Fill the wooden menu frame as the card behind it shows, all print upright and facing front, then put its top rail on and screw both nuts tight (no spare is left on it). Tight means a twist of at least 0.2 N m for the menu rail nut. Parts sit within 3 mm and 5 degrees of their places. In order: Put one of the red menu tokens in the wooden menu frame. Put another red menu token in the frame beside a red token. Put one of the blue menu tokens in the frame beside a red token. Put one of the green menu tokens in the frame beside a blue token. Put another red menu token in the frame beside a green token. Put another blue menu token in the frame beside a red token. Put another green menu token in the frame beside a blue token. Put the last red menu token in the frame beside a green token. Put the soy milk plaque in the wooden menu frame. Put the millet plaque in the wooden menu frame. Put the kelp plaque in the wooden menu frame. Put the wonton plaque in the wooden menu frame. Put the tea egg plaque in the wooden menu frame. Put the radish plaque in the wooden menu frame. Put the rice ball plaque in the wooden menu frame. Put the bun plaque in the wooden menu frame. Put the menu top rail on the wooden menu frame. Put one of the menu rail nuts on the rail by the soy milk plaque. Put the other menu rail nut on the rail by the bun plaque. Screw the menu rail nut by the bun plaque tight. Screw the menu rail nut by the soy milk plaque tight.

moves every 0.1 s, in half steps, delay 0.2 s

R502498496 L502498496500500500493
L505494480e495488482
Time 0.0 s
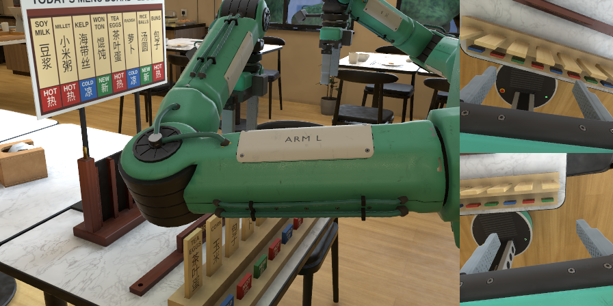C520 R565555537500600500538500592110e643540567 L507567453500600500538500592110e484551372

L510490456500502500489e487462454
L516484430502504501500e483438421
L520480409500506500490e485422402
L521476401500506500500e495410391
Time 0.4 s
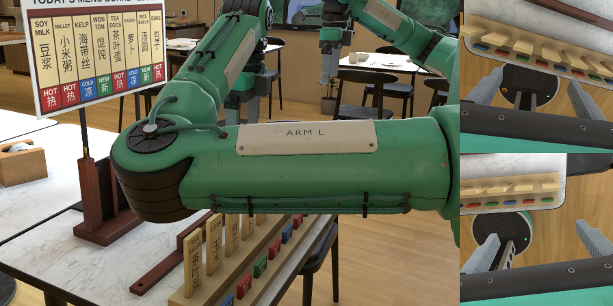C520 R565555537500600500538500592110e644540567 L507566450500600500539500592093e483547367

R501498498 L523478402500506500490e506412392
L523476402501506498500e517412388
L525478403499504497490e521438397
L523476402499504497500e524468405
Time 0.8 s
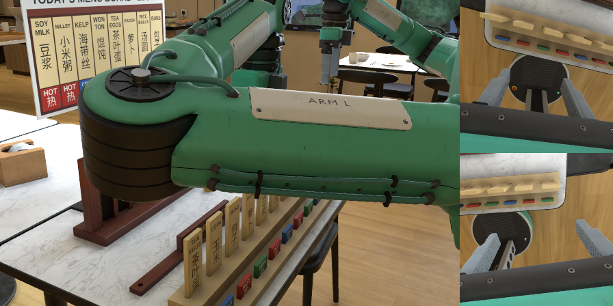C520 R565555537500600500538500592110e643540567 L512562430499600500543500590073e482529345

L523478402498506499495
L521480415
L517486433500504500500
L511490459
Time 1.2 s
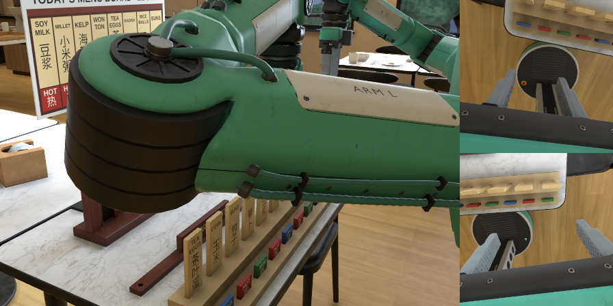C520 R565555537500600500538500592110e644539567 L517557408499600500547500589058e487520323

L504496482
hold
L501498498
hold
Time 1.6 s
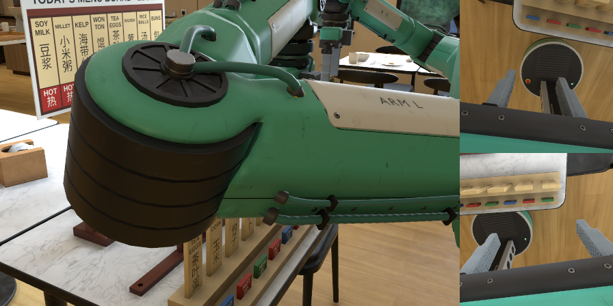C520 R565555537500600500538500592110e644540567 L519556400500600501548500588058e490521314

B500497500
B502489500
B504477500
B505466500
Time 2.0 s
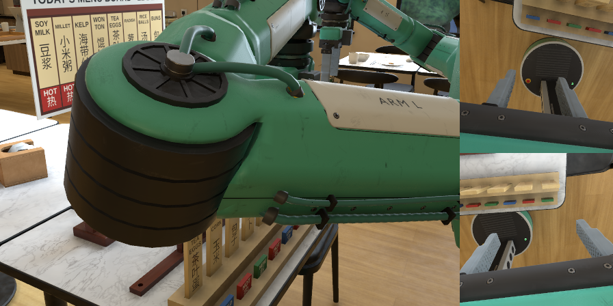C520 R566554537500600500538500592110e644540568 L519556401500600501548500588058e490521315

B506456500
B508448500
B509442500
B510437500
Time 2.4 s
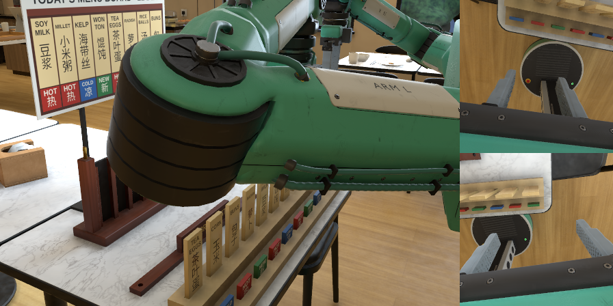C520 R569554550500600500538500592110e647540581 L522556414500600501548500588058e494521328

B510435500
B510433501
B510435500
B510439500
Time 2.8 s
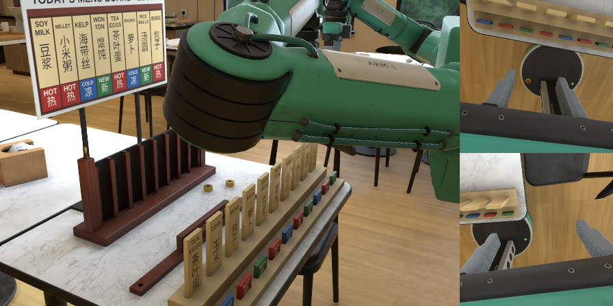C520 R575555576500600500538500592110e653540607 L528556440500600500548500588058e500521354

B509446500
B507451500
B506461500
B504471500
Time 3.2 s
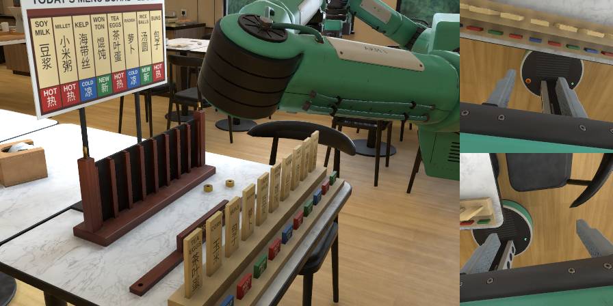C520 R581555603500600500538500592110e659540633 L535556466500600500548500588058e506521379

B503482500
hold
hold
hold
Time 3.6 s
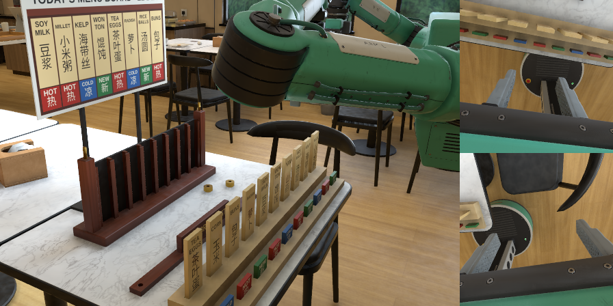C520 R585555616500600500538500592110e662540646 L538556479500600500548500588058e510521392

hold
hold
hold
hold
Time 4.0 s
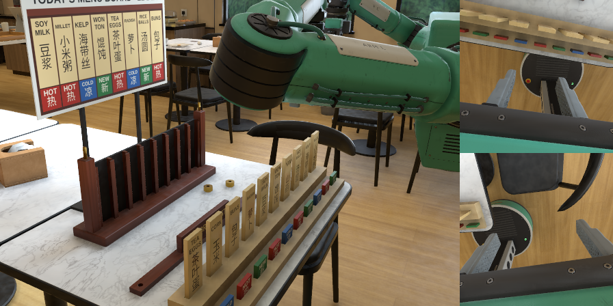C520 R584554615500600500538500592110e662539646 L538556478500600500548500588058e510521392

hold
L493524477
L483550456
L476568439
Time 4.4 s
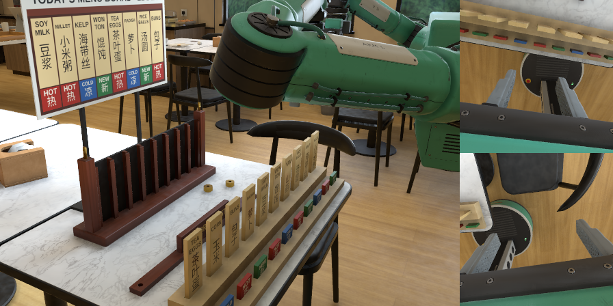C520 R584555615500600500538500592110e663540646 L538556479500600500548500588058e510521393

L474578434
L473584431
L473584431
L474586434
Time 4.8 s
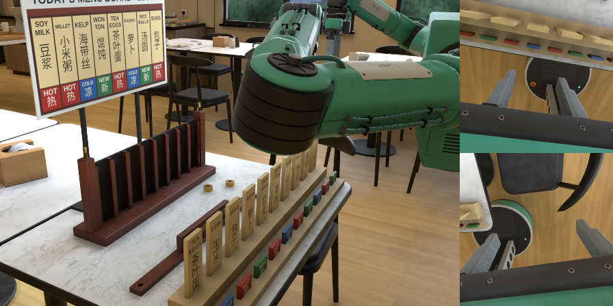C520 R584555615500600500538500592110e663540646 L533572466500600500548500588058e516530378

L477588442
L482594455
L486600469e530520470
L493604483
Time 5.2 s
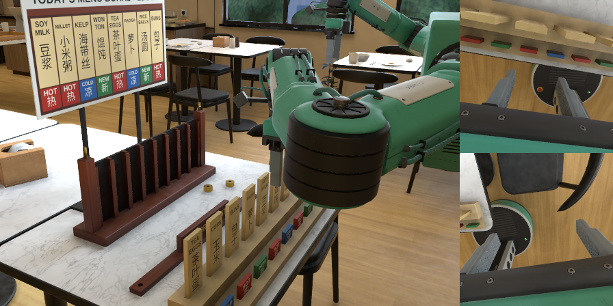C520 R584554615500600500538500592110e663540646 L527591453500600500548500588058e529539361

L499604493
L501590498
L500566500
L503536499
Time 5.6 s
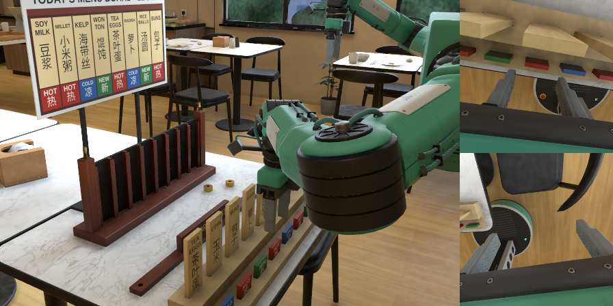C520 R584555615500600500538500592110e662540646 L525611450500600500548500588058e533545358

L503510499500500500500
hold
hold
hold
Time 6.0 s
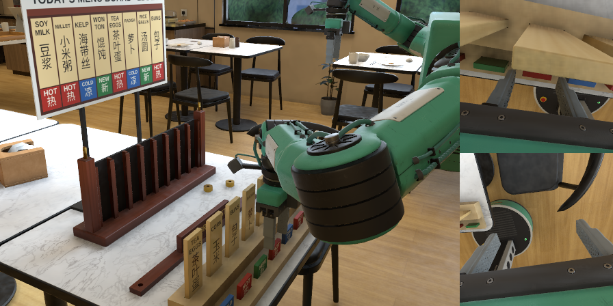C520 R584555615500600500538500592110e662540646 L526621450500600500548500588058e532548359

hold
hold
L501496498
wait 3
L502510501500500500497
L502520501500500500495
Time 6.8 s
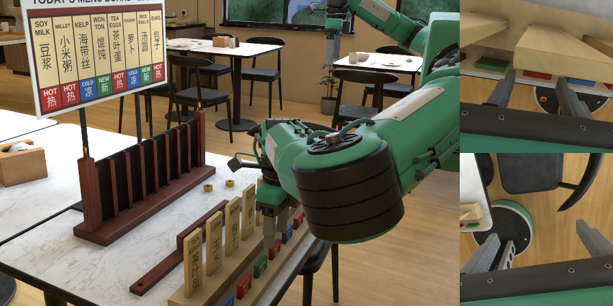C520 R584555615500600500538500592110e662540646 L525620450500600500548500588058e533548359

L500522500
L500514500
L501508498
hold
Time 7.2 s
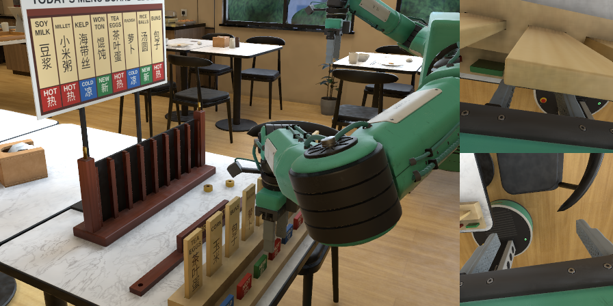C520 R584555615500600500538500592110e662540646 L525624450500600500548500588053e532550359

hold
L502498501500500500474
hold
hold
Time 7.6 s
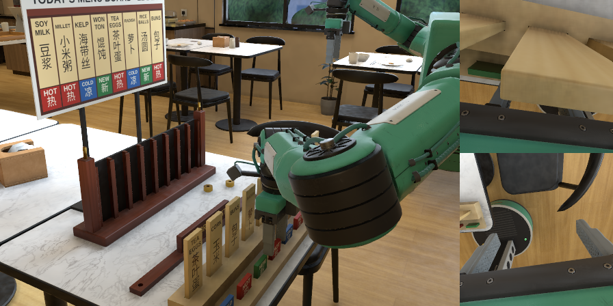C520 R584555615500600500538500592110e662540646 L525625450500600500548500588053e532550359

hold
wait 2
L501478498
L501456498
L501436498
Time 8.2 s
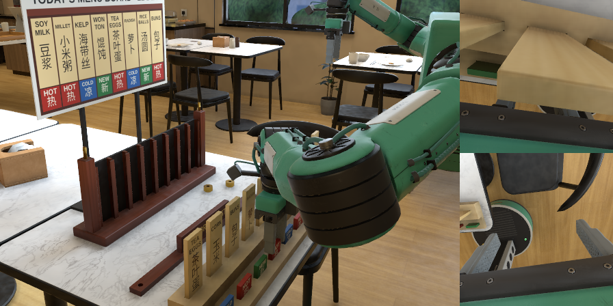C520 R584555615500600500538500592110e662540646 L525625450500600500548500588043e532550360

L503422499
L501408498
L501398498e499464497
L501394498e496462503
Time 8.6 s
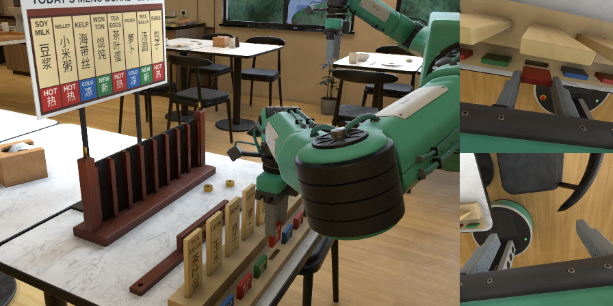C520 R584555615500600500538500592110e662540646 L525614450500600500548500588043e533546358

L497394501
L479400506
L457412510
L430438520
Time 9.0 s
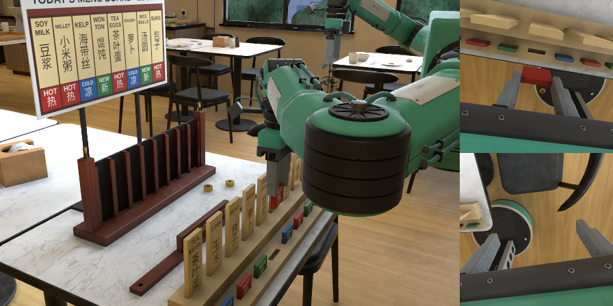C520 R584555615500600500538500592110e663539646 L525590450500600500548500588043e533539357

L410464525
Re499500502 L402484528e461492543
L399492529
L398496531
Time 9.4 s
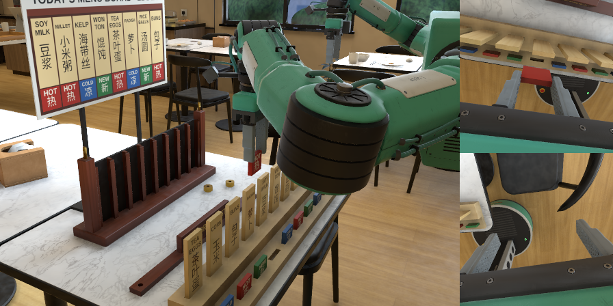C520 R584555615500600500538500592110e663539646 L511576454501600500548500588043e527536364

L397498530
L397498528
L397498528e465498554
Re493508501 L397498528e465492559
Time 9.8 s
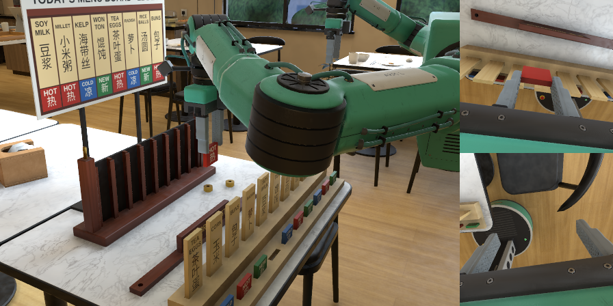C520 R584554615500600500538500592110e663539646 L489575460501600500548499588043e519535374

L398496526
L398498526
L397498528
L399500529
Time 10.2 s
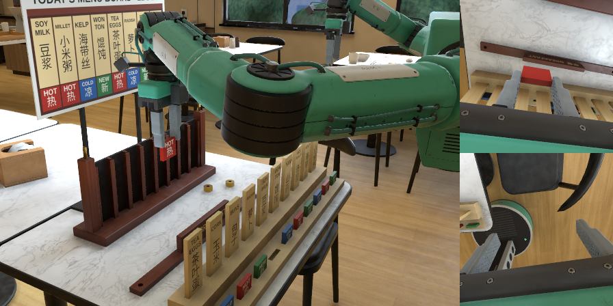C520 R584555615500600500538500592110e663540646 L470574466501600500548499588043e511534386

L400498532e470488590
Re497498501 L404498538
L412500539
L439516530
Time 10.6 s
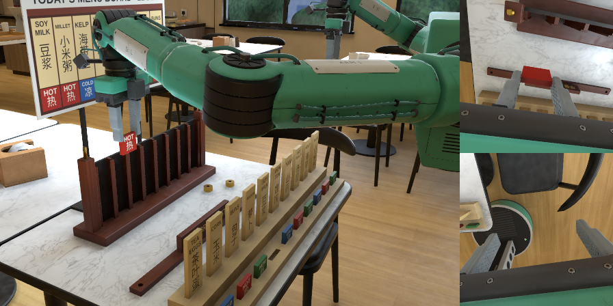C520 R584555615500600500538500592110e663539646 L445574473502600500548499588043e505533403

L464524518
L485526504
L496514498
L501506498
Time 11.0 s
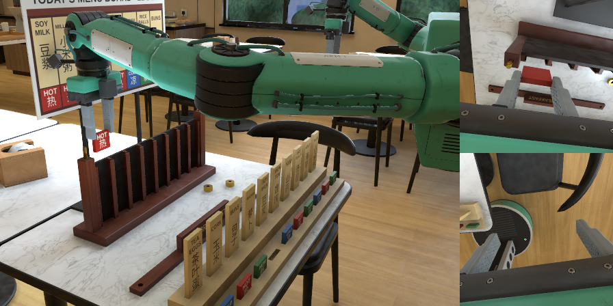C520 R584555615500600500538500592110e663539646 L431576480501600500548500588043e501533419

hold
hold
hold
hold
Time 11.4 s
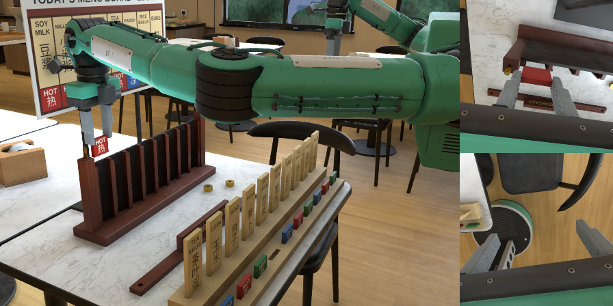C520 R584555615500600500538500592110e663539646 L431578480500600500548500588043e501534419

hold
L502498496
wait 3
L502510496
L501520498e500504504
Re491502500 L501516498
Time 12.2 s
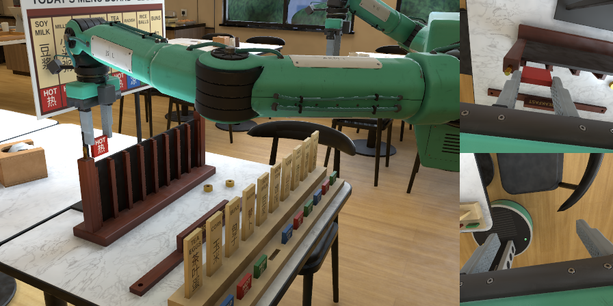C520 R584555615500600500538500592110e663539646 L431579480500600500548500588043e501534419

hold
L504500497500502500500
hold
hold
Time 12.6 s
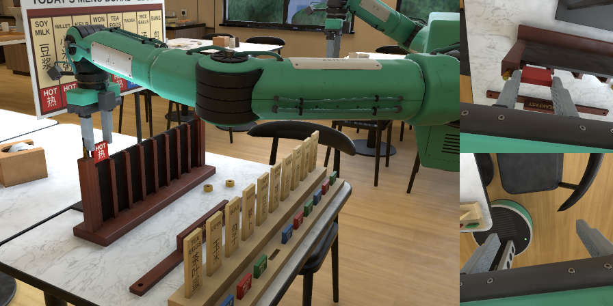C520 R584555615500600500538500592110e663539646 L430582480500600500548500588043e501535419

hold
L503500499
L503502499
L503506499
L501508498
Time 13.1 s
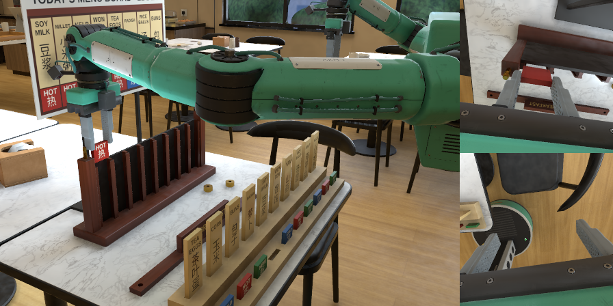C520 R584555615500600500538500592110e663539646 L431581480500600500548500587043e501535419

L500510500
L500510500
L500508500
L501504498
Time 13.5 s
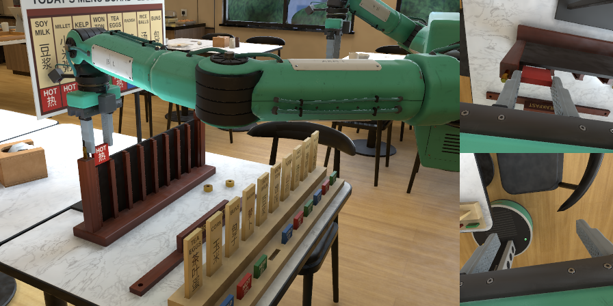C520 R584555615500600500538500592110e663539646 L431583480500600500548500587043e501536419

hold
hold
hold
L501498498501498503514
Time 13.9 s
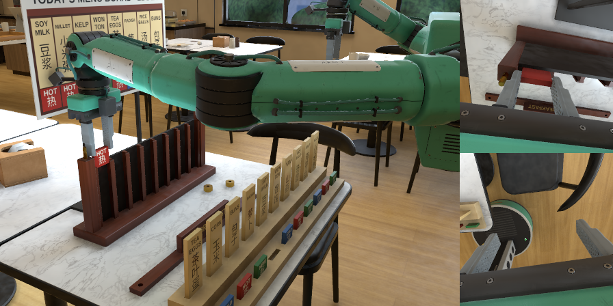C520 R584555615500600500538500592110e663539646 L431585480500600500548500587043e501537420

L501498498501498503507
L501498498500500500500
hold
hold
hold
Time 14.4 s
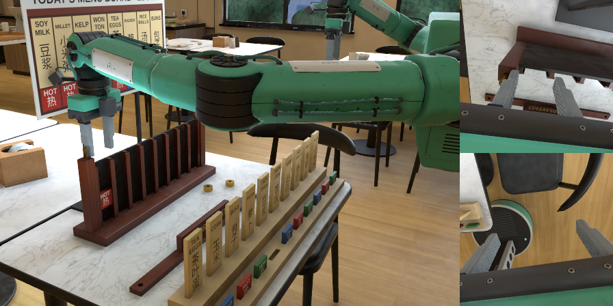C520 R584555615500600500538500592110e663539646 L430585480499600500548500588050e501537419

L522482486
L544470473502500501504e509486444
L567476455
L580492441
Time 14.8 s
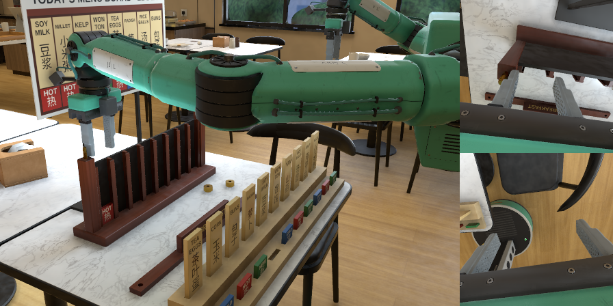C520 R584555615500600500538500592110e663539646 L431585480500600500548500588050e501537417

L587502431
L588506429
L588506429e541506407
L588504429e546500411
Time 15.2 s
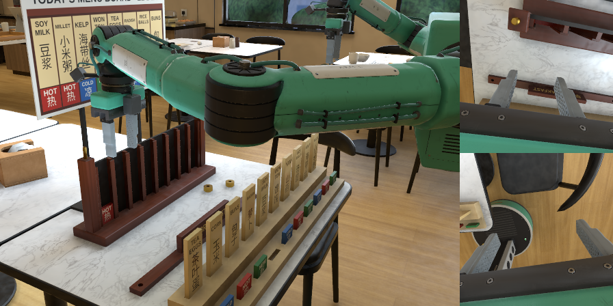C520 R585555615500600500538500592110e663539646 L445581470499600500548500588054e507537396

L588504429
L588506429499500497504
L588508429
L588506429
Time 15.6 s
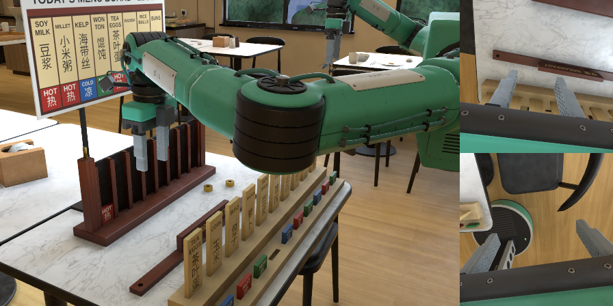C520 R584555615500600500538500592110e663539646 L466582454499600500548500588054e517537376

L588504429
L588504429
L588506429
L584510432
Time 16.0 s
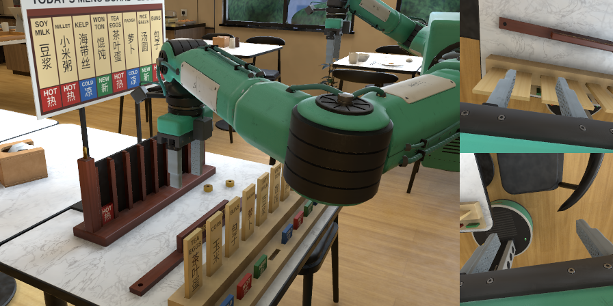C520 R584555615500600500538500592110e663539646 L482584441499600500548501588058e531538359

L580526436
L572546444
L550572462
L526592479
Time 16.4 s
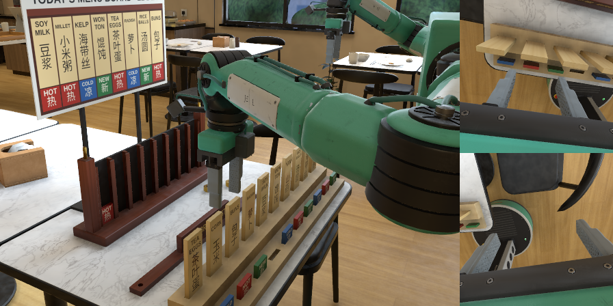C520 R584554615500600500538500592110e663539646 L502587425499600500548500588058e550537345

L511604492
L504600497
L503584499
L503562499
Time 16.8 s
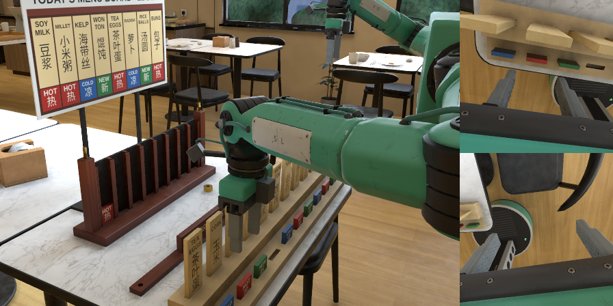C520 R584555615500600500538500592110e662539646 L508606419500600500548500588058e557538341

L503534499
hold
hold
hold
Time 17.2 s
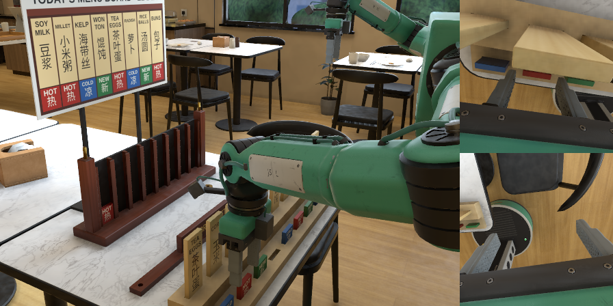C520 R584555615500600500538500592110e662539646 L508620419500600500548500588058e554540342

hold
L502498501
L501498503
hold
hold
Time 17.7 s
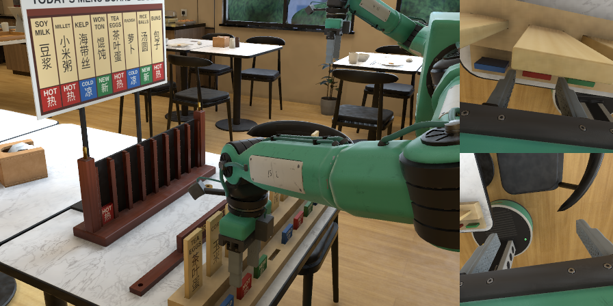C520 R584555615500600500538500592110e662539646 L509620419500600500548500588058e554540342

hold
L501512498500500500497
L502526496500500500505
L502528496
L501520498
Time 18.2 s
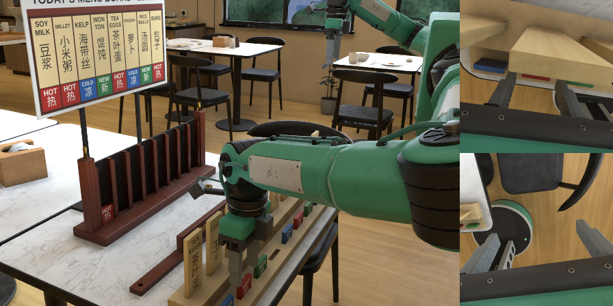C520 R584554615500600500538500592110e662539646 L508621420500600500548500588055e554540343

hold
hold
L500498500
L500498500500500500475
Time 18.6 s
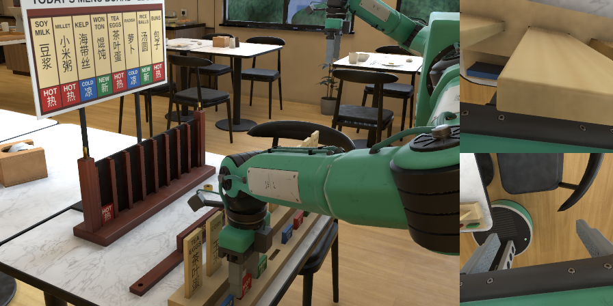C520 R584555615500600500538500592110e662539646 L508626419500600500548500588053e553541343

hold
hold
hold
hold
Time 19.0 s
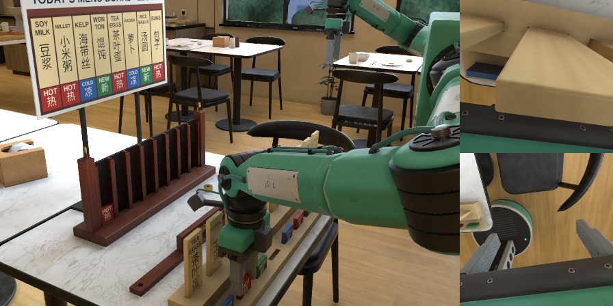C520 R584555615500600500538500592110e662539646 L508626419500600500548500588043e553541343

hold
L501478498
L501456498
L503434499
L504418500
L503404499
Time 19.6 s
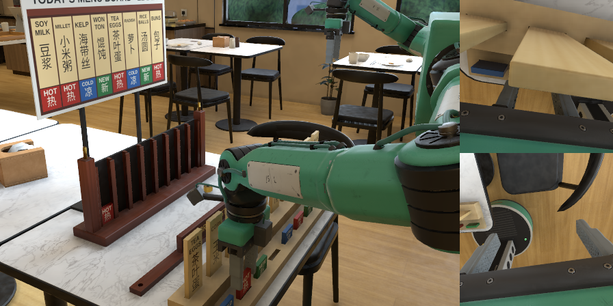C520 R584555615500600500538500592110e662539646 L508623419500600500548500588043e554540342

L501396498
L500392500
L497394505
L483402521500500500500
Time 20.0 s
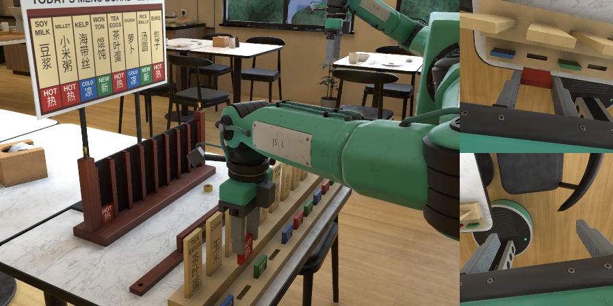C520 R584555615500600500538500592110e662539646 L508602419500600500548500588043e558537341

Re496500503 L467416540e440498533
Re496500503 L449444560e416496550
L435470575e404496565
L430490580
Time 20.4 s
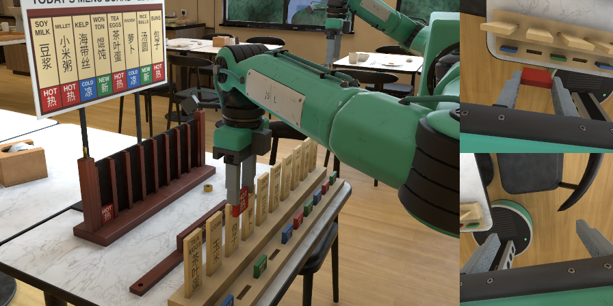C520 R584554615500600500538500592110e662539646 L505581423500600500548500588043e552537344

L430496580
L430498580
L431500582
L429500581
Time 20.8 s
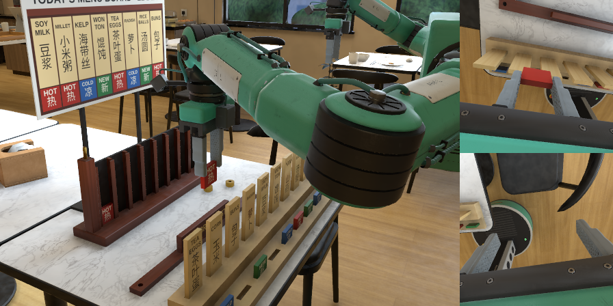C520 R584555615500600500538500592110e662539646 L490577440501600500548500588043e532536358

L428500580e437498585
L430500580e443496586
L430498580e449496591
L428498580e453498597
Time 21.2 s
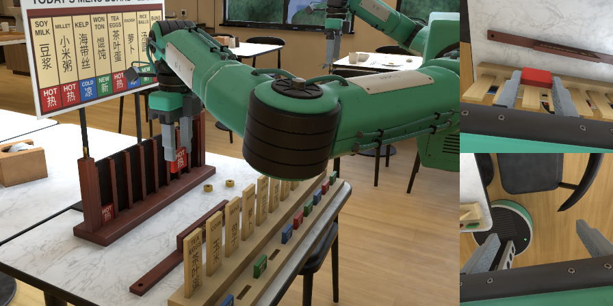C520 R584555615500600500538500592110e663539646 L476577455501600500548500588043e517537376

L428498580e459492598
L427500578
L424498574
L419498565
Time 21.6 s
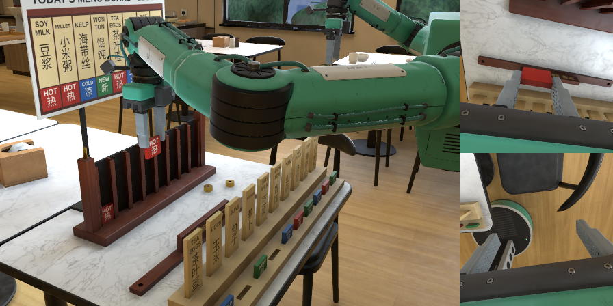C520 R584555615500600500538500592110e663539646 L459577474501600500548500588043e507535396

L420502555
L440516536
L464528518
L483524503
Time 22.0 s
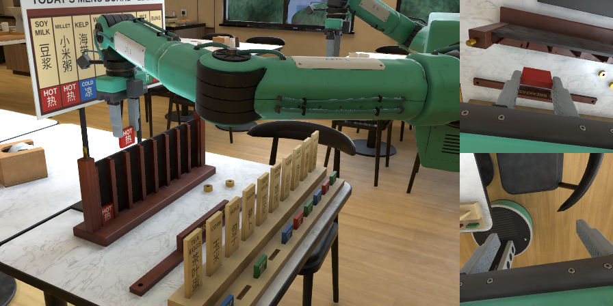C520 R584555615500600500538500592110e663539646 L444577488501600500548500588043e501534418

L495514497
hold
hold
hold
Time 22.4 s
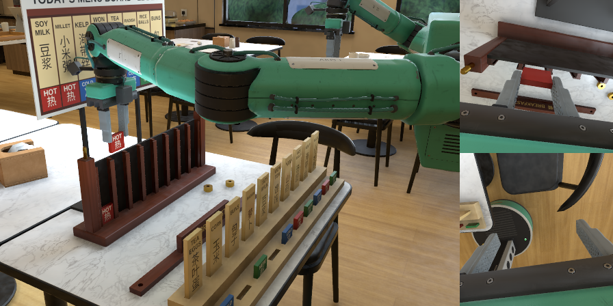C520 R584555615500600500538500592110e663539646 L437581492500600500548500588043e501536424

hold
L502500496
L503500495
hold
hold
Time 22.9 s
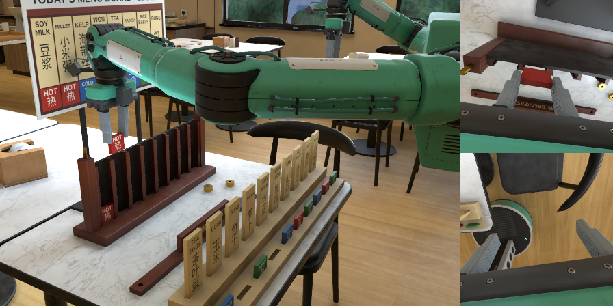C520 R584555615500600500538500592110e663539646 L437582492500600500548500588043e501536424

hold
L504500497
L504502497
L502506496
L502508496
L501510498
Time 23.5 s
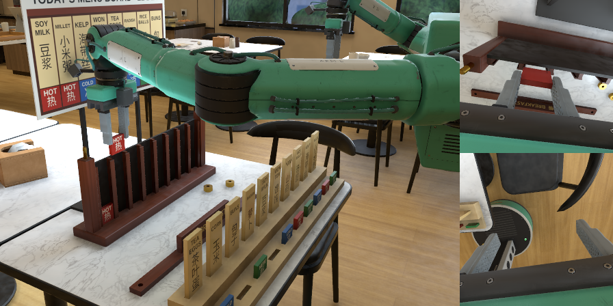C520 R584555615500600500538500592110e663539646 L437582491500600500548500588043e501536423

L500510500
L500510500
L501510498
L502510496e501502503
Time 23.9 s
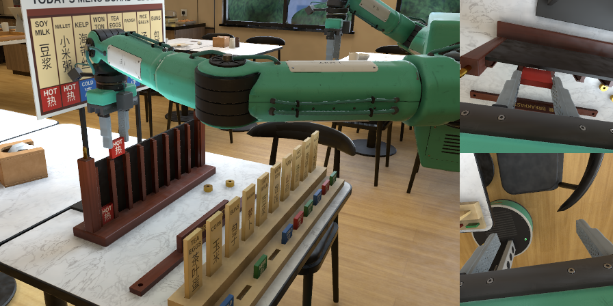C520 R584555615500600500538500592110e663539646 L437585491500600500548500588043e501538423

L502510496e501502503
L502510496e500502504
L504510497
L501508498
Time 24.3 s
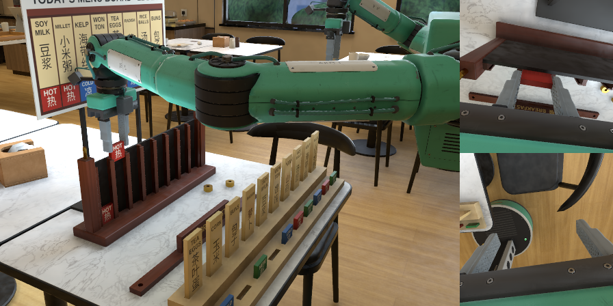C520 R584554615500600500538500592110e663539646 L437587491500600500548500588043e501538423

L501510498500500500514
L503506499500500500509
hold
hold
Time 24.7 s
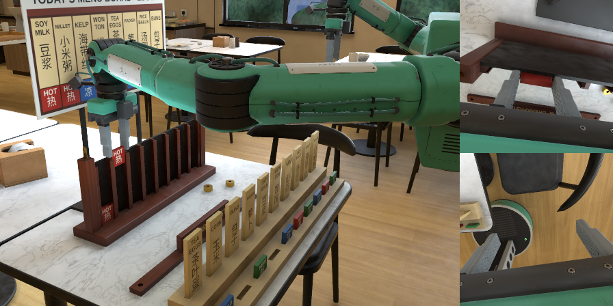C520 R584555615500600500538500592110e663539646 L437590491500600500548500588057e501539423

L502498496
hold
hold
L514472489
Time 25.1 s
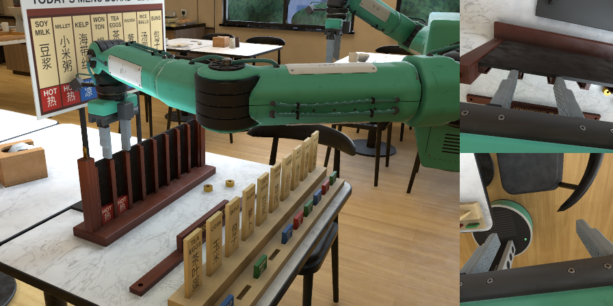C520 R584555615500600500538500592110e663539646 L437590491500600500548500588052e501539423

L532448480
L561448472
L588468465501500498504
L603488466e517500419
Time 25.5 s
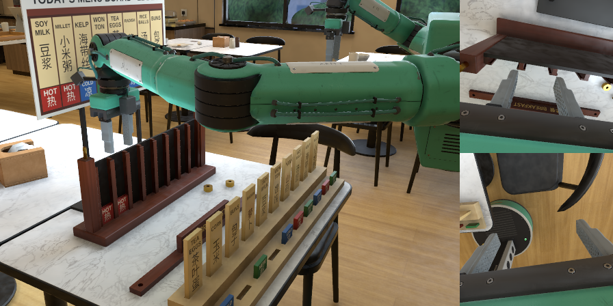C520 R584555615500600500538500592110e663539646 L440585490500600500548500588052e501537419

L608502470e518500426
L611506474
L613506473501500498503
L611504472
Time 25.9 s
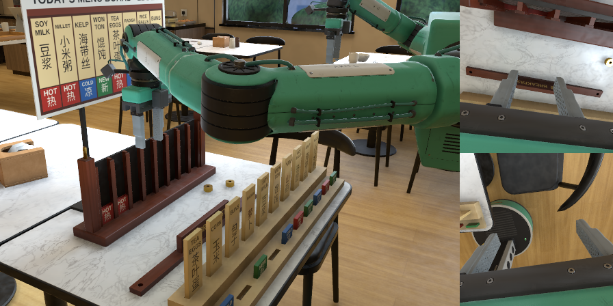C520 R584555615500600500538500592110e663539646 L460581483499600500548500588052e505537402

L611504469
L611506469
L610508471e522498455
L610508471
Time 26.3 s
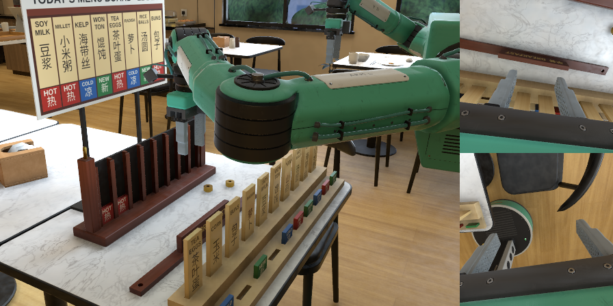C520 R584555615500600500538500592110e663540646 L484582478499600501548500588055e510539388

L611506472499500497506
L611506474
L609510473501500498503
L604524473
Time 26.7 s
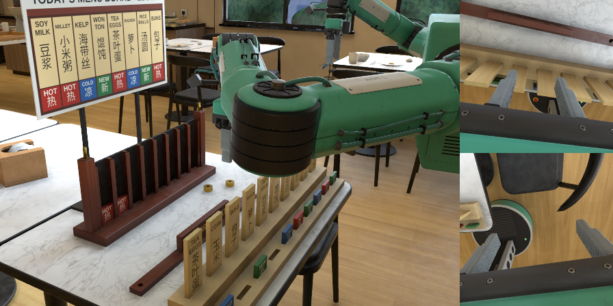C520 R584555615500600500538500592110e662540646 L507584472499600501548500588055e515539379

L594542477
L568570484
L537594492e507538499
L518608495e506540501
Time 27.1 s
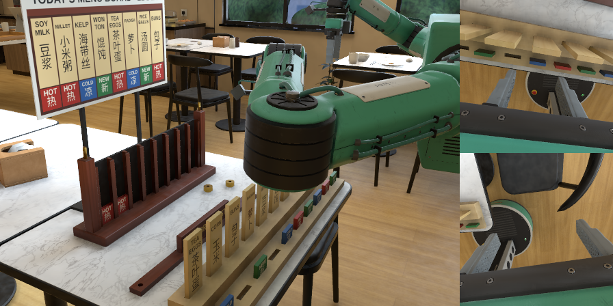C520 R584555615500600500538500592110e662540646 L526588467499600501548500588058e519542374

L508606497
L504590497500500500500
L501566498
L501536498
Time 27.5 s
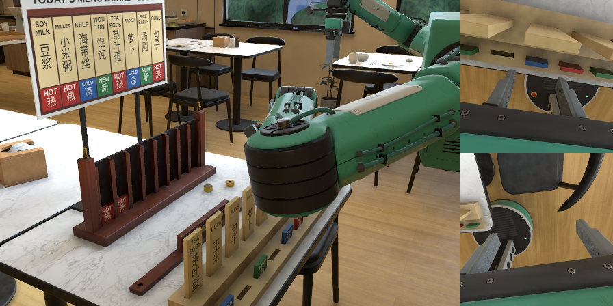C520 R584555615500600500538500592110e663539646 L534611465500600501548499588058e520550373

hold
hold
hold
hold
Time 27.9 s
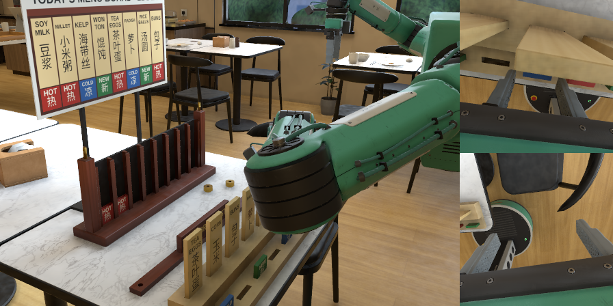C520 R584555615500600500538500592110e663539646 L534620465500600500548500588058e521555374

hold
L500500500
hold
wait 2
L503512499500500500497
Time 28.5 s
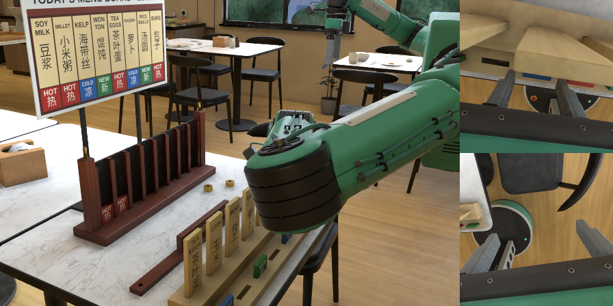C520 R584555615500600500538500592110e663539646 L533620465500600500548500588058e521555374

L503524499500500500495
L503526499
L500518500
L500510500
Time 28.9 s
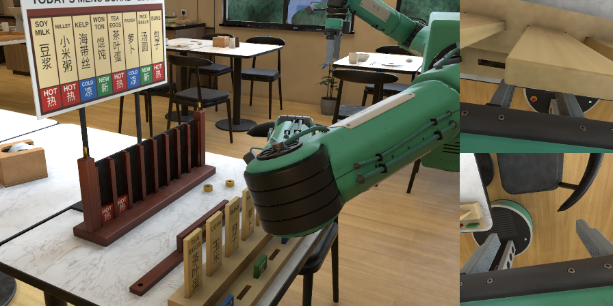C520 R584555615500600500538500592110e663539646 L534624465500600500548500588053e521556374

hold
hold
L501498498500500500475
hold
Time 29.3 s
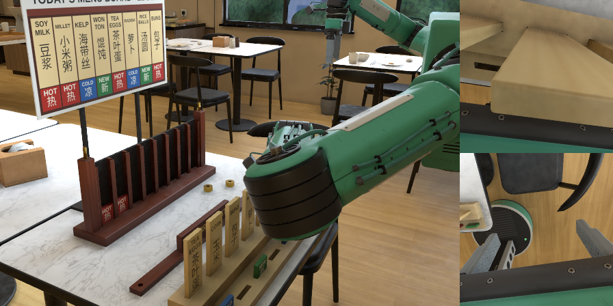C520 R584555615500600500538500592110e663539646 L534626466500600500548500588053e521557374

hold
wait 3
L503476499
L501452498
L501428498
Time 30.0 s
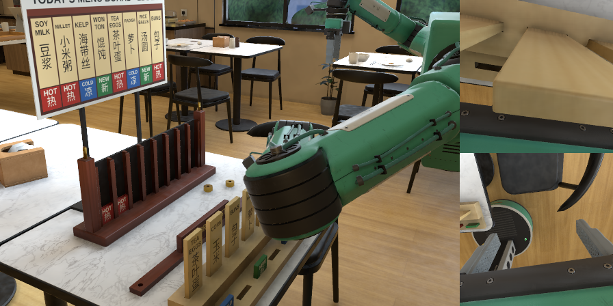C520 R584555615500600500538500592110e663539646 L533626466500600500548500588043e521557374

L503414499e491456500
L503398499
L501390498
L497388501
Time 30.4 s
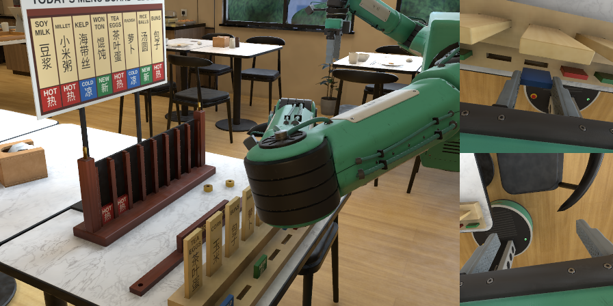C520 R584555615500600500538500592110e663539646 L534614466500600501548500588043e520551374

L491390505
L466404515
L437424525
L415452534
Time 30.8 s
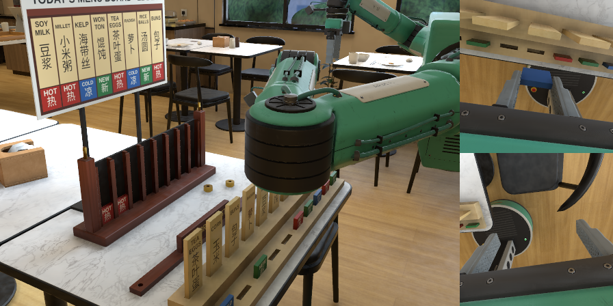C520 R584555615500600500538500592110e663539646 L533588466500600501548500588043e518541374

L401480539e475492541
L396494541e475496543
L398498541e475500548
L398500541e478500549
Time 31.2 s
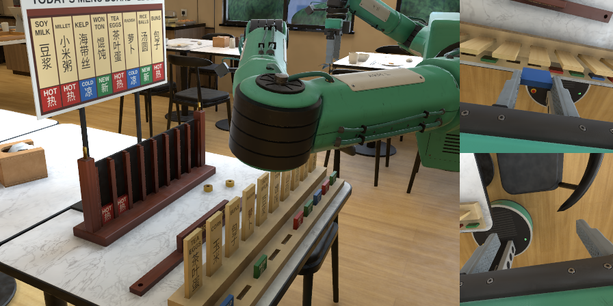C520 R584555615500600500538500592110e663539646 L516577473501600500548499588043e514537381

L397502543e474502554
L394500544e476500559
L395500542e477500562
L395500542e477494571
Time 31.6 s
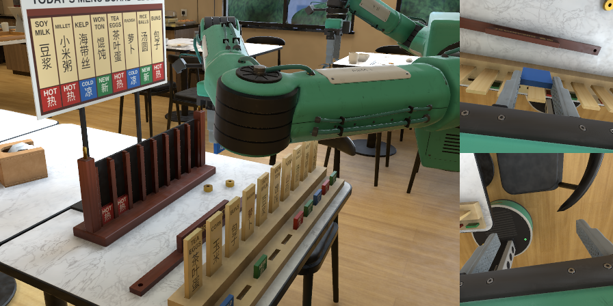C520 R584555615500600500538500592110e663539646 L494577482501600500548499588043e509536391

L397500543
L394498544
L395498542
L396500541
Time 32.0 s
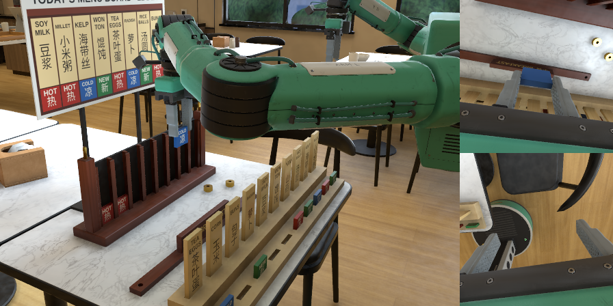C520 R584555615500600500538500592110e663539646 L471577492501600500548499588043e504535405

L402502537
L427516527
L457528515e497506547
Re496502500 L480528504e501506525
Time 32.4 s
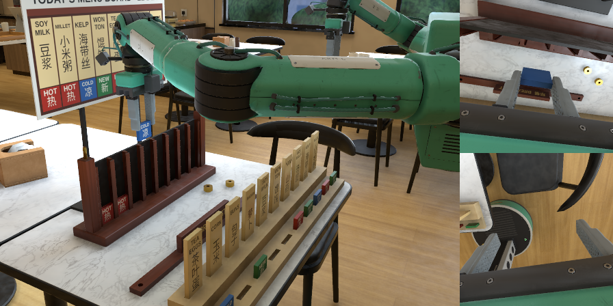C520 R584555615500600500538500592110e663539646 L451577500502600500548499588043e501534424

L496516500
hold
L501500498
hold
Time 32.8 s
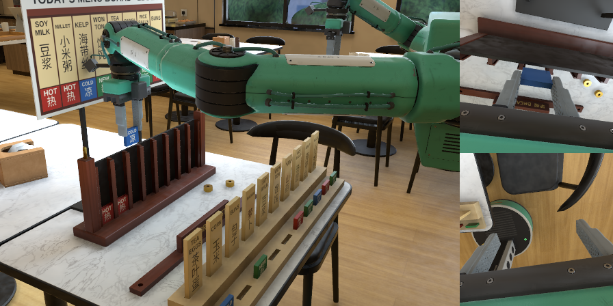C520 R585555615500600500538500592110e663539646 L443582503500600500548500588043e500535430

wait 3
L502498496
hold
hold
L503502495
L505506494499502502500
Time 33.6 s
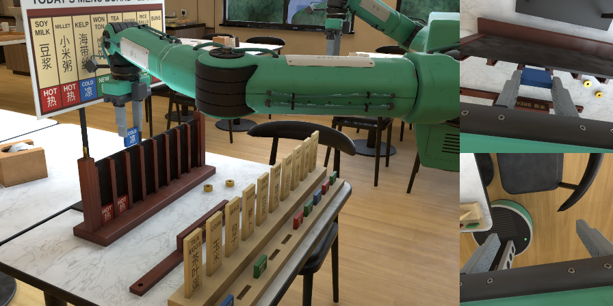C520 R584555615500600500538500592110e663539646 L443582503500600500548500588043e500535430

L505508494
L502508496500500500500
L500510500
L500510500
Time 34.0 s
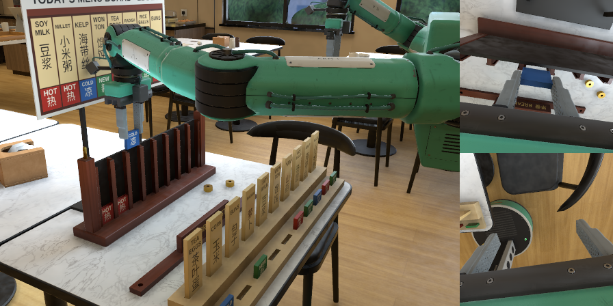C520 R584555615500600500538500592110e663539646 L443583503499600500549500587043e500536429

L500514500
L500498500
hold
hold
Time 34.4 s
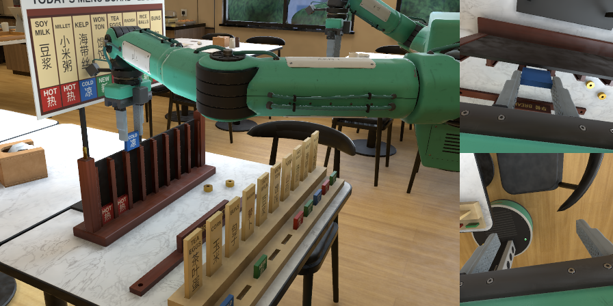C520 R585555615500600500538500592110e663539646 L443585503500600500548501588043e500537429

hold
L502498496
hold
L501502498
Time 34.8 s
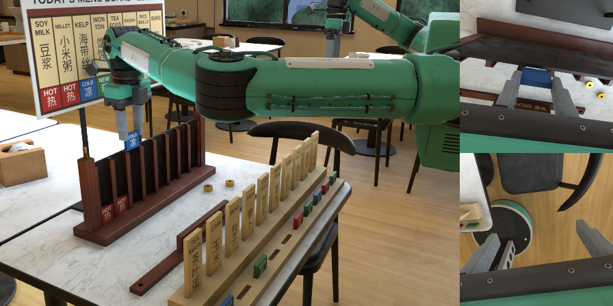C520 R584555615500600500538500592110e663539646 L443584503500600500548500588043e500537429

L501506498
L501508498
L501510498
L501510498
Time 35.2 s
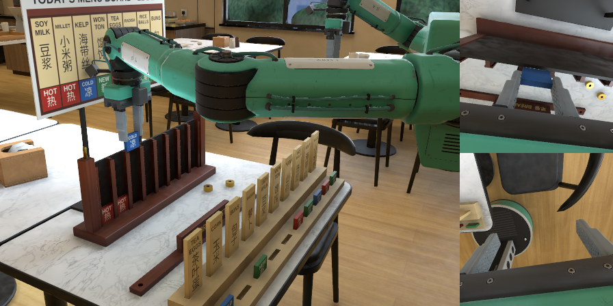C520 R584555615500600500538500592110e663539646 L443584503500600500548500588043e500537429

L501510498
L502510496
L502510496
L501510498
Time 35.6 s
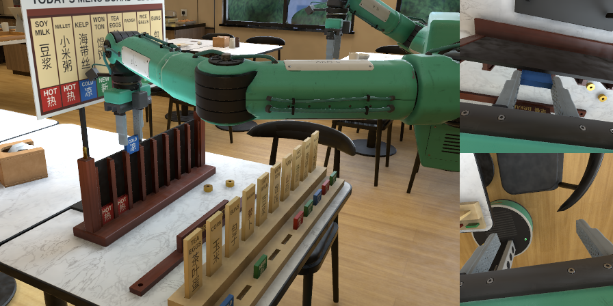C520 R584555615500600500538500592110e663539646 L443587503500600500548500588043e500538429

L501508498
hold
hold
hold
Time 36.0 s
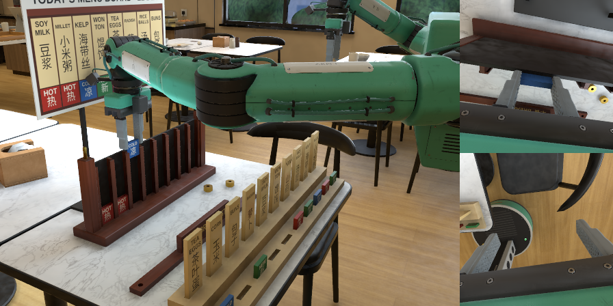C520 R584555615500600500538500592110e663539646 L443590503500600500548500588043e500540429

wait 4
L502498496500500500514
L502498496500500500509
hold
L501498498
hold
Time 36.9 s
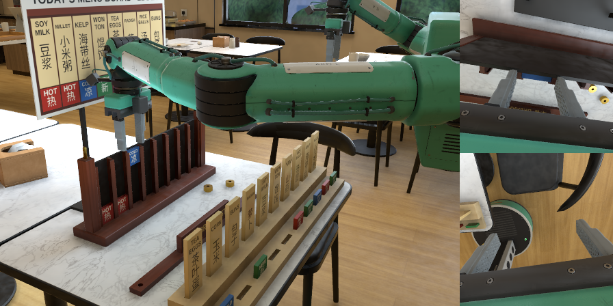C520 R584555615500600500538500592110e663539646 L443590503500600500548500588055e500540429

hold
hold
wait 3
L518484482
L534470466500500500504
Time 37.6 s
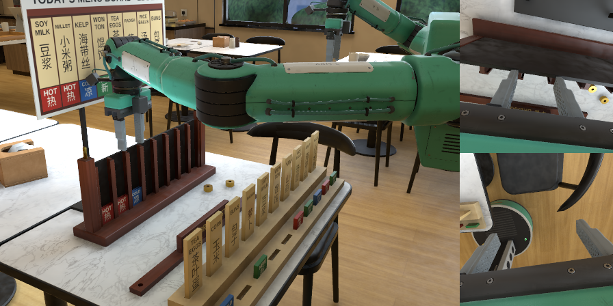C520 R584555615500600500538500592110e663539646 L443590503500600500548500588052e501540430

L556474445
L573490431e513502404
Re493500501 L582498422e519500396
L582498422501500498500
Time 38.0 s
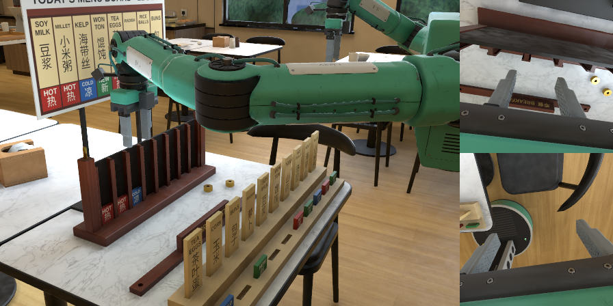C520 R584555615500600500538500592110e663539646 L449586497499600500548501588056e501539419

L583502420
L581498424
L582498422
L583498425
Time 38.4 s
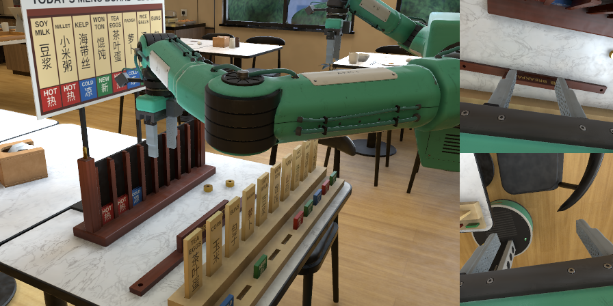C520 R584555615500600500538500592110e663539646 L467585481499600500548500588056e507540396

L584498423e546496418
L582498422501500498504e552494421
L582498422e558492417
L581500424
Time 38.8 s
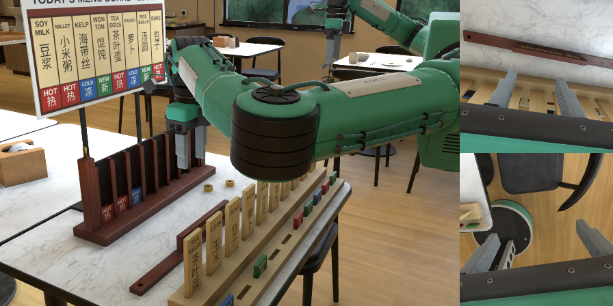C520 R584555615500600500538500592110e663539646 L482585467499600500548500588056e516540378

L581498424
L581500424
L580518428
L569540436499498497503
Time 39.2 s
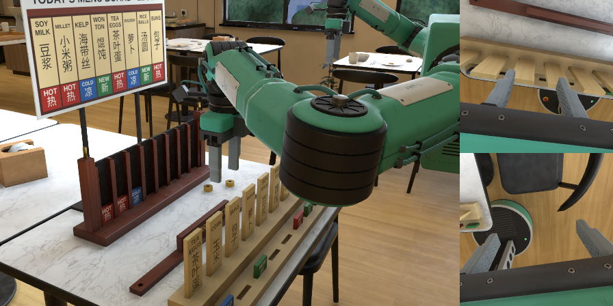C520 R584555615500600500538500592110e662540646 L499585451499600501548500588060e530539360

L546568456
L526592475498500499495
L512604490e503508499
L505604498
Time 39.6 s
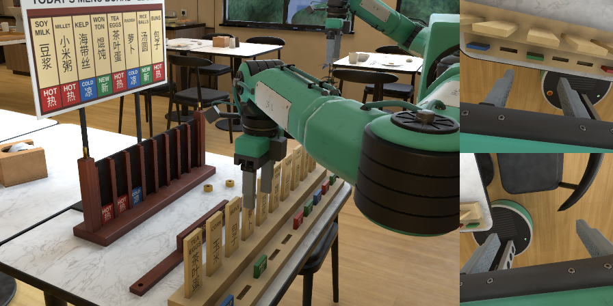C520 R585554615500600500538500592110e662540646 L515594436500600501547500588063e545540347

L504586500
L505564498
L503534499
hold
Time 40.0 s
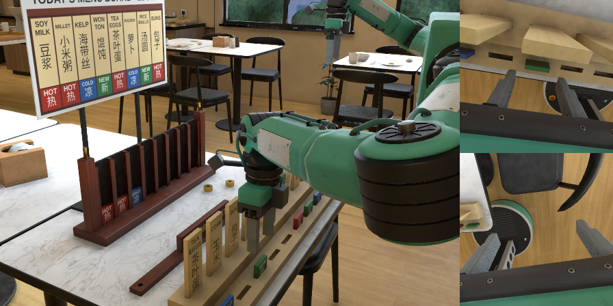C520 R584555615500600500538500592110e662539646 L517615435500600500548500588058e545542348

hold
hold
hold
hold
hold
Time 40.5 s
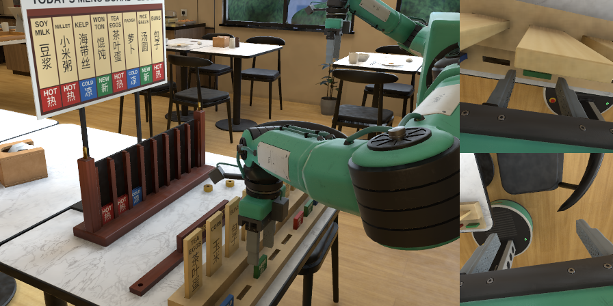C520 R584555615500600500538500592110e662539646 L517619435500600500548500588058e545543348

L502498501
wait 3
L500516500500500500497
L500532500500500500505
L500532500
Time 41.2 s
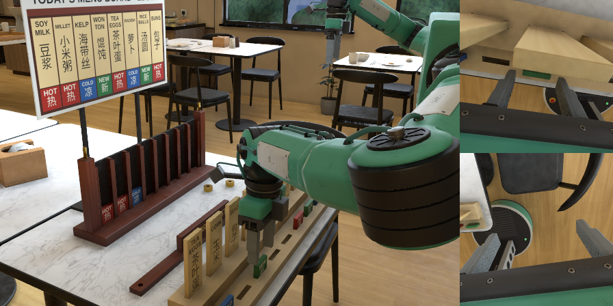C520 R584555615500600500538500592110e662539646 L517620435500600500548500588057e544543348

L501520498
L503508499
L503502499
hold
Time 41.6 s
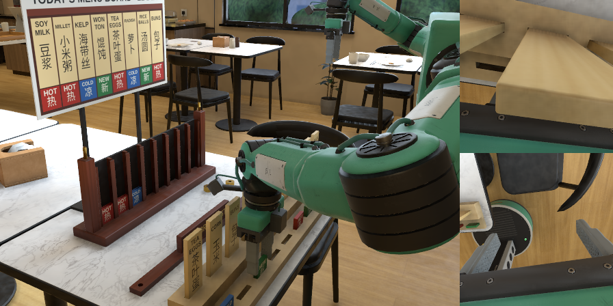C520 R584555615500600500538500592110e662539646 L516625435500600500548500588053e543545349

L500498500502500501475
hold
hold
hold
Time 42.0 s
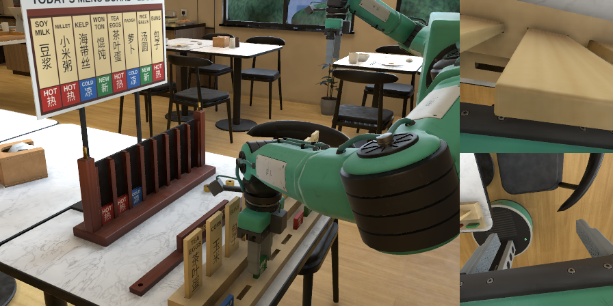C520 R584555615500600500538500592110e662539646 L517626435500600501548500588043e543545349

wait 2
L503478499
L503456499
L503434499
L501416498
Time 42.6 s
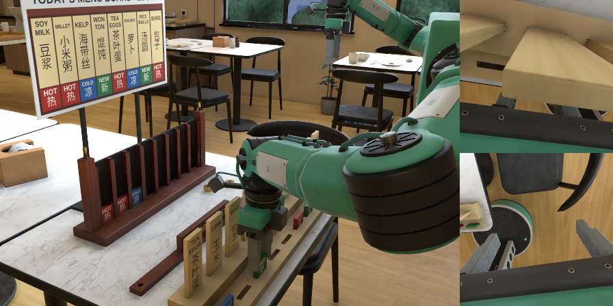C520 R584555615500600500538500592110e662539646 L517623435500600501548500588043e544545349

L501402498
L501394498
L502390501
L497394505
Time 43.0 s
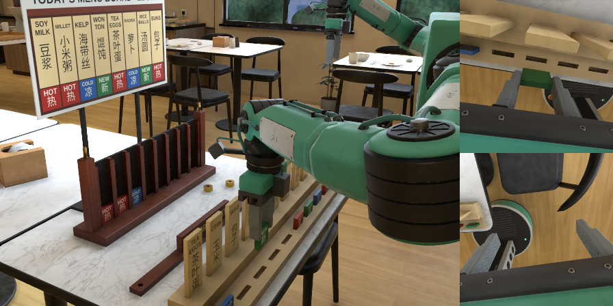C520 R584555615500600500538500592110e662539646 L517604435500600501548500588043e547541347

L482404523
L466418543e435488546
L446446565e415490565
L436474578e411494579
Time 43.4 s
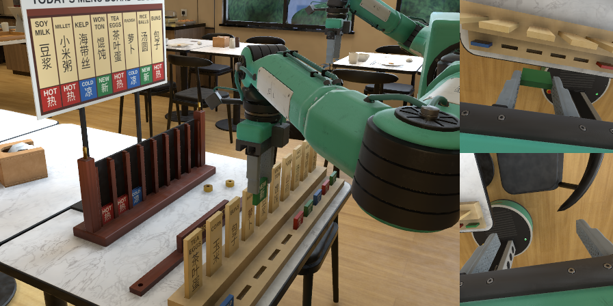C520 R585554615500600500538500592110e662539646 L515585437500600501548499588043e544538348

L433492583
L433498583
L431500582
L431498582
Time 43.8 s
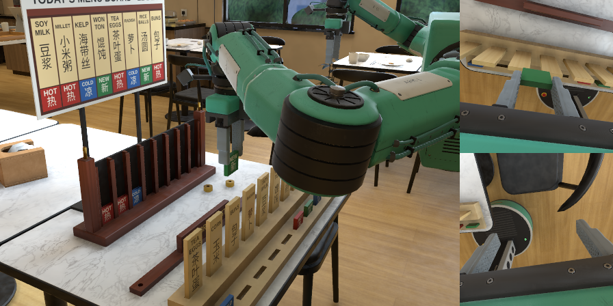C520 R584555615500600500538500592110e662539646 L500577454501600500548500588043e527537363

L428498583
L428498583e449494591
L428498583
L428498583
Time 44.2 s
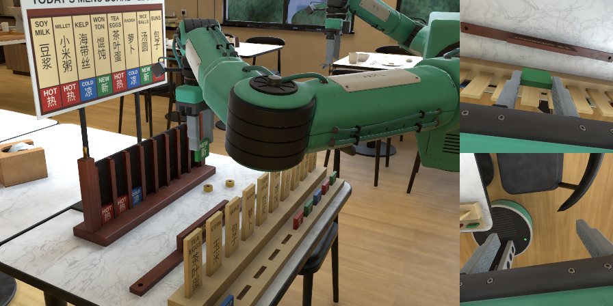C520 R584555615500600500538500592110e663539646 L485577472501600500548499588043e513538382

L431500582
L431500582
L431500582e475492606
L431498582e482488611
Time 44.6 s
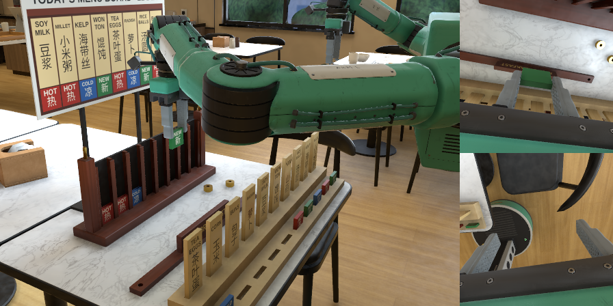C520 R584555615500600500538500592110e663539646 L469577490501600500548499588043e505537402

L431498582e488488612
Re493506501 L436502576
L454514553501502503500
L473530529
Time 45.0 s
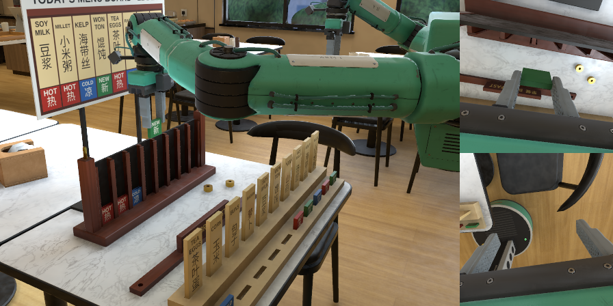C520 R584554615500600500538500592110e663539646 L455577509501600500548499588043e501535425

L487522509
L496514498
hold
hold
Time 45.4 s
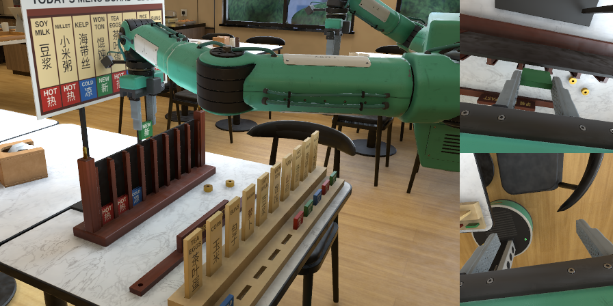C520 R584555615500600500538500592110e663540646 L449581515500600500548500588043e501536437

hold
L501500498
L502504496
L502508496
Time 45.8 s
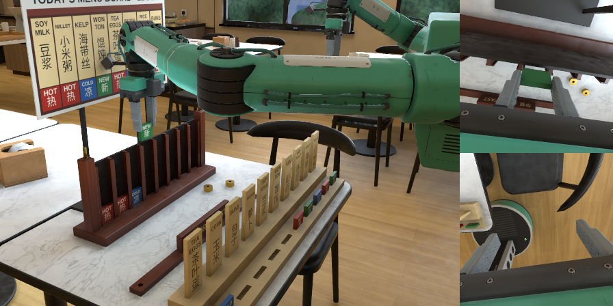C520 R584555615500600500538500592110e663540646 L449582515500600500548500588043e501536437

L502508496
L501510498
L499510497
L499510497
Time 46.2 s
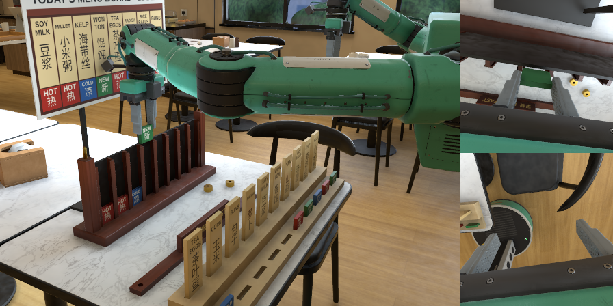C520 R584555615500600500538500592110e663540646 L449584515500600500548500588043e501537437

L501510498500498500500
L501510498
L501510498
L502510496
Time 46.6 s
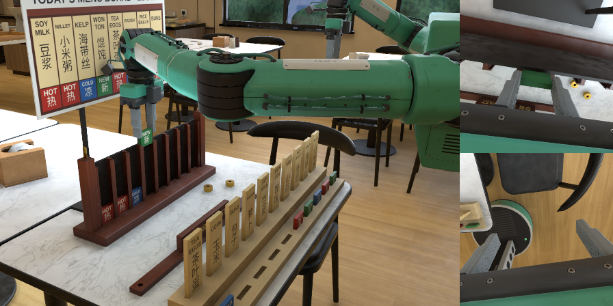C520 R584555615500600500538500592110e663540646 L449586515500600500548500588043e501539437

L502510496
L502510496
L502510496500500500514
L501506498500500500509
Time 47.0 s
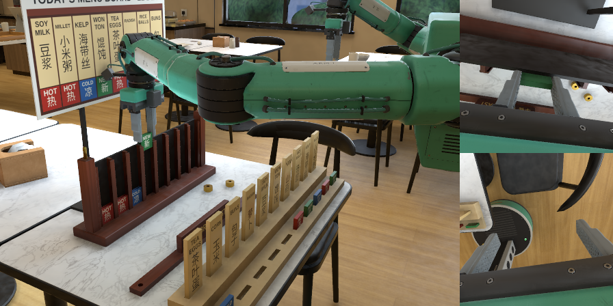C520 R584555615500600500538500592110e663540646 L449589515500600500548500588043e501540437

L501500498e500496509
Re496500500 Le499492506
hold
hold
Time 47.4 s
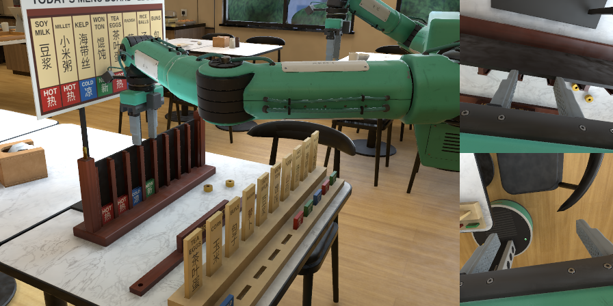C520 R584554615500600500538500592110e663539646 L449590515500600500548500588052e501540437

hold
hold
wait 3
L503498495
hold
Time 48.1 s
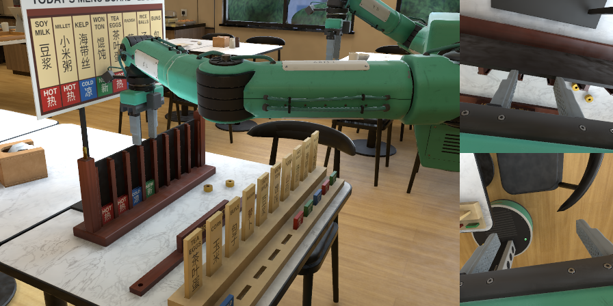C520 R584555615500600500538500592110e663539646 L449590515500600500548500588052e501540437

L502498496
hold
hold
L520484492
L544472483500500500504
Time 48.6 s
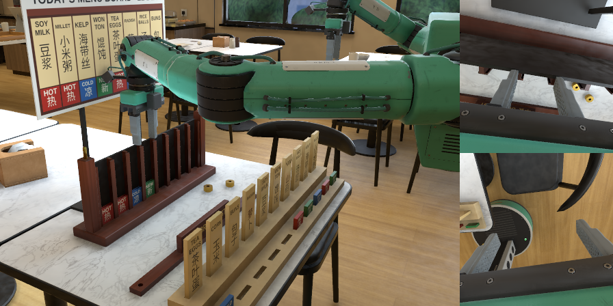C520 R584555615500600500538500592110e663539646 L449590514500600500548500588052e501540436

L572476471
L594490463
L602498459e505508431
Re496502500 L604498459e506502432
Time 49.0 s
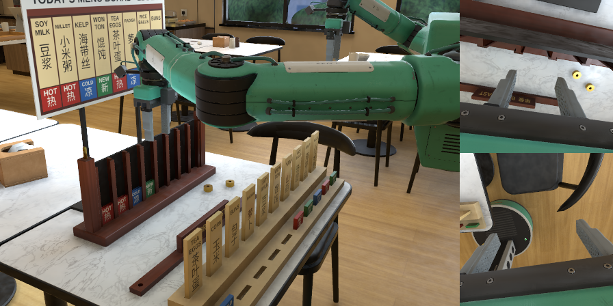C520 R584555615500600500538500592110e663539646 L460586510500600500548500588056e500539429

L603498461
L606502460
L606500460
L606500460
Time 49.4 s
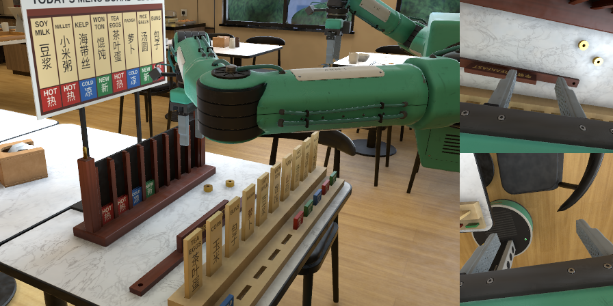C520 R585555615500600500538500592110e663539646 L479586503499600500548500588056e502540413

L604498459e511502459
L603498461499502497504e509494467
L605498462
L603498461
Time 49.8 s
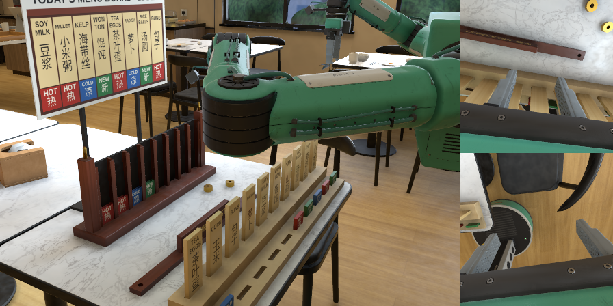C520 R584554615500600500538500592110e663539646 L504586494499600500548500588058e505541403

L603498461
L602504460
L597520460
L588542465498500499503
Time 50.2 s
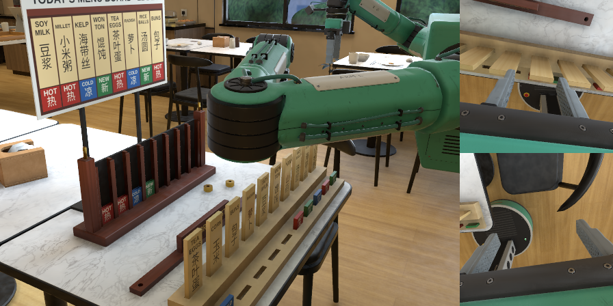C520 R584555615500600500538500592110e662540646 L526586487499600500548500588060e507541397

L561572476
L532592489501500498500
L513604495501500498495e511554492
L505602498e510546494
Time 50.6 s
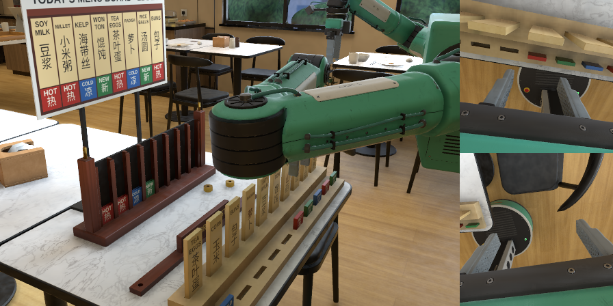C520 R585555615500600500538500592110e662540646 L541598481499600499548501588063e508547395

L503586499e509540495
L501564498e510536498
L501534498
L501510498
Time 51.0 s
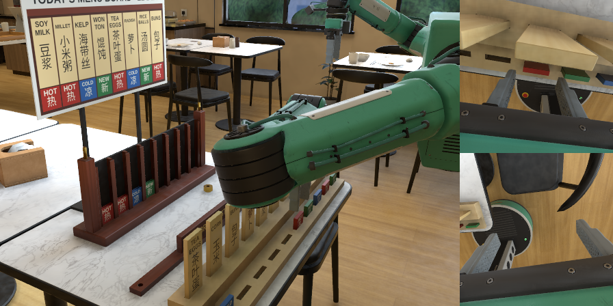C520 R584555615500600500538500592110e663539646 L542616481500600500548500588058e510557394

hold
hold
L501512498500498500497
L499524497500498500495
L502524496
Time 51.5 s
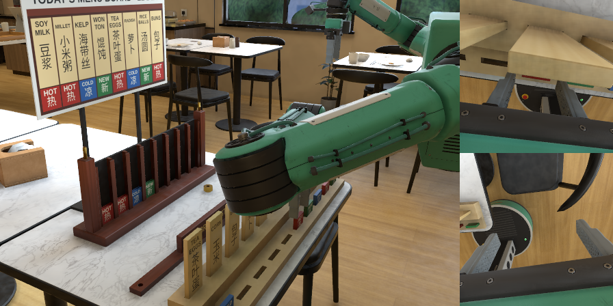C520 R584555615500600500538500592110e663539646 L542620481500600500548500588058e511560394

L502518496
L501510498
hold
hold
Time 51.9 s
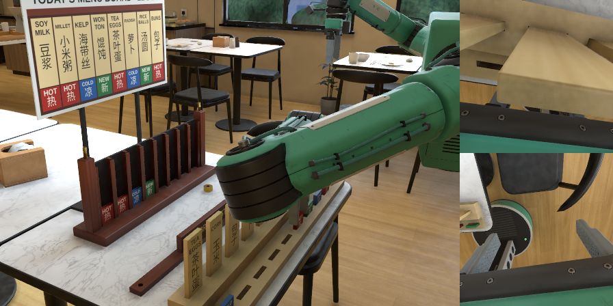C520 R584555615500600500538500592110e663539646 L542625481500600499548500588053e511562394

L501498498502500501475
hold
hold
hold
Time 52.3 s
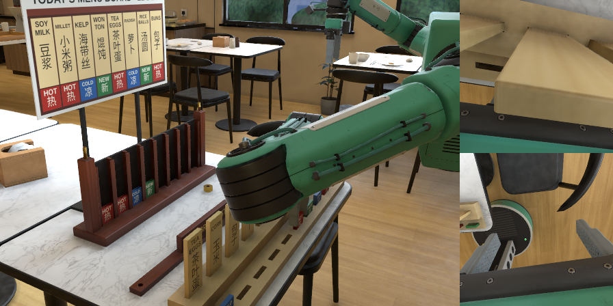C520 R584555615500600500538500592110e663539646 L542626481500600500548500588044e512563393

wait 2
L501478498
L501452498
L501428498
L502414496
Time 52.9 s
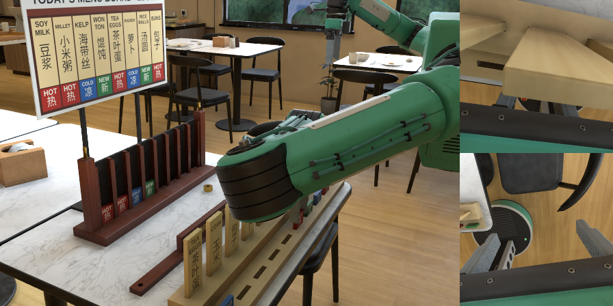C520 R584555615500600500538500592110e663539646 L542623481500600500548500588043e511562393

L502400496e487444505
L501392498e486436506
L498388499e488434510
L492388503
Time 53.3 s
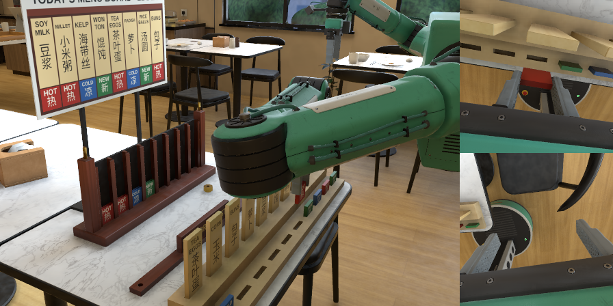C520 R584555615500600500538500592110e663539646 L542603480499600500548500588043e509553393

L470402516
L444420533
L419450543
L408478548
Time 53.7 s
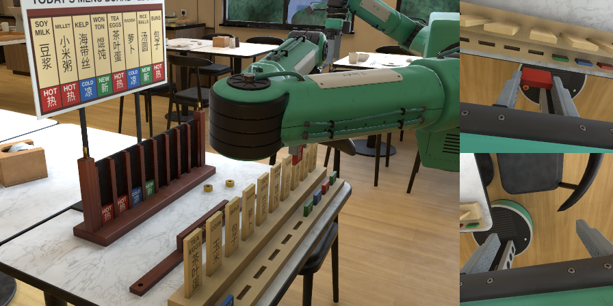C520 R585555615500600500538500592110e663539646 L537581483500600500548500588043e507540395

L401494552
L401498552
L400500549e489496541
L398500550e488494548
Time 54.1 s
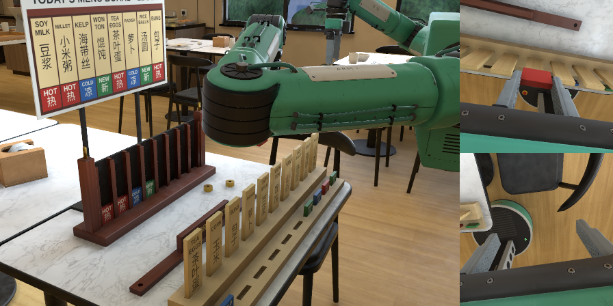C520 R584555615500600500538500592110e663539646 L517577494501600500548500588043e505537402

L399500549e488496552
L398502550e490498557
L400500551
L402500550
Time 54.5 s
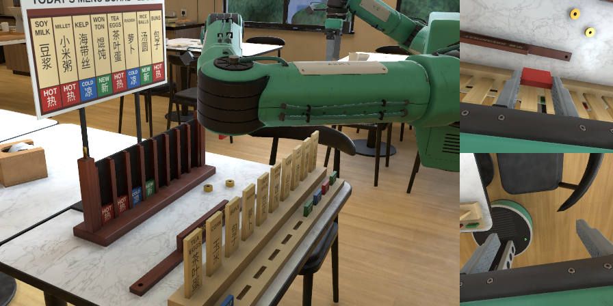C520 R584555615500600500538500592110e663539646 L495576505501600500548500588043e502536412

L400500551
L401502552
L400502549e500490587
L407504546501502503500e505490587
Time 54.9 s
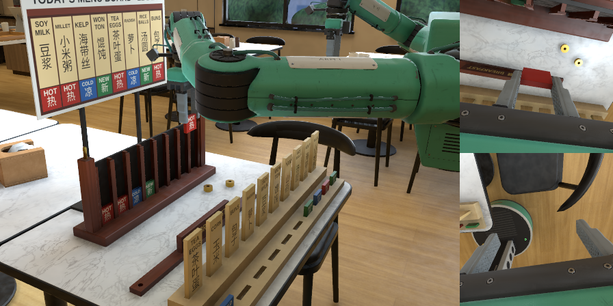C520 R584555615500600500538500592110e663539646 L477576515501600500548500588043e501536426

L431514533e505498571
L458528517
L479524506
L494514499
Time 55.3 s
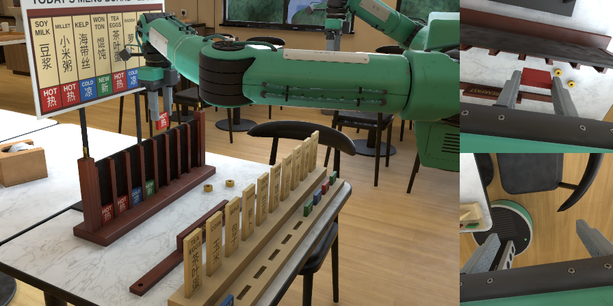C520 R584555615500600500538500592110e663539646 L457579525501600500548500588043e501534442

hold
hold
hold
L502502496
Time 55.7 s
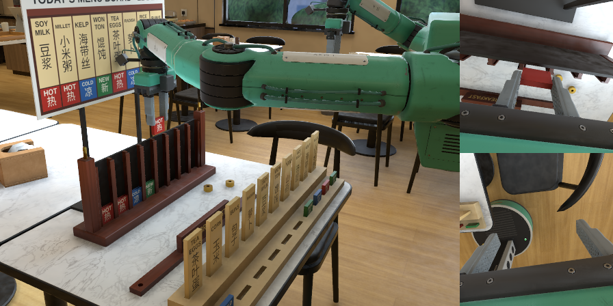C520 R584555615500600500538500592110e663539646 L455582526500600500548500588043e501536444

L504506497
L504510497500498500500
L501510498
L499508497500500500500
L499508497
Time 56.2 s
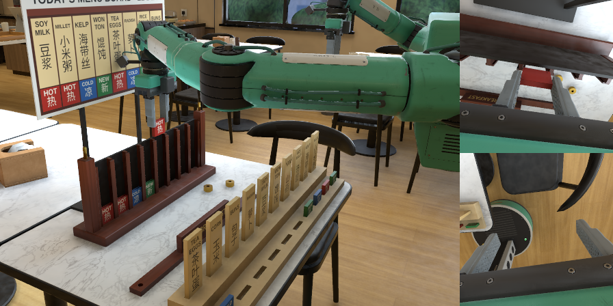C520 R584555615500600500538500592110e663539646 L456583526500600500548500588043e501537444

L501510498
L501510498
L502510496
L502510496
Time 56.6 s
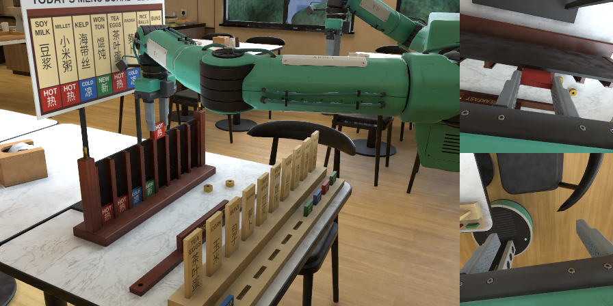C520 R584555615500600500538500592110e663539646 L455585526500600500548500588043e501538445

L502510496
L502508496
L502508496
L501510498500500500514
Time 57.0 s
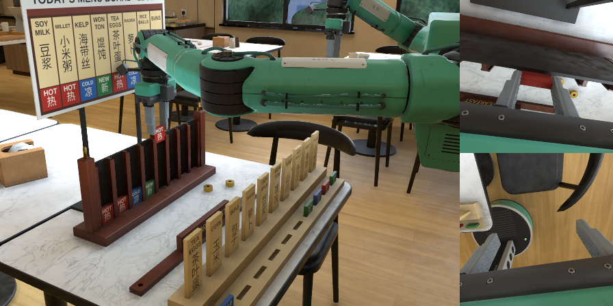C520 R584555615500600500538500592110e663539646 L455588526500600500548500588043e501539444

L503506499500500500509
hold
L502498496
hold
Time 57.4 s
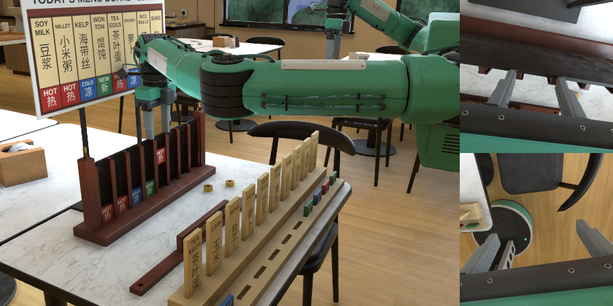C520 R584555615500600500538500592110e663539646 L455590526500600500548500588054e501540445

hold
hold
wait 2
L522482495
L548470492500500500504
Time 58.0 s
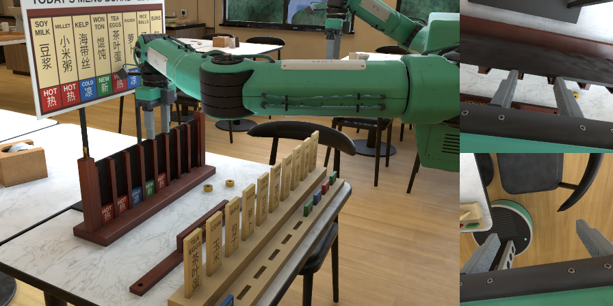C520 R584555615500600500538500592110e663539646 L455590526500600500548500588052e501540444

L578474487e497490456
L600490482
L612498481
L612500481
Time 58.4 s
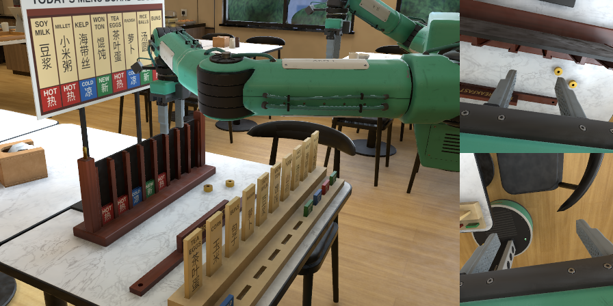C520 R584555615500600500538500592110e663539646 L465586525500600500548500588056e501539439

L613498482e500504469
L614500480
L614500480
L615498483
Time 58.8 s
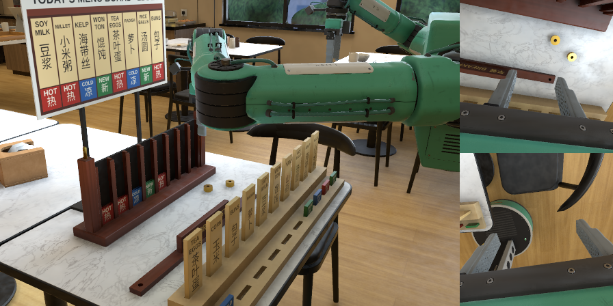C520 R584555615500600500538500592110e663539646 L491586521499600500548500588056e500540429

L613498484
L613498484
L615498483e500500513
L615498483501500498505e499498515
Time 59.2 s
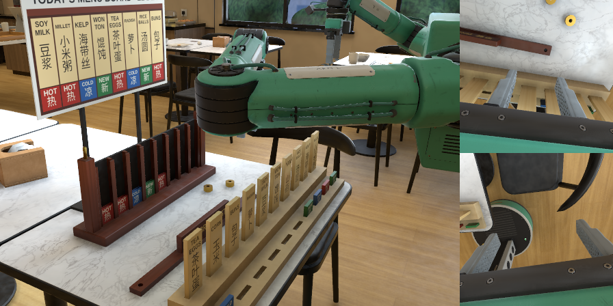C520 R584555615500600500538500592110e662540646 L515586517499600500548500588056e501542426

L613498482
L612502481
L611514483
L601534485
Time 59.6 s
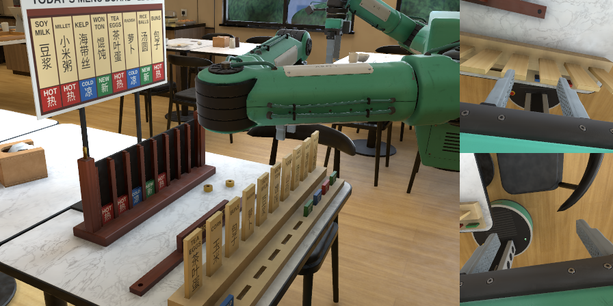C520 R585555615500600500538500592110e663539646 L539586514500600500548500588061e501542429

L571566490
L542592491498500499503
L518606495
L504608495501500498494e512562490
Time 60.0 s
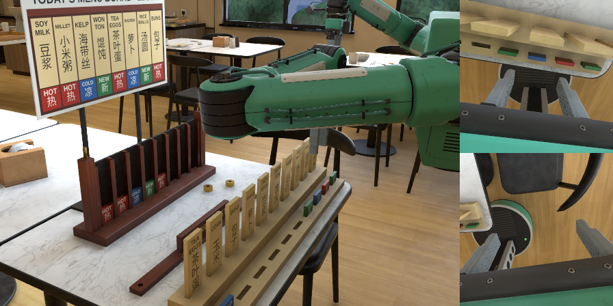C520 R585555615500600500538500592110e663539646 L558596512500600500548500588062e501547438

L500590496e510544489
L499566497e507534490
L501534498
L501510498
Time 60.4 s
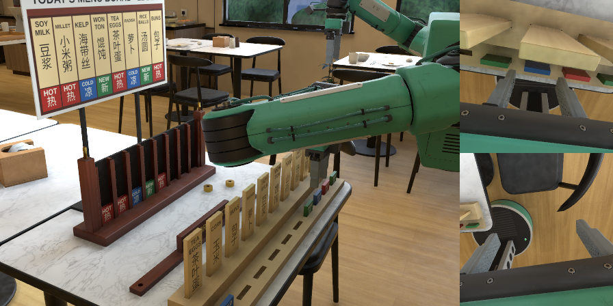C520 R584555615500600500538500592110e662539646 L559616511500600499548500588058e503560437

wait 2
L501498498
L501500498500500500497
L503512499501500503507
L504526500
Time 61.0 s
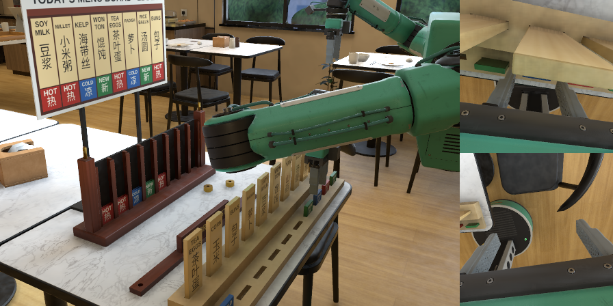C520 R584555615500600500538500592110e663539646 L559620511501600500548500588058e504562436

L503526499
L501518498
L501508498
L501502498500500500503
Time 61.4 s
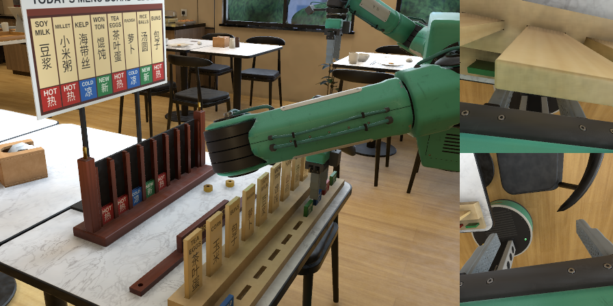C520 R584555615500600500538500592110e663539646 L559624512499600500548500588055e505565437

hold
L501498498500500500470
hold
hold
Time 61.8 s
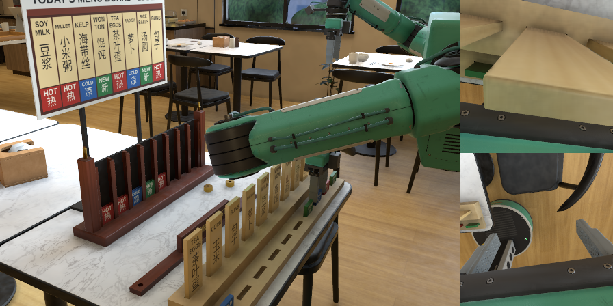C520 R584555615500600500538500592110e662539646 L559626512499600500548501588058e505566437

hold
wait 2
L502478496
L502456496
L501436498
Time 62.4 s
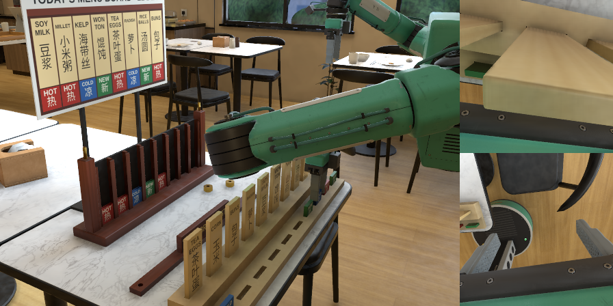C520 R584555615500600500538500592110e663539646 L559626512499600500548501588043e505566437

L502422501
L503408499e487444509
L501398498
L498394499
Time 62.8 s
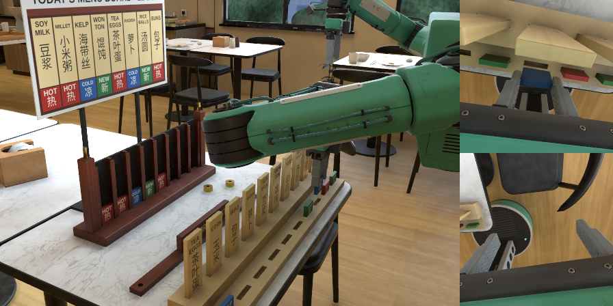C520 R584555615500600500538500592110e663539646 L559613512499600500548500588043e503559438

L496394500
L479402503
L455412509
L430442515
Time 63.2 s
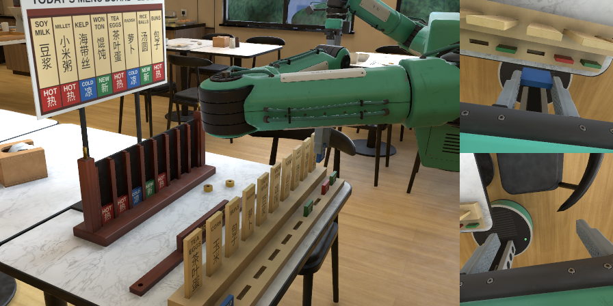C520 R584555615500600500538500592110e663539646 L558591512499600500548500588043e501546440

L410470521
L399488524
L397494525
L397498525
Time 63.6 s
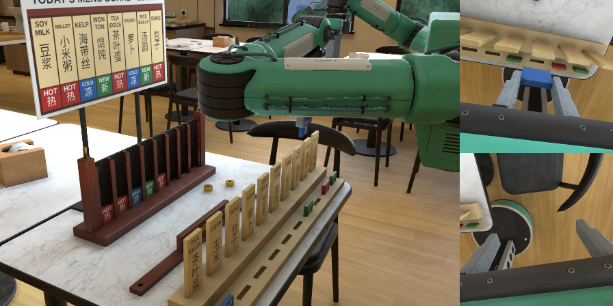C520 R584555615500600500538500592110e662539646 L545578516500600500548500588043e501538436

L397500525
L395500524e499494497
L397498525e500492504
L399498524e500494513
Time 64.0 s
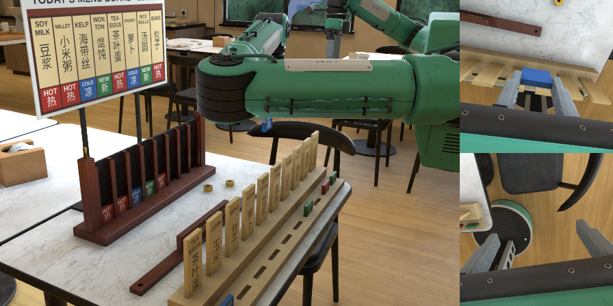C520 R584555615500600500538500592110e663539646 L522577522500600499548500588043e500538433

L397498525
L397498525
L397498525
L397498525
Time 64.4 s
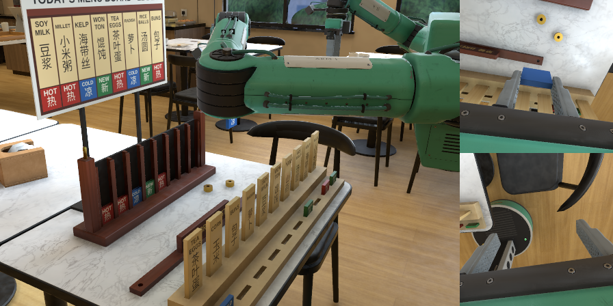C520 R584555615500600500538500592110e663539646 L500577527500600499548500588043e501537435

L397498525e506488552
L401498525e509484555
L408502524
L434516517
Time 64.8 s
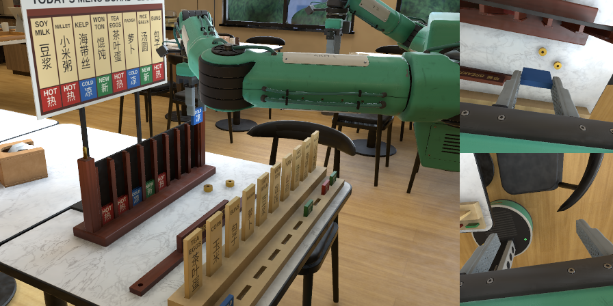C520 R584555615500600500538500592110e663539646 L477577533501600499548500588043e501535444

L461526508
L484524501
L498514499
hold
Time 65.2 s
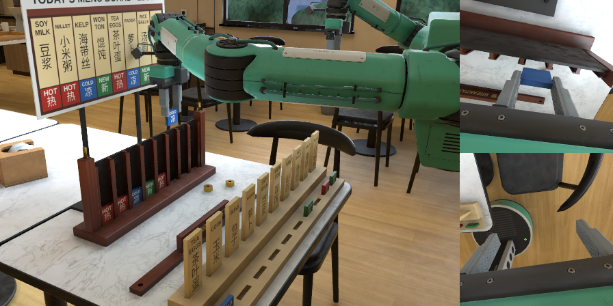C520 R584555615500600500538500592110e663539646 L462580537500600499548500588043e503535453

L501500498
hold
hold
hold
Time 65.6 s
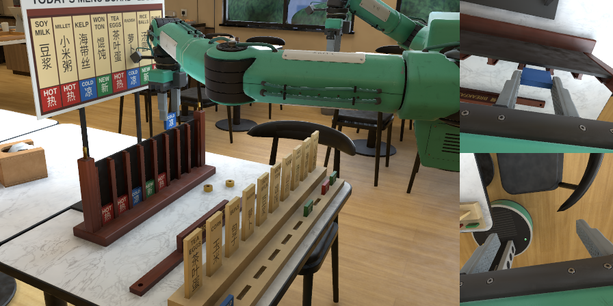C520 R584555615500600500538500592110e663539646 L462582537499600500548501588043e503536454

L504502495501502498500
L505506494
L503510495
L501510498
L500510500
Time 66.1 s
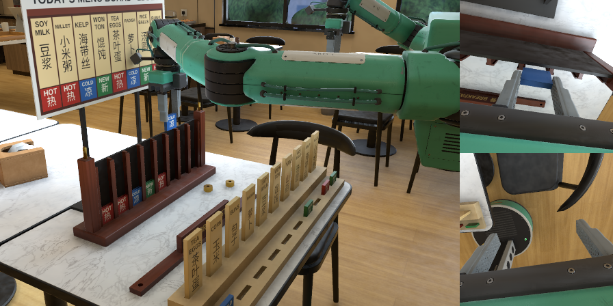C520 R584555615500600500538500592110e663539646 L462583537500600500548500587043e503537453

L500508500
L499508497
L502510496
L502510496
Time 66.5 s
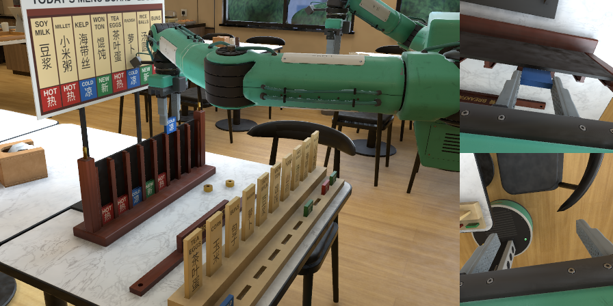C520 R584555615500600500538500592110e663539646 L462585537500600500549500587043e503538454

L502510496
L502510496
L502510496
L502508496
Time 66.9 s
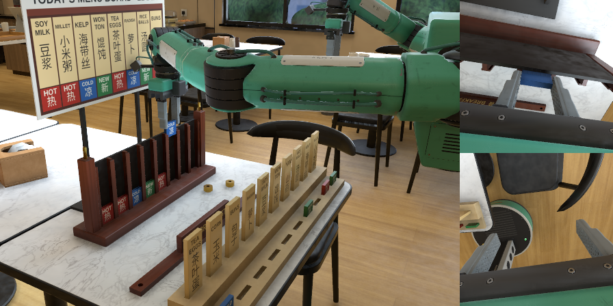C520 R584555615500600500538500592110e663539646 L462588537500600500548500587043e503539453

L502506496500500500514
L502504496500500500509
hold
L501498498
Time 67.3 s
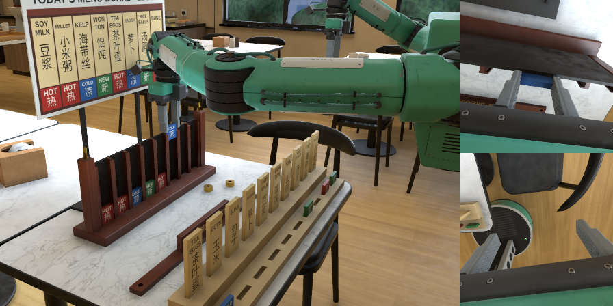C520 R584555615500600500538500592110e663539646 L462590537500600500548500588051e503541453

hold
hold
hold
L521484488
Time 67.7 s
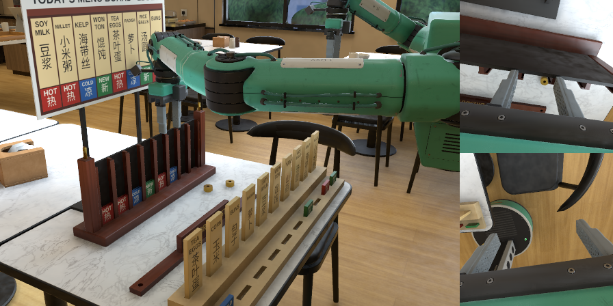C520 R584555615500600500538500592110e663539646 L462590537500600500548500587052e503541453

L542470478502500501504e492488463
L570474465e489494446
Re496502500 L590488457e490506433
L599498452e493512437
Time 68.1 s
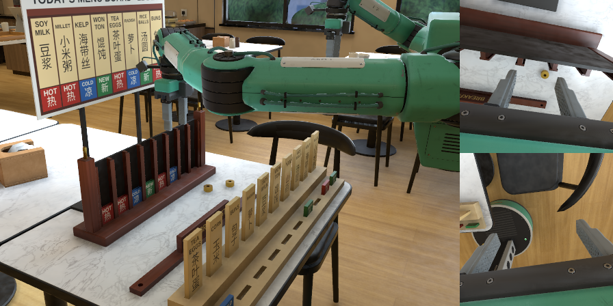C520 R584555615500600500538500592110e663539646 L467586534500600500548500588056e502540449

L600500451e496508440
L599498452
L599500452
L599500452
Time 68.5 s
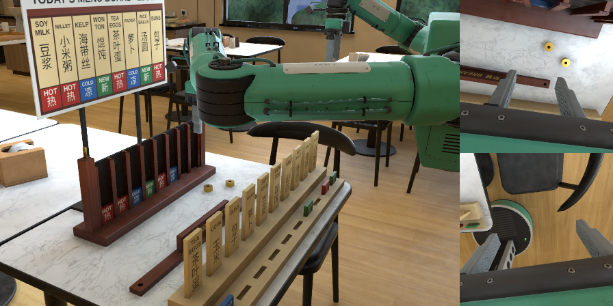C520 R584555615500600500538500592110e663539646 L488586525499600501548500587056e501541434

L601500453
L599498452
L599498452499498497504e503500475
L599500452e503498479
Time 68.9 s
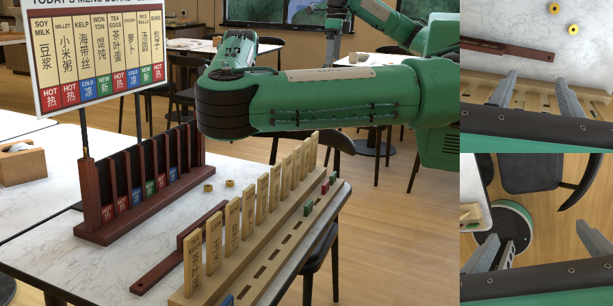C520 R584555615500600500538500592110e663539646 L506586517499600501548500587056e501543424

L601500453
L599500452
L597502452
L593520454
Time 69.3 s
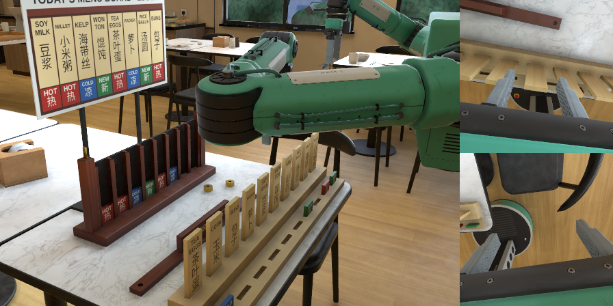C520 R584555615500600500538500592110e663539646 L527586507500600501548500588060e501543418

L581542462
L555570473498500499503
L530592484
L513604491500500500495e512558490
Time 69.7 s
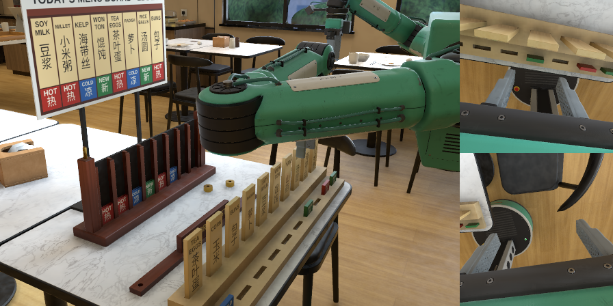C520 R585555615500600500538500592110e663539646 L548593498500600501548500588061e502547417

L504602495e511554486
L502586496
L501562498
L501532498
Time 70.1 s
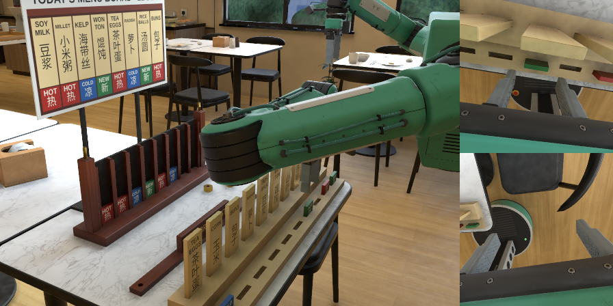C520 R584555615500600500538500592110e663539646 L550612496500600500548500588058e504559416

L501510498
hold
hold
L502510496501500498497
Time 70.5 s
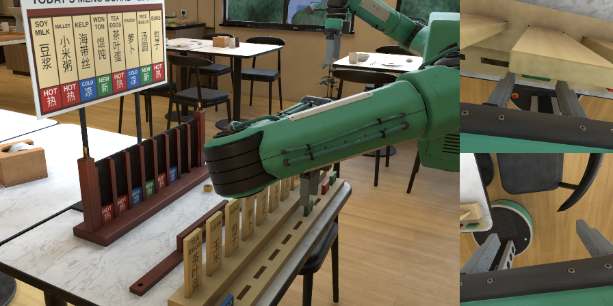C520 R584555615500600500538500592110e663539646 L550621496500600500548500588058e506564415

L502520496501502498505
L501522498
L501518498
L501510498
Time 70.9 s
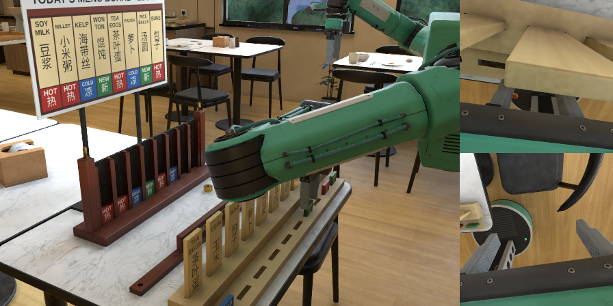C520 R584555615500600500538500592110e663539646 L550623496501600500548500588053e506565414

hold
hold
L501498498500500500475
hold
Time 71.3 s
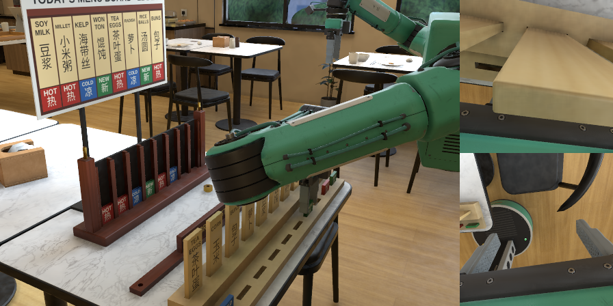C520 R584555615500600500538500592110e663539646 L550626496500600500548500588053e507567414

hold
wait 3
L501478498
L501452498
L502428496
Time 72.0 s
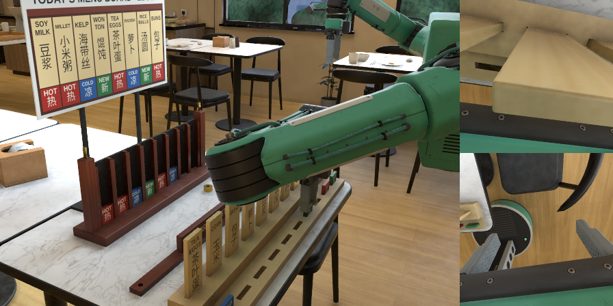C520 R584555615500600500538500592110e663539646 L550626496501600500548500588043e506566414

L502414496e487448509
L501400498
L502388501
L500386500
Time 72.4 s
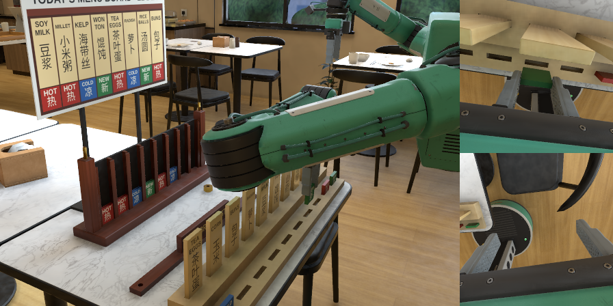C520 R584555615500600500538500592110e663539646 L550612496500600500548500588043e504559415

L492388503
L467402517
L443422535
L424454547
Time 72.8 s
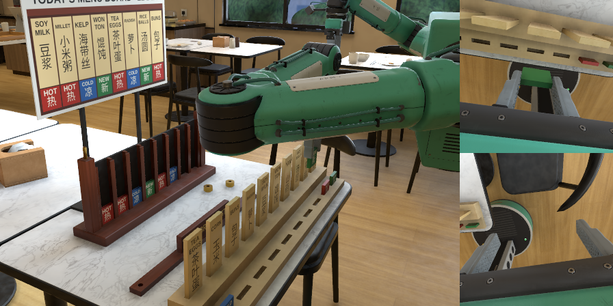C520 R584555615500600500538500592110e663539646 L550588497500600500548500588043e502545418

L412478557
L407494559501498503500
L407500559e498494532
L406502561501500503500e498492537
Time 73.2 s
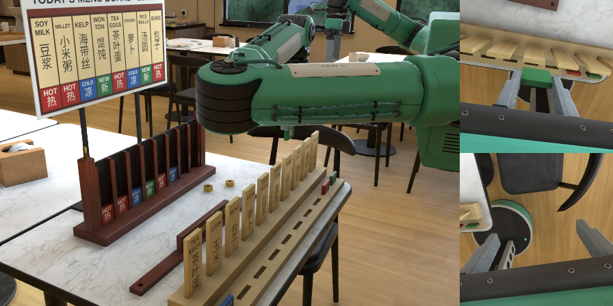C520 R584555615500600500538500592110e663539646 L534577507501600500548500587043e501539421

L406500561
L405500558
L405502558
L407502559
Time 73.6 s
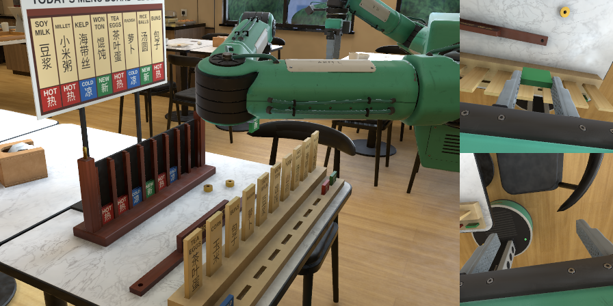C520 R584555615500600500538500592110e662539646 L514576520501600500548500588043e500538429

L406500561
L405500558e509490569
L403500557e512484577
L404498556e517488579
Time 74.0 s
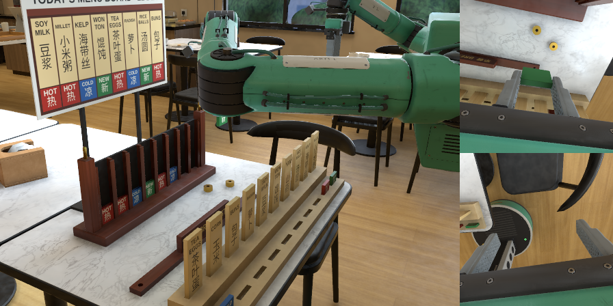C520 R584555615500600500538500592110e662539646 L494577533501600500548500588043e501537442

L411502550e521492586
L432518534e518502569
L457528519e513510546
L481524506e507510523
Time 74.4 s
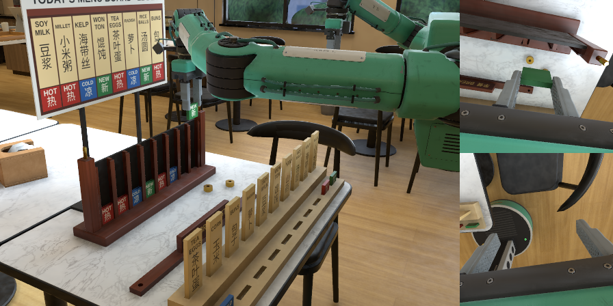C520 R584555615500600500538500592110e663540646 L474577545501600500548499588043e504534458

L496516500e503508512
hold
hold
hold
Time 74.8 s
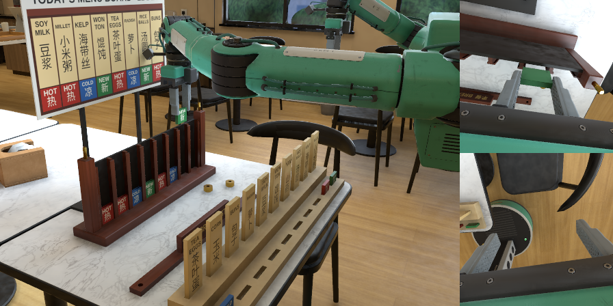C520 R584554615500600500538500592110e663539646 L468581549500600500548500588043e506535463

hold
L502502496
L502506496
L501508498
L501508498
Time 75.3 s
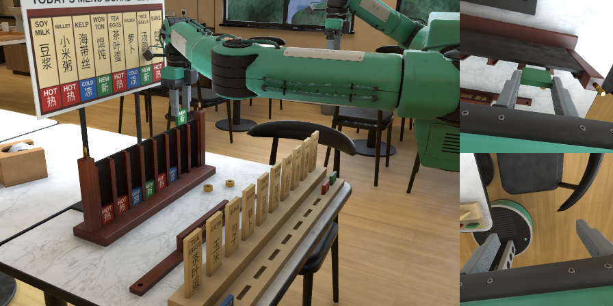C520 R584555615500600500538500592110e663539646 L468582548500600500548500588043e506536463

L501508498
L499510497
L501510498
L501510498
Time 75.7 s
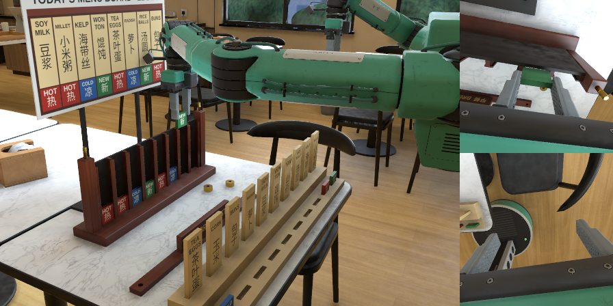C520 R584555615500600500538500592110e663539646 L468584549500600500548500588043e506537463

L501510498
L502510496
L502510496
L502510496
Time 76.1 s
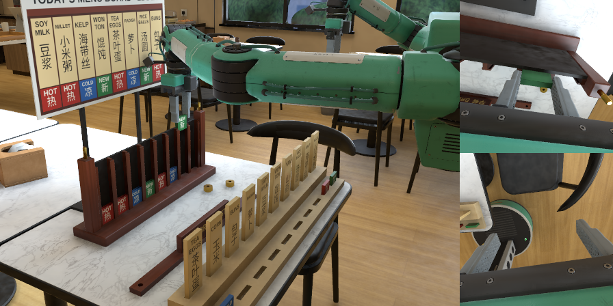C520 R584555615500600500538500592110e663539646 L468587549500600500548500588043e506538463

L502510496
L502508496500500500514
L501504498500500500509
hold
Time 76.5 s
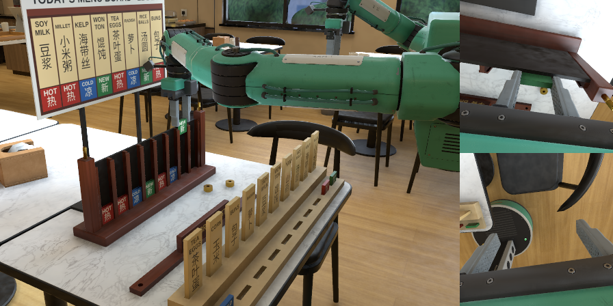C520 R584555615500600500538500592110e663539646 L468589549500600500548500588043e506540463

hold
hold
hold
L517472488
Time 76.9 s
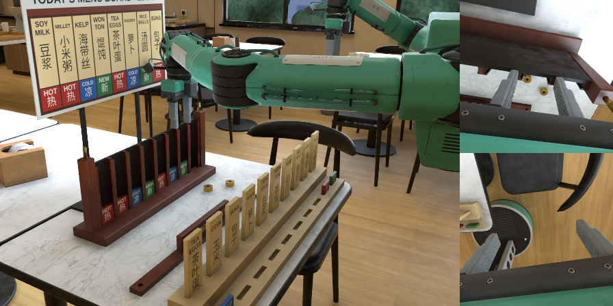C520 R584555615500600500538500592110e663539646 L468590549500600500548500588052e506540463

L535450479
L563452471e486482455
L592470467500500500504e486490446
L607488467
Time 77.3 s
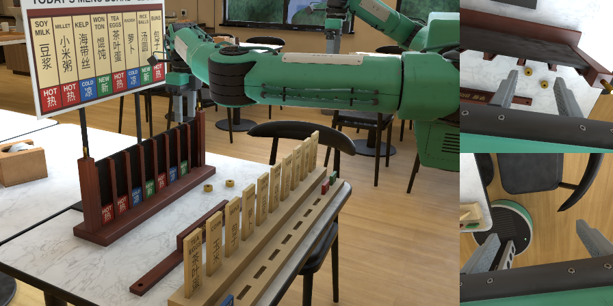C520 R584555615500600500538500592110e663539646 L472584546500600500548500588052e505539460

L611498472
L614506475
L616506476e496512480
L614504475e498508486
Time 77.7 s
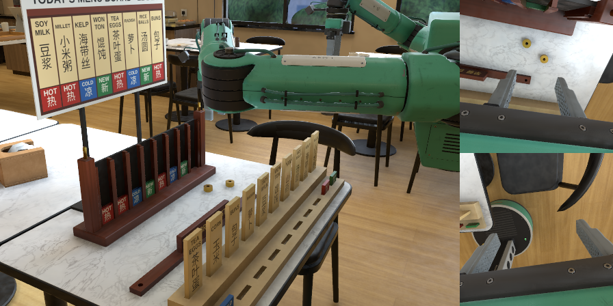C520 R584555615500600500538500592110e663539646 L495582540499600500548500588056e502538449

L613504477e499508493
L612504476
L613506477
L613506477
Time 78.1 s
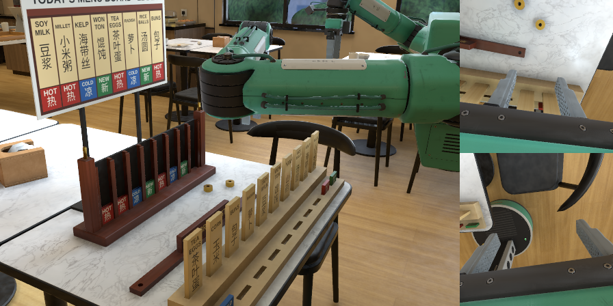C520 R584555615500600500538500592110e663539646 L516583536499600500548500588056e501540445

L612506479499500497504
L613506477
L613508477e509506540
L608522479e509512540
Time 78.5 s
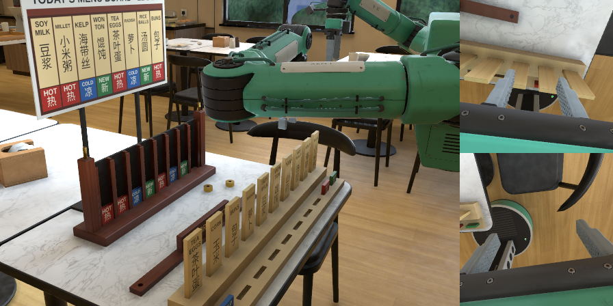C520 R584555615500600500538500592110e663539646 L543585532500600500548500588060e502542448

L596540480
L570568485
L538592490500500500503
L516606494
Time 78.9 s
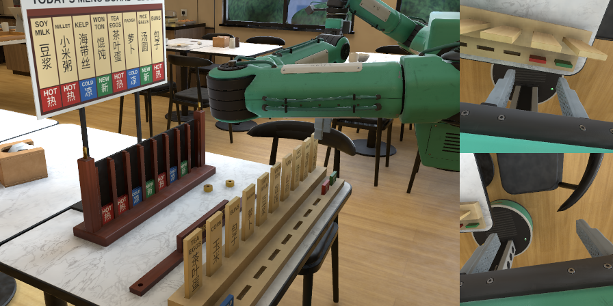C520 R585555615500600500538500592110e663539646 L564591528500600500548500588060e504545457

L506606496501500498495
L502590496
L500566496
L501536498
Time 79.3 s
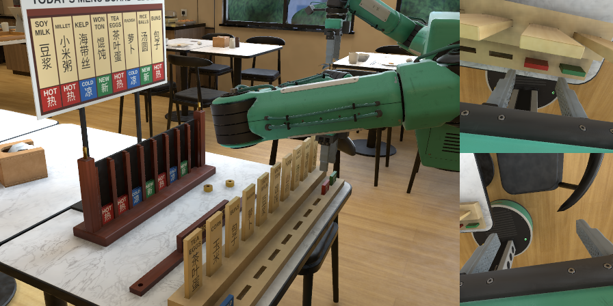C520 R584555615500600500538500592110e662539646 L567611527500600499548501588058e507559457

hold
hold
hold
hold
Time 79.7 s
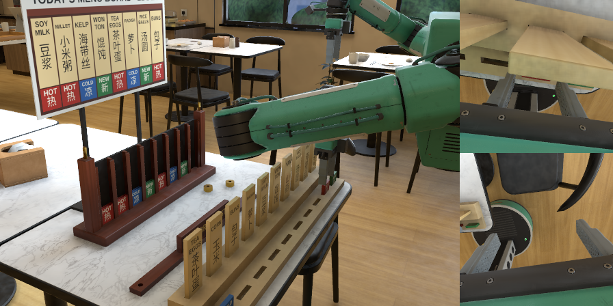C520 R584555615500600500538500592110e663539646 L567621527500600500548500588058e508564456

hold
L499508497502500501497
L499518497502500501495
L501520498
L501516498
hold
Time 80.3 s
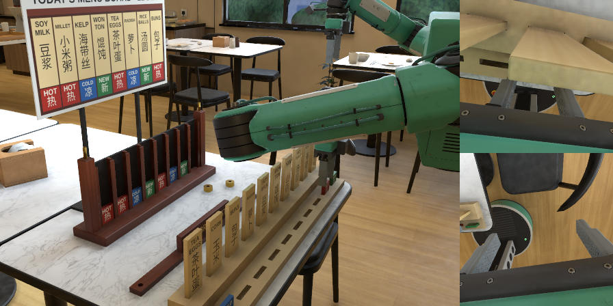C520 R584555615500600500538500592110e663539646 L567623527500600500548500588053e508565455

hold
L502498496500500500475
hold
hold
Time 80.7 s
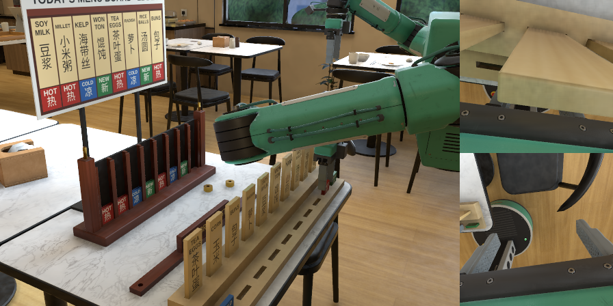C520 R584555615500600500538500592110e663539646 L567625527500600500548500588053e508566455

hold
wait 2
L501478498e496484505
L501456498e492470507
L501436498
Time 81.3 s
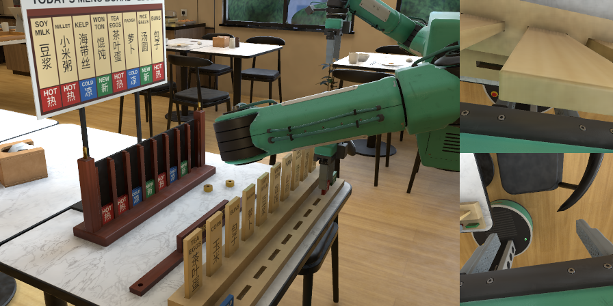C520 R584555615500600500538500592110e663539646 L567625527500600500548500588043e508566455

L501422498
L501406498
L499398497
L499396497
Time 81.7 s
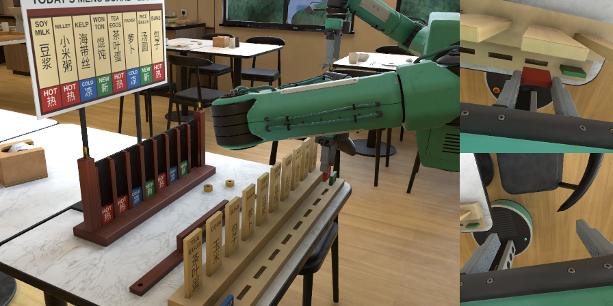C520 R584555615500600500538500592110e662539646 L567610527500600500548500588043e506559457

L498394499
L482402505
L461412512e492420489
L434440521e491420473
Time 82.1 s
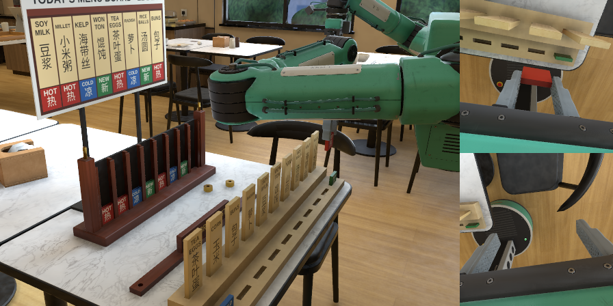C520 R584555615500600500538500592110e662539646 L567590527500600500548500588043e505547459

L414466527
L401484530
L397494530
L398498531
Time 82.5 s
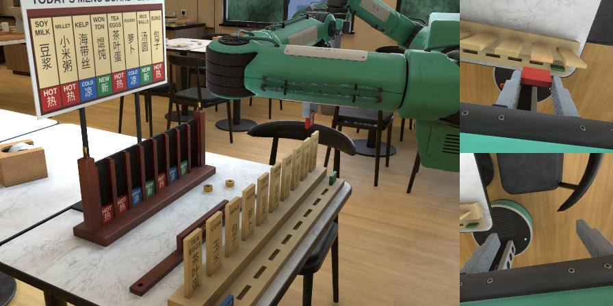C520 R585555615500600500538500592110e662540646 L551576532500600500548500588043e503533454

L400498532
L403500531
L401500530e502494510
L400500532e503494512
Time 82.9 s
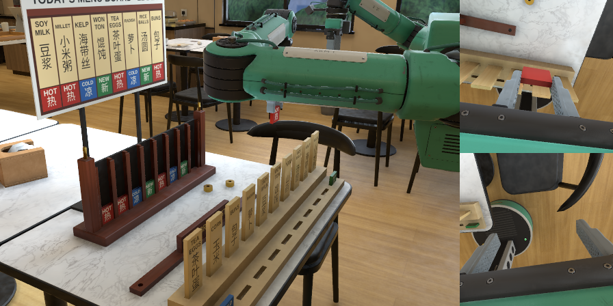C520 R584555615500600500538500592110e662540646 L529576539501600500548500588043e502534451

L400498532e505494518
L400500532
L399498533
L402498532
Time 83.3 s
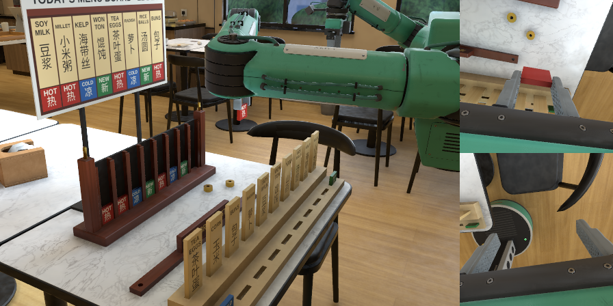C520 R584555615500600500538500592110e663539646 L510576546501600500548500588043e503533453

L403498535
L406500539
L414504540e529490577
L440516531
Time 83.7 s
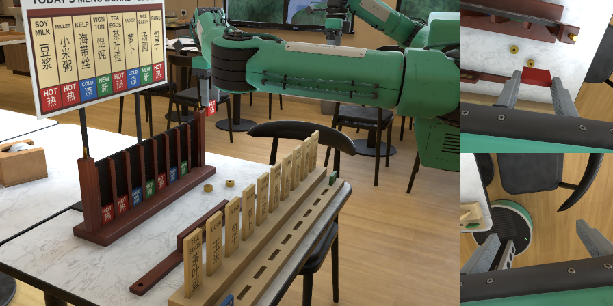C520 R584555615500600500538500592110e663539646 L485576554501600500548499588043e505532462

L467526517
L487524505
L498514499
hold
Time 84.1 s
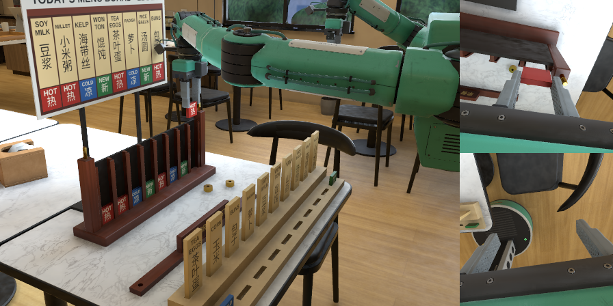C520 R584555616500600500538500592110e662539646 L474579560501600500548500588043e510532474

hold
hold
L504500497
L504504495
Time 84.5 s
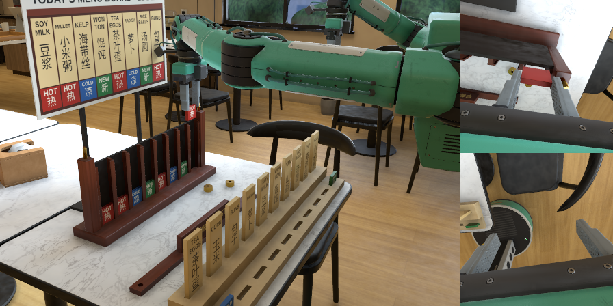C520 R584555615500600500538500592110e662539646 L474581560500600500548500588043e510533474

L504508495
L502510496
L501510498
L501508498
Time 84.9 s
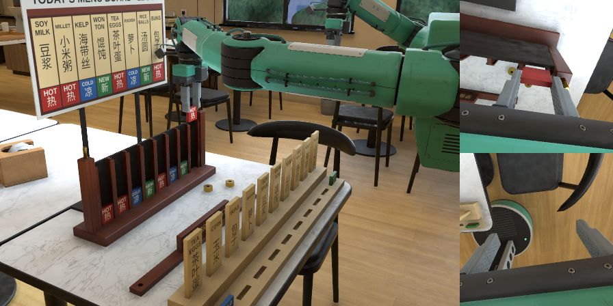C520 R584555615500600500538500592110e662539646 L474582560500600500548500588043e510534473

L501508498
L502506496
L502502496
hold
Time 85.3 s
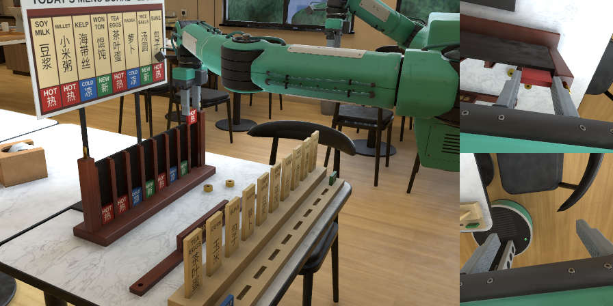C520 R584555615500600500538500592110e662539646 L474585560500600500548500588043e510535474

hold
L501498498500500500514
L501498498500500500507
L502498496
hold
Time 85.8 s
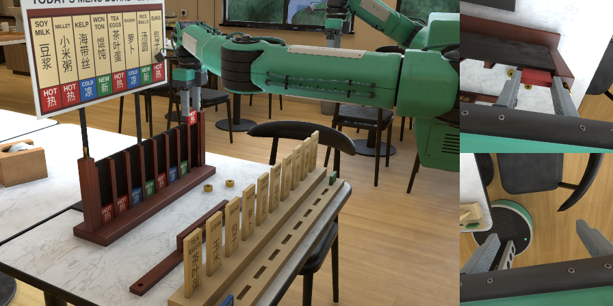C520 R584555615500600500538500592110e662539646 L474585560500600500548500588043e510536474

hold
hold
hold
L520484487
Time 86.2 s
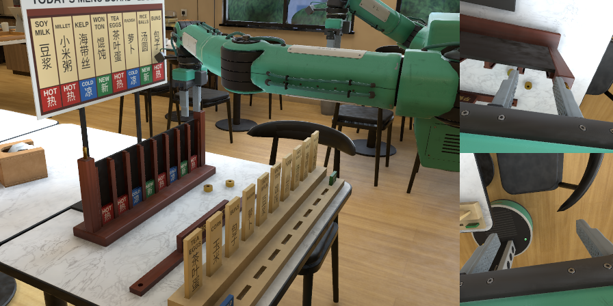C520 R584555615500600500538500592110e662539646 L474585560500600500548500588050e510536474

L539470475500500500504
L552474448e473492436
L557488423e469500409
L553498405e470510397
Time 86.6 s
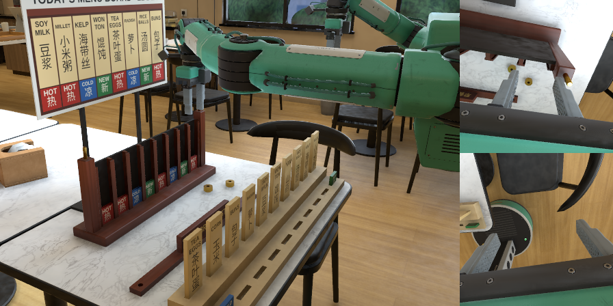C520 R584555615500600500538500592110e662539646 L477583559500600500548500588050e508535469

L548504401e476514397
L546506400e482514400
L546506400e489510404
L544506399e494508406
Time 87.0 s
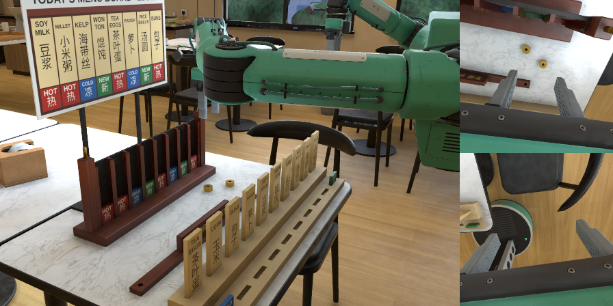C520 R584555615500600500538500592110e663539646 L489581540499600500548500588054e502535448

L544506399498500499504
L544506401
L541506402
L542506400
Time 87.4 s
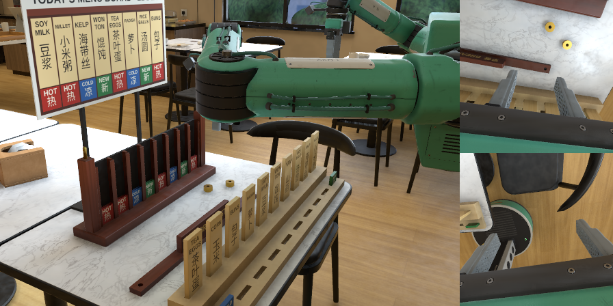C520 R584555615500600500538500592110e663539646 L497583522499600500548500588054e501537427

L544506399
L546506400
L544506399e530500401
Re497500501 L544512401
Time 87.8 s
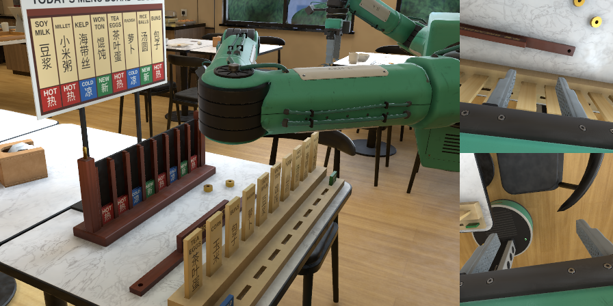C520 R584555615500600500538500592110e663539646 L507585499499600500548500588058e504539407

L543522407
L535532428
L523530453
L511520477
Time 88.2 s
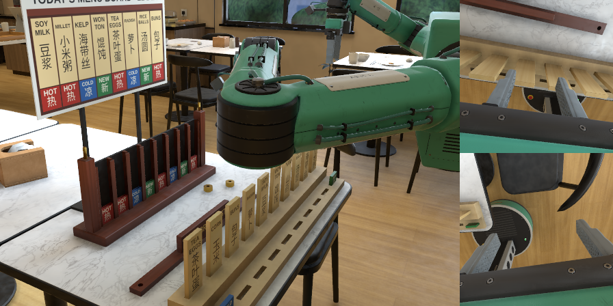C520 R585555615500600500538500592110e663539646 L516587481499600500548500588058e511541386

L504506491
L503500499
hold
hold
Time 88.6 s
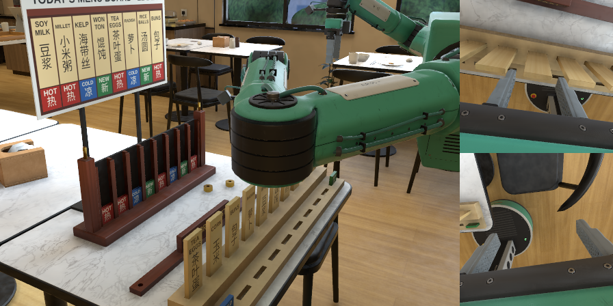C520 R584555615500600500538500592110e663539646 L520592473500600500548500588058e515542380

hold
L501516498502500501497
L500532500503500499495
L501532498
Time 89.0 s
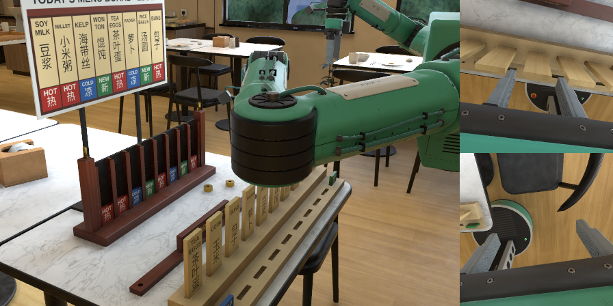C520 R584555615500600500538500592110e663539646 L520592473500600499548501588058e514542380

L501520498500500500500
L503510499
hold
hold
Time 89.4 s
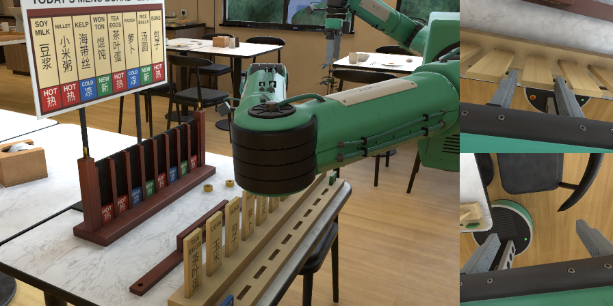C520 R584555615500600500538500592110e663539646 L520599473500600500548500588053e515545380

L501500498500500500475
hold
hold
hold
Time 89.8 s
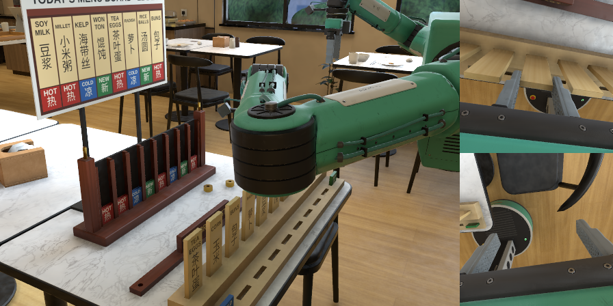C520 R584555615500600500538500592110e663539646 L520599473500600500548500588044e515546380

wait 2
L501478498e497482501
L498458499e496478503
L482450509e491478514
L464452518
L439450519
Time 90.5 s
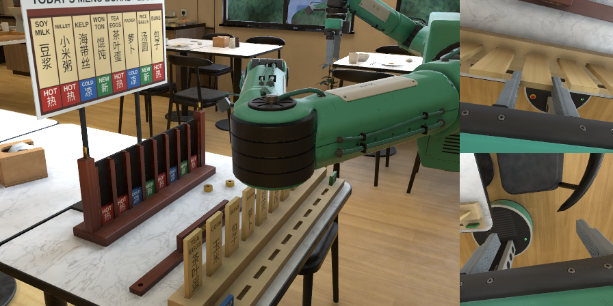C520 R584555615500600500538500592110e663539646 L519595473500600500548500588043e515543380

L421448515
L410450503
L405452494
L405452489
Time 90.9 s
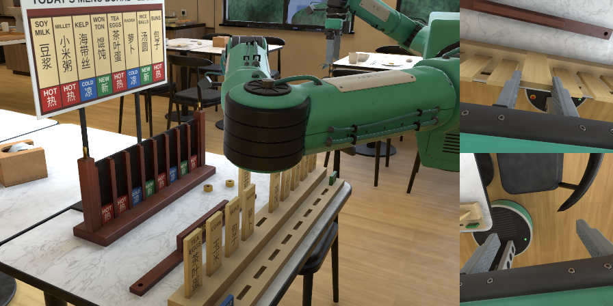C520 R584555615500600500538500592110e663539646 L507584477501600500548500588043e512539384

L406452488
Re497502501 L406452488e491476518
L404452487
L406452488
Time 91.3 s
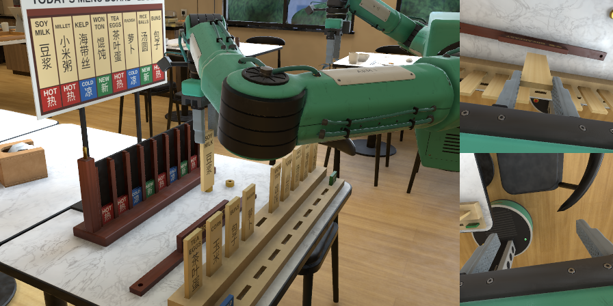C520 R584555615500600500538500592110e663539646 L487574475501600500548499588043e511535387

L406452488
L408454489
L408456493
L403462502e483470563
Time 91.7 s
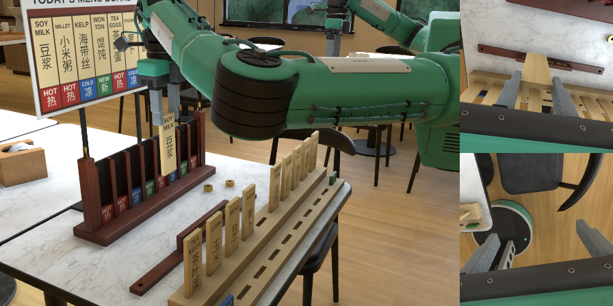C520 R584555615500600500538500592110e663539646 L466564473501600500548499588043e508531393

L402470515
L404484529
L414496536
L439514528
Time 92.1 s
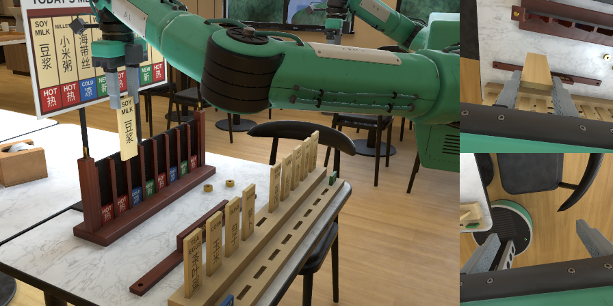C520 R584555615500600500538500592110e662540646 L445556473501600501548499588043e504525406

L465526516
L486524506
L497514501
hold
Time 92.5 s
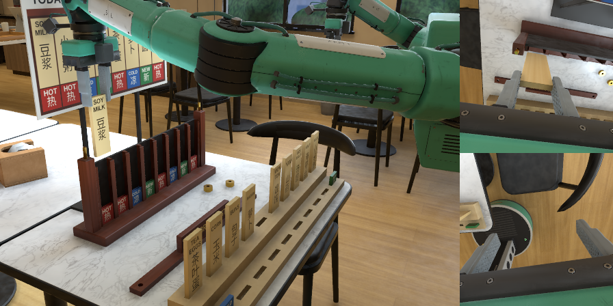C520 R584555615500600500538500592110e662540646 L431558480501600500548499588043e502524422

hold
hold
L502502496
L504506497
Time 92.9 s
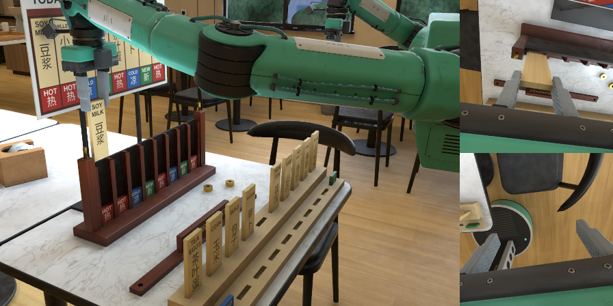C520 R584555615500600500538500592110e663540646 L430560480500600500548500588043e502525422

L503508499
L500508500
L500508500
L501510498
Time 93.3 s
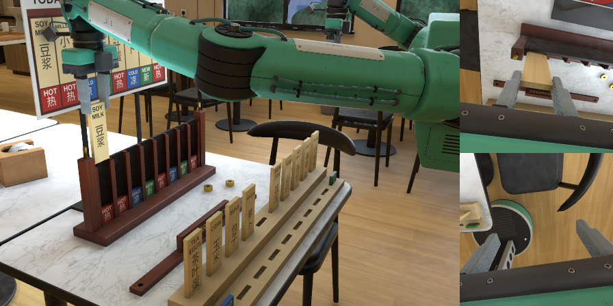C520 R584555615500600500538500592110e663540646 L430562480500600500548500588043e501526422

L501510498
L501510498
L504510497
L504506497501500503500
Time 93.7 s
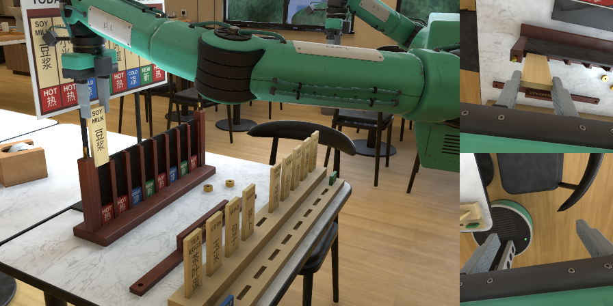C520 R584555615500600500538500592110e662540646 L430564480500600500548500588043e501527422

hold
hold
hold
L501524498
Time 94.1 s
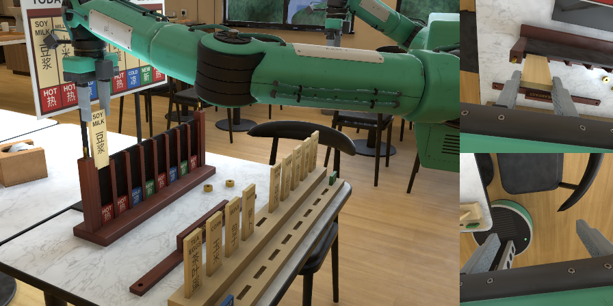C520 R584555615500600500538500592110e662540646 L430566480500600500548500588043e501528421

L501552498e499522497
L502568496e498528495
L502566496e496530500
L501558498e496530505
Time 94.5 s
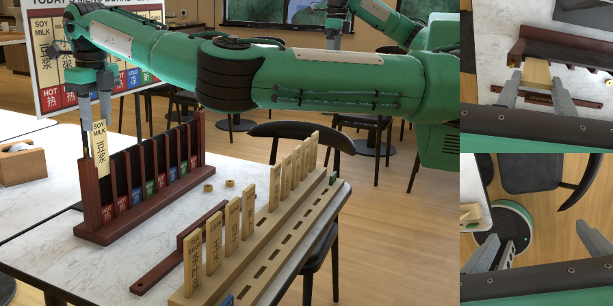C520 R584555615500600500538500592110e663540646 L430573480499600500548500588043e501530420

L503546499500500500514e497524505
L503526499500500500508
hold
hold
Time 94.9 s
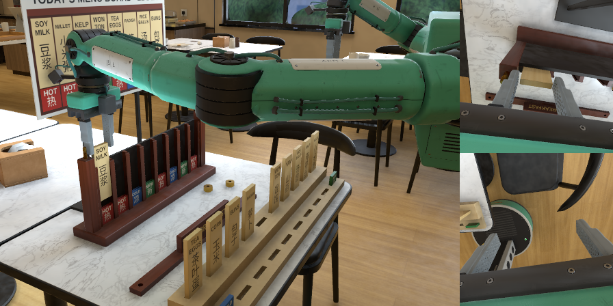C520 R584555615500600500538500592110e663539646 L430585480500600500548500588057e501536419

hold
hold
L522482486
L547470481
L572476493
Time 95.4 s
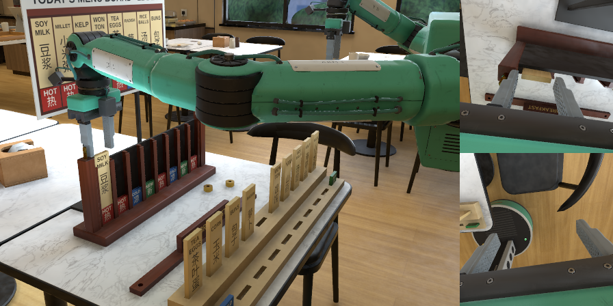C520 R584555615500600500538500592110e663539646 L430585480500600500548500588051e501537419

L591492518500502500504
L599502539e505504476
L597504552501500498500e501500494
L597502556
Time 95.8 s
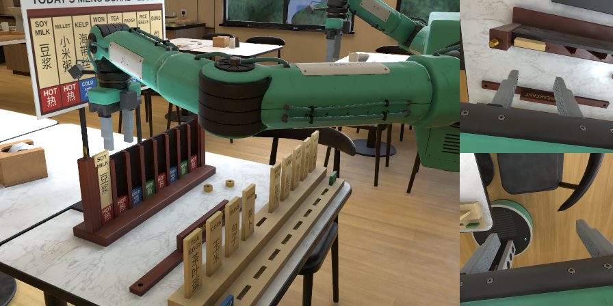C520 R585554615500600500538500592110e663539646 L444581480499600500548501588054e503537408

L597502556
L597502556
L597502556
L595504555501500498503
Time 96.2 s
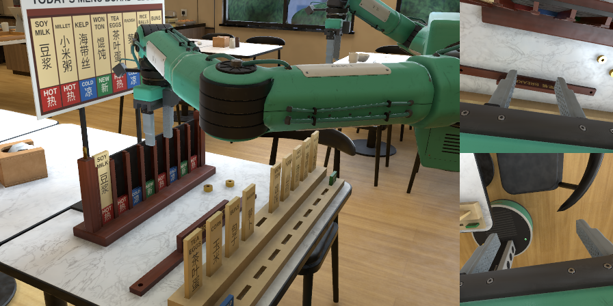C520 R584555615500600500538500592110e663540646 L464582492499600500548500588055e503537407

L597506556e492500539
L598506554500500500497
L595502553500500500500
L596504553
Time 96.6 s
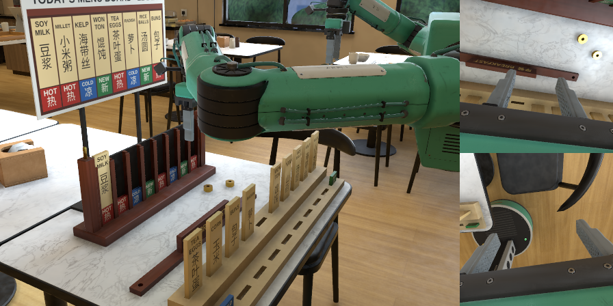C520 R584555615500600500538500592110e663540646 L485583504499600500548500588058e502538413

L598504554
L595504553
L594502554
L594500554e501500572
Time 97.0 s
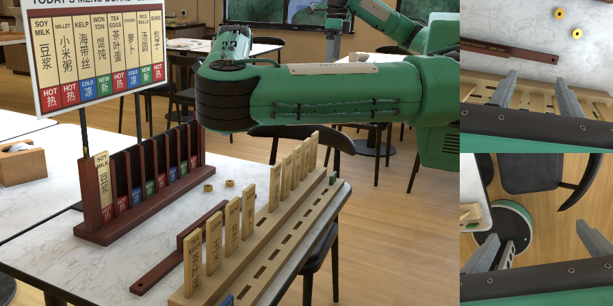C520 R584555615500600500538500592110e662540646 L505584516499600500548501588055e501539424

L595500555501500498505e504496575
L596502553
L596504553
L594502554
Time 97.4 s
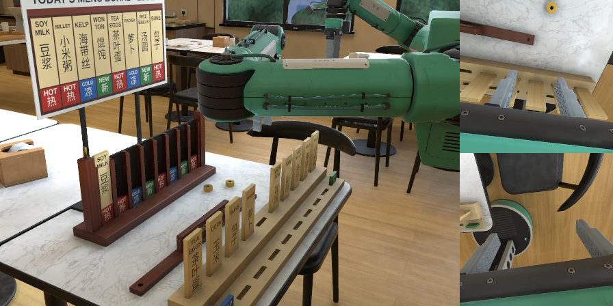C520 R584555615500600500538500592110e663539646 L525585529499600500548500588060e501539439

L594504554
L595510553
L590518548500500500503
L571528537
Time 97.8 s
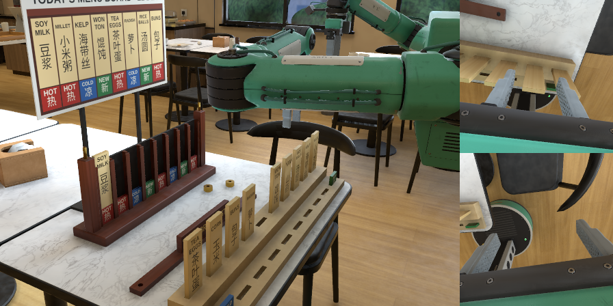C520 R584555615500600500538500592110e663539646 L543586539500600500548500588060e504540458

L549532524503500499495
L522520509503500499500
L507506499
hold
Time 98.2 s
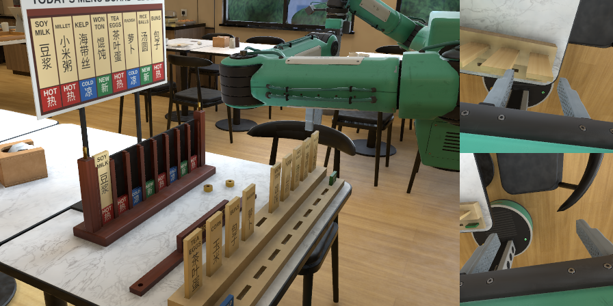C520 R585555615500600500538500592110e662539646 L561591550500600500548501588062e510543473

hold
hold
hold
hold
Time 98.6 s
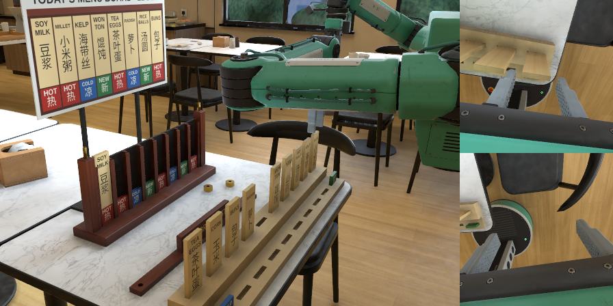C520 R584555615500600500538500592110e663539646 L562592550500600500548500588058e510544473

L502514496500500500497e500504500
L502528496500500500495e499510497
L499530497
L499520497
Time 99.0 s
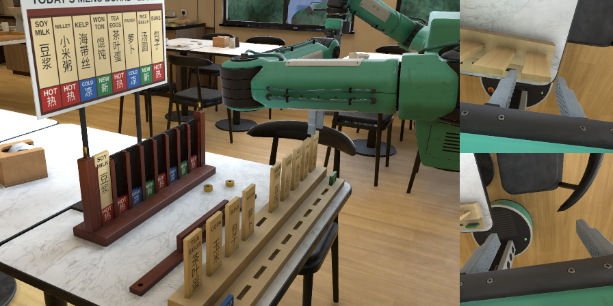C520 R584555615500600500538500592110e662539646 L562594550500600500548500588055e510544473

L502510496
L502502496
hold
L501498498500500500475
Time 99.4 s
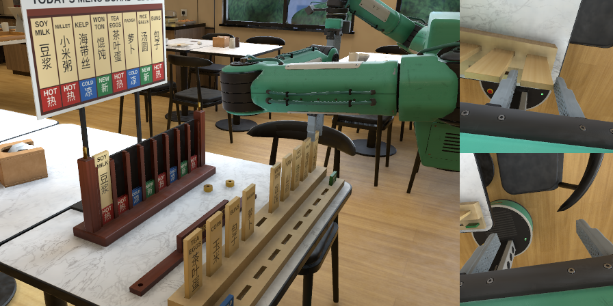C520 R584555615500600500538500592110e662539646 L562599550500600500548500588053e510547473

hold
hold
hold
hold
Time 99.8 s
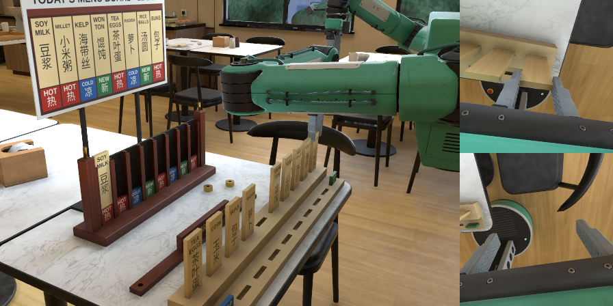C520 R584555615500600500538500592110e662539646 L562599550500600500548500588043e510547473

hold
L502476496
L496456498
L479448507
L458450513
L434452499
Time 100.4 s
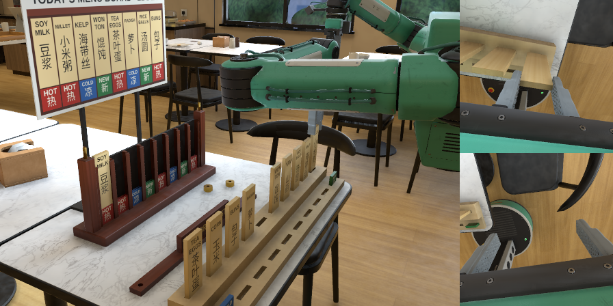C520 R584555615500600500538500592110e662539646 L561594550500600500548500588043e510544473

L415456479
L408462455
L411468441
L415472437e476486417
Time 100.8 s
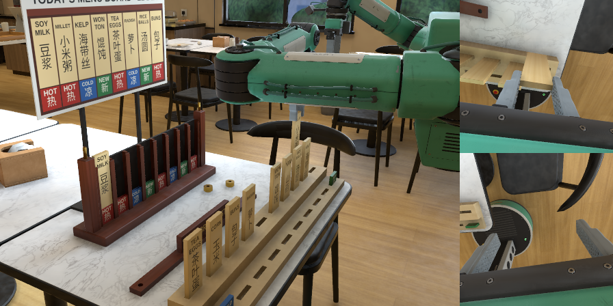C520 R584555615500600500538500592110e662539646 L548584550500600500548500588043e507539467

L416472435e481486420
L416472435e487486422
L414472434e490486424
L413472436
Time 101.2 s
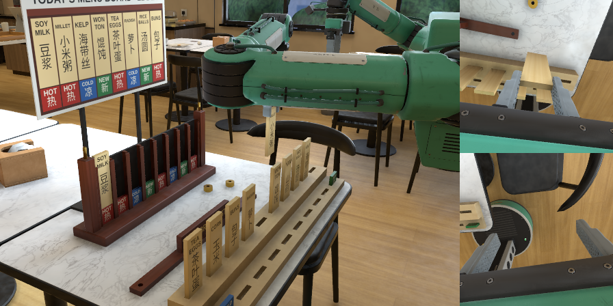C520 R584555615500600500538500592110e662539646 L527577535500600500548500588043e502536449

L413472436
L413472436
L415472437
L415474437
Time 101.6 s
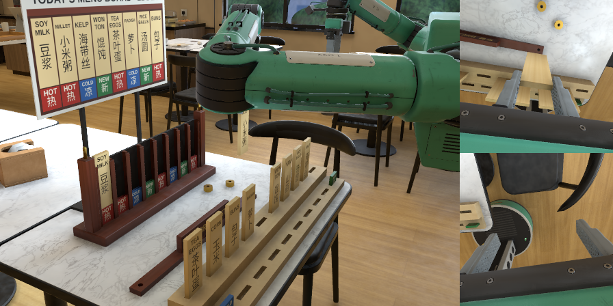C520 R584555615500600500538500592110e663539646 L510572523500600500548500588043e500534432

L413474436e505488449
L413472436e507486450
L414470434e507486459
L414470434e508490461
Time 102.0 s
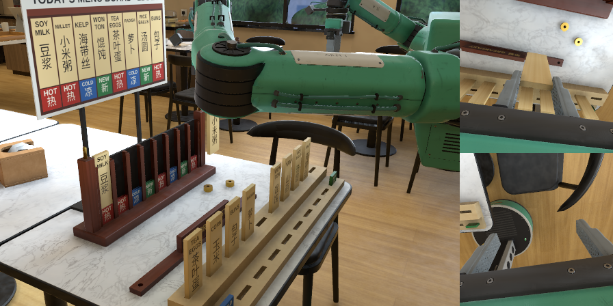C520 R584555615500600500538500592110e663539646 L489566508500600500548500588043e501532419

L413470436e506488474
L413472436e505488480
L413472437e503486488
L406474450
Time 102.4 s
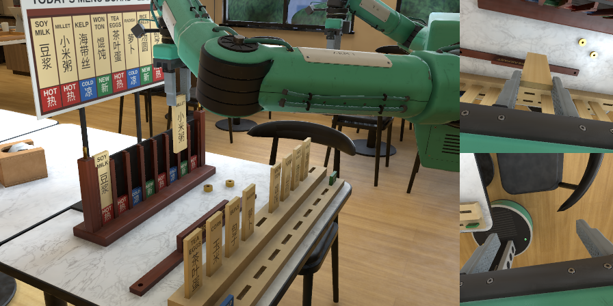C520 R584555615500600500538500592110e663540646 L470560495501600500548500588043e503529411

L401480470
L402490501
L407498526
L434514530
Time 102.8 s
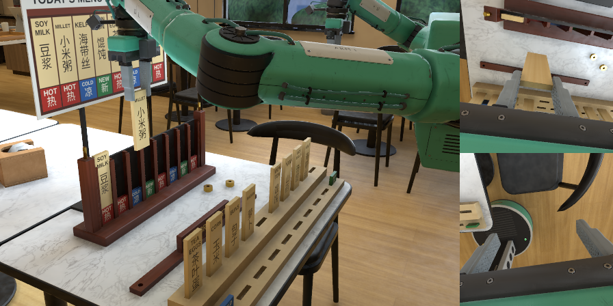C520 R584554615500600500538500592110e663540646 L449556486501600500548499588043e503526412

L463526522
L485524508
L497514501
hold
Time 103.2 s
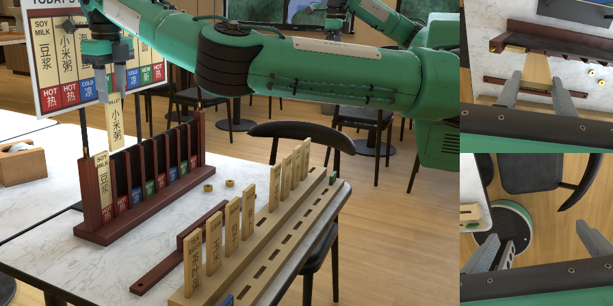C520 R584555615500600500538500592110e662540646 L437559491501600500548500588043e501526426

hold
hold
hold
hold
L505502498
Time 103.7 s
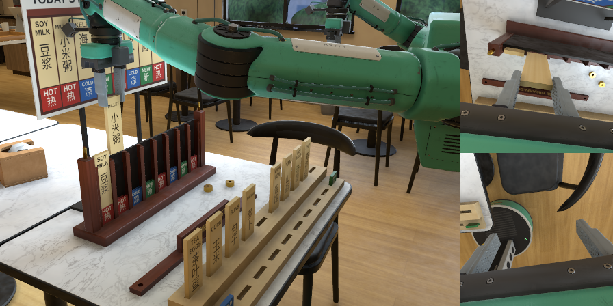C520 R584555615500600500538500592110e663540646 L436561491500600500548500588043e501526427

L507506499
L504510500
L501510498e501500503
L499508497
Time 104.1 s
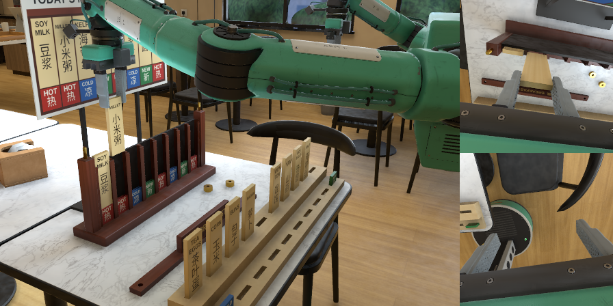C520 R584555615500600500538500592110e663540646 L437561491500600500548500588043e501527426

L501506498502500501500
L501510498
L501510498
L504508497
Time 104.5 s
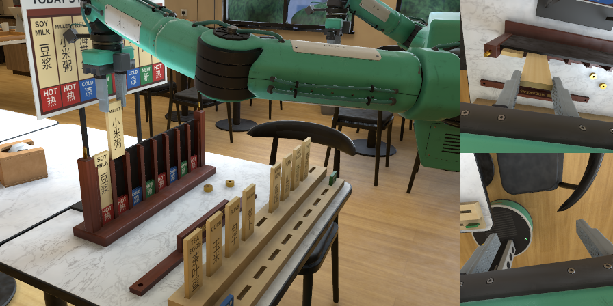C520 R584555615500600500538500592110e663539646 L437564492500600500548500588043e501527426

L504502497
hold
hold
L501526498
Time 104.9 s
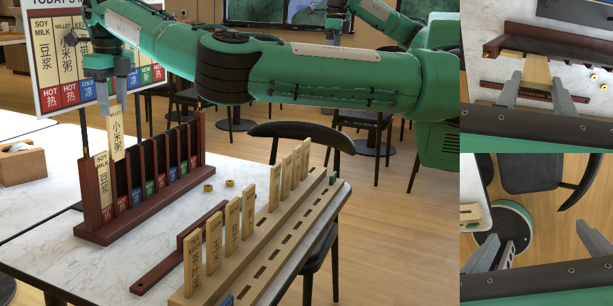C520 R584555615500600500538500592110e663539646 L437566491500600500548500588043e501528425

L501554498
L501570498
L501564498
L504558497
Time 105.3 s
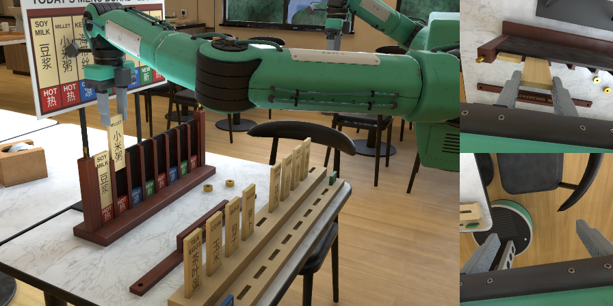C520 R584555615500600500538500592110e663539646 L437573491500600500548500588043e501532425

L504546497500500500514
L503524499500500500508
hold
hold
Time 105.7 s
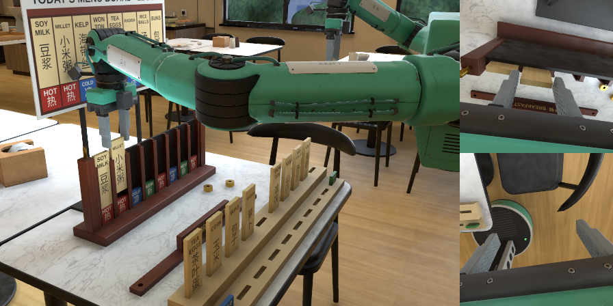C520 R584555615500600500538500592110e663539646 L437585491500600500548500588057e501538424

L502498496
Le501496503
hold
hold
hold
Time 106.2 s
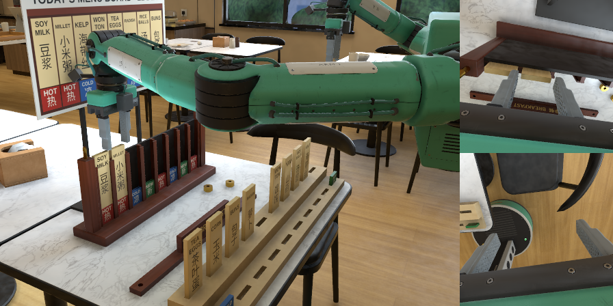C520 R584555615500600500538500592110e663539646 L437585492500600500548500588051e501538423

L521482488
L545470480
L574474489
L594490508500500500504e506500456
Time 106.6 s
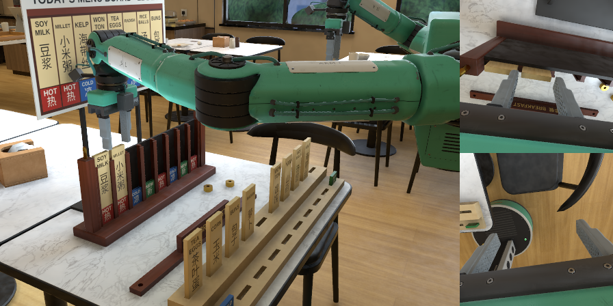C520 R584555615500600500538500592110e663539646 L437585491500600500548500588051e501538422

L600502527
L602504538501500498500
L602502543
L602504541
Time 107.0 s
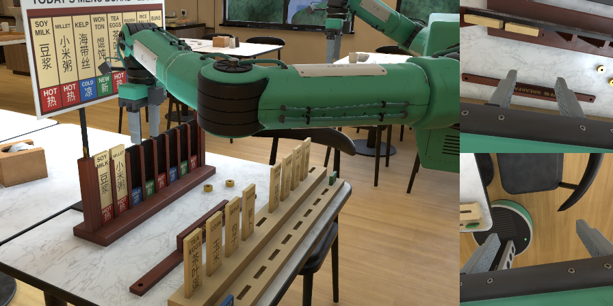C520 R585555615500600500538500592110e662540646 L456581492499600500548501588055e502538411

L606504543
L605504544
L602504545e495502533
L600504542e495500533
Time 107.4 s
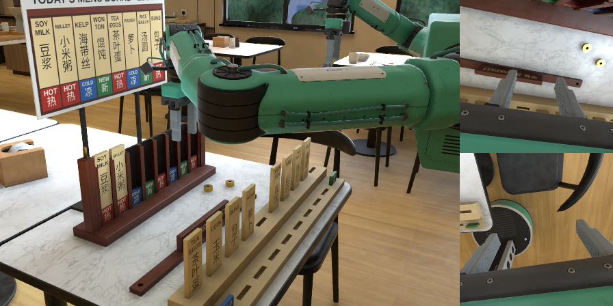C520 R584555615500600500538500592110e662540646 L478582501499600500548500588055e502540412

L601504540e495502538
L601506540501500498504
L600502542
L601504540
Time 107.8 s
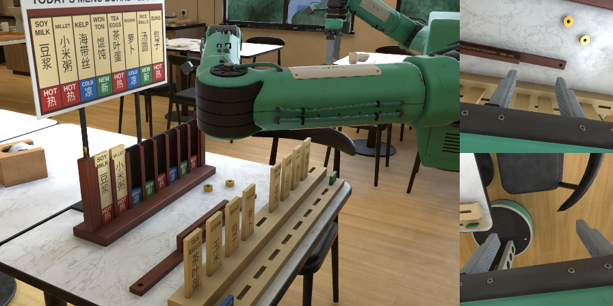C520 R584555615500600500538500592110e663539646 L497583510499600500548500588055e501540419

L601504540
L600504542
L600504542
L598506541e507502577
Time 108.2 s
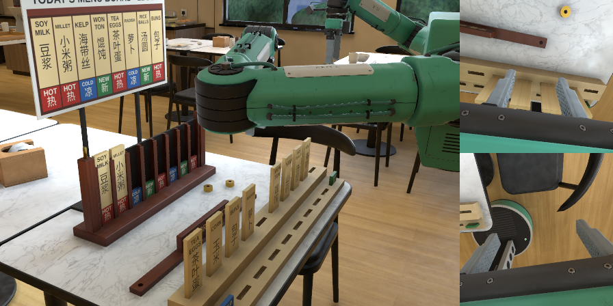C520 R584555615500600500538500592110e663539646 L521585520500600500548500588059e501542430

L599510539e512504581
L595516537e513508578
L575528528
L552530516
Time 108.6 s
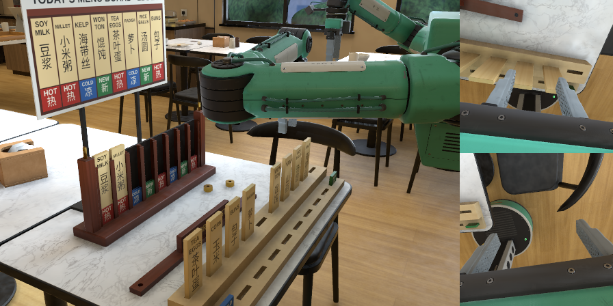C520 R584555615500600500538500592110e663539646 L539586529500600500548500588059e502542447

L524520505
hold
hold
L501498498500500500500
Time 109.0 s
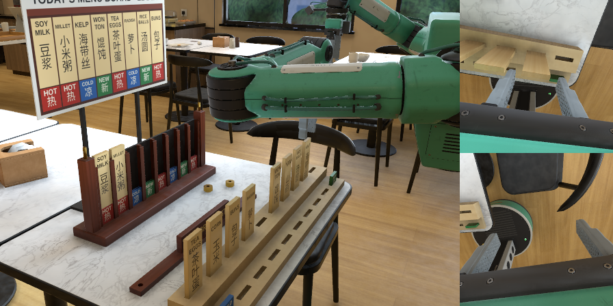C520 R584555615500600500538500592110e662540646 L554592535500600500548500588059e504546456

L501500498500500500496
L502514496
L500528496500500500497
L499530497
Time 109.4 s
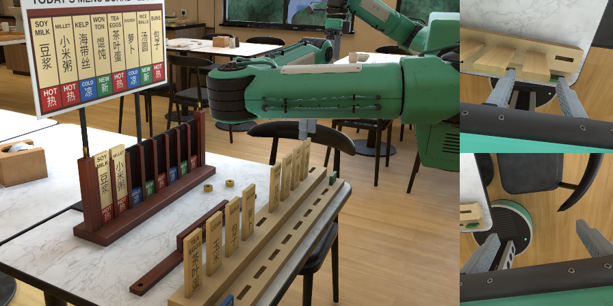C520 R584555615500600500538500592110e662540646 L554592535500600500548500588056e504546456

L501522498
L502512496
hold
hold
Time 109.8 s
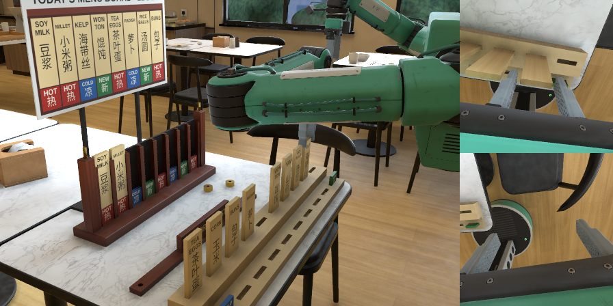C520 R584555615500600500538500592110e662540646 L553598535500600500548500588053e504549456

L501498498500500500475
hold
hold
hold
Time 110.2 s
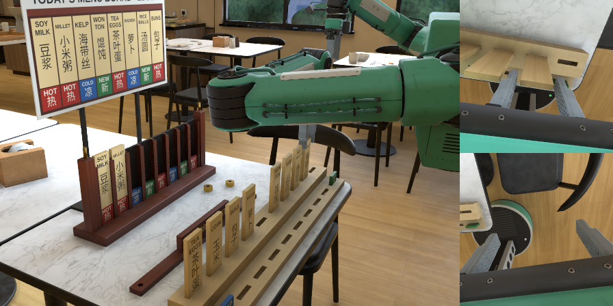C520 R584555615500600500538500592110e662540646 L553599534500600500548500588045e504550456

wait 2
L501476498
L498456499
L480448508
L457452515
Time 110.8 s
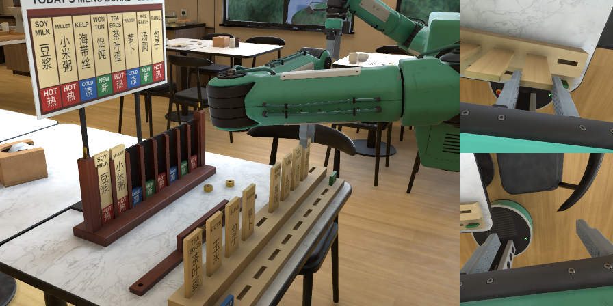C520 R584555615500600500538500592110e662540646 L553598534500600500548500588043e504549456

L431452504
L413454487
L407458468
L406462455
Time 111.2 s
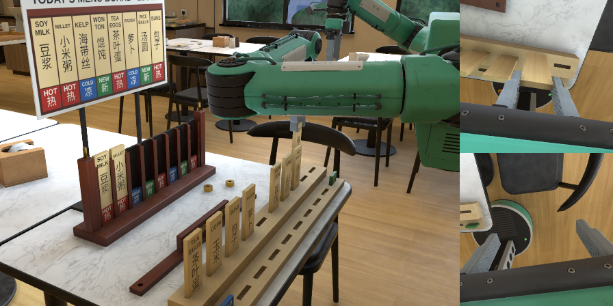C520 R585555615500600500538500592110e662540646 L547588537500600500548500588043e503543454

L409464449
L409464449e493478432
L411466450e497478438
L409466449
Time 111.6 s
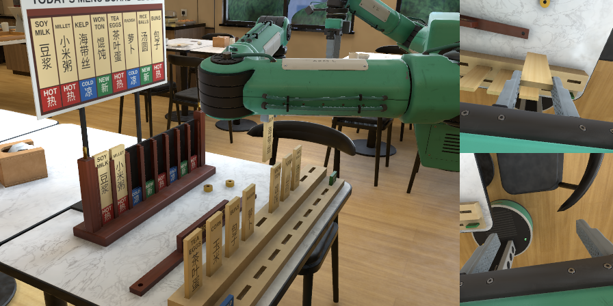C520 R584555615500600500538500592110e662540646 L524578528500600500548500588043e501539440

L409466449
L409466449
L409466449
L409466449e505466462
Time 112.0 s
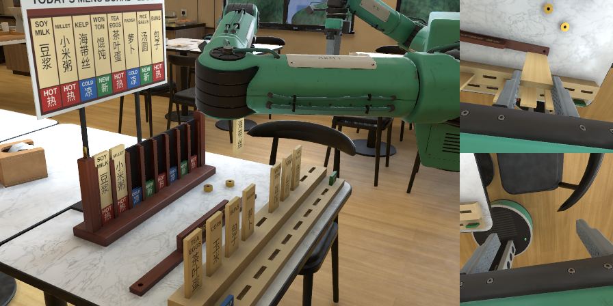C520 R584555615500600500538500592110e663539646 L505571518500600500548500588043e501535427

L409466449e507454463
L409464449e506466474
L409466449e504484482
L406468452e503486495
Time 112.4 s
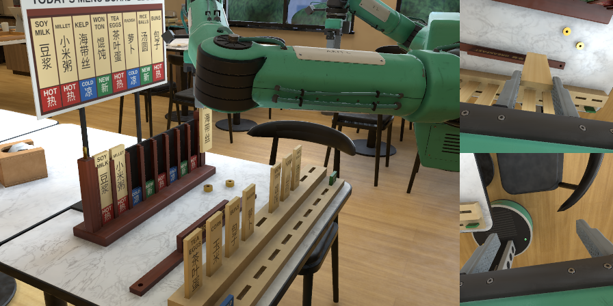C520 R584555615500600500538500592110e663539646 L484564507500600500548500588043e502528418

L403470466e499482515
L400476482
L401484507
L408498529
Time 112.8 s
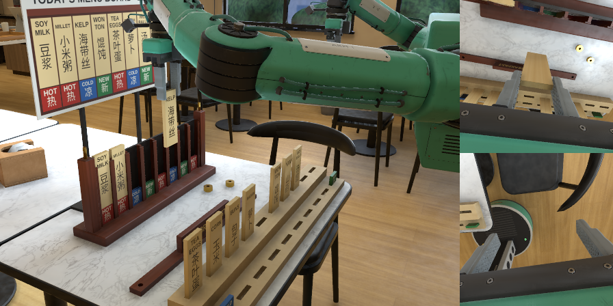C520 R584555615500600500538500592110e662540646 L464558498501600500548500588043e502525416

L434514530
L464526520
L486524506
L497514501
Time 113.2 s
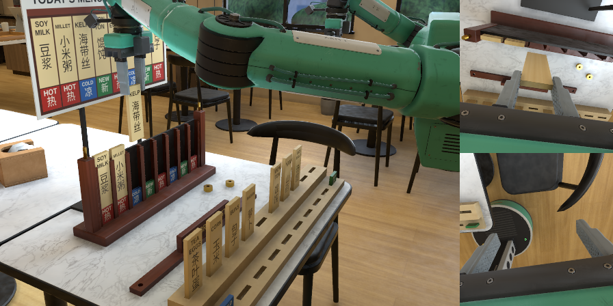C520 R584555615500600500538500592110e663540646 L446556501501600500548500588043e501523430

hold
hold
hold
hold
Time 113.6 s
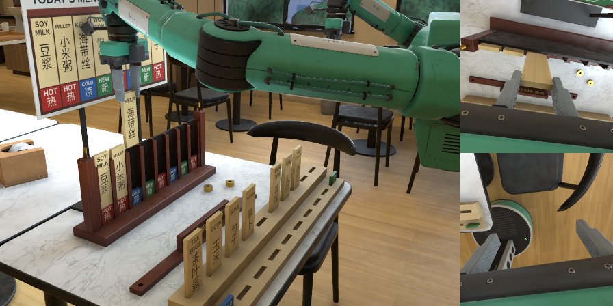C520 R584555615500600500538500592110e663539646 L443561503500600500548500588043e501525432

hold
L503502495
L504506495
L503508495
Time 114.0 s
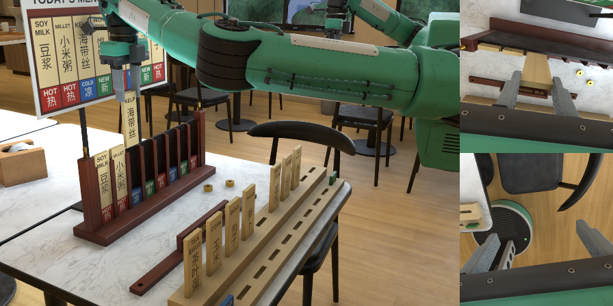C520 R584555615500600500538500592110e663539646 L443561503500600500548500588043e501525432

L502508496
L501510498
L500510500
L501510498
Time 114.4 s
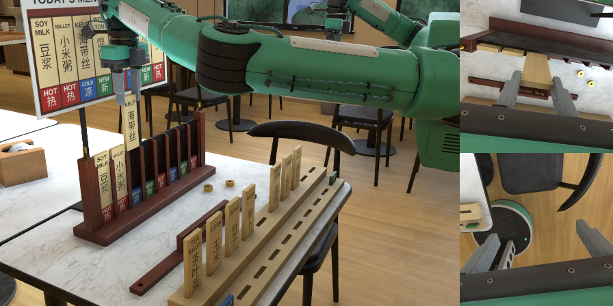C520 R584555615500600500538500592110e663539646 L443563503500600500548500588043e501526431

L502510496
L502508496502500501500
Le502496501
Re497498501
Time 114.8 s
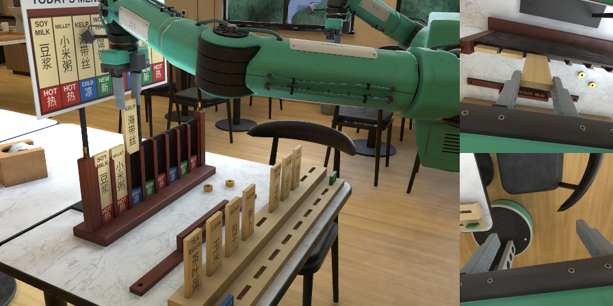C520 R584555615500600500538500592110e663539646 L443566503500600500548500588043e501527431

hold
hold
hold
hold
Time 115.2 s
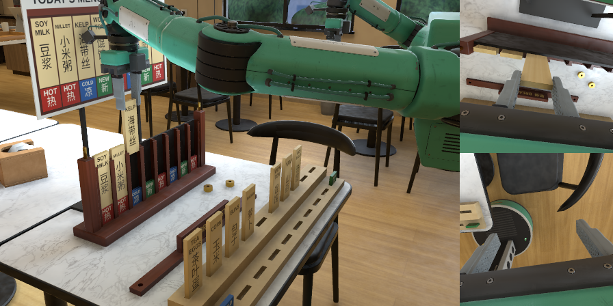C520 R584555615500600500538500592110e663539646 L443566503500600500548500588043e501526431

L502524496
L504550497
L502566496
L502566496
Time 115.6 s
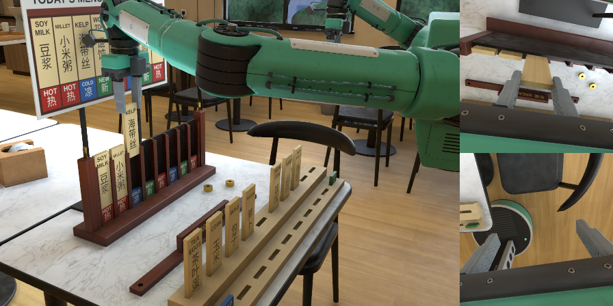C520 R585555615500600500538500592110e663539646 L443569503500600500548500588043e501527430

L502558496
L504544497500500500515
L504524497500500500508
hold
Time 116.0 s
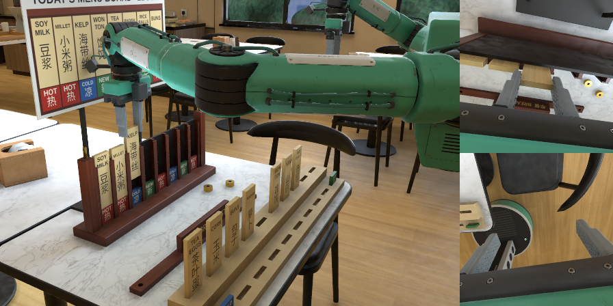C520 R584555615500600500538500592110e663539646 L443583503500600500548500588045e500535429

hold
hold
hold
hold
L522488495
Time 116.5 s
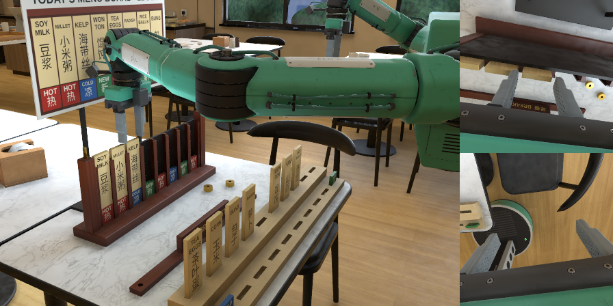C520 R584555615500600500538500592110e663539646 L443585503500600500548500588051e500536429

L546478491500500500504
L572484484
L592498480e506504438
L599504479e507504439
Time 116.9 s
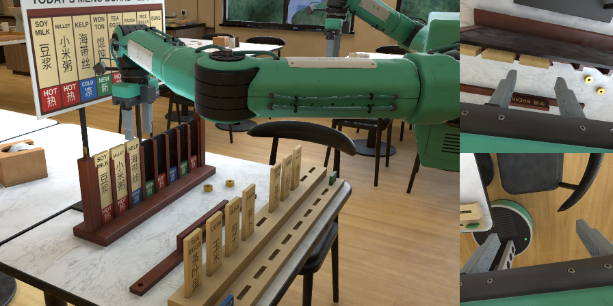C520 R584555615500600500538500592110e663539646 L448583502500600500548500588055e501536425

L600502482e507502448
L603504481
L604504479
L604504479
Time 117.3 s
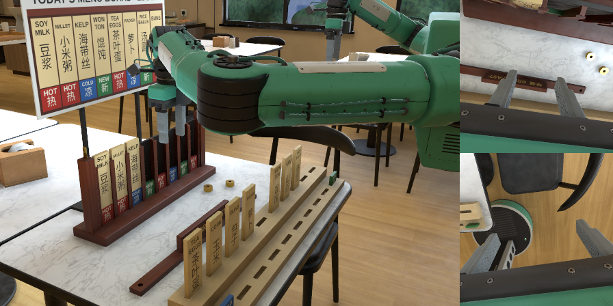C520 R584555615500600500538500592110e663539646 L471583498499600500548500588055e502536412

L601502480501500498504
L603504481
L603506481e507500477
L603506481
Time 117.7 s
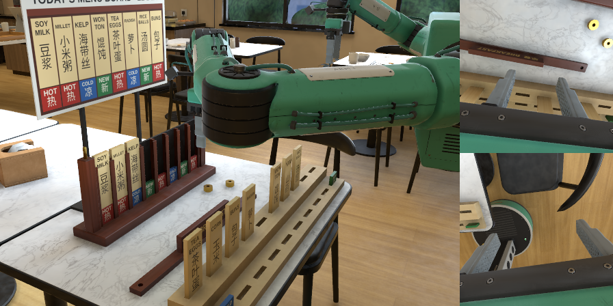C520 R584555615500600500538500592110e663539646 L492584494499600500548500588059e505538403

L603504481
L601512480
L594520481
L573530487
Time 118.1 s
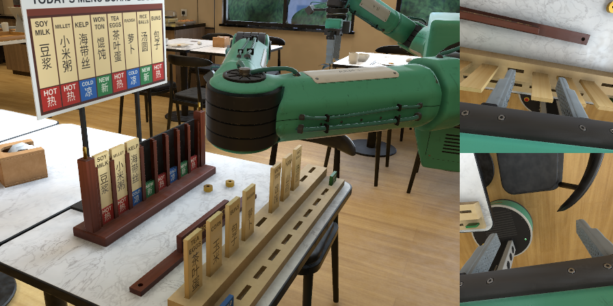C520 R584555615500600500538500592110e663539646 L514585491499600500548500588059e506538398

L549532491
L525522494
hold
L503500499
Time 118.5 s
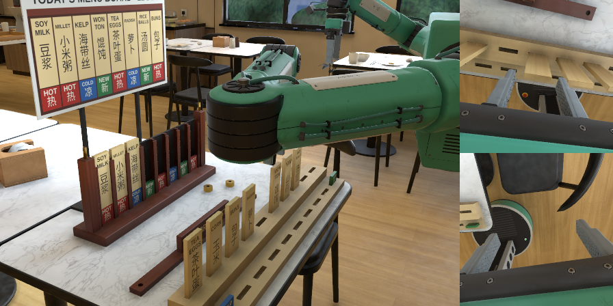C520 R584555615500600500538500592110e663539646 L528592488500600500548500588059e506542398

hold
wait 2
L503516499500500500496
L504532497500500500494
L502534496
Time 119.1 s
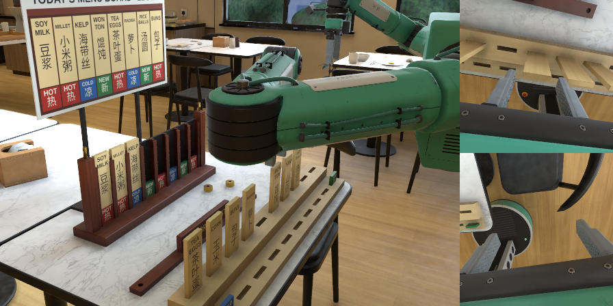C520 R584555615500600500538500592110e663539646 L528592488500600500548500588059e506543398

L501522498e501506503
L501510498
L501502498
hold
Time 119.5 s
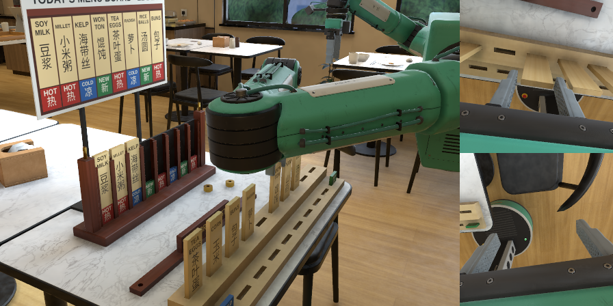C520 R584555615500600500538500592110e663539646 L528598488500600500548500588053e507546398

L501498498500500500475
hold
hold
hold
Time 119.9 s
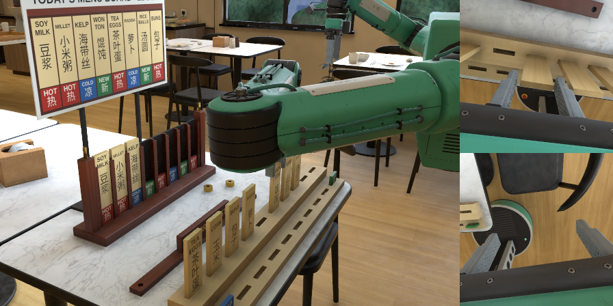C520 R584555615500600500538500592110e663539646 L528599488500600500548500588045e507545398

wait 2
L501478498
L498458499
L481450511
L459448520
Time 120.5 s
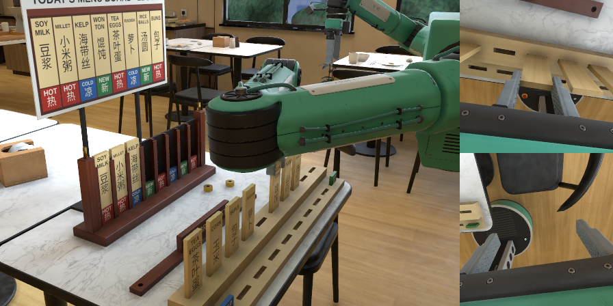C520 R584555615500600500538500592110e663539646 L528597488500600500548500588043e506545398

L438446528
L421444530
L410446525
L408446520e495468520
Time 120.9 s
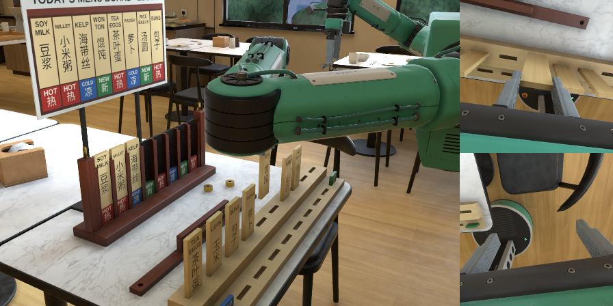C520 R584555615500600500538500592110e663539646 L522588491500600500548500588043e505539401

L409446518
L407444517
L406444519
L406446519
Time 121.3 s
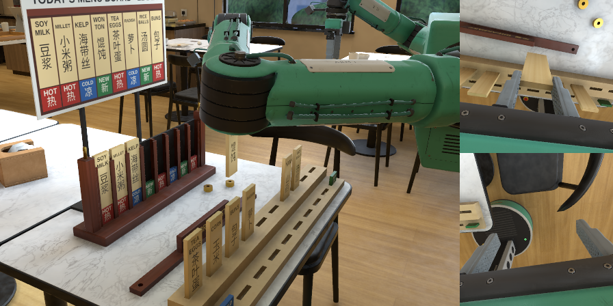C520 R584555615500600500538500592110e663539646 L500575498501600500548500588043e504533406

L408446520
L407448522e493472555
L407456526e495472560
L406468530e496474572
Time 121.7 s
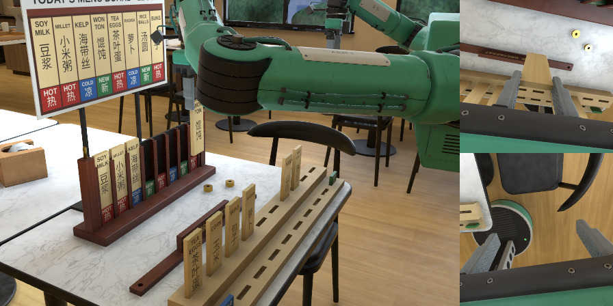C520 R584555615500600500538500592110e663539646 L480563502501600500548499588043e502528414

L404480538
L411492541
L438514532
L464528518
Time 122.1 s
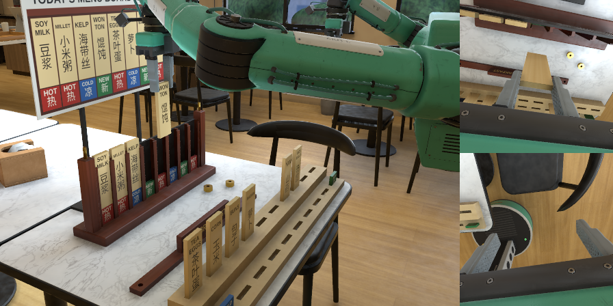C520 R584555615500600500538500592110e663539646 L459556509501600500548499588043e501523429

L484524506
L496514500
hold
hold
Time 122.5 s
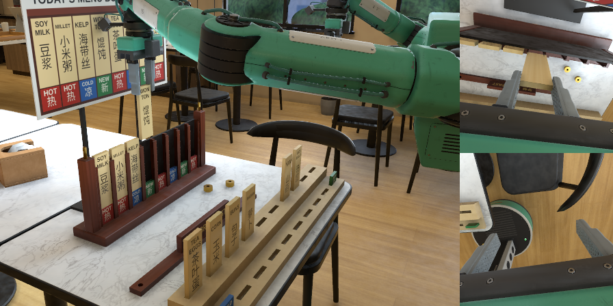C520 R584555615500600500538500592110e663539646 L449560514500600500548500588043e502524439

hold
L502498496
hold
L503500495
L503504495
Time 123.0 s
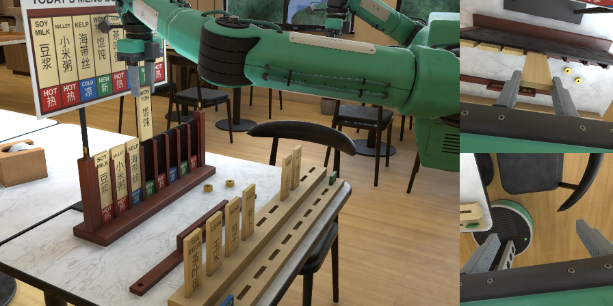C520 R584555615500600500538500592110e663539646 L449561514500600500548500588043e501524439

L502508496
L499510497
L499510497
L499510497
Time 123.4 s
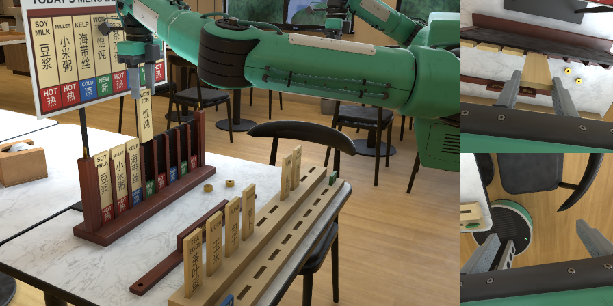C520 R584555615500600500538500592110e663539646 L449562514500600500548500588043e501525438

L501510498
L502510496
L502506496
L502502496
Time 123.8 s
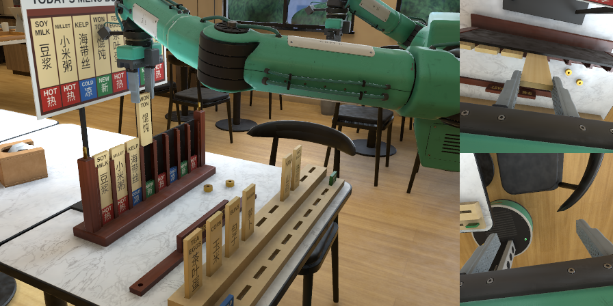C520 R584555615500600500538500592110e663539646 L449564514500600500548500588043e501526438

hold
hold
hold
L502524496
L502550496e498522499
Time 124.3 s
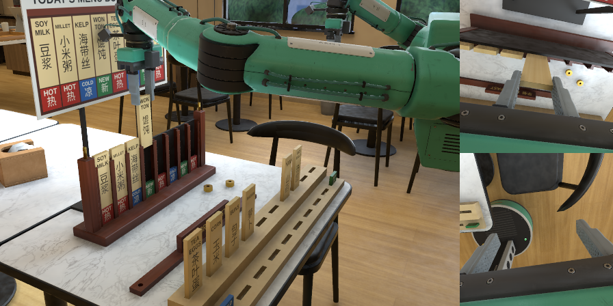C520 R584555615500600500538500592110e663539646 L449566514500600500548500588043e501527438

L502566496e497528496
Re497502501 L504564497
L504558497
L502550496500500500514
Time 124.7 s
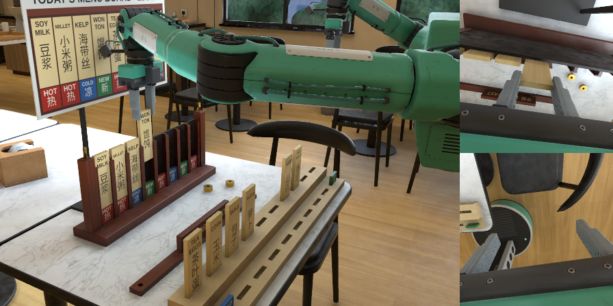C520 R584554615500600500538500592110e663539646 L449576514500600500548500588043e501531437

L501524498500500500508
L502508496
hold
hold
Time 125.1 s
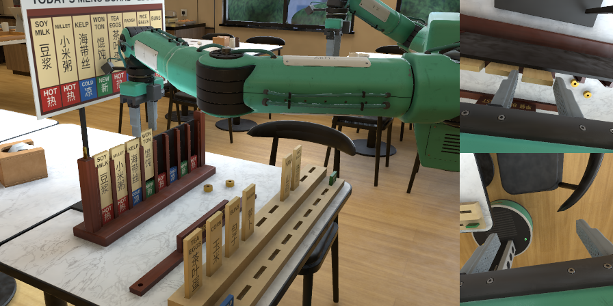C520 R584555615500600500538500592110e663540646 L449585514500600500548500588051e501537436

hold
hold
L510486474
L520478445500500500504e499490442
L529484416e503494412
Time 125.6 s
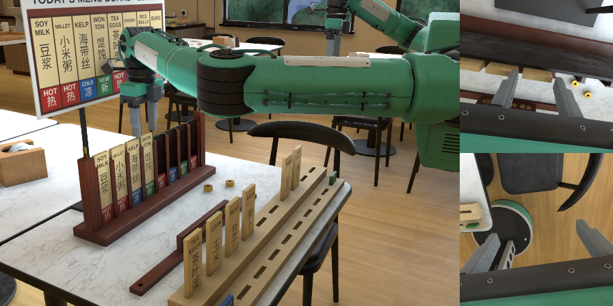C520 R584555615500600500538500592110e663540646 L449585514500600500548500588051e501537436

L536496399e507504394
L540504390e514510389
L540502390e522506391
L540502390e527502393
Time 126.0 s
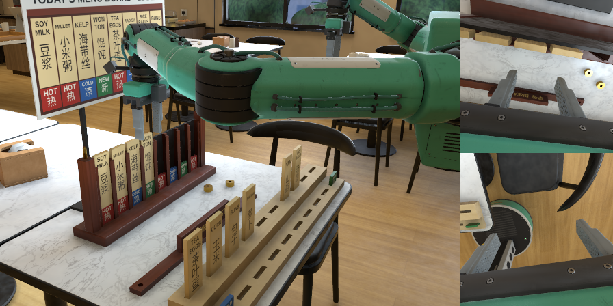C520 R585555615500600500538500592110e663539646 L455583499499600500548500588055e501536418

L540502390
L538502390
L537502391
L540502390
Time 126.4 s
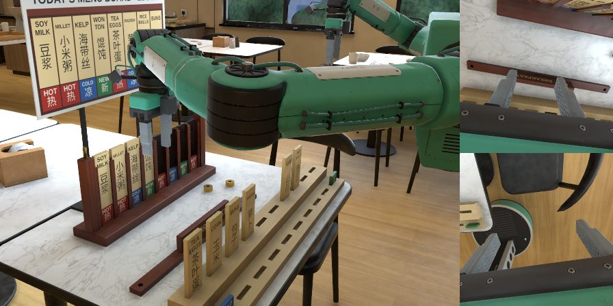C520 R584555615500600500538500592110e663539646 L463583476499600500548500588055e508537393

L542504391501500498505
L541504393
L539504392
L540504390498500499500
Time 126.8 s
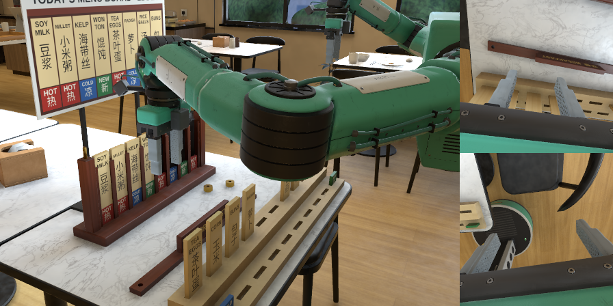C520 R584555615500600500538500592110e663540646 L471584452500600501548500588060e520538372

L541506393
L540510395
L537516400500500500503
L530526421
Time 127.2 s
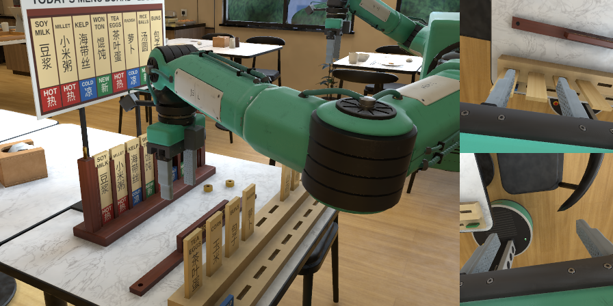C520 R584554615500600500538500592110e663540646 L480585429500600500548500588060e536538355

L520532445498500499495
L510524474
hold
L503498499500500500500
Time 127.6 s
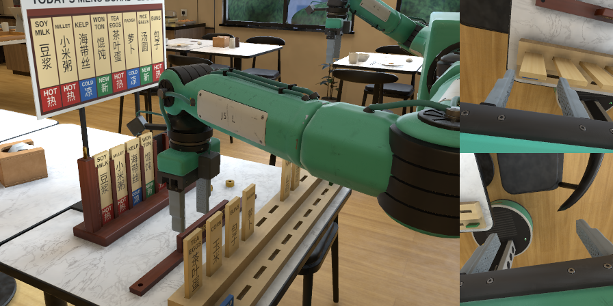C520 R585554615500600500538500592110e662540646 L486591412500600500548500588058e550538345

hold
L503498499
hold
hold
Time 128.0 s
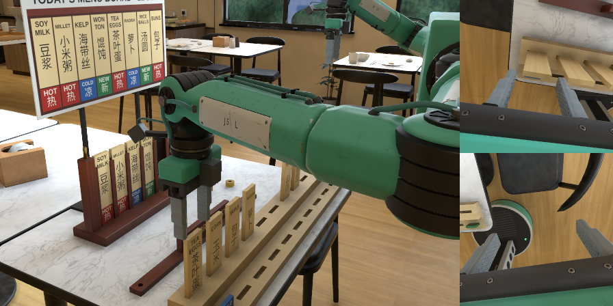C520 R584555615500600500538500592110e662540646 L486592411500600500548500588058e551538344

hold
hold
L502498501
hold
L502498501
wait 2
L502514501500500500497
L502530501500500500505
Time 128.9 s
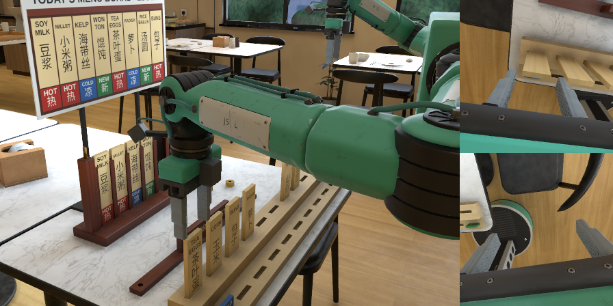C520 R584554615500600500538500592110e662540646 L486592412500600500548500588058e551538344

L500532500
L501522498
L503510499
hold
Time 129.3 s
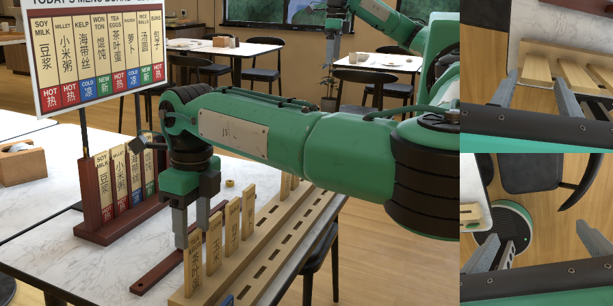C520 R584555615500600500538500592110e662540646 L486597412500600500548500588053e550538344

hold
L502500501500500500475
hold
hold
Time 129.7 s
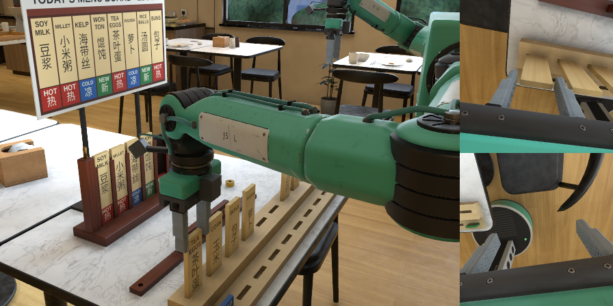C520 R584554615500600500538500592110e662540646 L486598412500600500548500588053e551538344

hold
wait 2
L501478498
L497456501
L480446513
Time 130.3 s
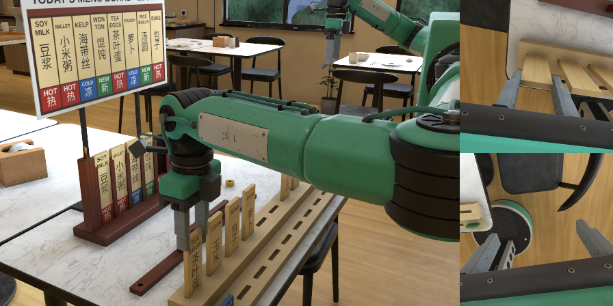C520 R584555615500600500538500592110e662540646 L486598412500600500548500588043e550538344

L463448531e454494526
L459452558e434494544
L464454583e425496553
L478458600e424498561
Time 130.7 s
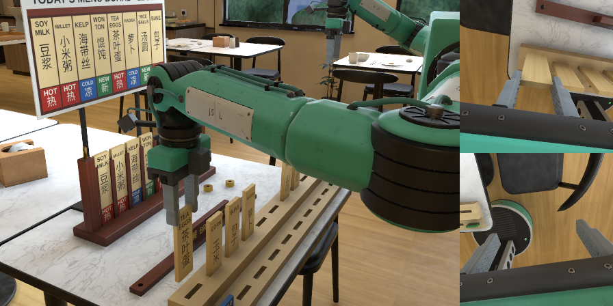C520 R584554615500600500538500592110e663539646 L481587416500600500548500588043e546538347

L490460607e426494564
L497462607e432490571
L498466606e436488571
L497466607
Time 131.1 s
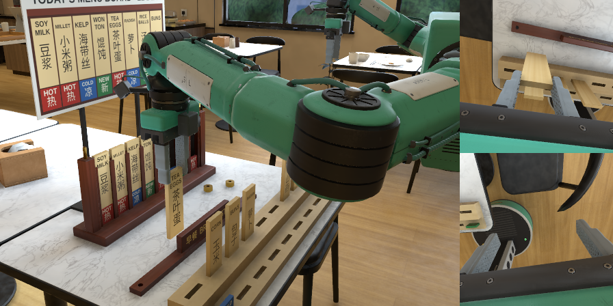C520 R584554615500600500538500592110e662539646 L476579438500600500548500588043e530536360

L495464607
L496466605
L496466605
L498466606
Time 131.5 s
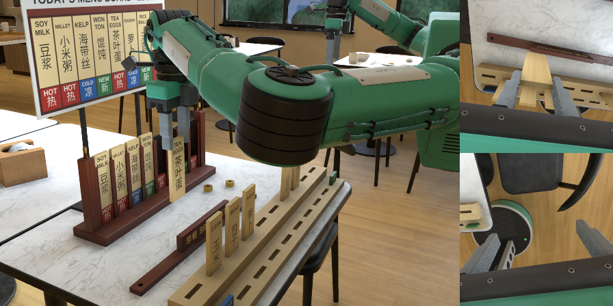C520 R584555615500600500538500592110e662539646 L475572461500600500548500588043e517534376

L498466606e462480593
Re500500500 L498466606e467472600
L498466606
L496468605
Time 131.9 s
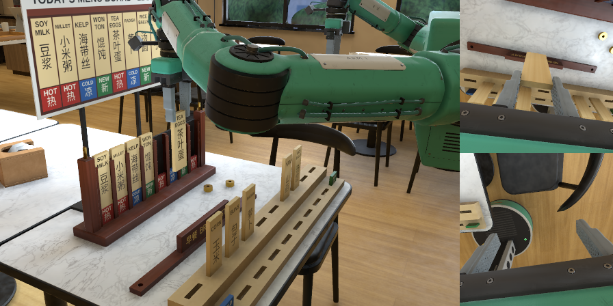C520 R584554615500600500538500592110e663539646 L473565484501600500548500588043e507530396

L491468605
L481472600
L464474596
L442482583e505480609
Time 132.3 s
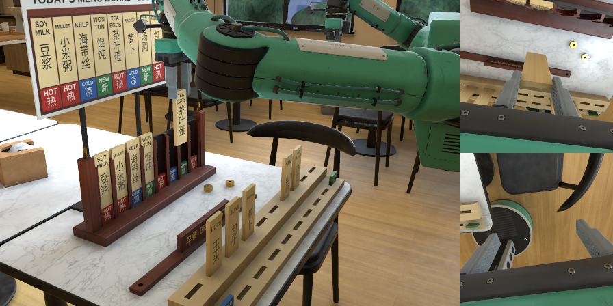C520 R584555615500600500538500592110e663539646 L472559504501600500548500588043e502525419

L428494565e510484603
L439512539e510498571
L460526518
L481524502
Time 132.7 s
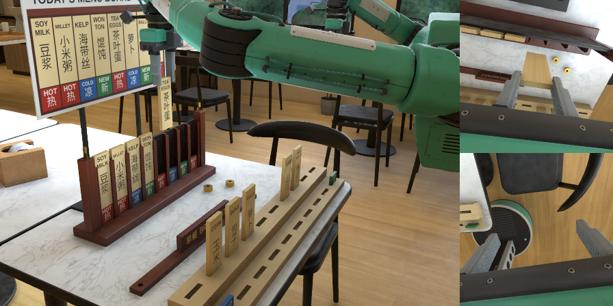C520 R584555615500600500538500592110e663539646 L461556523501600500548500588043e502521442

L495514497501500503500
hold
hold
hold
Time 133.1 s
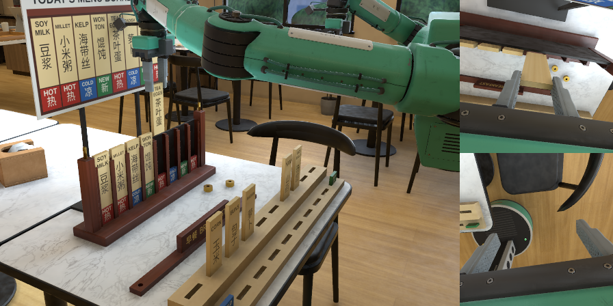C520 R584555615500600500538500592110e663539646 L455560526500600500548500588043e503523447

hold
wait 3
L501498494
hold
hold
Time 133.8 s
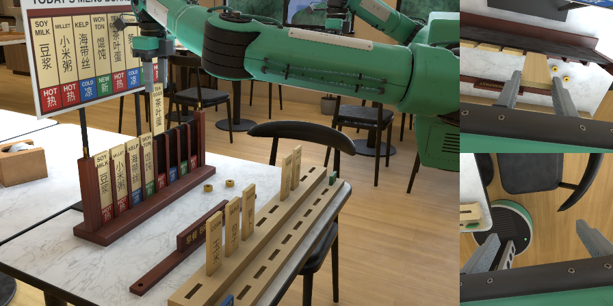C520 R584555615500600500538500592110e663539646 L455560526500600500548500588043e503523447

hold
L504500497
L505502498
L505504498
L503508499
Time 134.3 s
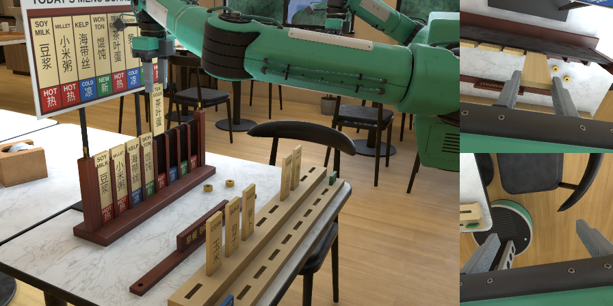C520 R584555615500600500538500592110e663539646 L455561526500600500548500588043e502523446

L501510498
L501510498
L501508498
L501508498
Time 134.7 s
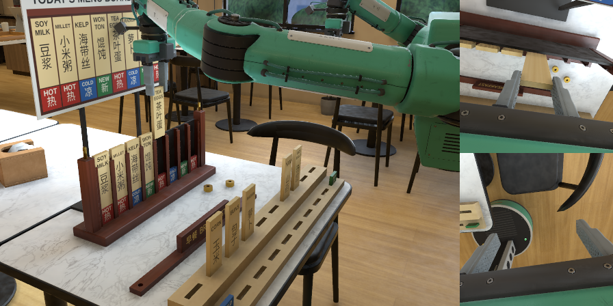C520 R584555615500600500538500592110e663539646 L456563526500600500548500588043e502524446

L502508496
L502508496
hold
hold
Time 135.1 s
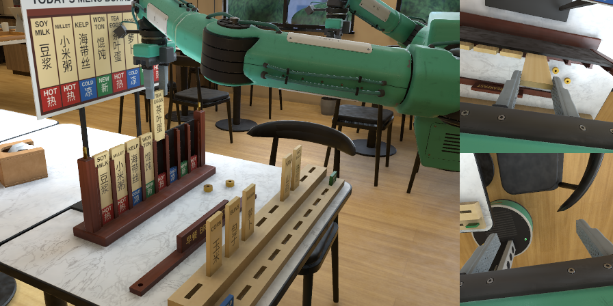C520 R584555615500600500538500592110e663539646 L456565526500600500548500588043e502525446

hold
L502524496
L502552496
L502568496
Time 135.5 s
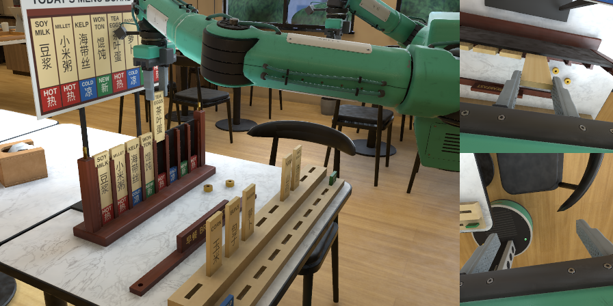C520 R584555615500600500538500592110e663539646 L456566526500600500548500588043e502526446

L502564496
L503558499e500524500
L503546499500500500514
L503524499500500500508
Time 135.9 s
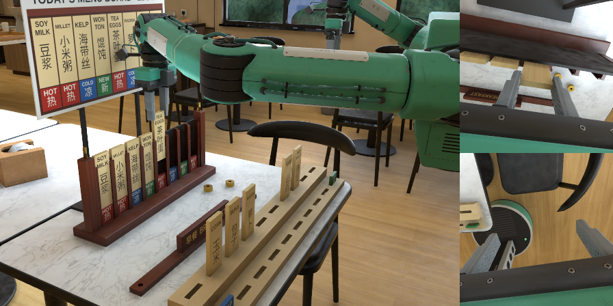C520 R584555615500600500538500592110e663539646 L456580526500600500548500588043e501533445

hold
hold
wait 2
L514488480
L531480459502500501504
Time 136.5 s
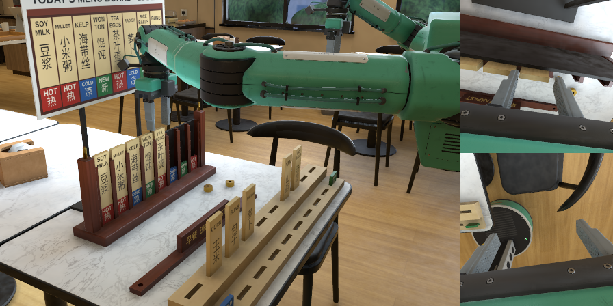C520 R584555615500600500538500592110e663539646 L456585526500600500548500588051e501535445

L548484437
L560496422
L567504417
L570506416499500497500e506506405
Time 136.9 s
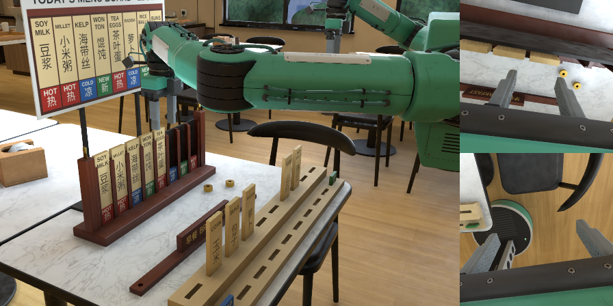C520 R584555615500600500538500592110e663539646 L462582519499600500548500588055e500535433

L570504416e513502409
L568502415e518502409
L565502416
L566504414499500497504
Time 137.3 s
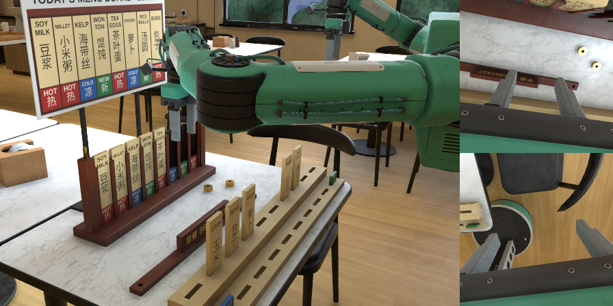C520 R584555615500600500538500592110e663539646 L474583504499600500548500588055e502537412

L567504417
L567504417
L567504417
L567508417
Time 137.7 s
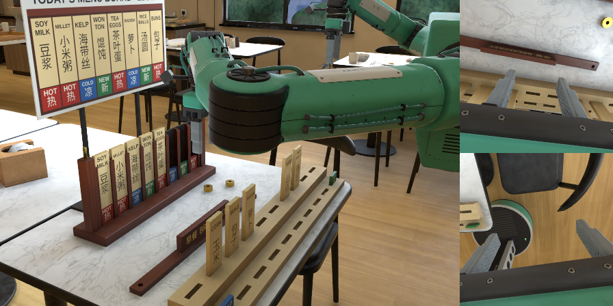C520 R584555615500600500538500592110e663539646 L488584486499600500548500588059e508538393

L567514417e549500417
L563522421e552502425
L549528440e543506439
L534532458
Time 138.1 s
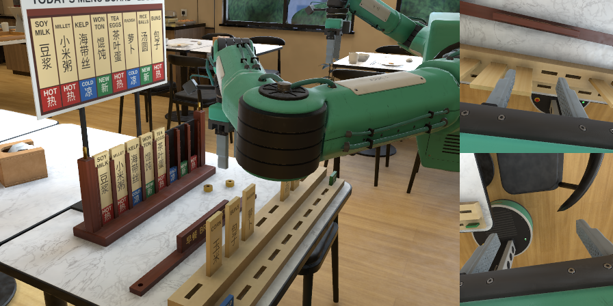C520 R584555615500600500538500592110e663540646 L504586467500600500548500588059e518539375

L517522479
hold
hold
hold
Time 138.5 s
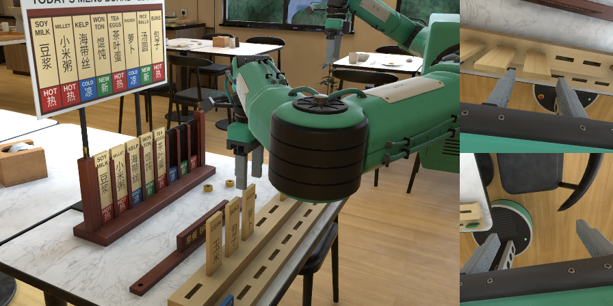C520 R584554615500600500538500592110e662540646 L511592458500600500548500588059e525540365

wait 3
L502500501
hold
hold
L501498498
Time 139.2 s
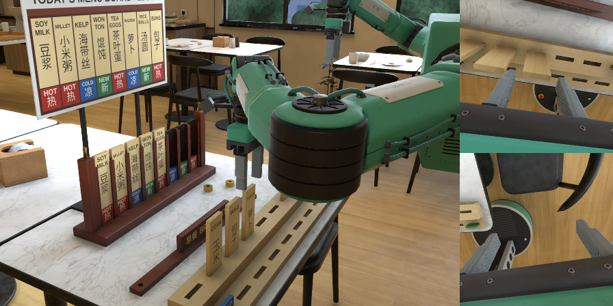C520 R584555615500600500538500592110e662540646 L511592458500600500548500588059e525540366

hold
L501506498502500501496
L501520498
L502528496
L501524498
L501516498499500502500
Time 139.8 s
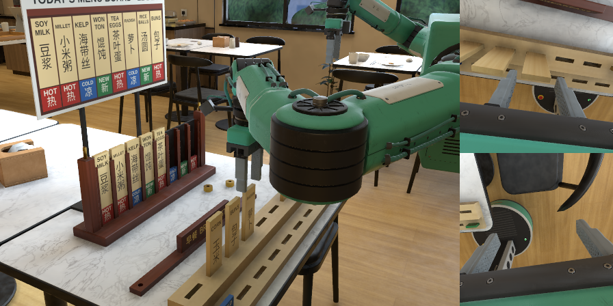C520 R584555615500600500538500592110e662540646 L511594458500600501548499588055e525541365

hold
L503500499500500500503
hold
L501498498500500500470
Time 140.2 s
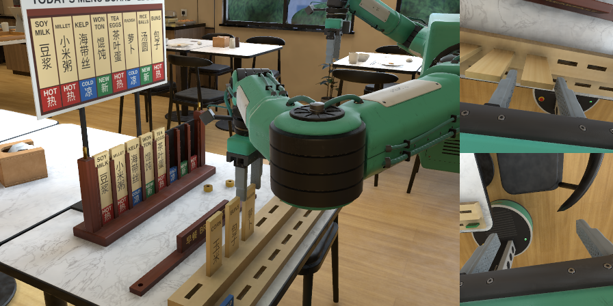C520 R584555615500600500538500592110e662540646 L511598458500600500548500588055e525542365

hold
hold
hold
hold
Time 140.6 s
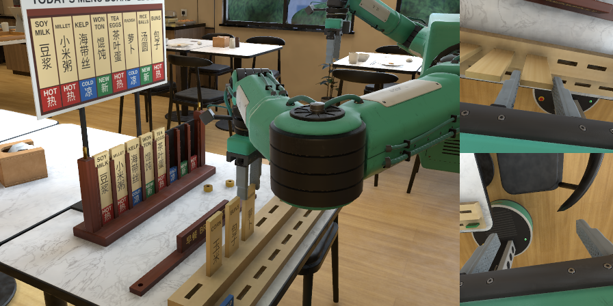C520 R584555615500600500538500592110e662540646 L511598458500600500548500588043e525542365

hold
L503478499
L497458501
L480448510
L462448524
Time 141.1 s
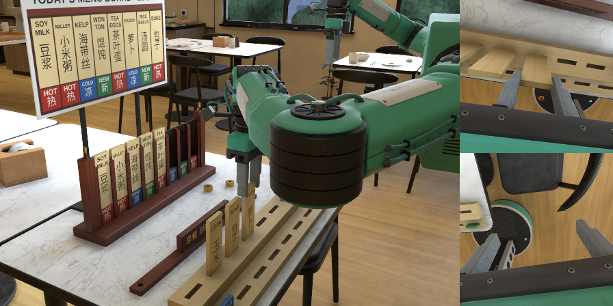C520 R584555615500600500538500592110e662540646 L511595458500600500548500588043e525542365

L450450549
L450450571e445480576
L455450587e444476588
L463450593
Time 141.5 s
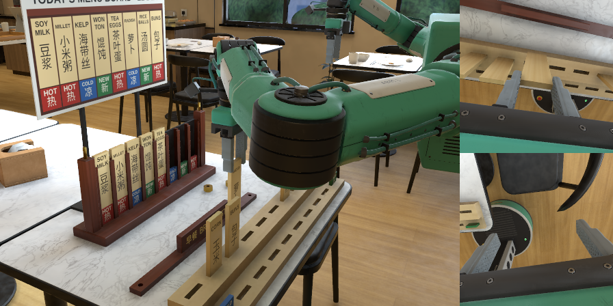C520 R584554615500600500538500592110e662540646 L504586463500600500548500588043e520539372

L470452594
L471454592
L469454592
L466454593
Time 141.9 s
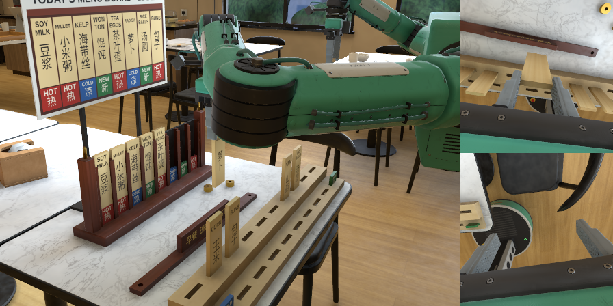C520 R584555615500600500538500592110e663539646 L495576483500600500548500588043e509534392

L466456593
L466456593e485470599
L466456593e491470600
L463456591e498470601
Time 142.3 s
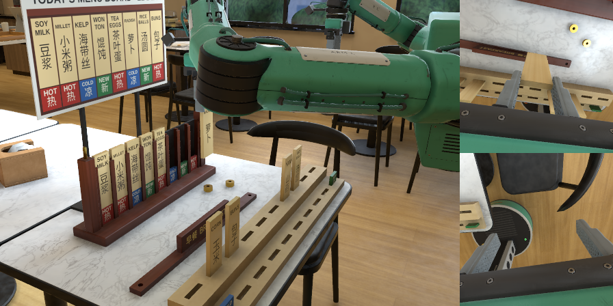C520 R584555615500600500538500592110e663539646 L487565506500600500548500588043e502529413

L454464586
L440470582
L427482571
L420494559
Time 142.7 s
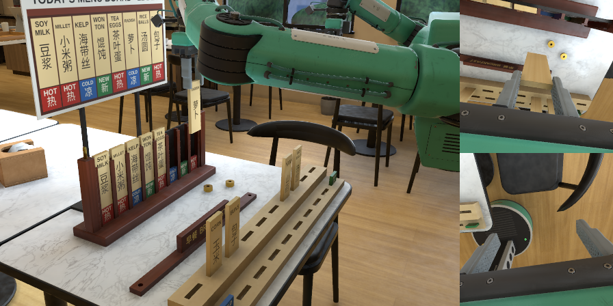C520 R584555615500600500538500592110e663539646 L477557526501600500548500588043e501523435

L437512538
L463526517
L483524503
L495512496
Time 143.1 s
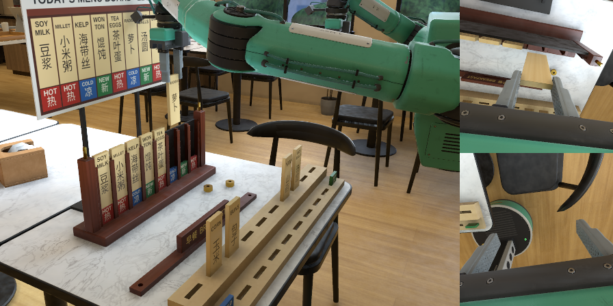C520 R584555616500600500538500592110e663539646 L463557537501600500548500588043e504521455

L501504494
hold
hold
L501498498
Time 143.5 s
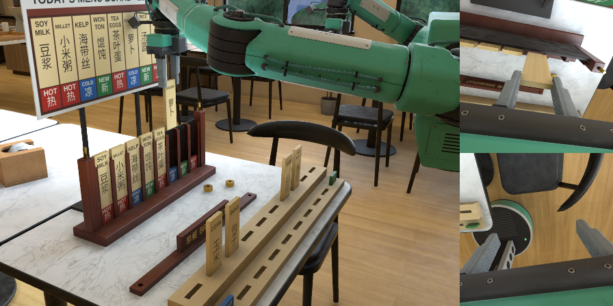C520 R584555615500600500538500592110e663539646 L462560537500600500548500588043e504523456

hold
L500502496
L501506494
L501508494
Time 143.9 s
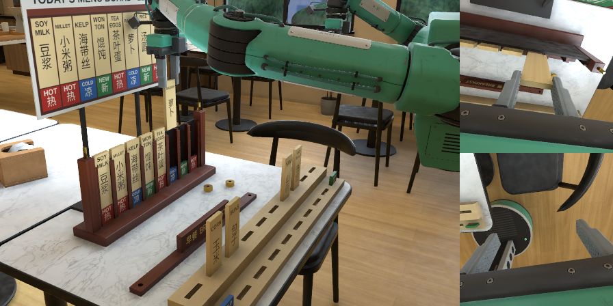C520 R584555615500600500538500592110e663539646 L462560538500600500548500588043e504523456

L500508496e501500503
L499508497
L499508497
L501510498
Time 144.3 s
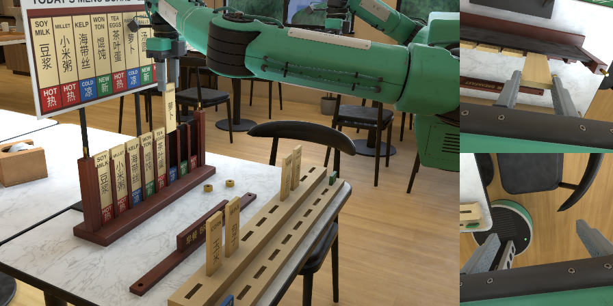C520 R584555615500600500538500592110e663539646 L461562537500600500548500588043e504524455

L502510496500500500500
L502506496
L502502496
hold
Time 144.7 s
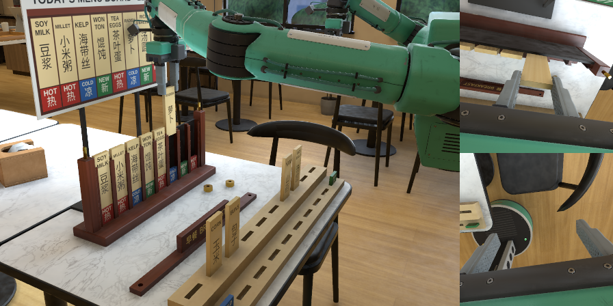C520 R584555615500600500538500592110e663539646 L461565537500600500548500588043e504525455

hold
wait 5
L503524495
L503550495
L502568496
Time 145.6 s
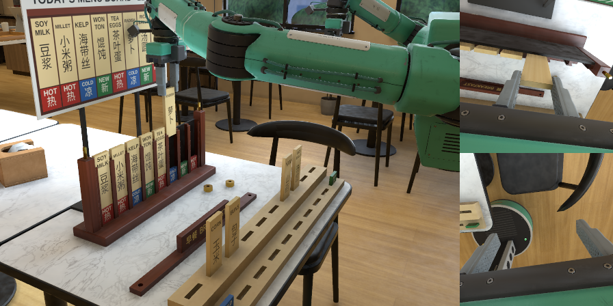C520 R584555615500600500538500592110e663539646 L461565537500600500548500588043e504525455

L502568496
L502562496e498528504
L502548496500500500514
L502524496500500500508
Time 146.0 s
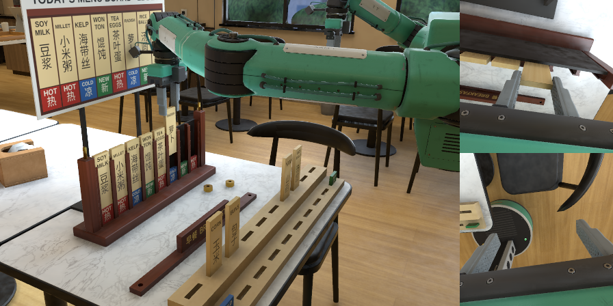C520 R584555615500600500538500592110e663539646 L462580537500600500548500588043e503532453

L502506496
L502498496
hold
hold
hold
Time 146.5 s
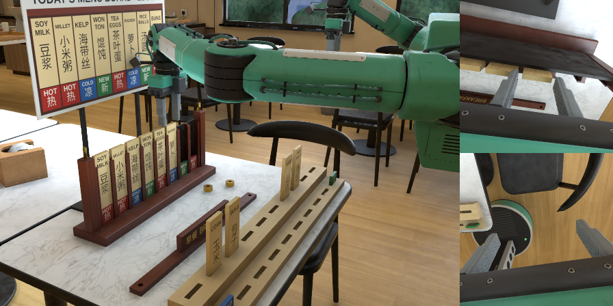C520 R584555615500600500538500592110e663540646 L461585537500600500548500588051e503535453

L521488493
L545478489500500500504
L571482481
L589494477
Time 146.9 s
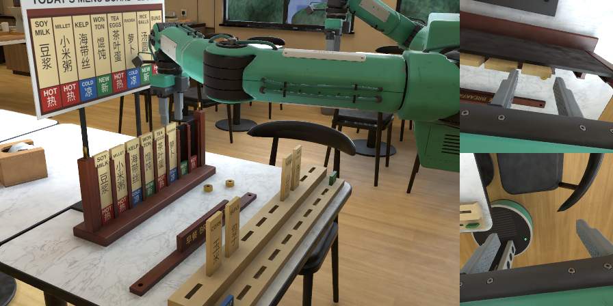C520 R584555615500600500538500592110e663540646 L464584536500600500548500588051e503535452

L599504475e494502453
L601504476e495504464
L601504476e497508470
L603504476e498510477
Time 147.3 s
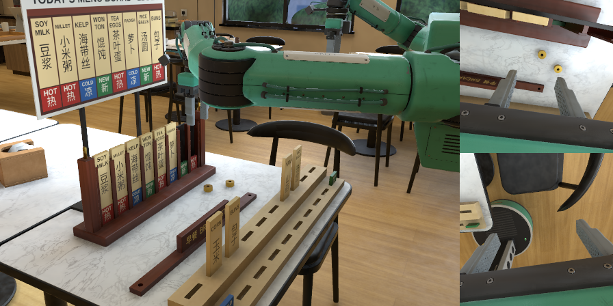C520 R584555615500600500538500592110e663539646 L480583533499600500548500588055e501535442

L601506476e499506479
L601504476499500497504
L599504475
L601504476
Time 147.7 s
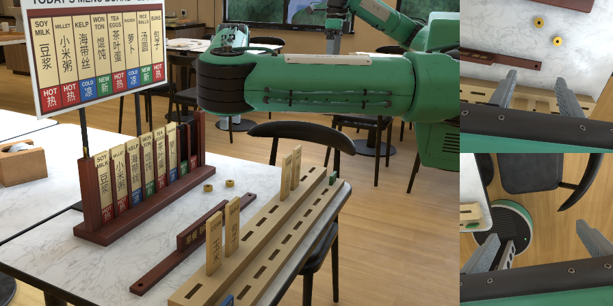C520 R584555615500600500538500592110e663539646 L504584528499600500548500588056e500536435

L601504476500500500500
L598506477e500500509
L601514476
L594520477
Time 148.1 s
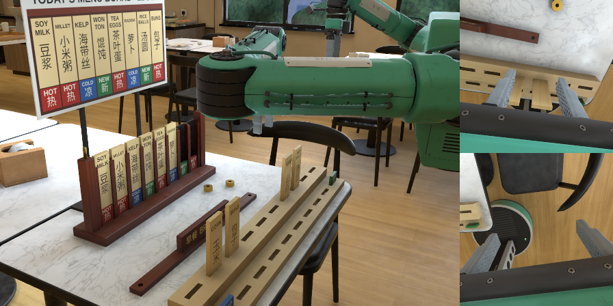C520 R584555615500600500538500592110e663539646 L526585523499600500548500588059e500537433

L573528482
L547530490
L525520494
L509506495
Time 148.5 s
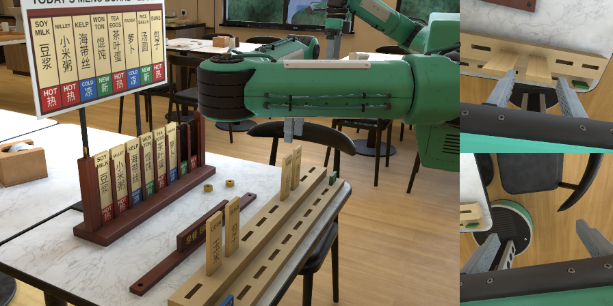C520 R585555615500600500538500592110e662539646 L543590519499600500548500588059e501539436

hold
hold
L502516501500500500496
L501532503500500500494
L500534500
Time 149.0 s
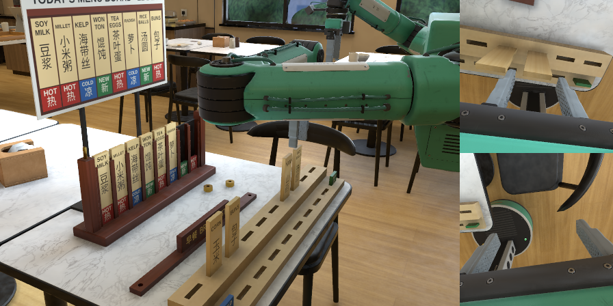C520 R584555615500600500538500592110e662539646 L545592519500600500548500588059e501541437

L501524498
hold
L502502496
hold
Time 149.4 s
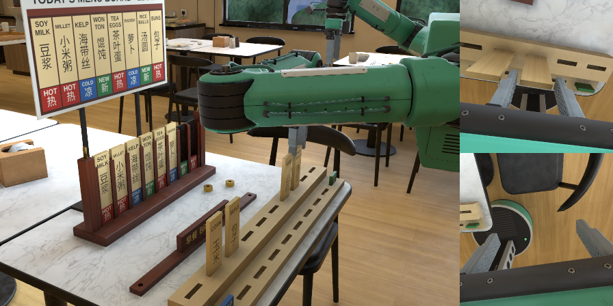C520 R584555615500600500538500592110e662539646 L545599519500600500548500588053e501545438

L501498498500500500475
L501498498
hold
hold
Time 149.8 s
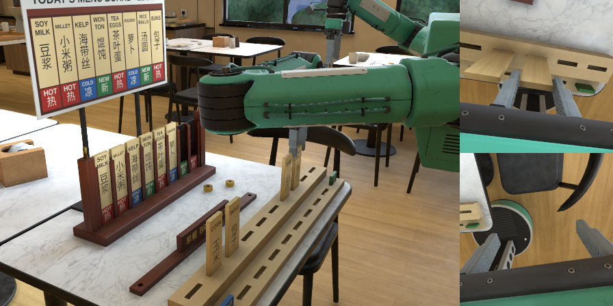C520 R584555615500600500538500592110e662539646 L545599519500600500548500588043e501545438

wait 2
L502478496
L498458499
L482448509
L460450518
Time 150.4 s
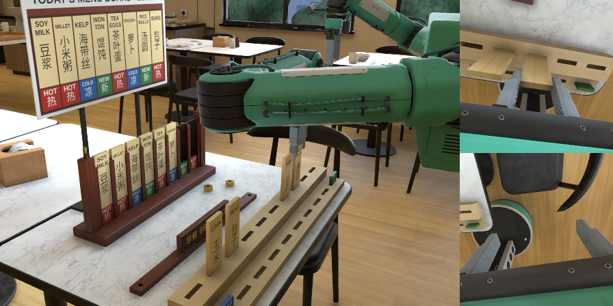C520 R584555615500600500538500592110e662539646 L545596519500600500548500588043e501544438

L436446527
L420444532e500466500
L413444529e500464500
L412444526
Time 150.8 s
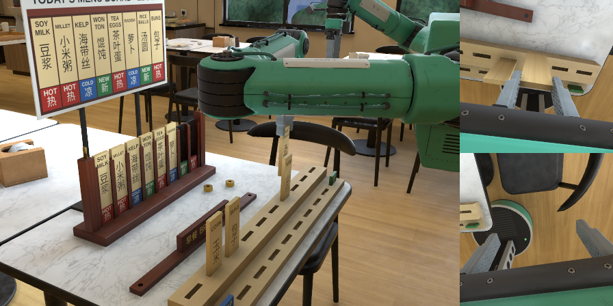C520 R584555615500600500538500592110e662539646 L534585524500600500548500588043e501538438

L410444525
L410442525
L410446525
L410446525
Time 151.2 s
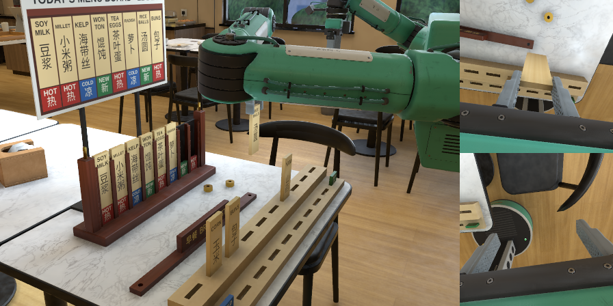C520 R584555615500600500538500592110e662540646 L515573530501600500548500588043e501531439

L412446526e507470532
L411448528e509466540
L409456531e512472553
L406468534e516480559
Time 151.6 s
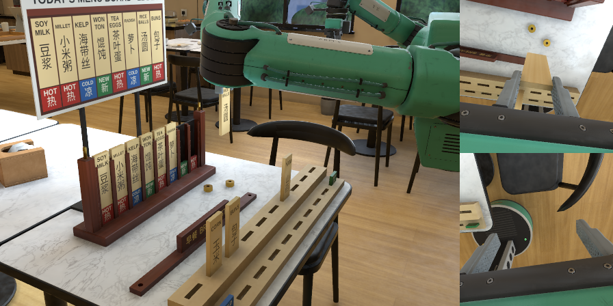C520 R584554615500600500538500592110e663539646 L495562536501600500548500588043e502526444

L404480542e521486575
L410494543e525490586
L435512533
L463526517501500503500
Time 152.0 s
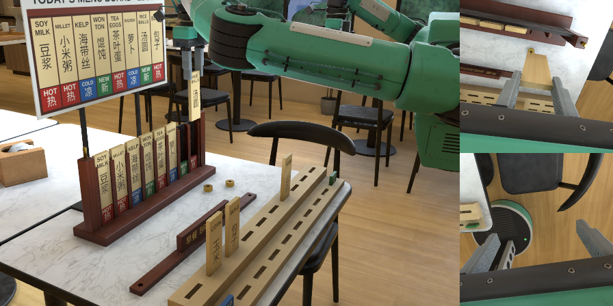C520 R584555615500600500538500592110e663539646 L475556545501600500548500588043e505520457

L485526504
L496516498
hold
hold
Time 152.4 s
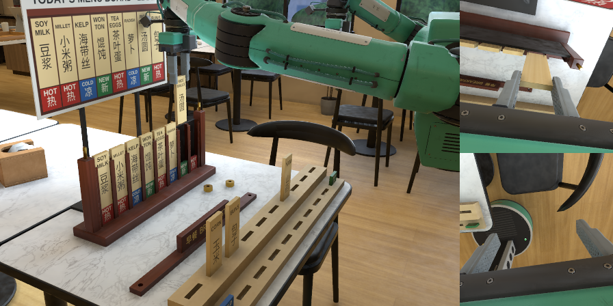C520 R584555615500600500538500592110e663539646 L467560549500600500548500588043e508522466

hold
L504500497
L504504495
L504506495
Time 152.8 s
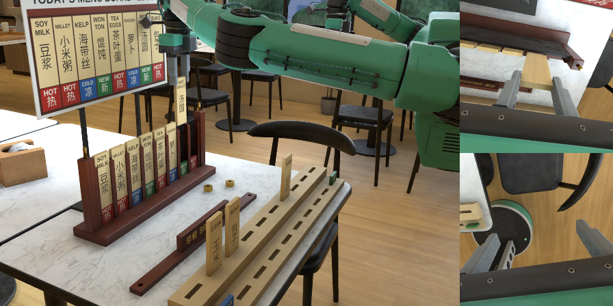C520 R584555615500600500538500592110e663539646 L468561549500600500548500588043e508522466

L502508496
L501508498
L501510498
L501510498
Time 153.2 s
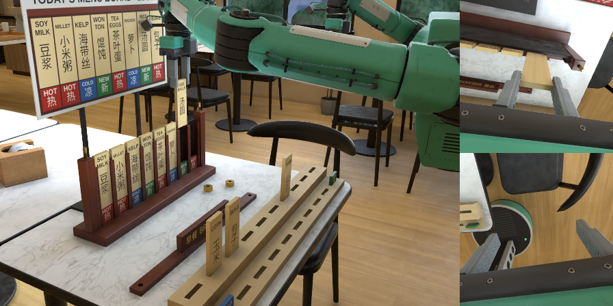C520 R584555615500600500538500592110e663539646 L468562549500600500548500588043e507523465

L502510496
L502508496
hold
hold
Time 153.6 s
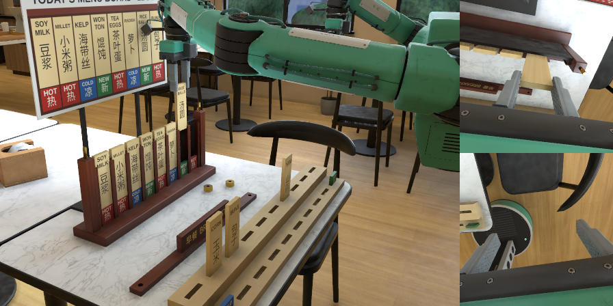C520 R584555615500600500538500592110e663539646 L468565549500600500548500588043e507525465

hold
L504524497
L502552496
L502566496
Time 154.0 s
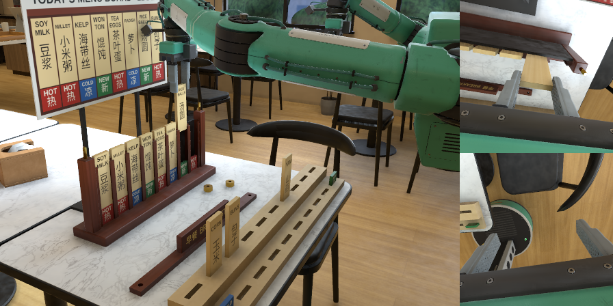C520 R584555615500600500538500592110e663539646 L468566549500600500548500588043e507525465

L502564496e497530501
L504556497
L502542496500500500514
L502524496500500500508
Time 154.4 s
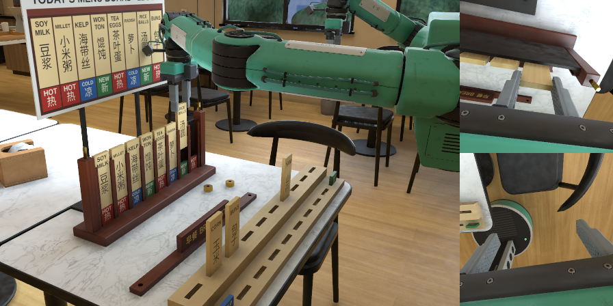C520 R584555615500600500538500592110e663539646 L468580549500600500548500588043e506532464

L502508496
hold
hold
hold
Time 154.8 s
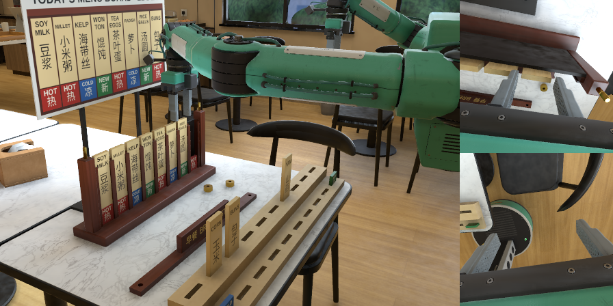C520 R584555615500600500538500592110e663539646 L468585549500600499548500588051e506535463

L520482485
L539470470
L549476441
L547490416501500498504e479500405
L539500401
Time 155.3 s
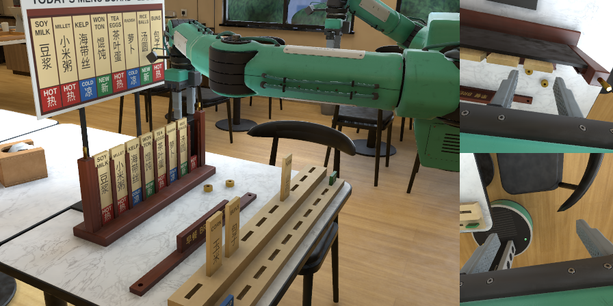C520 R584555615500600500538500592110e663539646 L472582546500600500548500588051e504534458

L533502396
L531504395
L530504392
L528504391500500500500e507506394
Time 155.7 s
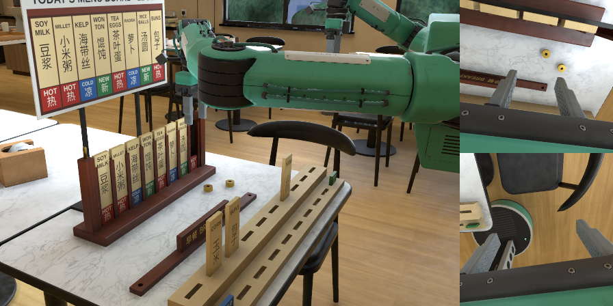C520 R584555615500600500538500592110e662540646 L480582527500600500548500588055e501535436

L528504391e514502393
L528504391e519504396
L528506391e526508401
L527504393e530504401
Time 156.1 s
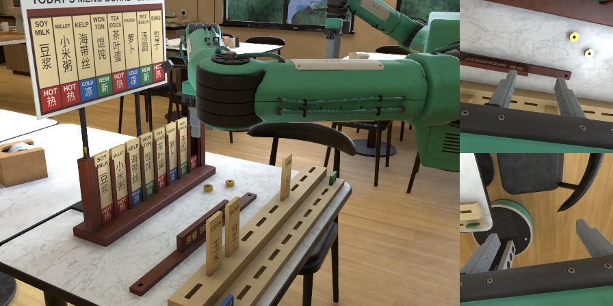C520 R584554615500600500538500592110e663539646 L486582505499600501548500588055e502536412

L527504393499500497505
L529504394
L529504394
L529506394
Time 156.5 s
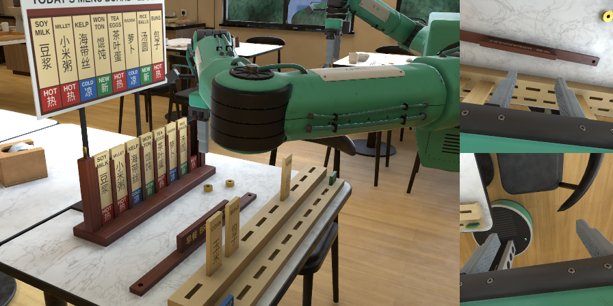C520 R584555615500600500538500592110e663539646 L492584482500600501548499588056e509537390

L529508394
L528514396
L528520400
L524528423500500500503
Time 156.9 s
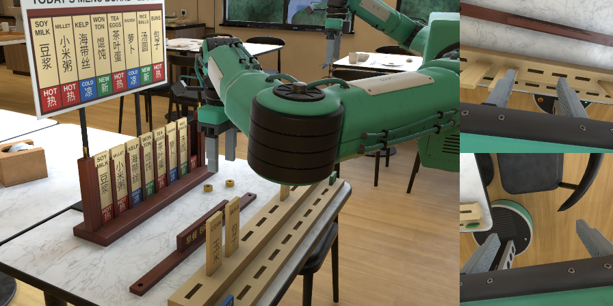C520 R584555615500600500538500592110e663539646 L497585463500600501548499588060e522538370

L516532448
L508522475498500499497
hold
L503498499
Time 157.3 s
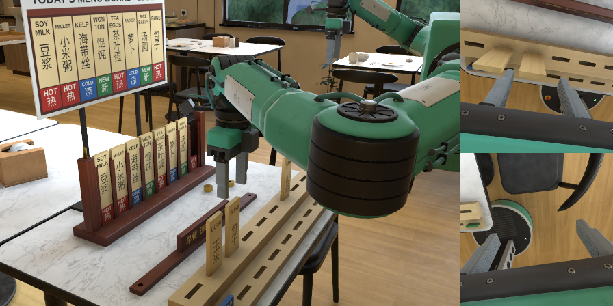C520 R585554615500600500538500592110e663539646 L503591443500600501548499588063e535539355

hold
hold
hold
hold
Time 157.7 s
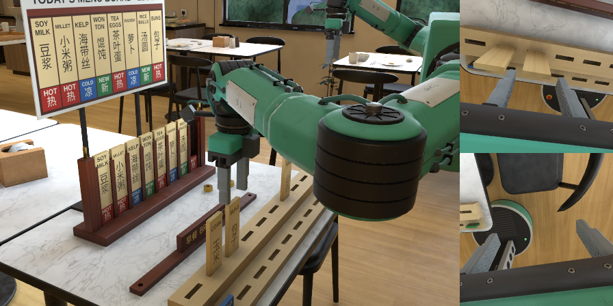C520 R584555615500600500538500592110e663539646 L503592442501600500548500588058e536539355

hold
hold
hold
L501500503
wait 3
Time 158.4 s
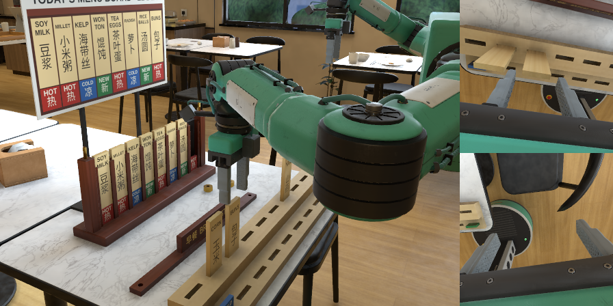C520 R584555615500600500538500592110e663539646 L503592442501600500548500588058e535539355

L502514496500500500497
L500528496499500502495
L499530497
L500522500e497498501
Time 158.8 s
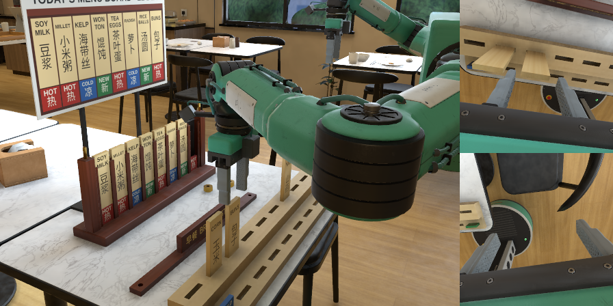C520 R584555615500600500538500592110e663539646 L503593443501600500548500588055e535540355

L503510499
hold
hold
L500500500502500501474
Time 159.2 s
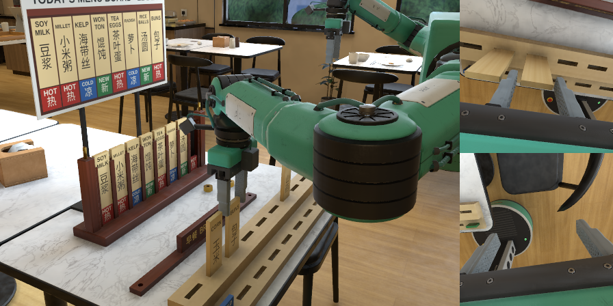C520 R584555615500600500538500592110e663539646 L503599442500600500548500588053e535540355

hold
L503498499
hold
hold
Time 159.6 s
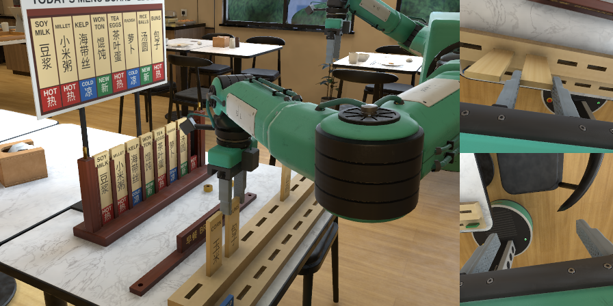C520 R584555615500600500538500592110e663539646 L503599442500600500548500588043e536540355

hold
L501478498
L497458501
L482450509
L466452524
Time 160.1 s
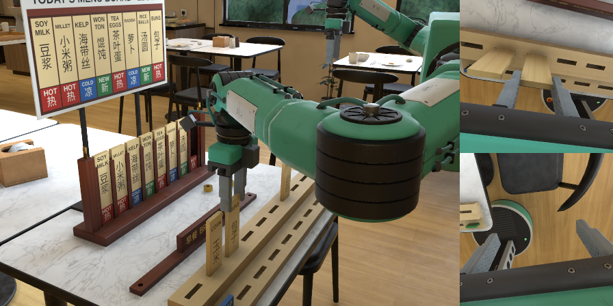C520 R584555615500600500538500592110e663539646 L503596442500600500548500588043e536540355

L460454550
L463454576
L478460591
L493466597500500500500e434486586
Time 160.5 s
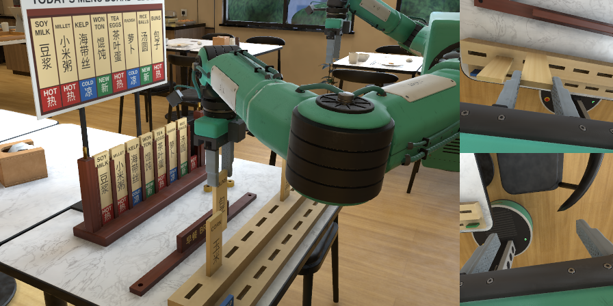C520 R584554615500600500538500592110e663539646 L496586450500600500548500588043e529538361

Re497502501 L500468600e438482590
L500468600
L498468599
L498466601
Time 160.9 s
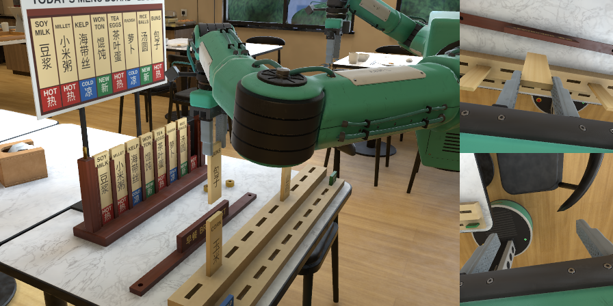C520 R584555615500600500538500592110e663539646 L493578471500600500548500588043e515535379

L498468599
L500468600e469480601
L499468602e475476601
L498468599e481478602
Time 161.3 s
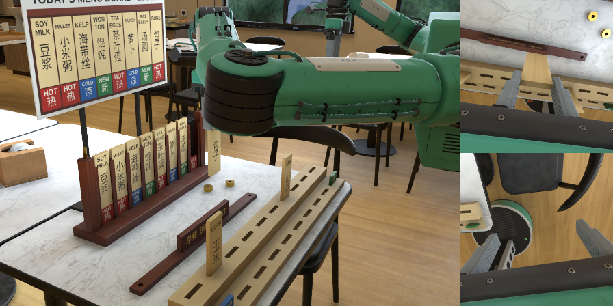C520 R584555615500600500538500592110e663539646 L493573490500600500548500588043e506532399

L498468599e487482605
L498466599e493480606
L498468599e499478606
L499470598e506480603
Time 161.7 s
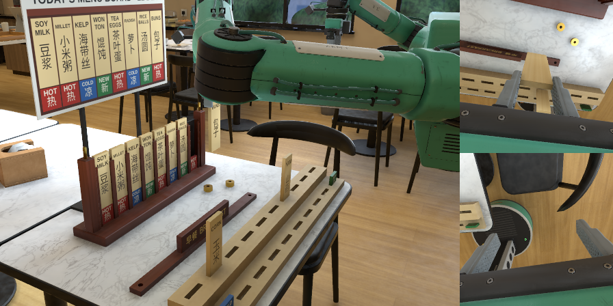C520 R584555615500600500538500592110e663539646 L492565516500600500548500588043e501527422

L497468598e512480604
L494468599e518480609
L478472596e525480608
L462478588
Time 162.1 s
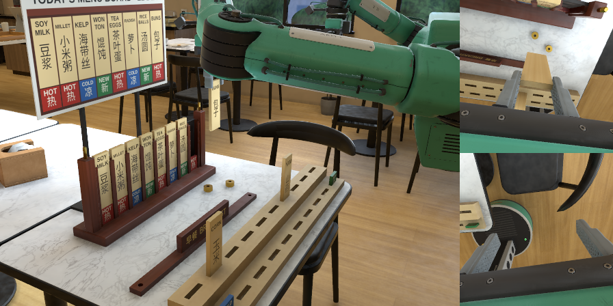C520 R584555615500600500538500592110e663539646 L491559538501600500548500588043e502522444

L440486573
L428498556
L440514533
L464526516
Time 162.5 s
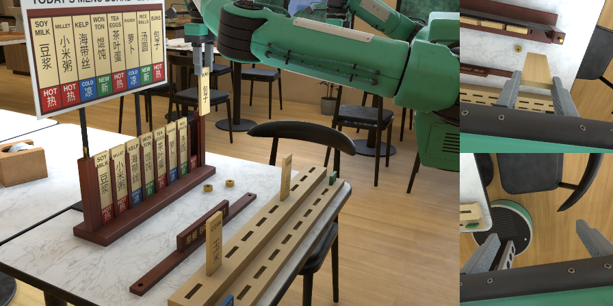C520 R584555615500600500538500592110e663539646 L481555556501600500548500588043e509519467

L481524502
L495516497
hold
hold
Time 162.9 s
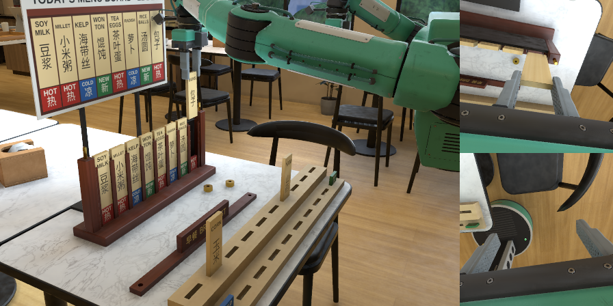C520 R584555615500600500538500592110e662539646 L474559560500600500548500588043e513521476

hold
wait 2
L501498494
L502496492
hold
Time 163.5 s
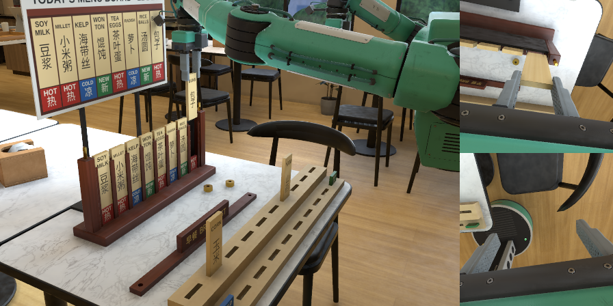C520 R584555615500600500538500592110e663539646 L474560560500600500548500588043e512521476

L502498496
hold
hold
L502502496
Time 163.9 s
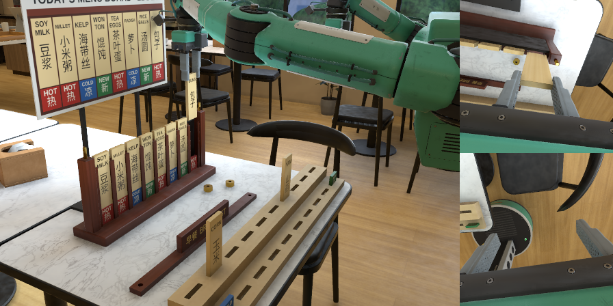C520 R584555615500600500538500592110e663539646 L474560560500600500548500588043e512521475

L502508496
L499510497
L499510497
L501510498
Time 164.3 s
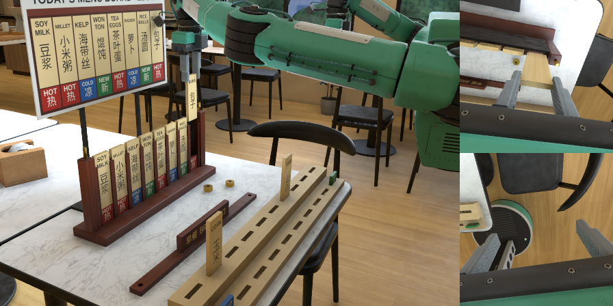C520 R584555615500600500538500592110e663539646 L474561560500600500548500588043e512522475

L501510498
L501510498
L502510496
L502508496
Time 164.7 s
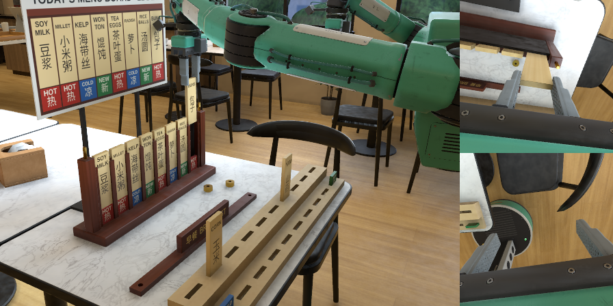C520 R584555615500600500538500592110e663539646 L474564560500600500548500588043e512523476

hold
hold
hold
L502524496e499508506
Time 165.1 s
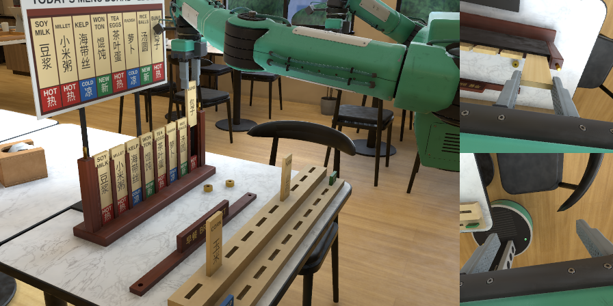C520 R584555615500600500538500592110e663539646 L474566560500600500548500588043e511525475

L502552496e496522503
L500568496
L500566496
L502558496
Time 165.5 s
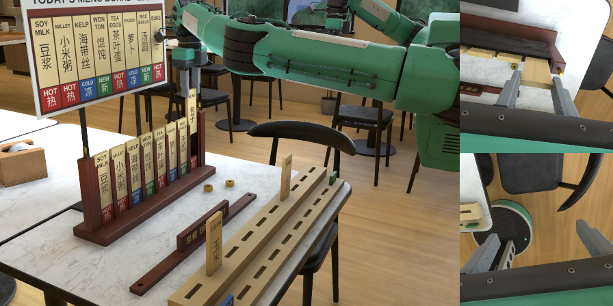C520 R585555615500600500538500592110e662540646 L474573560500600500548500588043e511526474

L501546498500500500514
L501528498500500500508
hold
hold
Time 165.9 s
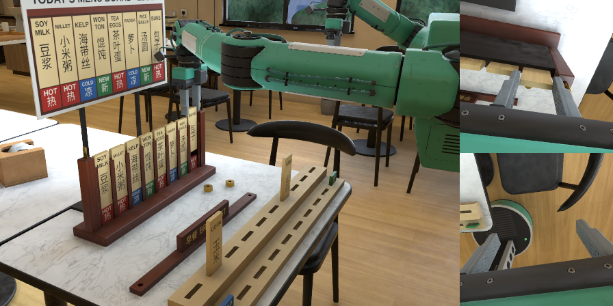C520 R584555615500600500538500592110e662540646 L474585560500600500548500588056e510534474

hold
hold
hold
hold
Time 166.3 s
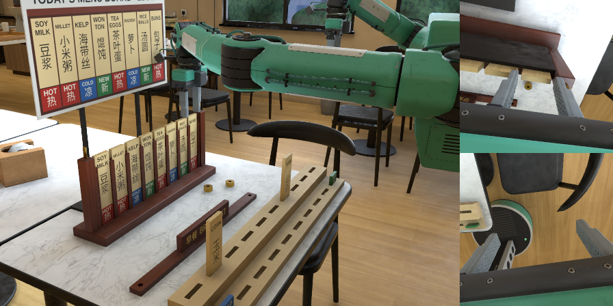C520 R584555615500600500538500592110e662540646 L474585560500600500548500588051e510535473

L520482485
L541468471
L550472456500504500500e477486447
L551488445500512500503e477492433
L535498437500524500500
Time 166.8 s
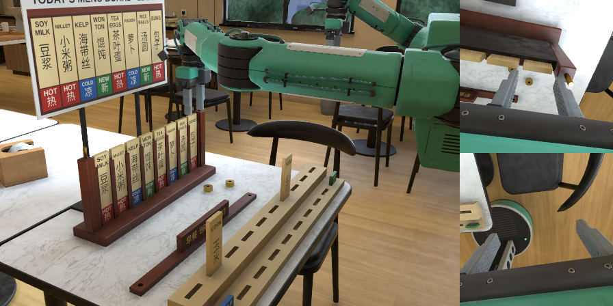C520 R584555615500600500538500592110e662540646 L478582558500600500548500588051e508533469

L519504434498534499494
L509506431499540497500
L508508428501540498500
L505508427500540500500
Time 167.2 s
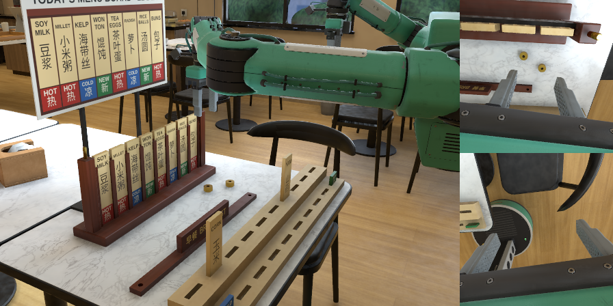C520 R584555615500600500538500592110e663539646 L485581545499600500561501579054e503533454

L504508428500540500500
L503508430498540499500
L501508429498538499497e498504435
L501506429500538500507e500498436
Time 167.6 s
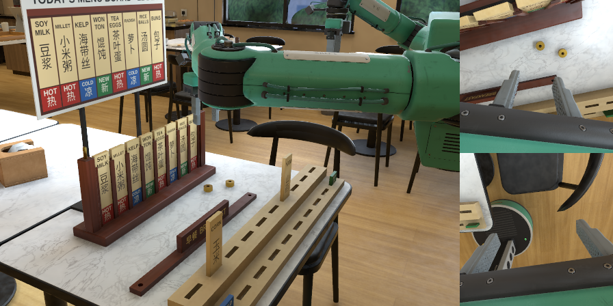C520 R584555615500600500538500592110e663539646 L486583531499600500582500557048e501535438

L501506429500540500500
L504506428498540499500
L503506430498538499500
L503508430501538498500
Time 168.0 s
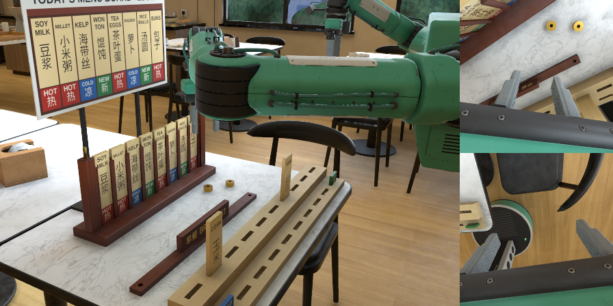C520 R584555615500600500538500592110e663540646 L486585516499600500595501531045e501535423

L503508430501540498497
L503508430500540500507
L503508430500538500500
L503510435500538500500e517500442
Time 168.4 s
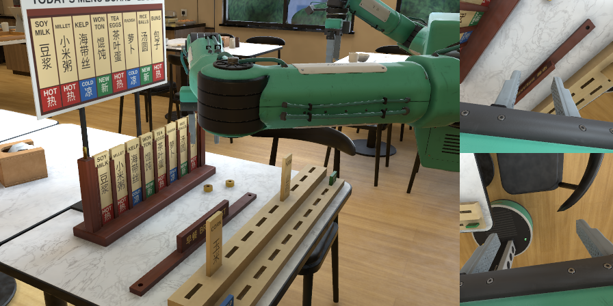C520 R584555615500600500538500592110e663540646 L487587501500600500600500501042e503537409

L502514436498540499500
L502520445498538499500
L504528451500536500503
L504538455500530500500
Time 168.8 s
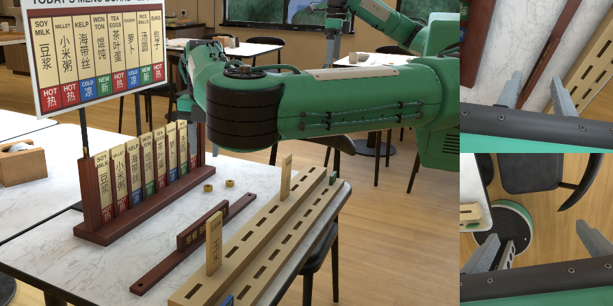C520 R584555615500600500538500592110e663540646 L487589489500600501597500476042e507538396

L503550457500520500495
L503574466500510500500
L501592474
L501588485e505528494
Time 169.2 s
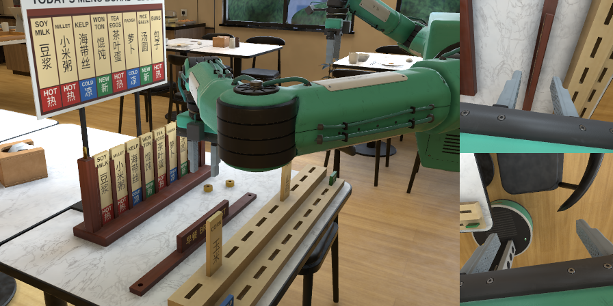C520 R584555615500600500538500592110e663540646 L488596479500600500588500453042e511542387

L500566496
L501534498
L503510499
hold
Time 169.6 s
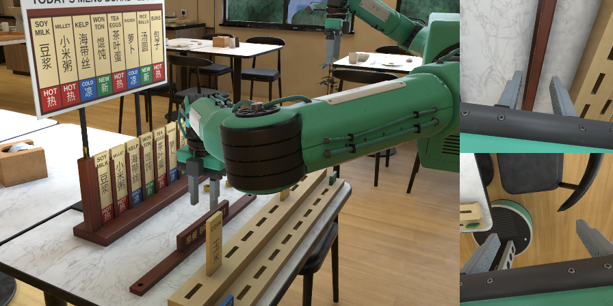C520 R584555615500600500538500592110e662540646 L488616474500600500587500451040e512548385

hold
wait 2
L500498500
L501498503
hold
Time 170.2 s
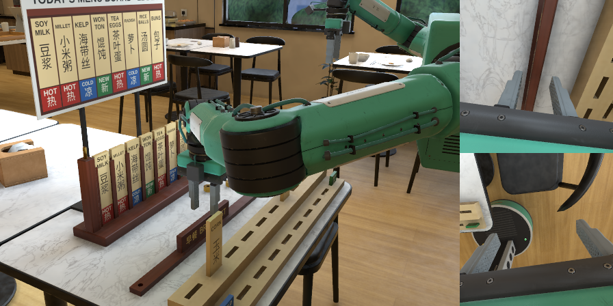C520 R584555615500600500538500592110e662540646 L488617474500600500587500451040e512549385

hold
hold
L502522496500500500494
L502542496500500500490
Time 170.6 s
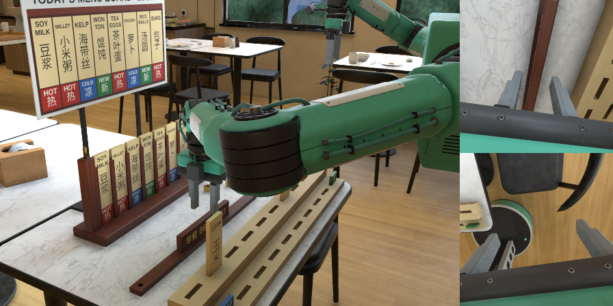C520 R584555615500600500538500592110e662540646 L488617475500600500587500451040e512549386

L504546497
L501534498501500503497
L501522498
L500510500
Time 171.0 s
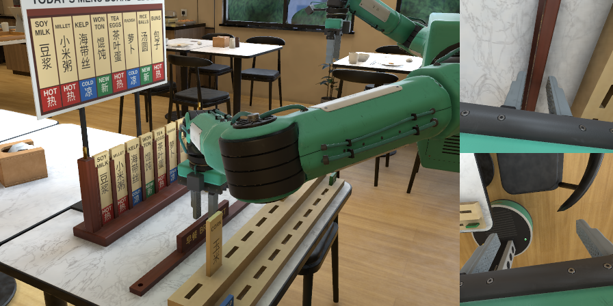C520 R584555615500600500538500592110e662540646 L488623475500600500587500451030e512552386

hold
L503500499
L503500499500500500496
hold
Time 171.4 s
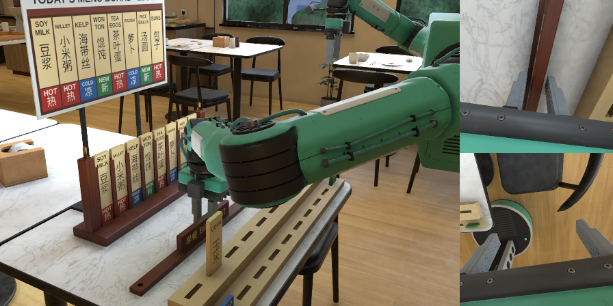C520 R584555615500600500538500592110e662540646 L488628475499600500587501451027e512553387

L501500498500500500477
hold
hold
hold
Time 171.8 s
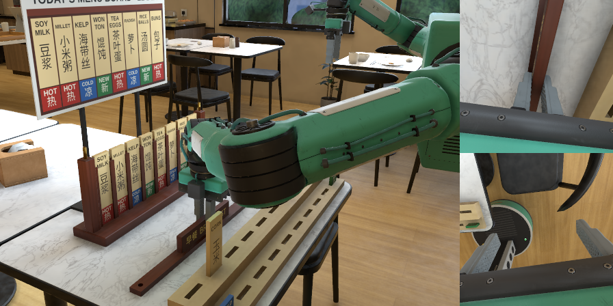C520 R584555615500600500538500592110e662540646 L488628475499600500587501451014e512553387

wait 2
L501470498
L499440502
L493412514
L486400529e483462525
L477400547e475460546
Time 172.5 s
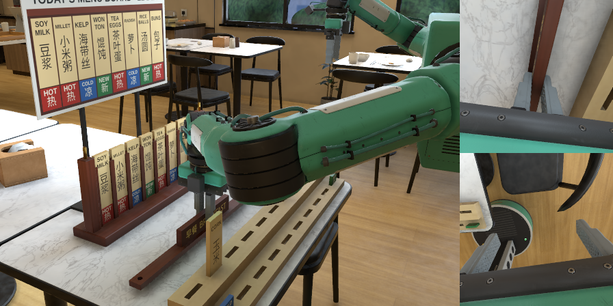C520 R584555615500600500538500592110e662540646 L488624475500600500587500451014e512551386

L472410558e472460558
L470414561
L470412561
L472412562500498500500
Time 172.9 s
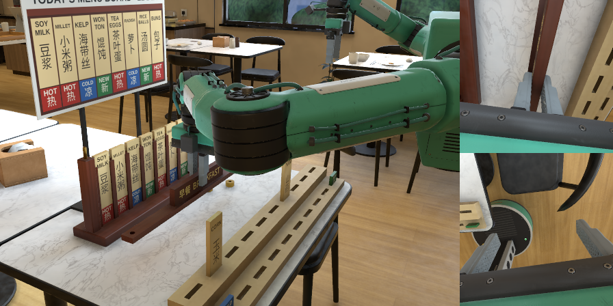C520 R584555615500600500538500592110e663539646 L483602484500600500587500451014e508543394

L473412560
L471412559
L468414560
L457426561e492460581
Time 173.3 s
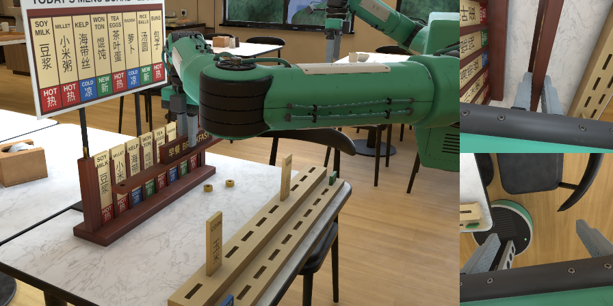C520 R584555615500600500538500592110e663539646 L476584498500600499587500452014e503535409

L441442562502498501500e495464589
L425464559e498476595
L417486551e502488597
L435508533
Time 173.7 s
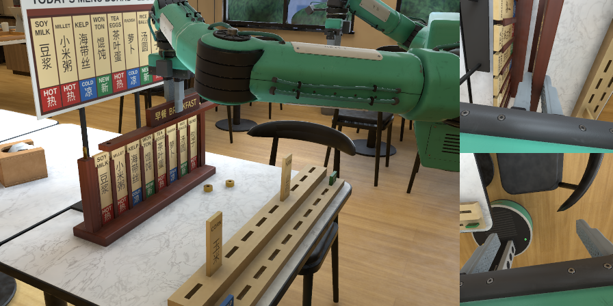C520 R584555615500600500538500592110e663539646 L467568511500600500588499452014e501527426

L461522517
L482522505
L496512498
hold
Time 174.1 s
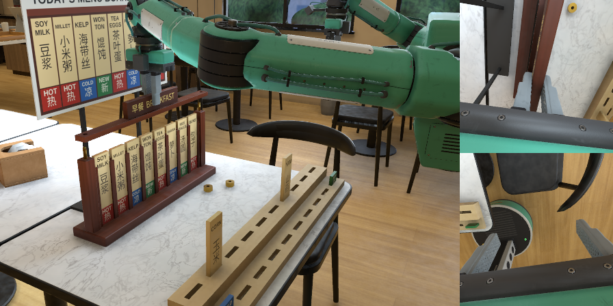C520 R584555616500600500538500592110e663539646 L454568520501600500588499452014e501526441

hold
hold
hold
L502498496
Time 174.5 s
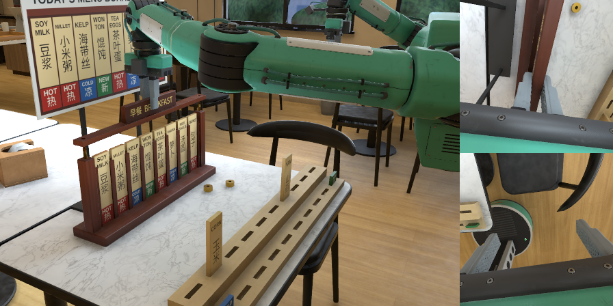C520 R584555615500600500538500592110e663539646 L452570520500600500588500452014e501527441

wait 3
L502498496
L502500496
L502504496
L502506496
L502508496
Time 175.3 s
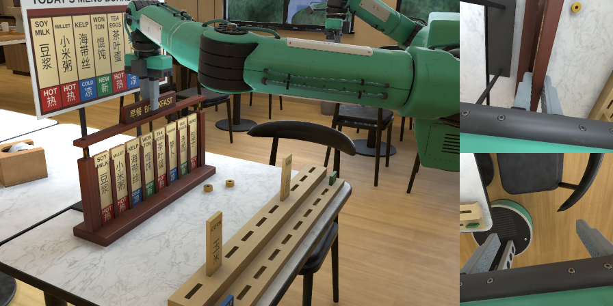C520 R584555615500600500538500592110e663539646 L452571520500600500588500452014e501528441

L502508496
L504508497
L504508497
L501508498
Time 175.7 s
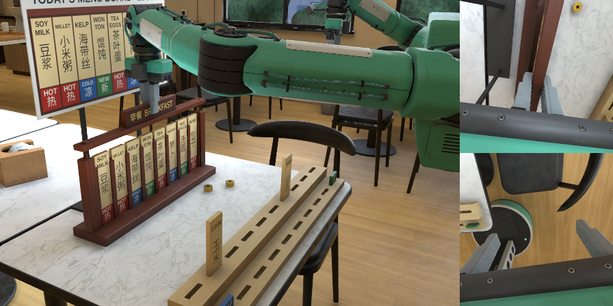C520 R584555615500600500538500592110e663539646 L452573520500600500588500452014e501529440

L501508498
L502508496
L502508496
L502508496
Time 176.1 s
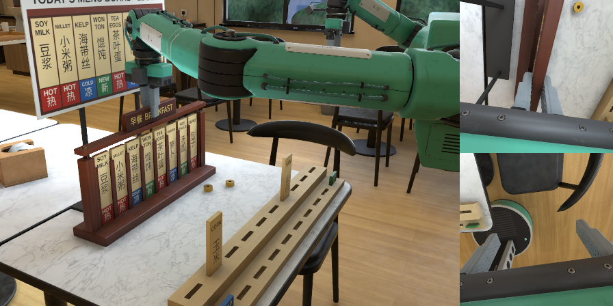C520 R584555615500600500538500592110e663539646 L452576520500600500588500452014e501530440

L501508498
L501506498
hold
hold
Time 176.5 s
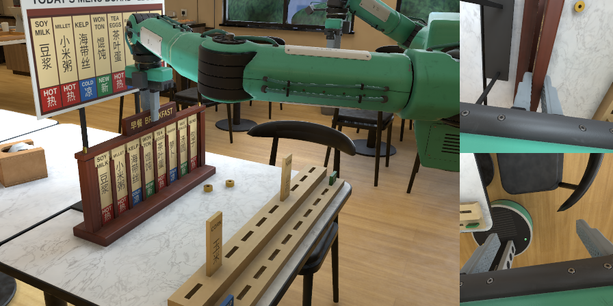C520 R584555615500600500538500592110e663539646 L452578520500600500588500452014e501532440

hold
L502496496500502500517
L502498496
L502498496500500500500
hold
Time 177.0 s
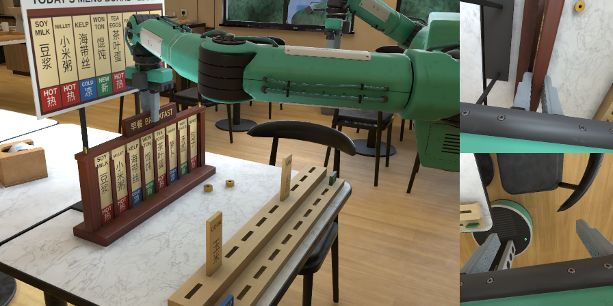C520 R584555615500600500538500592110e663539646 L452579520500600500588500452015e501532440

hold
hold
L503470499500498500500
L506442501502492501505
L521434503501480503500e503466504
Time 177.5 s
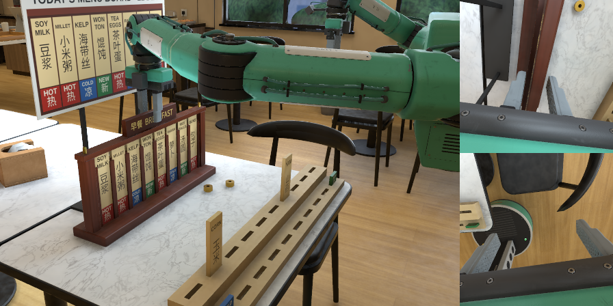C520 R584555615500600500538500592110e663539646 L452578520500600500588500452031e501532440

L533448501501470503500e502470492
L542466500502466501500
L547486499502464501500
L547504499502462501500
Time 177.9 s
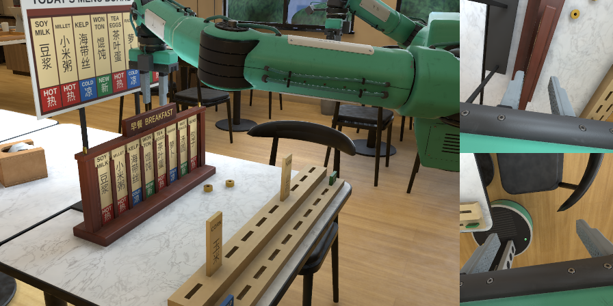C520 R584555615500600500538500592110e663539646 L456567521498600500593502464036e501526439

L547514500502462501503
L547522500501462498500
L546528502501462498503
L542536505500462500500e499514497
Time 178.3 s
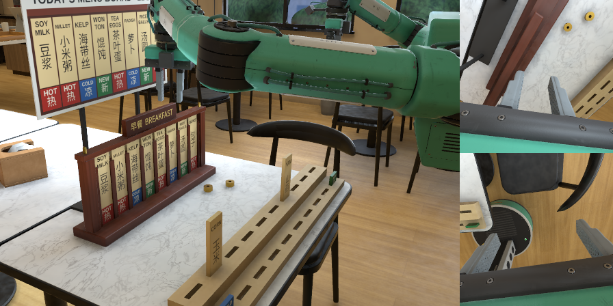C520 R584555615500600500538500592110e663539646 L466567521497600501600503491037e501526435

L540542504502464501500e498514499
L538544505503464499500
L535546506501462498504
L532550507500462500500
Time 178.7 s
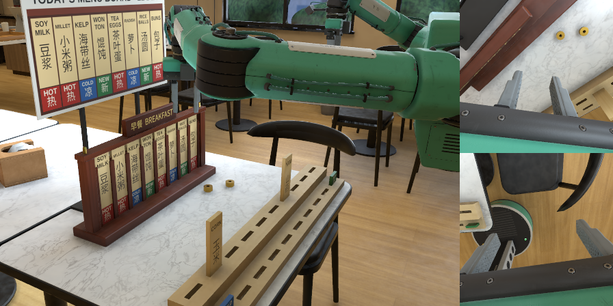C520 R584555615500600500538500592110e663540646 L474573523497600500599503516040e501529433

L531552509500462500500
L528556511501464498500
L524558514501464498500
L521562517501462498500
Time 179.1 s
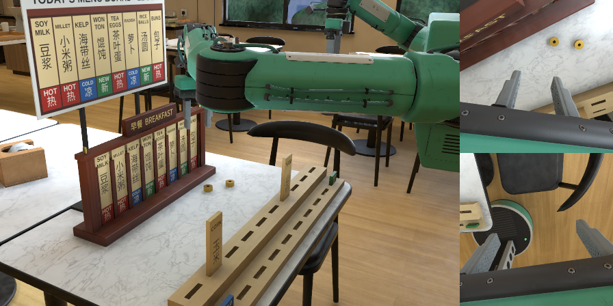C520 R584555615500600500538500592110e662540646 L482586525497600500589503546044e500535433

L517564519501462498505e503532521
L515568520501464498500e504530524
L511574523501464498497
L508582524501464498500
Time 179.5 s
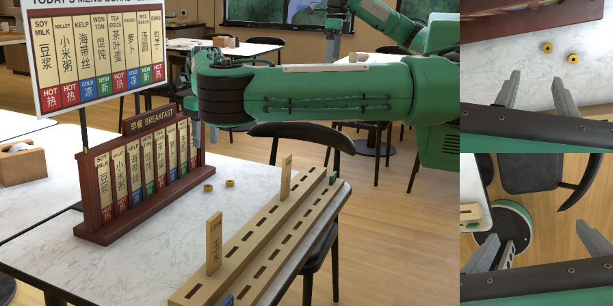C520 R584555615500600500538500592110e662540646 L486597528498600499575502566046e501542437

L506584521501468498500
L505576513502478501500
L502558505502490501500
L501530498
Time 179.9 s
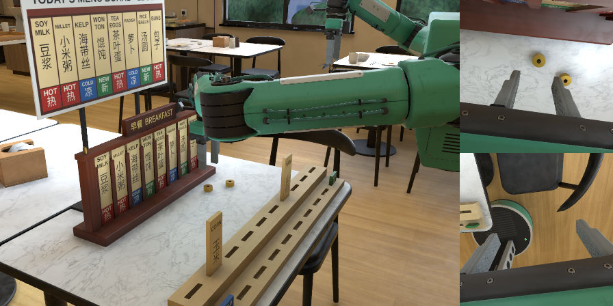C520 R584555615500600500538500592110e663539646 L488617534500600499552501585046e502551443

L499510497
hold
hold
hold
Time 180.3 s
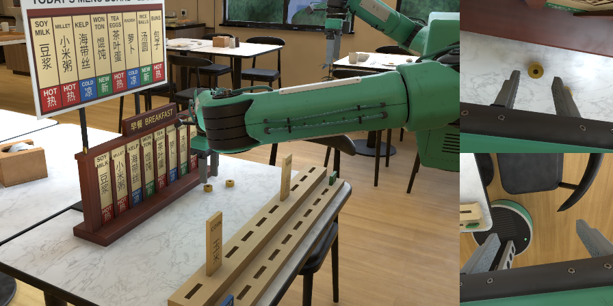C520 R584555615500600500538500592110e663539646 L488625535500600500548500588046e503556444

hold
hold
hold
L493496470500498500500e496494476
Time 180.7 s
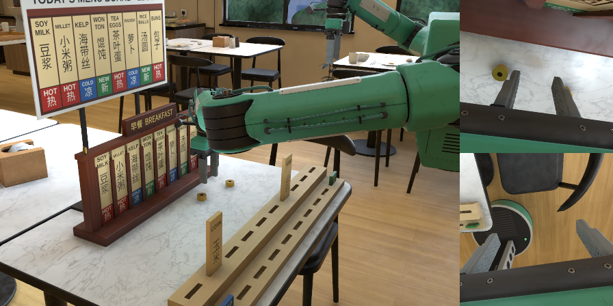C520 R584555615500600500538500592110e663539646 L488625535500600500549500587046e503556444

L485496444e493492454
L480496435e494494448
L484496446
L491498469
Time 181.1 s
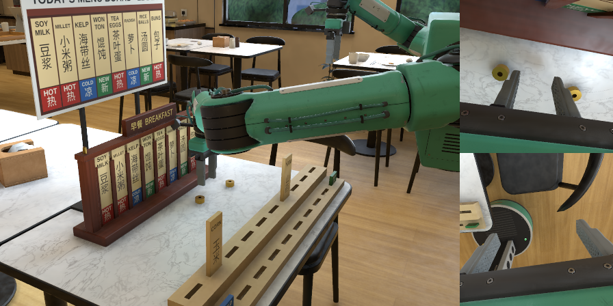C520 R584555615500600500538500592110e663539646 L486625529500600500548501588046e502555439

hold
L501498498
hold
L502498496
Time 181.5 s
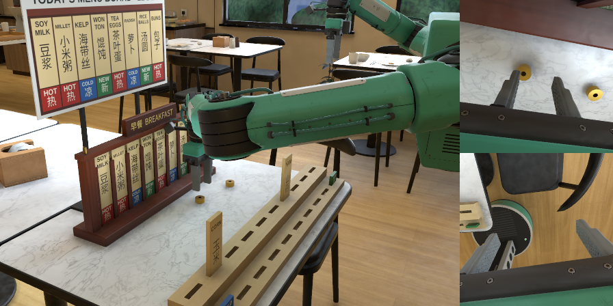C520 R584555615500600500538500592110e663539646 L484625522500600500548500588046e502555432

hold
L498498486
L493498468
L493500463
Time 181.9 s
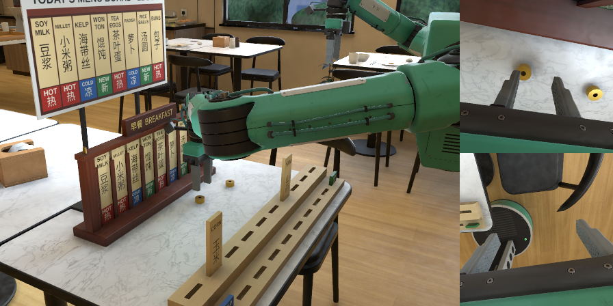C520 R584555615500600500538500592110e663539646 L484625522500600500548500588046e502555432

hold
L501498494
hold
hold
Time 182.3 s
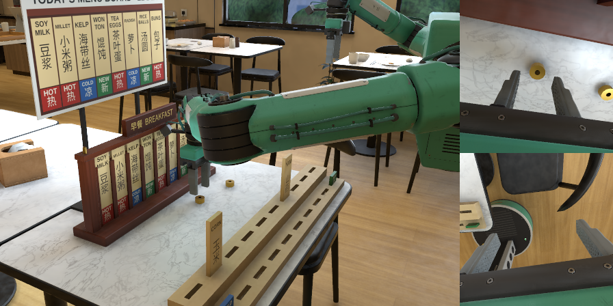C520 R584554615500600500538500592110e663539646 L482625517500600500548500588046e502555427

L501518498
L500536500501502498493
L500540500
L501530498502500501496
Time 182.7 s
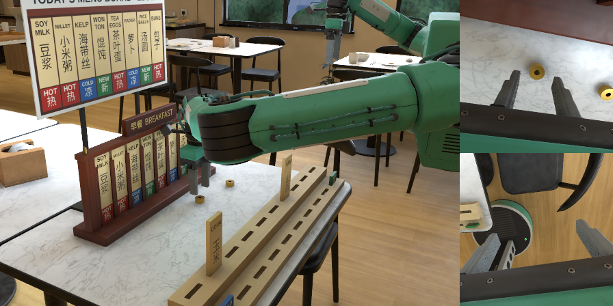C520 R584555615500600500538500592110e663539646 L482626517500600500548500588046e502555427

L502518496
L502510496
L501504498
hold
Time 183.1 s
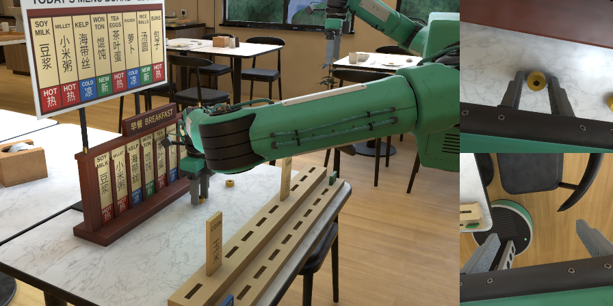C520 R584555615500600500538500592110e663539646 L482633517500600500548500588035e503559428

hold
L501498498500500500477
hold
hold
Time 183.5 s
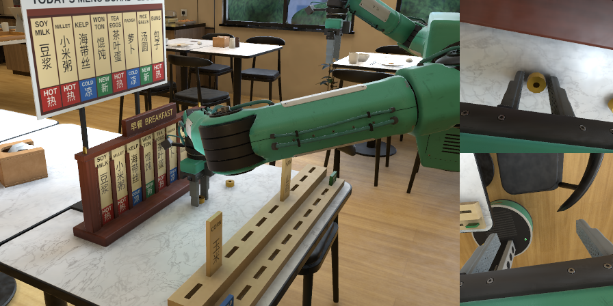C520 R584555615500600500538500592110e663539646 L482634517500600500548500588035e503560428

hold
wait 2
R481514480500500500496 L501466498e496478500
R461532461500502500490 L502432496
R444546446e435508506 L504406495
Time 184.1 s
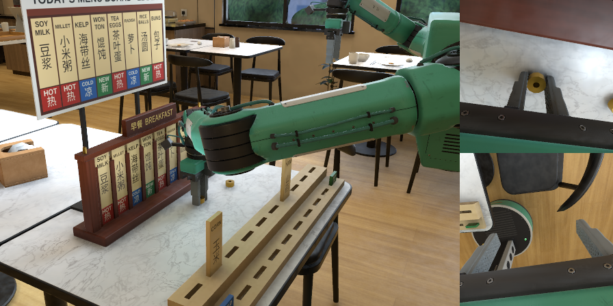C520 R584555615500600500538500592110e663539646 L483633517500600500548500588024e503560428

R434552439500502500494e420506504 L506396492
R432552438e415512501 L495390482e494448484
R433552436501502503494e415510496 L479398470e497448479
R433550436501504503500e415508492 L455414456
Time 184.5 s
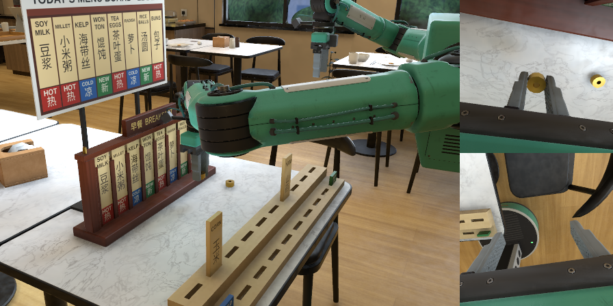C520 R571566604501600500540500592094e650541647 L483613516500600500548500587024e502551425

R430552437500504500495 L435436442
R430550439 L422448436
R430552437499502502494 L420454437
R432554438 L421456437
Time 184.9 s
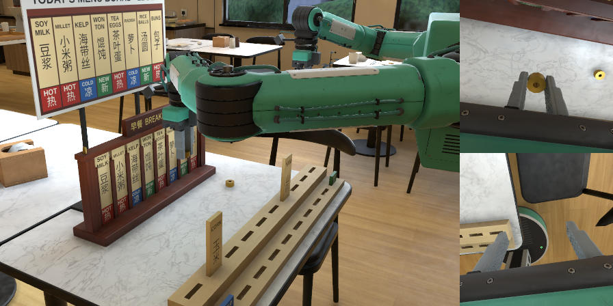C520 R556577591501600500542500591083e631545645 L472596506500600501548499587024e501541418

R434554439501502503494 L421454437e502476487
R434554439 L420456437e502472492
R432554438500504500494 L420456437
R432556438 L421458437
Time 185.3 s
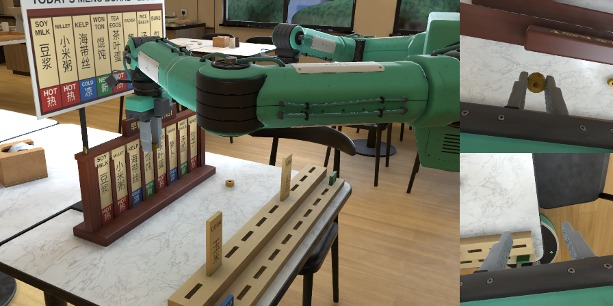C520 R541589578500600500543500590071e612551639 L454587493501600501548499587024e502537413

R432556438499502502494 L420454437
R434554439501502503500 L420454437
R436552440501504503494 L426460442
R433554441 L444480455
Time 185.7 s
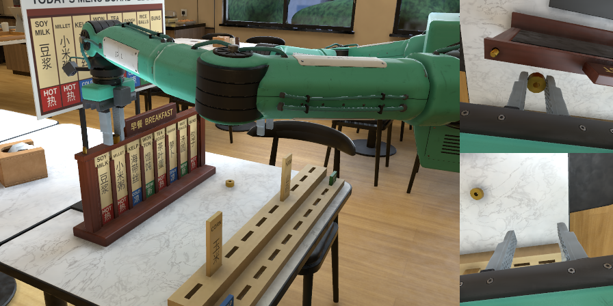C520 R526601564501600500545500589059e595558629 L436578479501600501548499588024e502533412

R432554443499502502494 L466502470
R431556440499502502500 L485512486
R436556444499502502500 L497508496
R455554460 L502502501
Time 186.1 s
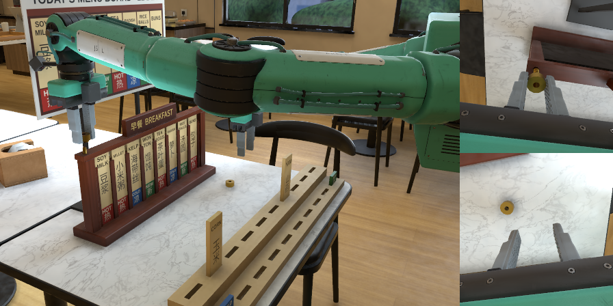C520 R514612553501600500547499588047e581564616 L426575471501600501548499587024e502531416

R477548480 L504498502
R494526495
hold
hold
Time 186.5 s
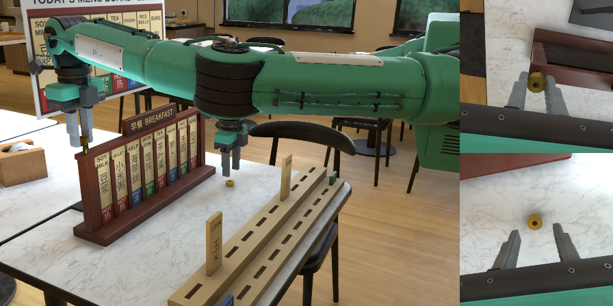C520 R503624543501600500547500588047e573568605 L425577470500600500548500588024e502531417

R502500501
hold
R502498501
R504496502 L505496503
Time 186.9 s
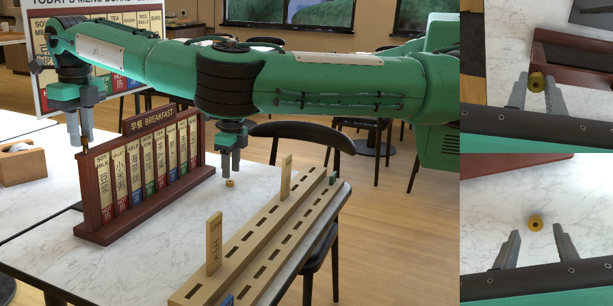C520 R503625543500600500547500588047e573569605 L425577470500600500548500588024e502531417

L506496505
R504496502
hold
hold
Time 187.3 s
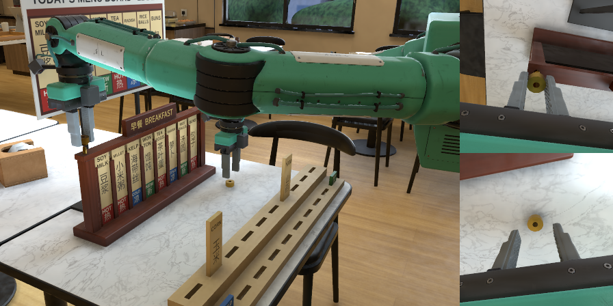C520 R503625544500600500547500588047e574569605 L425577471500600500548500588024e502531417

hold
R500518500500502500503
R498536499500502500492
R500538500
R502526501501500503485
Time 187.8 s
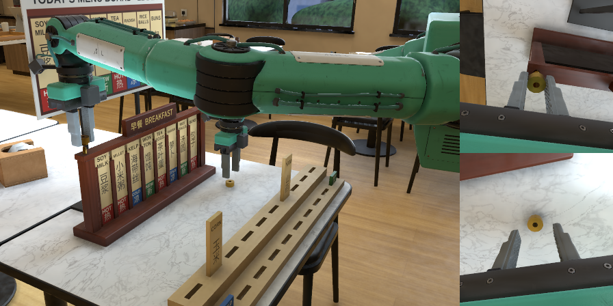C520 R503626544500600500548500588050e574569605 L425577471500600500548500588024e502531417

R502518501
R502510501500500500500
R502504501
hold
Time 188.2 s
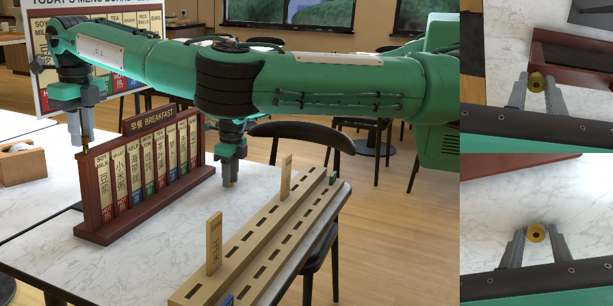C520 R503632544500600500548500588035e574572603 L425577471500600500548500588024e502531417

hold
R502498501500500500477
hold
hold
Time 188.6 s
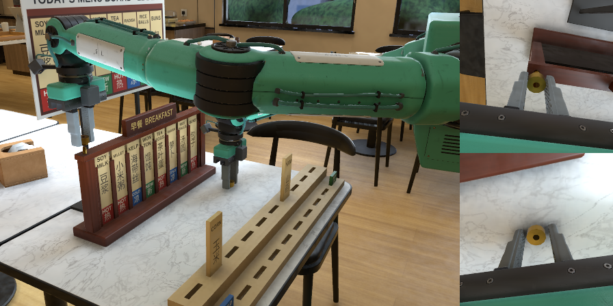C520 R502634544500600500548500588035e574573603 L425577471500600500548500588024e502531417

hold
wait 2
R503466504
R501434507
R495410515
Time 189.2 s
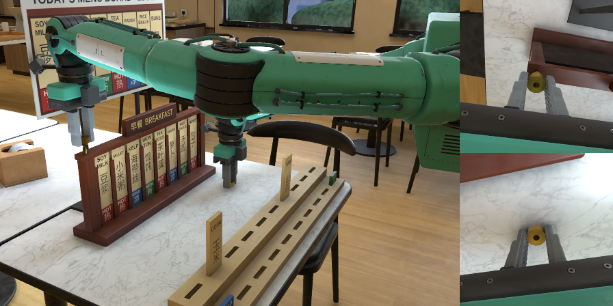C520 R502634544500600500548499588024e574573603 L425577471500600500548500588024e502531417

R492402525
R488396530
R487394531
R487394531
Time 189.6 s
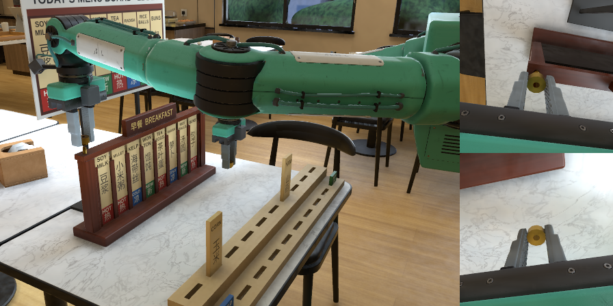C520 R501617547500600500548500588024e573564606 L425577471500600500548500588024e502531417

R487396531
R490398531
R486398533e494432504
R477404538e492430498
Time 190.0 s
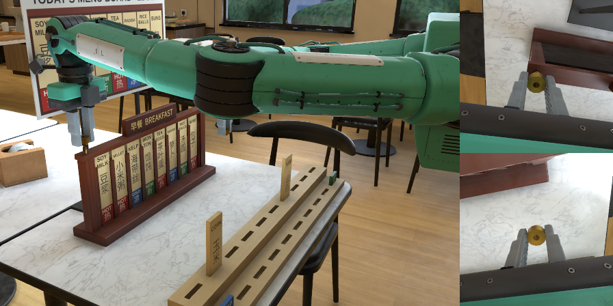C520 R498595553500600500548500588024e572552609 L425577471500600500548500588024e502531417

R462418542e485440486
R440448546e476462471
R426478551
R441508538
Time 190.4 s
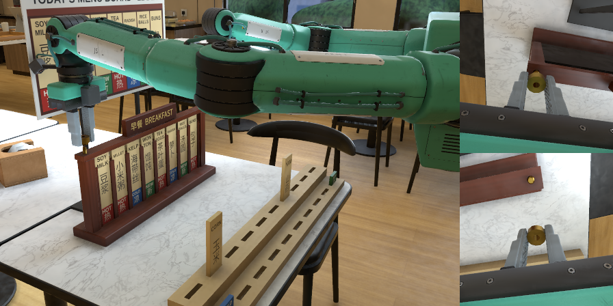C520 R492575561500600500548500588024e570538609 L425577471500600500548500588024e502531417

R466524524
R488522510
R498512504
R504504500
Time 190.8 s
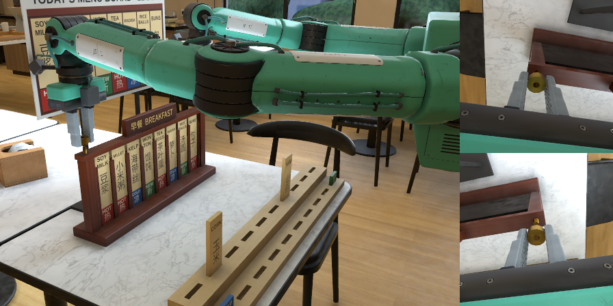C520 R480574569501600500548499587024e565536602 L425577471500600500548500588024e502531417

hold
hold
hold
hold
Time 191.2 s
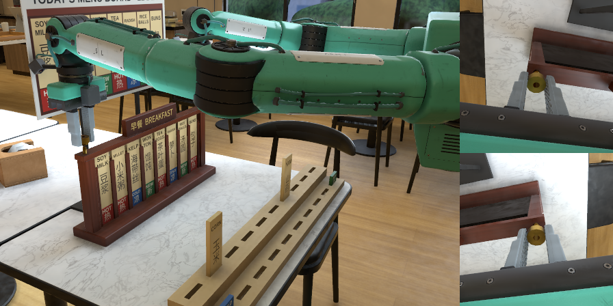C520 R479576569500600500548499588024e565537602 L425577471500600500548500588024e502531417

hold
hold
R504498500
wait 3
R504500502
R501502503 L504500502
R501504503 L504504502
R502508501 L504508502
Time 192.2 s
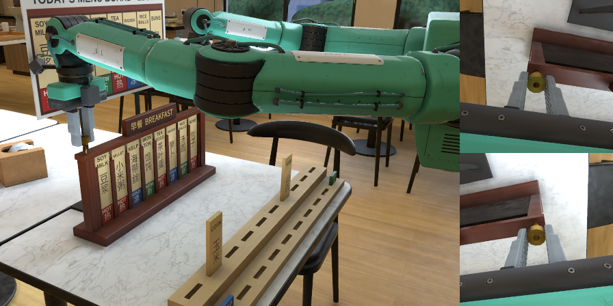C520 R479577569500600500548499588024e565537603 L425577471500600500548500588024e502531417

R504510500 L504508502
R504510500 L504508500
R504510502 L504508500
R502506501 L502506501
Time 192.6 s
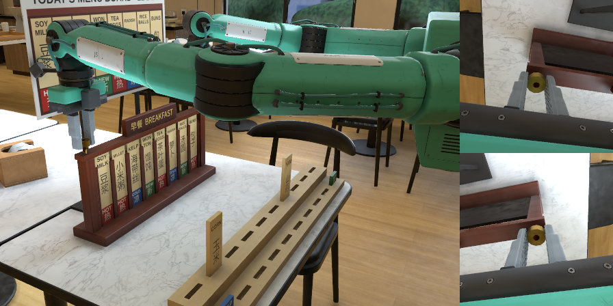C520 R479579569500600500548499588024e565538603 L425579471500600500548500588024e502532417

hold
R504498502 L504496500
hold
hold
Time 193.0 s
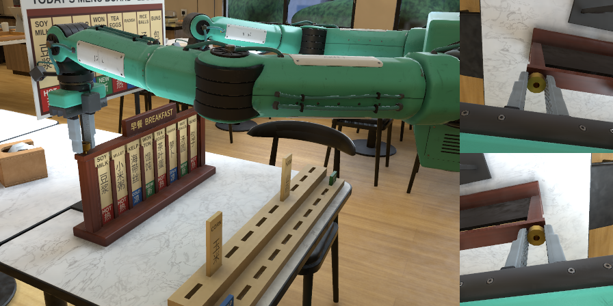C520 R479580569500600500548500588023e565539603 L425580471500600500548500588024e502533417

hold
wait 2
R504498502500536500504 L504496502500530500504
R504498502500574500500 L504496502500560500500
R504498502502590501500 L504498502500572500500
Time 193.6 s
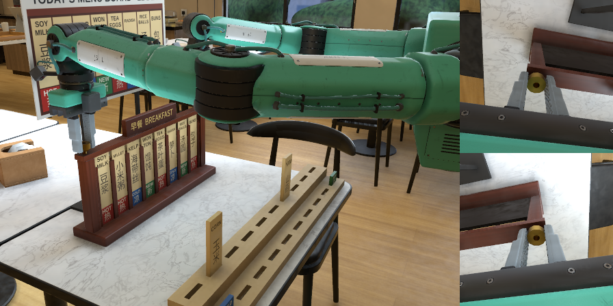C520 R479580569500600500548500588023e566539603 L425580471500600501548499588024e502533416

R504498502502592501500 L504498502499574502500
R504498502500590500500 L504496502499574502500
R504498502500582500514 L503498499500568500514e498494513
R502502501500554500511 L504504502500544500510
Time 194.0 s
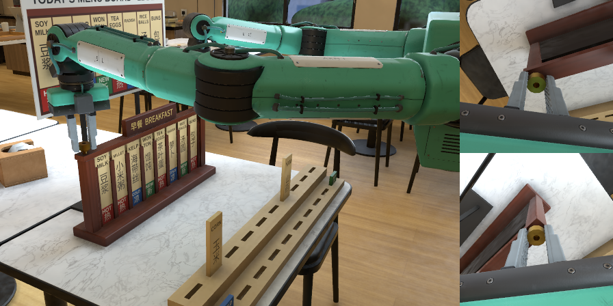C520 R479580569500600500590499544024e566539603 L425580471500600500584500554025e502534417

R503504499500512500500 L504508502500508500500
R503504499500456500500 L504508500500456500500
R502500501499412502500 L503500499500412500500
R504498502499392502500 L503496499500392500500
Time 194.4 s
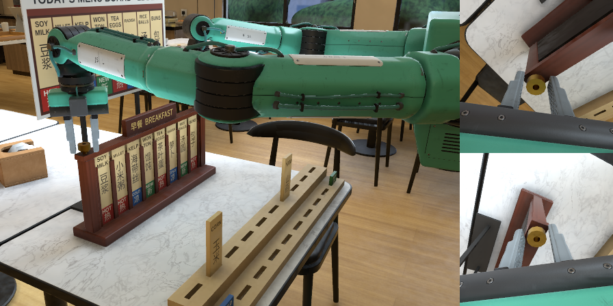C520 R479581569501600500599499512035e565540602 L425582471501600500596499529035e502533417

R504498502500388500500 L504496502500388500500e498500513
R504498502500388500500 L504498502500388500500
R503496499500386500500 L503496499500386500500
R504496500500386500500 L503498499500386500500
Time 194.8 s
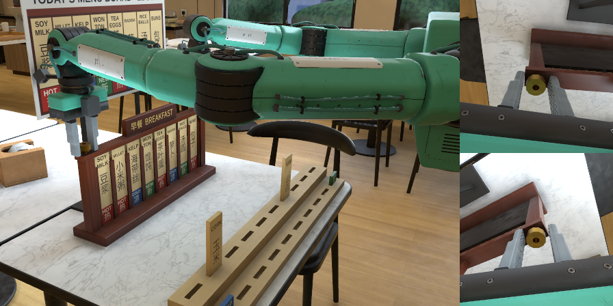C520 R479582570500600500562500578035e566539603 L425582471500600501547499588035e502534417

R504498500500402500485 L504498502500402500485e499500511
R504500502500480500500e496508494 L504498502500480500500
R502498501500564500500 L504496502500564500500
R502498501500606500500 L504498502500606500500e497500514
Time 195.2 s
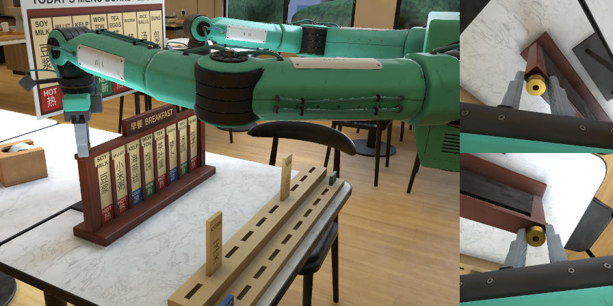C520 R479581569500600500495500600025e566538603 L425582471500600500477500597025e502534416

R502498501500612500500 L504498502500612500500
R504498502502612501492 L504498500500612500494
R504498502502614501500 L504496500500612500500
R504498502500614500500 L504496500500612500500e498498513
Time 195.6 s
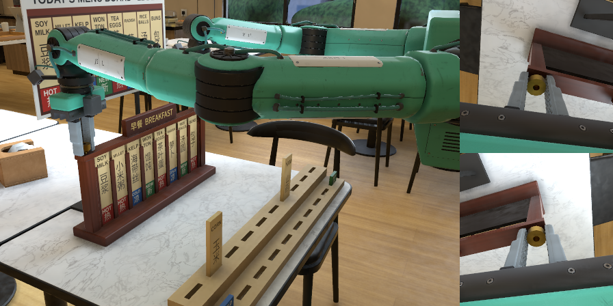C520 R479581569500600500564500577025e566539603 L425582471500600500549500587024e501534417

R504498502500598500514 L504496500500598500514
R504498502500518500510 L503496499500520500511
R502498501500436500500 L503496499500436500500e498498513
R502498501500396500500 L503496499500396500500
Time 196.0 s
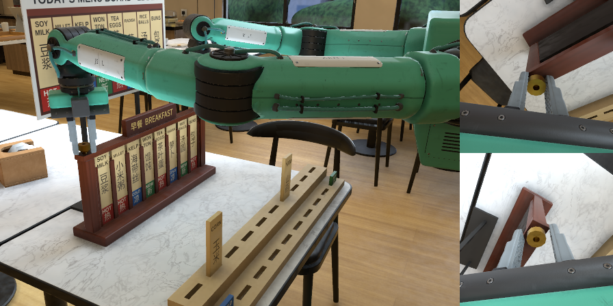C520 R479581570500600500599499516039e566540603 L425582471501600500594499534024e501534417

R503498499500388500500 L503496499500388500500
R503496499499388502500 L504496500500386500500
R504498500500388500500 L504498500500386500500e497500512
R504498502500388500500 L504498502500388500500
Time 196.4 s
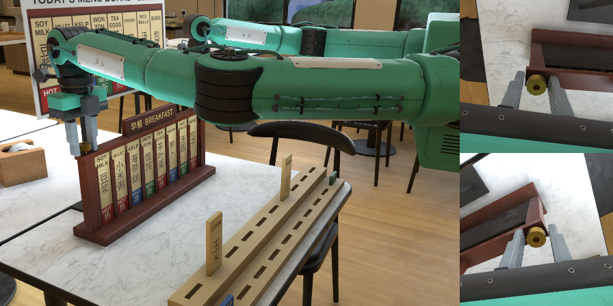C520 R479581570500600500561500579035e566539603 L425582471500600500546499589035e502534417

R502498501500402500485 L504498502500402500485
R504500502500480500500 L504500502500482500500
R503500504500564500500e496512494 L504498502500564500500
R503498504500604500500e496512494 L504498502500604500500e498496513
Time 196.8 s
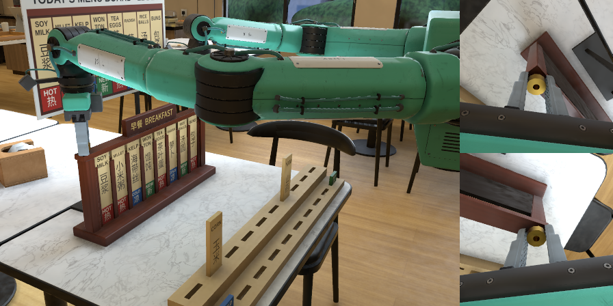C520 R479581569500600500495500600025e566538603 L425582471500600501477500597024e502534416

R504498502500612500492 L504498502500612500494
R504498502500614500500 L504498502499612502500
R504498502500614500500 L502498501499612502500
R504498502500614500500e495504496 L502498501500614500500e499496511
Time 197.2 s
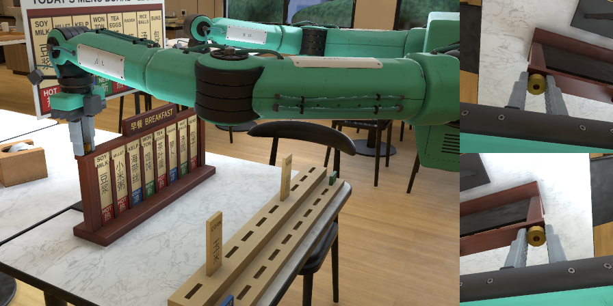C520 R479581569500600500564500577025e566539603 L425582471501600500549500587024e501534417

R504498502500596500515 L502498501500596500514
R502498501500518500509 L502498501500518500511
R502498501500436500500e498502495 L504498502500436500500
R503498499500396500500 L504496500500396500500
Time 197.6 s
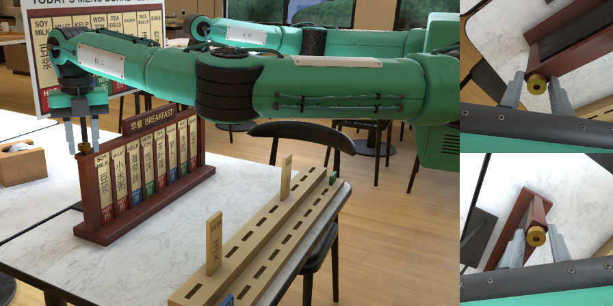C520 R479581569500600500598500518033e566540603 L425582471500600500593500536036e502533417

R504498500500388500500 L504494500500388500500e501498507
R504496500500388500500 L503496499500390500500
R504498502500388500500 L503498499499390502500
R502500501500388500500 L504500500500386500500
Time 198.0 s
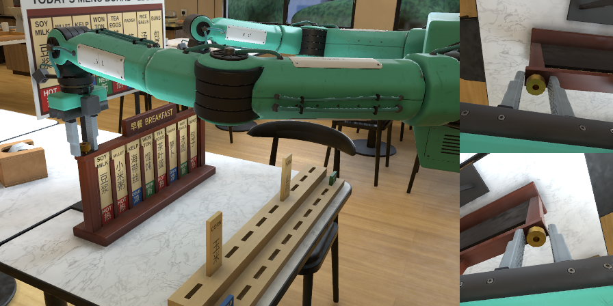C520 R479581570500600500562500579034e566539603 L425582471501600500546499589035e501534417

R502498501500404500486 L504498502500402500485e499500511
R502498501500480500500e498506495 L504496502500480500500
R502498501499564502500 L504496502500564500500e498498513
R504498502500606500500e495512493 L504496502500606500500
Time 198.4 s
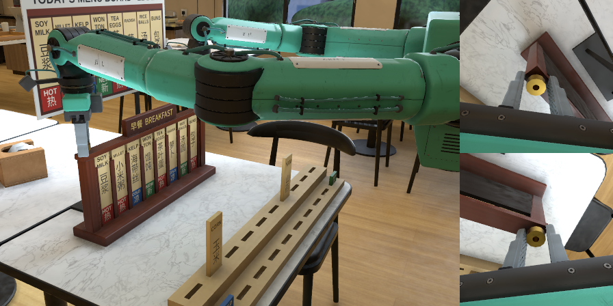C520 R479581569500600500495500600024e566537603 L425582471500600500477500597025e502534417

R504498502500612500500 L504496502500612500500e499496511
R504498502500614500494e494516490 L504496500500614500493
R504498502500612500500 L504496502500612500500
R504498500502614501500 L504496500500612500504
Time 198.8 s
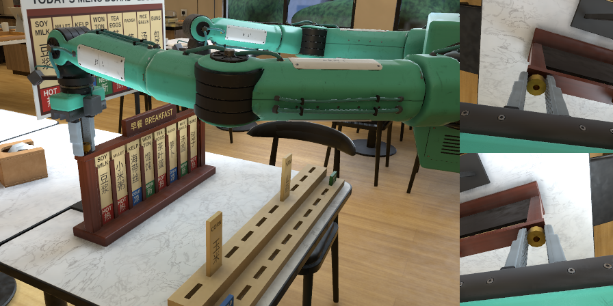C520 R479581569500600500556500583024e566539603 L425582471500600500540500592025e501535417

R504498502500598500514 L504496502500596500515
R504498502500518500511e496506494 L503496499500520500510e499496511
R502498501500436500500 L503498499500438500500
R503498499502396501500 L503496499500396500500
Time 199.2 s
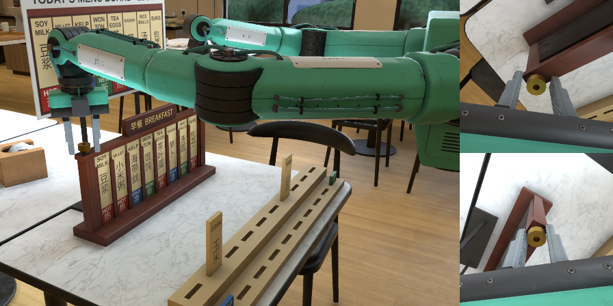C520 R479581570500600500599500516037e566541603 L425582471501600500594500534040e501534417

R503496499499388502500 L504496500500388500500
R504498500500386500500e497500496 L504498502500386500500e500500509
R504498502500388500500 L504498502500386500500
R502498501500388500500 L504496502500388500500
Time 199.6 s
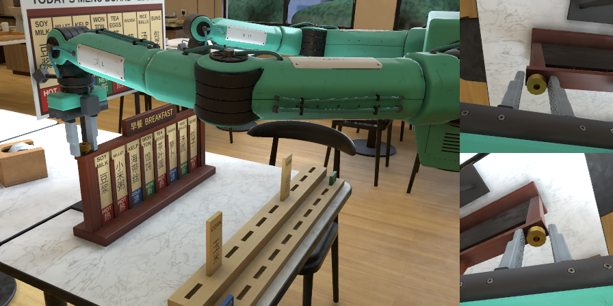C520 R479581569500600500570500572035e566540603 L425582471501600500556499583035e501534417

R502496501500396500500 L504496500500396500500
R504498500500434500500 L504498500500434500500
hold
hold
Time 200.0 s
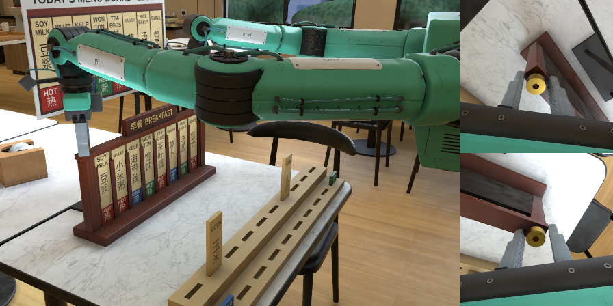C520 R479581570500600500495500600035e566539603 L425582471500600500477500597035e501535417

R502498501500500500500
hold
hold
R504498502500548500485 L502496501499546502485e498492513
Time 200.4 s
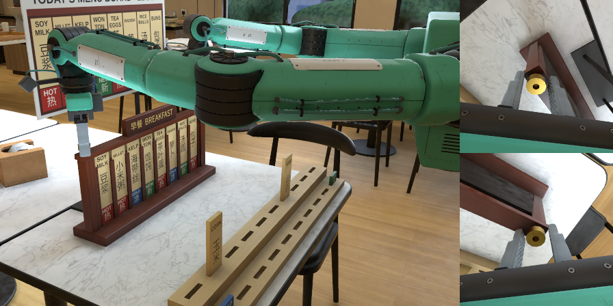C520 R479581570500600500484500599035e566539603 L425582471500600501467500594035e501535417

R504498502500594500500 L503496499499592502500
R504498502500610500500 L502496501500610500500
R504498502500612500500 L502496501500612500500
R504498502500612500493e495504496 L502496501500612500492e499496511
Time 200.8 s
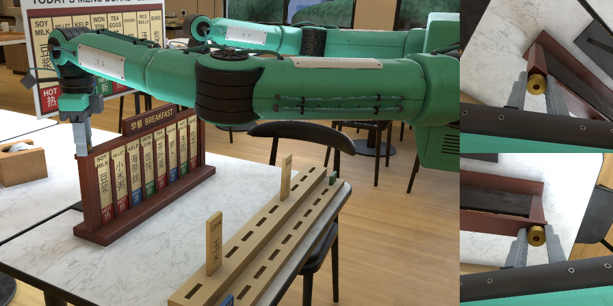C520 R479581569500600500528500596024e566539603 L425582471500600500510500600025e502534416

R504498502502614501504 L502494501500614500500
R504498502502614501500 L502494501500614500500
R504498502500596500514 L502494501502596501514
R502498501500520500510 L502494501502520501509
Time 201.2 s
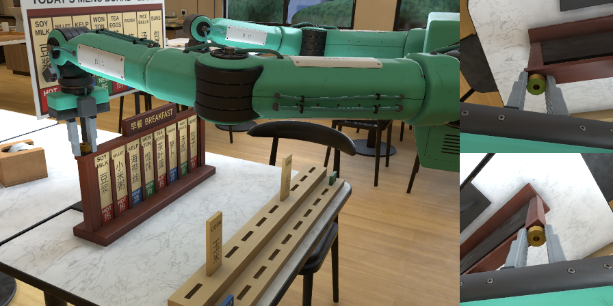C520 R479581569500600501590500544024e566540603 L425582471501600500580500559025e502534417

R503498499500436500500 L504496500500436500500
R503498499499396502500 L504498500500396500500
R504498502499388502500e498498499 L504498502500388500500e499494511
R504498502500388500500 L504498502500388500500
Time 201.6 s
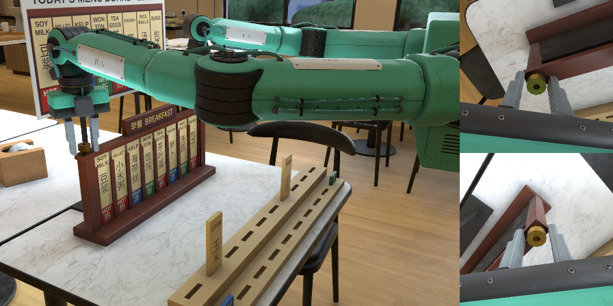C520 R479581569500600500588500547034e565540603 L425582471500600500578500562034e501535417

R504498502500388500500 L504496502500388500500
R503496499500390500500 L503498499500388500500
R503498499500402500486 L503498499500402500486e500502509
R502498501500480500500 L504496500500480500500
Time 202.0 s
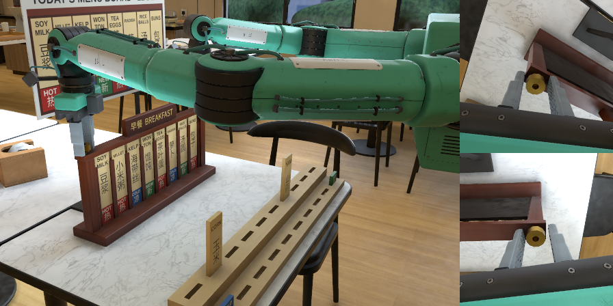C520 R479581570500600500525500597034e566539603 L425582471500600500506500600034e502534417

R504498502500564500500 L504496502500564500500
R504498502500606500492 L504496502500606500500e497498514
R504498502500614500500e495506493 L504496502500614500494
R504498502500612500500 L502496501500612500500e500498513
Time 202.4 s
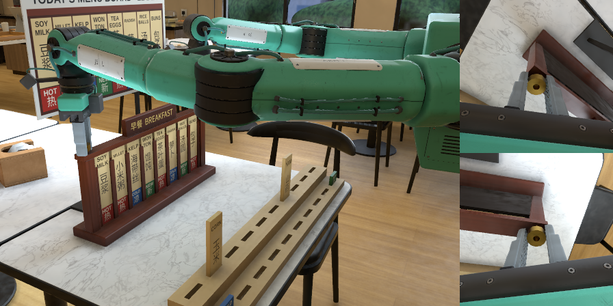C520 R479581569500600500528500596025e566538603 L425582471501600500510500600024e501535417

R504498502500612500500e492514489 L502496501500612500500
R504498502500612500500 L503496499502612501500
R504498500500596500514 L504496500502596501514
R502498501500518500509 L503496499500518500511
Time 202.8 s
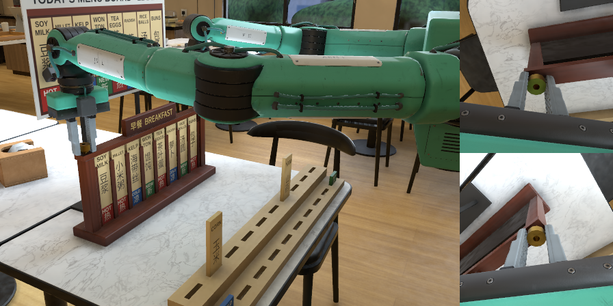C520 R479581570500600500590500543025e566540603 L425582471501600500581500559024e501533417

R502498501500436500500 L504496502500436500500
R504498500500396500500e495496496 L504498502500396500500e499500511
R504498500500388500500 L504498500500388500500
R504498502500388500500 L503496499500388500500
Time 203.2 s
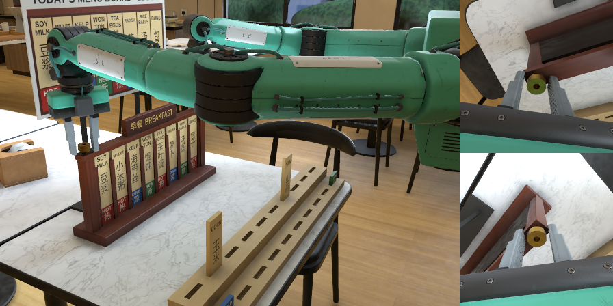C520 R479581570500600500588500547034e566540603 L425582471501600500578499562035e501534417

R502496501500388500500 L504496502500388500500
R503498499500386500500 L504498502500386500500e499500511
R503498499500404500486 L504498500500404500485
R504498502500482500500 L503496499499480502500
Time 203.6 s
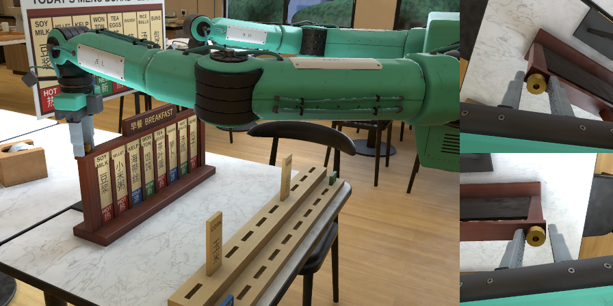C520 R479581570500600500524500597034e566539603 L425582471500600500506500600035e501535417

R504498502500564500500 L503498499500564500500
R504498502500604500500 L504498502500604500500e497498514
R504498502500612500500 L504498502500612500500
R504498502500614500492 L504498502500614500493
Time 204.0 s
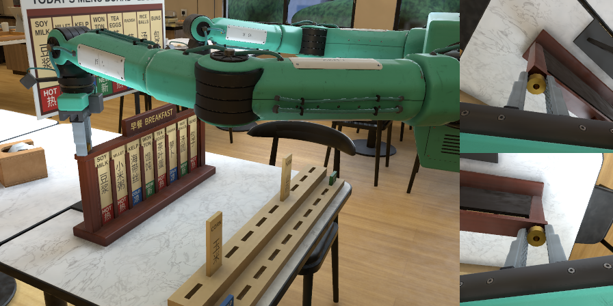C520 R479581569500600500518500598025e566539603 L425582471500600500500500600025e502534417

R504498502500612500500 L504498500500612500500
R504498502500612500500 L504498500500612500504e499498511
R502498501500598500515 L502496501500598500515
R502496501500520500509 L502496501500520500510
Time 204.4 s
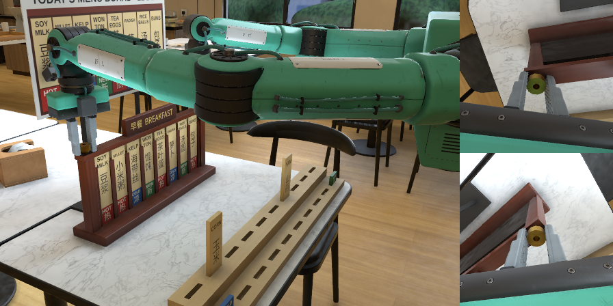C520 R479581569500600500590500543025e566539603 L425582471501600500580500559025e501534417

R502496501500436500500 L504498502500436500500
R504498500500396500500 L504500500500396500500e502502505
R504500500499388502500 L504498500499388502500
R504498500499386502500 L504496500499388502500
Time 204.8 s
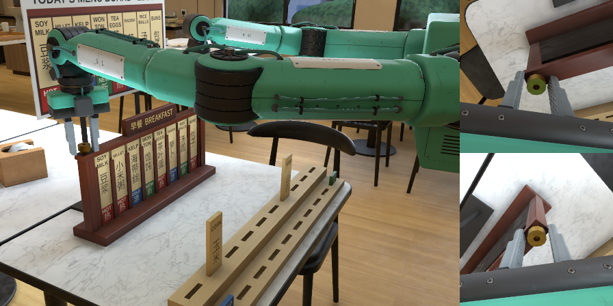C520 R479581570501600500589499547034e565539603 L425582471501600500578499562035e501534417

R504498502500386500500 L504496502500388500500e498504513
R502498501500388500500 L502496501500388500500
R502500501500404500486 L502498501500402500485
R502498501500482500500 L504498500500480500500e500500509
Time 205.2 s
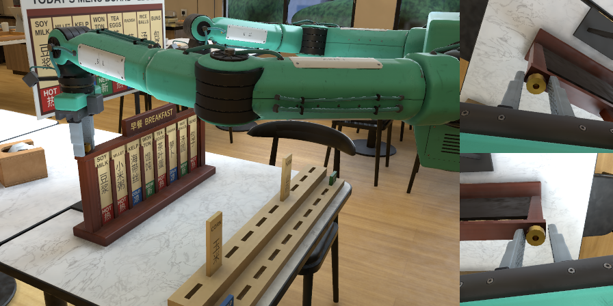C520 R479581570500600500524500597034e566538603 L425582471500600500507500600035e502534417

R503496499500564500500e495514491 L504496500502564501500
R504498500500604500500 L504496502500606500500
R506500501500612500500 L504496502500614500500
R504498502500612500500 L504496502500612500492
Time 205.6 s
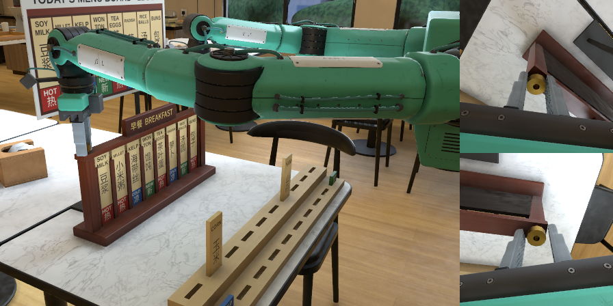C520 R479581569500600500528500596026e566538603 L425582471500600500509500600025e502534416

R504498502500612500500 L504496500500612500500e498498513
R504498502500612500492 L504496500500612500500
R504498502500596500515 L504496500500596500515
R502498501502520501509 L504496500500520500509
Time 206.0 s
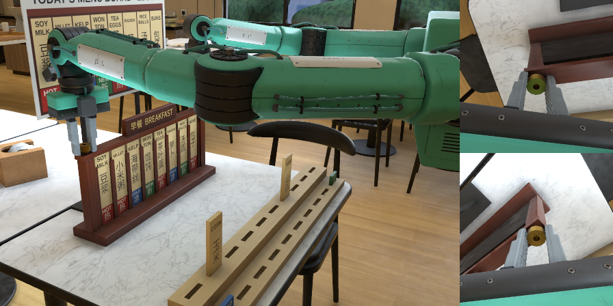C520 R479581570500600500585500553025e566540603 L425582471500600500574500567025e501534417

R503498499500438500500e494498495 L502496501500438500500e499498511
R503498499500396500500 L502498501500396500500
R504498502500388500500 L502496501500388500500
R504496502500388500500 L504496502500388500500e499500511
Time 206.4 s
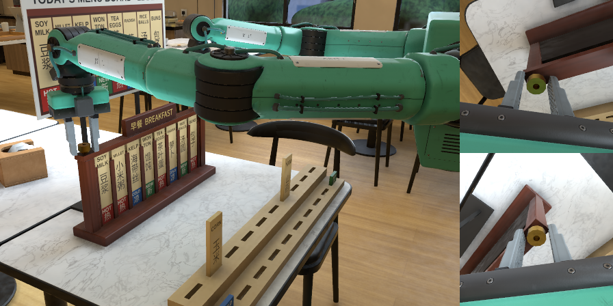C520 R479581569500600500588500547034e566540603 L425582471500600500578500562034e501534417

R504498502500386500500 L504498500500386500500
R502498501500388500500 L504498500499388502500
R502500501500396500500 L504500500500396500500
R503498499500434500500 L504498502500434500500
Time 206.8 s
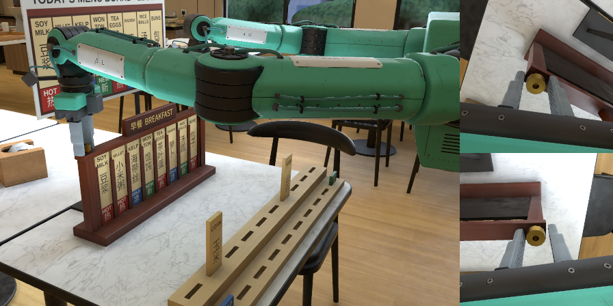C520 R479581570500600500524500597034e566538603 L425582471500600500506500600034e501534417

R504498502500476500500 L502496501500476500500
Le500494509
L504498500
R503498499 L504498500
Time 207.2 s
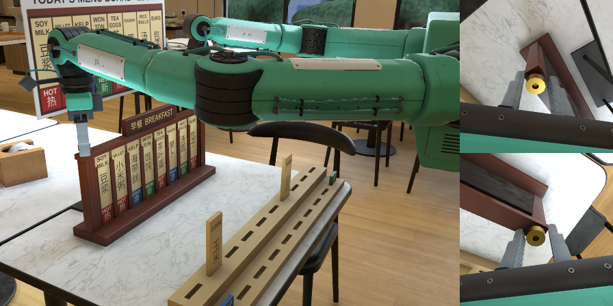C520 R479581570500600500485500599034e566538603 L425582471500600500467500594034e501535417

R503498499500508500486 L504498500500508500486
R503498499500546500500 L504496502500546500500
R504498502500588500500e494502495 L504496502500588500500e499496511
R504498502499608502500 L502496501502608501500
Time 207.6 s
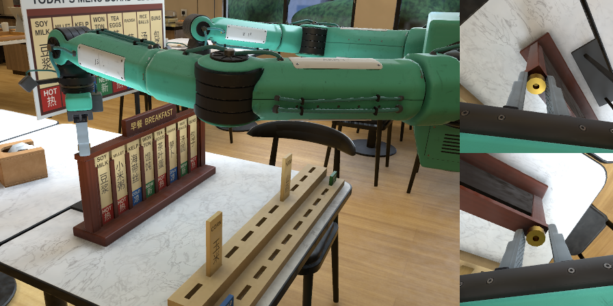C520 R479581569500600500491500600026e566538603 L425582471500600500473500596025e502534417

R504498502500610500500e498510495 L502496501500610500493
R504498502500610500492 L502496501500610500500e500502513
R504498502500614500500 L504496500500612500500
R504498502500614500500 L504496500499614502500
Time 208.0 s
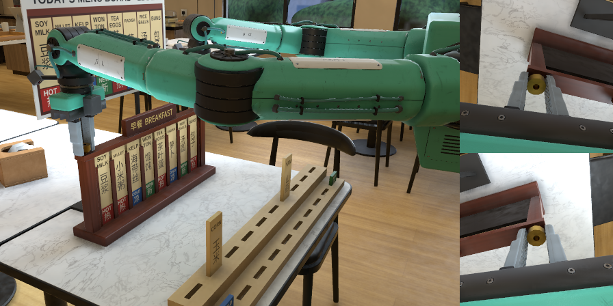C520 R479581569500600500564500577025e566539603 L425582471501600500549500587024e501534417

R504498502500596500515e495514491 L503496499500598500514e501494512
R504498502500520500509 L503496499500520500511
R504498502500436500500 L504496502499436502500
R503498499500394500500 L505498503500394500500
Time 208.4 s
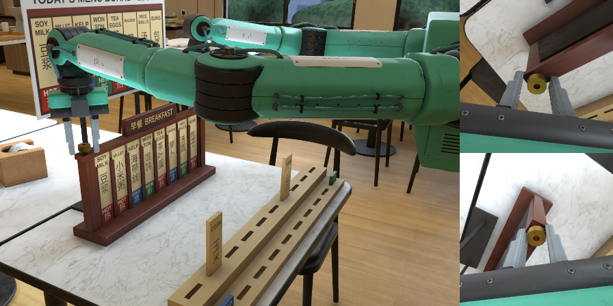C520 R479581570500600500599500516035e566540603 L425582471501600500594499533038e501534417

R503498499500388500500 L502498501500388500500
R503498499500390500500 L503498499500390500500e500502509
R502498501500388500500 L504498502500388500500
R504496502499386502500 L504496500500386500500
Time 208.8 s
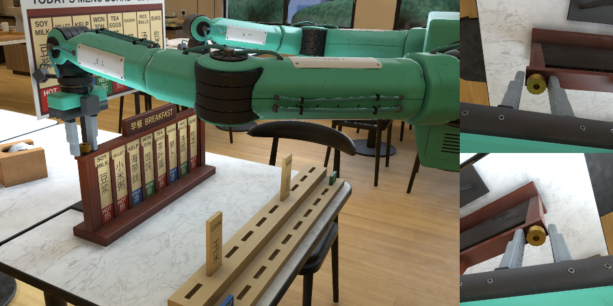C520 R479581570500600500562500578034e566539603 L425582471501600500547500588035e501534417

R504498500499404502486e498502499 L504498500500404500485e498500508
R504498502500480500500 L504498500499480502500
R503498499500562500500 L504496502500562500500
R502498501500604500500 L504496502500604500500
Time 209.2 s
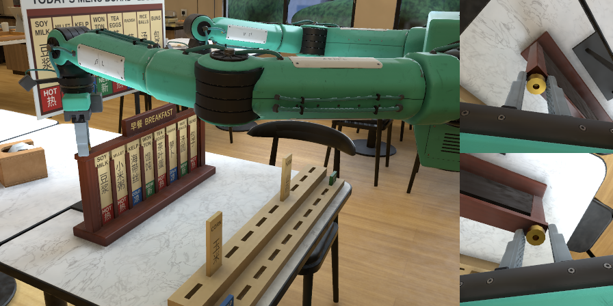C520 R479581569500600500496500600026e566538604 L425582471500600500478500597025e501534417

R504498502500614500500e494504495 L504496502500612500500e499498511
R502498501500614500492 L504496500500614500492
R502498501500614500500 L504496500500614500500
R504498502500614500500 L504496500500614500500
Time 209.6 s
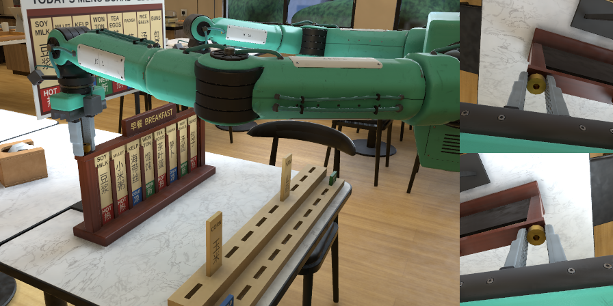C520 R479581569500600500564500577025e566539603 L425582471500600500549500587025e502534417

R504498502500596500515 L504496500500596500514e499496511
R504498502500518500509 L504496500500518500509
R504498502500436500500 L503496499500434500500
R502498501502396501500 L504498502500396500500
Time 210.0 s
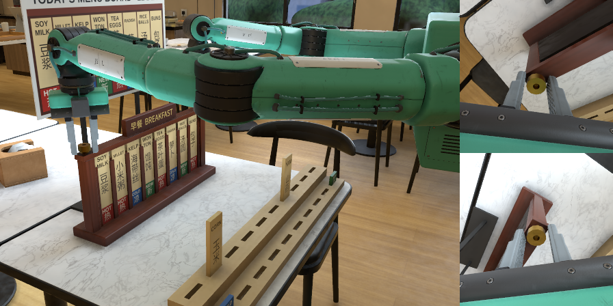C520 R479581569500600500599500516040e566539603 L425582471500600500594500533039e502534417

R502498501500388500500 L504498502500390500500e500500509
R503498499500388500500e498504495 L504498502500388500500
R504498500500388500500 L503496499500386500500
R504500500500386500500 L503498499500386500500
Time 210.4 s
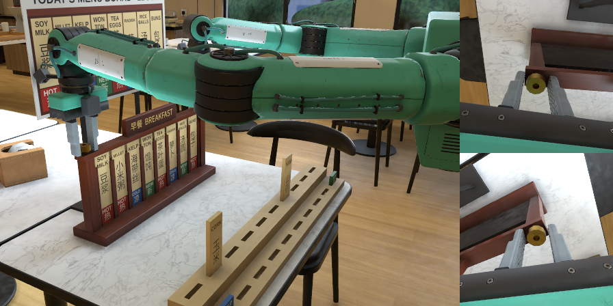C520 R479581570500600500569500572034e566538603 L425582471500600500556500583034e502534417

R502496501500404500486e497494496 L502498501500404500486e499500511
R502498501500480500500 L504498502500480500500
R502498501500564500500 L504496502500564500500
R504498502500604500500 L504496502500604500500
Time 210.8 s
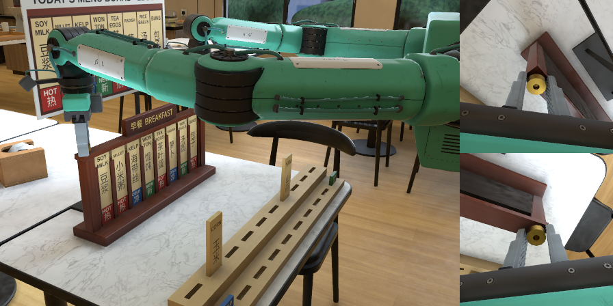C520 R479581569500600500496500600024e566538603 L425582471500600500477500597026e502534417

R504498502499612502500 L504496502500612500500e502498510
R504498502500612500494e495514491 L504494502500612500492
R504498502500612500500 L504494500500612500500
R504498502500614500500 L504494500502614501500
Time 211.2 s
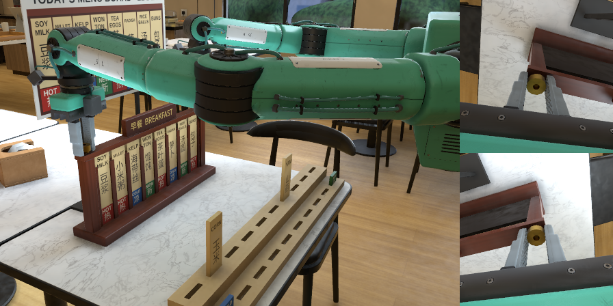C520 R479581569500600500556500583024e566538603 L425582471501600500540500592025e501534417

R504498502500596500515 L504494500502596501514
R504498502500520500511 L504494500500518500509
R502498501500438500500 L504496502500436500500
R502498501499396502500 L504500502500396500500
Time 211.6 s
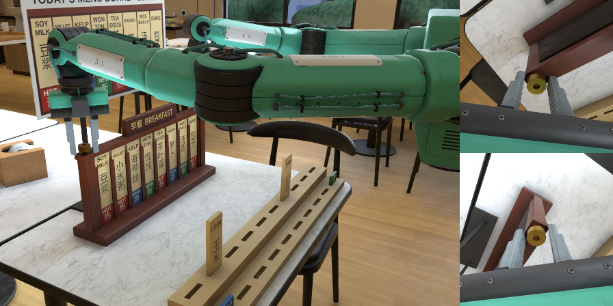C520 R479581570501600500599499516038e566540603 L425582471500600500594500534039e502534416

R503498499499388502500e498498499 L503500499500390500500e498498513
R504498500500386500500 L502498501500388500500
R504498502500388500500 L502494501500388500500
R502494501500388500500 L504494502500388500500
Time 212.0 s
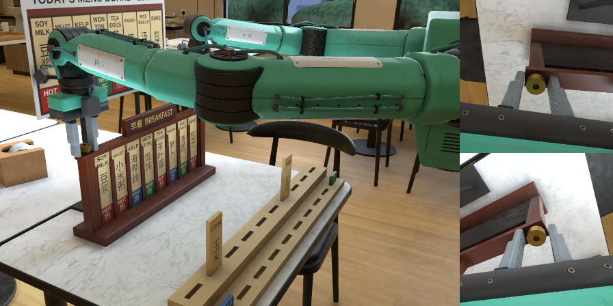C520 R479582570500600500562500579035e566539603 L425582471500600500547500588034e502534417

R504498500500402500485 L505498498500402500486e498502508
R503498499500480500500 L504498500500480500500
R504500502500564500500 L503496499500564500500
R504500502500606500500 L502498501500604500500e501498512
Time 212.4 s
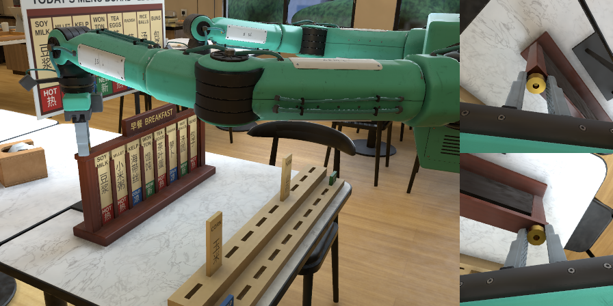C520 R479581569500600500495500600025e566538603 L425582471500600500477500597025e502534417

R502500501500612500492 L502498501500612500500
R502498501500612500500 L502498501500612500492
R502498501500612500500 L503498499500614500500
R502498501500612500500 L503496499500612500500e499498511
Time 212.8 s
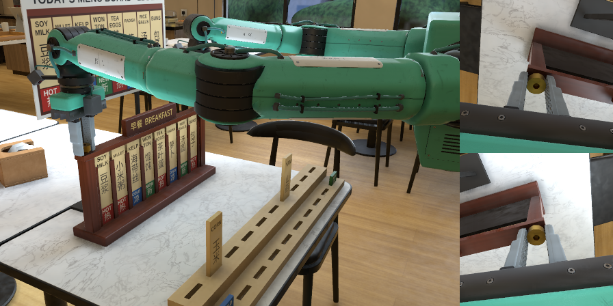C520 R479581569500600500565500576025e566538603 L425582471501600500549500587025e502534417

R502498501500598500515e494514490 L503496499500598500514
R504498502500520500509 L503496499502520501510
R504500500500436500500 L504496500499436502500
R503496499500396500500 L504498502499394502500e500500509
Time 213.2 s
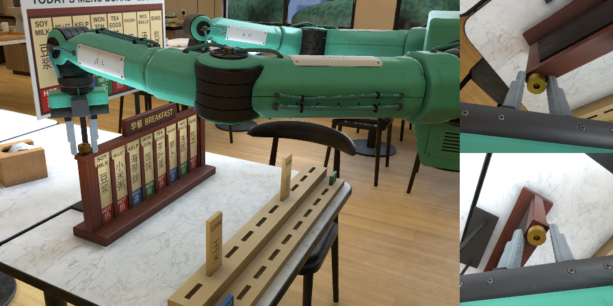C520 R479581570500600500599500516040e566540603 L425582471501600500594499533038e501534417

R502496501500388500500 L504498502500388500500
R504498502500388500500 L504496500500388500500
R504498502500388500500 L504498502500388500500e498500513
R504498500500388500500 L504498502500388500500
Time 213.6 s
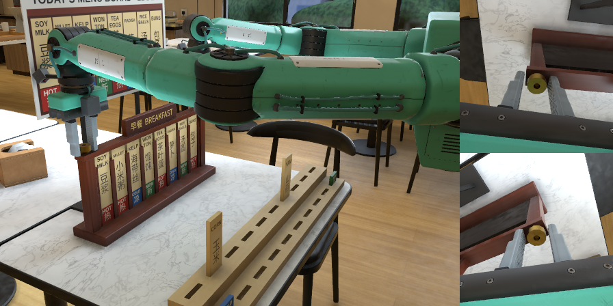C520 R479581570500600500562500579034e566539603 L425582471500600500546500589035e502534417

R503498499499396502500 L504496502500398500500
R502498501499434502500 L504496500500434500500
R504498502500476500500
L503498499502496501500
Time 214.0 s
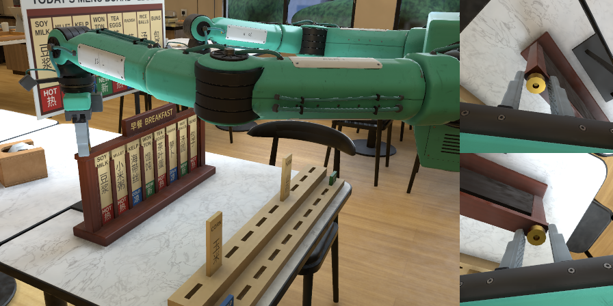C520 R479581569500600500489500599034e566538603 L425582471500600500472500596035e501534417

hold
hold
R502498501500546500486 L504496502500548500485
R502498501500594500500e493502492 L504496502500594500500e497496514
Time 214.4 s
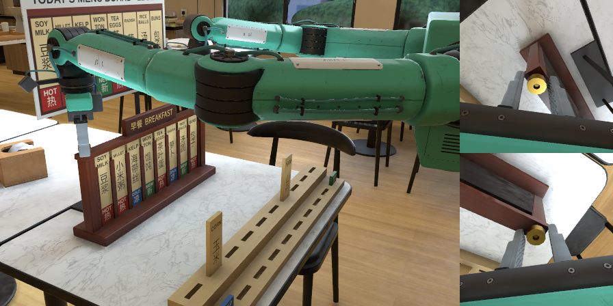C520 R479581570500600500485500599034e566538603 L425582471500600501467499594035e502535416

R504498502500612500500 L504498502499610502500
R504498502502614501500 L504498502499612502500
R502498501502612501492 L504498500500614500494
R502498501500612500500 L503498499500614500500e497496514
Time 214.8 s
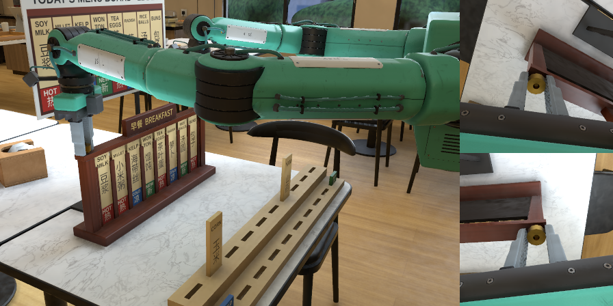C520 R479581569500600500547500588025e566538603 L425582471500600500530500595024e502534416

R502498501500612500500 L503498499500612500500
R502498501500598500515 L503498499500598500515
R502498501500520500509 L503498499500518500511
R502498501500436500500 L502498501500434500500
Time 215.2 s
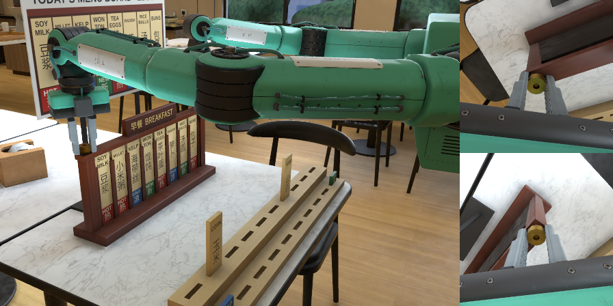C520 R479581569500600500597500525025e566539603 L425582471500600500591500542026e502534417

R504498500500396500500 L504496502500396500500e500500509
R504498500500388500500 L504496500500388500500
R504498500499386502500 L504496500499388502500
R504498502500388500500 L504498502498388499500e500500513
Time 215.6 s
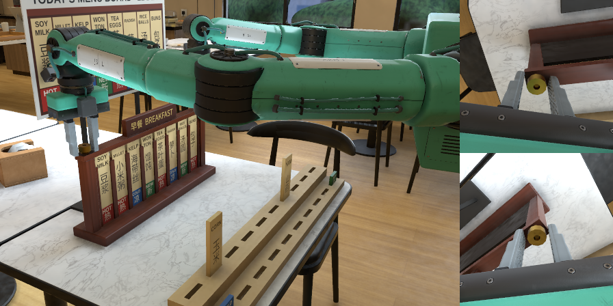C520 R479581569500600500583499555034e566539603 L425582471501600501572499570035e502534417

R502498501500388500500 L504498502500388500500
R502498501500404500486e496504494 L504496502500404500485
R504500500500480500500 L503498499500480500500e498504513
R504496502500564500500e496508494 L504496502500564500500
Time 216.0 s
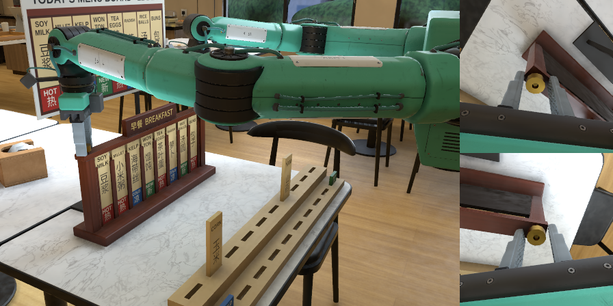C520 R479581570500600500514500599034e566537603 L425582471500600500496500600035e501534417

R502496501500604500500 L502496501502604501500
R502498501500612500500e493506492 L502496501500612500492e498498513
R502496501500614500494 L502496501500612500500
R502496501500614500500 L502496501500612500500
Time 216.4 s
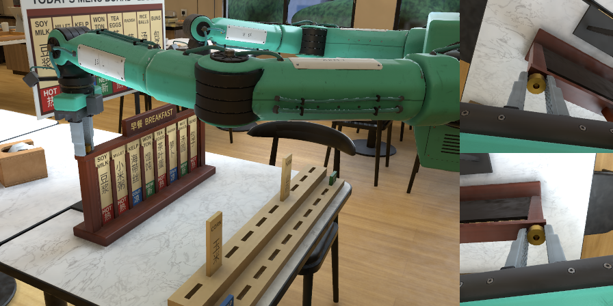C520 R479581569500600500547500588024e566538603 L425582471500600500530500595025e502535417

R502496501502612501500 L503496499500614500500e498498513
R504498502502596501515e496510494 L503496499500596500515
R504498502501520503511 L503496499500520500509
R502496501499438502500 L502496501500438500500
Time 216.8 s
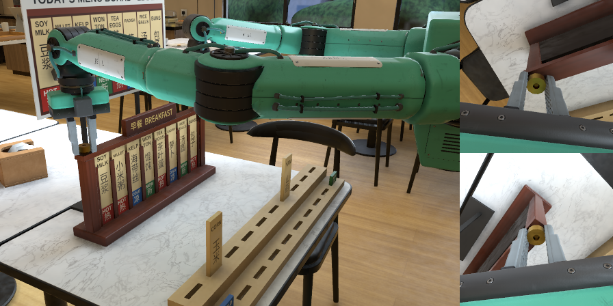C520 R479581569501600500597499525024e566539603 L425582471501600500591499542025e501534417

R503496499500396500500 L504498502500396500500e499500511
R504498500500386500500 L504498500500386500500
R504498500500388500500 L504496500499388502500
R504498502500390500500 L504498502500388500500e499504511
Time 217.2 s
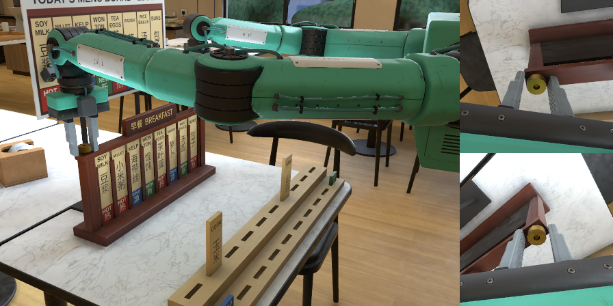C520 R479581569500600500577500564035e566539603 L425582471501600500564499577034e501534417

R502500501500388500500 L504498502500390500500
R502500501500402500485 L503496499500402500486
R502498501500482500500 L504498500500480500500e500498509
R504496500500564500500 L504498500500564500500
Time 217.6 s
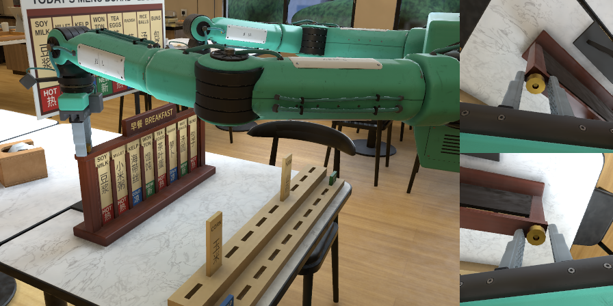C520 R479581570500600500514500599035e566538603 L425582471500600500496500600034e501534417

R504496502500604500500 L504498502500606500500
R504496502500612500500 L504498502500614500500
R504496502502614501493 L504498500500614500492e498500513
R504496502502612501504e494512490 L504498500500612500500
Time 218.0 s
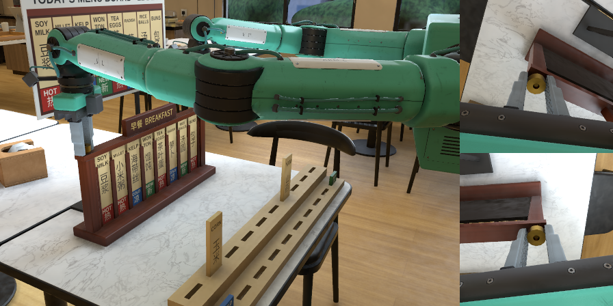C520 R479581570500600500548500588024e566538603 L425582471500600500531500595025e502534417

R504496500500612500500 L503498499500612500500
R503496499500596500514 L503498499500596500514
R503496499500520500510 L503498499500518500509
R502498501500438500500 L503498499500436500500
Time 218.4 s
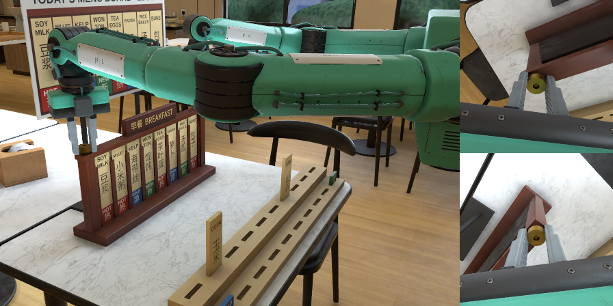C520 R479581570500600500594500534024e566540603 L425582471500600500587500550025e501533417

R504500502500396500500 L504498502500396500500
R504500500499388502500e496498498 L504496502500388500500e499500511
R503498499499386502500 L504496500500388500500
R504498502500386500500 L503496499499386502500
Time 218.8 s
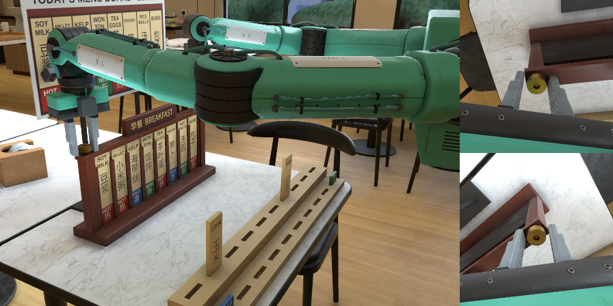C520 R479581570500600501583499555034e566539603 L425582471501600500572500570034e501534417

R504496502500388500500 L504498500500388500500e499500511
R503498499500404500478 L504498502500404500478
R503498499500482500500 L502494501500482500500
R502496501500562500500 L504496502502564501500
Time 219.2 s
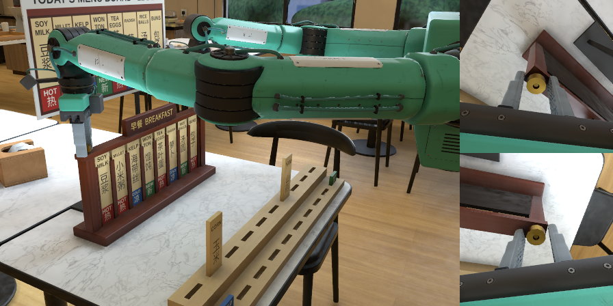C520 R479581570500600500506500600034e566539603 L425582471500600500487500599034e501534417

R504498502500604500500 L504496502502604501500
R504500500500612500500 L504496502500612500500e502498510
R504500500500612500500 L504496502500612500500
R504498502500612500500 L503496499500612500500
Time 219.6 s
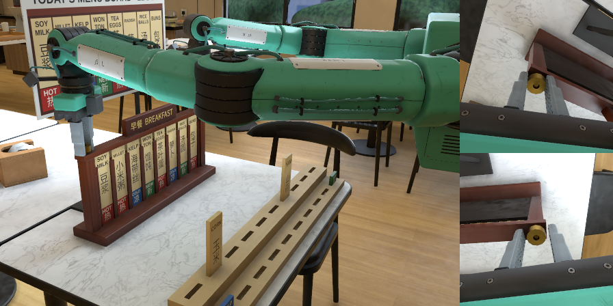C520 R479581570500600500538500592034e566539603 L425582471500600500521500598025e501534417

R504498500500612500500 L503496499500612500500
R503498499500598500509e496504494 L503496499500598500515e499496511
R503498499500520500500 L503496499500522500509
R504496502500436500500 L503496499500436500500
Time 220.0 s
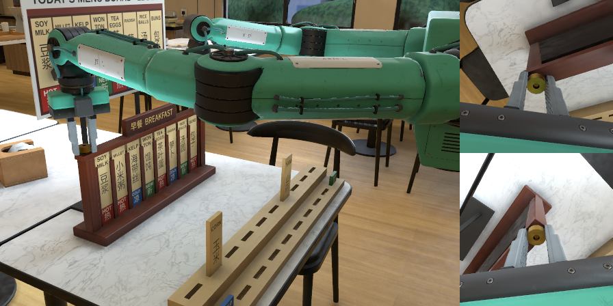C520 R479581570500600500597500525028e566539603 L425582471501600500591500542026e501534417

R504496502500396500500 L504498502500394500500
R502498501500388500500 L504498502500388500500e499502511
R502498501500386500500 L504498502500388500500
R504498502500388500500 L503496499499388502500
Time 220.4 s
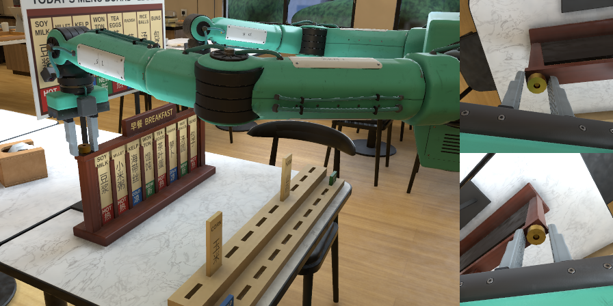C520 R479581569500600501577499564034e566539603 L425582471501600500564500577034e501534417

R504500500500388500500e496500498 L504498500500388500500e498502508
R503498499500396500500 L504498500500394500500
R502498501500434500500 L503496499500432500500
R502496501500476500500
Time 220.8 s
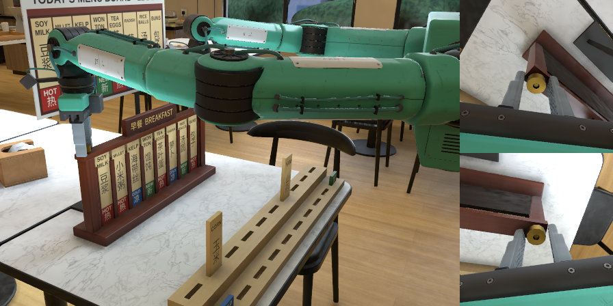C520 R479581569500600501505499600034e566537603 L425582471500600500486500599034e502534417

R504498500 L504498502
hold
R504498502500508500478 L504498502500508500478
R502498501500546500500 L504496502500546500500
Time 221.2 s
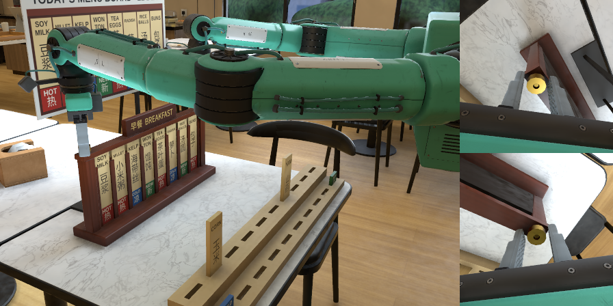C520 R479581569500600501485499599034e566537603 L425582471500600500467500595034e501534417

R502498501499588502500 L504496502500588500500
R502498501499610502500e496512494 L504496502502608501500e501496507
R502498501500614500500 L504496500502612501500
R502498501500612500500 L504496500500614500500
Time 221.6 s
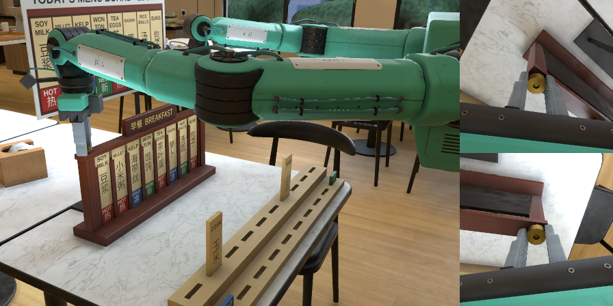C520 R479581569500600501517499598025e566537603 L425582471501600500500500600024e501535417

R502498501500612500500 L503496499500612500500
R502498501499614502500 L503496499500612500500e497496514
R504498502500598500514 L503496499500598500514
R504498502500518500509 L503496499500518500511
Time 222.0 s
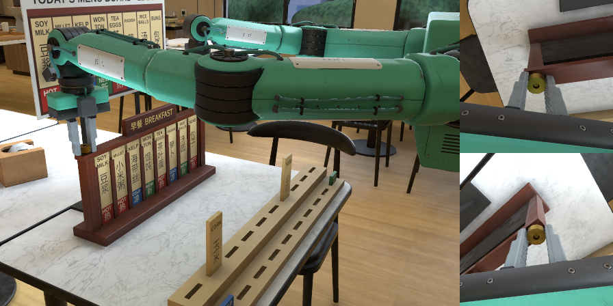C520 R479581569500600500590499543025e566539603 L425582471501600500581499559023e501534417

R502498501499436502500 L503496499500436500500
R502498501499396502500 L504498502500396500500e498500513
R504498502500390500500 L505498503500388500500
R504498502500388500500 L504496500500388500500
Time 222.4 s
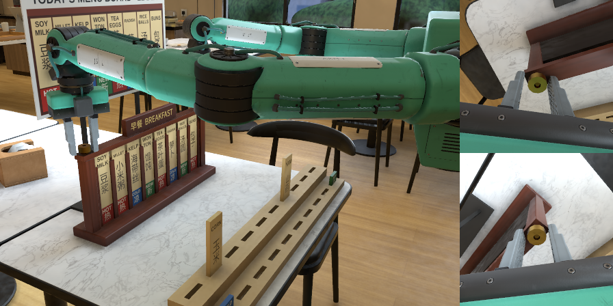C520 R479581569500600500588500547034e566539603 L425582471501600500578499562034e501534417

R503496499500386500500 L504496500500388500500
R503498499500388500500 L503498499500388500500e496500513
R502498501500404500478 L502498501500404500478
R504498502500480500500 L504496502500480500500
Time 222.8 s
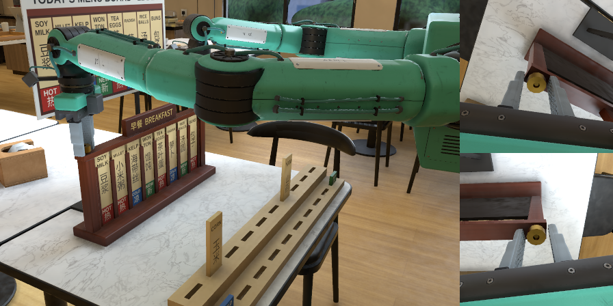C520 R479581569500600500525500597034e566538603 L425582471500600500507500600034e502534416

R504498502500564500500 L504498502500564500500
R504498502500604500500e496514494 L504498502500604500500e497504514
R504498502500612500500 L504498500500612500500
R504498502500614500500 L504498500500614500500e498496513
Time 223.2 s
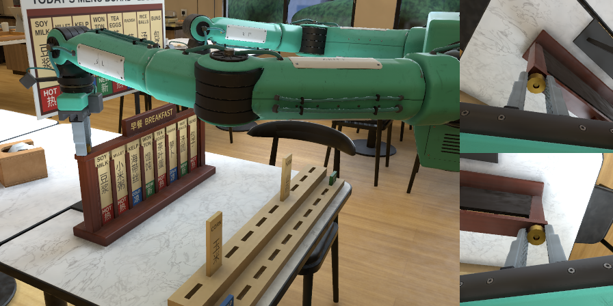C520 R479581570500600500528500596025e566537603 L425582471500600500510500599025e501534417

R504498502502612501500 L504498500500612500500
R504498502502612501500 L504498500500610500500
R504498502500598500515 L503498499500596500515
R504498500500520500509 L503498499500520500509e499498511
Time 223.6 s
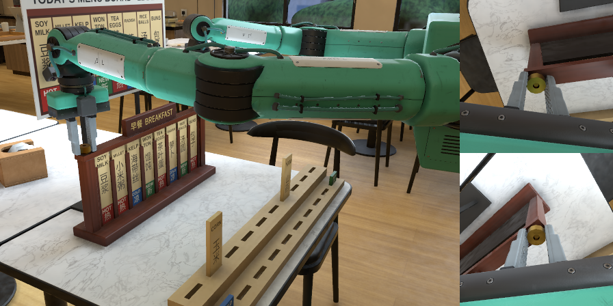C520 R479581570500600500590500543025e566540603 L425582471501600500581500559025e501534417

R503498499500434500500 L503498499500436500500
R503498499500394500500 L503498499500394500500
R503500499500388500500e495498496 L503498499500388500500e500502509
R502496501500388500500 L504496502500390500500
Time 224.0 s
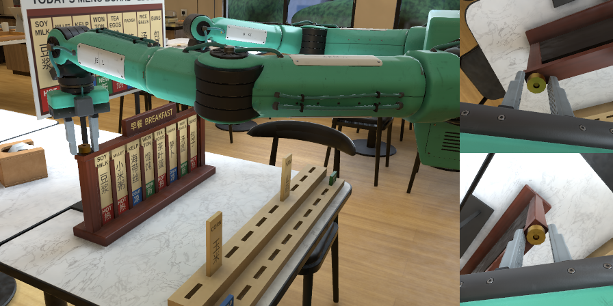C520 R479581570500600500588500547034e566539603 L425582471500600500578500562034e501534417

R504496502500388500500 L504494500500388500500
R504496500499388502500 L504496502500388500500
R503498499499404502478 L503498499500402500478e500500509
R502498501500480500500e495508491 L504498502500480500500e498496513
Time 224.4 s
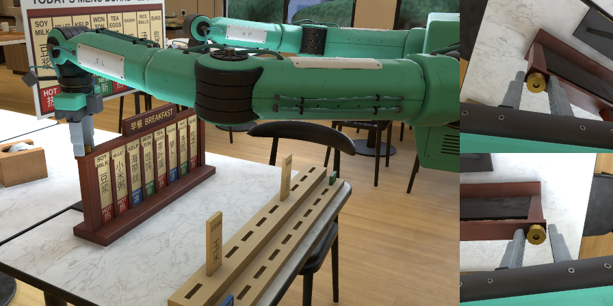C520 R479581570500600500525500597034e566538603 L425582471500600500507500600034e502534417

R502498501500564500500 L504496502499564502500
R504500502500604500500 L504496502499604502500
R502500501500612500500 L504496500500612500500
R504500502500614500500 L504496500500614500500
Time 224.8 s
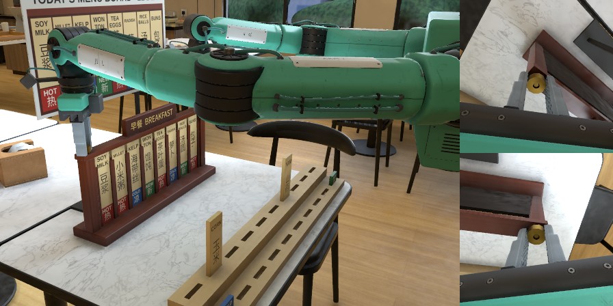C520 R479581570500600500528500596023e566538603 L425582471500600500510500600025e502534417

R504500502500614500500 L504496500500612500500e499494511
R504500502500614500500 L504496500500614500500
R504500502500598500515 L504496500500598500515
R504498500500518500511 L503496499500518500509
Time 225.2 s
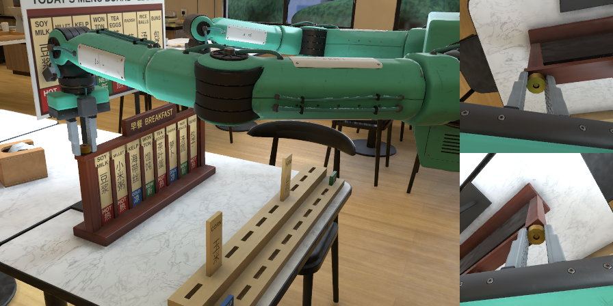C520 R479581570500600500585500553023e566539603 L425582471500600500574500568025e501534417

R504498500500436500500 L503496499500436500500e499498511
R503498499500396500500 L504498502500396500500
R503498499500388500500 L504496502500388500500
R504498500500388500500 L504498500500388500500
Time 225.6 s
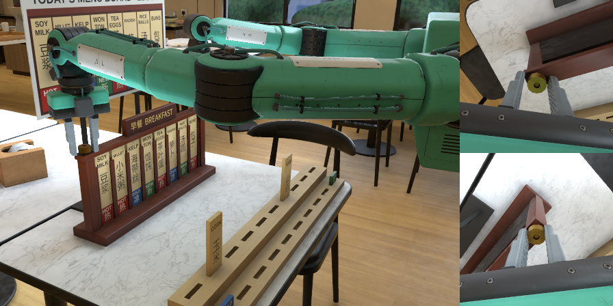C520 R479581570500600500589500546023e566539603 L425582471500600500578500562034e502534417

R504498500500386500500 L503498499500388500500
R502498501500386500500 L504498500500388500500
R502498501500404500478e496498494 L504498502500404500478e498494513
R504498502500482500500 L502498501500480500500
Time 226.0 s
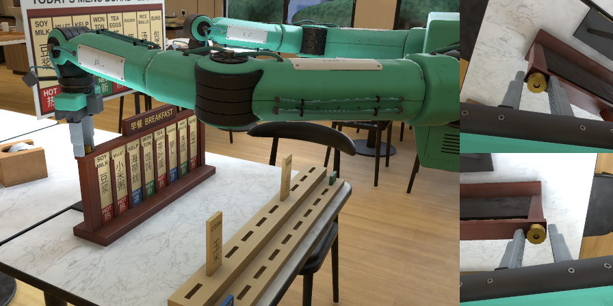C520 R479581569500600500524500597034e566538603 L425582471500600500507500600034e502535416

R504498502500564500500 L502496501500564500500
R504498502500604500500 L504496500500604500500
R502498501500612500500 L504496500500612500500e499498511
R502498501500612500500e497512492 L504496500500612500500
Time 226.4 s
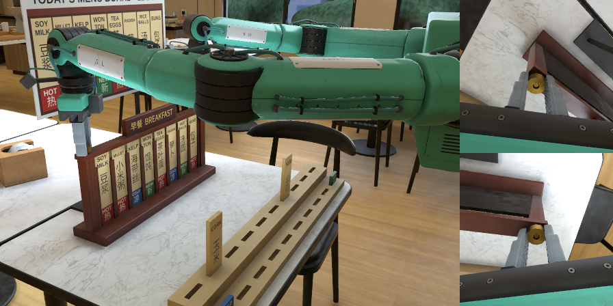C520 R479581570500600500528500596023e566538603 L425582471500600500510500599023e501534417

R504498502500612500500 L504496500500614500500
R504498502500612500500 L504496500500612500500
R504498502500598500514 L504494500500596500515e499496511
R504498502500520500511 L503494499500520500511
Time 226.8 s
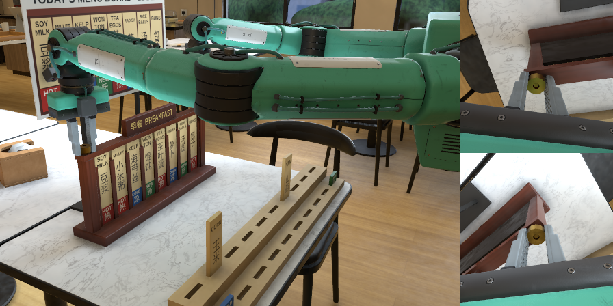C520 R479581569500600500590500544023e566539603 L425582471500600500581500559023e501534417

R504498500500442500500 L503496499500442500500
R503498499500426500500 L504500500500428500500
R502498501500446500500 L504498502500446500500
R502498501500460500500 L504498502500460500500
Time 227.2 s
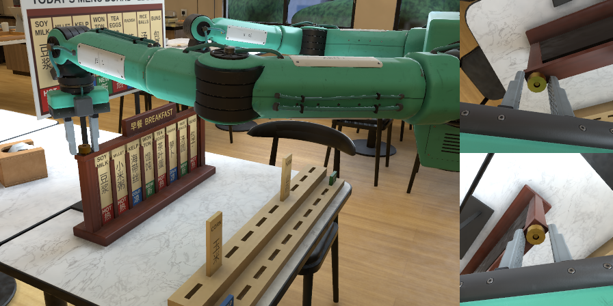C520 R479581570500600500590500543034e566539603 L425582471500600500581500559034e501534417

R504498500500464500500 L504498502500462500500
R503498499500464500500 L504498500500462500500e500496509
R502498501500458500500 L504496500500458500500
R504498502500432500500 L503496499500434500500
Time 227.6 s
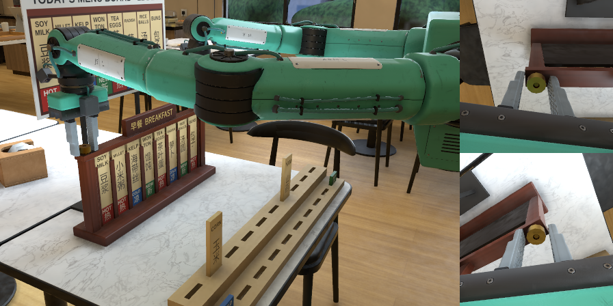C520 R479581569500600500573500568034e566539603 L425582471501600500559500581034e501535417

R504498500500404500500 L502496501500406500500
R504498500500390500500 L504498502500390500500e500502509
R502498501500396500500 L504498502499394502500
R502498501499434502500 L504498500499434502500
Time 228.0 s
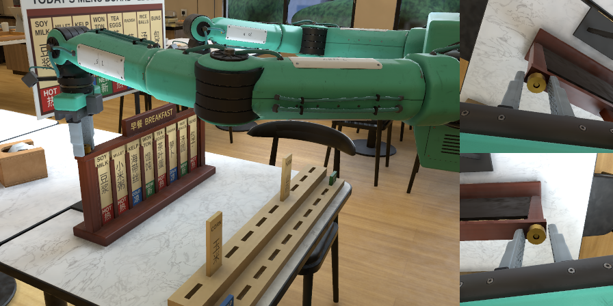C520 R479581569500600500525500597034e566538603 L425582471501600500507500600034e501534417

R503500499499476502500 L504498500500476500500
R504498502500496500500
hold
hold
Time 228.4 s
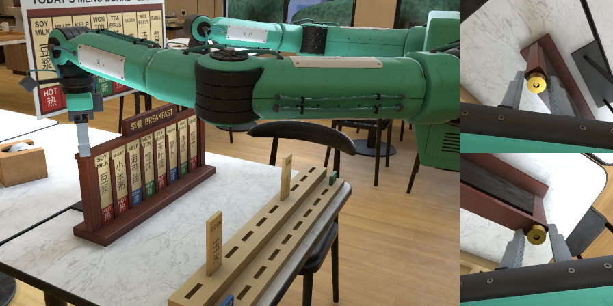C520 R479581569499600500485500599034e566537604 L425582471500600500467500594034e502534416

R503498499500548500478 L504496502500548500478
R503498499500594500500 L504498502500594500500
R504498502500612500500e495514493 L502498501500612500500e497498514
R504498502500606500500 L502498501500608500500
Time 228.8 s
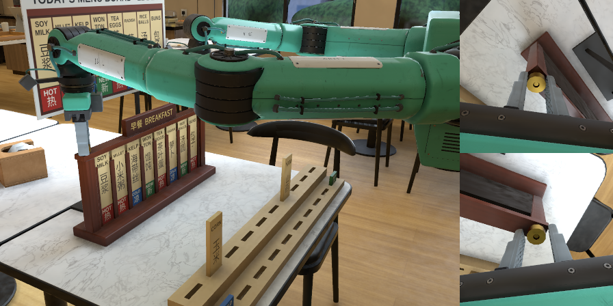C520 R479581569500600500508500600026e566537603 L425582471500600500490500599025e501534417

R504498502500490500500 L504498502500490500500
R502498501
hold
hold
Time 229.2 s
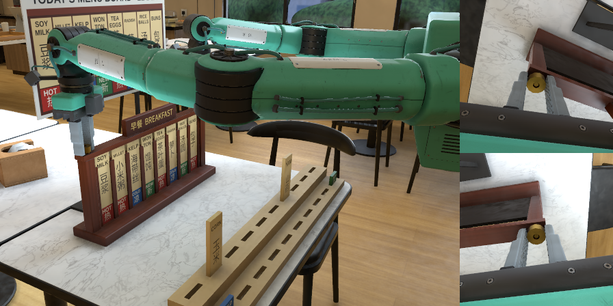C520 R479581569500600500536499593025e566539603 L425582471500600500518500598025e501534417

hold
R502498501500516500500
R502498501500532500500
R504498502500538500500
R504498500500536500500
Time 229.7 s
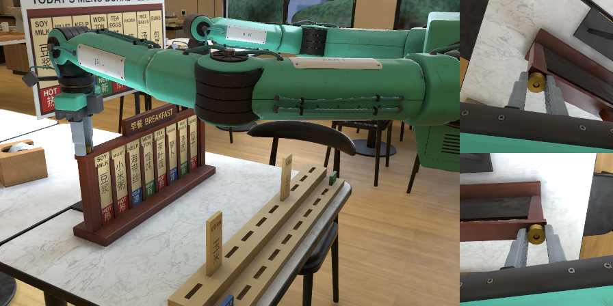C520 R479581569500600500536499593024e566538603 L425582471500600500516500599024e501534417

R504498500500536500500
R504498500500538500500
R504498500500538500500
R504498500500536500500
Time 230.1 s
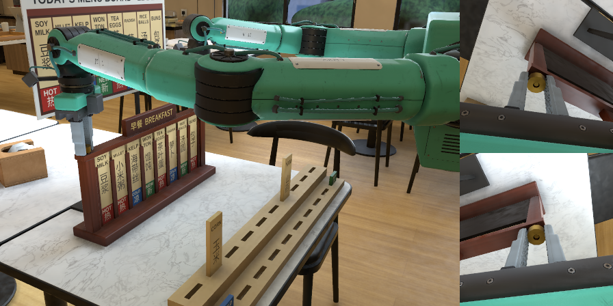C520 R479581570500600500562499579023e566539603 L425582471500600500516500599024e501534417

R504498500500530500500
R504498500500520500500
R504498502500492500500 L504498500500500500500
hold
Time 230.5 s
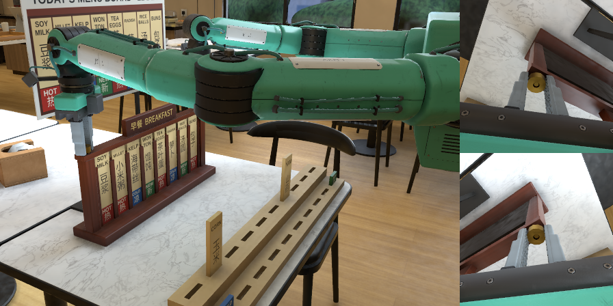C520 R479581570501600500579499561023e566539603 L425582471500600500516500599024e501534417

R504498502500492500500
hold
hold
R504498502500498500514 L504498502500544500500
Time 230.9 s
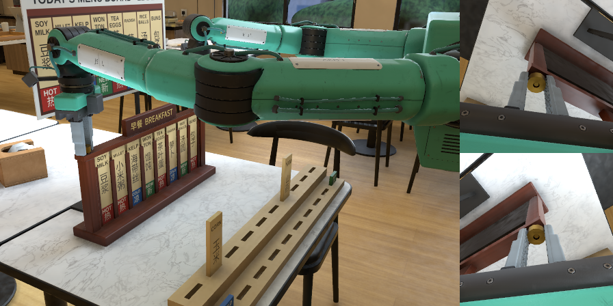C520 R479581570500600500577499563023e566539603 L425582471500600500516500599024e501534417

L504498502500588500500
R504498502500500500500 L504498500500492500500
hold
hold
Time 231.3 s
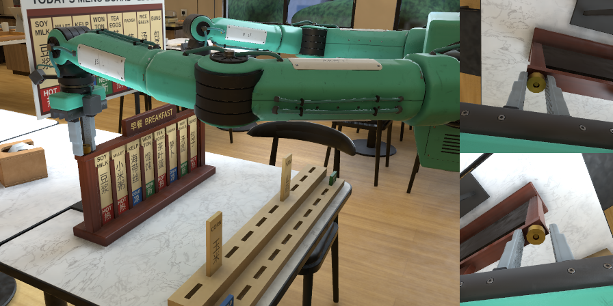C520 R479581570501600500577499564037e566539603 L425582471500600500545500589026e501535417

hold
R503498499
hold
L502496501500514500500
Re495502496 L502496501500528500500e498494513
L504498500500496500500
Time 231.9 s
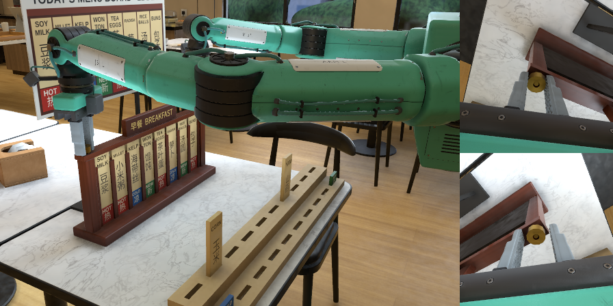C520 R479581570501600500577499563037e566539603 L425582471501600500523500597024e501536417

hold
hold
hold
hold
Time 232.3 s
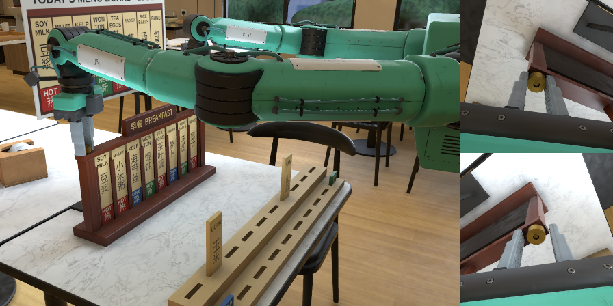C520 R479581570501600500577499563037e566539603 L425582471501600500524500597024e501535417

R504498502500500500507 L502498501500502500520
hold
hold
R503498499
R503496499 L504492500
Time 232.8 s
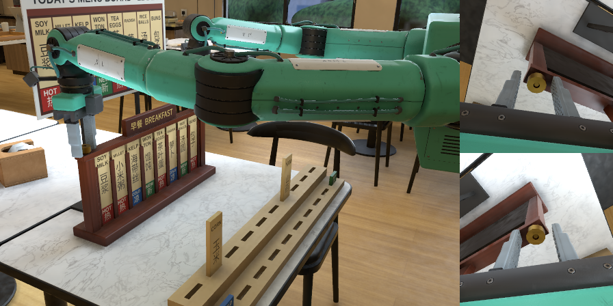C520 R479581570501600500577499564044e566539603 L425582471501600500524500597044e501535417

R503474499 L504468500
R504448500500500500504 L507442499499500502506
R521438494503492504500 L527434486502508505500
R543448485504484506506 L549444468505518509512
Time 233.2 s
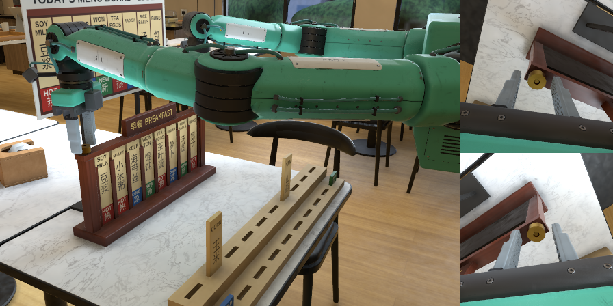C520 R479578569501600500577499563045e565538603 L425578471501600500524500597044e501534417

R562462477505476509500 L568458451507524512500
R572474471505470512506 L581472444508530515508
R577482471507468512500 L584480441508532515500
R578486471507468512507 L583480443509532513508
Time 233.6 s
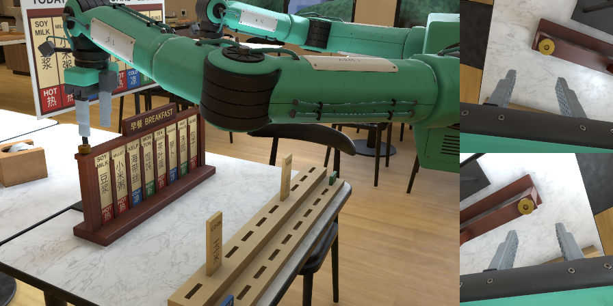C520 R489568566495600503568501573060e570533608 L436567463493600504538499593065e505531401

R577486471505468512500 L585478444509532513500
R575484470506468510506 L584480445508532515504e567502399
R576482468508468511500 L572484453507526512500
R577482469507468512504 L556488463506520510500
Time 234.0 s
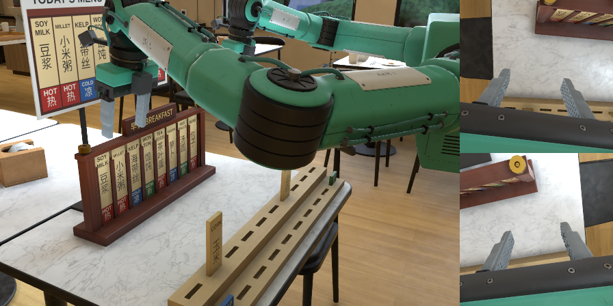C520 R505565559484599506548502587073e578533618 L453563451483598513559499581077e517534376

R568486475505474509500 L531494482505512504500
R551488482504480506500 L513496495
R529492490503488504500
hold
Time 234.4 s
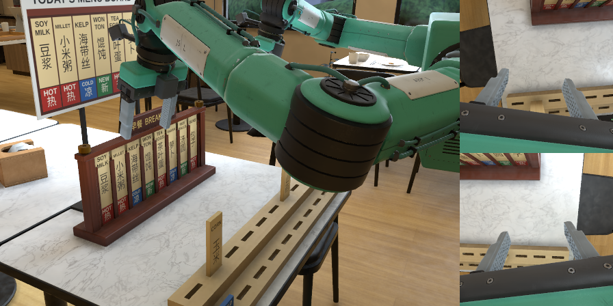C520 R520562553475596507529501596077e584531623 L463561444479596519568500573077e528534362

hold
hold
hold
hold
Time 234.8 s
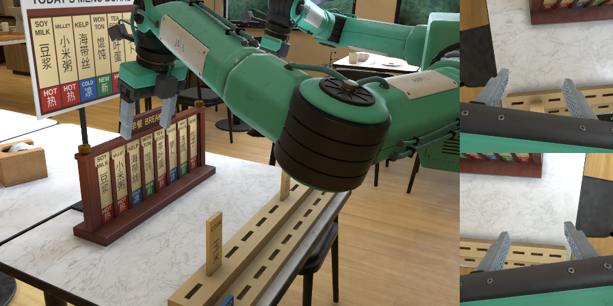C520 R522561552473596507526500597077e585531624 L463561444479596519568500573077e528534362

hold
hold
hold
hold
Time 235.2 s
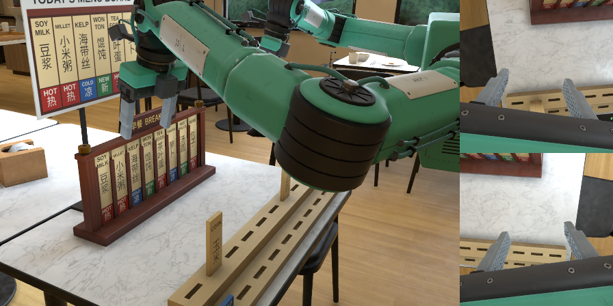C520 R522561552473596507526500597077e585531624 L463561444479596519568500573077e528534362

hold
hold
hold
hold
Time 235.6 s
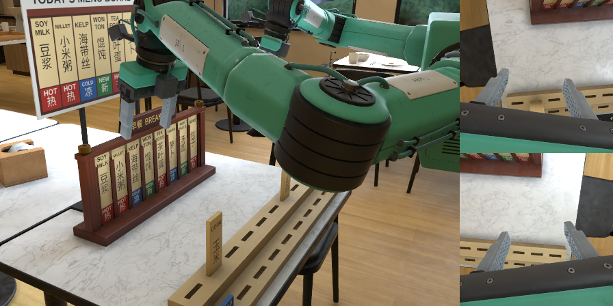C520 R522561552474596507526500597077e585531624 L463561444479596519568500573077e528534362

done
